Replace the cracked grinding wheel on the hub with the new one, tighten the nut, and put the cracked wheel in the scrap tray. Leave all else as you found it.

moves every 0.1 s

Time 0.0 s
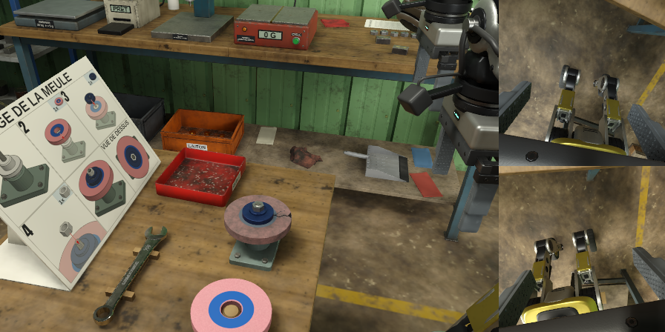C533 R580575429500600500508500600110e594553491 L567582362500600500508500600110e573542291

hold
R500497500 L500497500
R500490500e500491500 L500490500e500491500
R500482500e500482500 L500482500e500482500
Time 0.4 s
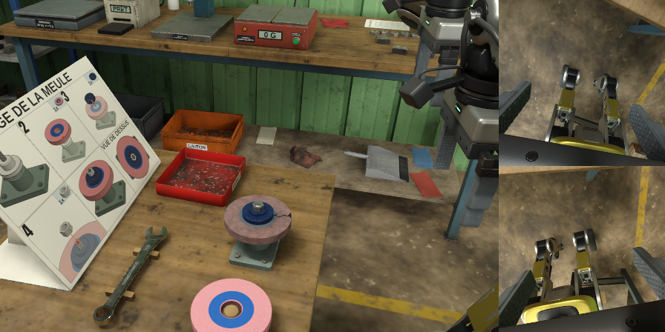C533 R580572429500600500508500600110e593552491 L567578362500600500508500600110e573541291

R500477500e500478500 L500477500e500478500
R500476500e500478499 L500476500e500478501
R500478500e500479499 L500478500e500479501
R500483500e500482500 L500483500e500481500
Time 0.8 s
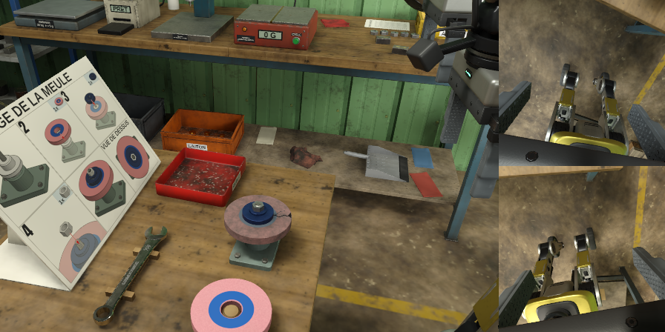C533 R580562429500600500508500600110e593542491 L567568362500600500508500600110e573531292

R500490500e501486502 L500490500e499485499
hold
hold
hold
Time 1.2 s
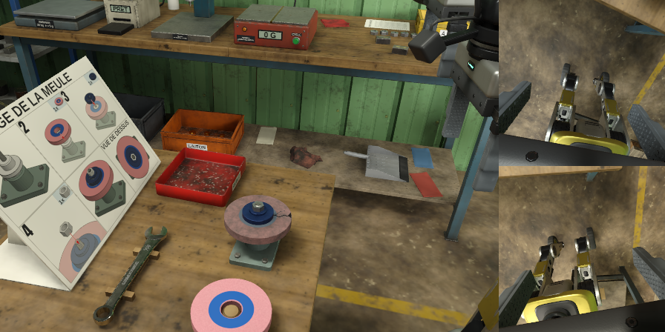C533 R580560429500600500508500600110e594538492 L567567362500600499508500600110e573527291

hold
hold
B503500496
B513500483
B526499466
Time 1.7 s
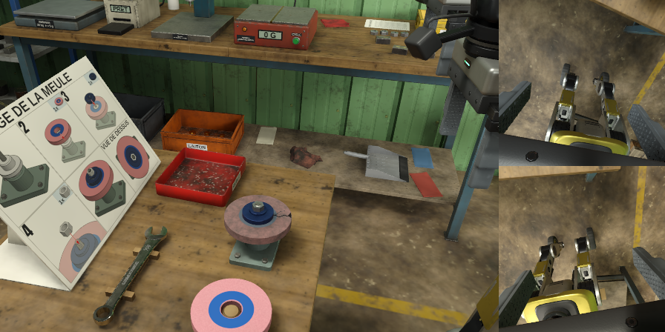C533 R580560431500600500511500599110e594538493 L565567363500600500510500599110e569527293

L497501502 B537498451
R498501502 B544498441
B547498437
B545498440
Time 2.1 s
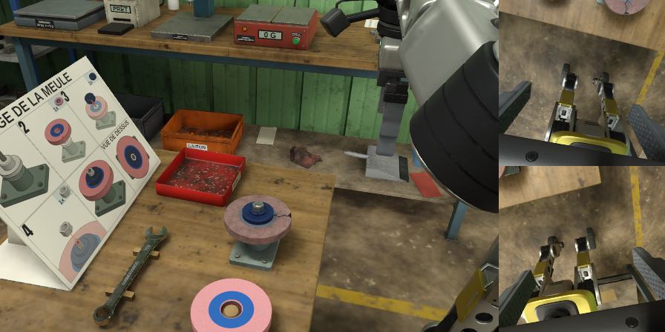C533 R570560445500600500527500596110e596538504 L545567382500600500527500596110e537527312

B539498448
B529498461
B516499478
hold
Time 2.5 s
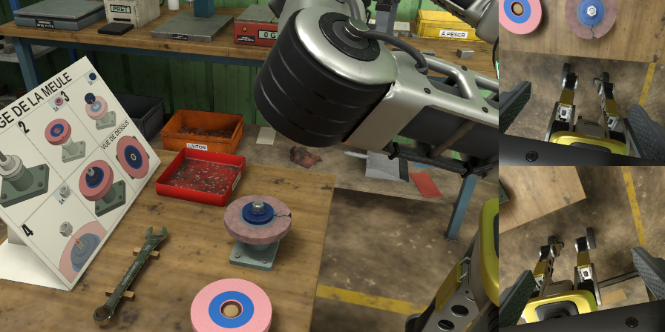C533 R565560458500600500539500592110e598538512 L532567398500600499539501592110e516527328

R501499497 L502499497
hold
hold
hold
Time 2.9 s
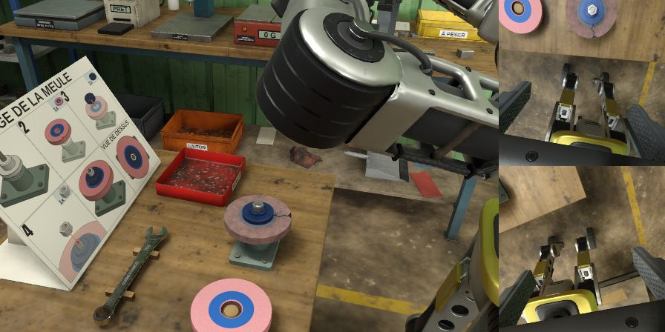C533 R566560457500600500539500592110e598538512 L533567396500600500539500592110e516527328

hold
hold
R498501500500504500465 L497502500500498500460
R495501501500508500500e503494500 L492505500500495500460
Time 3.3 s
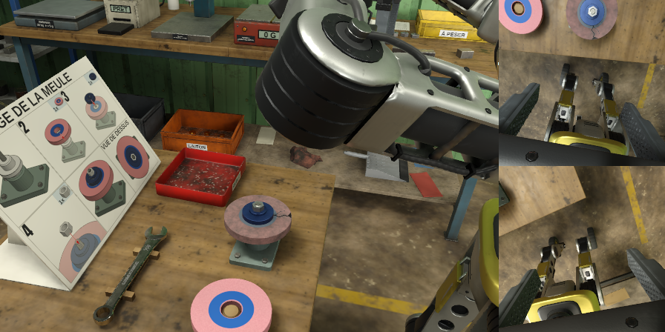C533 R565560457500600500543500590083e598538512 L532567396500600499536500593077e516528328

R492502501500513500500e505490500 L488508500500493500473
R489503500500517500500e505487499 L486510499500491500500
R488504500500518500500e504487498 L484511499500490500500
R489504500500517500500e504488498 L483512498500490500500
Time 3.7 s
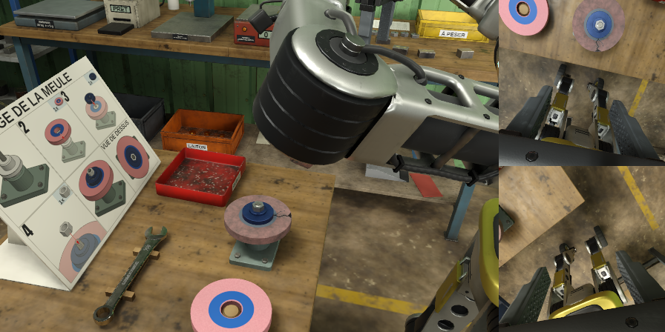C533 R561562457501600500564499577075e600533511 L525572396500600499523500597065e516530326

R489503500500517500500e503488498 L484511498500490500500
R490503501500518500500e503487497 L484510498500490500500
R490504501500518501500e504488497 L484510498500491500500
R490505500500518501500e501492497 L485510498500491501500
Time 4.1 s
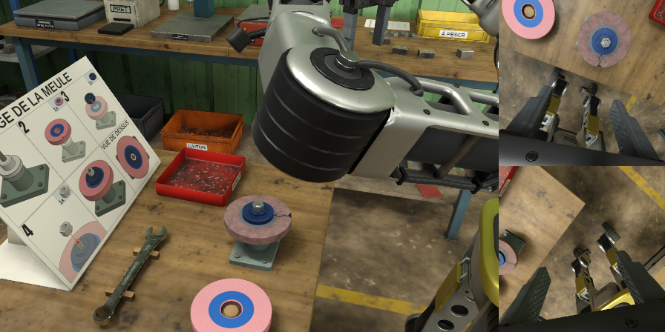C533 R557563457500600500580500559075e601527510 L519576395501600499510501599065e515533324

R490504500500518500500 L485511498500490501500
R490504501500518500500 L485511498500490500500
R489504501500517500500 L485511498500490500500
R489504501500517500500 L485510499500490500500
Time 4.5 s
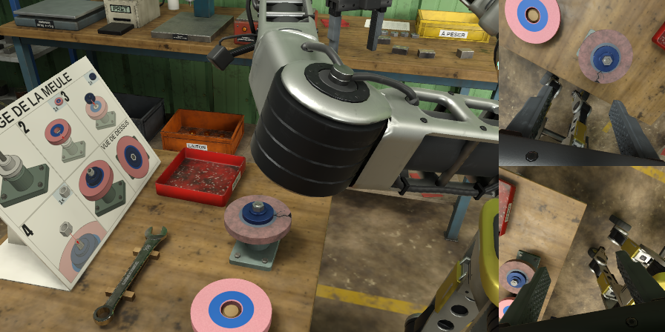C533 R552565457501600500594499535075e599526509 L512581394500600499495501600065e515535323

R489504500500518500500 L485510499500490500500
R490503500500518500500 L485510499500490500500
R490503500500518501500 L485509499500490500500
R489504500500517501500 L485509499500491501500
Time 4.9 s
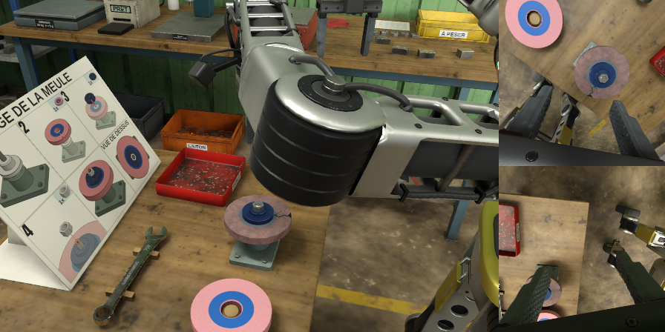C533 R547567457500600500600500508075e597526507 L505585394501600499479501598065e514538323

R488504500500517500500 L484510499500491501500
R489504501500518500500e495496496 L484511499500490500500
R490504501500518500500e497495496 L485511499500490500500
R490504501500517500500 L486511500500490500500
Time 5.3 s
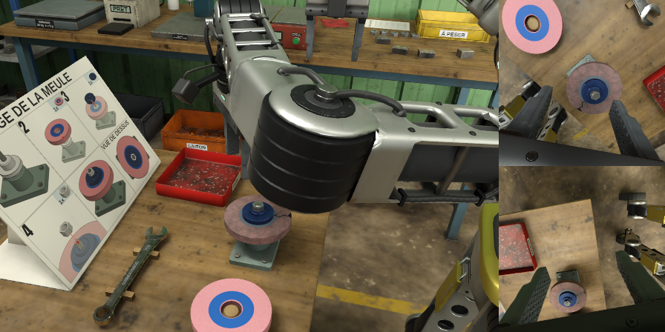C533 R542569457500600500598499480075e594525506 L498590393501600499465501594065e514540323

R489504501500518500500 L485511500501490500500
R489505501500518500500 L483511499501491501500
R490505500500517501500 L484512497500490501500
R490505500500517501500 L485511497500490500500
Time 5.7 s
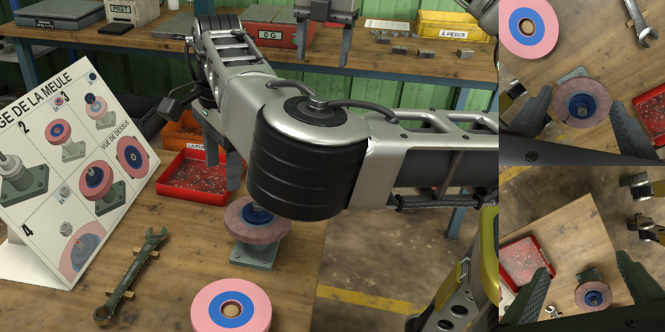C533 R537571457500600500588500452075e592524504 L491596393500600500449500586065e513542324

R491506500500518500500 L485510498500490500500
R490507500500518500500 L485511498500490500500e499501503
R490506500500518500500 L485512498500491500500
R491506499500518500500 L485510498500491500500
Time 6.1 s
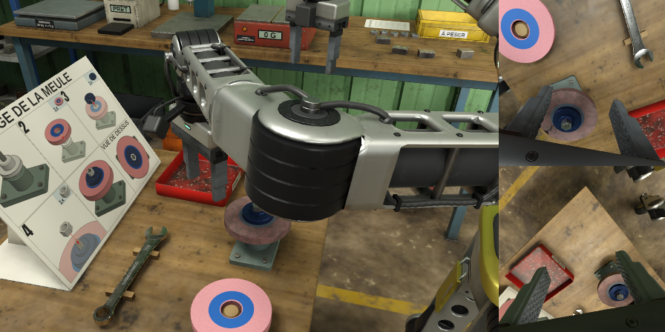C533 R533574457500600500570499429075e589524502 L484601392501600500437501578065e513544325

R490505499500517500500 L485510498500490500500
R490505500500517500500 L485510498500490501500
R490506500500518500500 L485510498500490501500
R490507500500518500500 L484510499500490500500
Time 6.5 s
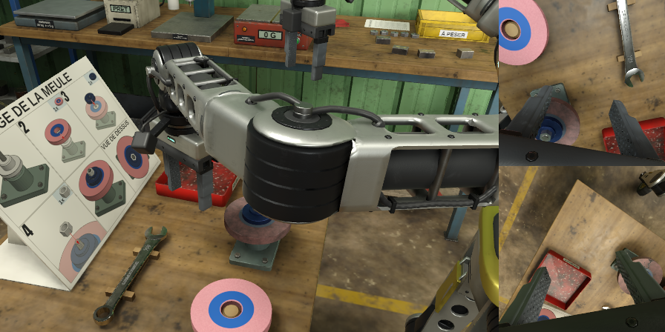C533 R528576457500600499549499413075e586525500 L477605391500600500426500567065e512546327

R490506500500518500500 L483510499500490500500
R490506499500517500500 L484510499500490500500
R490506499500517501500 L484510499500491500500
R490506500500518501500 L484511499500491501500
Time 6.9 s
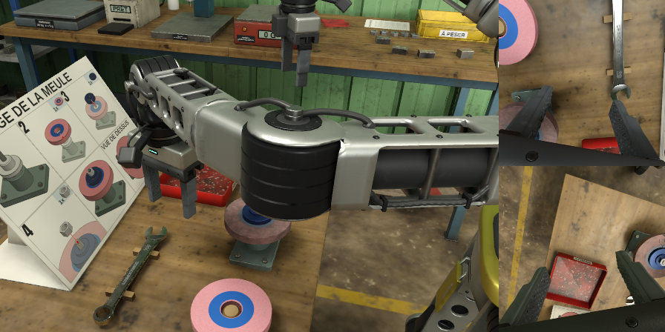C533 R523579457500600499523499403075e583525498 L470610390501600500417501555065e511549331

R490506500500518500500 L484511498500490501500
R489506500500517500500 L484511498500490500500
R489506500500517500500 L484511499500490500500
R490507500500518500500 L485511499500490500500
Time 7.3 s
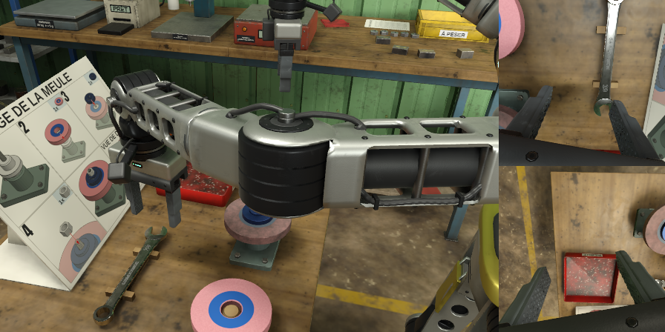C533 R519581457500600499499499400075e580526496 L463614390501600500410501543065e511552335

R491506500500518500500 L486510500500491501500
R491506500500517500500 L486511500500491501500
R492505499500515500500 L488510499500491500500
R493504499500513500500 L489508499500493500500
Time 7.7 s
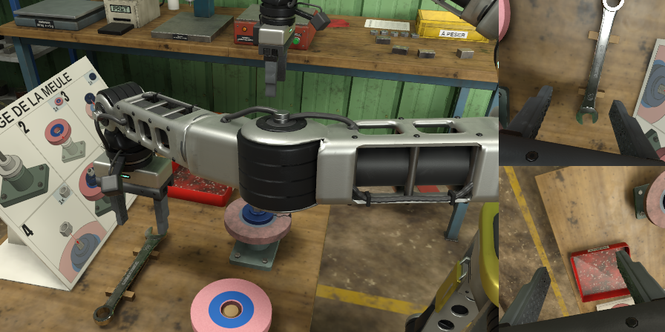C533 R515584457500600499471499404075e577527494 L457619389501600500404501528065e510555341

R494502500500509500500 L492506499500495500500
R496501500500506500500 L494504499500497500500
L497501499500498501500
R500501500500501500500 L499500500
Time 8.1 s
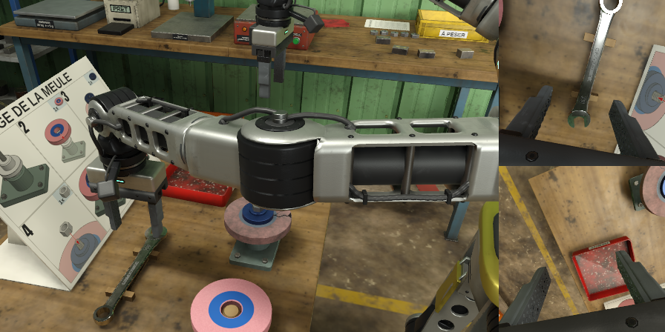C533 R513585457500600499463499407075e576527492 L455621389500600500403500524065e510556344

hold
R500500500
L500501500500500500475
L498504498
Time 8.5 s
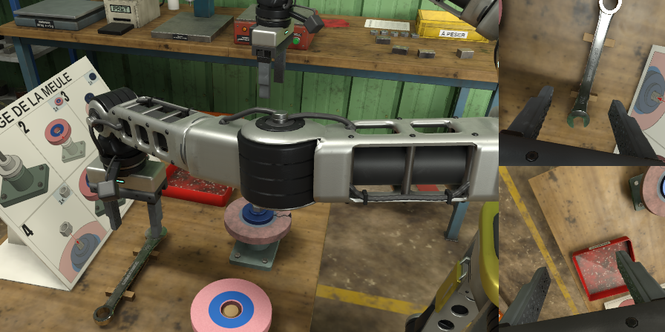C533 R513585457500600499463499407075e576527492 L455621389500600500403500524048e510556343

L496508495
L494513492500501500500
L493517489
L493519488
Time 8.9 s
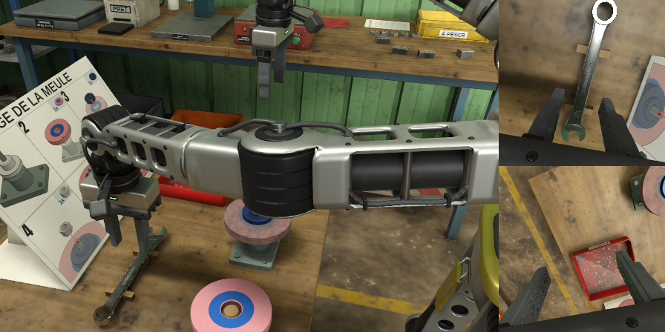C533 R513585457500600499463499407075e576527492 L452627385500600500403500525040e511559344

L493519488
L493519490
L495519492500501500500
L497520495
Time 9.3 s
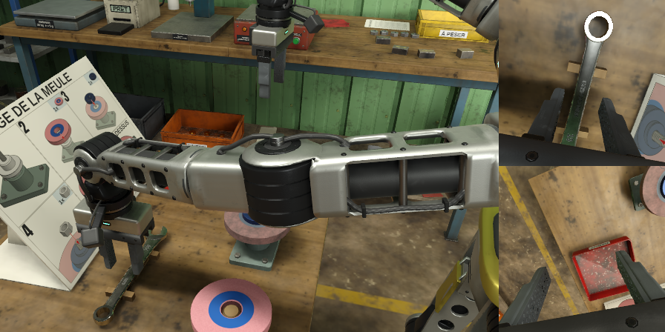C533 R513585457500600499463499407075e576527492 L449636381501600500403501526040e511564346

L499521497
L499519499
L499515500
L500511500
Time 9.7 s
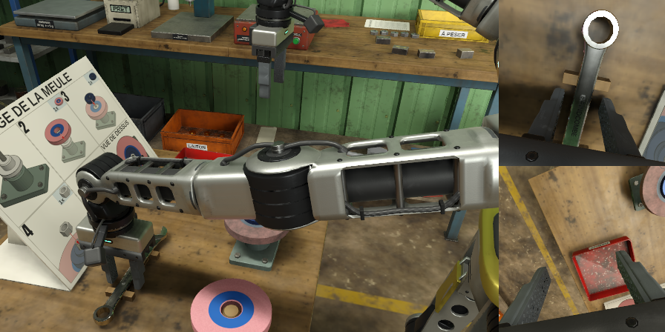C533 R513585457500600499463499407075e576527492 L449644380501600500403501526040e513569351

L500507500
L500504500
hold
hold
hold
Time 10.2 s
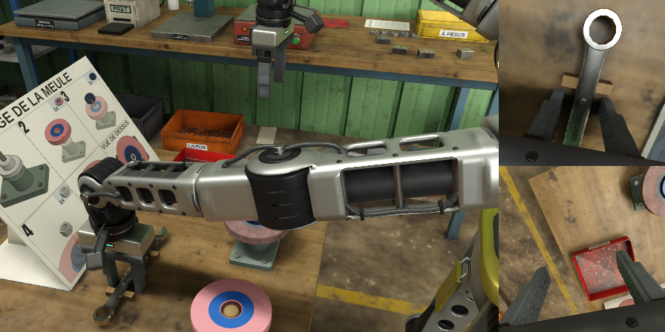C533 R513585457500600499463499407075e576527492 L449645380500600500403500526040e513570352

L500500500500500500460
hold
hold
hold
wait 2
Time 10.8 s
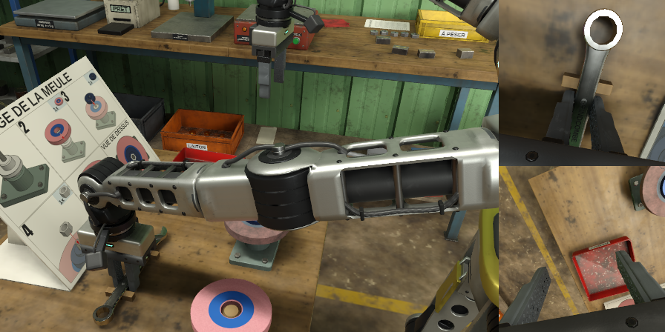C533 R513585457500600499463499407075e576527492 L449645380500600500403500526019e513570352

R499502497500502500500 L500495500
R498504494500504500500 L500489499
R496506491500506500500 L499482498e496486488
R494507489500508500500 L500476499
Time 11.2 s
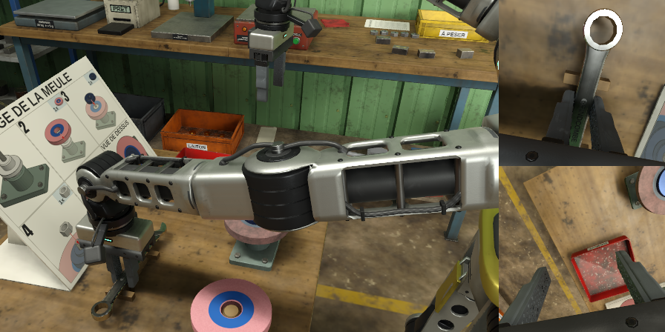C533 R512586454500600499458499409075e575527491 L449641380500600500403500526019e512567349

R494508488500509500500 L503474499500502500500
R494508488500509500500 L508475498500504500500
R493507488501509500500 L514478496501506499500
R493506488500509501500 L518480495501509499500
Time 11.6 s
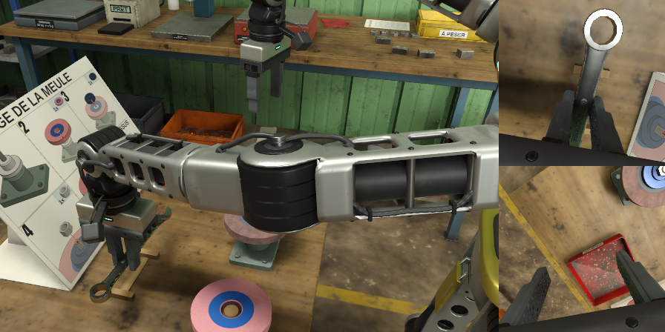C533 R509590449500600500446500416075e571529486 L452630379500600500405500531019e511560338

R493507488500509501500 L520482495500510500500
R493508489500509500500 L519484496500510500500
R494508488500508500500 L516487497500510499500
R494507488500508500500 L514490499500510499500e503491487
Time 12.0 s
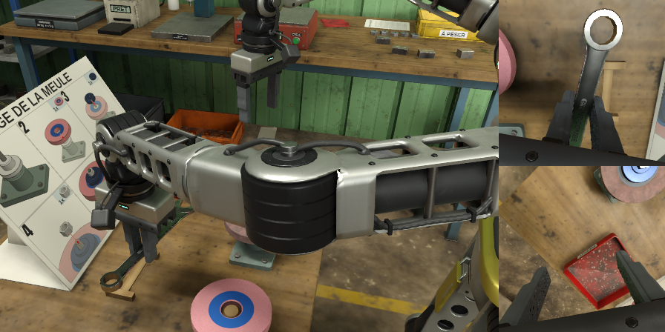C533 R506593444500600500435500424075e567530482 L461623377500600500411500546019e512556327

R494507488500509500500 L512494502500511499500
R494507488500509500500 L510497503500511500500
R494508488500509500500 L508499504500510500500
R495508488500509500500 L507499504501510500500
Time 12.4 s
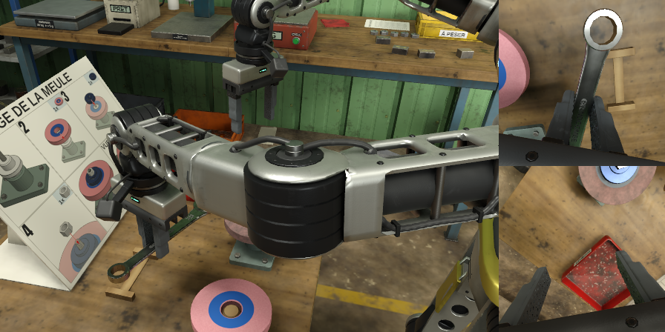C533 R503596439500600500426500433075e564532477 L465622378500600500419500558019e512554325

R495507489500508501500 L508499504501510499500
R495507489500508501500 L509500504500510499500
R494509489500509500500 L509500504500510500500
R493510489500509500500 L508500504500510500500
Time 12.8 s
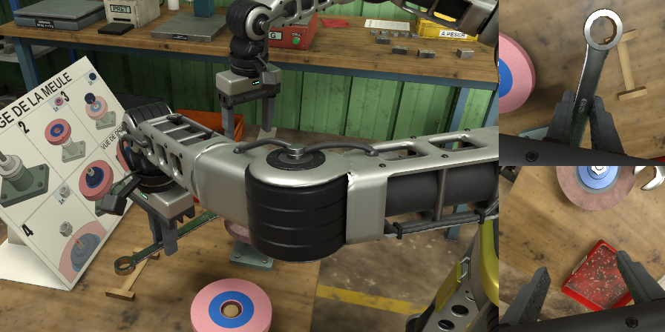C533 R501600433500600500417500445075e561534472 L469622380500600500430500572019e513554324

R493508488500509500500 L508499504500510500500
R494506488500508500500 L508499504500510500500
R495505489500507500500 L507500503500509500500
R496504491500506500500 L505500503500507499500
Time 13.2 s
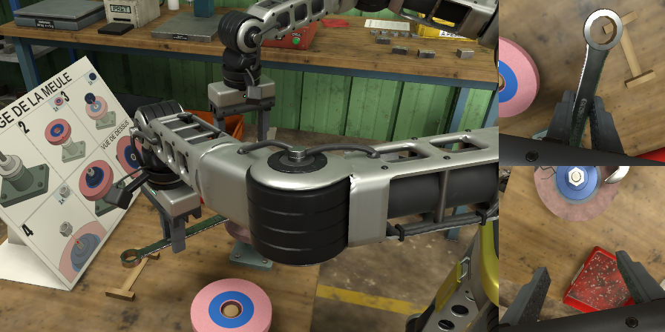C533 R498603428500600500410500456075e558536467 L472622382500600500442500581019e513554323

R496503494500505500500 L504500502500505499500
R497503496500503500500 L503499502500504500500
R499502498
hold
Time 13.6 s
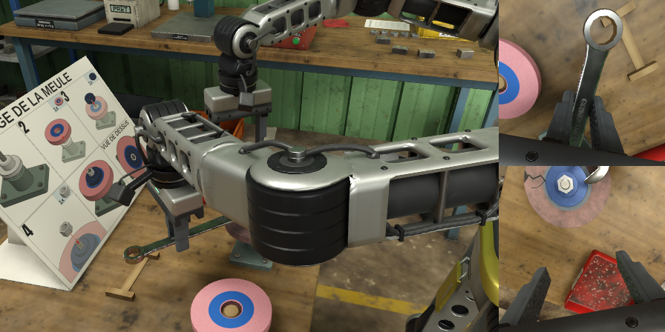C533 R497604426500600500408500460075e557537464 L473622382500600499447501585019e513554323

hold
hold
L500501500
L501503501500501500500
L502504503500502500500
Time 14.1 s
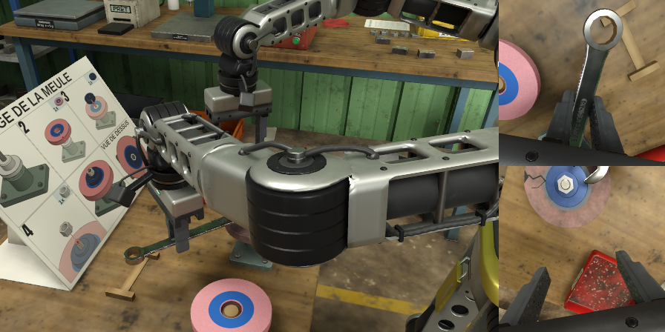C533 R497604426500600500408500460075e557537464 L473623383500600499448501585019e513555323

L502504503
L502504503501502499500
L502503504e499498503
L502501504500501500500
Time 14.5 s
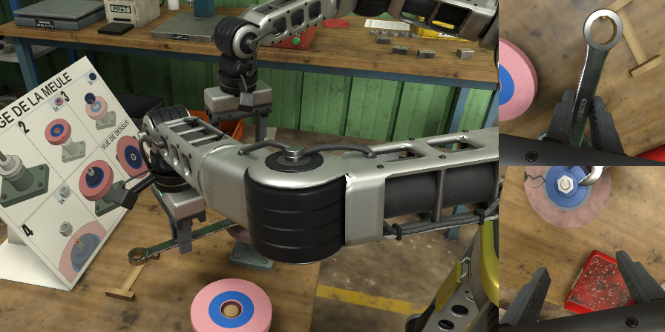C533 R497605426500600500408500460075e557537464 L474625384501600500450500586019e513555324

L503500504
L503500502
R500500499 L502500501
hold
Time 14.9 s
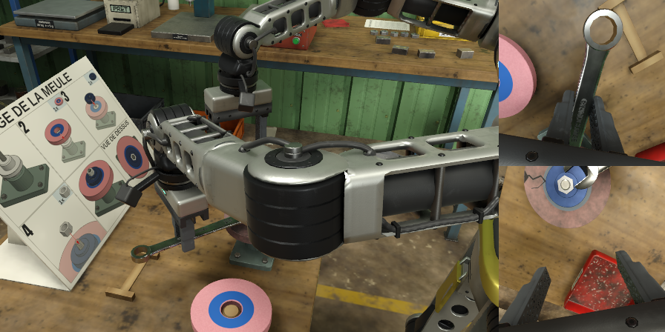C533 R497604426500600500408500460075e557537464 L475625385501600500450500587019e512555325

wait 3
L500499501
L499499501
L500499502
L501499502
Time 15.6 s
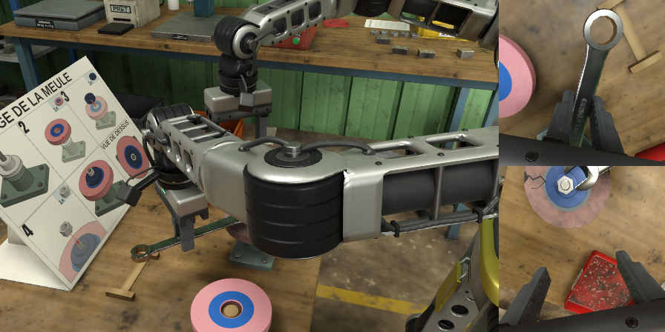C533 R497604426500600500408500460075e557537464 L475625386501600500450501587019e512555325

L502499502
L502499503
L503500504
L504500504
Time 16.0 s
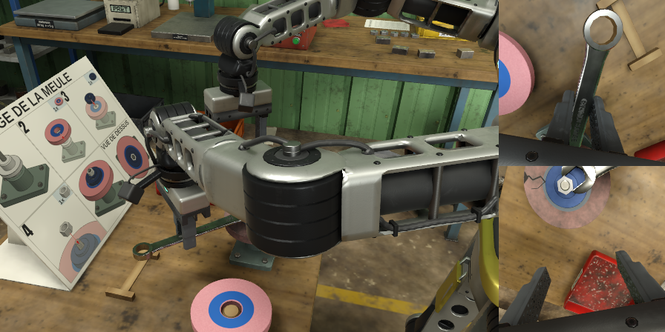C533 R497604426500600500408500460075e557537464 L476625387501600500450501587019e512555326

hold
hold
L500499500
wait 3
L502499501
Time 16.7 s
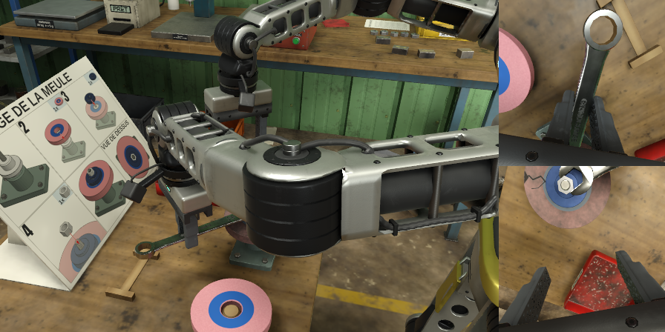C533 R497604426500600500408500460075e557537464 L476624387501600500450501587019e512555326

L504499503
L504499503
L503499503
L503500503
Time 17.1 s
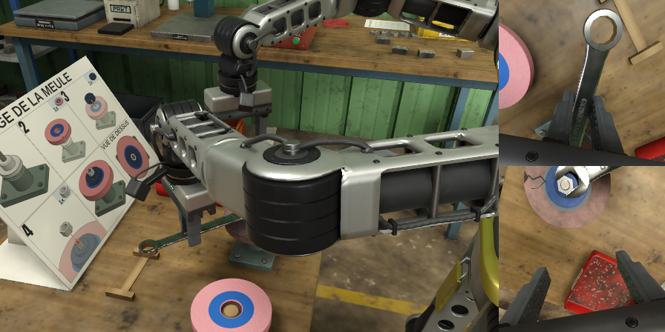C533 R497604426500600500408500460075e557537464 L478624388500600500450500586019e512555326

L503500502
L502500501
L502500501
L502500499500499500500
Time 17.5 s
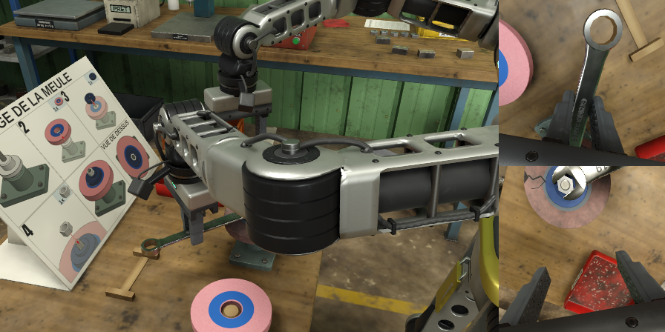C533 R497604426500600500408500460075e557537464 L479625389500600500450500586019e512555327

L502499497500498500500
L502499496500497500500
L503499495500496499500
L503499495500495499500
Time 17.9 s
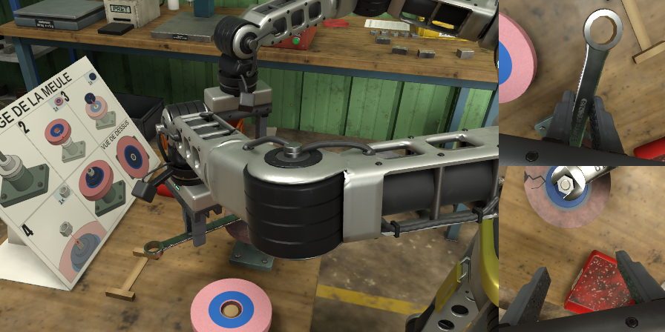C533 R497604426500600500408500460075e557537464 L480624388500600500445500584019e512555325

L503499495500496500500
L503500496500496500500
L502500496500497499500
hold
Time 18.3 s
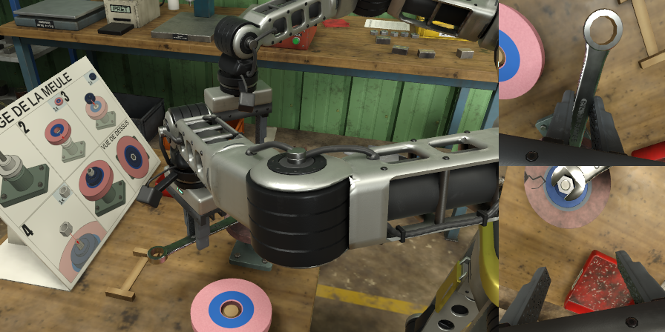C533 R497604426500600500408500460075e557537464 L481625386500600500440500580019e513555323

hold
hold
L501500500500500500500
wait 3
L500499500
L501499499500499500500
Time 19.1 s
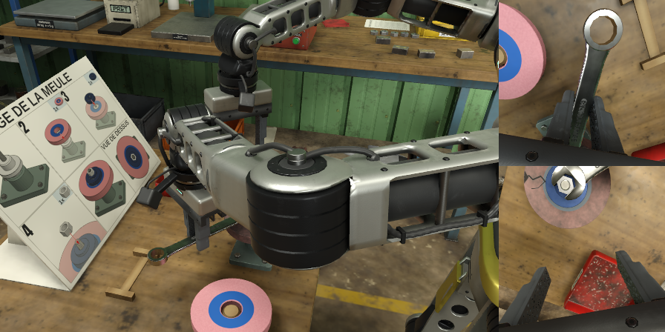C533 R497604426500600500408500460075e557537464 L481625386501600500439500580019e513555323

L502500497500498500500
L503500496500496500500
L505499494499494500500
L506499494499492500500
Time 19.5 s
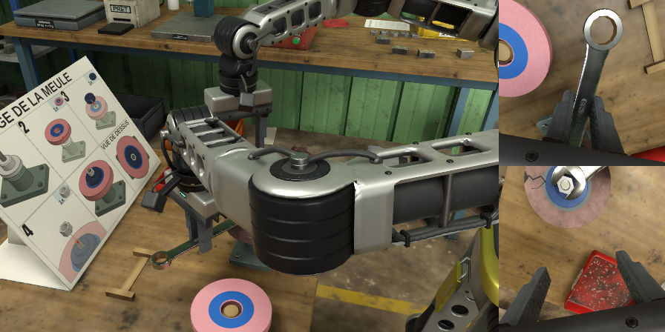C533 R497604426500600500408500460075e557537464 L482625384501600500434500575019e514555321

L507499494500492500500
L507500494500491500500
L507500495500492500500
L506500495500493500500
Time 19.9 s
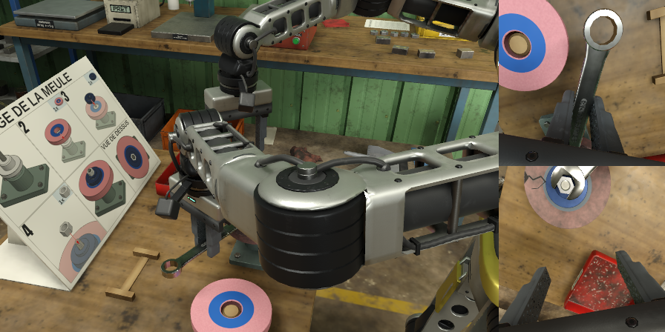C533 R497604426500600500408500460075e557537464 L485625381500600500425500566019e515555317

L505500496500494499500
L504500498500496499500
hold
hold
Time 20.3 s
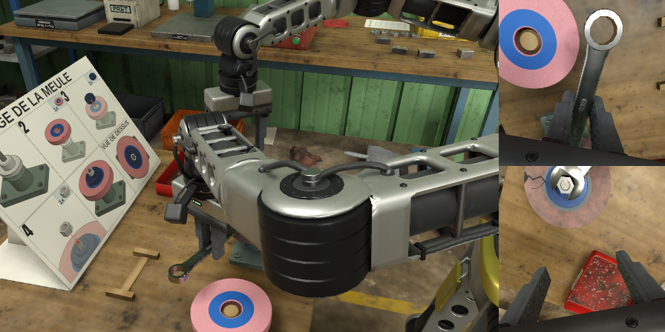C533 R497604426500600500408500460075e557537464 L487625380501600500421501562019e515555315

hold
L502499499500498500500
L504499497500495500500e501497497
L506499495500493500500e502497495
L507499494500492500500e503496492
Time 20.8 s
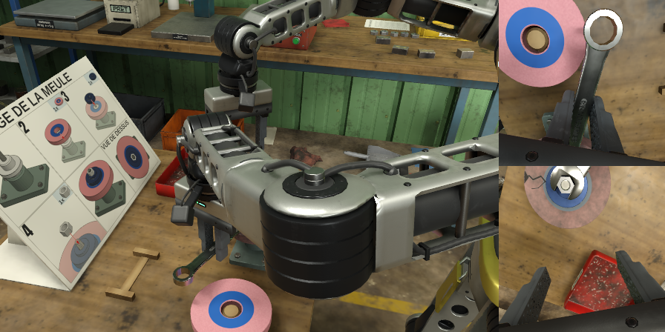C533 R497604426500600500408500460075e557537464 L489625379501600500417501556019e516554314

L508499494500491500500e503497493
L510500494500490500500e504500491
L511500495500490500500
L511501496500490499500
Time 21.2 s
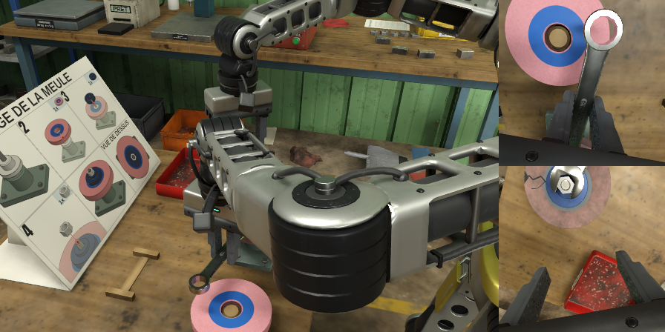C533 R497604426500600500408500460075e557537464 L493625377500600500410500543019e518553310

L510501496500491499500
L510501497500492500500
L508500498499493500500
L506500499499495499500
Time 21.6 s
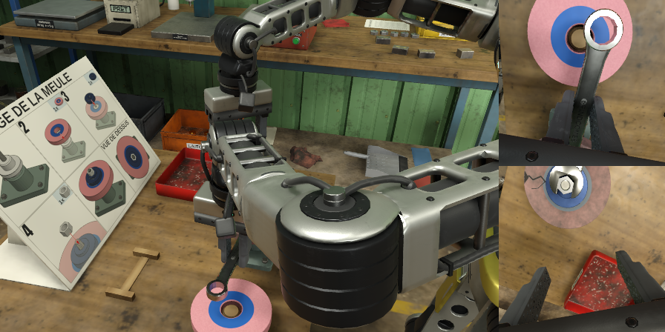C533 R497604426500600500408500460075e557537464 L497625375500600501405500531019e519554308

L504500499499497499500
L503500499500498500500
hold
hold
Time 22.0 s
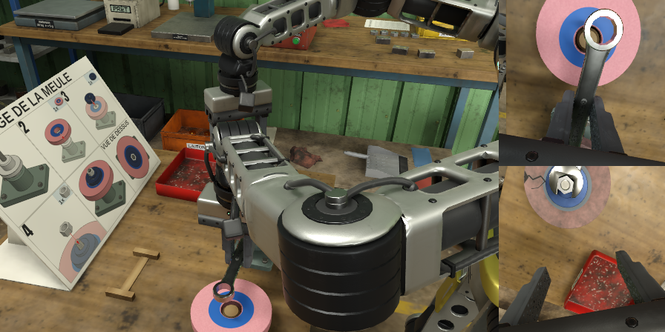C533 R497604426500600500408500460075e557537464 L498625375501600501404500527019e519554307

hold
L500499498
L500499497
L500499496
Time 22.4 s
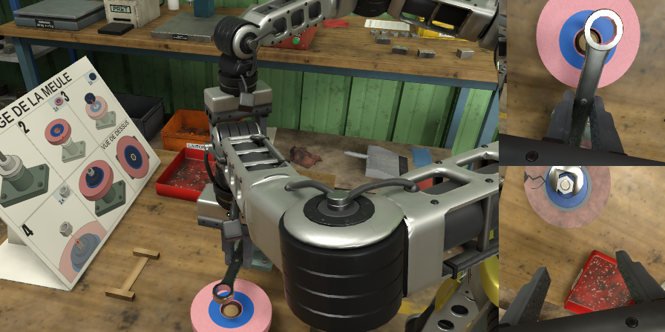C533 R497604426500600500408500460075e557537464 L498625374501600500404500527019e519554307

L500499495
L500499494
L500499493
L500499492500500500500
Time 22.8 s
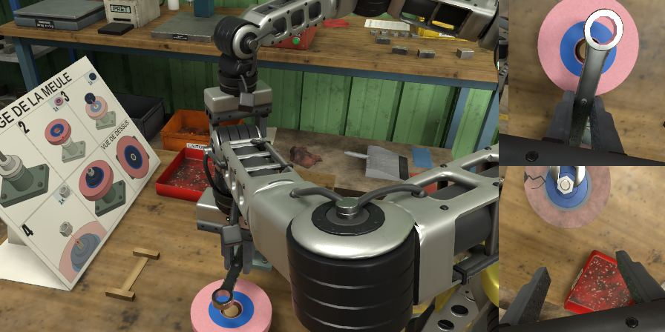C533 R497604426500600500408500460075e557537464 L498625371501600500404500528019e521554305

L501499491
L501499492
L500499492
hold
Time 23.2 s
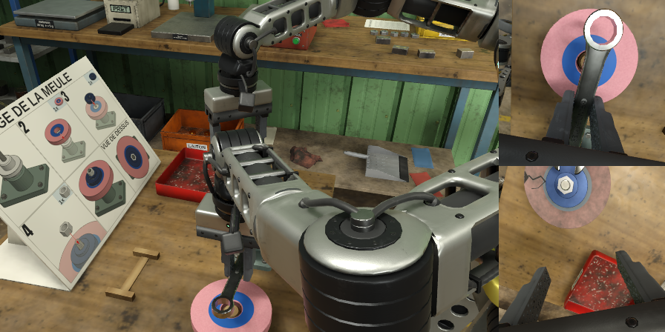C533 R497604426500600500408500460075e557537464 L498624368501600500404500527019e522554302

hold
hold
R500500500500501500461 L493499501
L486499501
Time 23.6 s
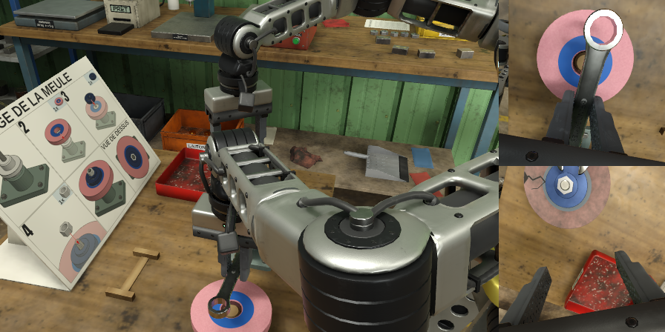C533 R497604426500600500408500461058e557537464 L496624368501600500404501527019e522554302

L479497502500499500500
L473496503
L471496504e492496513
L471497503
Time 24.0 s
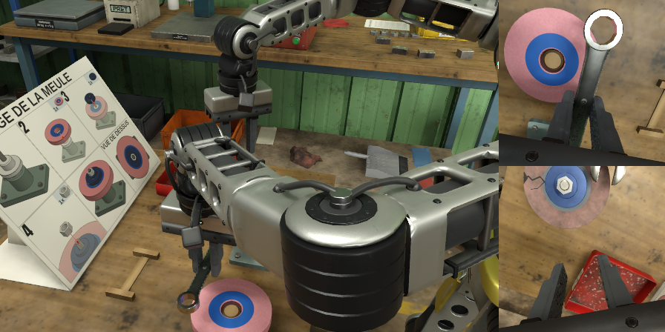C533 R497604426500600500408500461036e557537464 L484623369501600500404501527019e519553307

L471497503
L471499503500499500500
L471503505
L473507507
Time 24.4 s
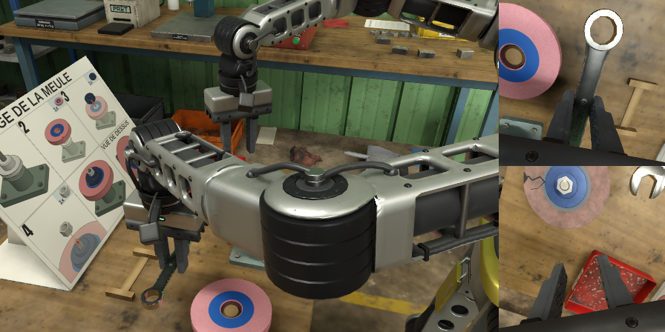C533 R497604426500600500408500461036e557537464 L472624371501600500403501526019e516554314

R502502497500502500500 L475509509
R505504492500505500500 L475510511
R507507486500508500500 L475511512
R508509482500511500500 L475511511
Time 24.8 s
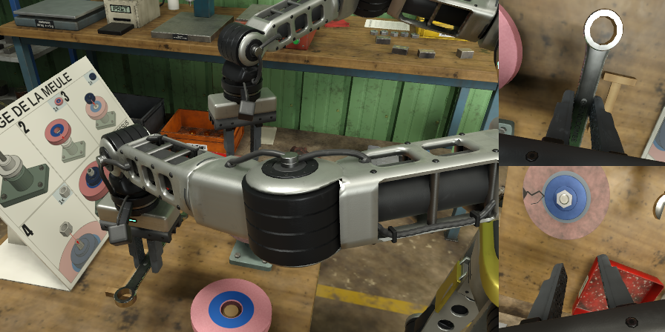C533 R499607422500600500405500470036e557537463 L460629376501600500403501526019e512558326

R509511479500512500500 L475511510
R510511479500512500500 L476513510
R510510479500511500500 L480517509
R508509480500511500500 L485522507
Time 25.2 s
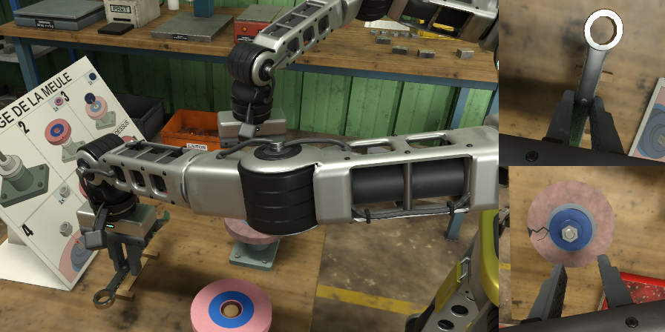C533 R503611412500600500401500487036e556538459 L451636380501600500403501526019e511563342

R507508482500510500500 L491523504
R506507485500508500500 L495521501
R505505489499506500500 L498516500
R503504493499504500500 L500511500
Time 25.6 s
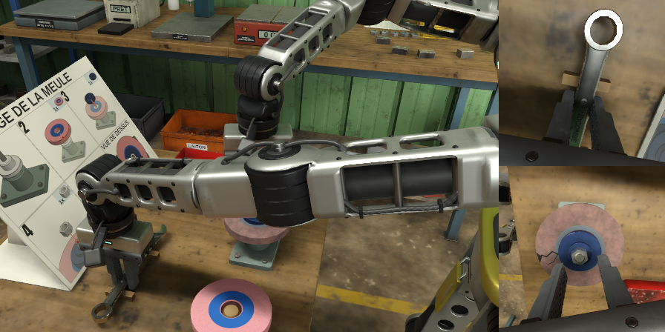C533 R505614407500600500400500499036e555539455 L449644380501600500403501526019e513569352

R502502496500502500500 L500505500
hold
L500500500
hold
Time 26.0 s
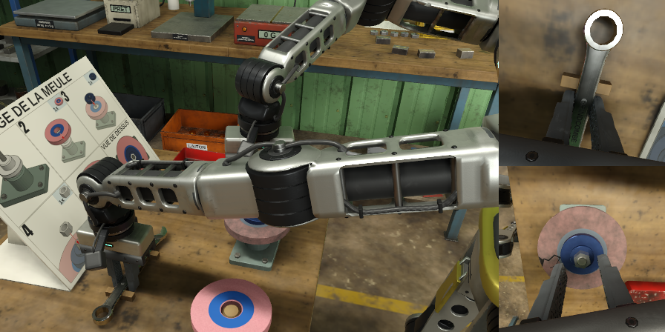C533 R506615406500600500400500500036e555539454 L449645380501600500403501526019e513570354

hold
L500500500500500500521
hold
hold
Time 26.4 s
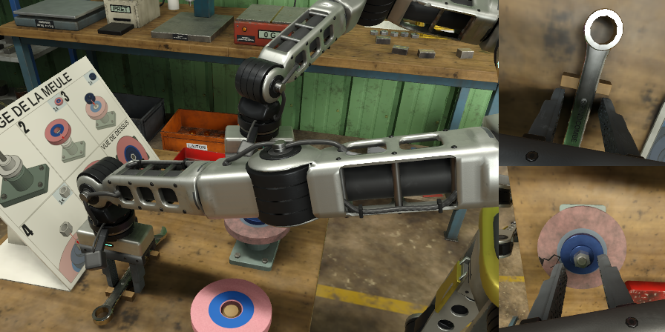C533 R506615406500600500400500500036e555539455 L449645380501600500403501526040e513570354

hold
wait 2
R500501501 L500492500
R499502501 L501483500
R499503500 L501473499e495480480
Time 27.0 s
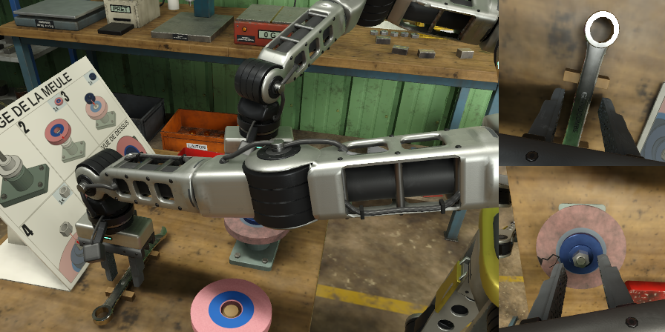C533 R505615406500600500400500500036e555539455 L449640380501600500403501526040e512568350

R499503500 L502467497
R500503501 L507469490500502500500
R501504500 L513474483500504500500
R501504500 L516479477501505500500
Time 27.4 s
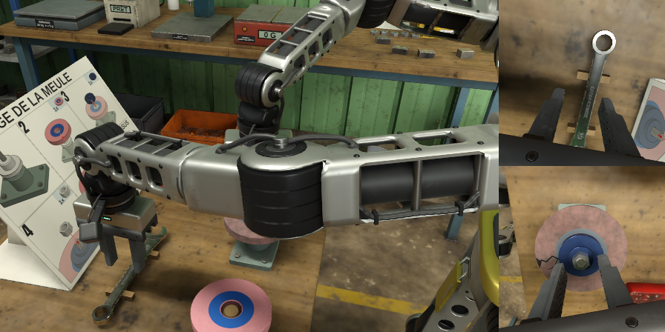C533 R506617406500600500400500500036e555540455 L453627375500600500405500530040e511559336

R500504500 L517483474501505499500
R500505501 L517485472500505499500
R501505501 L517485472500506500500
R501505501 L517485472500506500500e511488465
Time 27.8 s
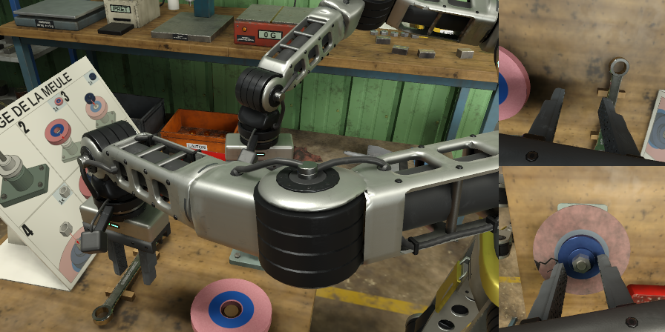C533 R506619407500600500400500500036e555541455 L460621364500600500407500537040e515554317

R500504500 L518485473500506499500
R500504500 L518486472500506499500
R500504500 L518487472500505499500
R500504500 L515488476500504499500
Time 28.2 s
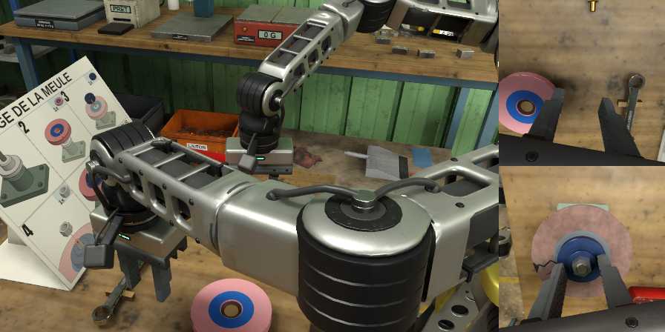C533 R506620407500600500400500500036e555542455 L468615351500600500410500545040e521551303

R499503500 L511490481500504500500
L508493486499503500500
L506495490499502499500
R500501500 L503497495
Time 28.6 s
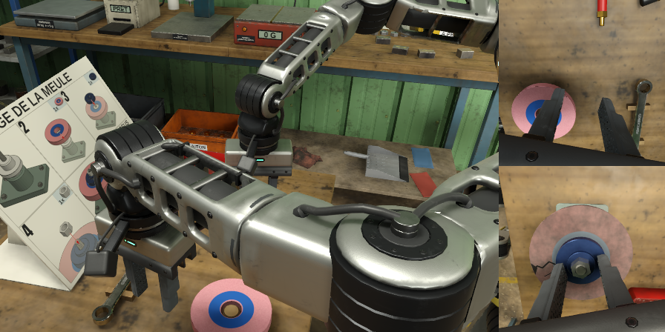C533 R506621407500600500400500500036e555542454 L472611345500600500413500549040e526550297

hold
R500500500 L500500500500500500500
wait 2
R500500500500501500500
R500500500500501500464
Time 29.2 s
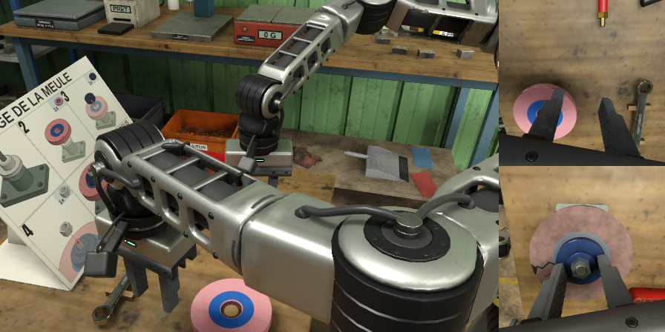C533 R506621407500600500400500500036e555542454 L472611344500600500413501549040e526550297

hold
hold
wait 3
R499500500500494500500
R499500500500487500500
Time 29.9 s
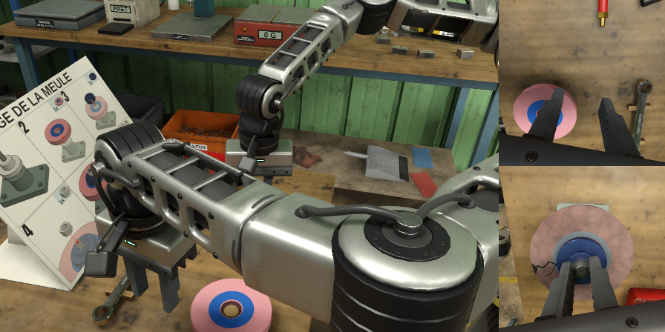C533 R506621407500600500400500499018e555543454 L472611344500600500413501549040e526550297

R499500500500481500500
R499500500500476500500
R499500500500474500500
R499500500500474500500
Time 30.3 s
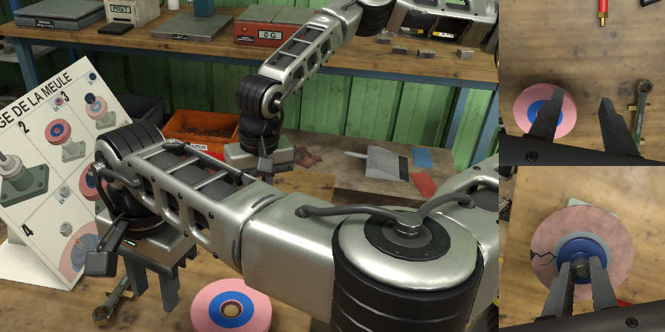C533 R506621407500600500405500469018e554544455 L472611345500600500413501549040e526550297

R499500500500479500500
R499500500500485500500
R499500500500492500500
hold
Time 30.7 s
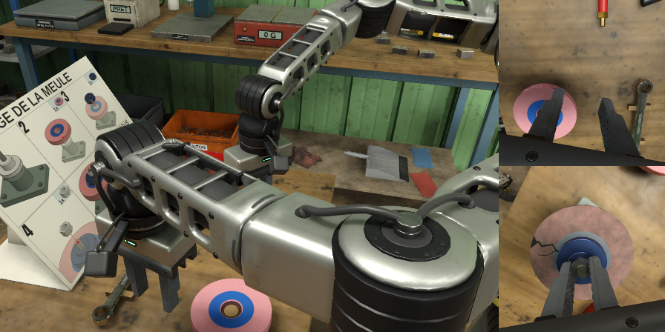C533 R506621406500600500417500443018e554545455 L472611344500600500413501549040e526550297

hold
R500500500500490500500
R500500500500478500500
R500500500500467500500
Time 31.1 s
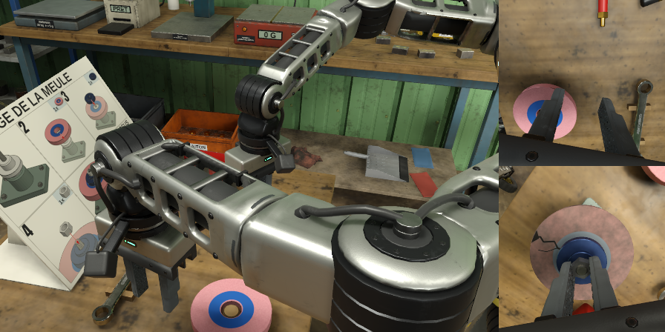C533 R506621406500600500428500431018e554545455 L472611344501600500413501549040e526550297

R500500500500458500500
R500500501500454500500
R500500501499454500500
R500500501499454500500e500501502
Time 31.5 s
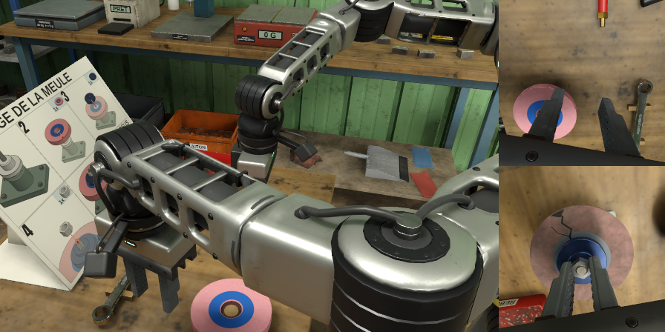C533 R506621406500600500487500401018e554547456 L472611344501600500413501549040e526550297

R500500501500454500500
R500500501500454500500
R500500501500454500500
R500500501500453500500
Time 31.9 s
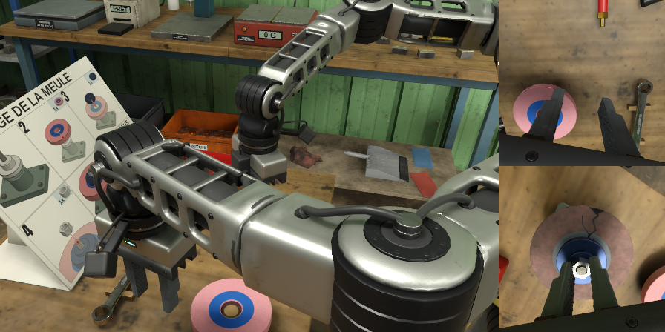C533 R506621406500600500554500416018e554548457 L472611344501600500413501549040e526550297

R500500502500453500500
R500500502500454500500
R500500501500454500500
R500500501500454500500
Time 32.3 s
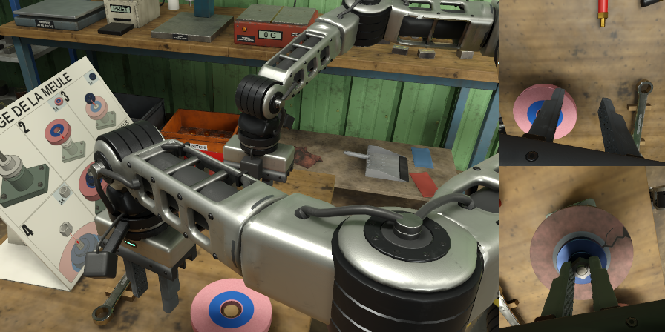C533 R507621406500600500596500472018e554550457 L472611344501600500413501549040e526550297

R500500501500454500500
R499500501500454500500
R499500501500454500500
R499500502500454500500
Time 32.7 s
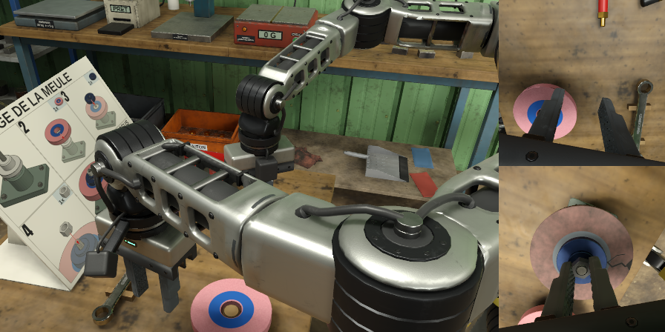C533 R507621406501600500591499542018e554551458 L472611344500600500413501549040e526550297

R498500502500453500500
R498500501500453500500
R498500501500454500500
R497500501500454500500
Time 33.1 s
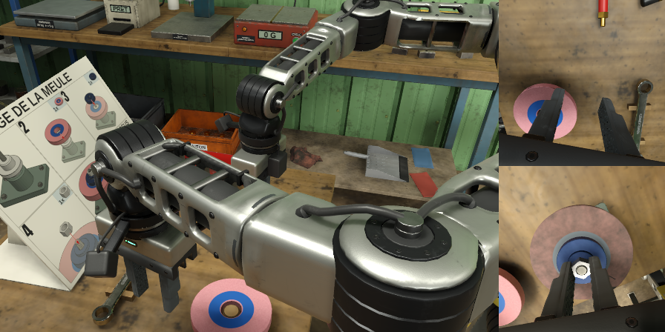C533 R507621407501600500549499587018e554552458 L472611344500600500413500549040e526550297

R497500501499454500500
R497500500499454501500
R497500500500455501500
R497500500500464501500
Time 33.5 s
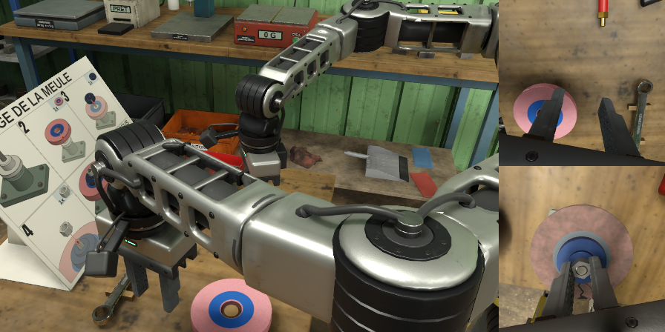C533 R507621407501600500481500598018e554553458 L472611344500600500413500549040e526550297

R498500500500474501500
R498500500500486501500
hold
hold
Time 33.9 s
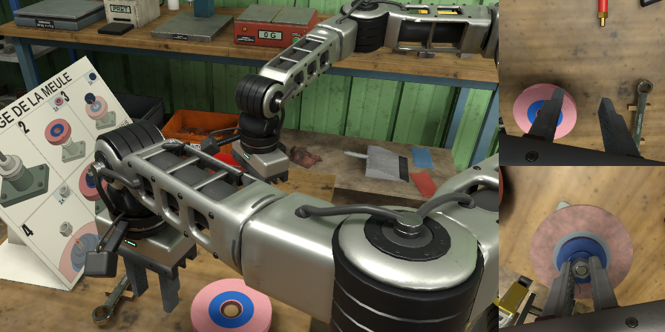C533 R506621407501600501450500587018e554553458 L472611344500600500413501549040e526550297

R498500500500500501514
hold
R499500499
hold
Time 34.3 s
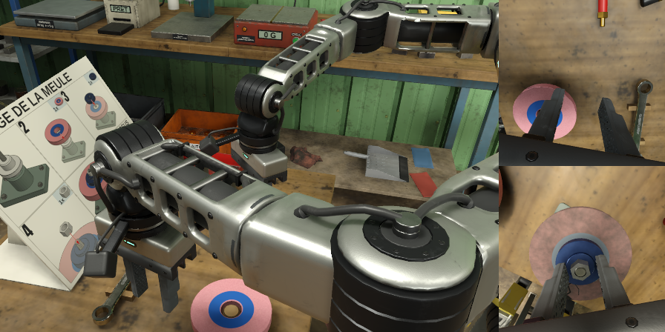C533 R506621407500600501450500586032e554553458 L472611344501600500413501549040e526550297

R500500499500502500500
R500500500500512500500
R501500500499523500500
R500500500499536500500
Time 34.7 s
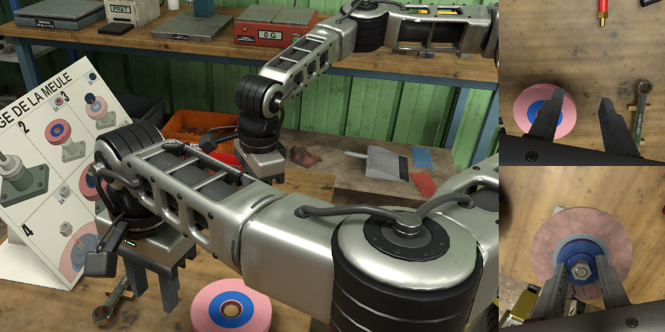C533 R506621407500600500466500594032e555553458 L472611344501600500413501549040e526550297

R500500500500547500500e499495499
R500500500500552500500
R500500499500553500500
R500499500500553500500
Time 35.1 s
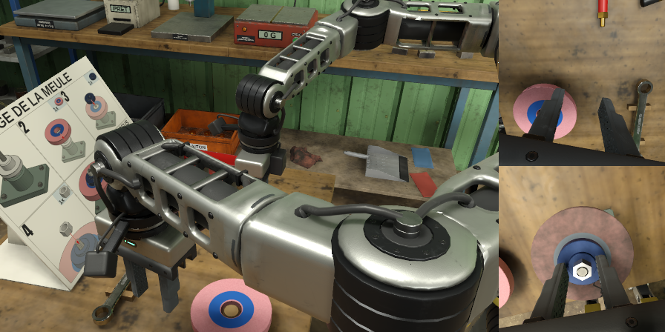C533 R506621407500600500541500591032e554552458 L472611344500600500413501549040e526550297

R500499500500552500500
R500500500500552500500
R500500500500553500500
R500500500500553500500
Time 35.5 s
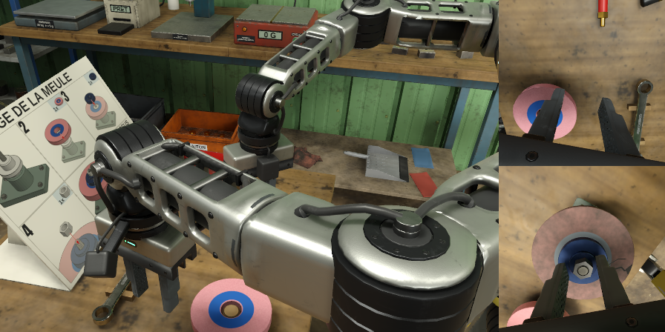C533 R507621406500600500594500534032e554551458 L472611344501600500413501549040e526550297

R500501500500552500500
R500501500500552500500e500495498
R500500500500553500500
R500499500500553500500
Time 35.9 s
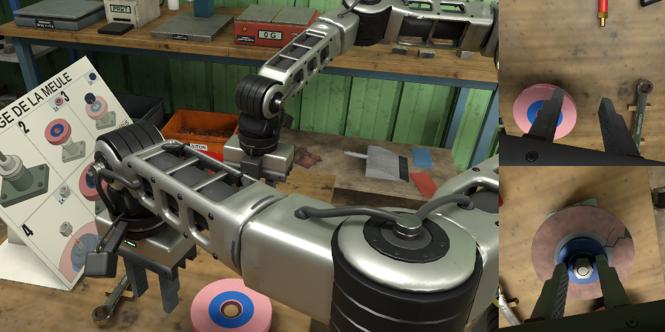C533 R506621406500600500590500456032e554549457 L472611344501600500413501549040e526550297

R500499500500552500500
R500500501500552500500
R500500501500553500500
R500500500500553500500
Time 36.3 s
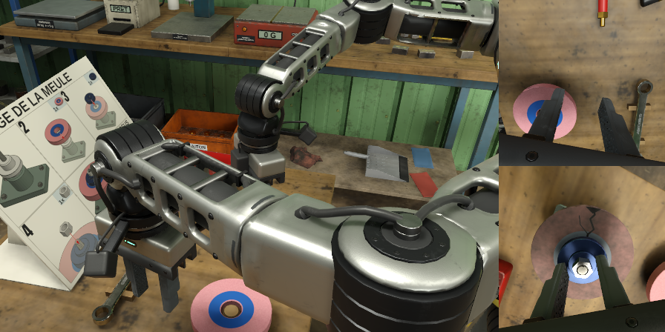C533 R506621406500600500530500405032e554548457 L472611344500600500413501549040e526550297

R499500499500552500500
R500501499500552500500
R501501500500552500500e500492497
R501500500500552500500
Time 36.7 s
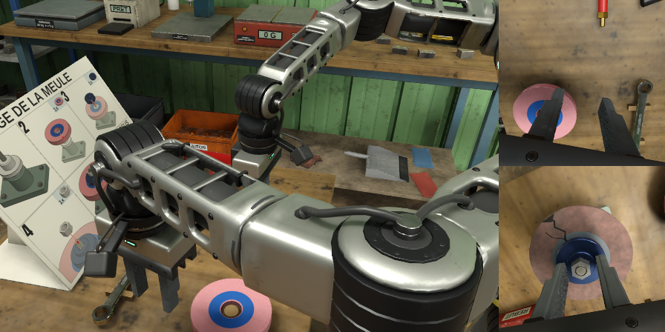C533 R506621406500600500452500412032e554545456 L472611344501600500413501549040e526550297

R500500500500553500500
R500500500500553500500
R500499500500551500500
R501499499500541500500
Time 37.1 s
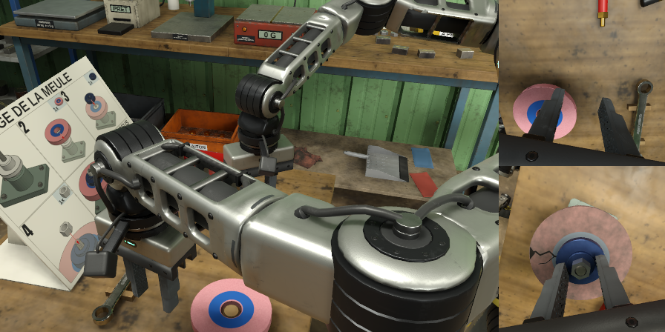C533 R506621406500600500404500473032e555543455 L472611344501600500413501549040e526550297

R500500500500529500500
R500500500500516500500
hold
R500500500
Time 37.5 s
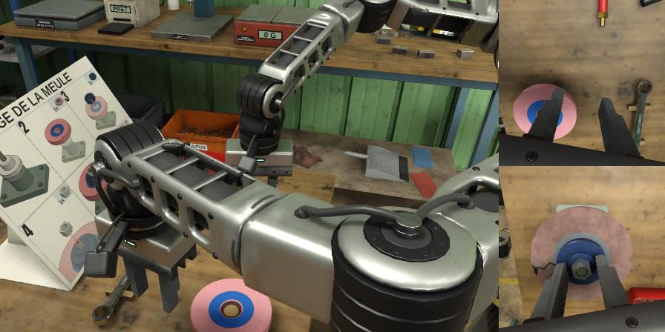C533 R506621406499600500400499501032e555542454 L472611344501600500413501549040e526550297

hold
R500500500500500500468
hold
hold
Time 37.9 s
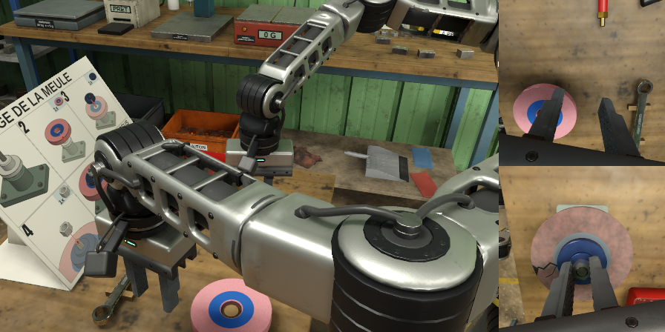C533 R506621406500600500400500501018e555542454 L472611344500600500413501549040e526550297

hold
R500500500500498500500
R499500500500488500500
R499500500500477500500
R499499501500464500500
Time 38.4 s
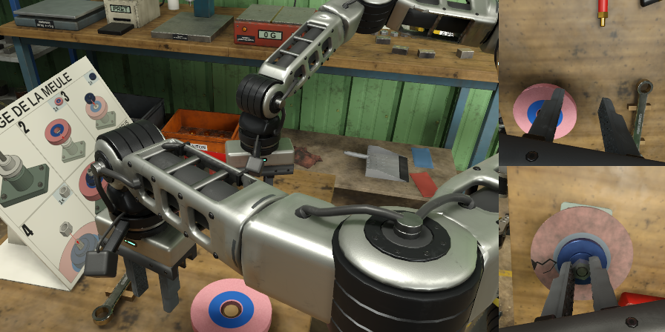C533 R506621406500600500402500482018e555542454 L472611344500600500413501549040e526550297

R499499501500453500500
R499499501500448500500
R499499501500447500500
R499499501500447500500
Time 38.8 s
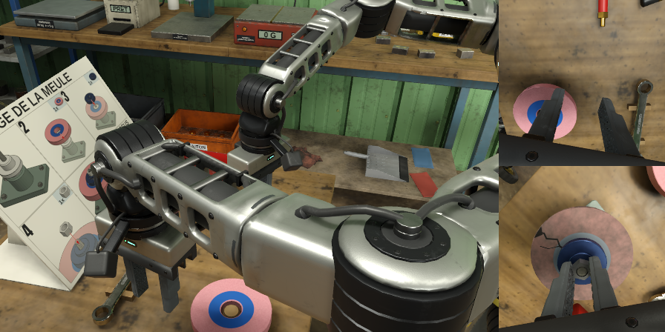C533 R506621406500600500441500419018e554545456 L472611344500600500413501549040e526550297

R499499501500448500500
R498500501500448500500
R498500501500447500500
R498500501500447500500
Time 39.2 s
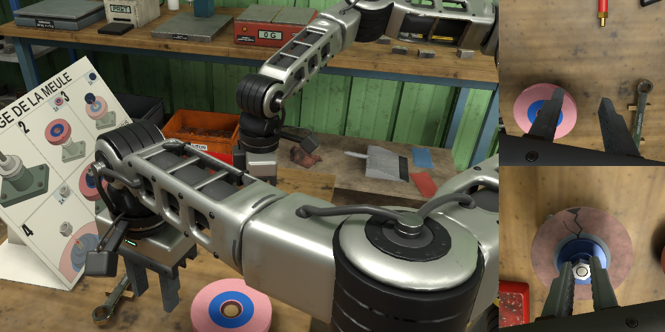C533 R506621406500600500517500402018e554547457 L472611344500600500413500549040e526550297

R498500501500448500500
R498500500500448500500
R498500500500448500500
R498499500499447501500
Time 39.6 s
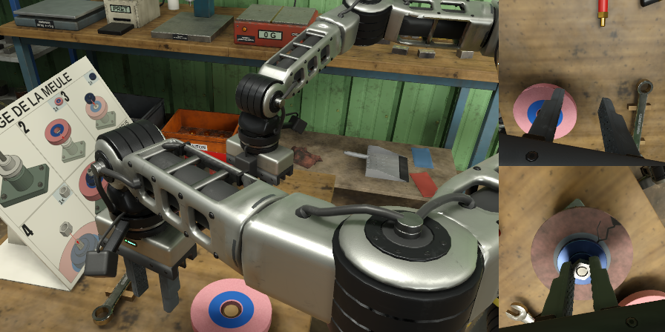C533 R507621406501600500583500444018e554549457 L472611345500600500413501549040e526550297

R498499500499447501500
R498499499500448500500
R498499499500448500500
R498499500499447500500
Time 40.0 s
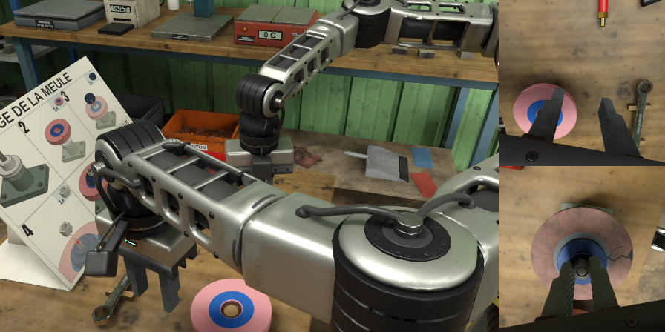C533 R507621406501600500599499511018e554551458 L472611345500600500413501549040e526550297

R498500500499447500500
R498499500500448500500
R498499499500448501500
R499500499499447501500
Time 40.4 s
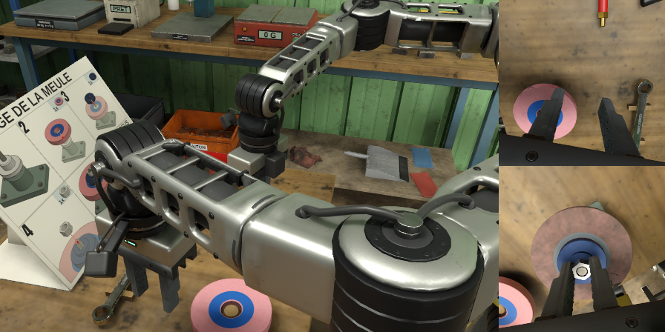C533 R507621407501600500553499585018e554552458 L472611344500600500413501549040e526550297

R499500500500447500500
R499500500500447500500
R500501500499449500500e499499500
R500501500500459500500
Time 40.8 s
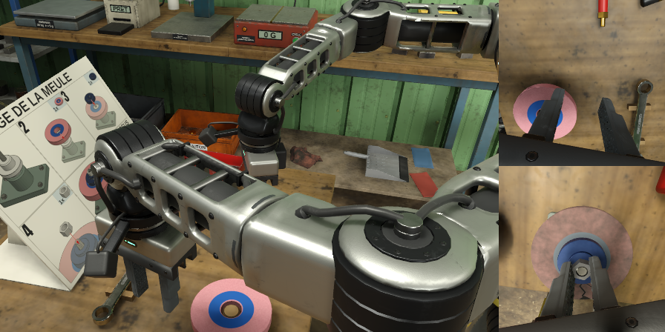C533 R506621407500600500476500597018e554553458 L472611344500600500413501549040e526550297

R500501500500471500500
R500501500500484500500
hold
hold
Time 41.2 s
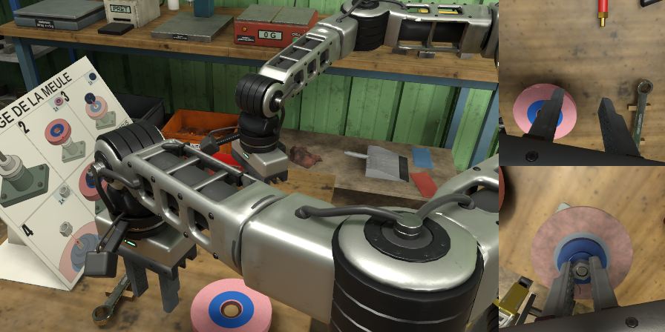C533 R506621407500600500450500587018e554553458 L472611344500600500413501549040e526550297

R500501500500500500515
R500501500500500500514
hold
hold
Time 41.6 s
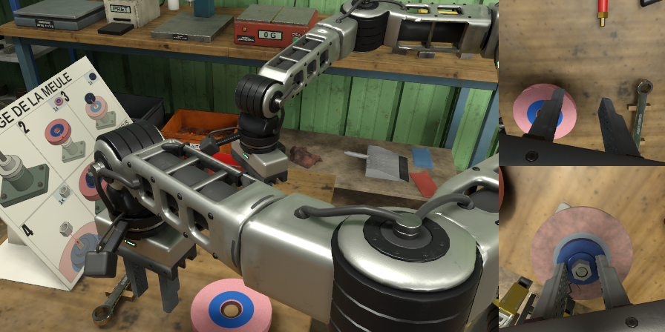C533 R506621407500600500450500587032e554553458 L472611344501600500413501549040e526550297

R500500500500502500500
R500500500500511500500
R500500500500523500500
R500500500500537500500
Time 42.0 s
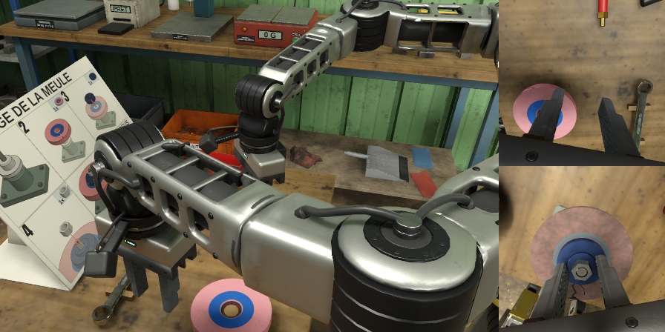C533 R506621407500600500461500592032e554553458 L472611344501600500413501549040e526550297

R500500500500547500500
R500500500500551500500
R500500500500553500500
R499499500500553500500
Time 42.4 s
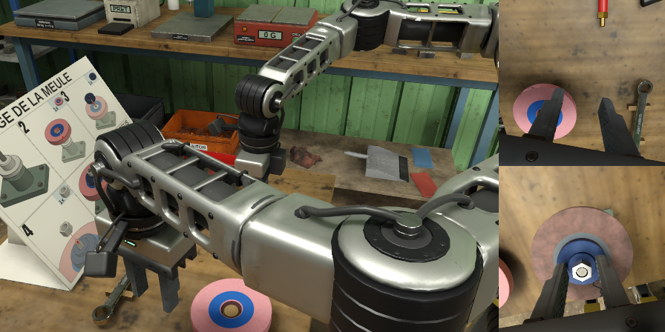C533 R506621407501600500541500591032e554552458 L472611344500600500413501549040e526550297

R499499500500552500500
R500500499500552500500
R500500499500553500500
R500499500500553500500
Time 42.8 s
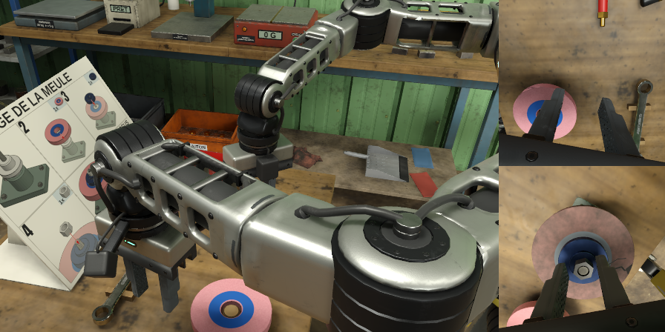C533 R506621406501600500594500534032e554551457 L472611344501600500413501549040e526550297

R500500501500552500500
R500500501500552500500e500494499
R500500500500553500500
R500500500500553500500
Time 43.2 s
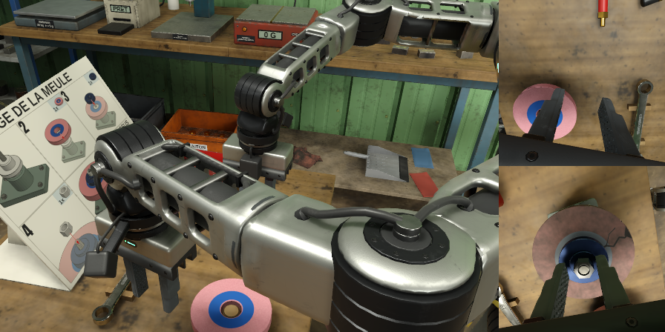C533 R506621406500600499590500456032e554549457 L472611344501600500413501549040e526550297

R501500500500552500500
R500500500500552500500
R500500500500553500500
R500500500500553500500
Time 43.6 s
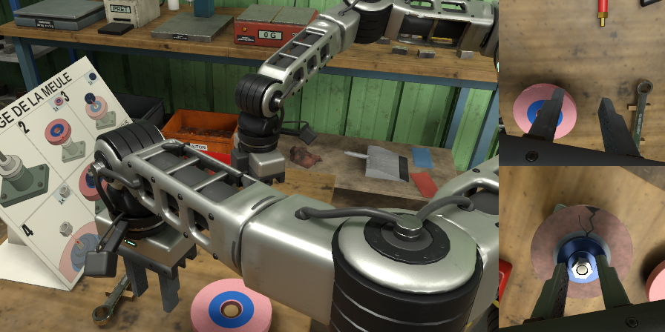C533 R506621406500600499530499405032e554548457 L472611344500600500413501549040e526550297

R500500500500552500500
R500500500500552500500
R500500500500553500500
R500499500500553500500
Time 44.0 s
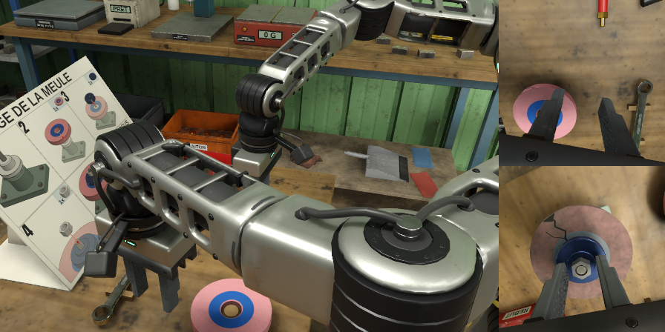C533 R506621406499600500452499412032e554546456 L472611344501600500413501549040e526550297

R500499500500552499500
R500500500500552499500e500492495
R500500500500551500500
R500500500500541500500
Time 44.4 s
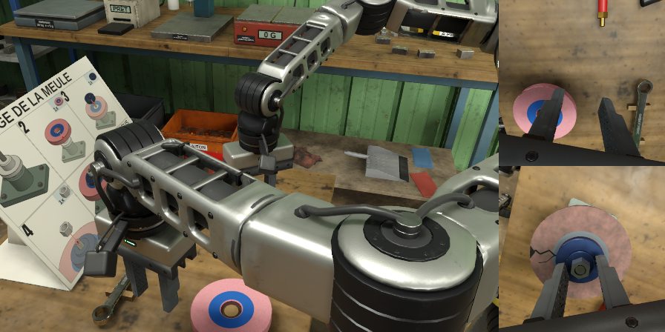C533 R505621406500600500404500473032e555543455 L472611344500600500413501549040e526550297

R501500500500529500500
R500500500500516500500
hold
hold
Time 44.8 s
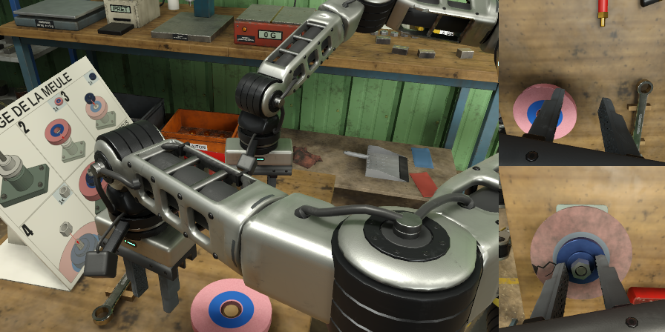C533 R506621406500600500400500500032e555542454 L472611344501600500413501549040e526550297

R500500500500500500468
hold
hold
hold
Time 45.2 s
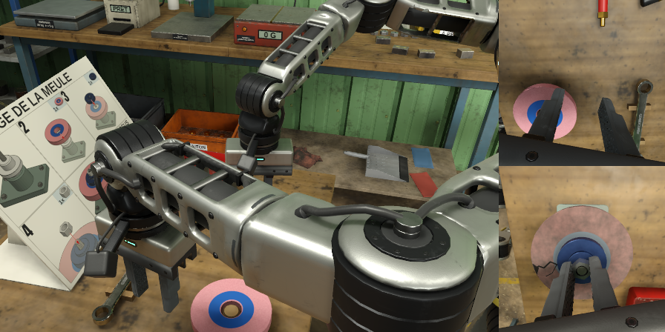C533 R506621406500600500400500501018e555542454 L472611344500600500413501549040e526550297

R499500500500498500500
R499500500500489500500
R500500500500477500500
R500500500500463500500
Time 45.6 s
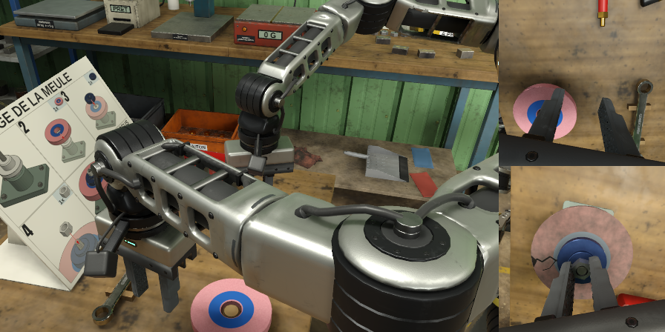C533 R506621406500600500401500483018e555543455 L472611344500600500413501549040e526550297

R500500501500452500500
R499500501500448501500
R499500500500448501500
R499500500500448500500
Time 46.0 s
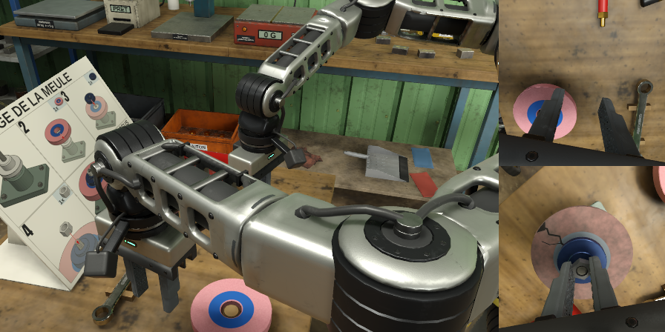C533 R506621406500600500449500414018e554545456 L472611344500600500413501549040e526550297

R499500500500448500500
R499500501500448501500
R499499501500447500500
R499499501500447500500
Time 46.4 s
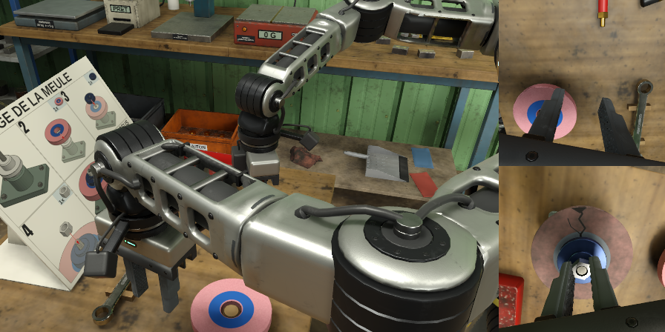C533 R506621406500600500527500404018e554547457 L472611344501600500413501549040e526550297

R499499500499448501500
R499499500500448500500
R499500500500447500500
R499500500499447500500
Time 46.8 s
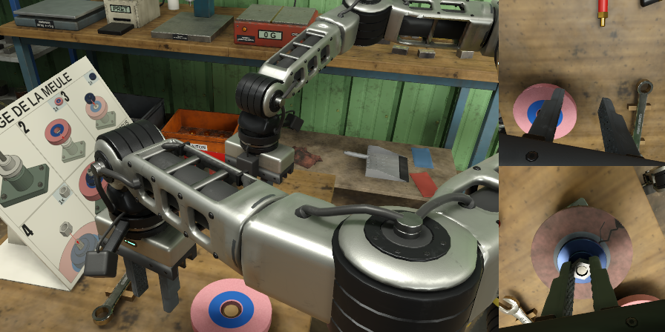C533 R507621406500600500583500444018e554549457 L472611344500600500413501549040e526550297

R499500500499448500500
R499500500500448500500
R499500500500447500500
R499500500499447500500
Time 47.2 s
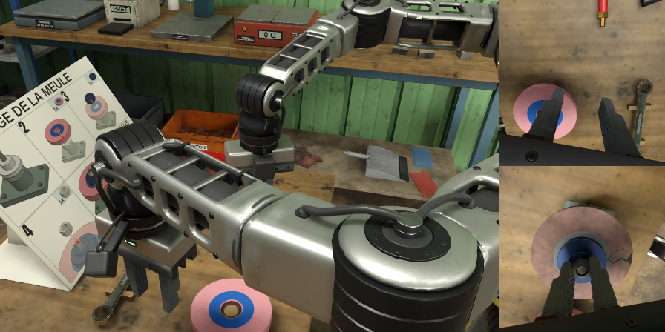C533 R507621406500600500595500531018e554551458 L472611344500600500413501549040e526550297

R500500500499447500500
R499500500500448500500
R499500500500448500500
R499500500500447500500
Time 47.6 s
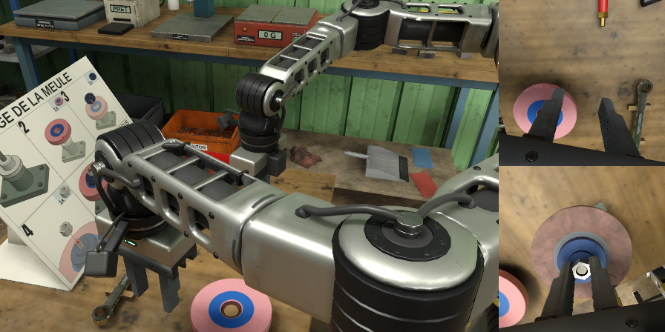C533 R507620407500600500544500590018e554552458 L472611344500600500413501549040e526550297

R499500500500447500500
R499500500500448500500
R499500501500450500500
R499500501500458500500
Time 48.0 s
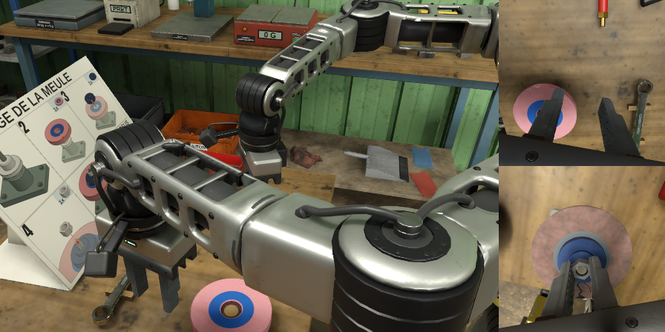C533 R506620407500600500469500595018e555553458 L472611344500600500413501549040e526550297

R499500501500470500500
R499500500500484500500
hold
hold
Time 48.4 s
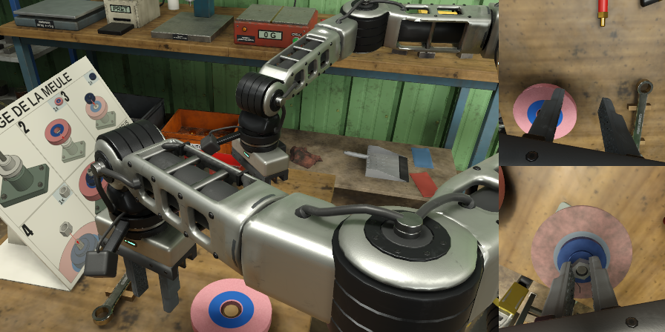C533 R506620407500600500450500586018e555553458 L472611344500600500413501549040e526550297

R499500501500501500515
R499500501500501500514
R499500500
hold
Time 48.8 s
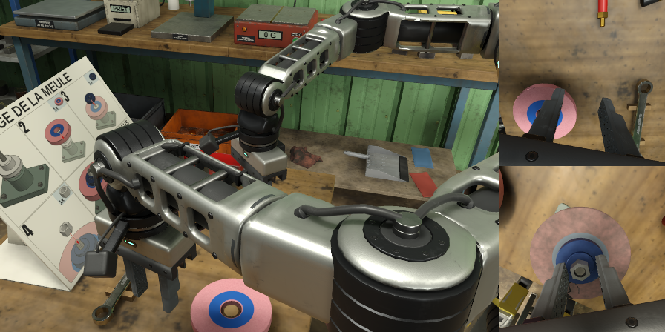C533 R506620407500600500450500587032e555553458 L472611344501600500413501549040e526550297

R501500499500502500500
R501500500500511500500
R500501501500523500500
R500501500500537500500e499496500
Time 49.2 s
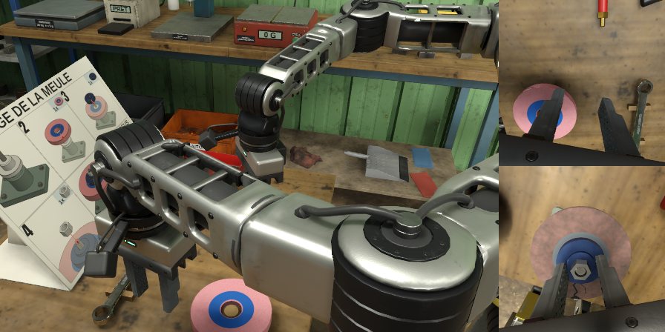C533 R506621407500600500474500597032e555553459 L472611344501600500413501549040e526550297

R500500500500547500500
R500499500500551500500
R500500500500552500500
R500500500500552500500
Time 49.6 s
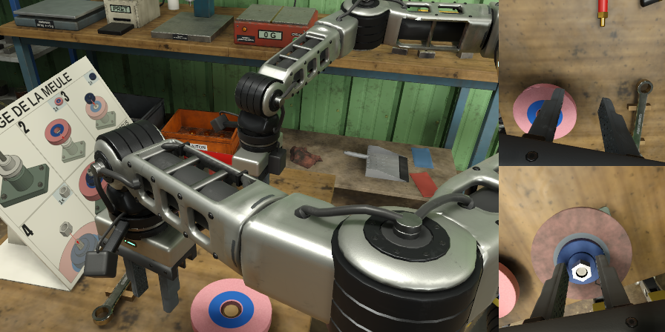C533 R506621407500600500540500591032e554552458 L472611344501600500413501549040e526550297

R500500500500553500500
R500500499500553500500
R501500499500552500500
R501500500500552500500
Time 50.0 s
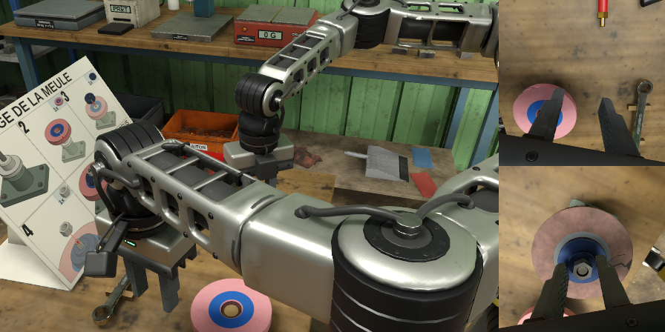C533 R507620406501600500594499534032e554551458 L472611344501600500413501549040e526550297

R500500501500553500500e500494499
R500500500500553500500
R500499499500552500500
R500500500500552500500
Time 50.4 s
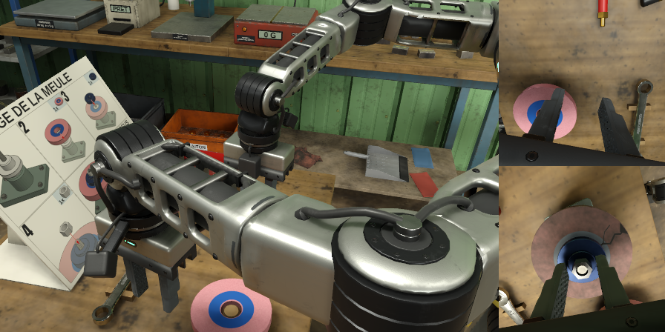C533 R507620406501600500585499447032e554549457 L472611344501600500413501549040e526550297

R499500501500553500500
R500500500500553500500
R500500499500552500500
R500500500500552500500
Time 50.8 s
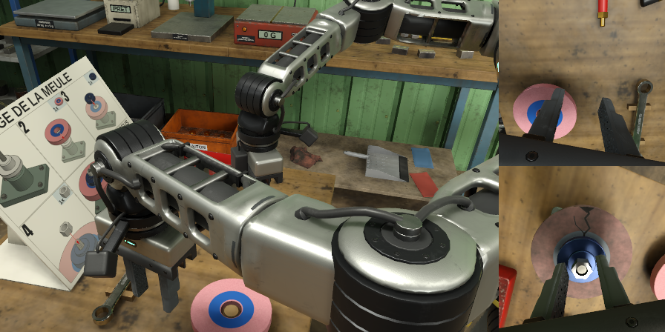C533 R506620406500600499521499402032e554548457 L472611344500600500413501549040e526550297

R500500501500553500500
R500500500500553500500
R500500500501552500500
R500500500501552500500
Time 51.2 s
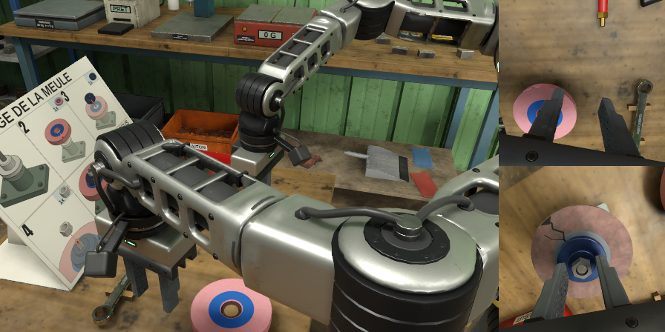C533 R506621406500600500444500417032e554546456 L472611344501600500413501549040e526550297

R500499500500553500500
R500500500500553500500
R500501500500550500500e500493496
R500500499500541500500
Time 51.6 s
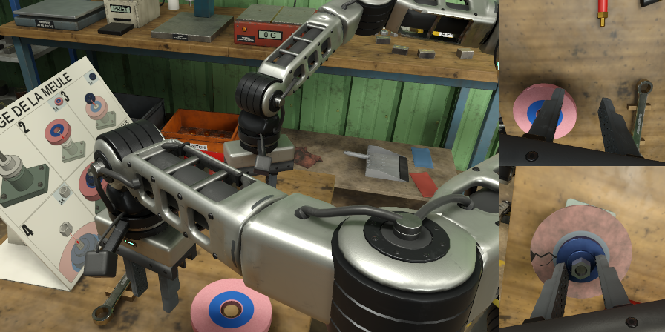C533 R506620407500600500402500480032e555543455 L472611344500600500413501549040e526550297

R500500500500530500500
R500501500500516500500
R500500500
hold
hold
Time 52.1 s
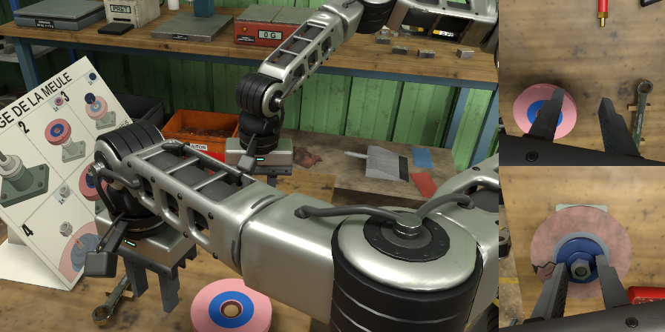C533 R506621406500600500400500501032e555542454 L472611344501600500413501549040e526550297

R500500500500500500468
hold
hold
hold
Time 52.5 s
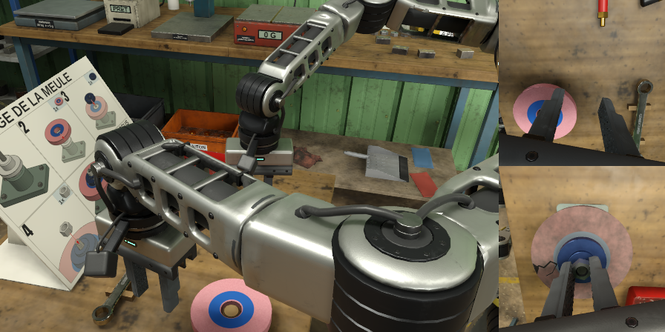C533 R506621406500600500400500501018e555542454 L472611344500600500413501549040e526550297

R499500501500498500500
R499500501500489500500
R499500501500477500500
R499500501500463500500
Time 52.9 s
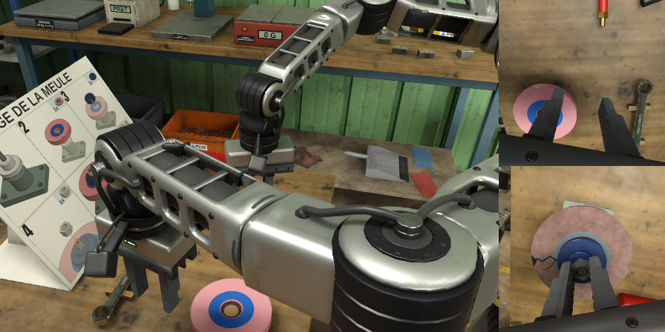C533 R506621406500600500403500475018e555543455 L472611344500600500413501549040e526550297

R498500500500452500500
R498500500500448500500
R498500500499448500500
R499500501499447500500
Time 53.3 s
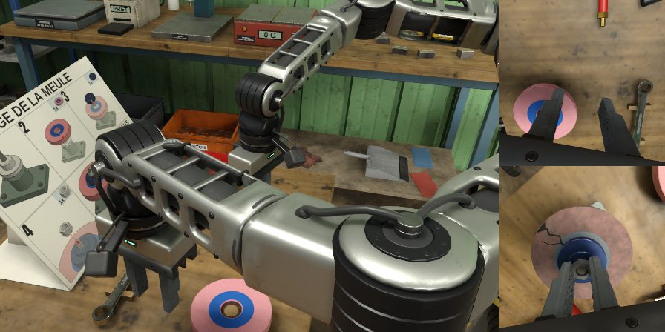C533 R506620406500600500448500414018e554545456 L472611344500600500413501549040e526550297

R499500501500447501500
R499500501500447501500
R499500501500447500500
R499499501500447500500
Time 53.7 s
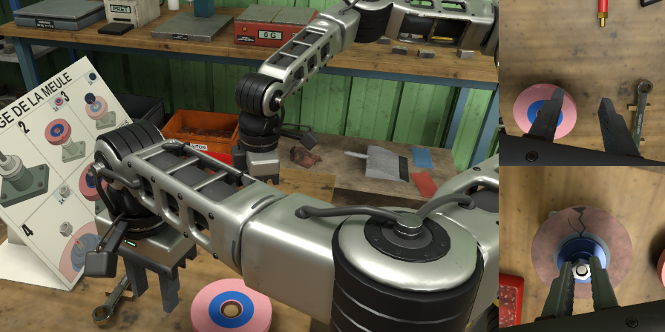C533 R506620406500600500527500404018e554548457 L472611344500600500413501549040e526550297

R498499501499448500500
R498499501500448500500
R498499501500447501500
R499499501499447501500
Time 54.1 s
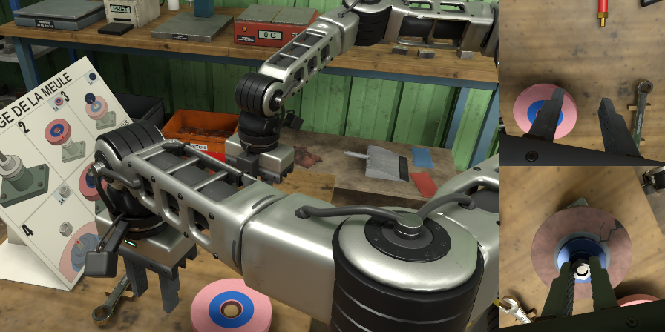C533 R507620406500600500588499453018e554549457 L472611344500600500413501549040e526550297

R499499501500448500500
R499499501500448500500
R499499501500448500500
R499499500500447500500
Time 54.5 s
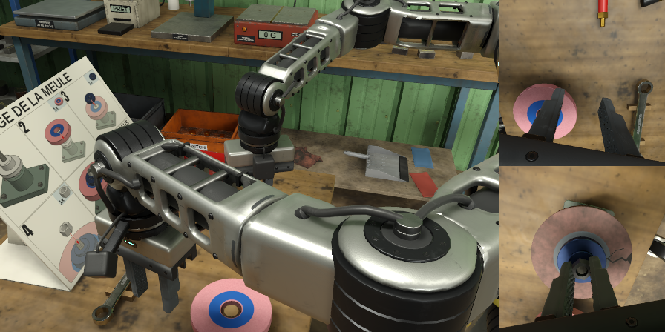C533 R507620406501600500595499530018e554551458 L472611344500600500413501549040e526550297

R499499500500447500500
R499499500500448500500
R499499500499448500500
R499499500499447500500
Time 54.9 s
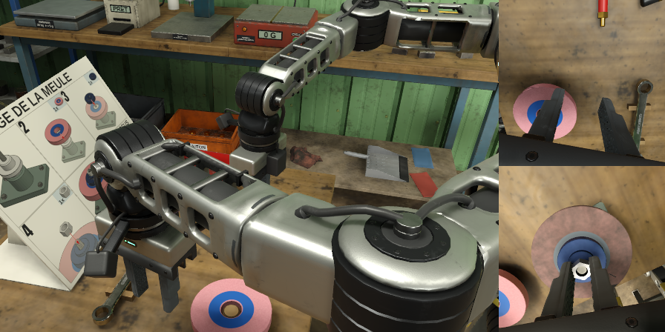C533 R507620407501600500544500590018e554552458 L472611344500600500413501549040e526550297

R499499500500447500500
R499499500500448501500
R499499500500449501500
R499499500500458500500
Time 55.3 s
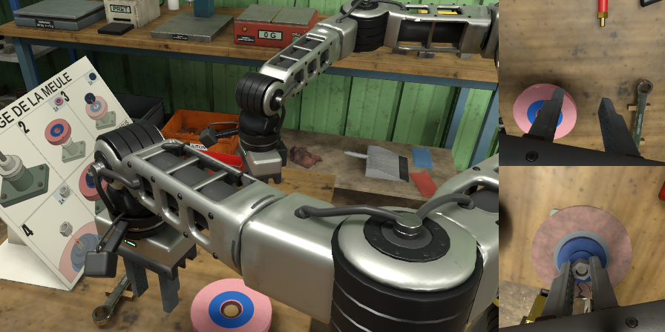C533 R506620407500600500469500595018e555553458 L472611344501600500413501549040e526550297

R499499500500470500500
R499499500500484500500
hold
hold
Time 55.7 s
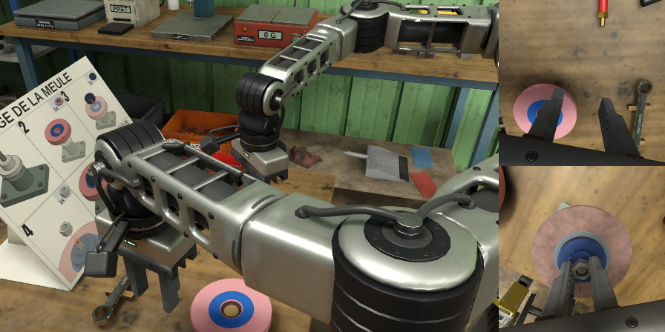C533 R506620407500600500450500586018e555554458 L472611344500600500413501549040e526550297

R499499500500501500515
R499499500500501501514
hold
R500500500500500500500
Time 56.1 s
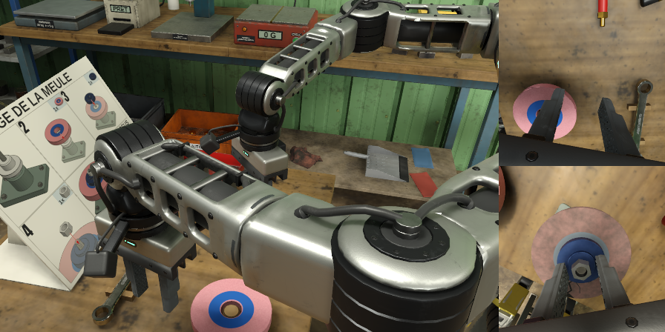C533 R506620407500600500450499587032e555553459 L472611344501600500413501549040e526550297

R500500500500502499500
R501501500500511499500e499497498
R501501499500523500500
R500500499500537500500
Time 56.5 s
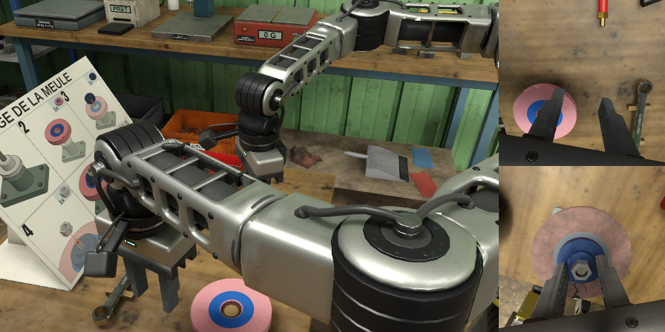C533 R506620407500600500474500596032e554552458 L472611344501600500413501549040e526550297

R499500500500547500500
R499500500500551500500
R500500500500552500500
R501500500500553500500
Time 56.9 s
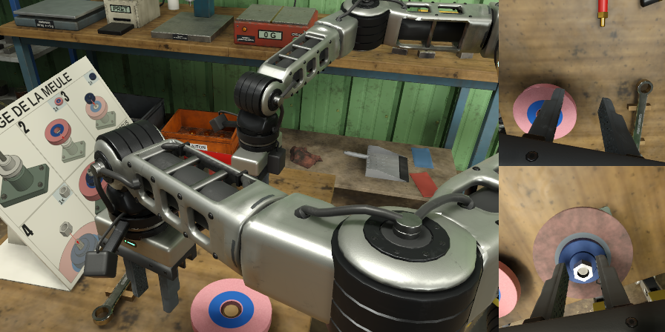C533 R506620407501600500549500587032e554552458 L472611344501600500413501549040e526550297

R501500501500553500500
R500501501500552500500
R500501500500552500500
R500500499500553500500
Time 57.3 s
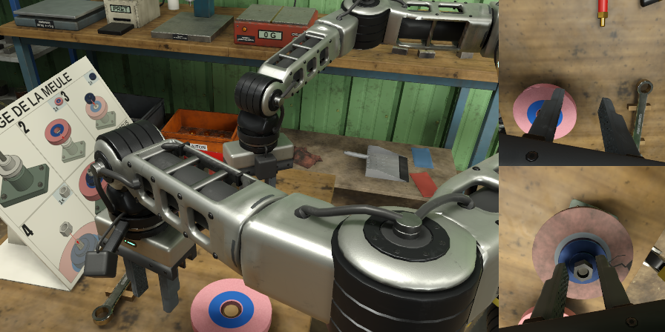C533 R507620407501600500597499524032e554551458 L472611344501600500413501549040e526550297

R500499499500553500500
R500499500500552500500e501493500
R500500501500552500500
R500500500500552500500
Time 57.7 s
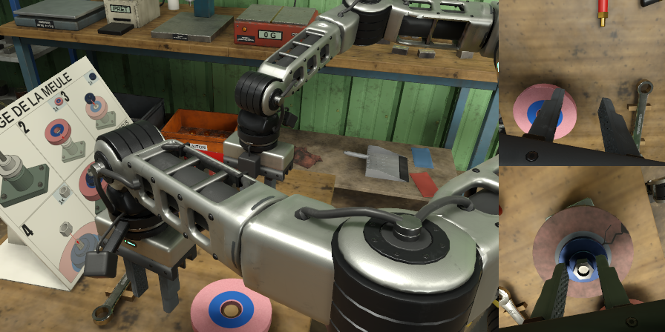C533 R506620406500600499585499447032e554549458 L472611344501600500413501549040e526550297

R500500500500553500500
R500500500500553500500
R500500500500552500500
R500500500500552500500
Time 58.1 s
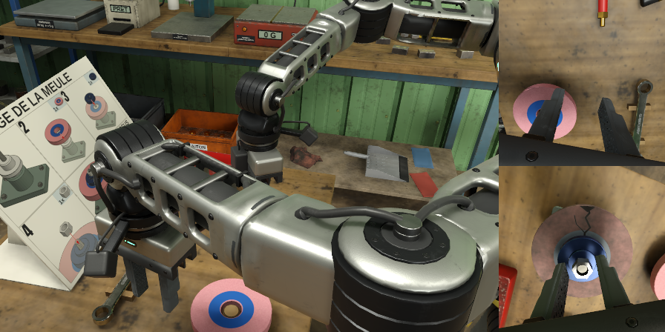C533 R506620406500600499521499402032e554548457 L472611344500600500413501549040e526550297

R500500500500553500500
R500500500500553500500
R500499500500552500500
R500499500500552499500
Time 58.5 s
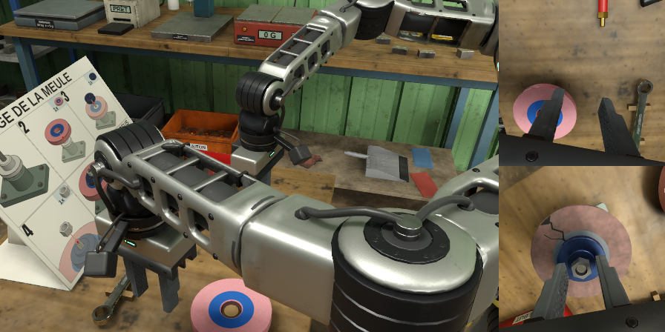C533 R506620406499600500444499417032e555546457 L472611344501600500413501549040e526550297

R500499500500553499500
R500500500500553500500
R500500500500550500500e500491496
R500500500500541500500
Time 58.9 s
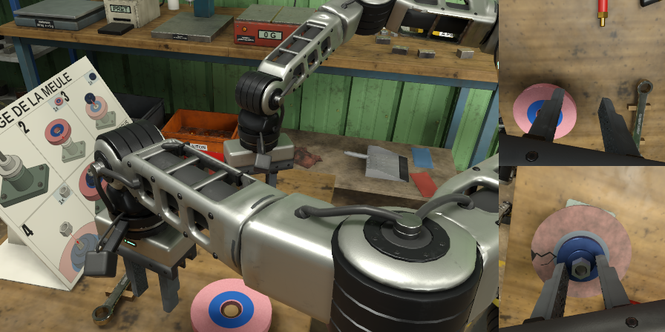C533 R505620407500600500402500480032e555543455 L472611345500600500413501549040e526550297

R499500500500530500500
R500501500500516500500
hold
hold
hold
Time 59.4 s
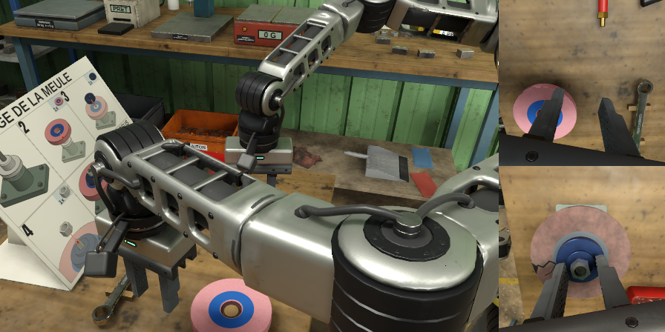C533 R505620407499600500400499500032e555542455 L472611344501600500413501549040e526550297

R500500501500500500468
hold
hold
hold
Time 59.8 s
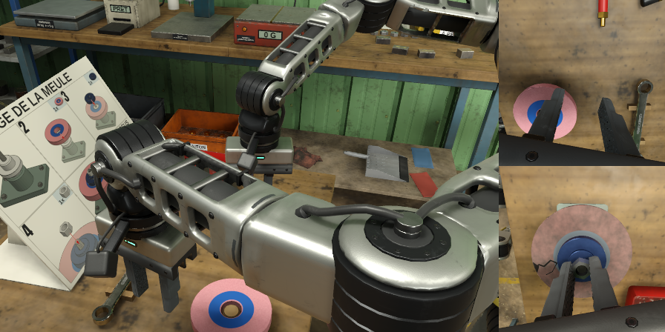C533 R506620407500600500400500501018e555542455 L472611344500600500413501549040e526550297

R499499500500494500500
R499499500500483500500
R499499500500470500500
R499499500500457500500
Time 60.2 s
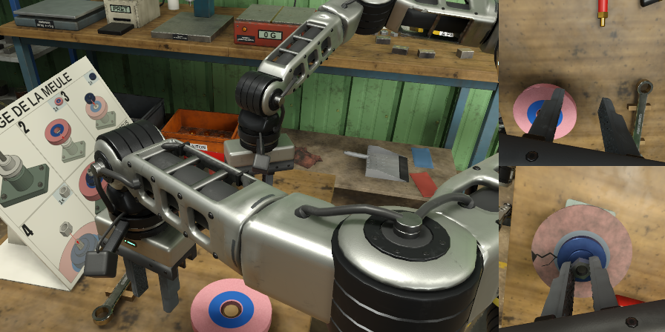C533 R506620407500600500406500467018e555543455 L472611344500600500413501549040e526550297

R499499500500450500500
R499499500500448501500
R499499500500448500500
R500499500500447500500
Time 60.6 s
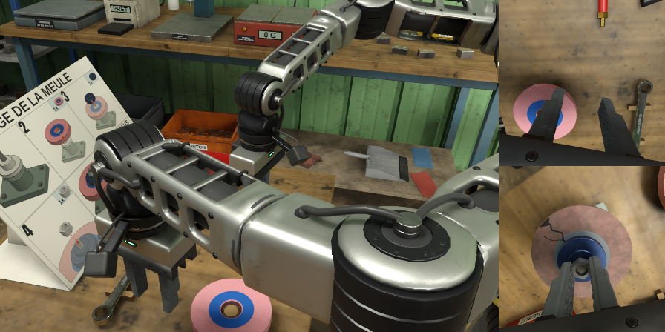C533 R506620406500600500458500409018e554546456 L472611344500600500413501549040e526550297

R500499500500447501500
R500499500500448500500
R500499500500448500500
R500499501500447500500
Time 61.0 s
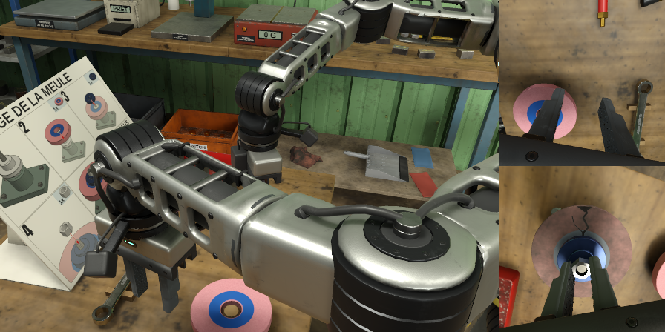C533 R506620406500600500536500407018e554548457 L472611344501600500413501549040e526550297

R501499501500447500500
R500499501500448500500
R500499501500448500500
R500499501500447500500
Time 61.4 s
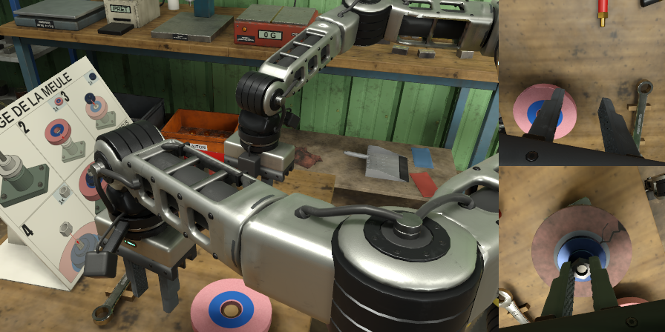C533 R507620406500600500588500452018e554549458 L472611344501600500413501549040e526550297

R500499501500447500500
R500500502500448500500
R500500502500448500500
R499499501500447500500
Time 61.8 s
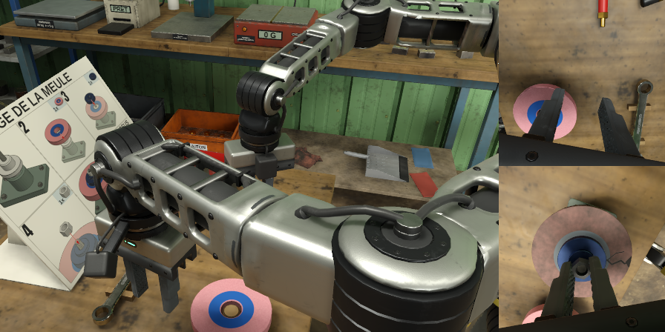C533 R507620406500600500592500540018e555551458 L472611344500600500413501549040e526550297

R499499501500447500500
R499500501500448500500
R499501501500448500500
R499501501500448500500
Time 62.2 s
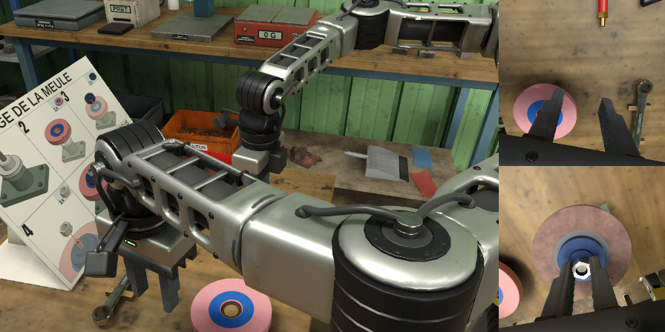C533 R507620407501600500535500594018e555552459 L472611344500600500413501549040e526550297

R498500501500447501500
R498500500500447501500
R498500500500454501500
R498500500500465500500
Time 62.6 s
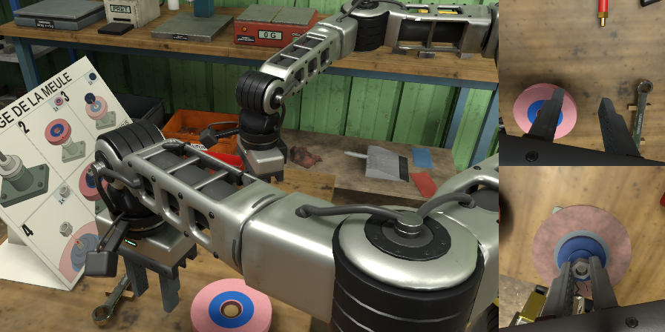C533 R506620407500600500463500593018e555553459 L472611345500600500413501549040e526550297

R498500500500477500500
R498500500500490501500
hold
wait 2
R498499500
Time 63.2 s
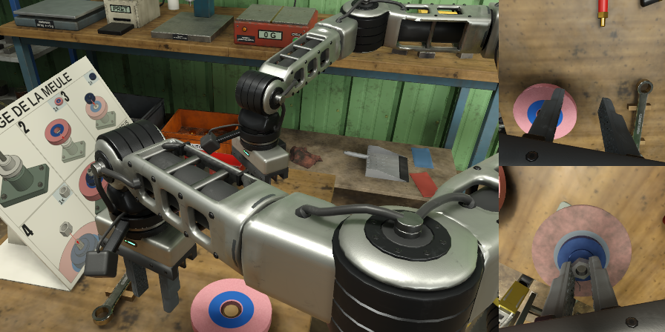C533 R506620407501600500450500586018e555553459 L472611344500600500413501549040e526550297

R498498500
hold
hold
hold
R499493500
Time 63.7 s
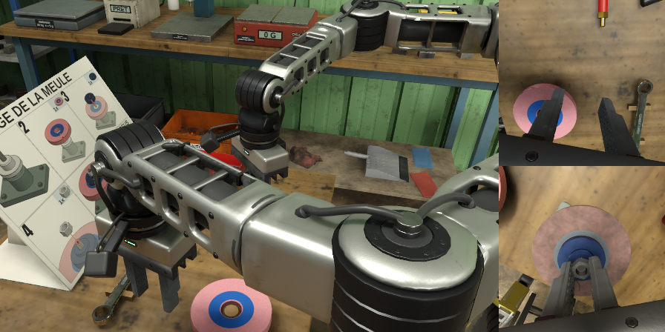C533 R506619407500600500450500586018e555553459 L472611344500600500413501549040e526550297

R499487502
R504485508500504500500
R509487514500507500500
R511494520500509500500e506490522
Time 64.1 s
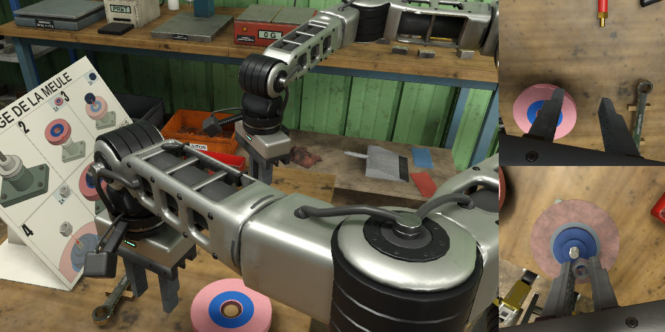C533 R508613411499600500455500589018e556549464 L472611344501600500413501549040e526550297

R513502525500510499500
R514505526500511499500
R515505525500512500500
R515505526500511500500
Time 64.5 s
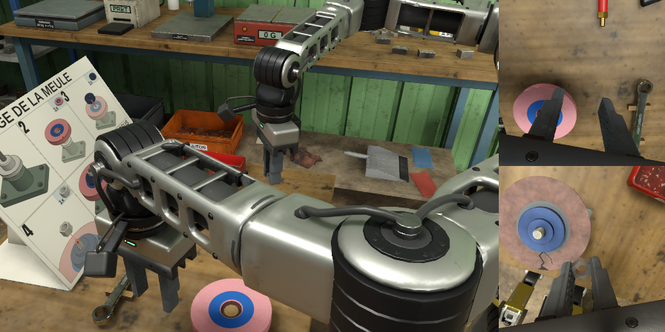C533 R514615422500600500470500595018e560548475 L472611344501600500413501549040e526550297

R514506526500511499500
R513511523500511499500
R511517519500510500500
R510521518500510500500
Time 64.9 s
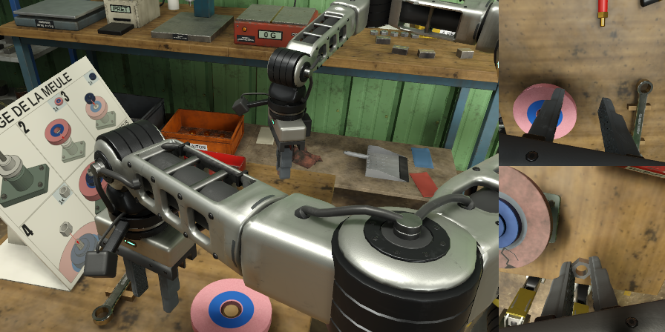C533 R519619431500600500484500599018e565549485 L472611344501600500413501549040e526550297

R510523517500510500500
R510524517500509500500
R510524516500509500500
R509525514500509500500
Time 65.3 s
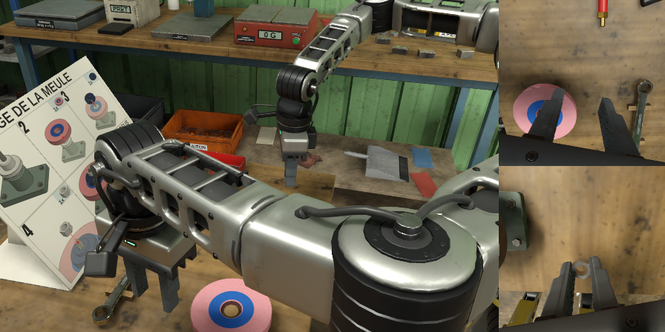C533 R524630439500600500501500600018e569554491 L472611344501600500413501549040e526550297

R507526511500507500500
R504524506500504500500
R501521502
R500516500
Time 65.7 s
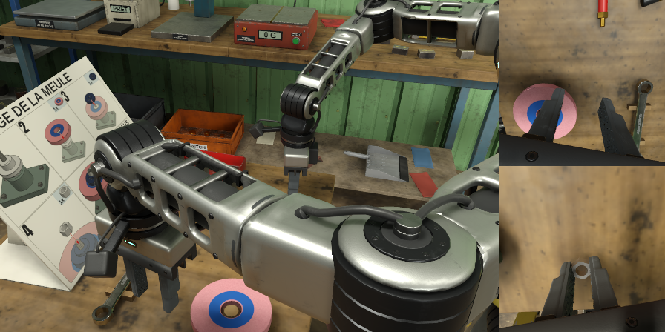C533 R526641442500600500508500600018e571560492 L472611344501600500413501549040e526550297

R500511500
R500506500
hold
hold
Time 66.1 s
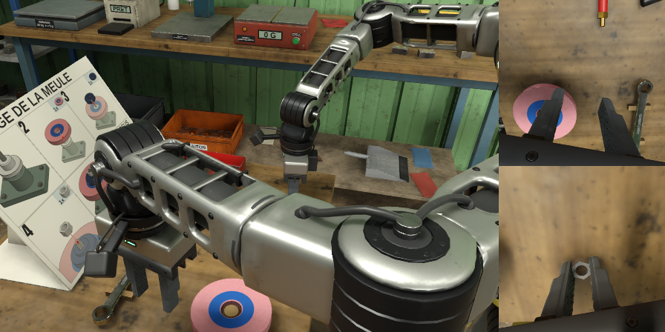C533 R526644442500600500508500600018e570561492 L472611344501600500413501549040e526550297

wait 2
R500500500
R500501500
R500502500
R500502501
hold
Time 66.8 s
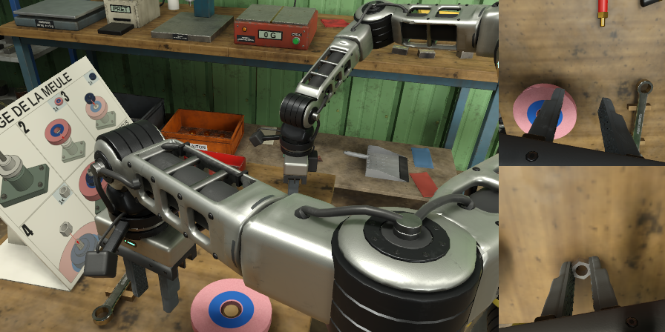C533 R526645443500600500508500600018e571562492 L472611344501600500413501549040e526550297

hold
hold
R500500500500500500522
hold
hold
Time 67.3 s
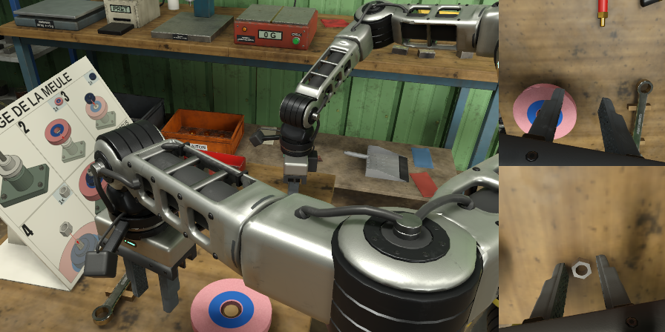C533 R526645443500600500508500600033e571562492 L472611344501600500413501549040e526550297

hold
hold
hold
R500492500500500500535
R500483500
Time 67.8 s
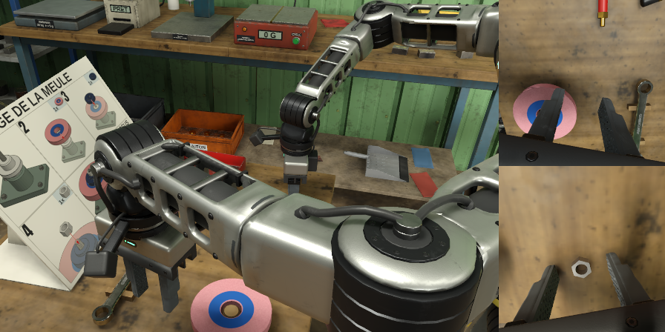C533 R526643443500600500508500600070e571561492 L472611344501600500413501549040e526550297

R500474500
R499468499e500480502
R498464496500501500500
R497465492500503499500
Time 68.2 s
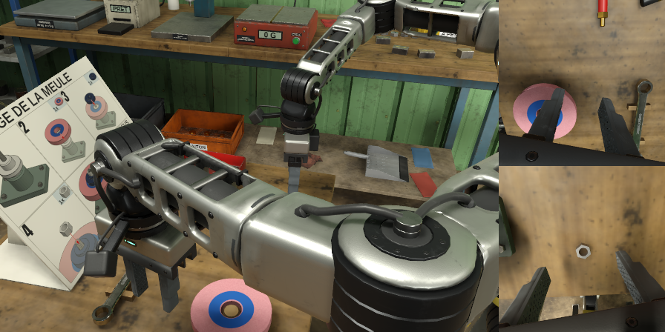C533 R526630442500600500509500600075e571553493 L472611344500600500413501549040e526550297

R492470487500505499500
R487474480500507500500
R487476476500508500500
R489478474500509500500
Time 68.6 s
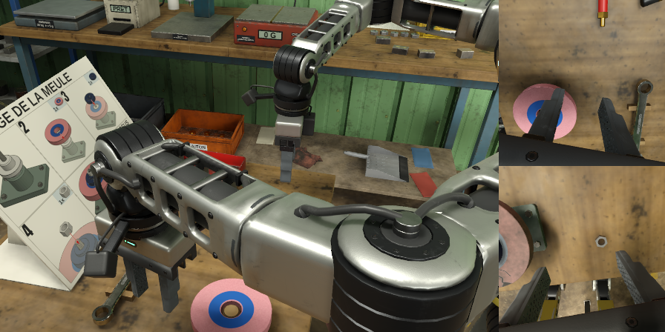C533 R521617434500600500519500598075e567548487 L472611344501600500413501549040e526550297

R488483472500510500500
R485488470500510500500
R484494468500510500500
R483498467500511500500
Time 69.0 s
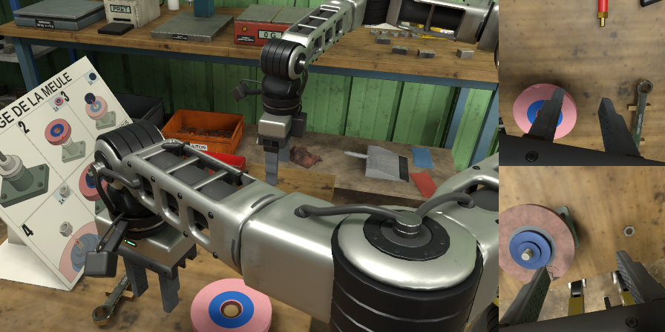C533 R516612422500600500532500595075e560546475 L472611344500600500413501549040e526550297

R482500467500511500500
R481502470500510500500
R485508478500508501500
R490514487500505501500
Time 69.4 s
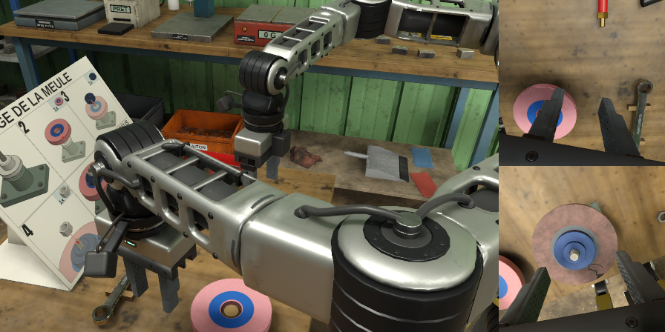C533 R508613408501600500548499588075e555548460 L472611344500600500413501549040e526550297

R495515495
R499512499
R500507501
hold
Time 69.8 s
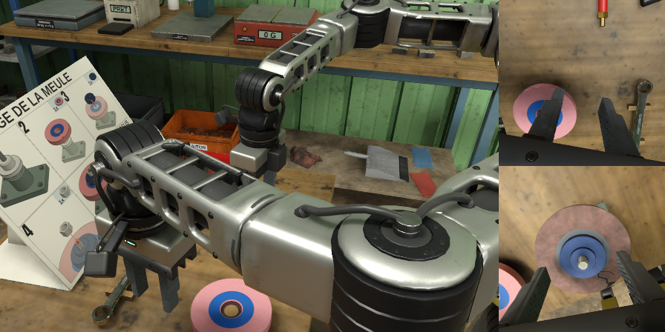C533 R507618406501600500549500587075e554551458 L472611344500600500413501549040e526550297

hold
hold
R500502500
R500505500500501500500
R501509500
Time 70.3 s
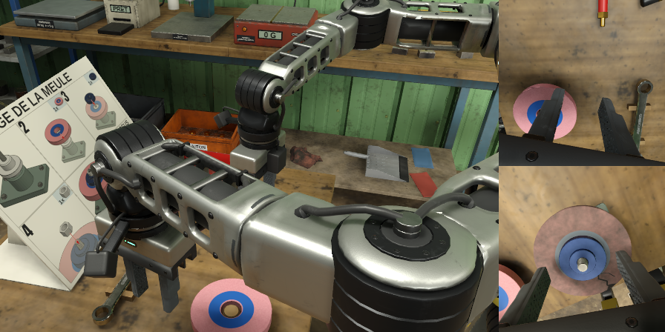C533 R506619407500600500550500587075e554552458 L472611344501600500413501549040e526550297

R502511500
R502511501
R501509501
R500506500
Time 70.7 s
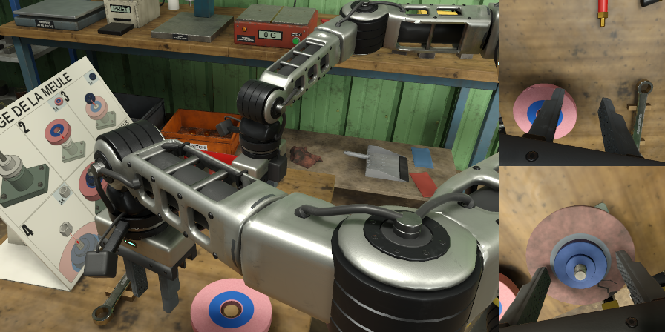C533 R507624407501600500550500587075e555554458 L472611344501600500413501549040e526550297

R499504499
hold
R500501500
hold
hold
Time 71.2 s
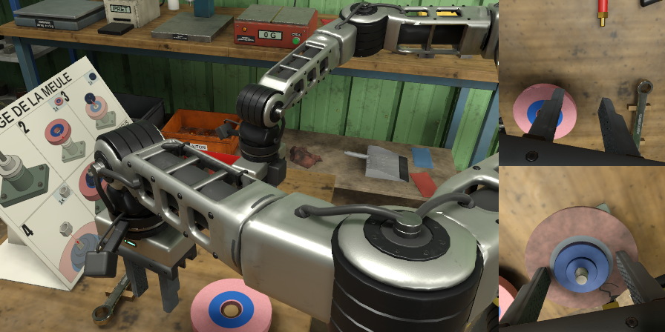C533 R507625407500600500550500587075e554555458 L472611344501600500413501549040e526550297

R500500500500500500460
R500500500500500500460
R500500500500500500460
R500500500500500500490
R500500500500500500490
R500500500500500500490
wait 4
R500498500
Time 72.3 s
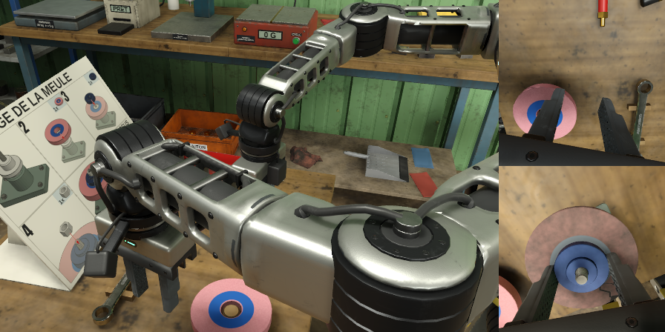C533 R507625407500600500550500587056e554555458 L472611344501600500413501549040e526550297

R500497500
R500494500
R500493500
R500492500
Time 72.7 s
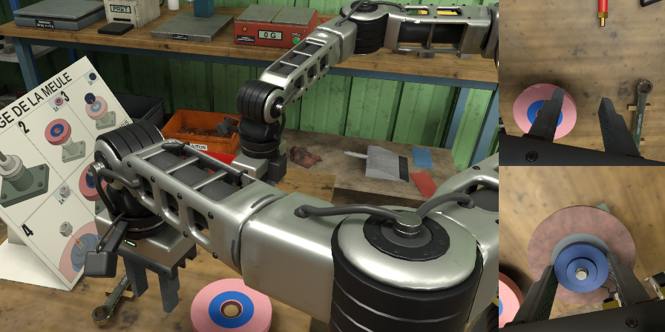C533 R507623407500600500550500587056e555554458 L472611344501600500413501549040e526550297

R500491500
R500490500
R500489500
R499489500
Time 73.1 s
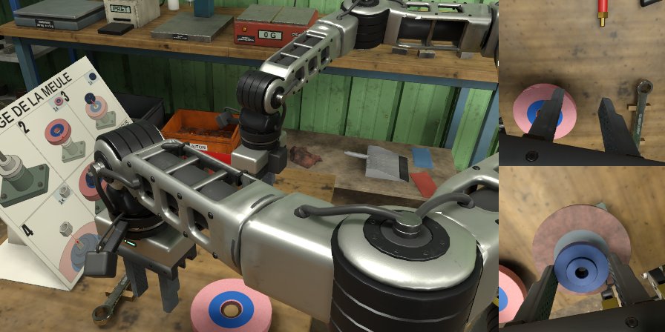C533 R507619407500600500550500587056e555552459 L472611344501600500413501549040e526550297

R499489500
R500490500
R500492501
R499494501
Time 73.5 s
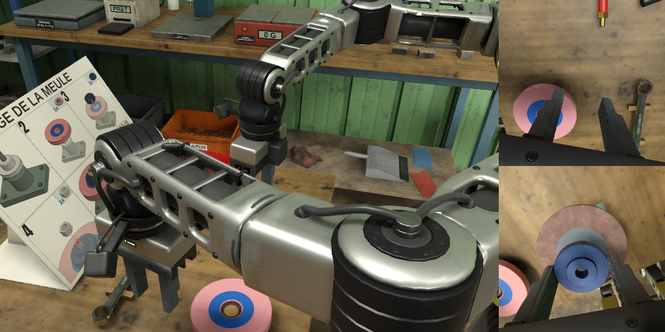C533 R507615407500600500550500587056e555550459 L472611344501600500413501549040e526550297

R499495500
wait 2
R500499500
hold
R500499501
R500499507500501500500
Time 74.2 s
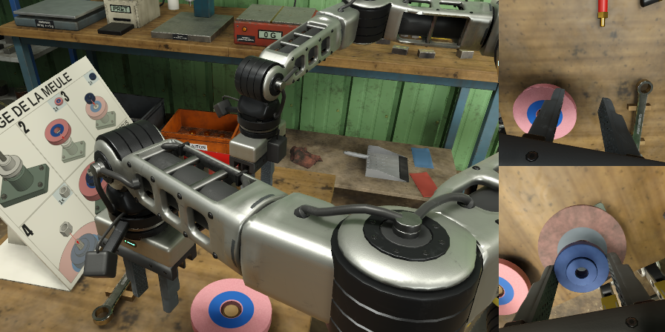C533 R506614407500600500550500587056e555549459 L472611344501600500413501549040e526550297

R501499514500503500500
R501500522500505500500
R502500528500506500500e506496522
R503500531500506500500e508495525
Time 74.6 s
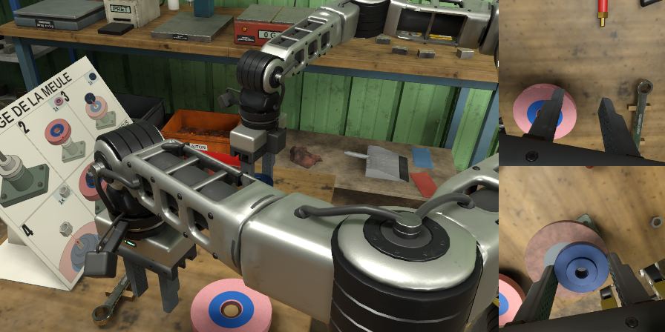C533 R507614416500600500556500583056e557548467 L472611344501600500413501549040e526550297

R503500531500506500500e509495524
R502500531500507500500
R501501530500507499500
R501504530500506499500
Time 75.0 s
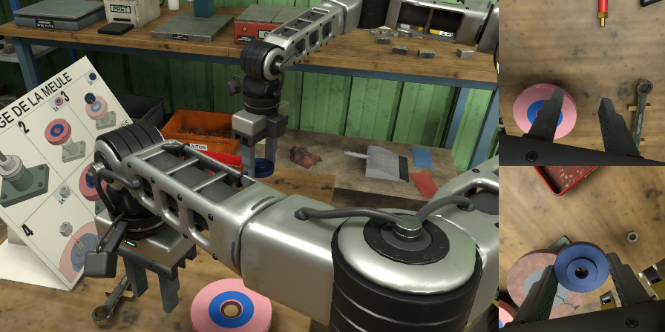C533 R508614430500600500564500577056e561547477 L472611344501600500413501549040e526550297

R501510528500506500500
R501518519501504500500
R502525511501502500500
R501529507500502500500
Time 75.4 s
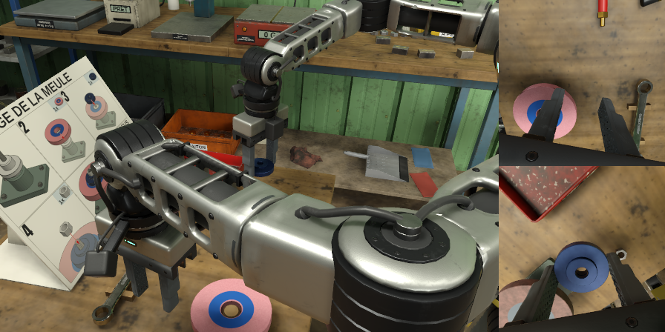C533 R508622439501600500568499573056e563551482 L472611344501600500413501549040e526550297

R500529507
R500529505500501500500
R500529503
R501525500500501501500
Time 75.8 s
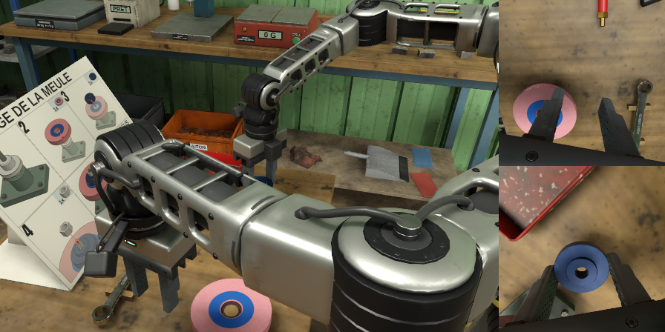C533 R508634441501600500570499572056e563558481 L472611345501600500413501549040e526550297

R502521499
R502515499
R501510500
R500506500
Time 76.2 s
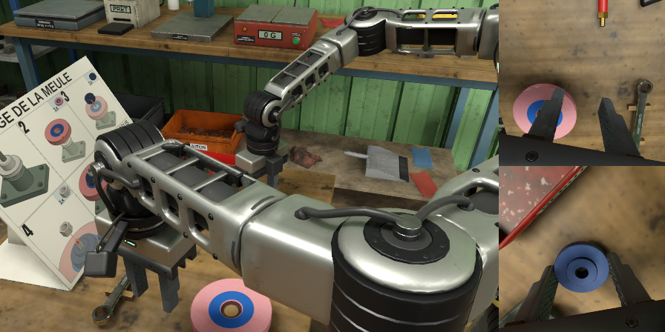C533 R509643441500600500570500571056e563562480 L472611344501600500413501549040e526550297

R500503500
hold
hold
hold
R500500499500500500516
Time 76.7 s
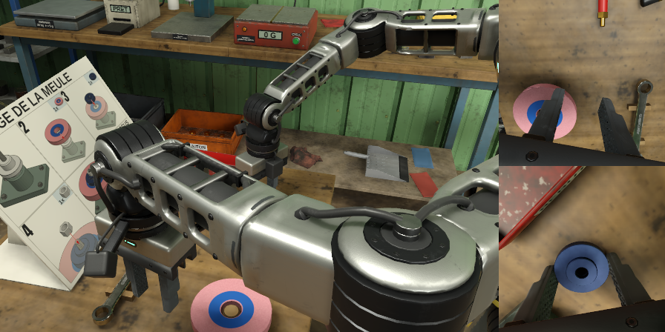C533 R509644441500600500570500571056e563563480 L472611344501600500413501549040e526550297

hold
R500500500
hold
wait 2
R500492501
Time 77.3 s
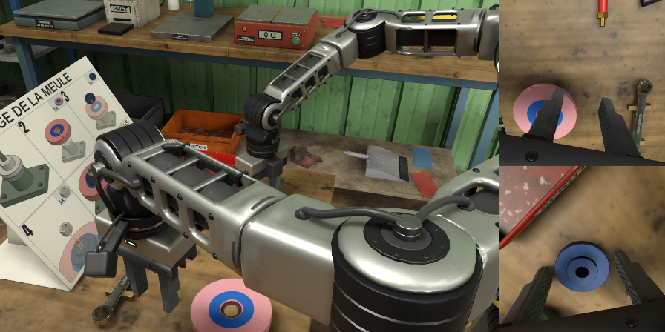C533 R509644441500600500570500571072e563563480 L472611344501600500413501549040e526550297

R501483502
R501473501
R501468499499500500500
R502472496496501504500
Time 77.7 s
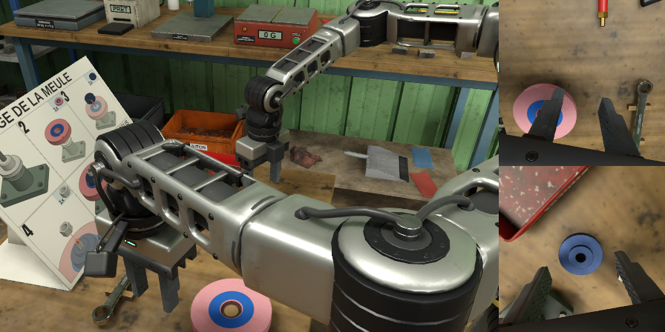C533 R509634441500600499570501571072e564557483 L472611344501600500413501549040e526550297

R504481492493502509500
R506489490491502512500
R507495489490503513500
R507497489489503514500
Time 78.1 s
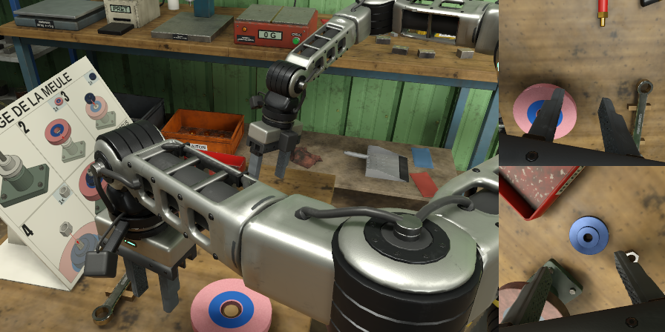C533 R511628437485598489571518568072e570555492 L472611344501600500413501549040e526550297

R507497490489502514500
R507497490489503513500e519504519
R508497490489503513500
R508497490489502514500
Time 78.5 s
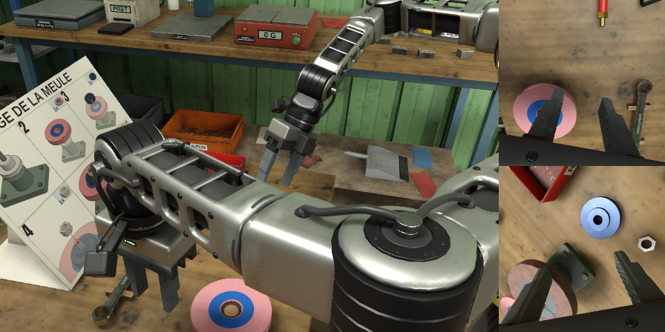C533 R515627432462588473566547558072e579557501 L472611344500600500413501549040e526550297

R508497490489502514500
R508496490489503514500
R509496490489503514500
R509497491489503514500
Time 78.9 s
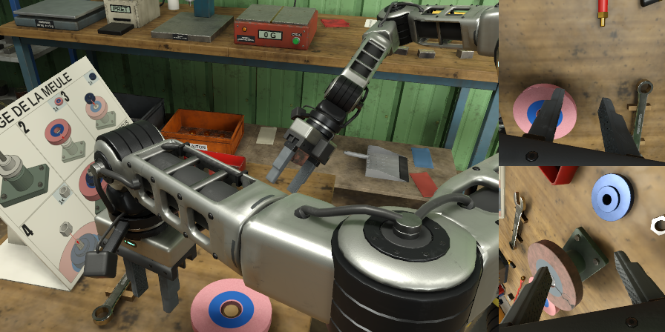C533 R518625428445575462557566548072e589567507 L472611344501600500413501549040e526550297

R508497491490503514500
R507497492491502512500
R505496492491501511500e529538497
R505496492492501510500e537551490
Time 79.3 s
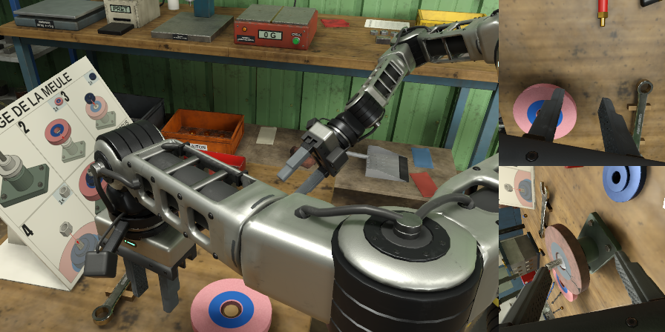C533 R522624424431556454544583534072e601582508 L472611344501600500413501549040e526550297

R505497493493502509500e542556481
R505498495494502509500e542551476
R505498496494502509500e541543472
R506497495492503510500e543540466
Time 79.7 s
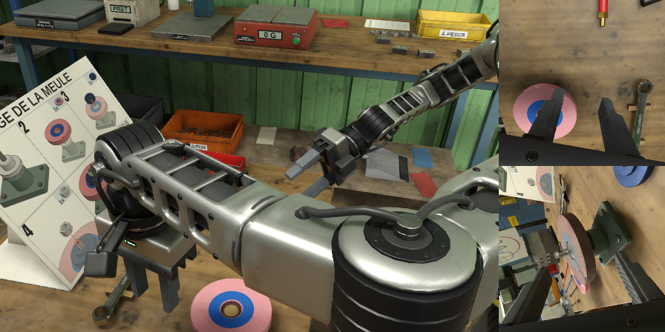C533 R524622421422539450531592523072e619604498 L472611344501600500413501549040e526550297

R508497494490503512500e545535462
R506502493490503514500e538527464
R502508493490502515500e527519469
R497513492491501513500
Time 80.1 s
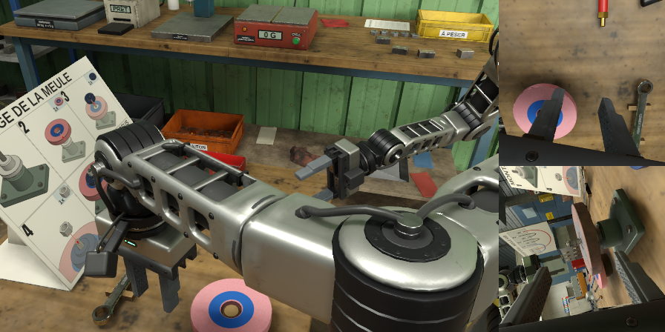C533 R526623418415515449512599508072e635616483 L472611344501600500413501549040e526550297

R493516492493501511500
R491513493495500507500
R490508495497500504500
R493504497
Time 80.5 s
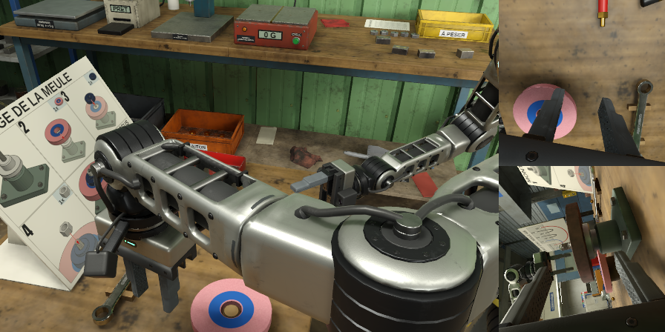C533 R523629415414500449500600500072e633619478 L472611344501600500413501549040e526550297

hold
hold
R498498500500500500460
R495497500
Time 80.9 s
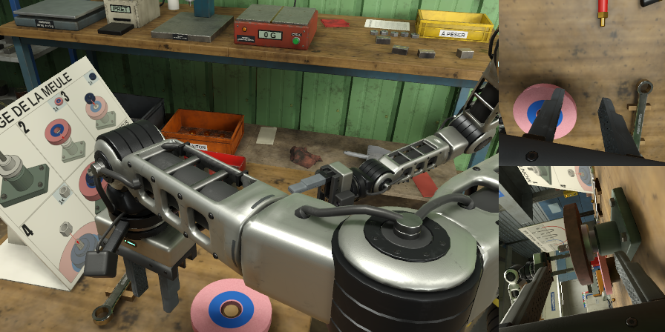C533 R522629415414500449500600500072e632620477 L472611344500600500413501549040e526550297

R493498498
R491499496
R489499494
R489499493
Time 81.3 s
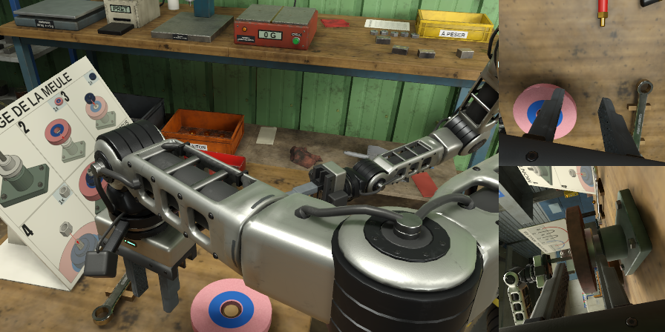C533 R518628413414500449500600499032e628620476 L472611344500600500413501549040e526550297

R490500493
R491499494
R494499496
R496500498
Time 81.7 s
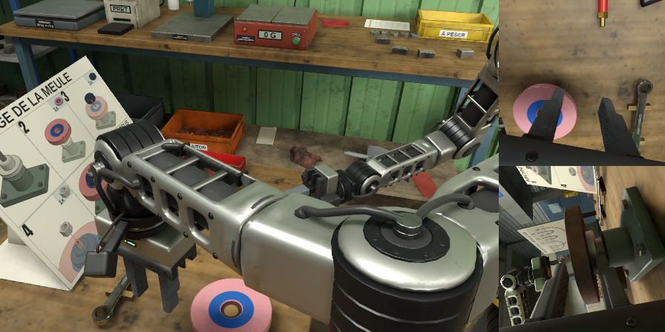C533 R514627411414500449500600500032e624621473 L472611344501600500413501549040e526550297

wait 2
R500500500
hold
R500500500500500500468
R500501500
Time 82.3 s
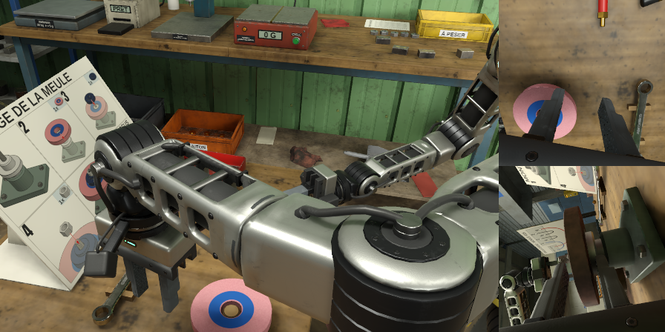C533 R513628411414500449500600500032e623621473 L472611344501600500413501549040e526550297

R500503500
hold
hold
hold
R500500500
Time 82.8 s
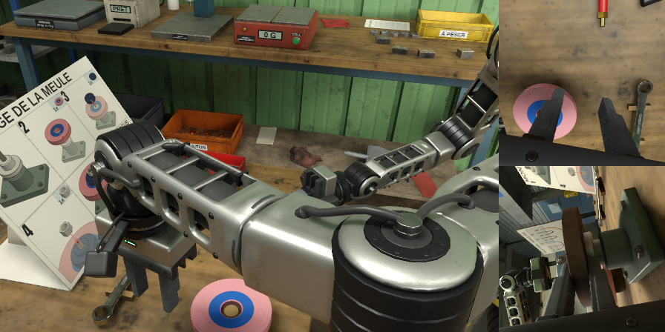C533 R513628411414500449500600500016e623621473 L472611344500600500413501549040e526550297

R500499500
R500498500
R499497501500500500500
R499495500
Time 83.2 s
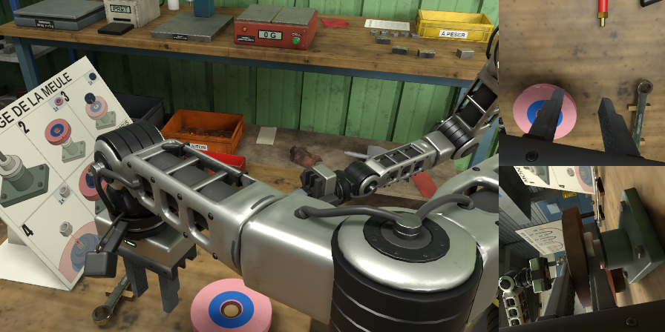C533 R513628411414501449501600500016e623621473 L472611344501600500413501549040e526550297

R500494500
R500492500
R500492500
R500491501
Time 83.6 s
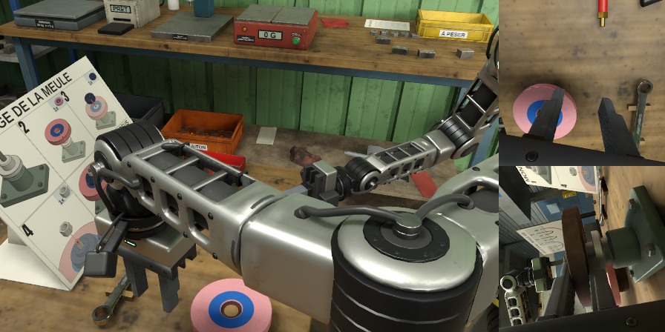C533 R513625411414501449501600500016e623621474 L472611344501600500413501549040e526550297

R501491501
R501492501
R501493499
Re502502496
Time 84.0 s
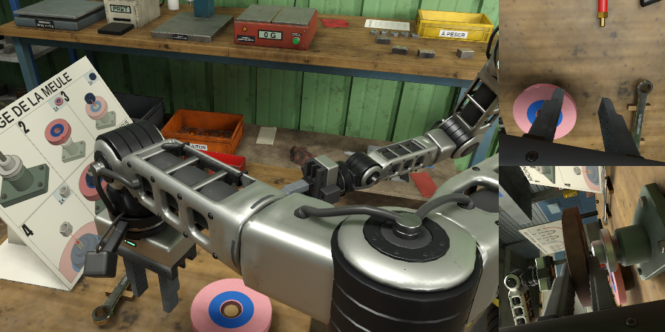C533 R514623411414501449501600500016e624621474 L472611344501600500413501549040e526550297

hold
hold
R500499500499500501500
hold
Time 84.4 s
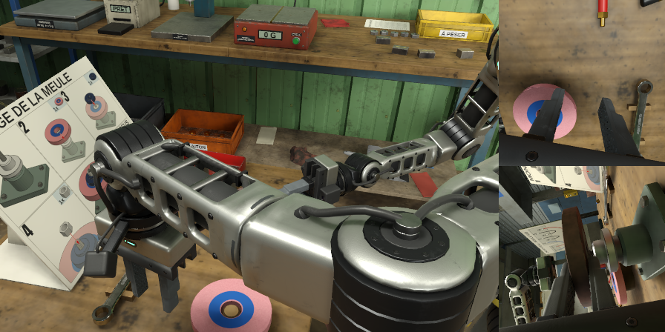C533 R513622411414500449501600500016e624621473 L472611344501600500413501549040e526550297

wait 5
R501499499
hold
hold
R500498500
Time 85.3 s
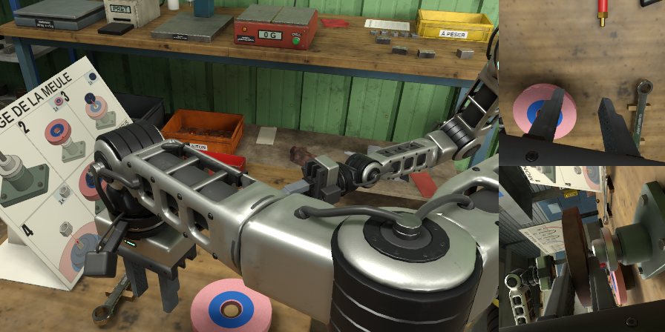C533 R514622411414501449501600500016e624622473 L472611344501600500413501549040e526550297

R500496500 L501500500499502501488
R500492500 L503501500497505501500
R500488500 L506502500494508502500
R500484501e503502494 L508503499491511504500
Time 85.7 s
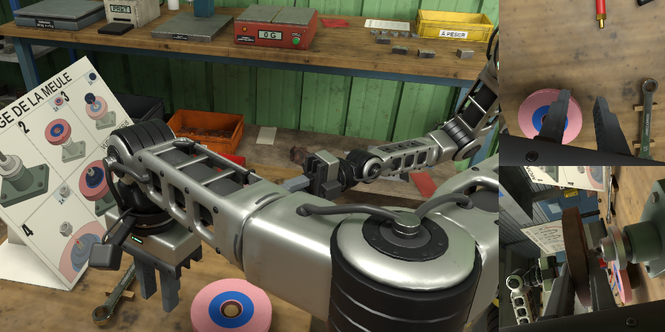C533 R514619411414501449501600500016e624622472 L474612344498600493418502557028e526550297

R500481501 L509504499490513505500
R501480501 L509504499490514504500
R502483505 L510504500489514504500
R503487511499502502500 L510503501489514504500
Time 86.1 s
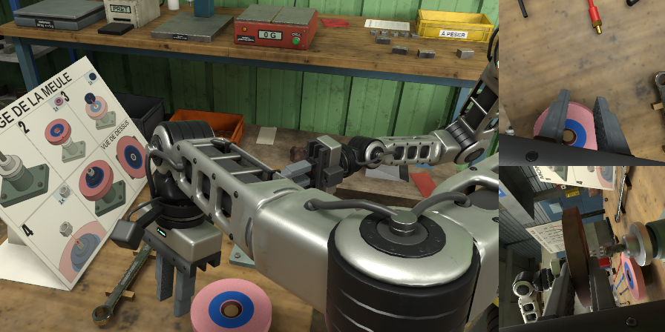C533 R514611413414500449501600500016e626622470 L478613344488597479432507572028e526550297

R503492516 L510503500490514504500
R503497517500502501500 L511504499490514504500
R502499518500503501500 L510504499489513504500
R503499518 L510504499489513504500
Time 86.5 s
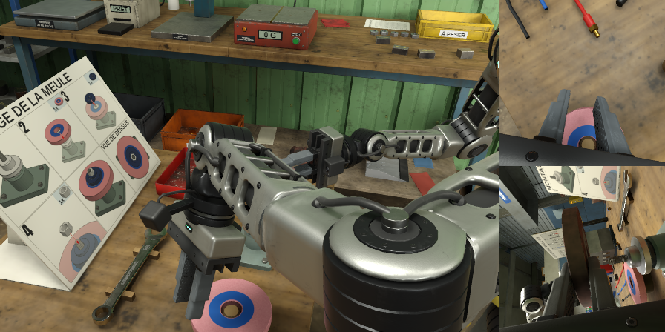C533 R515611420412500453500600500016e629621474 L482615344476591467447516583028e525550297

R504498518499502500500 L509504500490514504500
R505498519500503500500 L509504500490514504500
R505499519 L509503501489514504500e497498503
R503498519499502501500 L509503501489514504500e496499506
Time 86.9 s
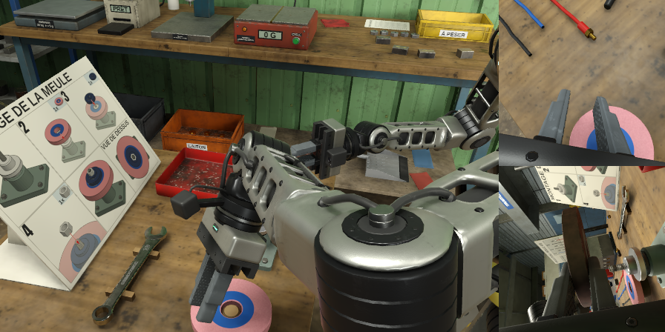C533 R517610429410500455501600500016e633618479 L486616344462583460465528590028e525551299

R503499519499503501500 L509503501490514505500e497500505
R505500518 L510503500490514505500e497501505
R505499517500502501500 L510502500489513504500e496503506
R504500518500503501500 L509503502489513504500
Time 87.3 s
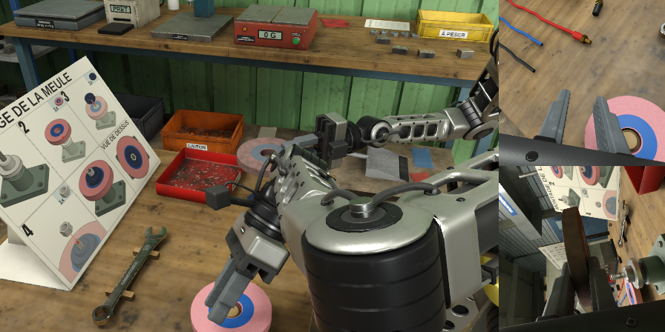C533 R519611437409500459500600500016e636615484 L490618345448573456482541590028e523551301

R504499518 L509503502490514504500
R504498518500502501500 L510503501490514504500
R504499518500503501500 L510504502489514504500
R505499518 L509504502489514504500
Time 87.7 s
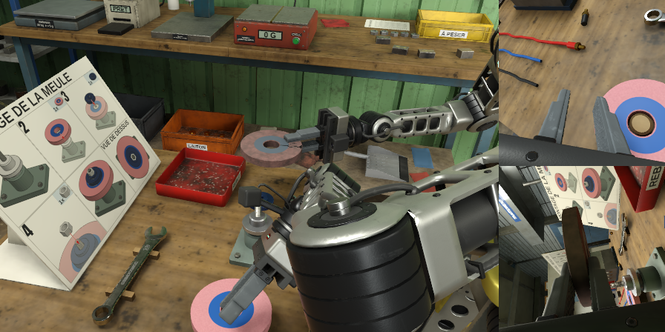C533 R521610444407500462500600500016e640612489 L494619345435564458496552585028e521553303

R505499518500502501500 L509503502490513504500
R504499518500502500500 L510502502490513504500e494501510
R503499518499502500500 L510502502489514505500e494504510
R503498519499503501500 L509502502489514505500e498512505
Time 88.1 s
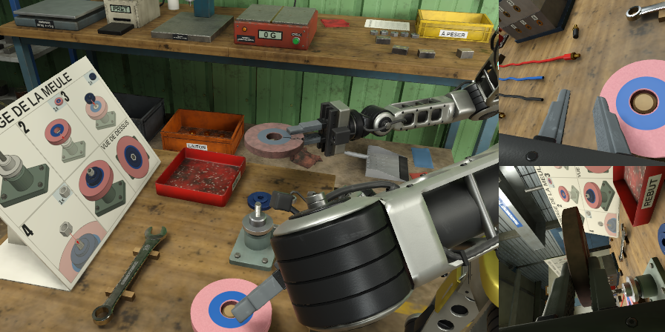C533 R523611452406501465501600500016e642607494 L498620346423552464509566575028e519555307

R504498518500503501500 L510503502490514504500e501515502
R505498517500502501500 L510503502490514504500e501513500
R504499514500502501500 L509503504491512503500e498509506
R502499510 L506502504494508502500e492497514
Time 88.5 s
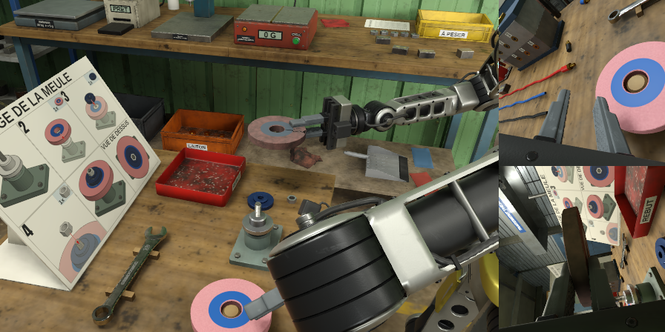C533 R524610460405500468500600500016e645602497 L502621348414543473519577561028e519560309

R502499508 L504502502496506502500e489490519
R502499507500501501500 L507506507498506500500e501511499
R502499507 L508507509499506499500e523539469
R502499506499501501500 L504500497495504503500e534541454
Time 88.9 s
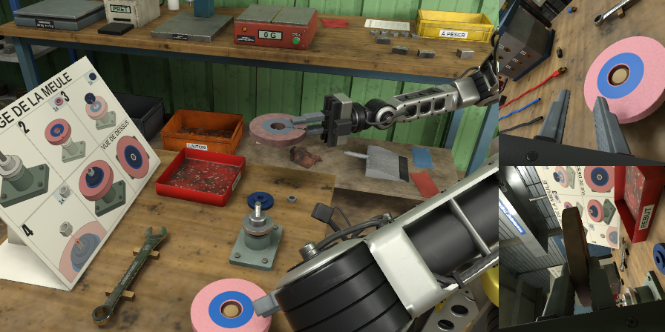C533 R525610464405500469500600500016e646600499 L505624351411541480525580555028e521567307

R502498511499502501500 L502496492491507506500e529525467
R504499517500502500500 L505499497489512506500e517511482
R505499520500502501500 L509503502489514505500e511508490
R505499519500502501500 L510505504489514504500e510508492
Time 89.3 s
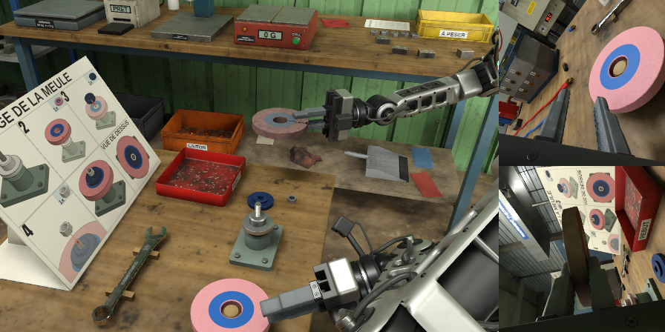C533 R527610471404500472500600500016e648595503 L508624350405531491526590536028e530575297

R504499518500502501500 L510504504490514504500e510506492
R503498519500503501500 L511503505490514505500e510505491
R503499519 L512504505490514505500e510504491
R504500518500502501500 L512504505489514504500e511502490
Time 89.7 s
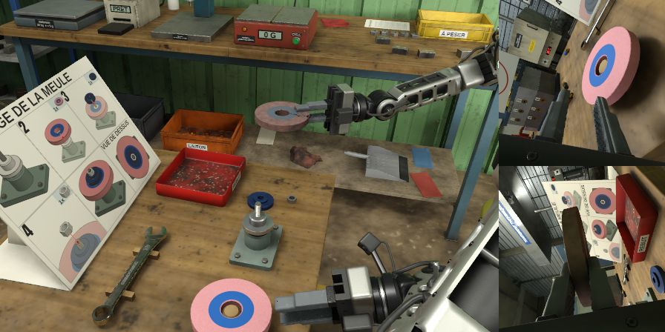C533 R529610479403500475500600500016e650590506 L513625352403524507525596516028e534577294

R504500518500503500500 L512504505489514504500e511500488
R504499519 L511504504490514505500e511500490
R505499518499502501500 L508509504493511508500e508507496
R505499518500503501500 L504515503496508511500e506515502
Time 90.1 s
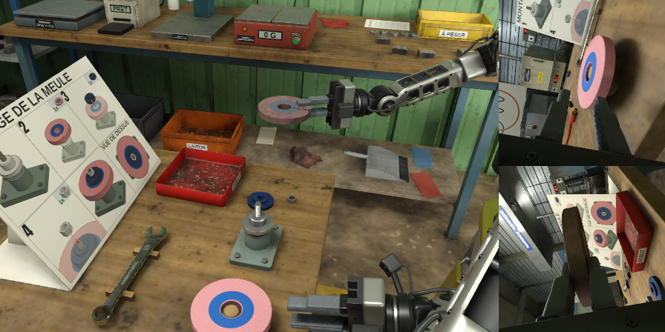C533 R531610488402500479500600499016e651585508 L517629354404516522516599499028e539579290

R504500516 L499517502499505512500e505519506
R502499513500501501500 L496515501501502511500e505520508
R501499510 L493510502502500508500e504515506
R501500507500501501500 L492506502502500505500e503509504
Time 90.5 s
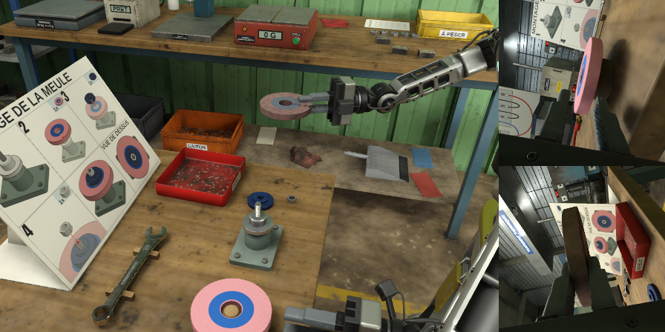C533 R532611493402500481500600500016e651581510 L515634355403501525501600500028e541586293

R501499503 L495503501
L498501500500500501500
L500500499
hold
hold
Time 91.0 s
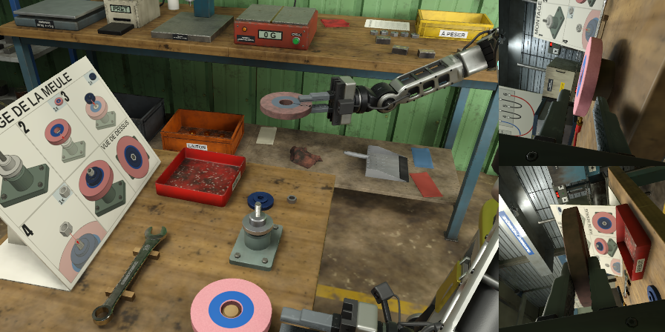C533 R532611494402500481500600500016e652581510 L514635355403499525499600500028e541587293

L500500500
L499501501
L498503503
L496504504e503504500
L494503503e504503498
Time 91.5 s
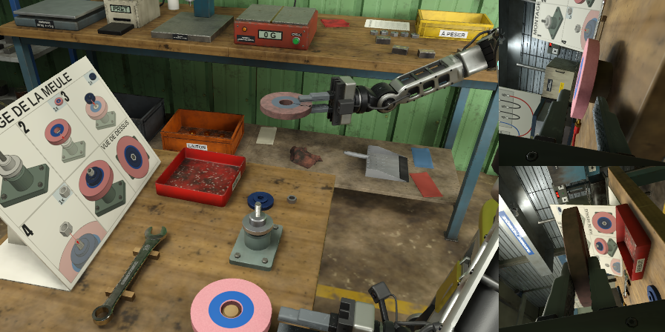C533 R532611494402500481500600500016e652581510 L513636356403499525499600500028e541588294

L492502502e502501499
L491501502
L490500502
L489500503
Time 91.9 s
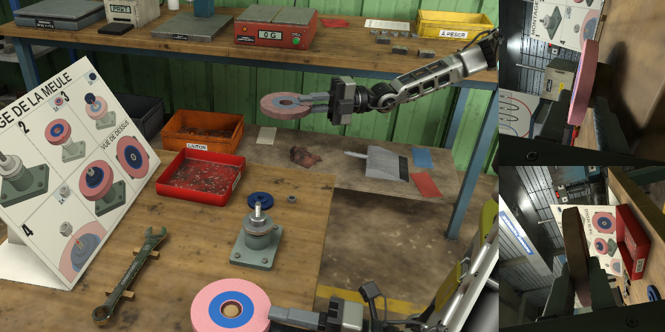C533 R532611494402500481500600500016e652581510 L509636357403499525499600500028e541588294

L491500503
L493500503
L494500502
L496500501
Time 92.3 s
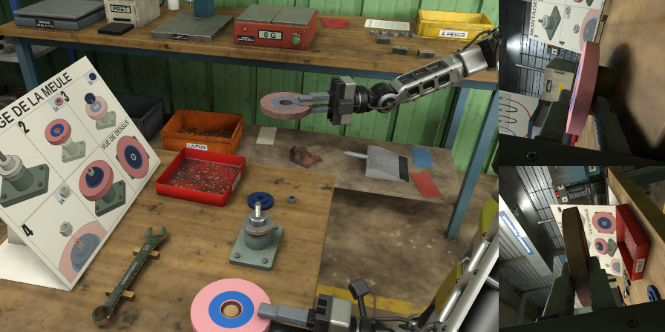C533 R532611494402500481500600500016e652581510 L505637358403499525499600500028e541588294

L498501500
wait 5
L501500500
hold
hold
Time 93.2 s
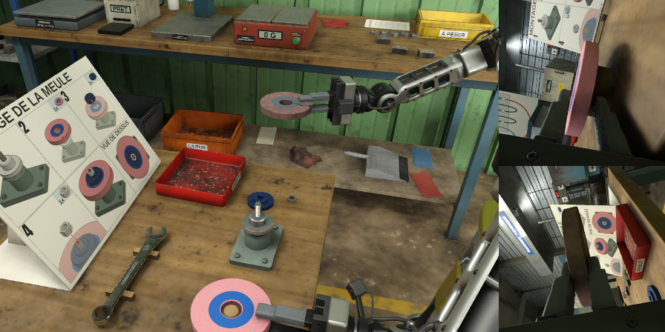C533 R532611494402500481500600500016e652581510 L505637358403499525499600500028e541588294

hold
L500499500500500500472
L500498500
hold
hold
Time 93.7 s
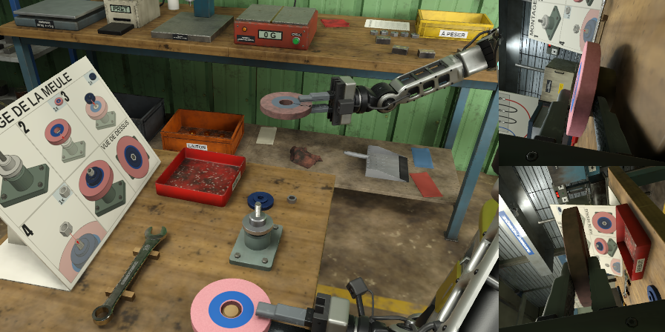C533 R532611494402500481500600500016e652581510 L505636358403499525499600500028e541588294

hold
hold
hold
hold
L500497499
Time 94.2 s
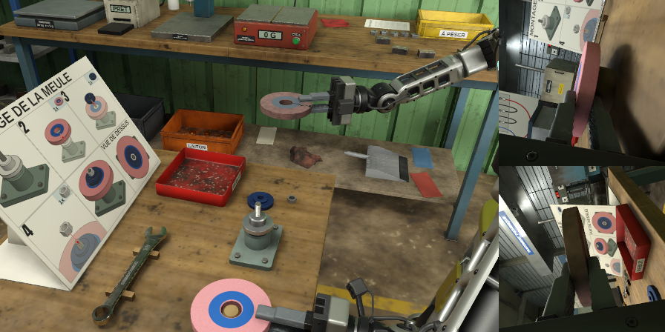C533 R532611494402500481500600500016e652581510 L505636358403499525500600500016e541588294

L499495499
L499493500
L500491500
L501485500
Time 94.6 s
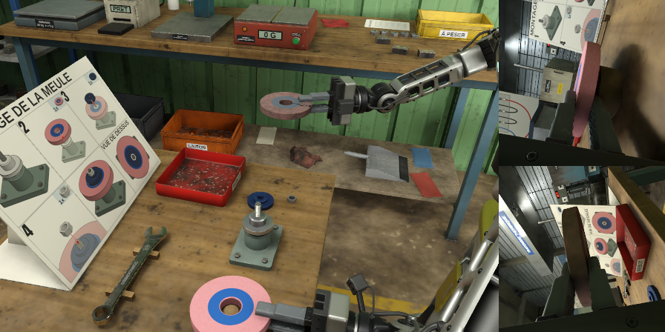C533 R532611494402500481500600500016e652581510 L505634358403501525501600500016e541586293

L501478501
L501477502
L502478504501501502500
L503480509501503502500
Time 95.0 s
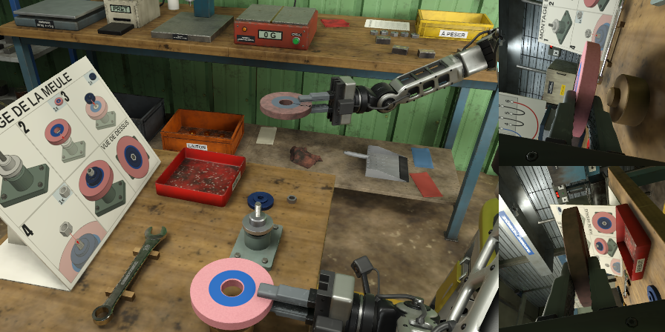C533 R532611494402500481500600500016e652581510 L506625359403500526500600500016e541582290

L504482514500505501500e497494500
L505484517500505501500e495496502
L505486518500505501500
L505487519500506501500
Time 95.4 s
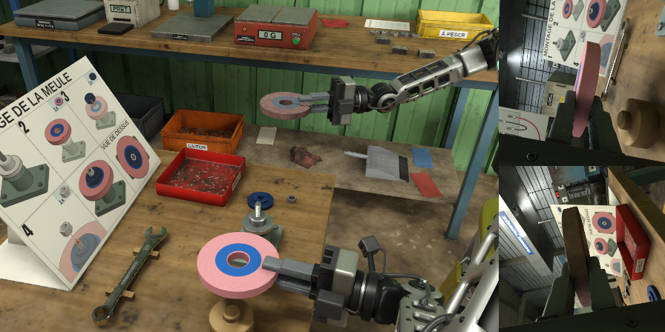C533 R532611494402500481500600500016e652581510 L508618366406500533500600500016e540580290

L504486519501507501500
L503488520501507501500
L503491520500506501500
L504495522500506501500
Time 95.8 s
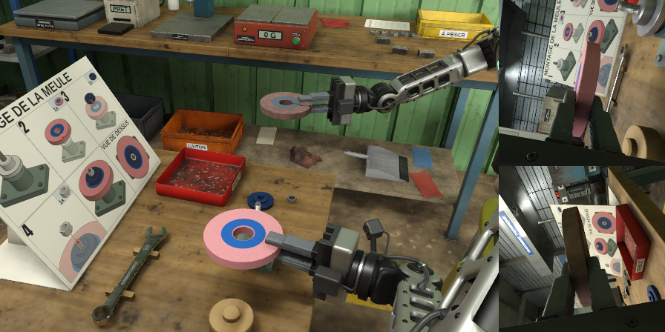C533 R532611494402500481500600500016e652581510 L509614376410500543500600500016e538580291

L505498523501507501500
L504498523501507501500e492506512
L504498523501506501500e490505513
L504498523500506501500
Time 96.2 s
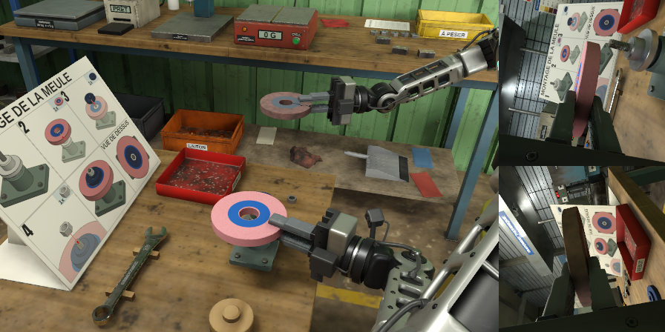C533 R532611494402500481500600500016e652581510 L511613387415500552500600500016e535582296

L504499522500507501500
L504499522501507501500
L505499522501506501500
L504500520500505501500
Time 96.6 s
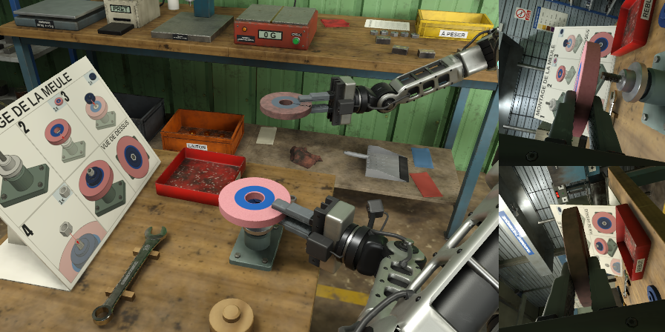C533 R532611494402500481500600500016e652581510 L513613397420500560500600500016e532585301

L503502515500504501500
L503503509501503501500
L503503505501502501500
L501502502
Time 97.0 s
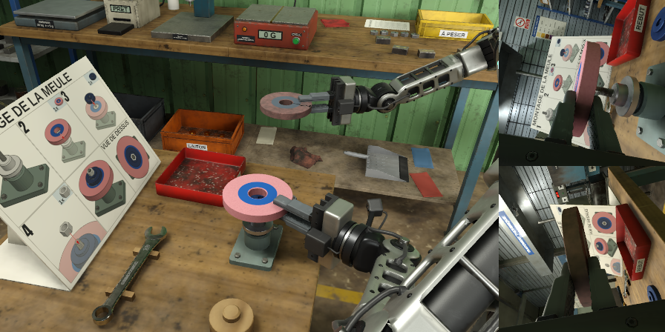C533 R532611494402500481500600500016e652581510 L514615401423500563500600500016e531587304

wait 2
L501499500
hold
L501500500
L501502500
L501506500
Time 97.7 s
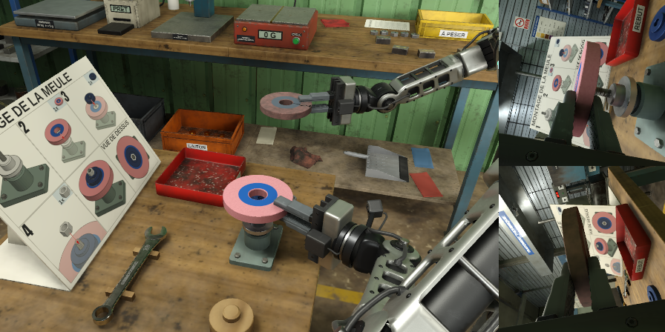C533 R532611494402500481500600500016e652581510 L514616401423500563500600500016e531587304

L501508500
L501509500e498503505
L500510500
L499508500
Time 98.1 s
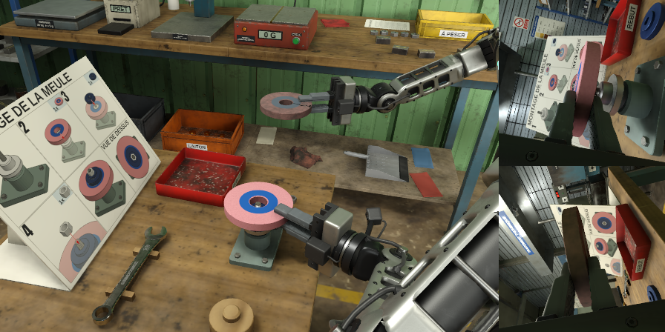C533 R532611494402500481500600500016e652581510 L514621401423499563499600500016e531589306

L500507499
L501505499
L501503499
hold
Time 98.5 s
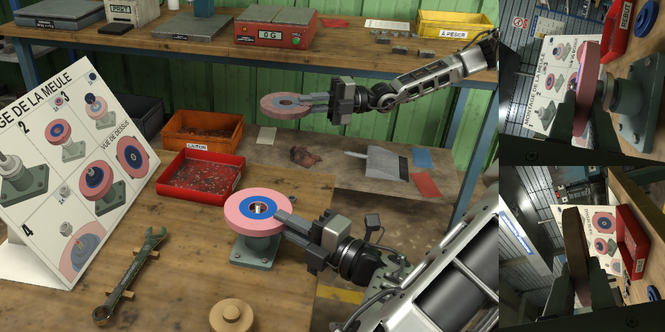C533 R532611494402500481500600500016e652581510 L514623401423500563500600500016e532590306

hold
L500499500
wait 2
L500499500
L501500501
L500501501
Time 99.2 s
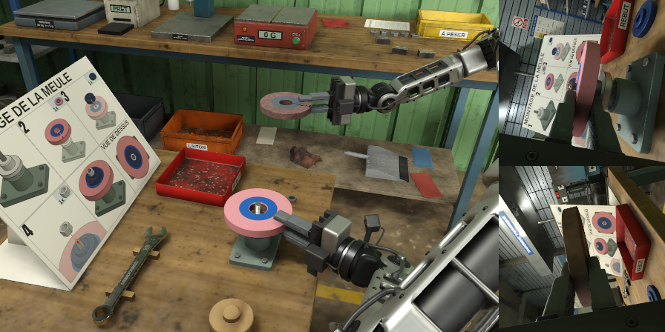C533 R532611494402500481500600500016e652581510 L514624401423500563500600500016e532590307

hold
L500500500
L501501500
L501502500
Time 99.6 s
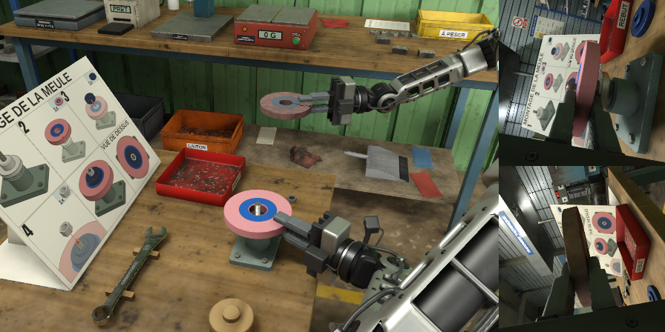C533 R532611494402500481500600500016e652581510 L514625401423500563500600500016e532591307

L501501500
L501501500
L500501500
hold
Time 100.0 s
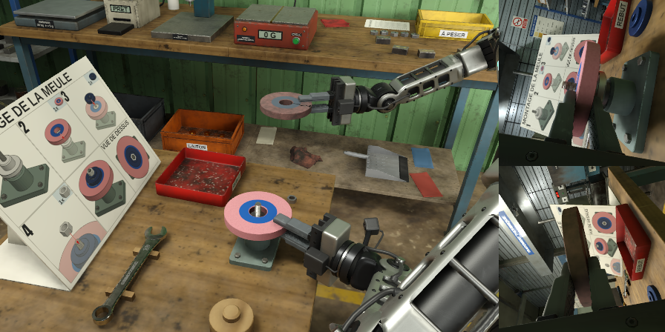C533 R532611494402500481500600500016e652581510 L514626401423500563500600500016e532591307

hold
hold
L501501500
L501502500
L501502500
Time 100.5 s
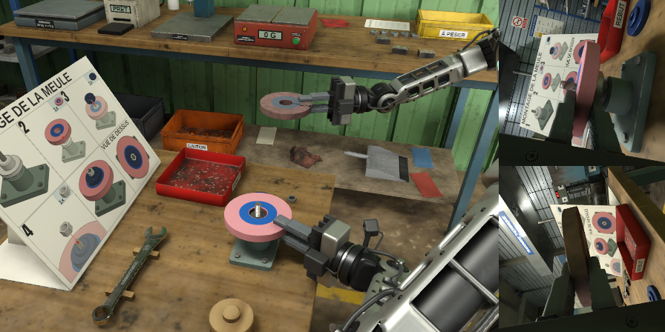C533 R532611494402500481500600500016e652581510 L514627401423500563500600500016e532592307

L501502500
L501502501
L501502501
L501502500
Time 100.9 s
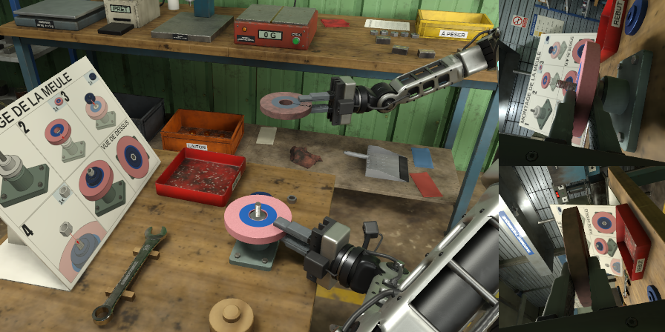C533 R532611493402500481500600500016e652581510 L514628401422499563499600500016e532593308

hold
hold
L501501500500501499518
hold
hold
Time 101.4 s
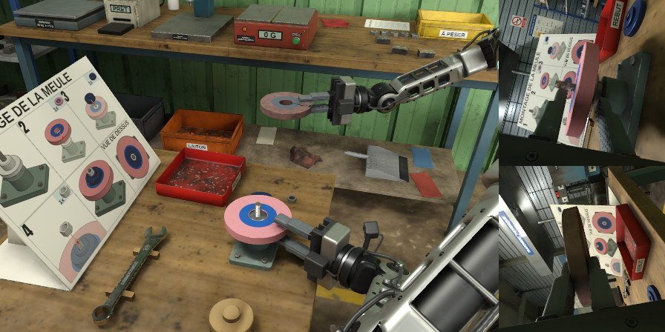C533 R532611494402500481500600500016e652581510 L515628401423500563500600501034e532593308

hold
hold
hold
L506500496
L513499491
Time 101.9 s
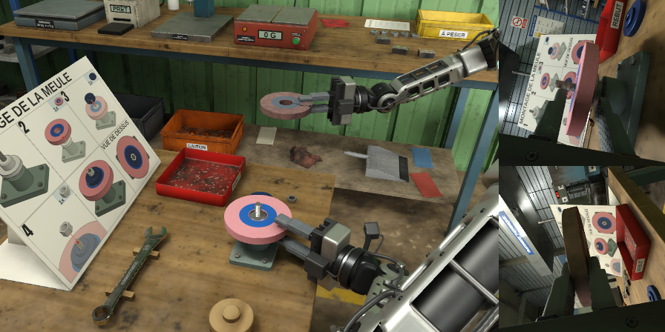C533 R532611494402500481500600500016e652581510 L515628401423500564500600501034e533593307

L520497486499500500500
L525493487499500499500e505499491
L520485498497501498500
L511478512495501496500
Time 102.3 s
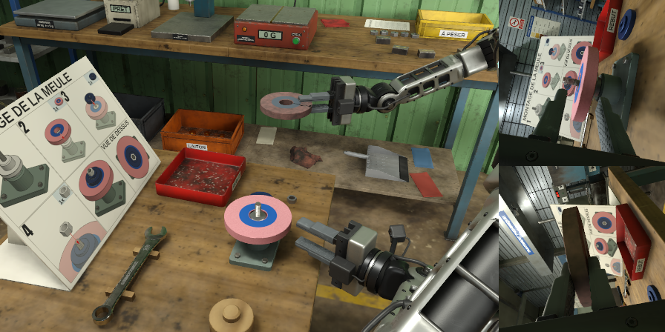C533 R532611493402500481500600500016e652581510 L524626396423502564502600499034e535592304

L506476519494501495500
L504477521493501494500
L498485523491502492500
L493494526488503490500e481492522
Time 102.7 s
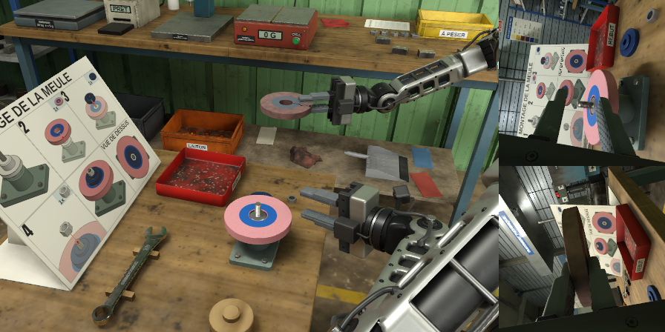C533 R532611494402500481500600500016e652581510 L526616404425515564510599488034e531591309

L490499527487503489500e479489525
L489502526487503489500e481488526
L489503526487503488500
L489503527487503488500
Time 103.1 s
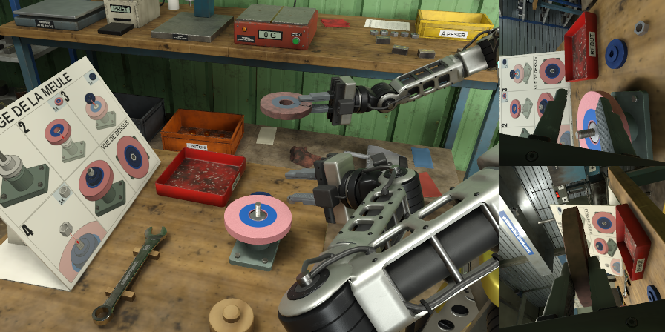C533 R532611493402500481500600500016e652581510 L521616418434543561527590466034e522586321

L490501526487503488500
L490500524486503488500
L491500524486504488500
L492501523487504488500
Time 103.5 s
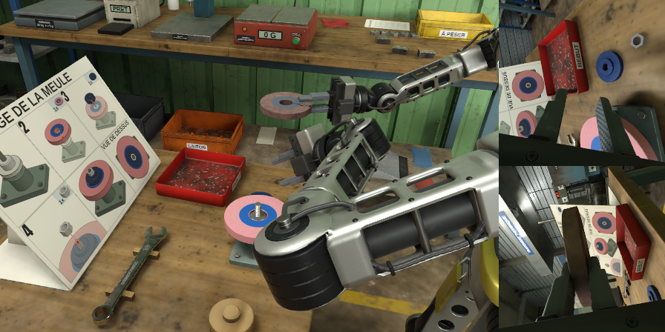C533 R532611494402500482500600500016e652581510 L516616429446565553539575447034e516579334

L492502519487503488500
L493503515487503489500
L495505510487503489500
L496507505487503488500
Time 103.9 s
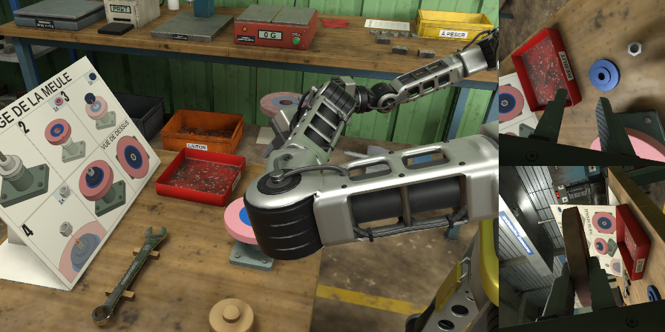C533 R532611494402500482500600500016e652581510 L513618436461583540548555432034e513573345

L495508504487503488500
L495507504487503489500
L495507504486503489500
L495506505487503489500
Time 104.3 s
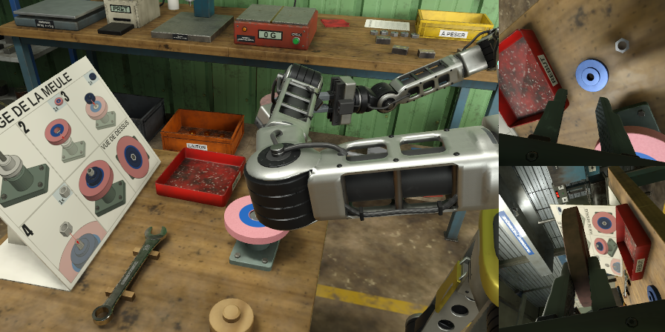C533 R532611494402500482500600500016e652581510 L511621438479595523552531420034e513569354

L495506505487503489500
L495507505487502489500
L496511505489502490500
L497516504491502492500
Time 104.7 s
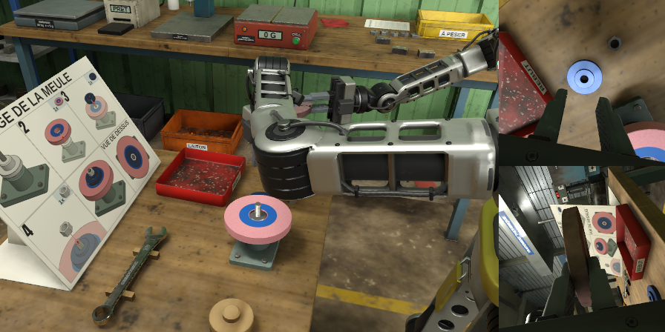C533 R532611494402500482500600500016e652581510 L509625440496600505552506415034e516569366

L498521501495501496500
L499523499
L500519499
L500512499500500501500
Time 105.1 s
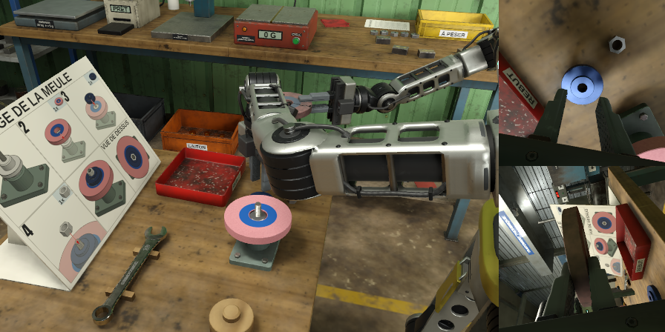C533 R532611493402500481500600500016e652581510 L509634440500600500551500414034e518572369

L501506500
L501502500
hold
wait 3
L499499500
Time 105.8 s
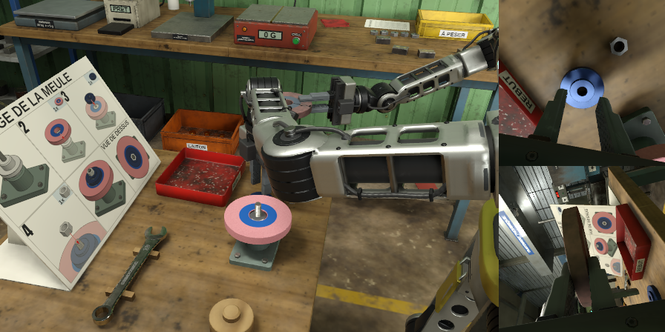C533 R532611494402500481500600500016e652581510 L509636441499600500551501414034e518573369

hold
hold
hold
L500501499500500500540
L501503499e499498499
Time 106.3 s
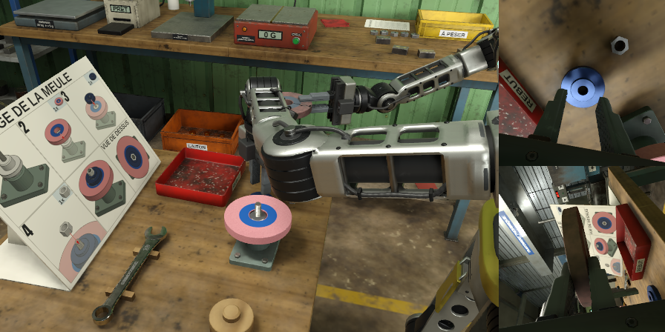C533 R532611494402500481500600500016e652581510 L508636440499600500551501414039e518573369

L501506499
L501507500
L501510500
L500511499
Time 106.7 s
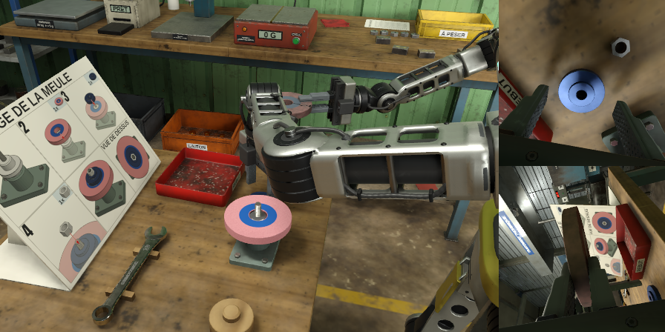C533 R532611494402500481500600500016e652581510 L509639440499600500551501414074e519574369

L500512499
L501512500
L501510500
L500507500
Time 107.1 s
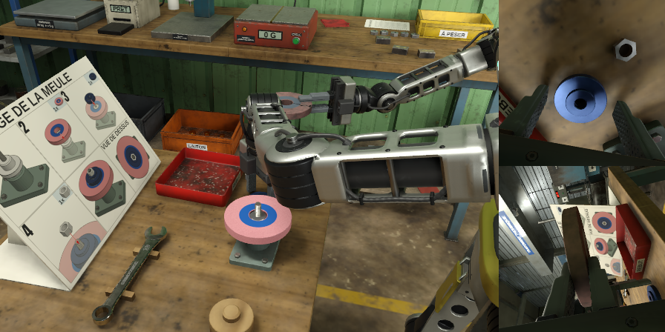C533 R532611494402500481500600500016e652581510 L509644440499600500551500414074e520577370

L500504500
L500503500
hold
hold
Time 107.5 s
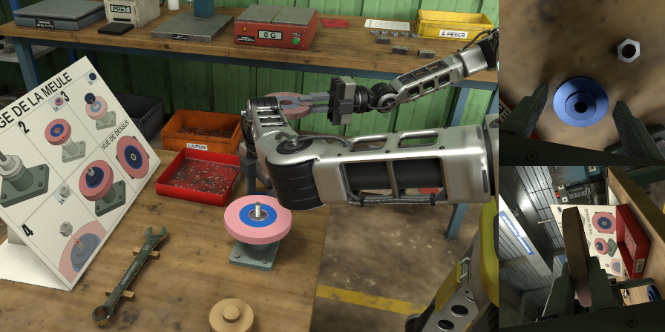C533 R532611494402500481500600500016e652581510 L509646440499600500551501414074e520577370

hold
L500500500500500500460
L500500500500500500460
L500499500500500500460
L500499500500500500490
L500499500500500500490
L500499500500500500490
hold
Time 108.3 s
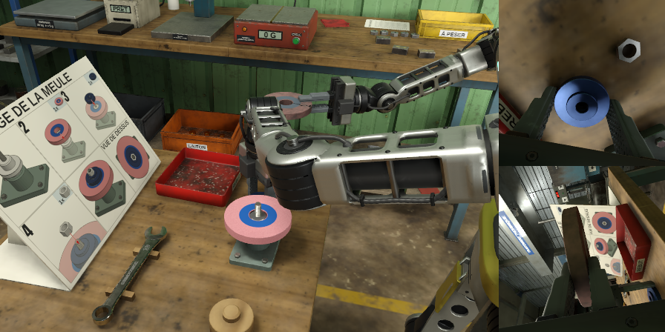C533 R532611494402500481500600500016e652581510 L509646440499600500551500414057e520577370

hold
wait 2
L500493500
L500486500
L500478500
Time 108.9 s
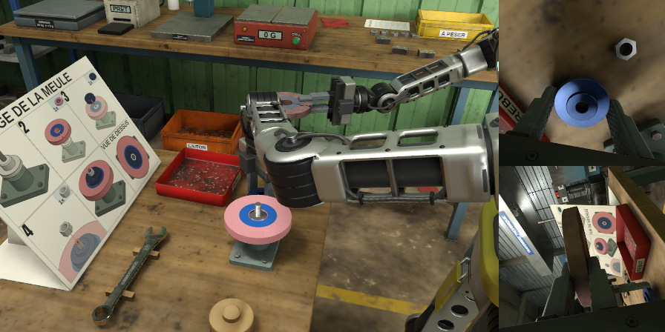C533 R532611494402500481500600500016e652581510 L509642440499600500551500414057e520576370

L501472499
L500470498
L500471498
L500471495500498500500
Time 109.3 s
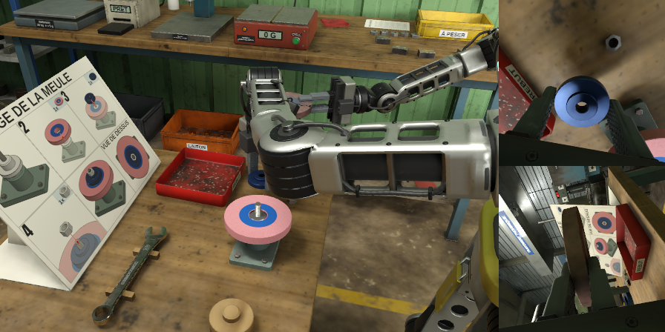C533 R532611494402500481500600500016e652581510 L509629439499600500551501414057e517571368

L499472491500495500500e493485491
L498477484500491499500e492487484
L498481478500487499500
L498483476500485500500
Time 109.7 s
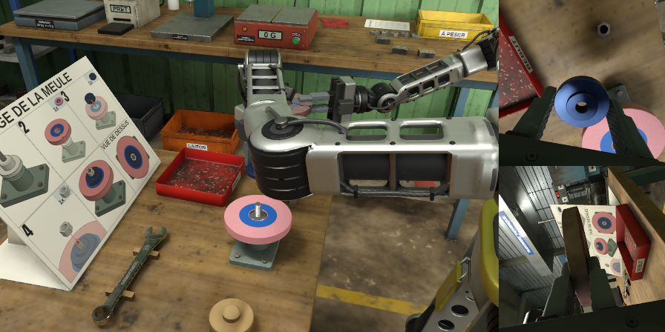C533 R532611494402500481500600500016e652581510 L508619432500600501564501424057e514566361

L498484476500484500500
L498490476499483500500
L498495476499483500500
L499498476500483500500
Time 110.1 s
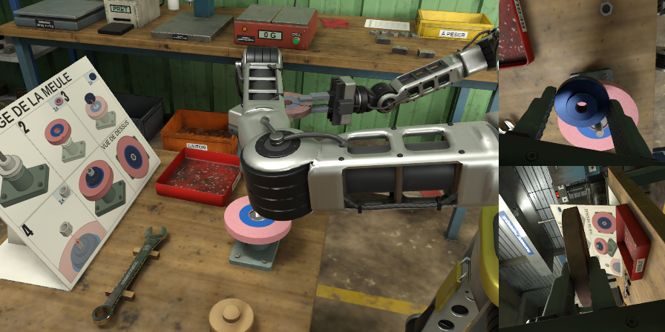C533 R532611494402500481500600500016e652581510 L507616423499600500580501440057e512565351

L500499475500483499500
L500500474500483499500
L500499475500484500500
L500500478500486500500
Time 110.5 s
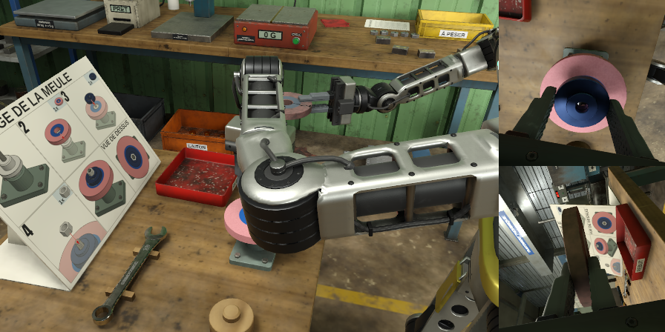C533 R532611494402500481500600500016e652581510 L507615410499600500594501465057e512566339

L499501483500488500500
L499504489499492500500
L500506495499496500500
L500505498500499500500
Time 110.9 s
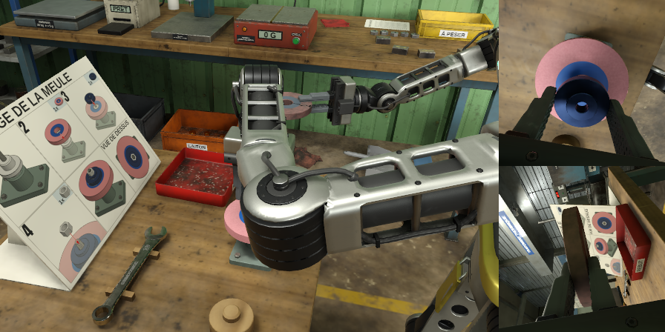C533 R532611494402500481500600500016e652581510 L507618406500600500597500475057e512567335

hold
hold
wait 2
L500500501
L500502501
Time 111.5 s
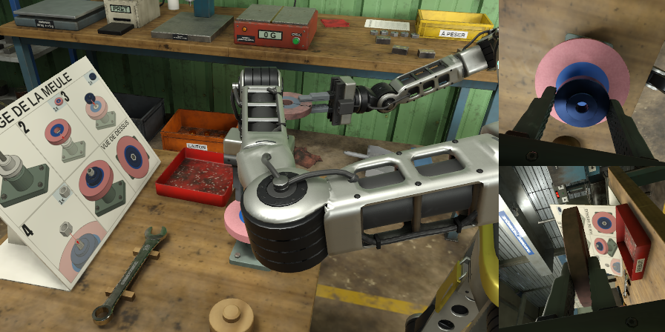C533 R532611494402500481500600500016e652581510 L507618406499600500597501475057e512568334

L501503500
hold
L500501500
L500501500
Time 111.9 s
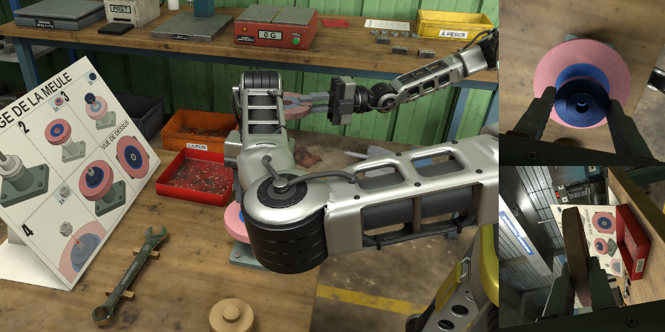C533 R532611494402500481500600500016e652581510 L507619406499600500597500475057e512568334

L500501500
L500501500
L500502500
L501501500
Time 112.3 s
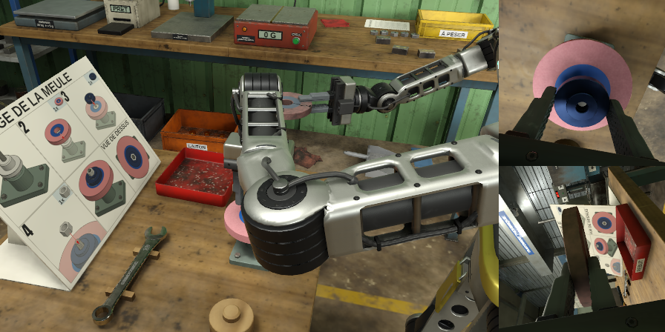C533 R532611494402500481500600500016e652581510 L506620406499600500597500475057e513569334

hold
hold
hold
L500501499
L500502499
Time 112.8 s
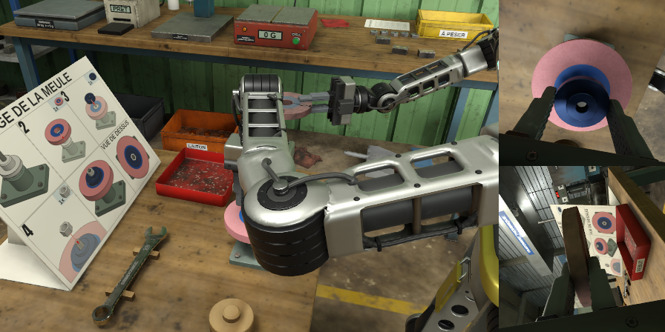C533 R532611494402500481500600500016e652581510 L507621406499600500597500475057e513569334

L500504500
L500505501
L500506500
L500506499e500499499
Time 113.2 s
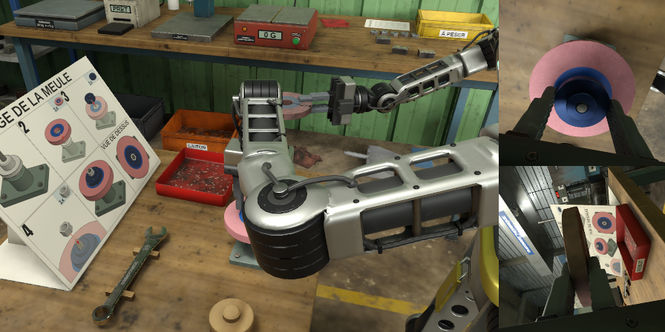C533 R532611494402500481500600500016e652581510 L507624406500600500597500475057e513570334

L500505499
L501504499
L501504499
L501503499
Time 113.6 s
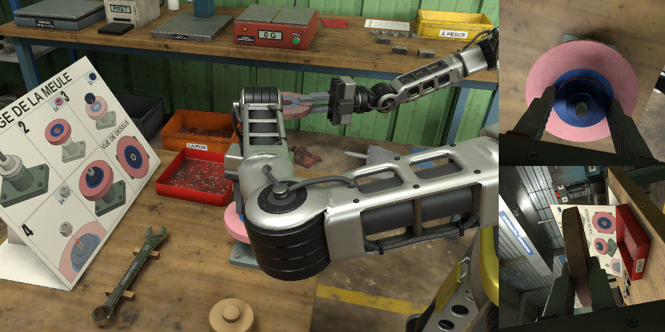C533 R532611494402500481500600500016e652581510 L507626406499600500597501475057e513570334

L501502499
L501501499
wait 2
L501501499500500500515
hold
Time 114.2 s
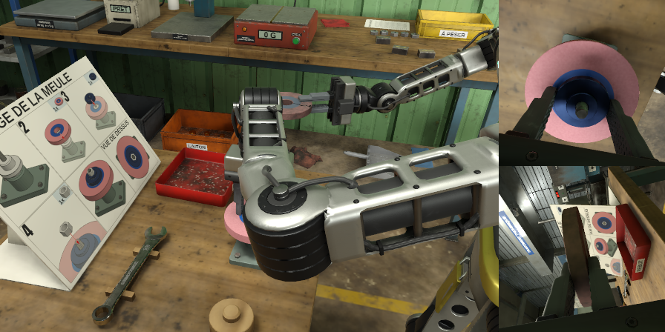C533 R532611494402500481500600500016e652581510 L507626406499600500597501475066e513570334

hold
hold
L500501500
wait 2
L500494500
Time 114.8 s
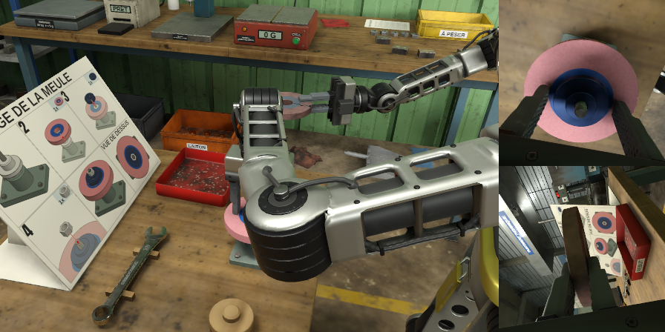C533 R532611494402500481500600500016e652581510 L507626406500600500597500475072e513571334

L500486500
L501476501500499500500
L501471502500496500500
L503480508500490500500
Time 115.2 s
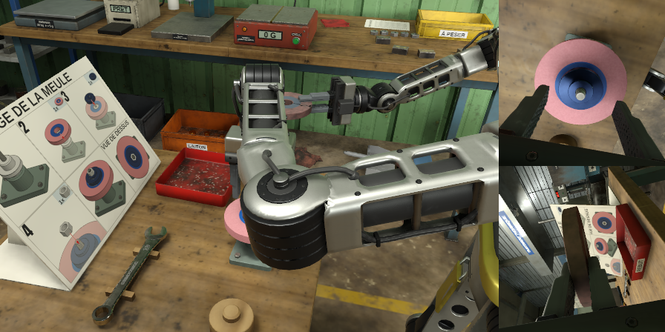C533 R532611493402500481500600500016e652581510 L507616407499600500598501480072e512567334

L506494513500485500500
L507501514500483500500
L507501514500483500500
L507501514500483500500
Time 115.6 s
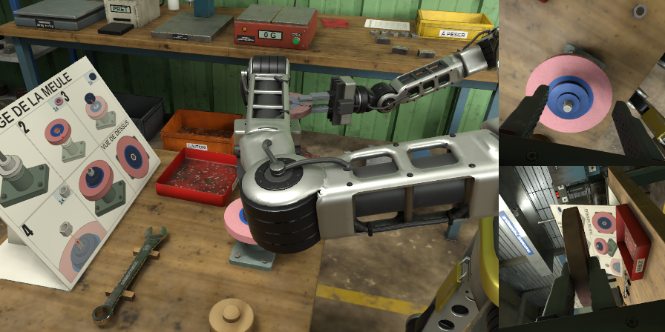C533 R532611494402500481500600500016e652581510 L510615413500600500600500505072e512567341

L508501513500482500500
L508501513500482500500
L508501513500483500500e500499512
L508501512500483500500
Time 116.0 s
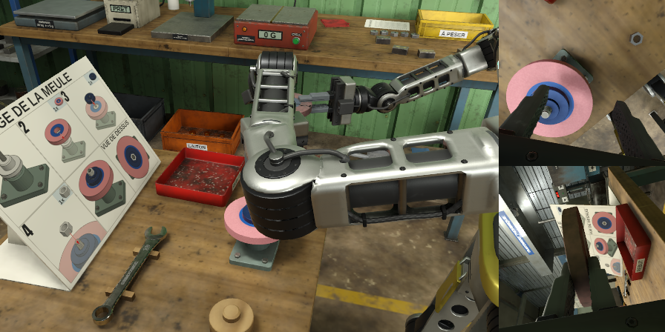C533 R532611494402500481500600500016e652581510 L513616419500600499596501529072e512568347

L508501512500483500500
L507501513500483500500
L507500514500483500500
L507500514501482500500
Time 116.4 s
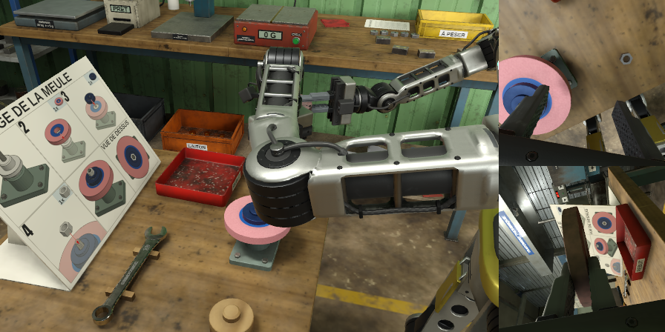C533 R532611494402500481500600500016e652581510 L517616425500600499583501556072e513569353

L506501513501482500500
L506500512500483500500
L507499513500483500500
L508500513500483500500
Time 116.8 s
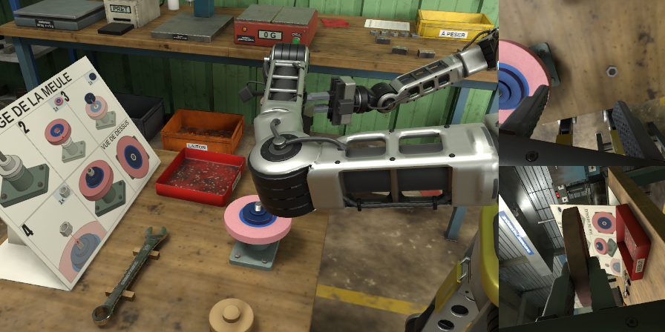C533 R532611494402500481500600500016e652581510 L520616431500600500564500577072e514570359

L508501513500483500500
L507504512500483500500
L506508512500483500500
L506513511500483500500
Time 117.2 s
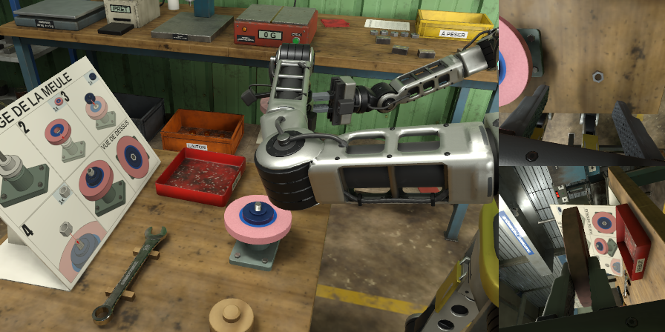C533 R532611494402500481500600500016e652581510 L522619437500600499542501591072e516572364

L506515511500483500500
L506516510501482501500
L506517510501483501500
L506520509500485500500e506508508
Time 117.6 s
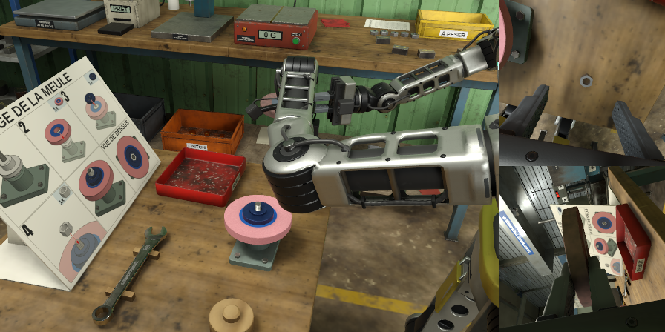C533 R532611493402500481500600500016e652581510 L525627441500600500516500599072e519577369

L505524507500488500500
L503524504500493500500
L502521501
L501517500
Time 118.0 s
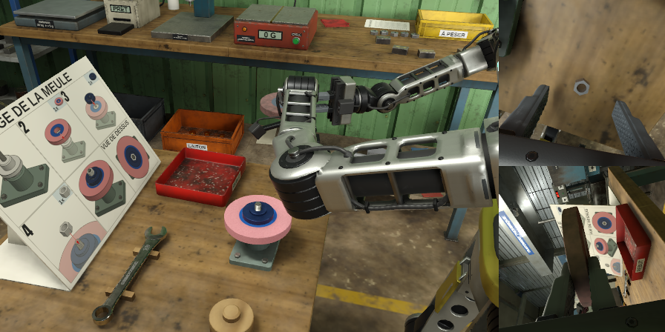C533 R532611494402500481500600500016e652581510 L526637443500600499507501600072e522581371

L501512500
L501506500
hold
hold
hold
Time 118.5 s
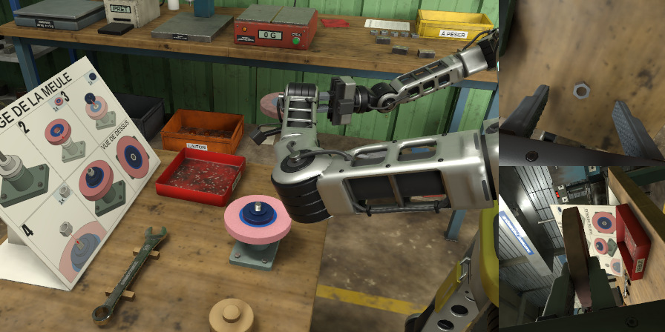C533 R532611494402500481500600500016e652581510 L527639443500600499508501600072e523583371

L498501499500500500460
L496503498
L497506498
L499508499
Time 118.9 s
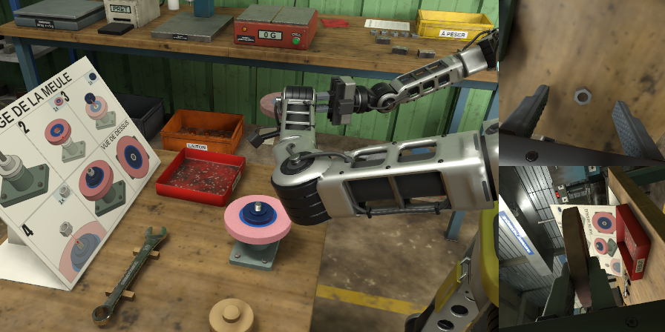C533 R532611494402500481500600500016e652581510 L525641442500600499508501600072e523583370

L500508500
L500508500
L500507500
L500505500
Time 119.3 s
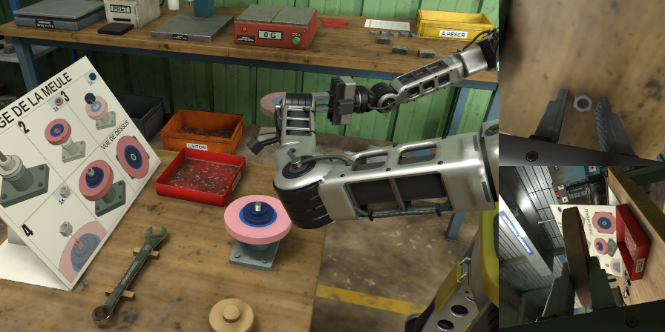C533 R532611494402500481500600500016e652581510 L525644442500600499508501600032e523585370

L500504500
L500503500
hold
L500500500
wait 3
L501499500
hold
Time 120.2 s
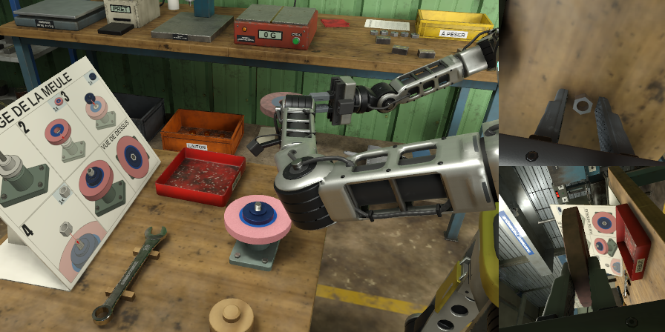C533 R532611494402500481500600500016e652581510 L525645442500600499508501600032e524585370

hold
L501500500
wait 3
L500500500500500500467
hold
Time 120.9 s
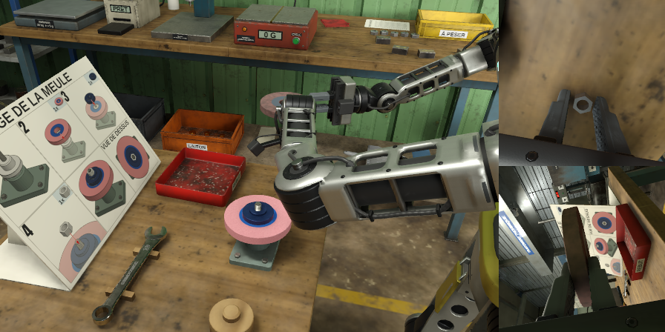C533 R532611494402500481500600500016e652581510 L526645442500600499508501600018e524585370

hold
hold
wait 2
L500493500
L501485500
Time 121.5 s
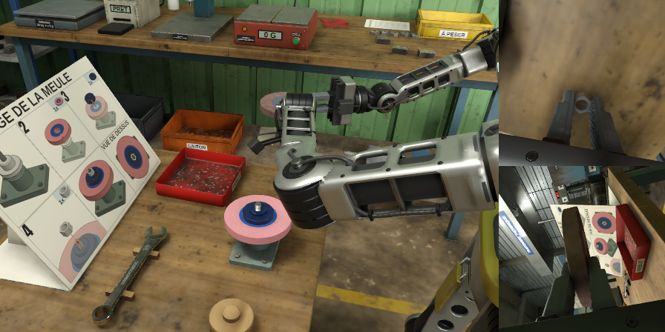C533 R532611494402500481500600500016e652581510 L526644442500600499508501600018e524585370

L500477500
L499472500e493485500
L499470499
L498472497500498500500
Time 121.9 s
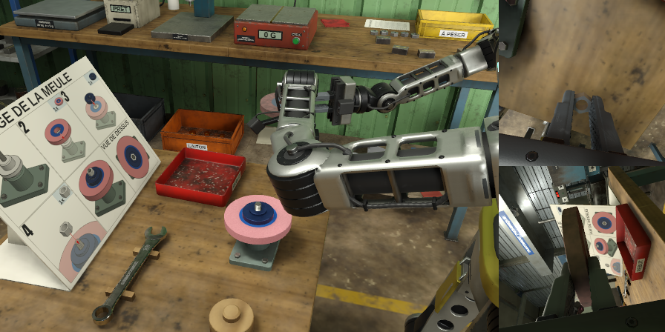C533 R532611494402500481500600500016e652581510 L525631442500600500507500600018e521579370

L496477492500492500500
L494482488500486500500
L492485485500484500500
L492487484500483500500
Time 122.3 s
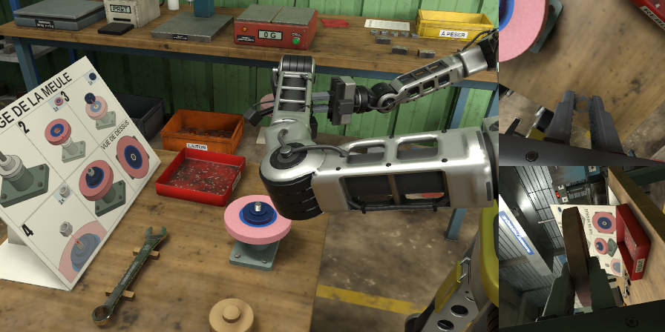C533 R532611494402500481500600500016e652581510 L522623437500600500486500599018e518577366

L492488484500482500500
L492488484500482500500
L491488483500483500500e495496485
L491488483500483500500e493489484
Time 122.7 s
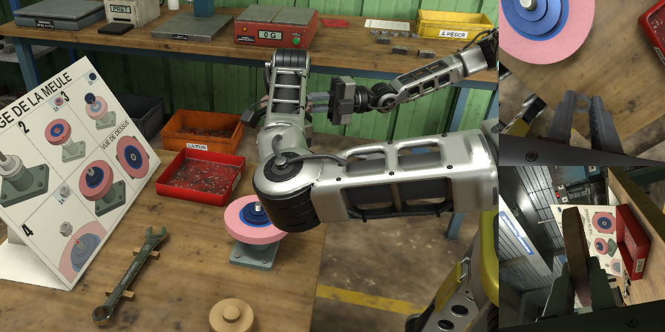C533 R532611494402500481500600500016e652581510 L519619430500600500463500593018e516576359

L491490483499483499500e492485484
L492493484499483499500
L491497484500482500500
L491499484500482500500
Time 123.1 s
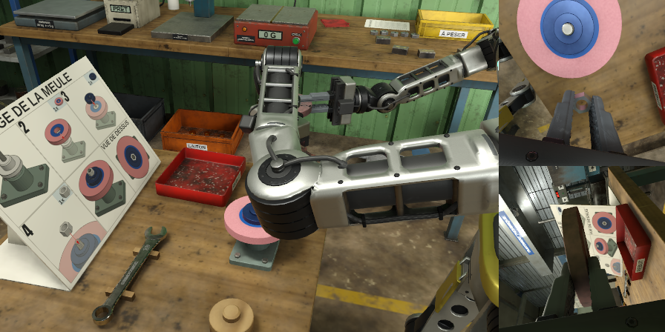C533 R532611494402500481500600500016e652581510 L515615423500600500439500580018e514573352

L491500483500483500500
L491499483500483500500
L491499483500483500500
L491500484500483500500
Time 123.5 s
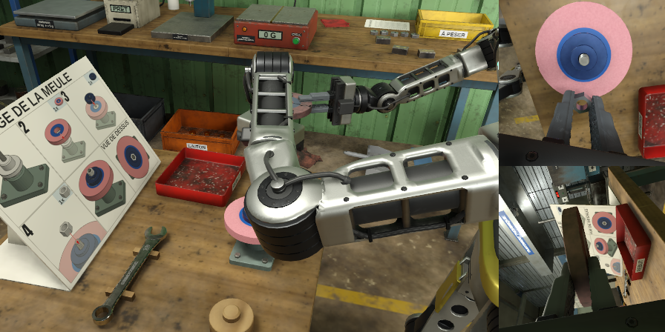C533 R532611494402500481500600500016e652581510 L510615414501600500418500558018e513574344

L491500484500483500500
L492500484500483500500
L493501486500485500500
L494502489499488500500
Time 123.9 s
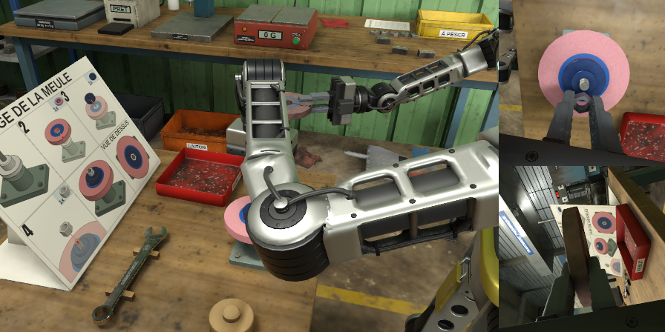C533 R532611493402500481500600500016e652581510 L507615408501600500407501536018e514575338

L496505493499493500500
L498508496500497500500
L500506498
hold
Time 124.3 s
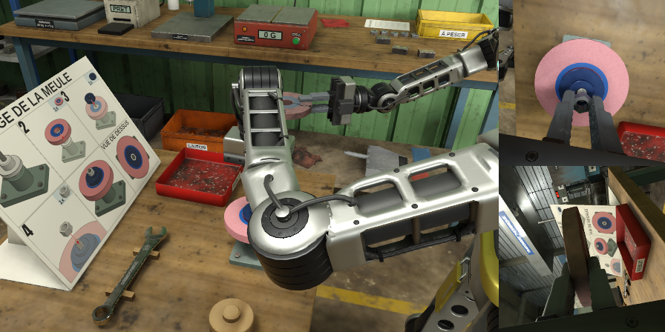C533 R532611494402500481500600500016e652581510 L506618406501600500405501532018e514576336

hold
L500500500
hold
L500501499
L500501499
L500502499
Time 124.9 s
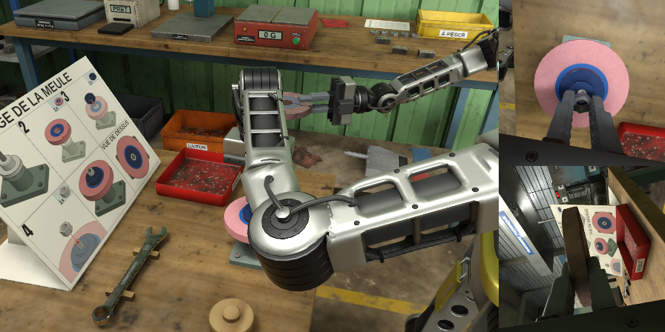C533 R532611494402500481500600500016e652581510 L506618406501600500405501532018e515576336

L500502500
L500502500500499500500
hold
L500500500
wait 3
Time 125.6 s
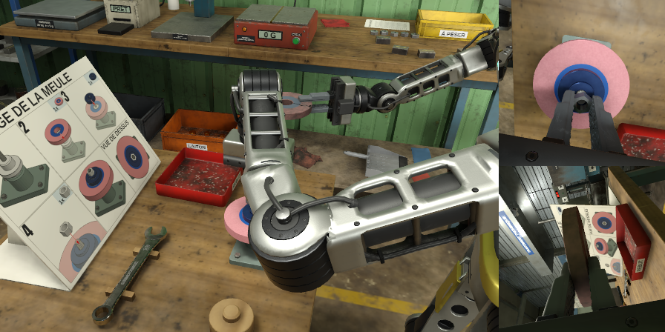C533 R532611494402500481500600500016e652581510 L506619406501600500405501531018e515577336

L500501499
hold
L501502499
L501502500
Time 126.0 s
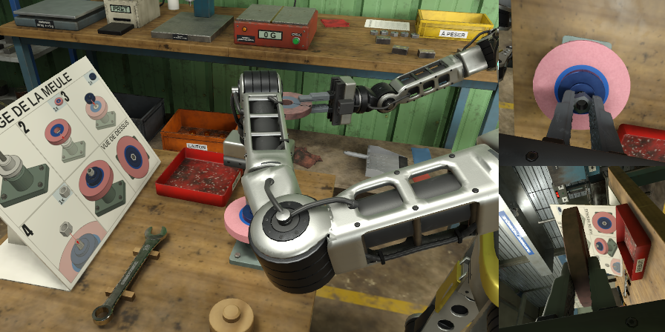C533 R532611494402500481500600500016e652581510 L506620406501600500405501531018e515577336

L501502499
L501502499
L501502499
hold
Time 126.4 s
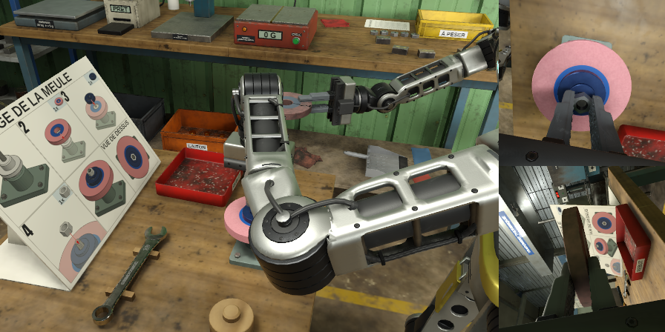C533 R532611494402500481500600500016e652581510 L506620406501600500405500531018e515578335

hold
L500500499500510500500e498494500
L500500499500521500500
L500500499500532500500
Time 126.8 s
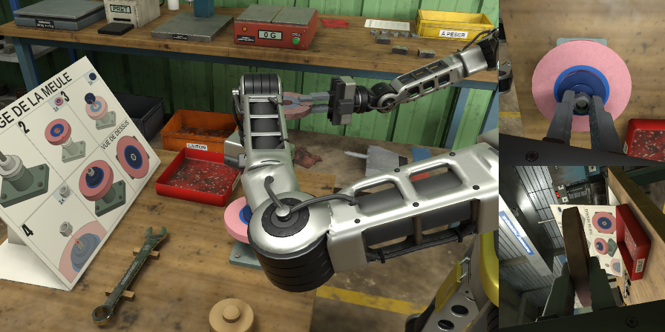C533 R532611494402500481500600500016e652581510 L506620406501600500414500551018e514576335

L500500499500540500500
L501500499500544500500
L501500499500545500500
L501500500500545500500
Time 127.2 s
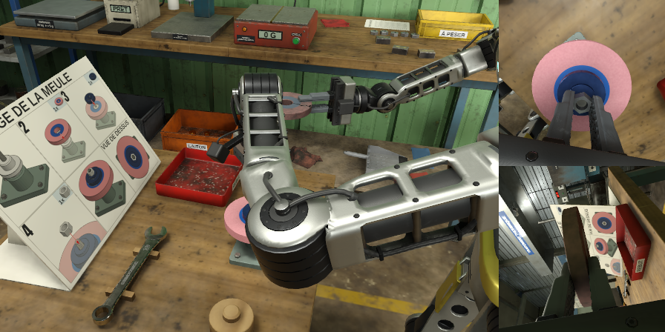C533 R532611494402500481500600500016e652581510 L506620406500600500464500593018e514574335

L501500500500545500500e498492499
L501500499500545500500
L501500499500545500500
L500500498500545500500
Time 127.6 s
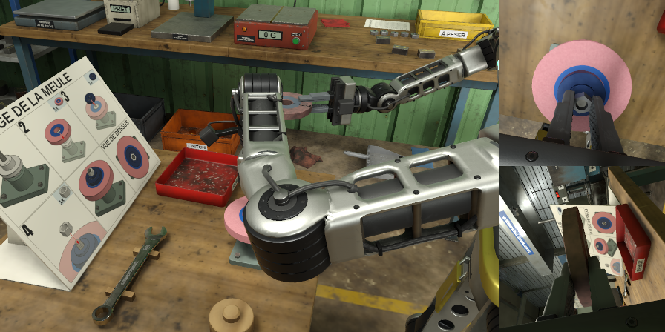C533 R532611494402500481500600500016e652581510 L506620407500600500532500595018e513571335

L500500498500545500500
L500500498500545500500
L500500498500545500500
L500500498500545500500e498492500
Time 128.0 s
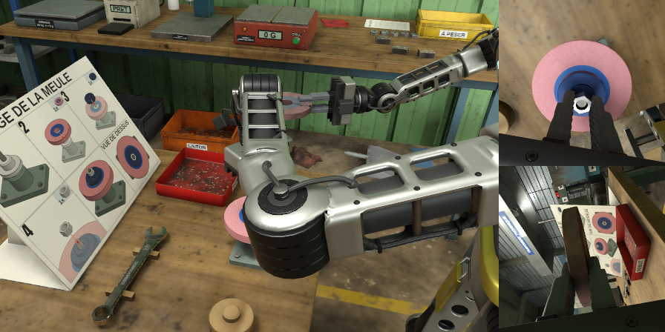C533 R532611494402500481500600500016e652581510 L506620407500600500585500553018e513570334

L500500498500545500500
L500500498500544500500
L500500498500544500500
L500500498500545500500
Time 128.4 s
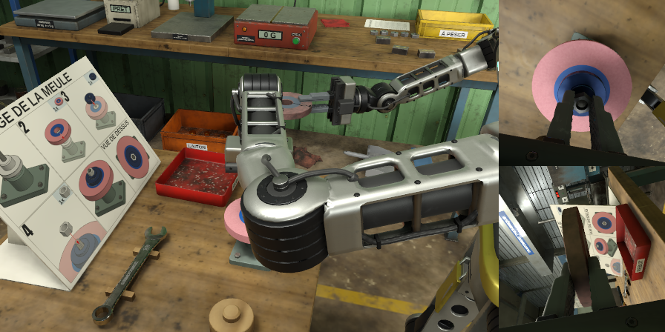C533 R532611494402500481500600500016e652581510 L507621407500600500599500487018e512568334

L500501497500545500500
L500500498500545500500
L500500498500544501500e499494499
L500500498500544501500
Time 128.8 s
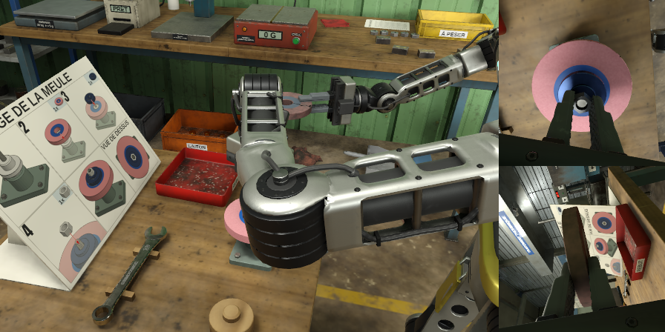C533 R532611494402500481500600500016e652581510 L507621406500600501575501433018e512566334

L500500498499545500500
L500500498499545500500
L500500498500545501500
L499500498500545500500
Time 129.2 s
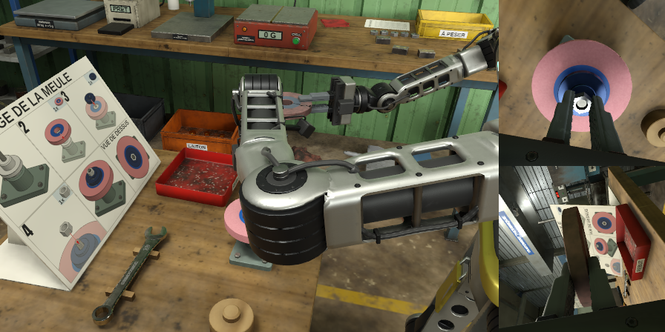C533 R532611494402500481500600500016e652581510 L507621406500600501506501400018e512565334

L499500498500544500500e499494500
L499500498500544501500
L499500498500545501500
L499500499500545500500
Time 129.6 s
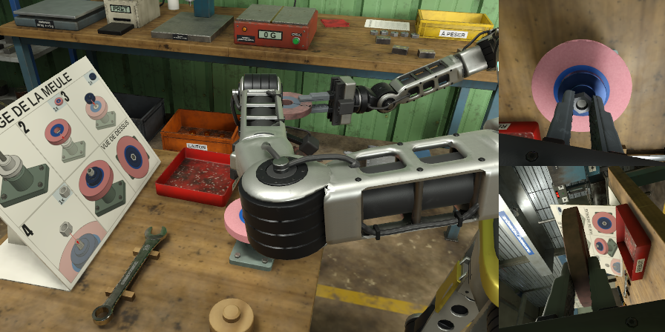C533 R532611494402500481500600500016e652581510 L506621406501600501442501419018e512563334

L499500499500543500500
L499500499500535501500
L499500499500525501500
L499500499500513500500
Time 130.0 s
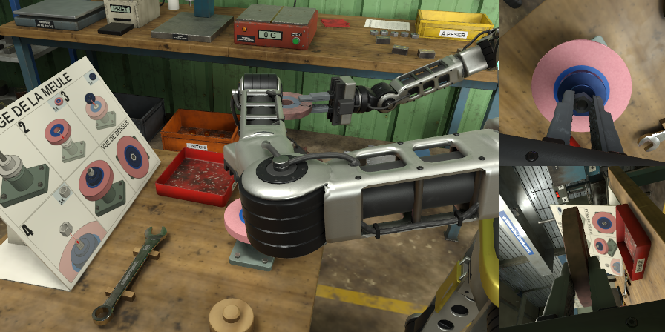C533 R532611494402500481500600500016e652581510 L506621406501600501411501454018e511563334

L499500499500504500500
hold
hold
L500499499
hold
L500498499
L500497499
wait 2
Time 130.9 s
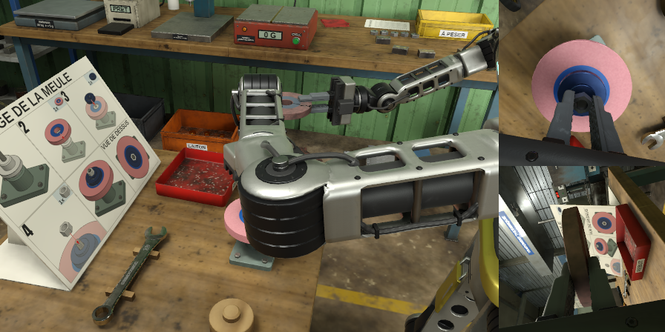C533 R532611494402500481500600500016e652581510 L506621406501600501410501456018e511563334

L500498499500500501515
L500499500500498501514
L500500500500488500500e500498500
L501500500500476499500
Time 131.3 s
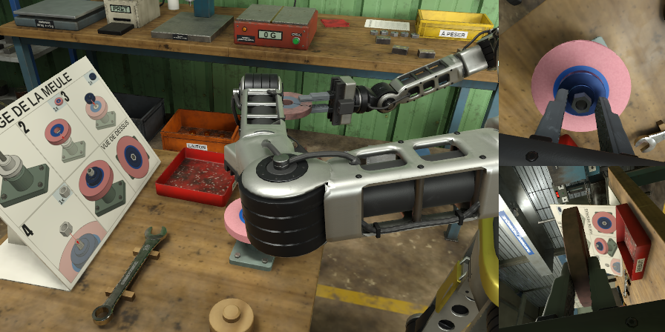C533 R532611493402500481500600500016e652581510 L506620406500600501414500449032e511562334

L501499500500463500500
L500500500500453500500
L500500500500449500500e500502500
L500500499500447500500
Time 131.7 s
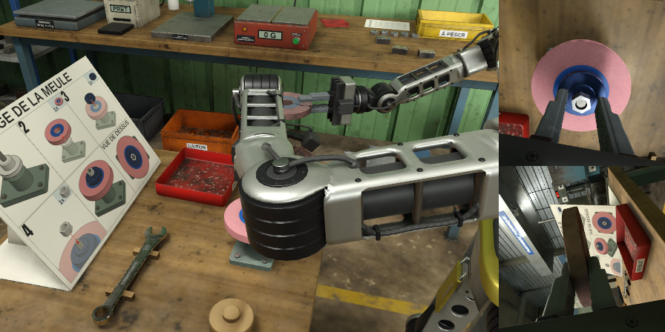C533 R532611494402500481500600500016e652581510 L507620406500600501473501404032e512563334

L500500500500447500500
L500500500500448500500
L500500500500448500500e500501502
L500500500500447500500
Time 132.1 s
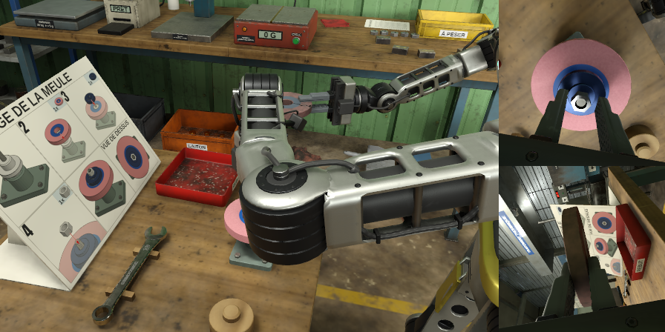C533 R532611494402500481500600500016e652581510 L507620406500600500542501409032e512565334

L500500500500447500500
L500500499500448500500
L500500499500448500500
L500500500500447500500
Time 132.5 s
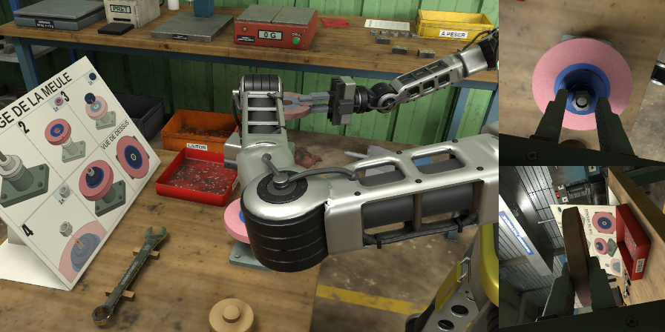C533 R532611494402500481500600500016e652581510 L507620406499600500597501477032e512567334

L500500501500447500500e500501502
L501500500500448500500
L500500500500448500500
L500500500500448500500
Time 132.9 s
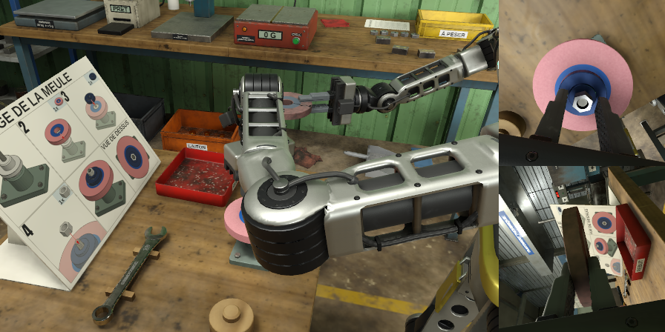C533 R532611494402500481500600500016e652581510 L506621406499600499584501554032e512569334

L500500500500447500500
L501500499500447500500
L500500500501448500500e501504499
L500500500501448500500
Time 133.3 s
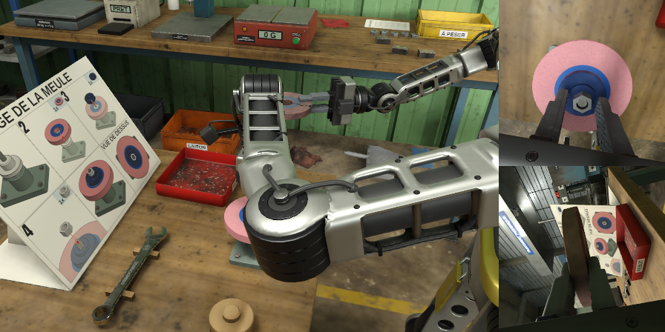C533 R532611494402500481500600500016e652581510 L506621407500600500529500596032e513571335

L500499499500447500500
L501499500500447500500
L500500500500448500500
L500501500500450500500e501504501
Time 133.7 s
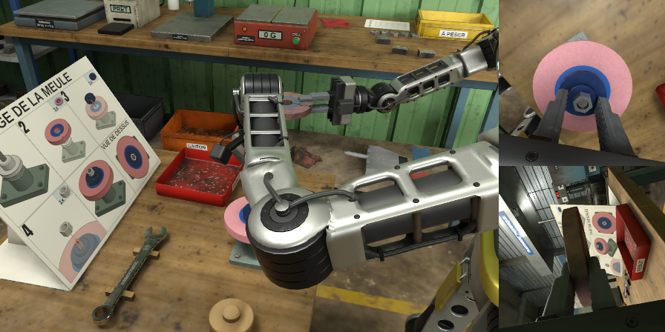C533 R532611494402500481500600500016e652581510 L506620406500600500443501582032e514574335

L500500500500459500500
L500500500500470500500
L500501500500484500500
hold
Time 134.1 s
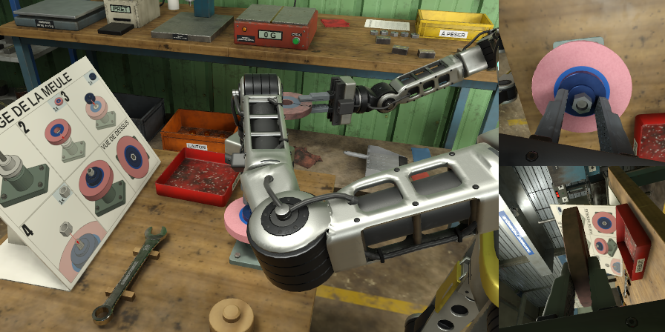C533 R532611494402500481500600500016e652581510 L506621406500600500416501555032e514576335

hold
hold
L501499500500500500468
hold
hold
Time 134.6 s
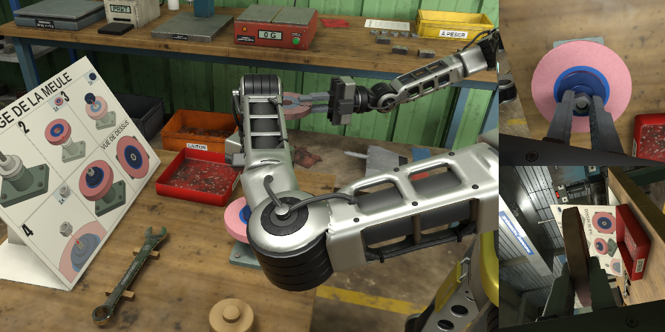C533 R532611494402500481500600500016e652581510 L506621406500600500416501555018e514576335

hold
L501500500500506500500
L501500500500517500500
L501500500500530500500
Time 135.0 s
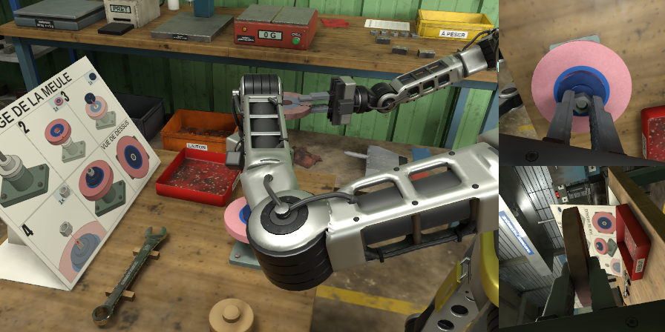C533 R532611494402500481500600500016e652581510 L506621406500600500428500569018e514575335

L501500499500543500500
L501500499500550500500e498492498
L501500499500552500500
L501500499500553500500
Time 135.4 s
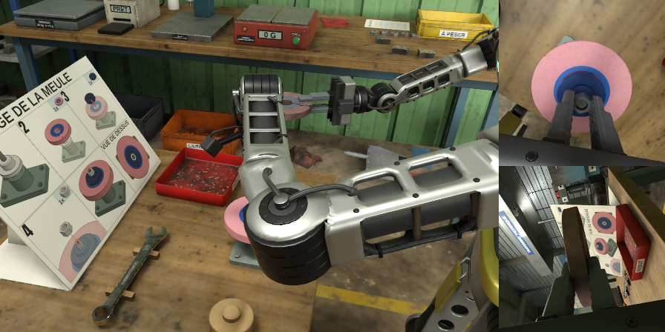C533 R532611494402500481500600500016e652581510 L506621407500600500494500600018e513573335

L501500499500553500500
L501500499500553500500
L501500499500553500500e498492499
L500500499500553500500
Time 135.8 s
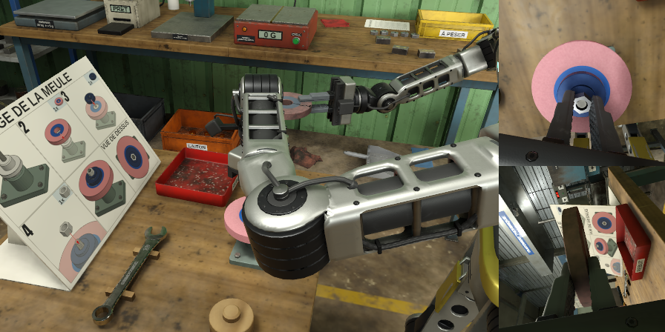C533 R532611494402500481500600500016e652581510 L506621407500600500561500580018e513570334

L500500498499553500500
L500500498499553500500
L499500499500553500500
L499500499500552500500
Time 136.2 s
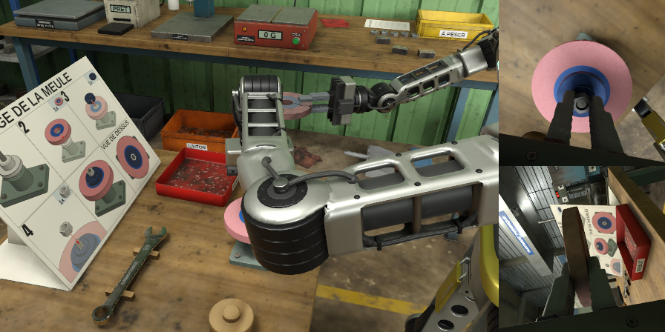C533 R532611494402500481500600500016e652581510 L507621407500600500600500501018e512568334

L499500498499552500500e498491501
L499499498500552500500
L499499498500552500500
L499499498500553501500
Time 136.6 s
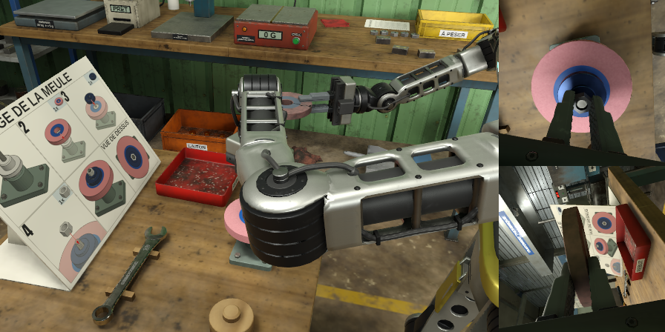C533 R532611494402500481500600500016e652581510 L507621406500600501570500428018e512566334

L499499498500553501500
L499500498500552501500
L499500498500552501500
L499500498500552501500e499493499
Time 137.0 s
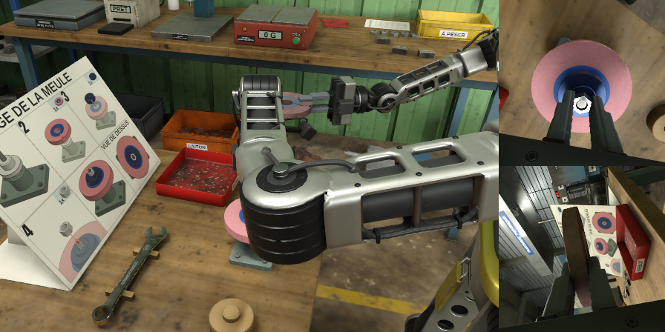C533 R532611494402500481500600500016e652581510 L507621406500600501497501400018e512565334

L499499498500552501500
L499499498500552501500
L499499498500553500500
L499499498500547500500
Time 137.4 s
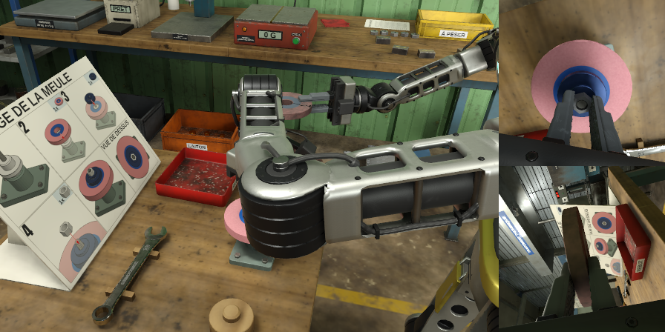C533 R532611494402500481500600500016e652581510 L506621406501600500426501432018e511563334

L499499498500536501500
L499499498500522500500
L499499498500509500500
hold
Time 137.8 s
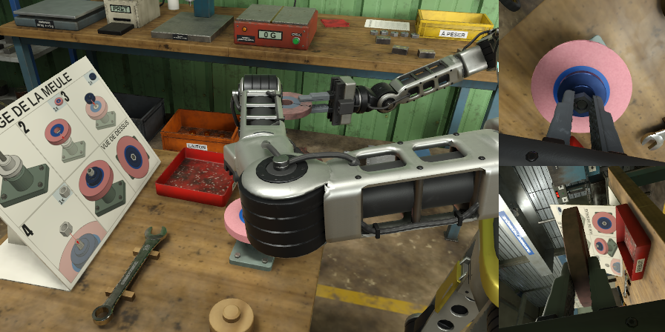C533 R532611494402500481500600500016e652581510 L506621406501600500410501455018e511563334

hold
L499499498500499501515
L499499498500499500514
hold
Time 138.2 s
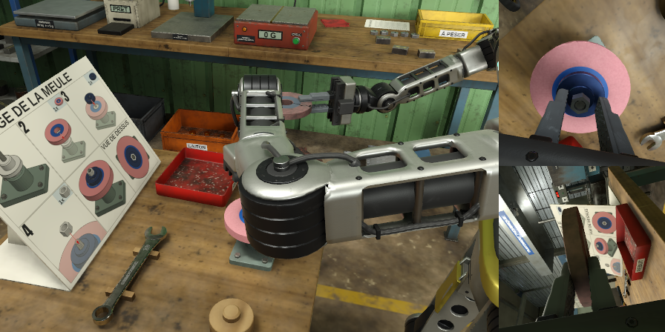C533 R532611493402500481500600500016e652581510 L506621405501600500411501455032e511563334

L499499500500500500500
L500500500500498501500
L501500500500489501500e500498500
L501500500500477500500
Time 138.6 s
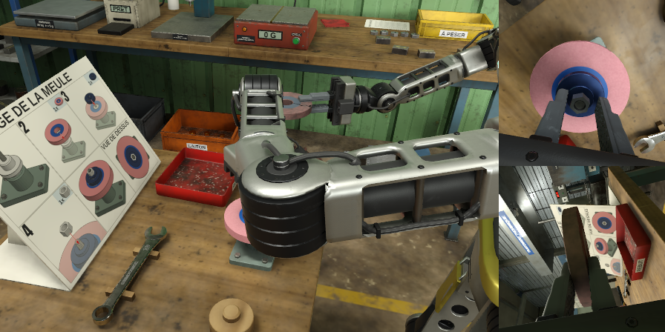C533 R532611493402500481500600500016e652581510 L506621405500600500417500445032e511562334

L500500501500463500500
L500501500500453500500
L500500500500449500500e500501500
L501500500500447500500
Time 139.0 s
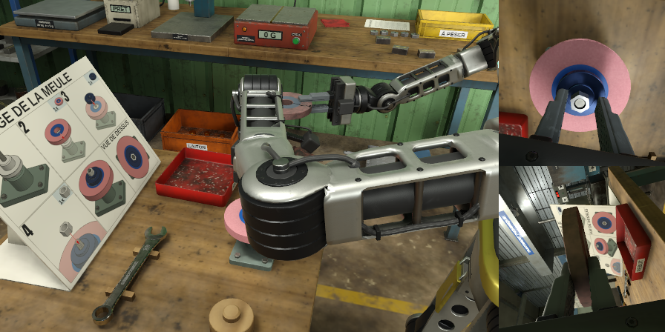C533 R532611494402500481500600500016e652581510 L506621406500600500473500404032e512563334

L501500500500447500500
L500500500500448500500
L499500500500448500500
L500499500500447500500e500501500
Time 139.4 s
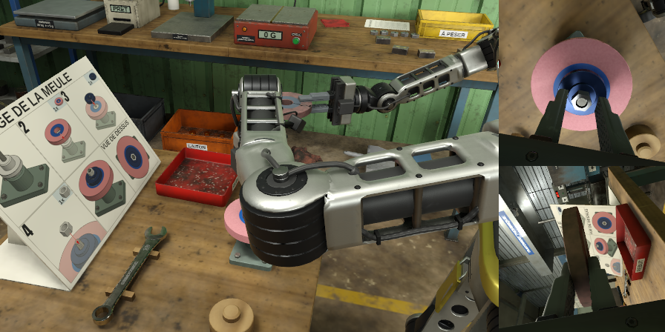C533 R532611494402500481500600500016e652581510 L506621406500600500551500414032e512565334

L501500499500447500500
L500500499500448500500
L500500500500448500500
L500500500500447500500
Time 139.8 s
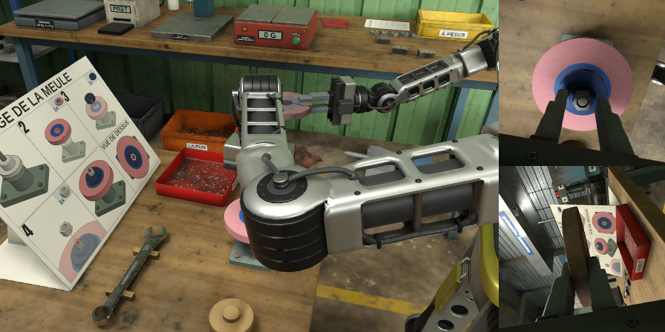C533 R532611494402500481500600500016e652581510 L506621406499600500597500477032e512567334

L500500500500447500500e501504499
L500500500500448500500
L501500500500448500500
L501500501500447500500e501504500
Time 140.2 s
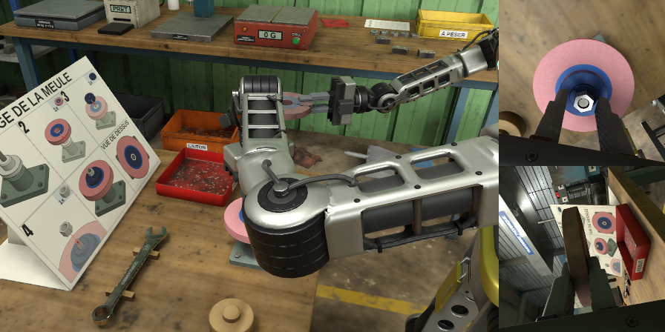C533 R532611494402500481500600500016e652581510 L506621406500600499589501546032e513569334

L501499501500447500500
L500500500500448500500
L500500499500448500500
L500500499500447500500e501503499
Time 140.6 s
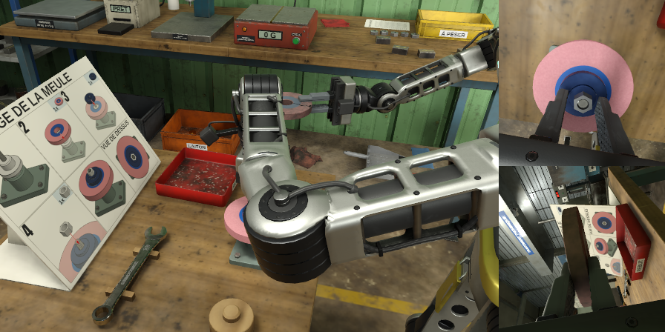C533 R532611494402500481500600500016e652581510 L506621406500600499519501598032e513572335

L500500500500447500500
L500500500500448500500
L500500500500448500500
L501500500500449500500
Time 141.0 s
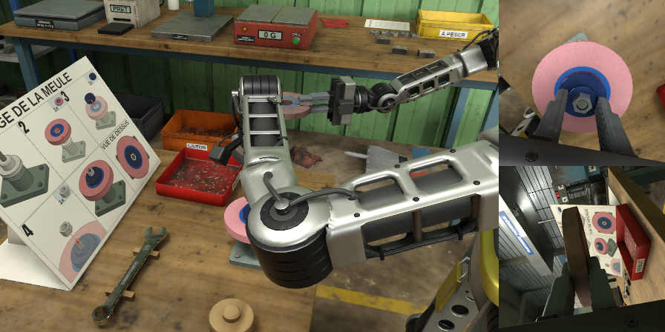C533 R532611494402500481500600500016e652581510 L506621406501600500442501582032e514574335

L501500500500459500500
L500500500500471501500e500501500
L500500500500484501500
hold
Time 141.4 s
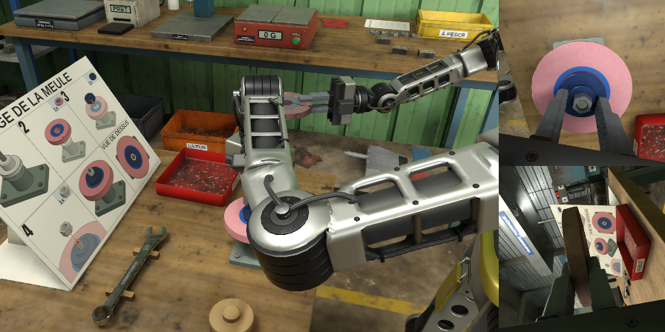C533 R532611494402500481500600500016e652581510 L506621406500600500416500555032e514575335

hold
L500500500500500500468
hold
hold
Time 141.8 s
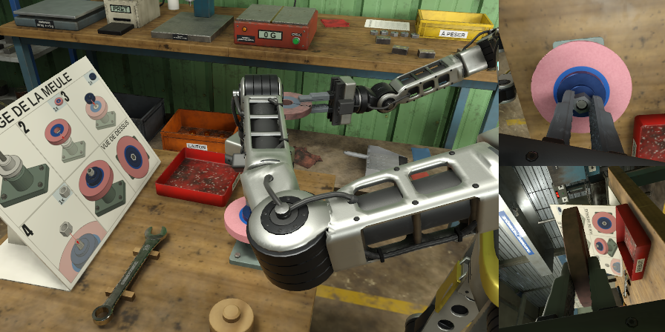C533 R532611494402500481500600500016e652581510 L506621406500600500416500555018e514575335

hold
L501500499500502499500
L501500499500512499500
L501500499500523500500
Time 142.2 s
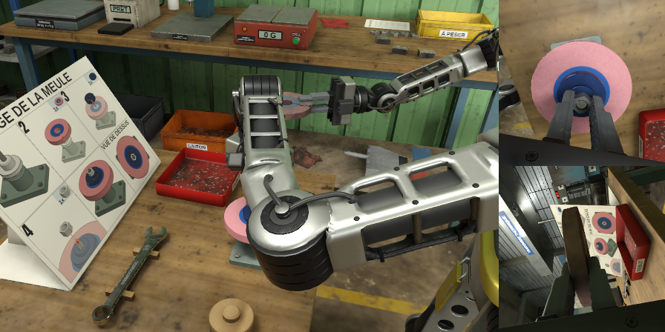C533 R532611494402500481500600500016e652581510 L506621406500600500424500565018e514575335

L501500499500537500500
L501500499500548500500
L501500499500552500500
L501500499500553500500e498492497
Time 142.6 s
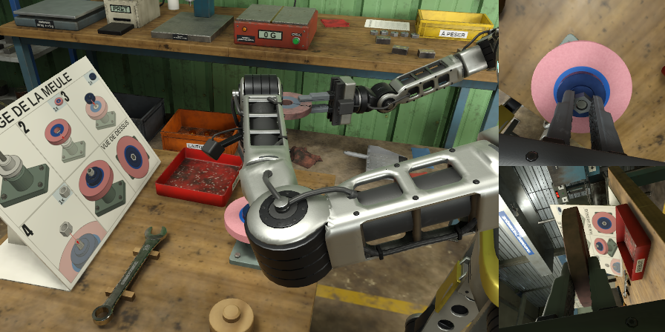C533 R532611494402500481500600500016e652581510 L506621407500600500485500599018e514573335

L502500498500553500500
L502500498500553500500
L502500498499553500500
L502500498499553500500
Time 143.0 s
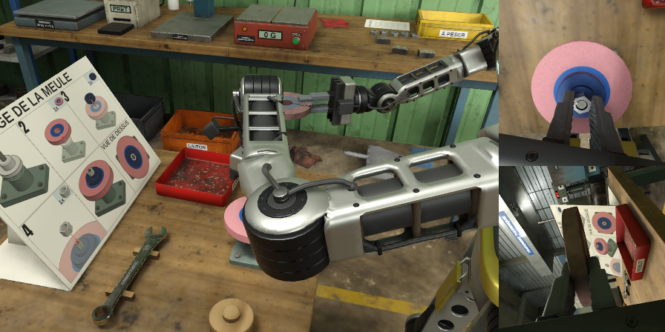C533 R532611494402500481500600500016e652581510 L506621407499600500560500580018e513571334

L501500498499553500500e498492499
L501500498499553500500
L501499498499553500500
L500499498499553500500
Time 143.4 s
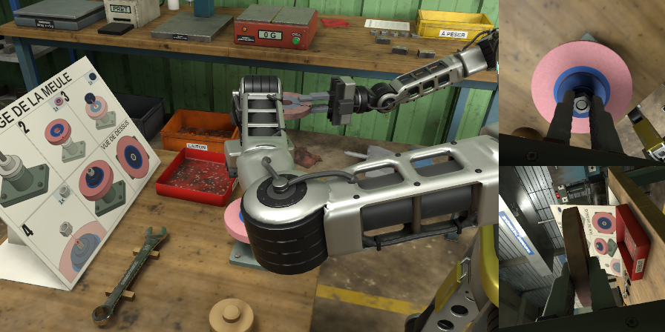C533 R532611494402500481500600500016e652581510 L507621407500600500599500512018e512568334

L500500498499553500500
L500500498499553500500e499494500
L500500498499553500500
L500499499500553501500
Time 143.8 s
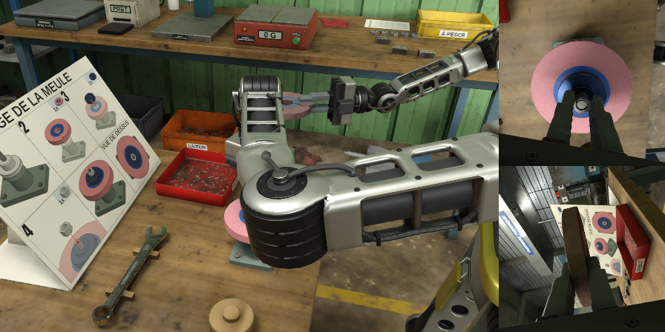C533 R532611494402500481500600500016e652581510 L507621407500600500577500436018e512566334

L500499499500553501500
L500499499500553501500e499494499
L500499499500553501500
L500499499500553501500
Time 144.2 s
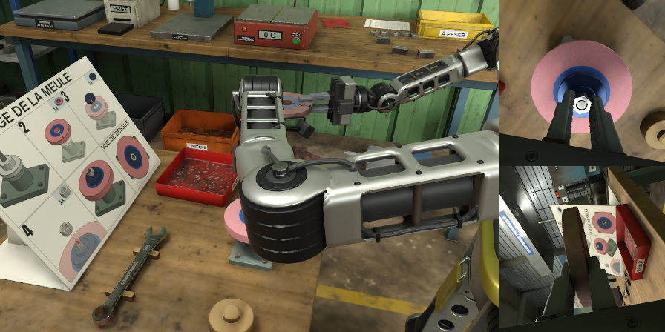C533 R532611494402500481500600500016e652581510 L507621406500600501507501400018e512565334

L500499499500553500500
L500500499500552500500
L499500499500552501500e499493499
L499500499500551500500
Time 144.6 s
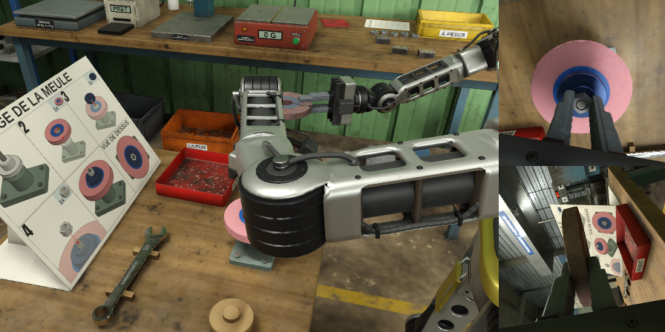C533 R532611494402500481500600500016e652581510 L506621406500600500433501426018e511563334

L500500499500541500500
L500500499500529500500
L500500499500516500500
hold
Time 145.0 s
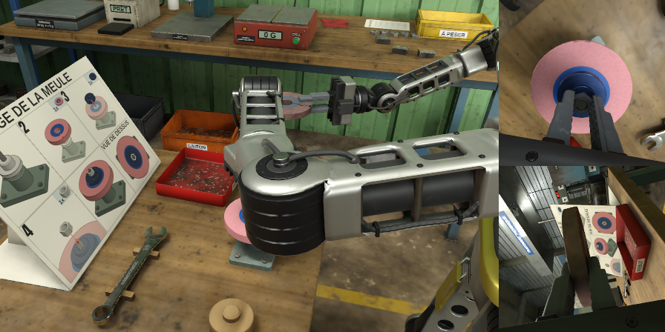C533 R532611494402500481500600500016e652581510 L506621406500600500411501455018e511562334

hold
L500500499500500500515
L500500499500500500514
hold
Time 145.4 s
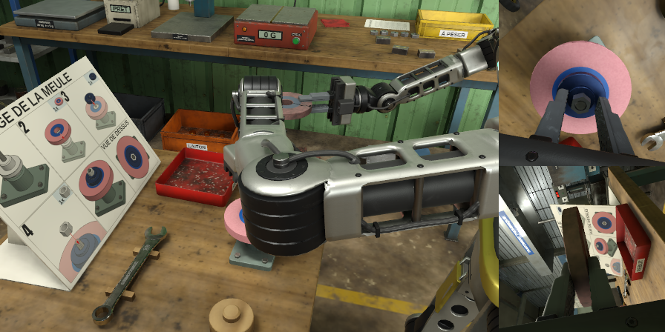C533 R532611493402500481500600500016e652581510 L506621406501600500410501455032e511562334

hold
L500499500500498500500
L500499500500489500500
L500499500500477500500
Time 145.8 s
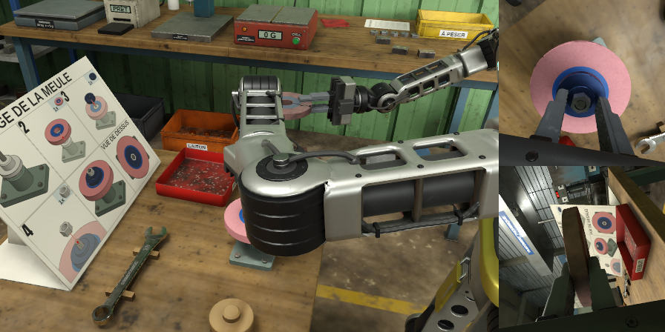C533 R532611494402500481500600500016e652581510 L506621406501600500417501445032e511562334

L501500500500463500500
L501501500500453500500e500500500
L500500500500449501500
L500499500500447501500
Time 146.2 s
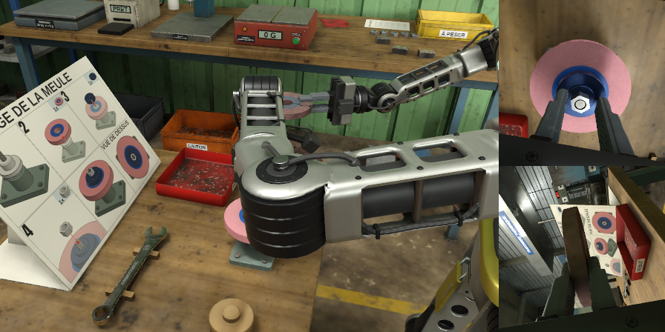C533 R532611494402500481500600500016e652581510 L507621406500600500473500404032e511563334

L500500500500447500500
L500500500500448500500
L500500500500448500500
L500500500500447500500
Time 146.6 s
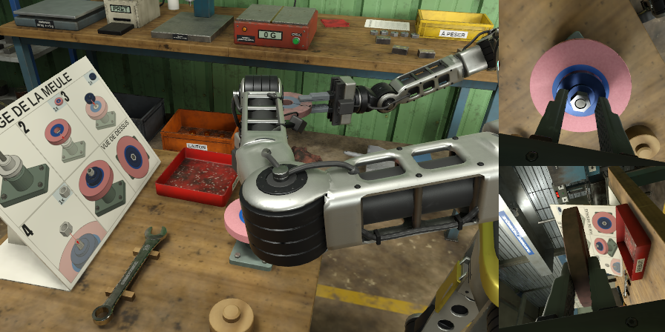C533 R532611494402500481500600500016e652581510 L507621406499600500542500409032e512565334

L500500500500447500500e500501501
L500501499500448500500
L500500500500448500500
L501500500500447500500
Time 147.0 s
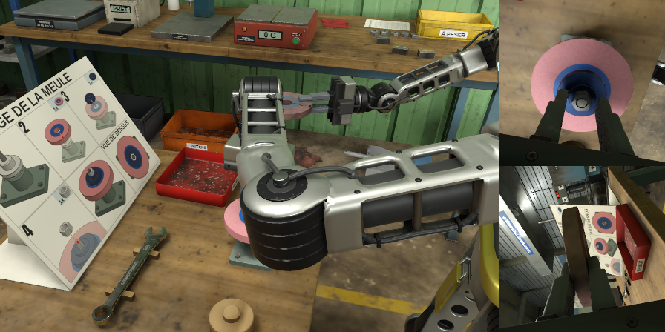C533 R532611494402500481500600500016e652581510 L507621406499600500595500467032e512567334

L501499500500447500500
L500500500500448500500
L500500500500448500500e501503499
L500500500500447500500
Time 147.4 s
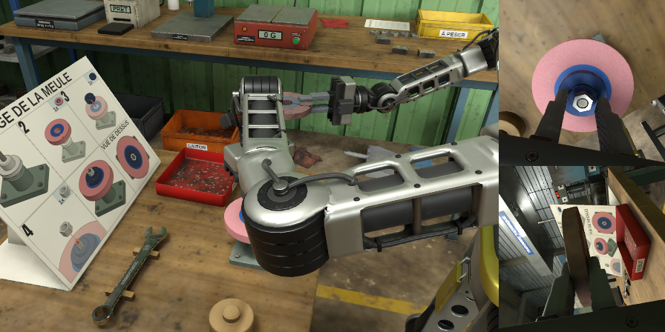C533 R532611494402500481500600500016e652581510 L506621406500600499584501554032e513569334

L500500500500447500500
L500500500500448500500
L500500500500448500500e501504499
L500500500500447500500
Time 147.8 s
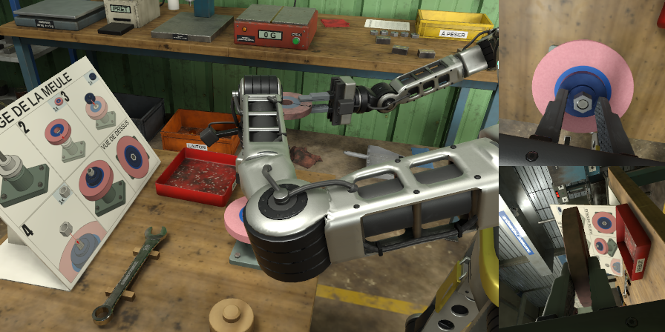C533 R532611494402500481500600500016e652581510 L506621406500600499529501596032e513571335

L500500500500447500500
L500501500500448500500
L500501500500448500500e501504501
L500500500500449500500
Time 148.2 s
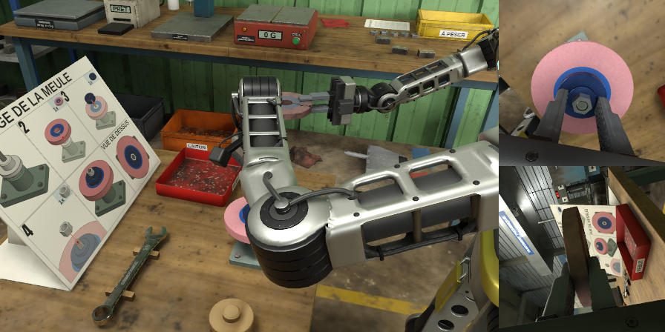C533 R532611494402500481500600500016e652581510 L506622406501600500442501582032e514574335

L500499499500459501500
L501500499500471501500
L501500500500484500500
hold
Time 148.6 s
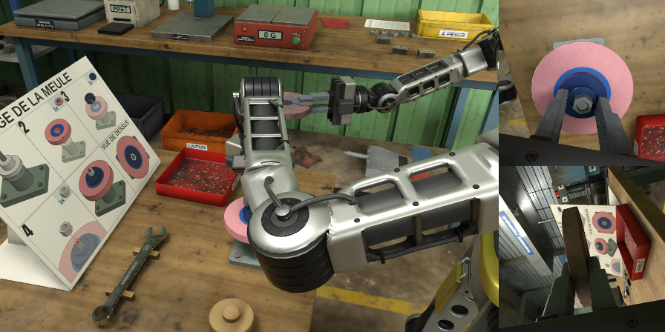C533 R532611494402500481500600500016e652581510 L506621406500600500417500555032e514576335

hold
L500500500500500500468
hold
hold
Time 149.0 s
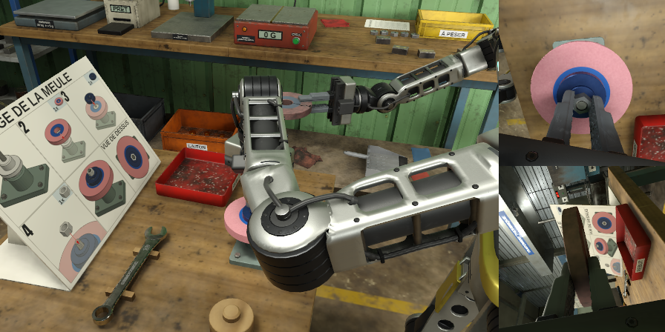C533 R532611494402500481500600500016e652581510 L506621406500600500416501555018e514576335

hold
L501499499500502500500
L501500500500512500500
L501500500500523500500
L501500500500537500500
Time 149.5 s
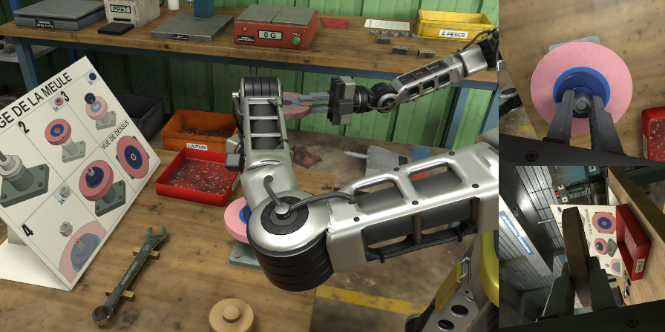C533 R532611494402500481500600500016e652581510 L506622406500600500427500569018e514575335

L501499500500548500500
L501499499500552500500e498492497
L501499499500553500500
L501499499500553500500
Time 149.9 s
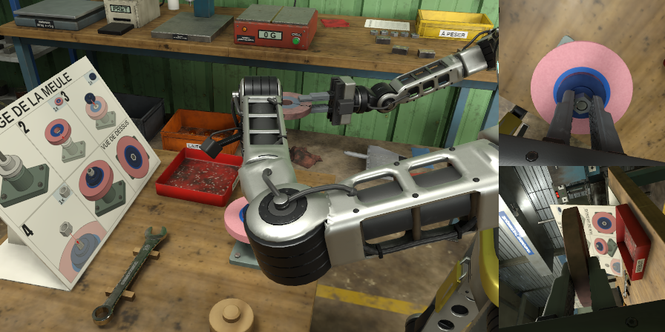C533 R532611494402500481500600500016e652581510 L506622407500600500485500599018e513572335

L501499499500553500500
L501499499500553500500e498492499
L501499499500553500500
L501499499500553500500
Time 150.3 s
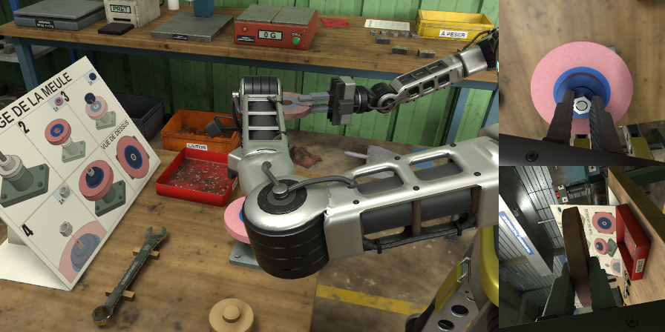C533 R532611494402500481500600500016e652581510 L506622407500600500561500579018e513570334

L500500499500553500500
L500500499500553500500
L500500498500552500500e498491501
L500500498500552500500
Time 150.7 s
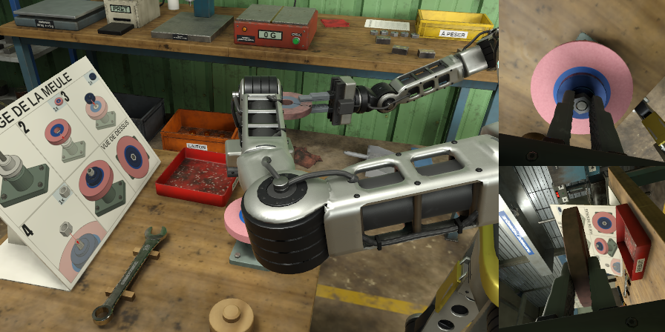C533 R532611494402500481500600500016e652581510 L507622407500600500600500501018e512567334

L500500498500552500500
L500500498500552500500
L500500498500553500500
L500499498500553501500
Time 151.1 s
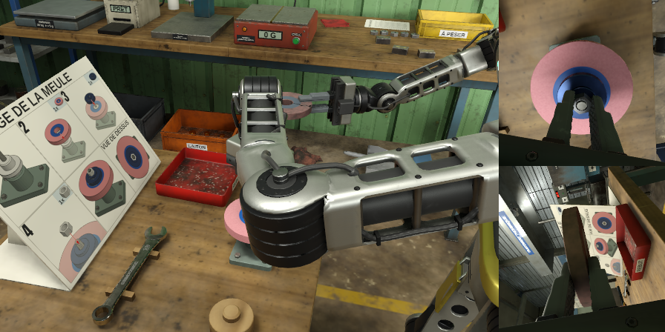C533 R532611494402500481500600500016e652581510 L507622406500600501570500428018e512566334

L500499497500552501500
L500499498500552501500e499493499
L499499498500552500500
L499499498500553500500
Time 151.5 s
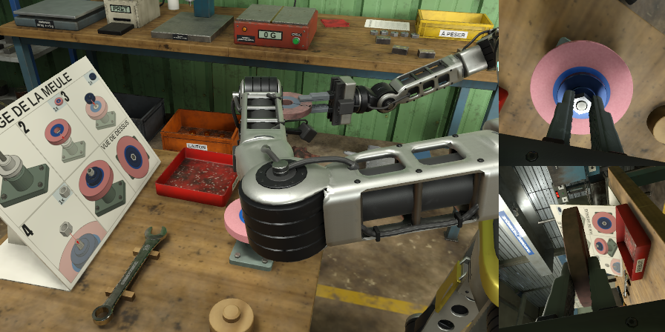C533 R532611494402500481500600500016e652581510 L507622406500600501497501400018e512564334

L499499499500553501500
L499499499500552501500
L499499499500550501500
L499499500500541500500e499494500
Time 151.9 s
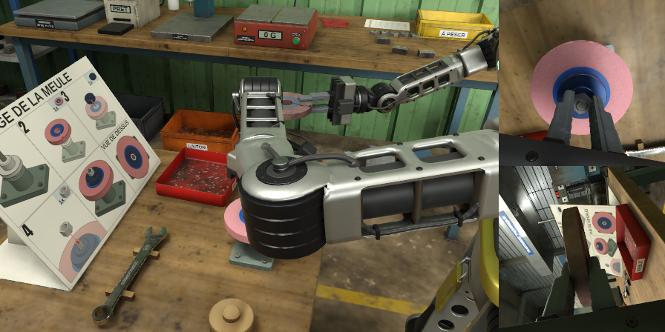C533 R532611494402500481500600500016e652581510 L506622406501600500427501432018e512563334

L499499500500530500500
L499499500500516501500
hold
hold
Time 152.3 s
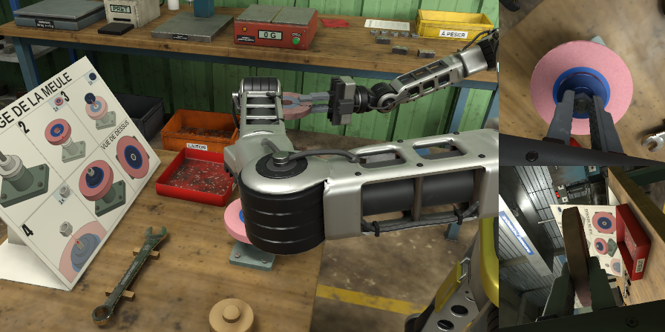C533 R532611494402500481500600500016e652581510 L506622406501600500411501455018e511562334

L499499500500500500515
L499499500500500500514
hold
hold
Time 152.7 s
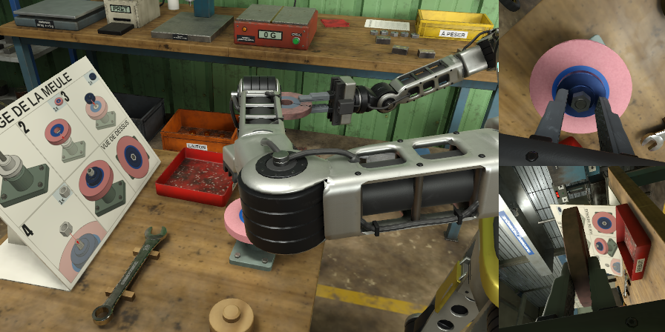C533 R532611494402500481500600500016e652581510 L506622406501600500411501455032e511562334

L501500500500498500500
L501500500500489500500
L501500500500477500500
L501500500500463500500
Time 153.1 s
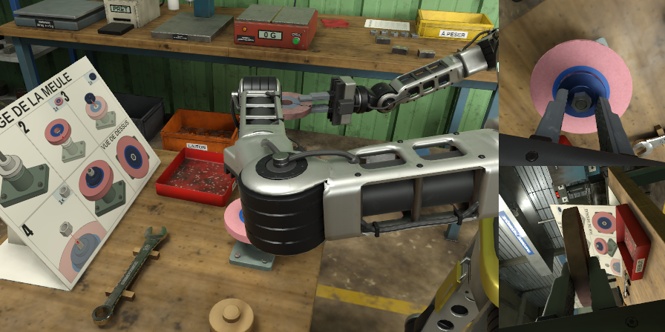C533 R532611494402500481500600500016e652581510 L506622406501600500420501440032e511562334

L500500500500453500500
L500501499500449500500
L500501499500447501500e500500500
L500500500500447500500
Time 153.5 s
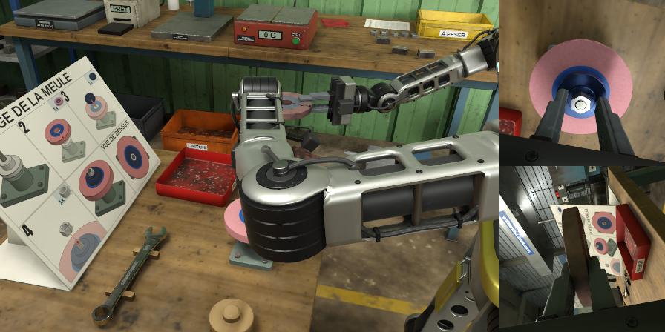C533 R532611494402500481500600500016e652581510 L506622406500600501483500401032e512564334

L500499500500448500500
L500500499500448500500
L500500500500447500500
L500500500500447500500
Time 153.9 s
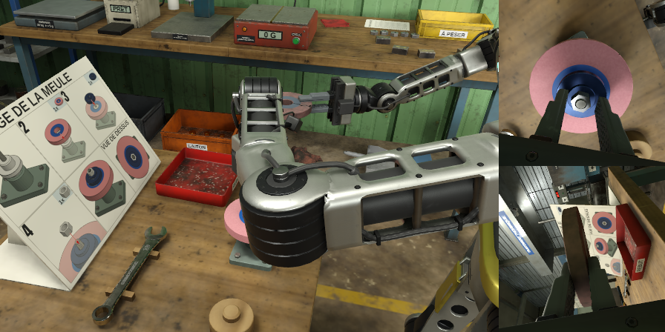C533 R532611493402500481500600500016e652581510 L506622406499600500560501420032e512566334

L500500500500448500500
L501500500500448500500e500500502
L500499500500447500500
L500499500500447500500
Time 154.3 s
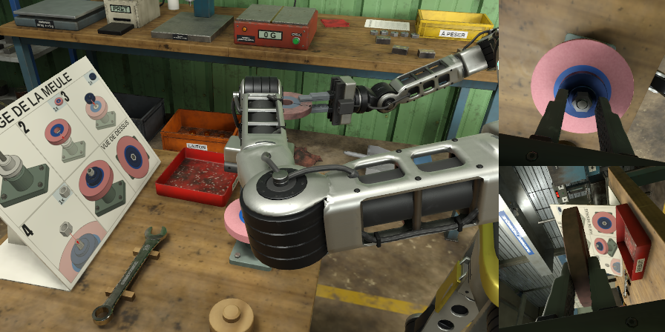C533 R532611494402500481500600500016e652581510 L506622406499600500599501487032e512567334

L500499500500448500500
L500500500500448500500
L500500499500447500500
L501500499500447500500e501503499
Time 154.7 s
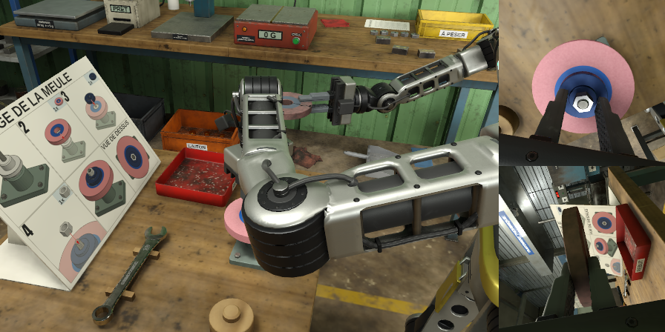C533 R532611494402500481500600500016e652581510 L506622406500600499584501555032e513570334

L501500499500448500500
L500500500500448500500
L500500500501448500500
L500500500501448500500
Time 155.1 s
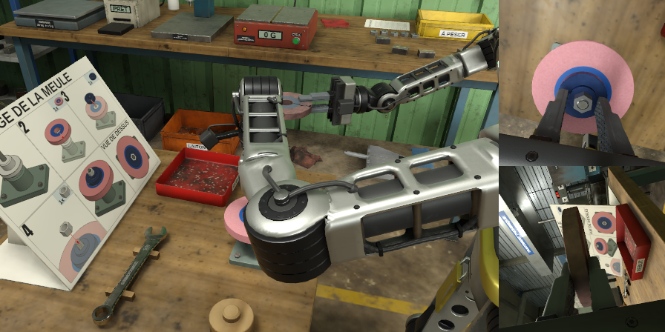C533 R532611494402500481500600500016e652581510 L506622406500600500509500600032e513572334

L500500500500447500500e501504501
L500500500500447500500
L500500500500449500500
L500500500500459500500
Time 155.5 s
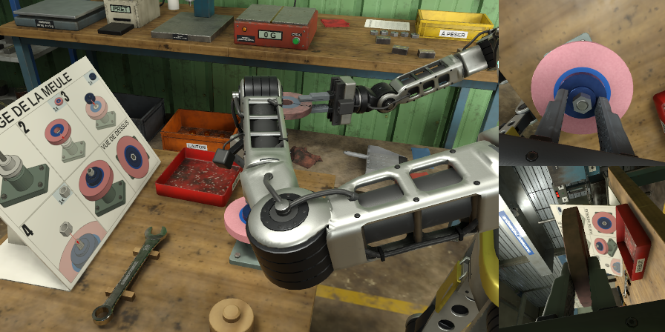C533 R532611494402500481500600500016e652581510 L506622406500600500435500576032e514575335

L500500500500471500500
L500500500500484500500
hold
hold
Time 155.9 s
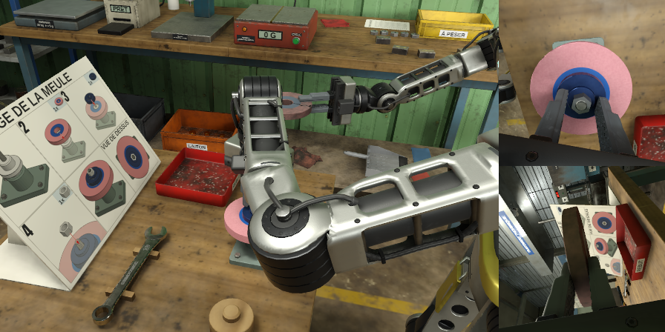C533 R532611494402500481500600500016e652581510 L506622406500600500416500555032e515576335

L501500500500500500468
hold
L500500500
hold
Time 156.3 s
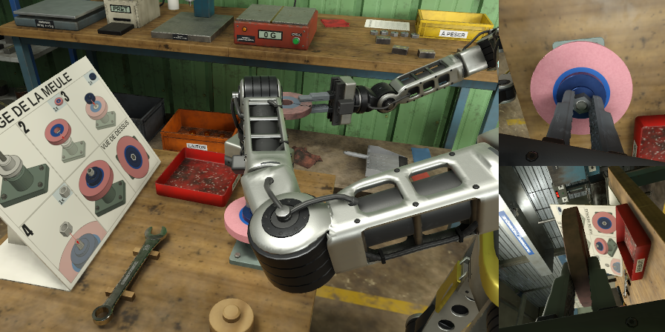C533 R532611494402500481500600500016e652581510 L506622406500600500416500555018e515576335

L500500500500502500500
L500500500500510500500
L500499500500520500500
L501499500500532500500e498494498
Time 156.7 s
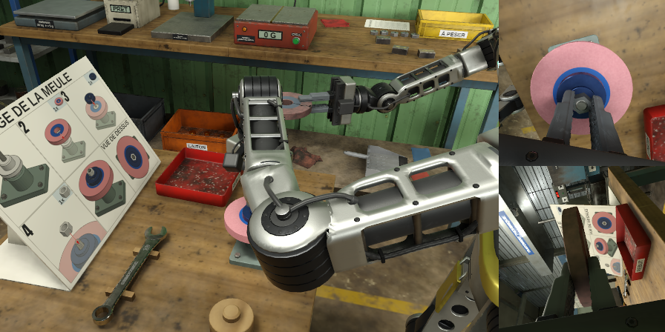C533 R532611494402500481500600500016e652581510 L506622406500600500430500572018e514576335

L501500500500541500500
L501500500500545500500
L501500500500546500500
L501499500500545500500e498492499
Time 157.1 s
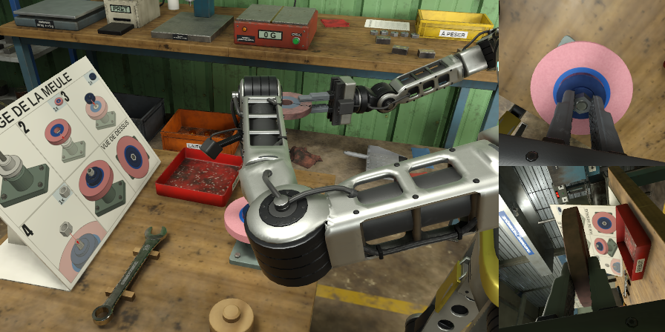C533 R532611494402500481500600500016e652581510 L506622407500600500492500600018e514573335

L501499499500545500500
L501499499500546500500
L501499499500546500500
L501499498500545500500
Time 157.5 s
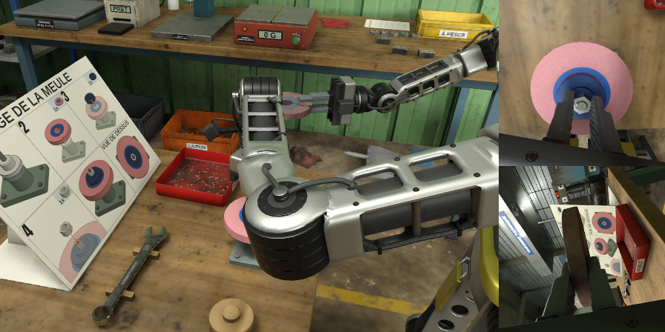C533 R532611494402500481500600500016e652581510 L506622407500600500558500582018e513571335

L501499498500545500500
L501500498500545500500e498492500
L501500498499544500500
L501500497499536500500
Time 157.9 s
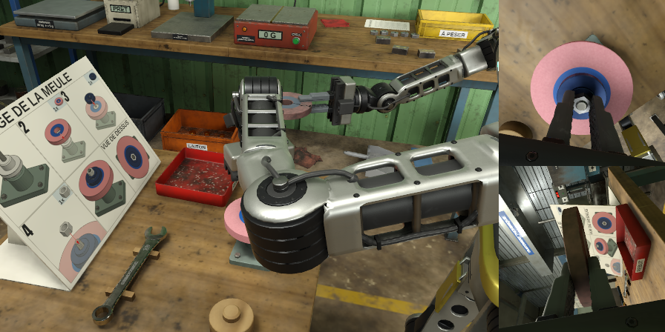C533 R532611494402500481500600500016e652581510 L506622407500600500594500535018e512568334

L501500497499525500500
L501500497499513500500
hold
L501500497499501500500
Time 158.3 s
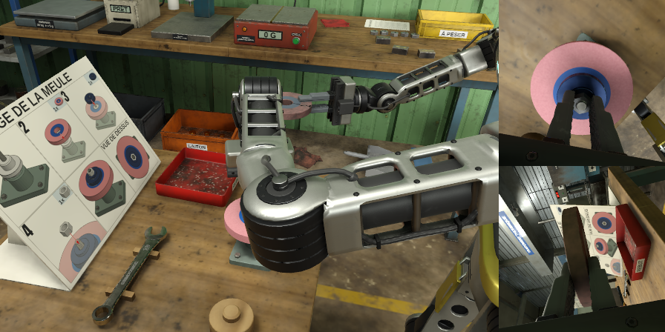C533 R532611494402500481500600500016e652581510 L507622407500600500599500512018e512568334

hold
hold
L501500497499506500500
L501500497499514500500
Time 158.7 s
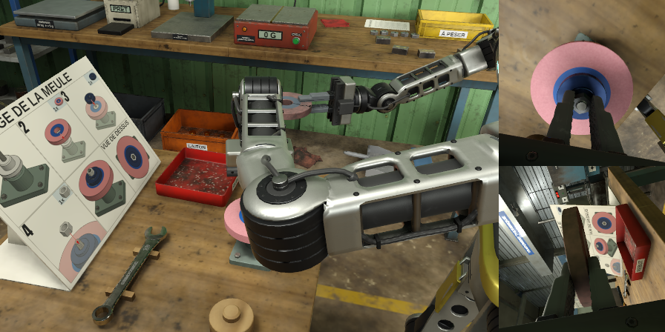C533 R532611494402500481500600500016e652581510 L507622407500600500600500503018e512568334

L500500497499516500500
L500500497499515500500
L500500497499509500500
hold
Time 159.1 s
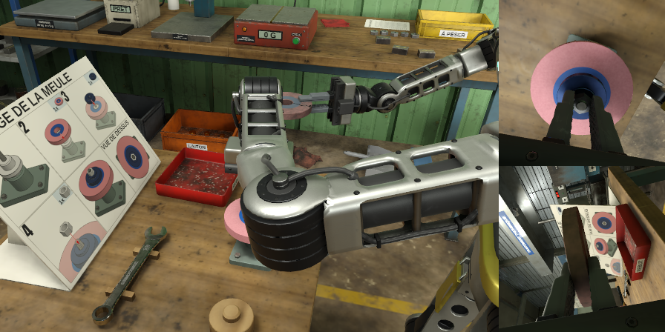C533 R532611494402500481500600500016e652581510 L507622407500600500599500485018e512567334

hold
L500500497499507500500
L500500497499514500500
L500500497499516500500
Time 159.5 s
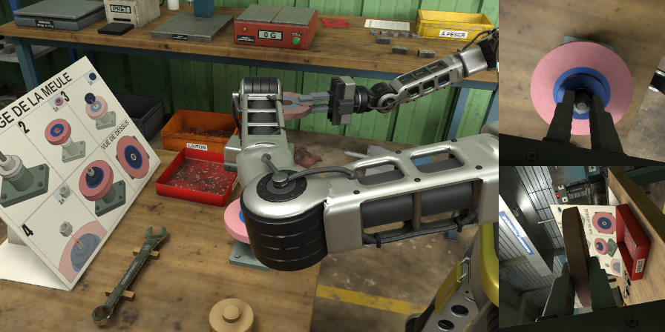C533 R532611494402500481500600500016e652581510 L507622407500600500596500471018e512567334

L500500497499515500500
L500500497499509500500
L500500497499503500500
hold
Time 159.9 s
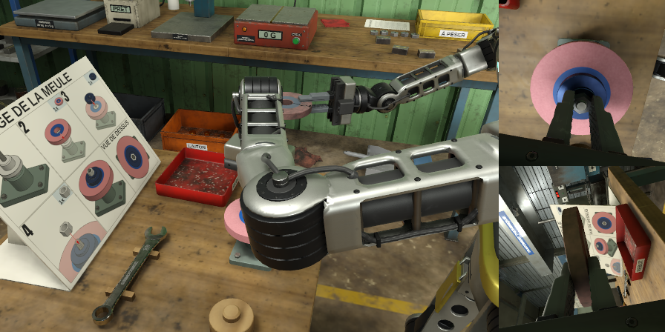C533 R532611494402500481500600500016e652581510 L507622407500600501592500460018e512567334

hold
L500500497499507500500
L500500497499514500500
L500500497499516500500
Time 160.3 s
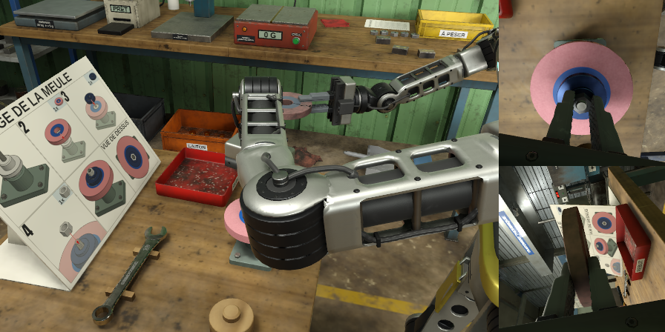C533 R532611494402500481500600500016e652581510 L507622407500600501587500450018e512567334

L500500498499515500500
L500500498500509500500
hold
hold
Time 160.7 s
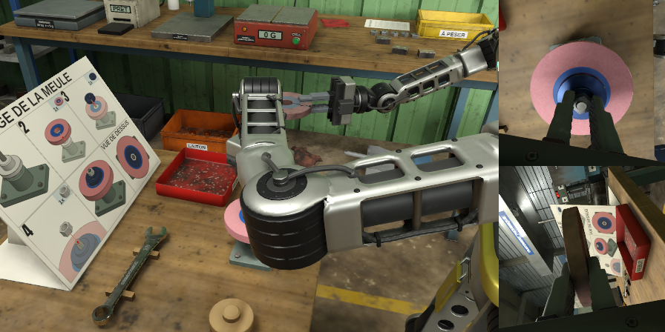C533 R532611494402500481500600500016e652581510 L507622407500600501578501438018e512567334

L500500497499507501500
L500500497499514501500e499494499
L500500497499516500500
L499500498499515500500
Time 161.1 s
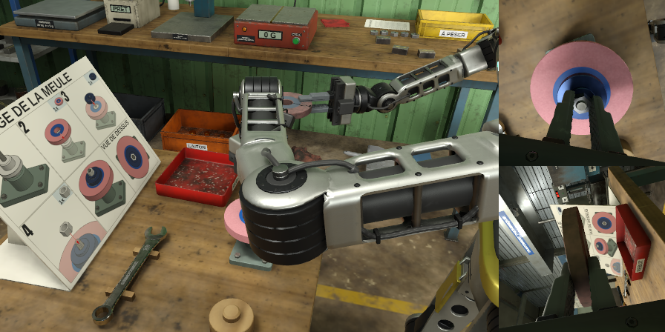C533 R532611494402500481500600500016e652581510 L507622407500600501564501423018e512565334

L499500498499509500500
L499500498499503500500
hold
hold
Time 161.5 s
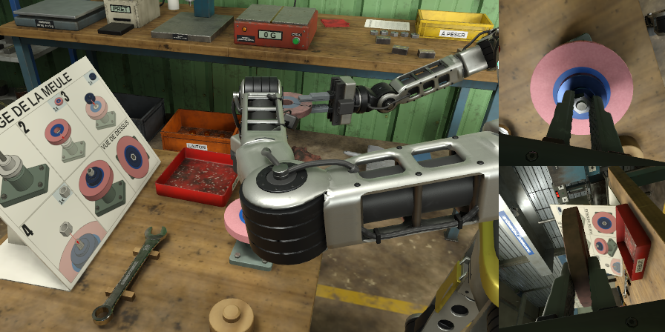C533 R532611494402500481500600500016e652581510 L507622406500600501559501419018e512565334

L499500498500506500500
L499500498500514500500
L499500498499516500500
L499500498499515500500
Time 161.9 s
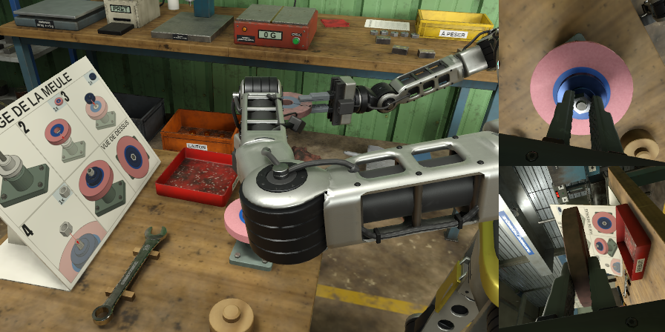C533 R532611494402500481500600500016e652581510 L507622406500600501544501410018e512565334

L499500498499509500500
hold
hold
L499500498500507501500
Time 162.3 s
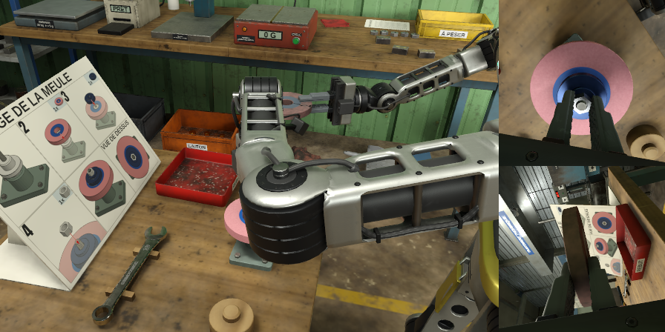C533 R532611494402500481500600500016e652581510 L507622406500600501537501407018e512565334

L499500498500514501500
L499500498499516500500
L499500498499516500500
L499500498500510500500
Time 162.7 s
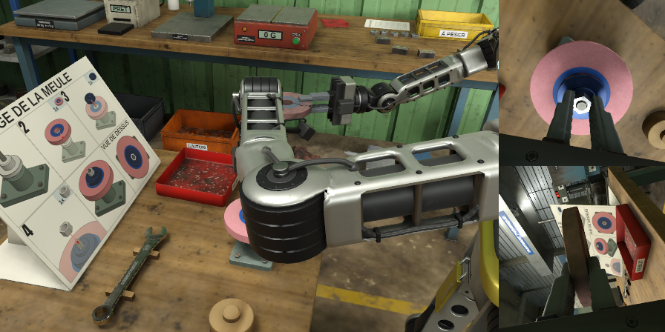C533 R532611494402500481500600500016e652581510 L507622406500600501513501401018e512565334

hold
hold
L499500498499504501500
L499499499499507501500
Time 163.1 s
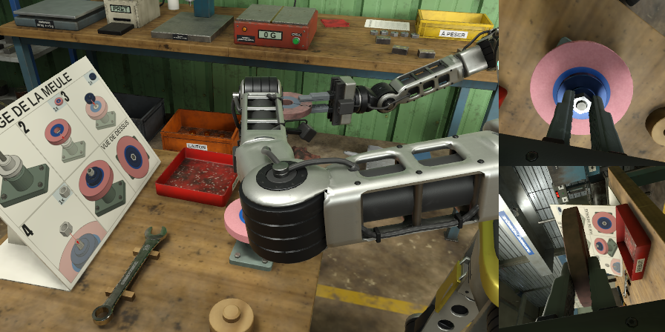C533 R532611494402500481500600500016e652581510 L507622406500600501508501400018e512564334

L499500499500508500500
L499500499500508500500
hold
hold
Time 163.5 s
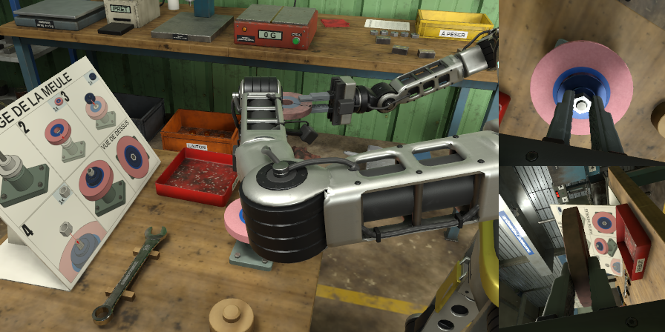C533 R532611494402500481500600500016e652581510 L507622406500600501500501400018e512564334

L499500499500501501522
hold
hold
hold
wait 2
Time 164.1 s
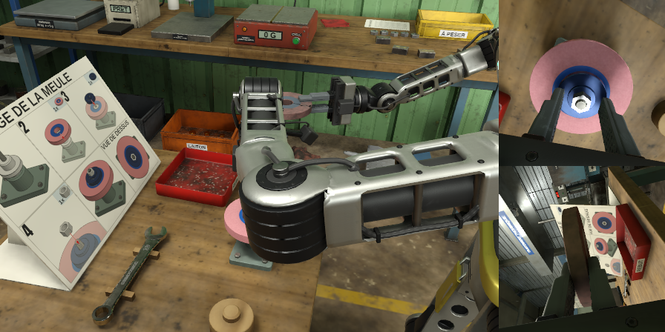C533 R532611494402500481500600500016e652581510 L507622406500600501499501400040e512564334

L501492500500500500520
L500484500
L495481498500496500500
L488482495500491500500
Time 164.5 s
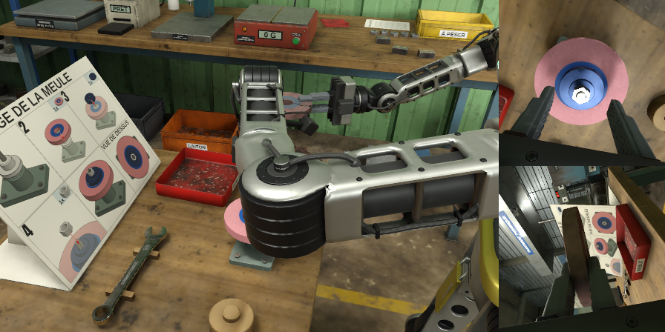C533 R532611494402500481500600500016e652581510 L506617406500600501500501400060e511562334

L480490492500487500500
L476499490500484499500
L473502491500482500500e500497497
L473503491500482500500
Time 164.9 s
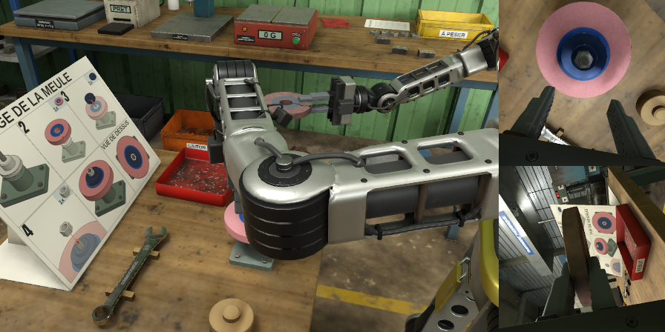C533 R532611494402500481500600500016e652581510 L497614402500600501522500402060e511560332

L474503490500482500500
L475504488500482500500
L475504489500482501500
L475504490500482501500
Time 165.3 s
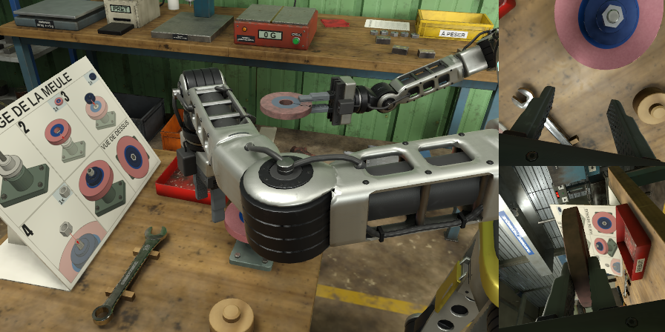C533 R532611493402500481500600500016e652581510 L484616397500600500551501414060e512561331

L475503491500483500500
L474503491500483500500
L474503491500482500500
L474503491500482500500
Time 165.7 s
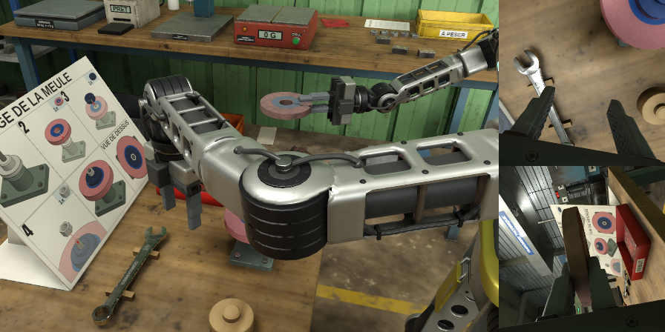C533 R532611494402500481500600500016e652581510 L473617393500600500572500431060e511561333

L473503490500482501500
L473503489500482501500
L474503490500483500500
L475503492500483500500
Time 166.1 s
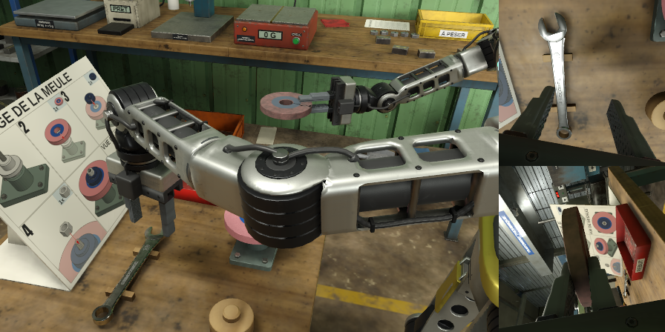C533 R532611493402500481500600500016e652581510 L461619389500600500588500453060e511562337

L478503494500485501500
L482502494499488501500
L486501494499491501500
L490501495500493500500
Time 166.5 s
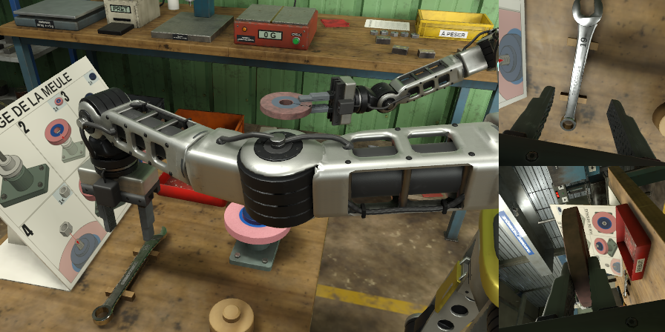C533 R532611494402500481500600500016e652581510 L452620386500600500596500471060e511561344

L494500497
hold
L500500501500500501500
hold
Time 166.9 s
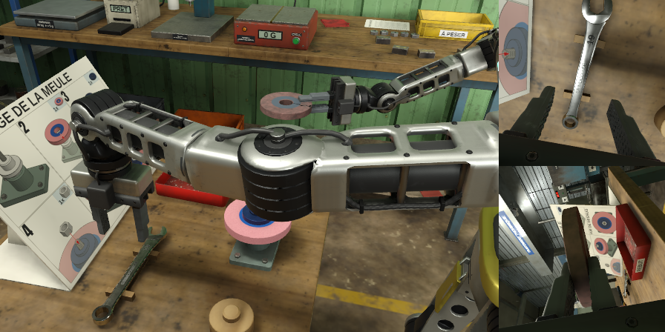C533 R532611494402500481500600500016e652581510 L451620386500600500597500475060e511561346

hold
L500504498500500500476
L500509496
L499514495
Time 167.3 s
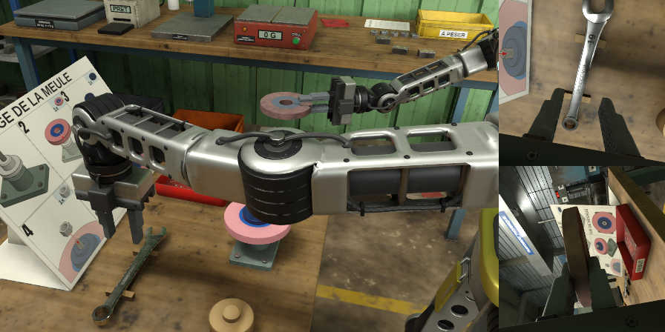C533 R532611494402500481500600500016e652581510 L451622385499600500597501475036e511562345

L498518494
L498520493
L498519492
L498519493
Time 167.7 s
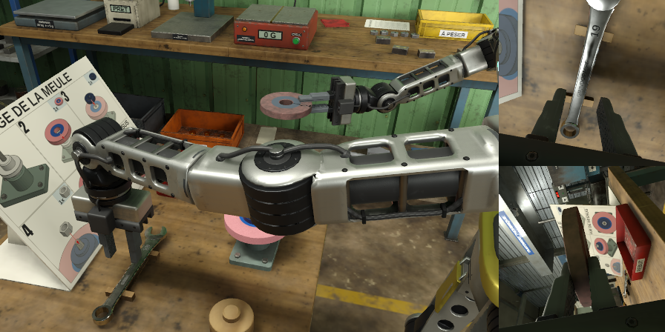C533 R532611494402500481500600500016e652581510 L450630382500600500597500475036e512566346

L499519494500501500500
L500520497
L500519499
L500518500
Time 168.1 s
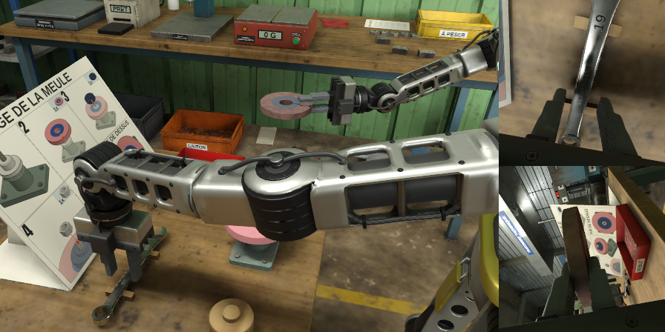C533 R532611494402500481500600500016e652581510 L450639380500600500596500474036e513570348

L500515500
L500512500
L500508501
hold
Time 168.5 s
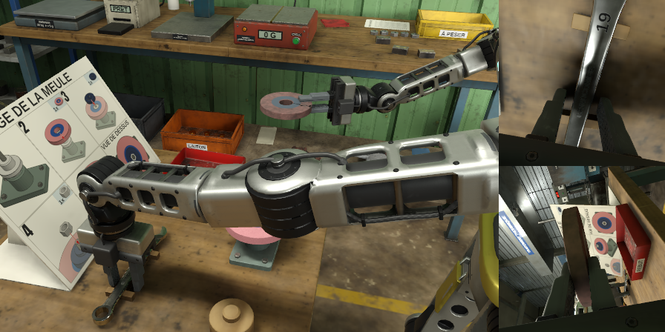C533 R532611494402500481500600500016e652581510 L450645381500600500597500474036e514573352

hold
hold
L500500499500500500464
hold
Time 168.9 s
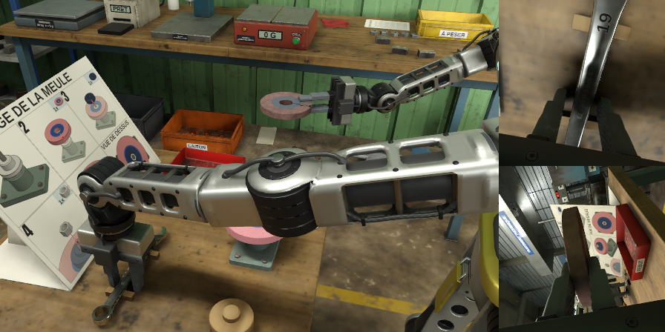C533 R532611494402500481500600500016e652581510 L450645381500600500596500474022e514573353

L500500500
hold
hold
hold
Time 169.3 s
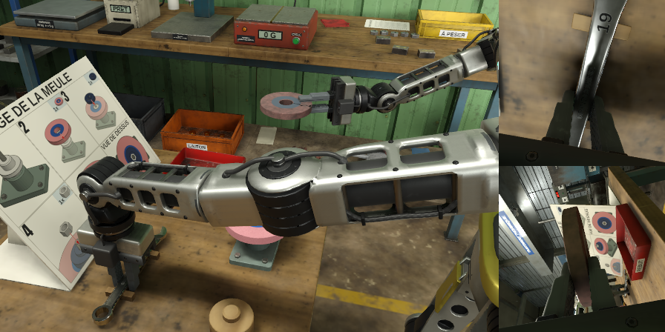C533 R532611494402500481500600500016e652581510 L450645381500600500596500474019e514573353

L500495500
L501490500
L501482499e496489485
L501477499
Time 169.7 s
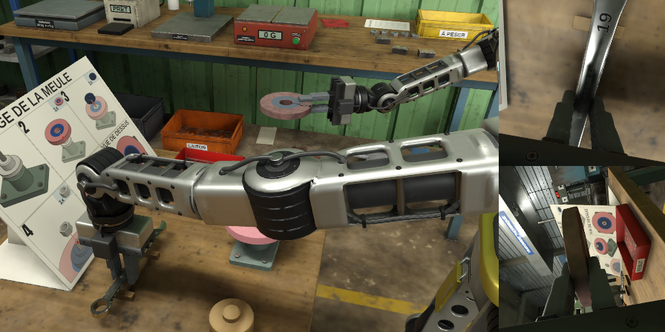C533 R532611494402500481500600500016e652581510 L450639380499600500596501474019e513570349

L502476499
L504478499501501500500
L509479496500503500500
L515481495500505500500
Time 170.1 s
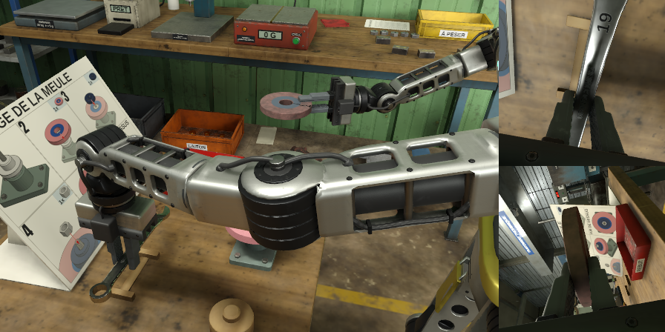C533 R532611494402500481500600500016e652581510 L453630379499600499596501471019e512566340

L517484496500506499500
L517486496500507499500
L517486497501507500500
L519486496501507500500
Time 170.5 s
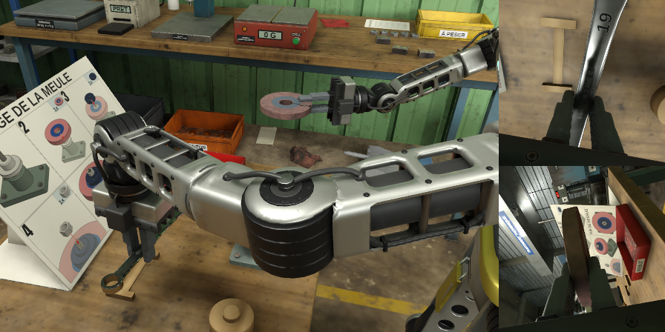C533 R532611494402500481500600500016e652581510 L460624378499600500592501461019e512564329

L520489496500508499500
L520494497500509499500e503495484
L519498497500510500500
L519500495500510500500
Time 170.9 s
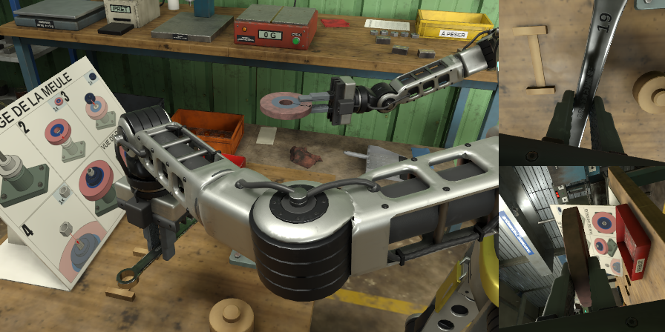C533 R532611494402500481500600500016e652581510 L468622376499600500586501450019e514562321

L519501495500511499500
L519500497501511499500
L520499498501511500500
L520499498500510500500
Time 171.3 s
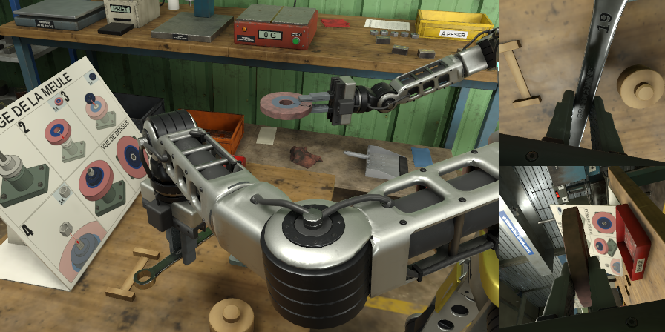C533 R532611494402500481500600500016e652581510 L478622375499600500575501434019e516562314

L516502502500507499500
L512505506500503499500
L508505508500501500500
L505503507
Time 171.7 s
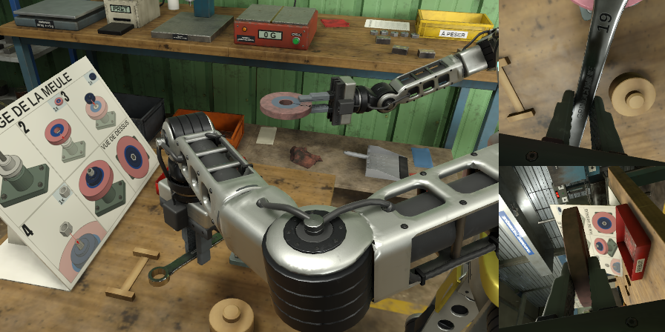C533 R532611494402500481500600500016e652581510 L482624377499600500572500431019e517563314

hold
L501500501
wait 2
L500499501
L500500502
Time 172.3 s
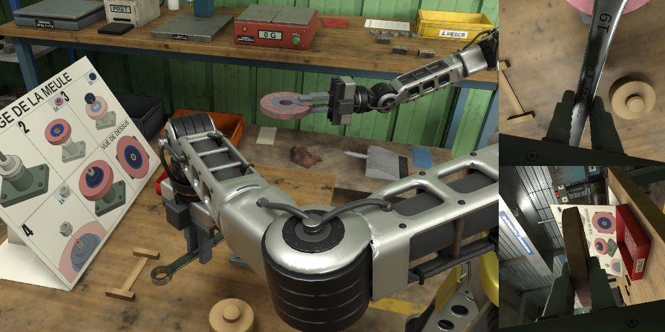C533 R532611494402500481500600500016e652581510 L483624378499600500572501431019e517564314

L501501502
L502501502
L502500503
L501500503
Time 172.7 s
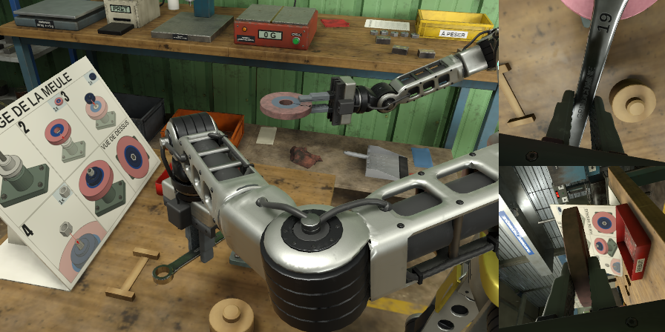C533 R532611493402500481500600500016e652581510 L483625379500600501572501431019e517564315

L502500504
L502500504
L502500503
hold
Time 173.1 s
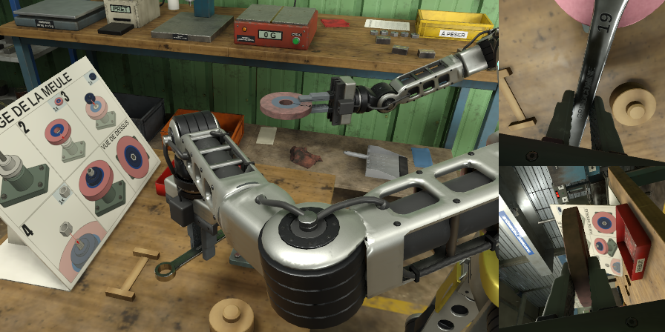C533 R532611494402500481500600500016e652581510 L484625380500600501572501431019e516564316

hold
hold
L501499501
L501499503
L502499504
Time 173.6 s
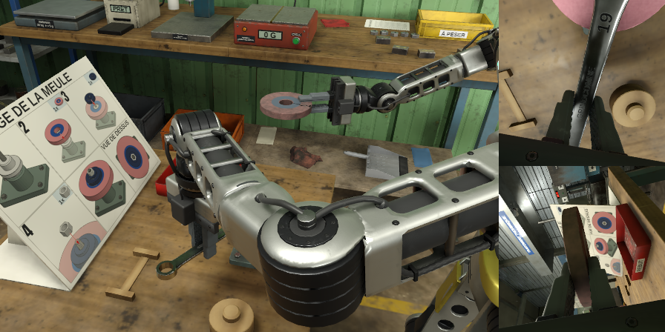C533 R532611493402500481500600500016e652581510 L484625381499600500572501431019e516564316

L503499504
L502499503
L501499503
L499499503500503500500
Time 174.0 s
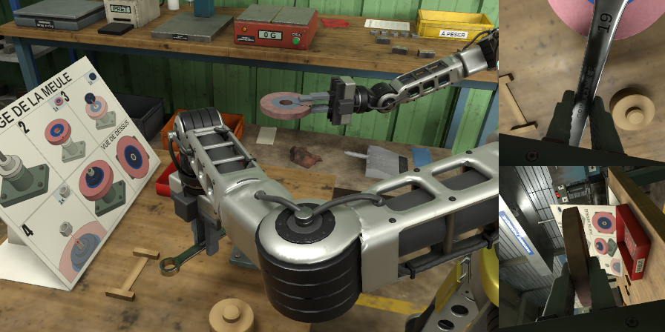C533 R532611494402500481500600500016e652581510 L485625383499600500572501431019e516565318

L496499503500505500500
L495499504500506499500
L495499506500507499500
L495499506500507500500
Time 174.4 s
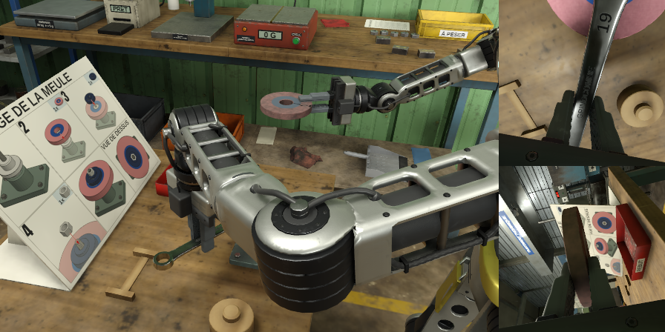C533 R532611493402500481500600500016e652581510 L483624385500600500565500424019e515565320

L495500506501506500500
hold
hold
hold
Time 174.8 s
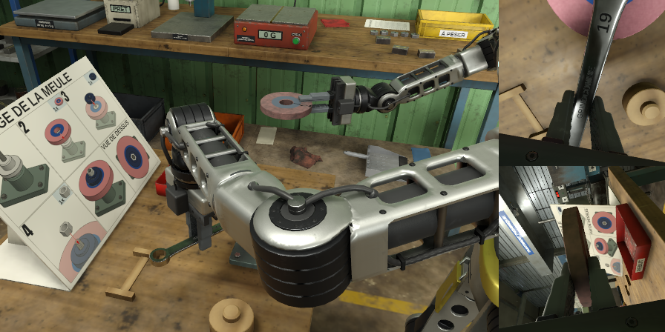C533 R532611493402500481500600500016e652581510 L482624386500600500562500421019e514565321

L497500503500503500500
L495500505500505500500
L495500505500506500500
L495500505500505500500e498496506
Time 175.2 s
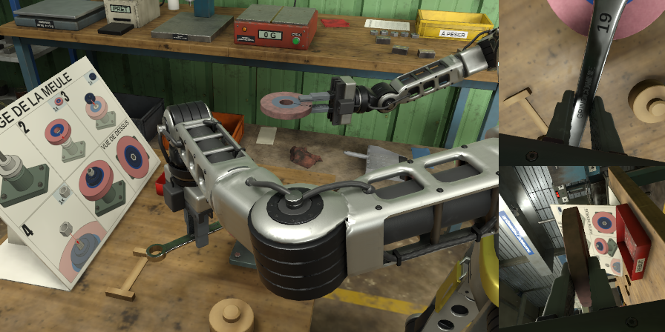C533 R532611494402500481500600500016e652581510 L481624387500600500557500418019e514565323

L497500503500504500500
hold
hold
hold
L497500503500503500500
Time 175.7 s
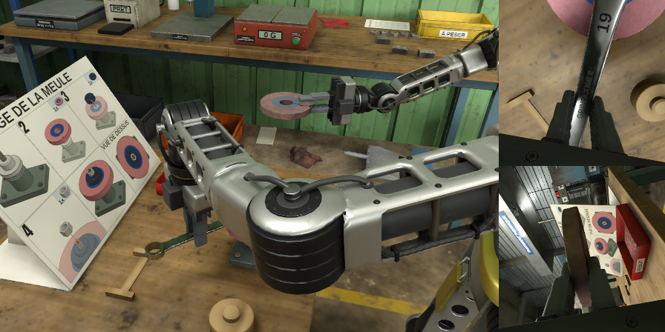C533 R532611493402500481500600500016e652581510 L481624388500600500555500416019e513564324

L496500505500505500500
L495500506500506500500
L495500506500506501500
L497500504500504501500
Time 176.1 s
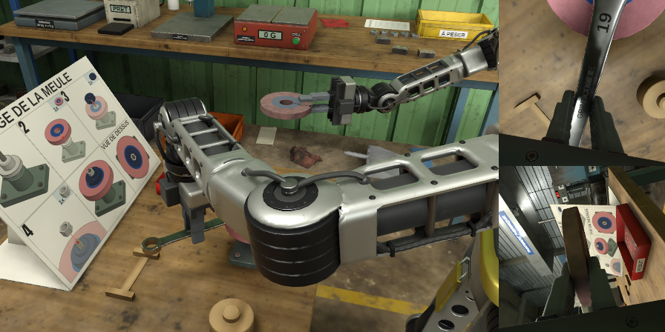C533 R532611493402500481500600500016e652581510 L479624389500600500549500413019e513564327

hold
hold
L497501504500504500500
L496501506500506500500
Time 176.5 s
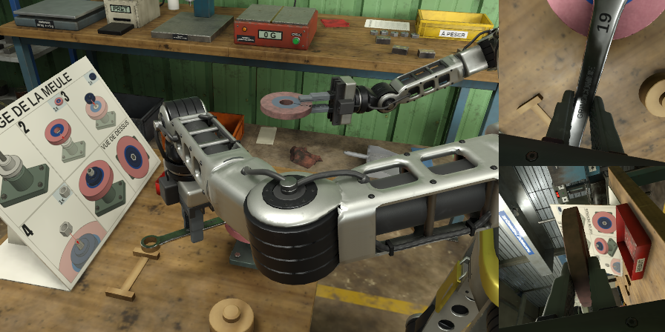C533 R532611493402500481500600500016e652581510 L479624390500600500548500412019e513564327

L496501507500507500500
L496501507500506500500
L497500505500504501500
hold
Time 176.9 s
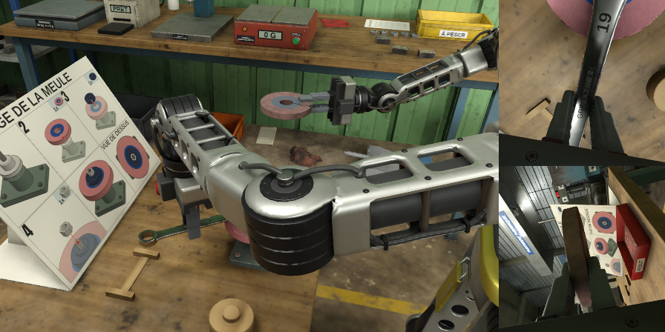C533 R532611493402500481500600500016e652581510 L478624392500600500540500408019e512564330

L499501502
hold
hold
L498501504500504500500
L497502507500506500500
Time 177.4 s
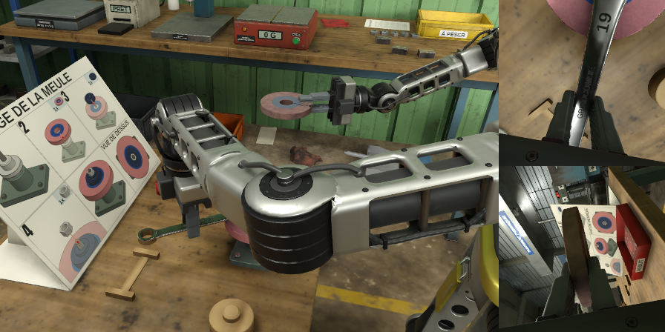C533 R532611493402500481500600500016e652581510 L477624393500600500538500407019e512564330

L497501508500507500500
L497501507500507501500
L498501506500505501500
hold
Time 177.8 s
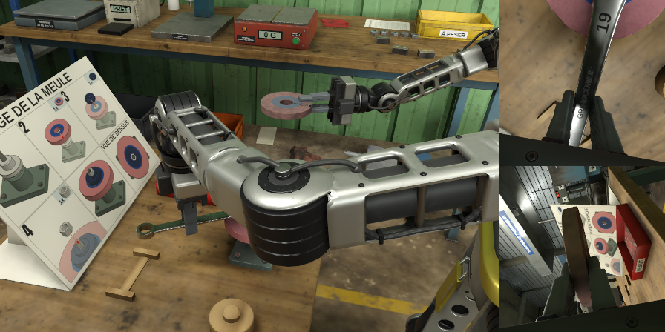C533 R532611493402500481500600500016e652581510 L477624395500600500532500405019e512564333

hold
L499501505500504500500
L498501507500507500500
L498501509500508500500
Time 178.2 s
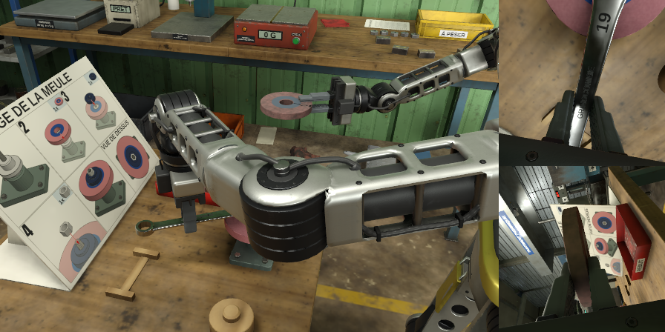C533 R532611493402500481500600500016e652581510 L476624396500600500527500404019e512564334

L498502508501508501500
L499502506
hold
hold
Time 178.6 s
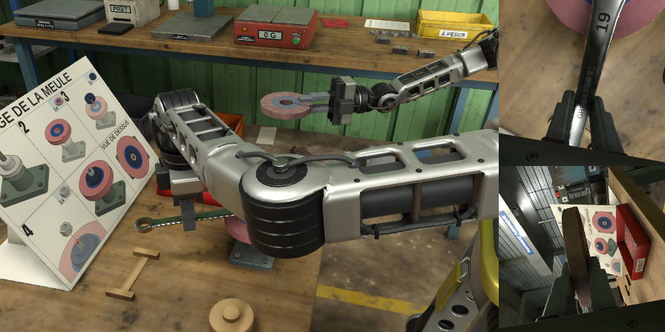C533 R532611493402500481500600500016e652581510 L476624397500600500523500403019e512564335

L499502506500505500500
L498502509500508500500
L498502510500509501500
L498502509501508501500
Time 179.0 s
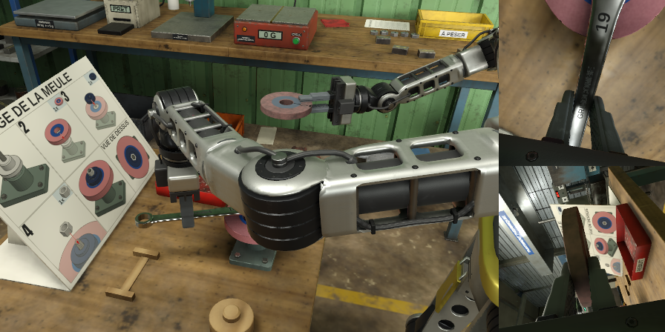C533 R532611493402500481500600500016e652581510 L475624400500600500515500401019e511564338

hold
hold
hold
L499501507500505501500
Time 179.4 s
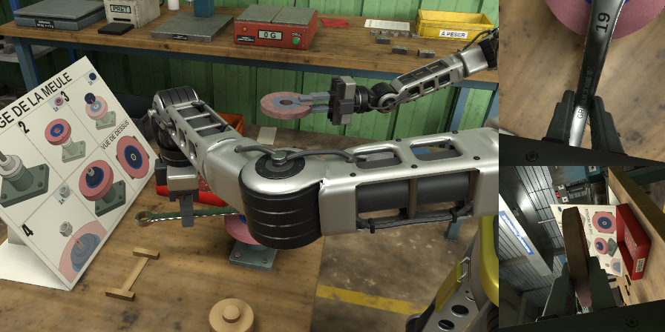C533 R532611493402500481500600500016e652581510 L475624400500600500513500401019e511564339

L499501510500508501500
L499501512501509501500
L499501511501508501500
L500501509501506500500
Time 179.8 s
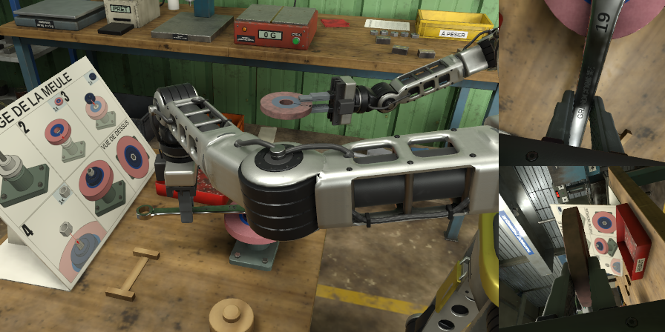C533 R532611493402500481500600500016e652581510 L475624403500600500504500400019e511564342

hold
L500501505
hold
L500501505
L500501508501505501500
L500500511501507501500
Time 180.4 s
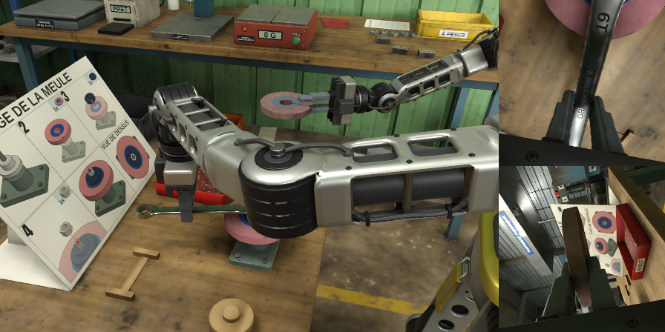C533 R532611493402500481500600500016e652581510 L475625404500600500502500400019e511564343

L500500512501508501500
L500499511501508501500
L500499509501506501500
hold
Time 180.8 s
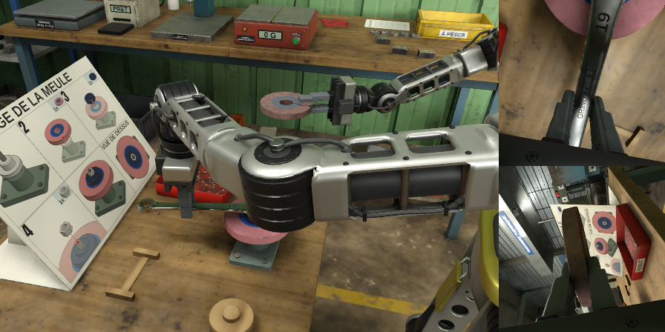C533 R532611493402500481500600500016e652581510 L475625406500600500495500400019e511564345

hold
L500500508501505500500
L501500512501508500500
L501500513501509501500
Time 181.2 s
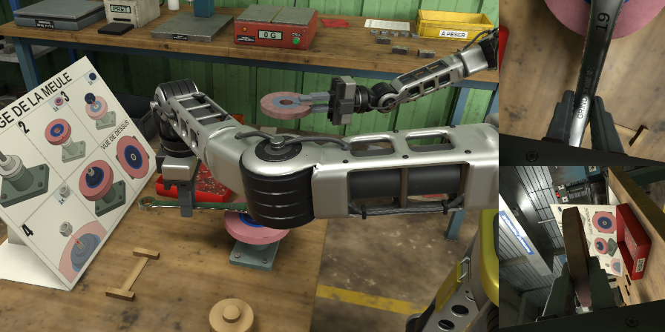C533 R532611493402500481500600500016e652581510 L475625407501600500491500400019e511564347

L502500512501509501500
hold
L501500507
hold
hold
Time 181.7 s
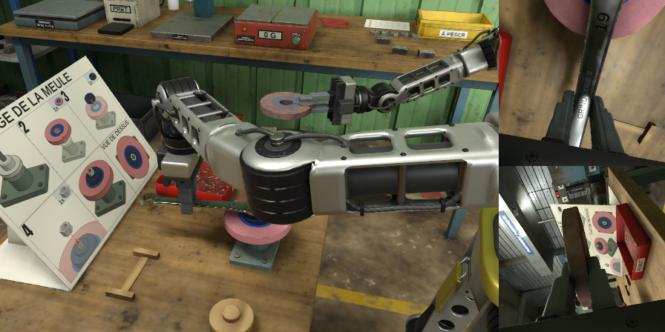C533 R532611493402500481500600500016e652581510 L475625409500600499486500401019e511564348

L502500510501505500500
L503501513501507500500
L503501514502508501500
L503501514502507501500
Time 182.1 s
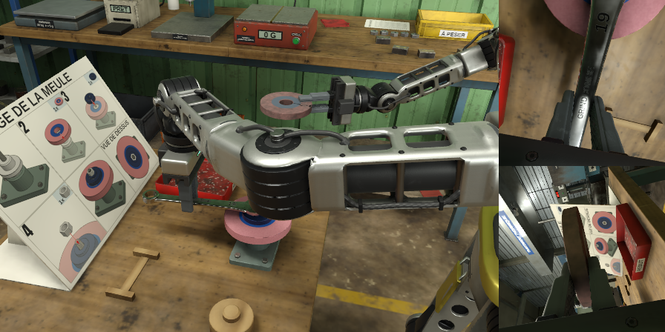C533 R532611493402500481500600500016e652581510 L475625411500600499480499402019e512564350

hold
hold
hold
L503501512502505500500
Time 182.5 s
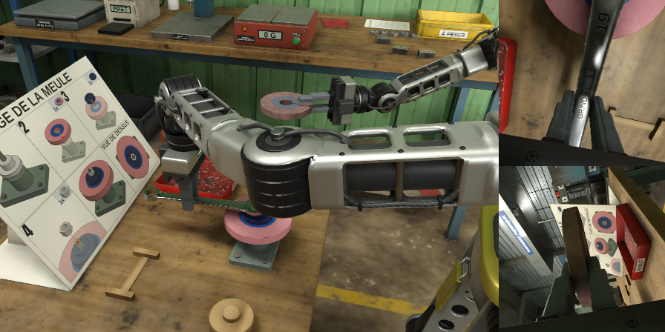C533 R532611493402500481500600500016e652581510 L475625412500600499478499402019e512564351

L503501515502507500500
L504501515502508500500
L504501515502507500500
hold
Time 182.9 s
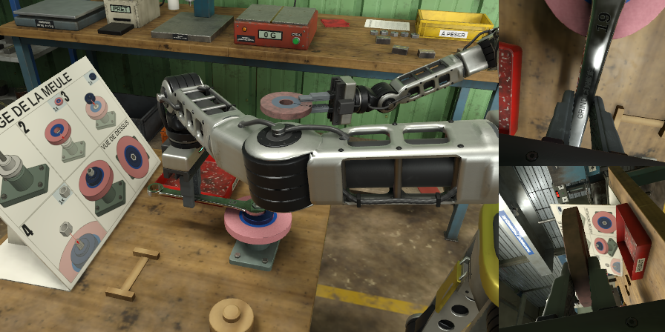C533 R532611493402500481500600500016e652581510 L476625414500600499470499405019e512564354

L503501510502503500500
hold
hold
L504501512502505500500
L505501514502507500500
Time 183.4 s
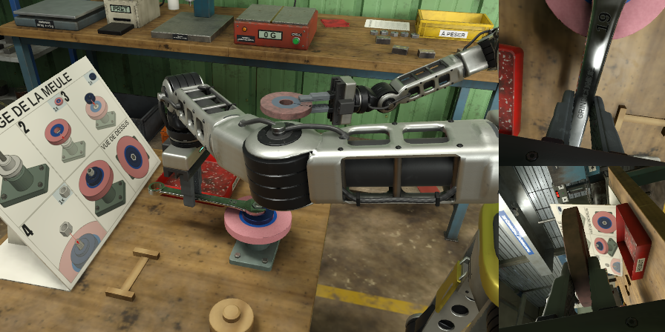C533 R532611493402500481500600500016e652581510 L476625415500600499468499405019e512564355

L505501515502508500500
L505500515502508500500
L505500513
hold
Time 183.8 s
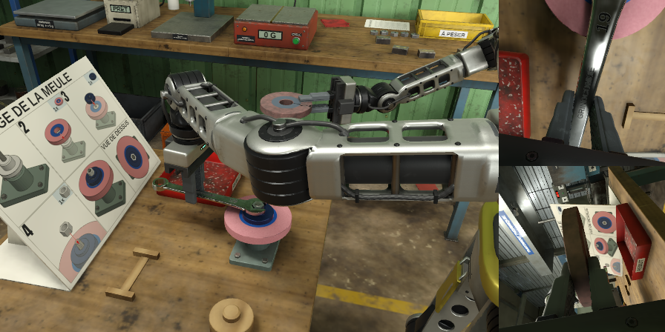C533 R532611493402500481500600500016e652581510 L476625417500600499462499408019e512564356

hold
L505500512502505500500
L506500514502508500500e501497505
L506499515502509500500
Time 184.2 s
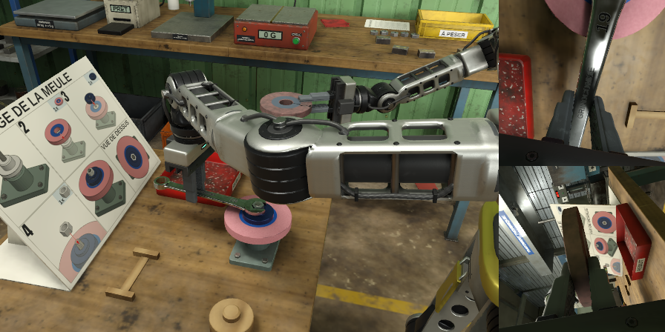C533 R532611493402500481500600500016e652581510 L477625418500600499458499409019e513563357

L506499514502508500500
hold
L505499511
hold
hold
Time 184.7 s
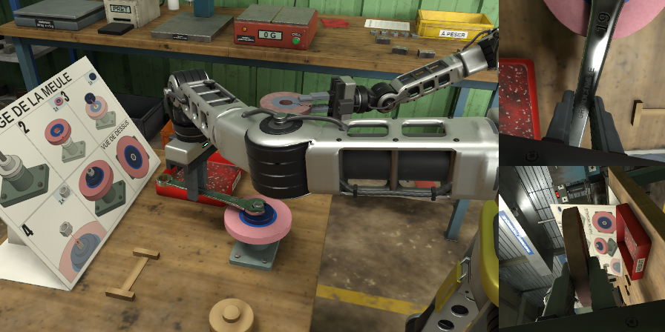C533 R532611493402500481500600500016e652581510 L477625419500600499455499411019e513563358

L506499513502506500500
L507499515502509500500
L508499515502509500500
L508499515502508500500
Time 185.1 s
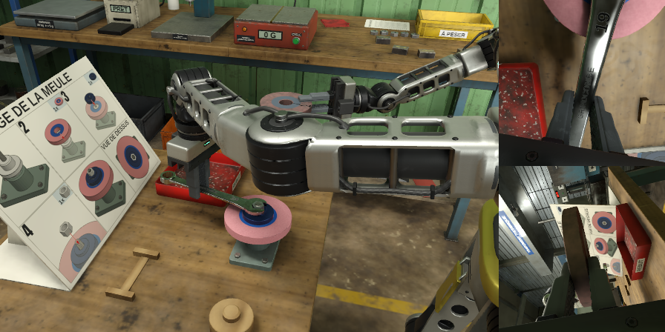C533 R532611493402500481500600500016e652581510 L478625421500600498449499414019e513563360

hold
L507499511503505500500
L506499511
hold
hold
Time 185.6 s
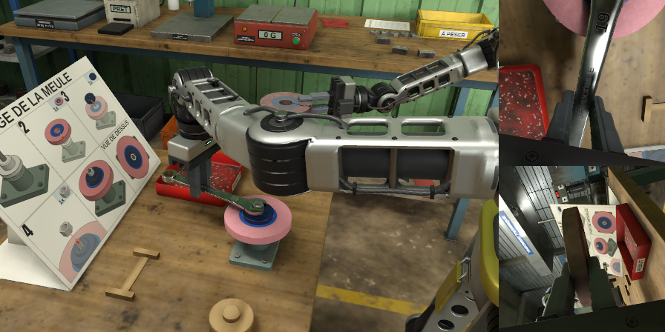C533 R532611493402500481500600500016e652581510 L478625422500600499447499415019e513563360

L507499513502505499500
L508499515502507499500
L510499516502508499500
L510499515502507499500
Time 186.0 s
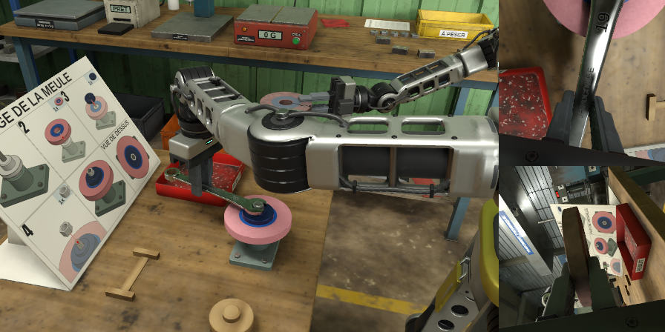C533 R532611493402500481500600500016e652581510 L479625423500600498443498418019e513563361

L509499514503506499500
hold
hold
hold
L509499513502505499500
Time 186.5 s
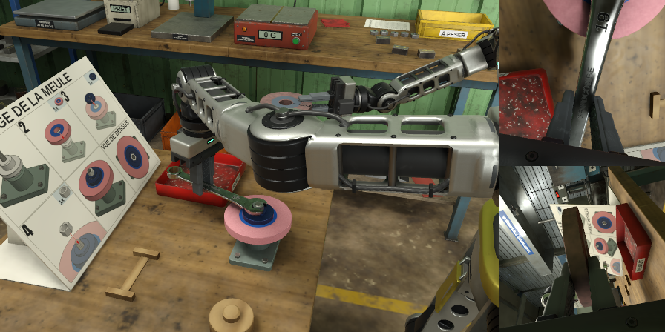C533 R532611493402501481500600500016e652581510 L480625424500600499441499420019e514563362

L510499514502507499500
L511499515503508499500
L512499515503508499500
hold
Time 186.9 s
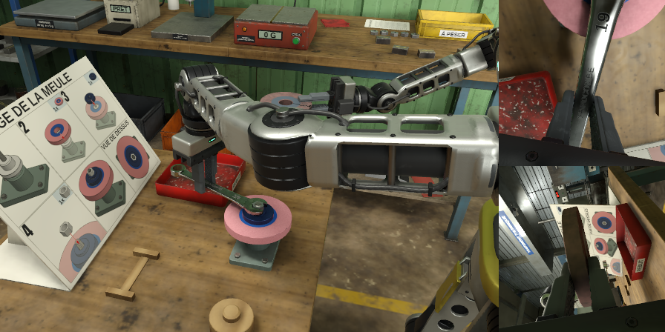C533 R532611493402501481501600500016e652581510 L481625425500600499437499423019e514563363

hold
hold
L511500513502505499500
L512500515502507499500
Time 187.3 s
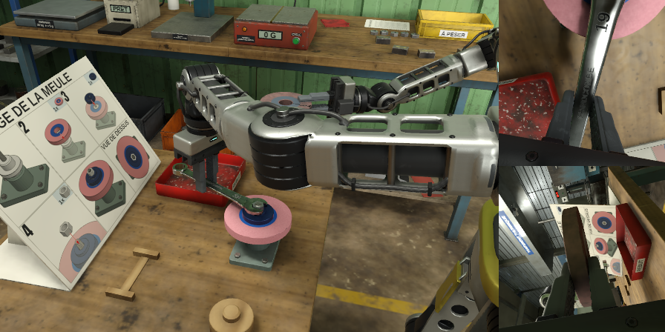C533 R532611493402501481501600500016e652581510 L481625426499600498434498425019e514563363

L513500516502508499500
L513500515502508499500
L512500514
hold
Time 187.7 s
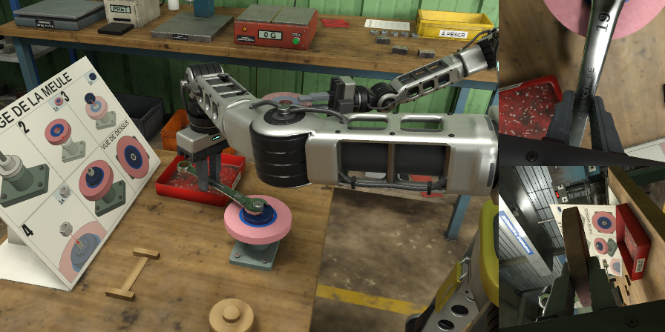C533 R532611493402501481501600500016e652581510 L482625427499600498430498428019e514563364

hold
L512500513503506498500
L514500515503508498500
L516500516503510498500
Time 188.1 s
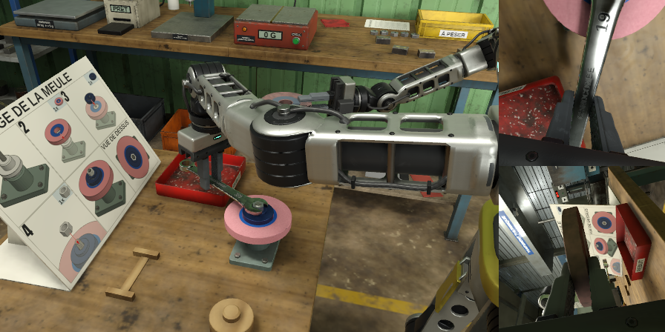C533 R532611493402501481501600500016e652581510 L483625428499600498427498432019e514563364

L517499516502510498500
L517499516502510498500
L517499515502509498500
L515499513503507498500
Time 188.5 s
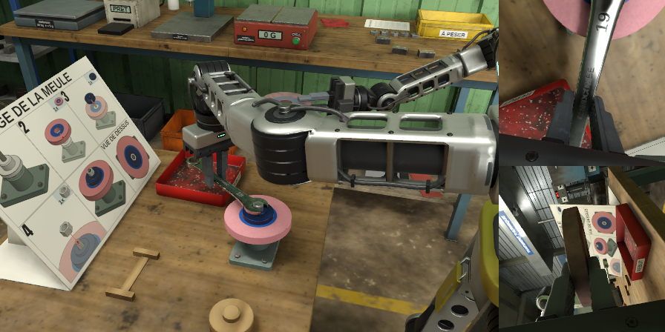C533 R532611493402501481501600500016e652581510 L485625430499600498422498438019e515563366

hold
hold
L510499509502502498500
L507499507502501498500
L504499504502499498500
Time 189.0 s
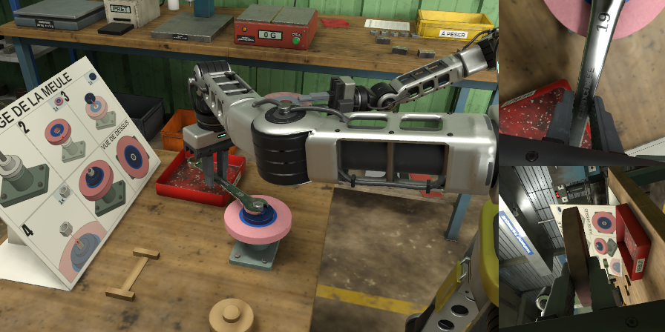C533 R532611493402501481501600500016e652581510 L485625430499600499422499438019e515564365

L502499502502497499500
L499499499502496499500
L497499498501496499500
L497499496500496499500
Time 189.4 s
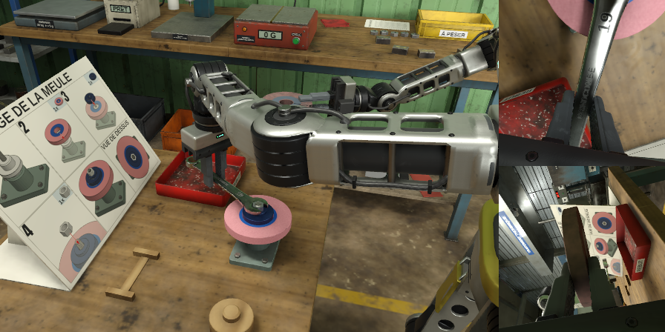C533 R532611494402500482500600500016e652581510 L484625430500600501425501434019e514564364

L498499496500497500500
hold
hold
L501500500
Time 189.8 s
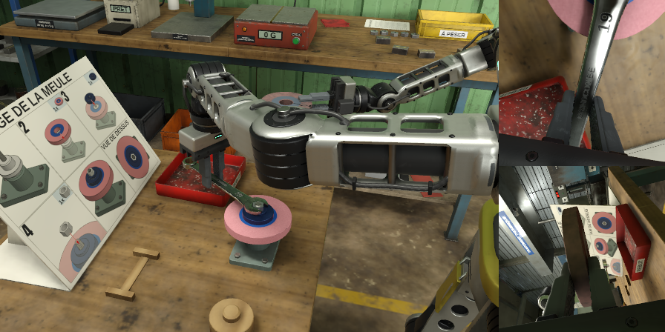C533 R532611494402500481500600500016e652581510 L484624429500600501427501432019e514564363

hold
hold
L499500500
L498500501
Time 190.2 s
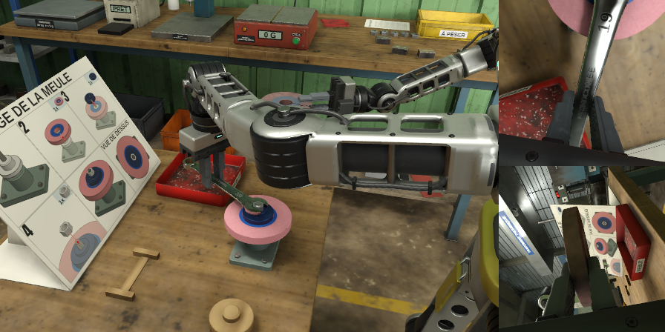C533 R532611494402500481500600500016e652581510 L484625429500600501427501432019e514564364

L496499502
L494498503
L493498504
L494499504
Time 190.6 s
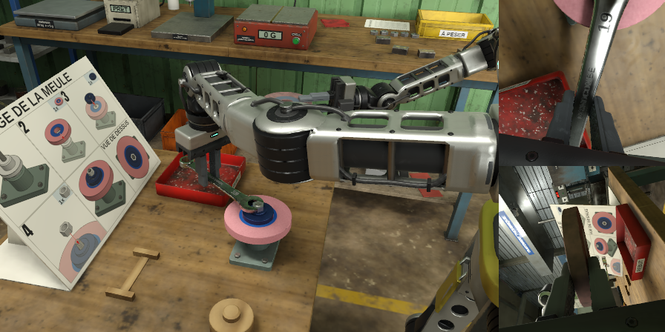C533 R532611494402500481500600500016e652581510 L482625430500600501427501432019e515564367

L494499504
L493499503
L491496501500498500500
L490492497500495500500
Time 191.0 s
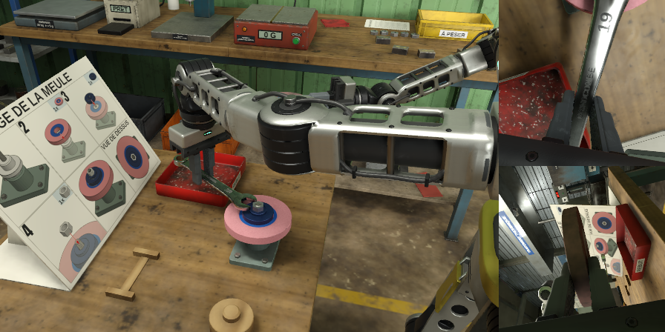C533 R532611494402500481500600500016e652581510 L479624432500600501427501432019e517563371

L490492488500489500500
L489495479500484500500e492495483
L488497475500482500500
L488498476500481500500
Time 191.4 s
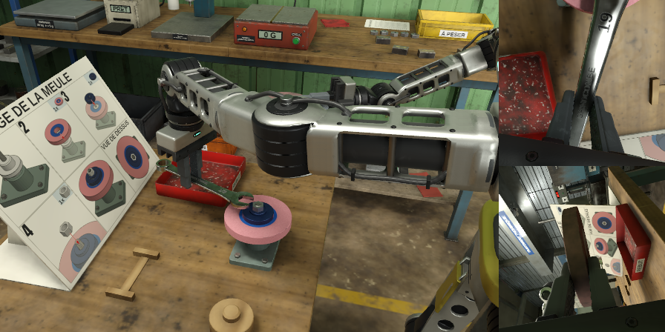C533 R532611494402500481500600500016e652581510 L474622425500600501441501419019e514561365

L489498477499481500500
L489497476499482499500
L488496476500482499500
L488496476500482500500
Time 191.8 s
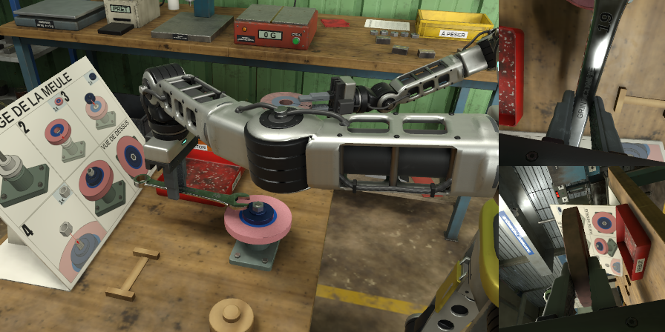C533 R532611494402500481500600500016e652581510 L468621414500600501470501405019e512561357

L489497478500482500500
L490498480500482500500
L492499484499482500500
L493499487500482500500
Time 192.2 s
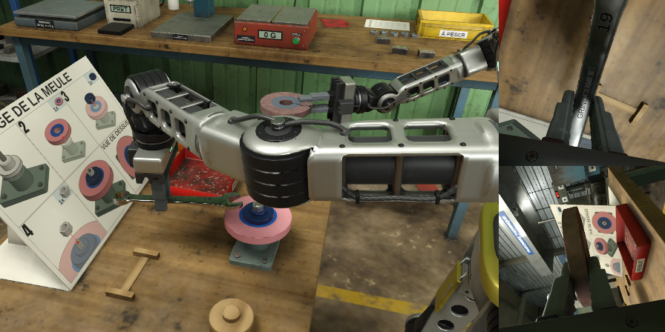C533 R532611493402500481500600500016e652581510 L463620405500600500498500400019e511561352

L493500488500482500500
L493500488500482500500e499497495
L494500488500481500500e499497494
L494499488500481500500e499499495
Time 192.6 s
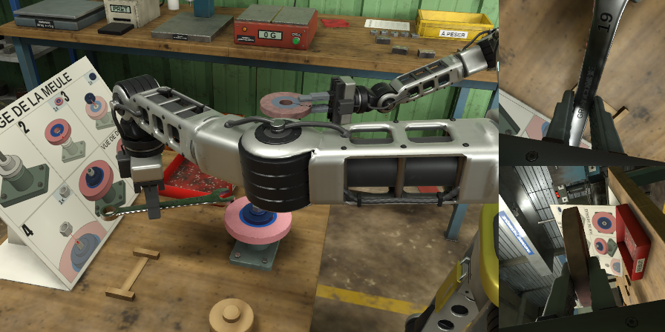C533 R532611494402500481500600500016e652581510 L460620400500600500526500404019e511561349

L494500489500482500500e500500495
L494500489500482500500
L494500488500482500500
L495500488500482500500
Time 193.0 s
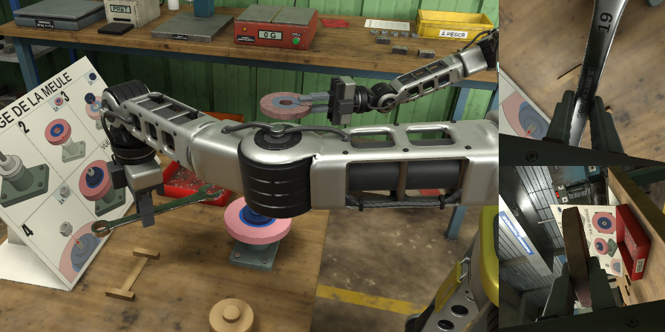C533 R532611494402500481500600500016e652581510 L457621395499600500553500415019e511561346

L495500488500482500500
L494501488500482500500
L493504488500482499500
L493507488500482500500
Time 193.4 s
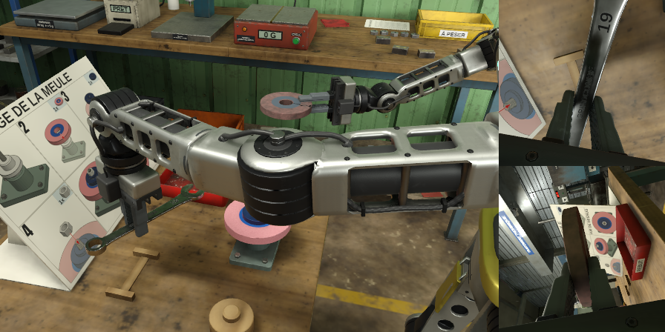C533 R532611494402500481500600500016e652581510 L455621390499600500572500430019e511562345

L494511489500482500500
L493514488501482500500
L492515488501482500500
L492516488500482500500
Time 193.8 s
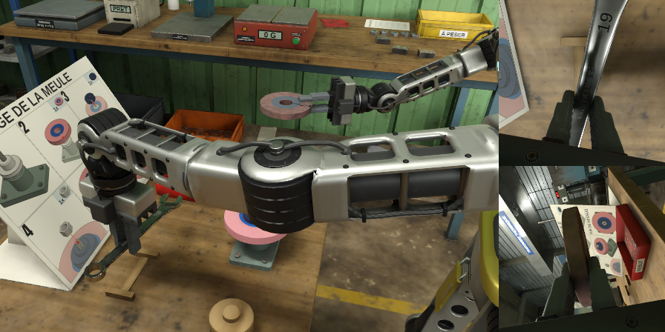C533 R532611494402500481500600500016e652581510 L452627385500600500589500453019e511565345

L495520490500485500500
L497523493500488500500
L498523496500493500500
L500521498
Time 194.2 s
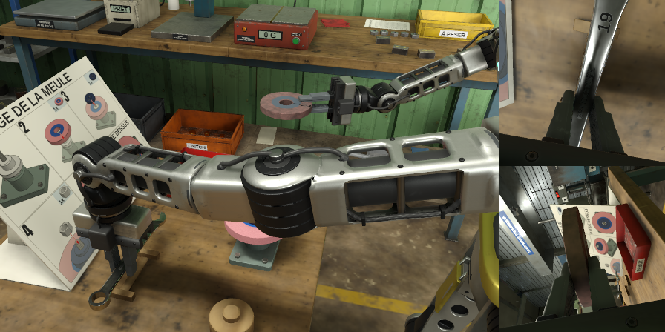C533 R532611494402500481500600500016e652581510 L450638381500600500597500474019e512569349

L501517499
L500512499
L500506500
hold
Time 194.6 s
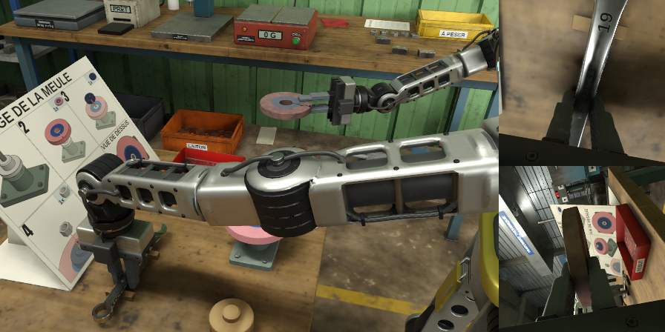C533 R532611494402500481500600500016e652581510 L450644381500600500597500474019e513572352

L500499500
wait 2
L500501500
L501502500
L501502501
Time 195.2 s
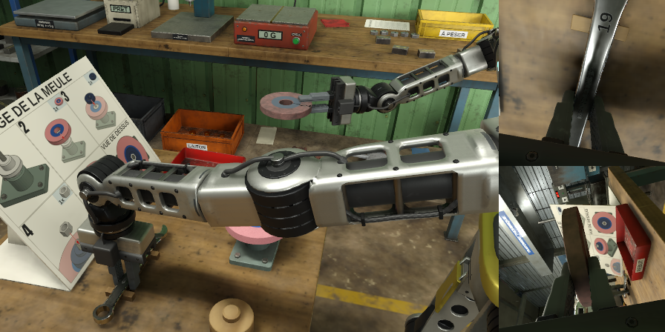C533 R532611494402500481500600500016e652581510 L450644381500600500597500474019e513572352

L500501500
hold
L500500500
hold
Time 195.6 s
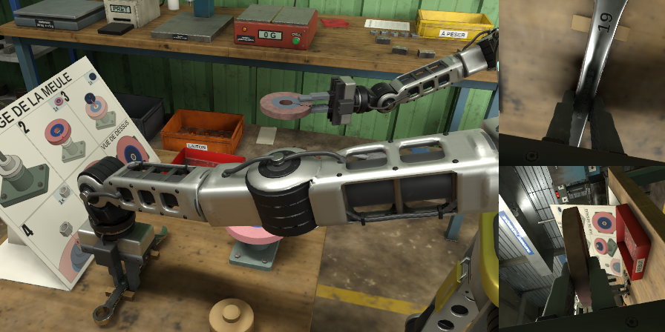C533 R532611494402500481500600500016e652581510 L450645381500600500597500474019e514572353

hold
L500500500500500500521
hold
hold
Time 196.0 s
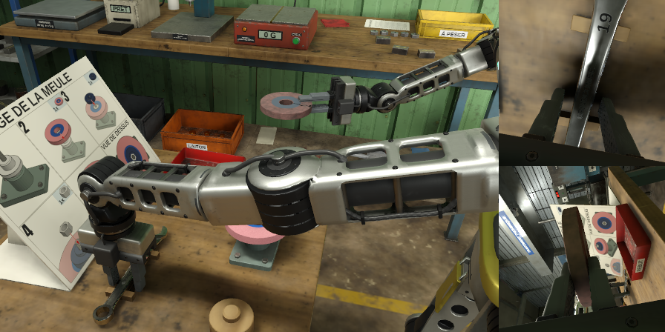C533 R532611494402500481500600500016e652581510 L450645381500600500597500474040e514572353

hold
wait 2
L501489500
L501476500e496487480
L501463500e495480478
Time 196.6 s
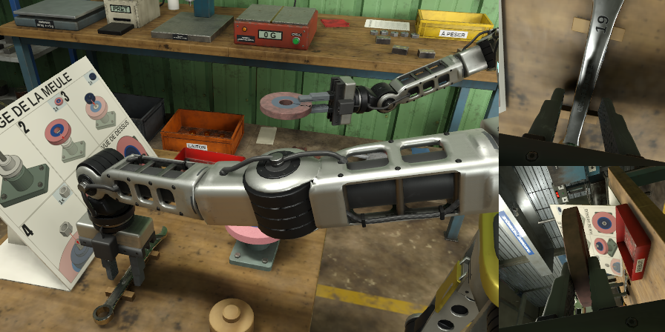C533 R532611494402500481500600500016e652581510 L450640381500600500597500474040e513570349

L504457499
L513463493
L523473485
L533481478
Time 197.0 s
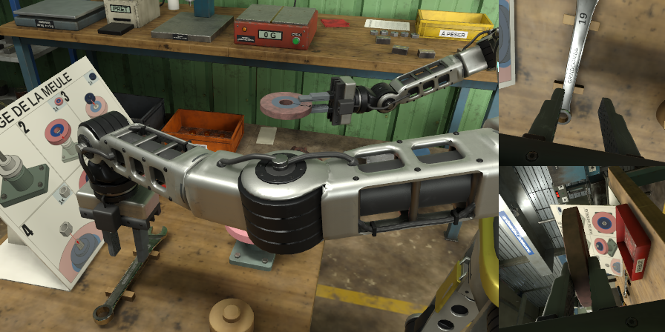C533 R532611494402500481500600500016e652581510 L455624378499600500597500474040e512563333

L539486474
L542490473e516493448
L542491473
L542492474
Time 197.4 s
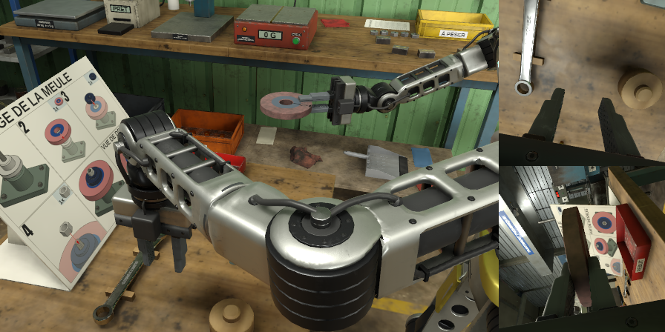C533 R532611494402500481500600500016e652581510 L471619368499600500597501474040e518560310

L542493473
L543493472
L543492472
L542491473
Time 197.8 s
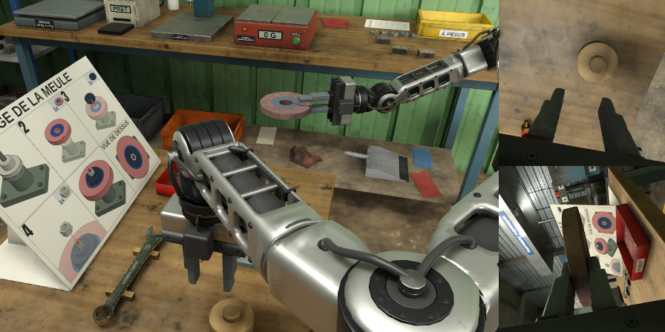C533 R532611493402500481500600500016e652581510 L492615354499600500597501474040e530558293

L541490474
L541491474
L541493475
L537493477
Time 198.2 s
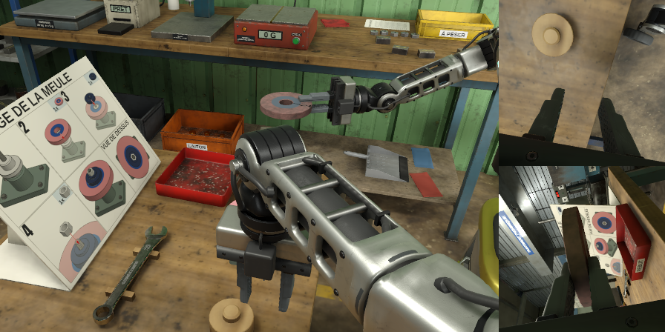C533 R532611494402500481500600500016e652581510 L510611343499600500597501474040e545554280

L530493480
L523495485
L517497489500500500500
L510499494
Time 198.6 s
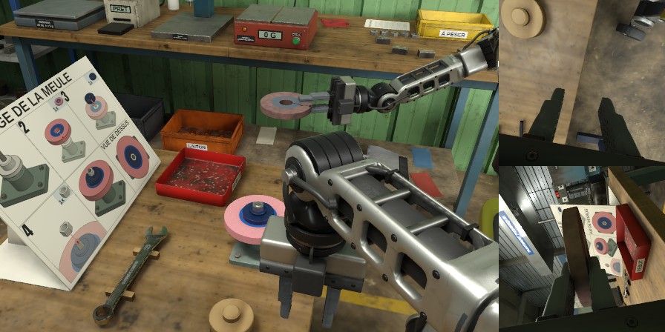C533 R532611494402500481500600500016e652581510 L521608336499600500597501474040e557551273

hold
hold
hold
L500500499
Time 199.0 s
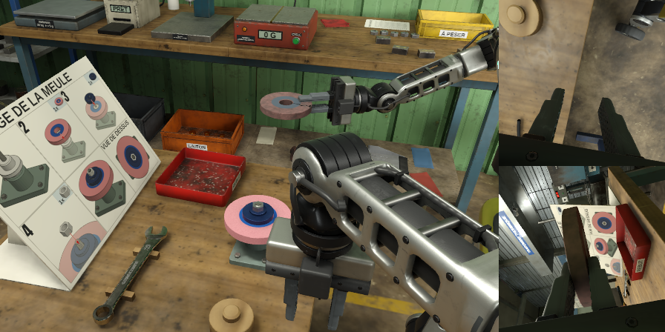C533 R532611494402500481500600500016e652581510 L522608336499600500597501474040e558551273

R497499499500500500500
R489499495501499498500
R480500489502497496500
R472501483502495494500
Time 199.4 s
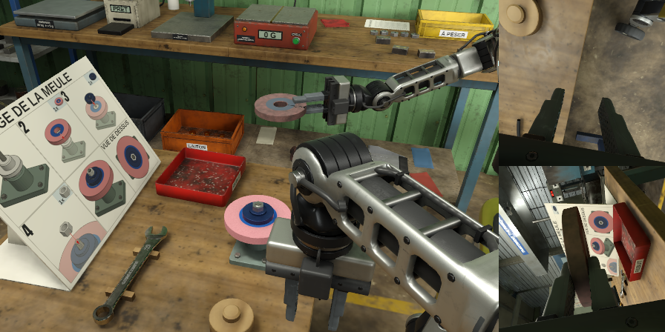C533 R527611491402505479505600502016e648583510 L522608335499600500597501474040e558550273

R468502479503494492500
R467503480503493492500
R468503481503494492500
R468503481503494492500
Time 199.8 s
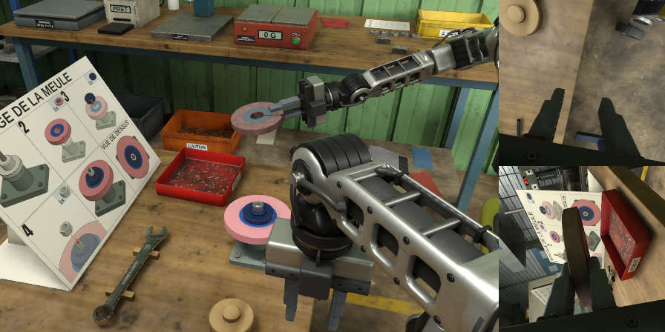C533 R513613482406519471518598507016e632582513 L522608335499600500597501474040e558551273

R468503480503494492500
R467503480503494491500
R468502479503494491500
R467502480503494492500
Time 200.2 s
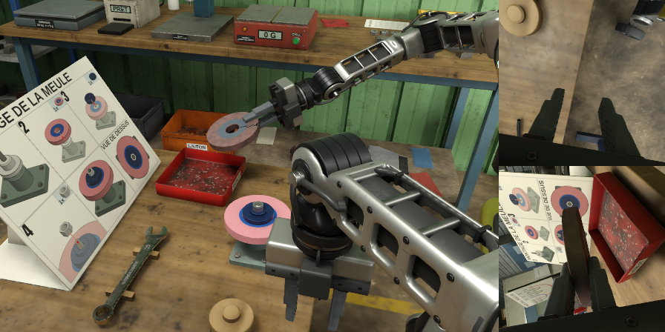C533 R500615474412532464529595513016e610571515 L522608335499600500597501474040e558551273

R465503480503494491500
R465506482504494492500
R467510485504495493500
R477517490502497496500
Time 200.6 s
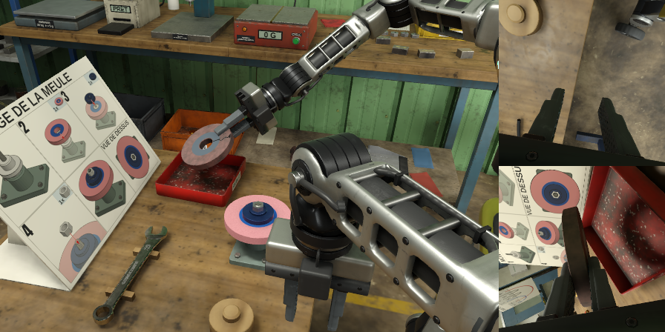C533 R485618465422546458540589522016e583552505 L522608335499600500597501474040e558551273

R487521495
R495522498
R497516497
R499507497
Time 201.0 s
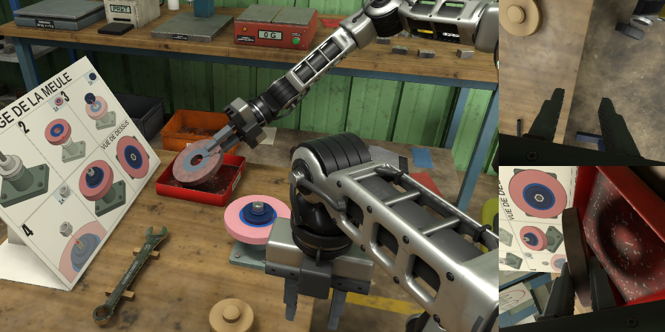C533 R479628463423548458542588523016e577558499 L522608335499600500597501474040e558550273

R500502499
hold
hold
R500498500500500500500
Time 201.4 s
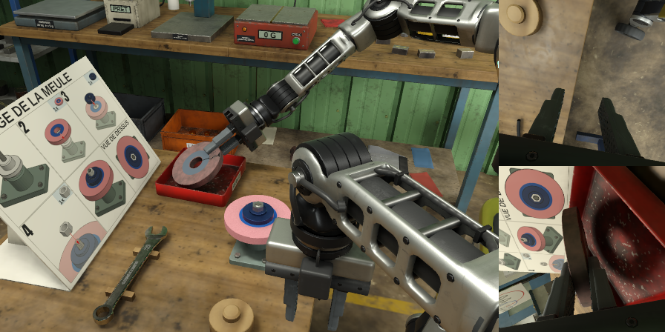C533 R479629462423548458542588523016e577559499 L522608335499600500597501474040e558550273

hold
R500499500
R499501500
R498501499
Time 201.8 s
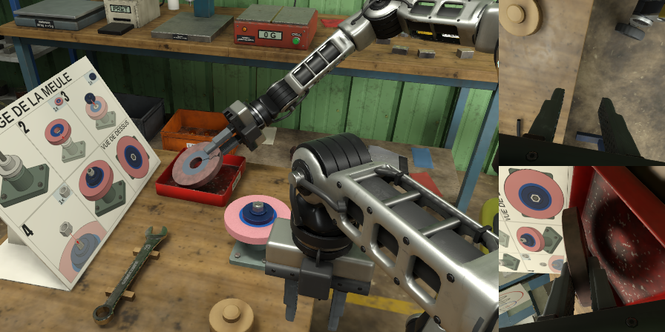C533 R479629462424549458543587523016e577558499 L522608335499600500597501474040e558550273

R498502498
R498502499
R498502499
R498502499
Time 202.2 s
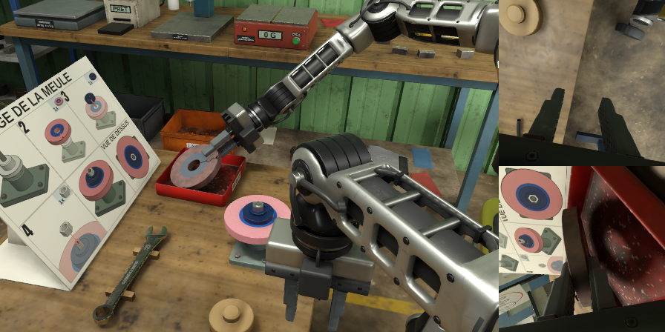C533 R478630462424549458543587524016e576559498 L522608335499600500597501474040e558550273

R499501499
R500500500
hold
R500499500
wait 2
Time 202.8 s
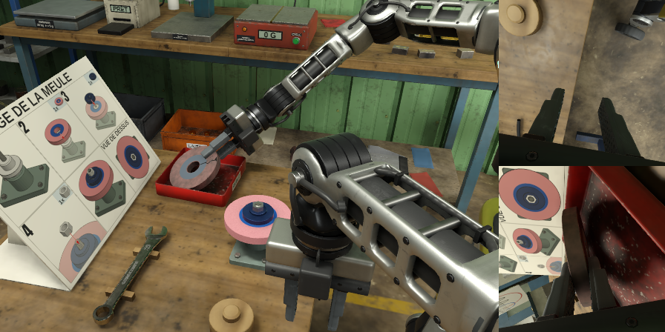C533 R478631462424549458543587524016e575560497 L522608335499600500597501474040e558550273

R500499500500500500540
R500499500500500500540
R500500500500500500532
hold
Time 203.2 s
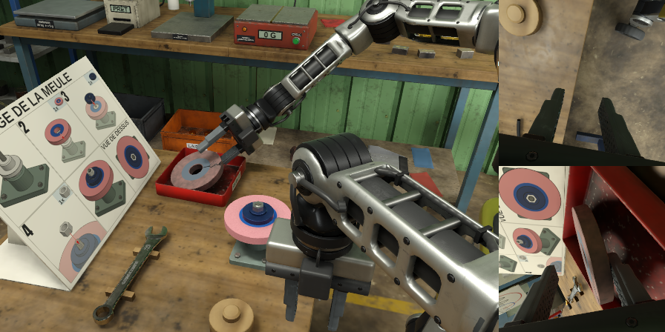C533 R477631462424549458543587524058e575560497 L522608335499600500597501474040e558550273

hold
hold
hold
hold
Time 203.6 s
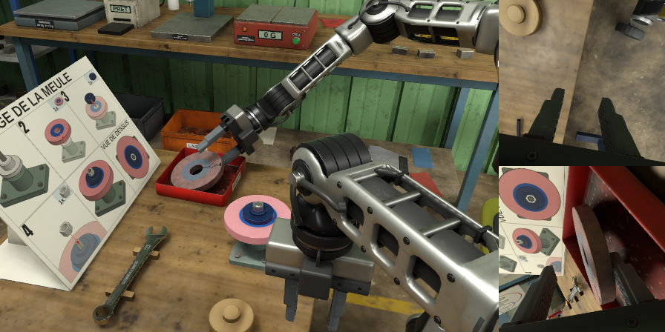C533 R477631462424549458543587524060e575560497 L522608335499600500597501474040e558550273

R500501500500500499500
R499502499501500498500
R499503499502500496500
R499505499503500495500
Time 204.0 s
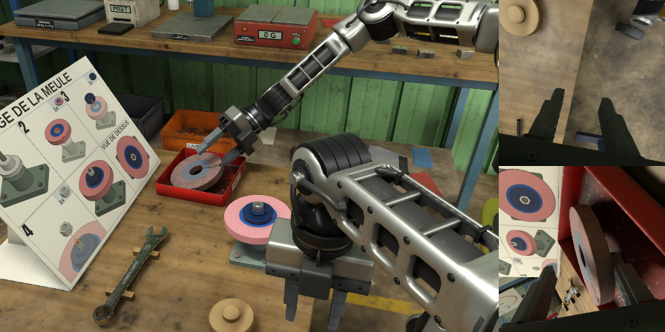C533 R477632461426553459547585525060e573558495 L522608335499600500597501474040e558550273

R498505499503500495500
R498506499503500494500
R498505500503500494500
R499504500503500495500
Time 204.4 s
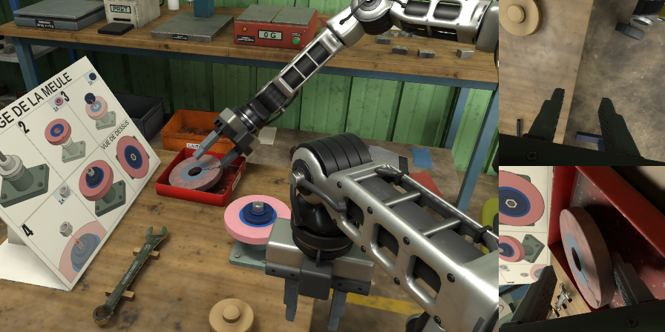C533 R477635461431561461554579529060e568553489 L522608335499600500597501474040e558550273

R502503500503500496500
R504501501502500497500e500494499
R507501503
R508500505
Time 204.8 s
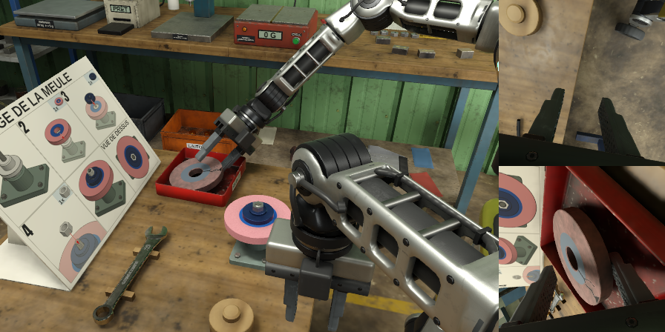C533 R479636462433564463556577531060e567551488 L522608335499600500597501474040e558551273

R508499504
R507498503
R507496503
R506495503
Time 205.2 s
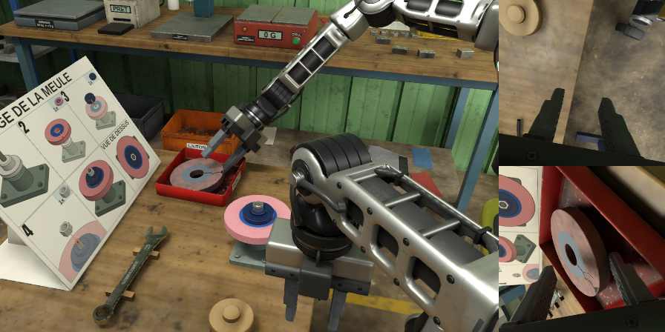C533 R482635464433564463556577531060e570550492 L522608335499600500597501474040e558551273

R505496503
R504496502
R503498502
R503499502
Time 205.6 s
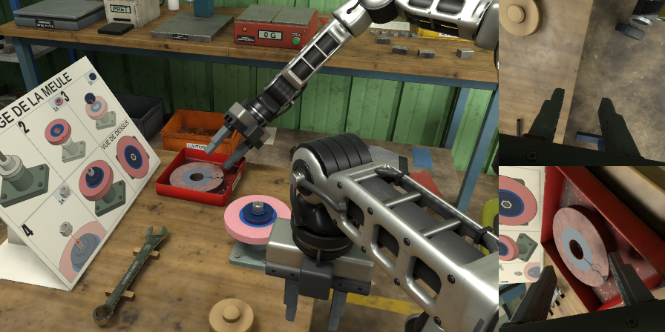C533 R483633465433564463556577531060e571548493 L522608335499600500597501474040e558551273

R502500501
hold
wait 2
R505493503499500502500
R511484506498500504500
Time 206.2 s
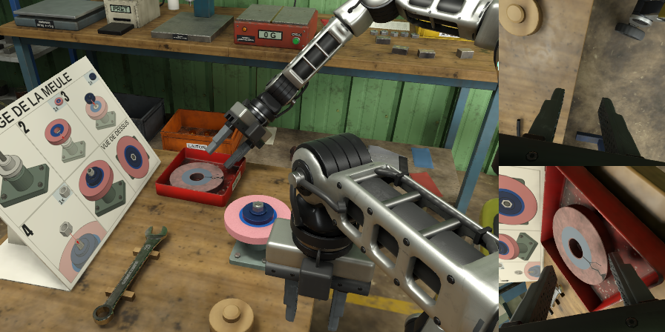C533 R484632465433563462556577531060e573548496 L522608335499600500597501474040e558551273

R516475510496500506500
R520470512495501508500
R525472515495502510500
R528477517495503511500
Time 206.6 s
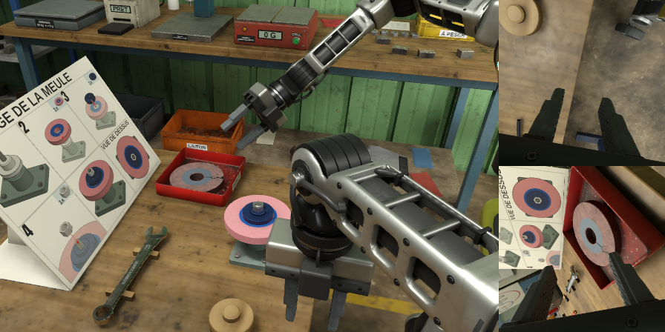C533 R493620470425552460546585524060e590549509 L522608335499600500597501474040e558551273

R530483519495504511500
R532486519495505510500
R533488519496506510500
R533489519496507511500
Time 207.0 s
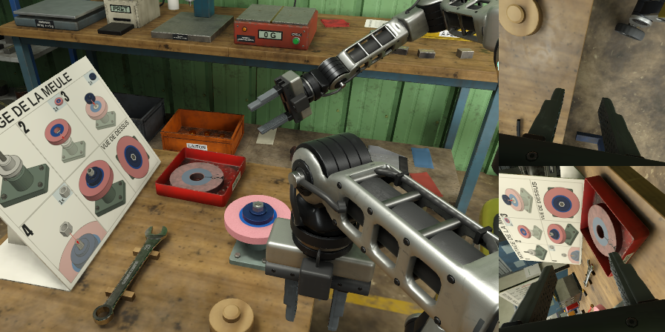C533 R507613479415537463534593515060e616562518 L522608335499600500597501474040e558551273

R534489520495507511500
R534489520495506511500
R529489517496505509500
R523490513497505508500e526496497
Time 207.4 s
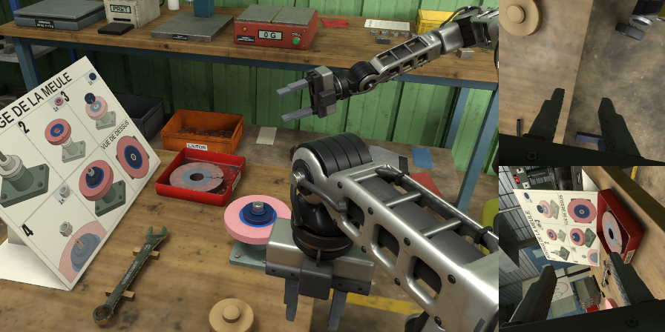C533 R522609487407521470520598507060e638569517 L522608335499600500597501474040e558551273

R516492510498504506500
R511495508499502504500
R506497504499501502500
hold
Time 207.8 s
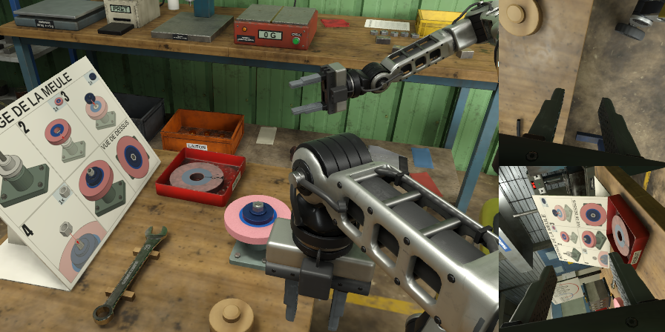C533 R527606491405515474514599504060e644567516 L522608335499600500597501474040e558551273

hold
hold
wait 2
R500501500
hold
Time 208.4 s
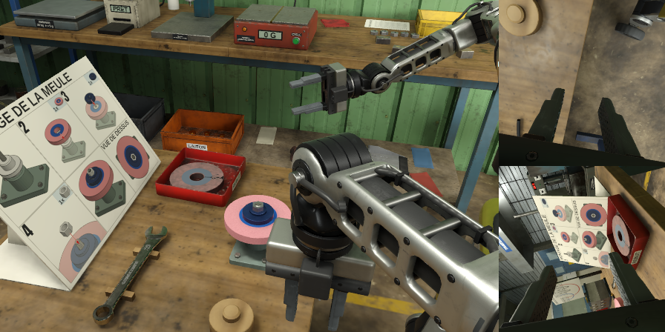C533 R527606491405515474514599504060e644567516 L522608335499600500597501474040e558551273

hold
hold
hold
hold
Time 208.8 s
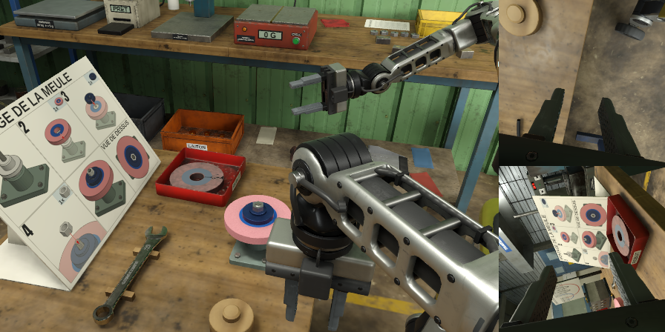C533 R527606491405515474514599504060e644567516 L522608335499600500597501474040e558551273

hold
hold
hold
hold
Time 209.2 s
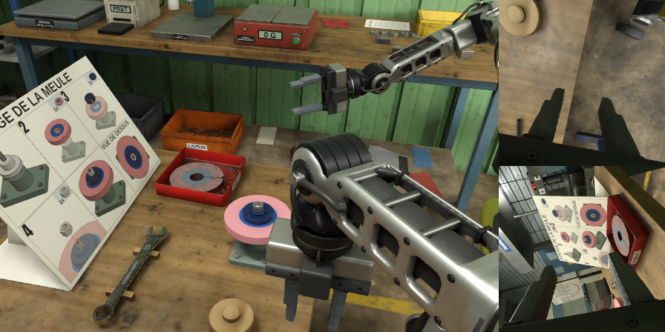C533 R527606491405515474514599504060e644567516 L522608335499600500597501474040e558551273

done
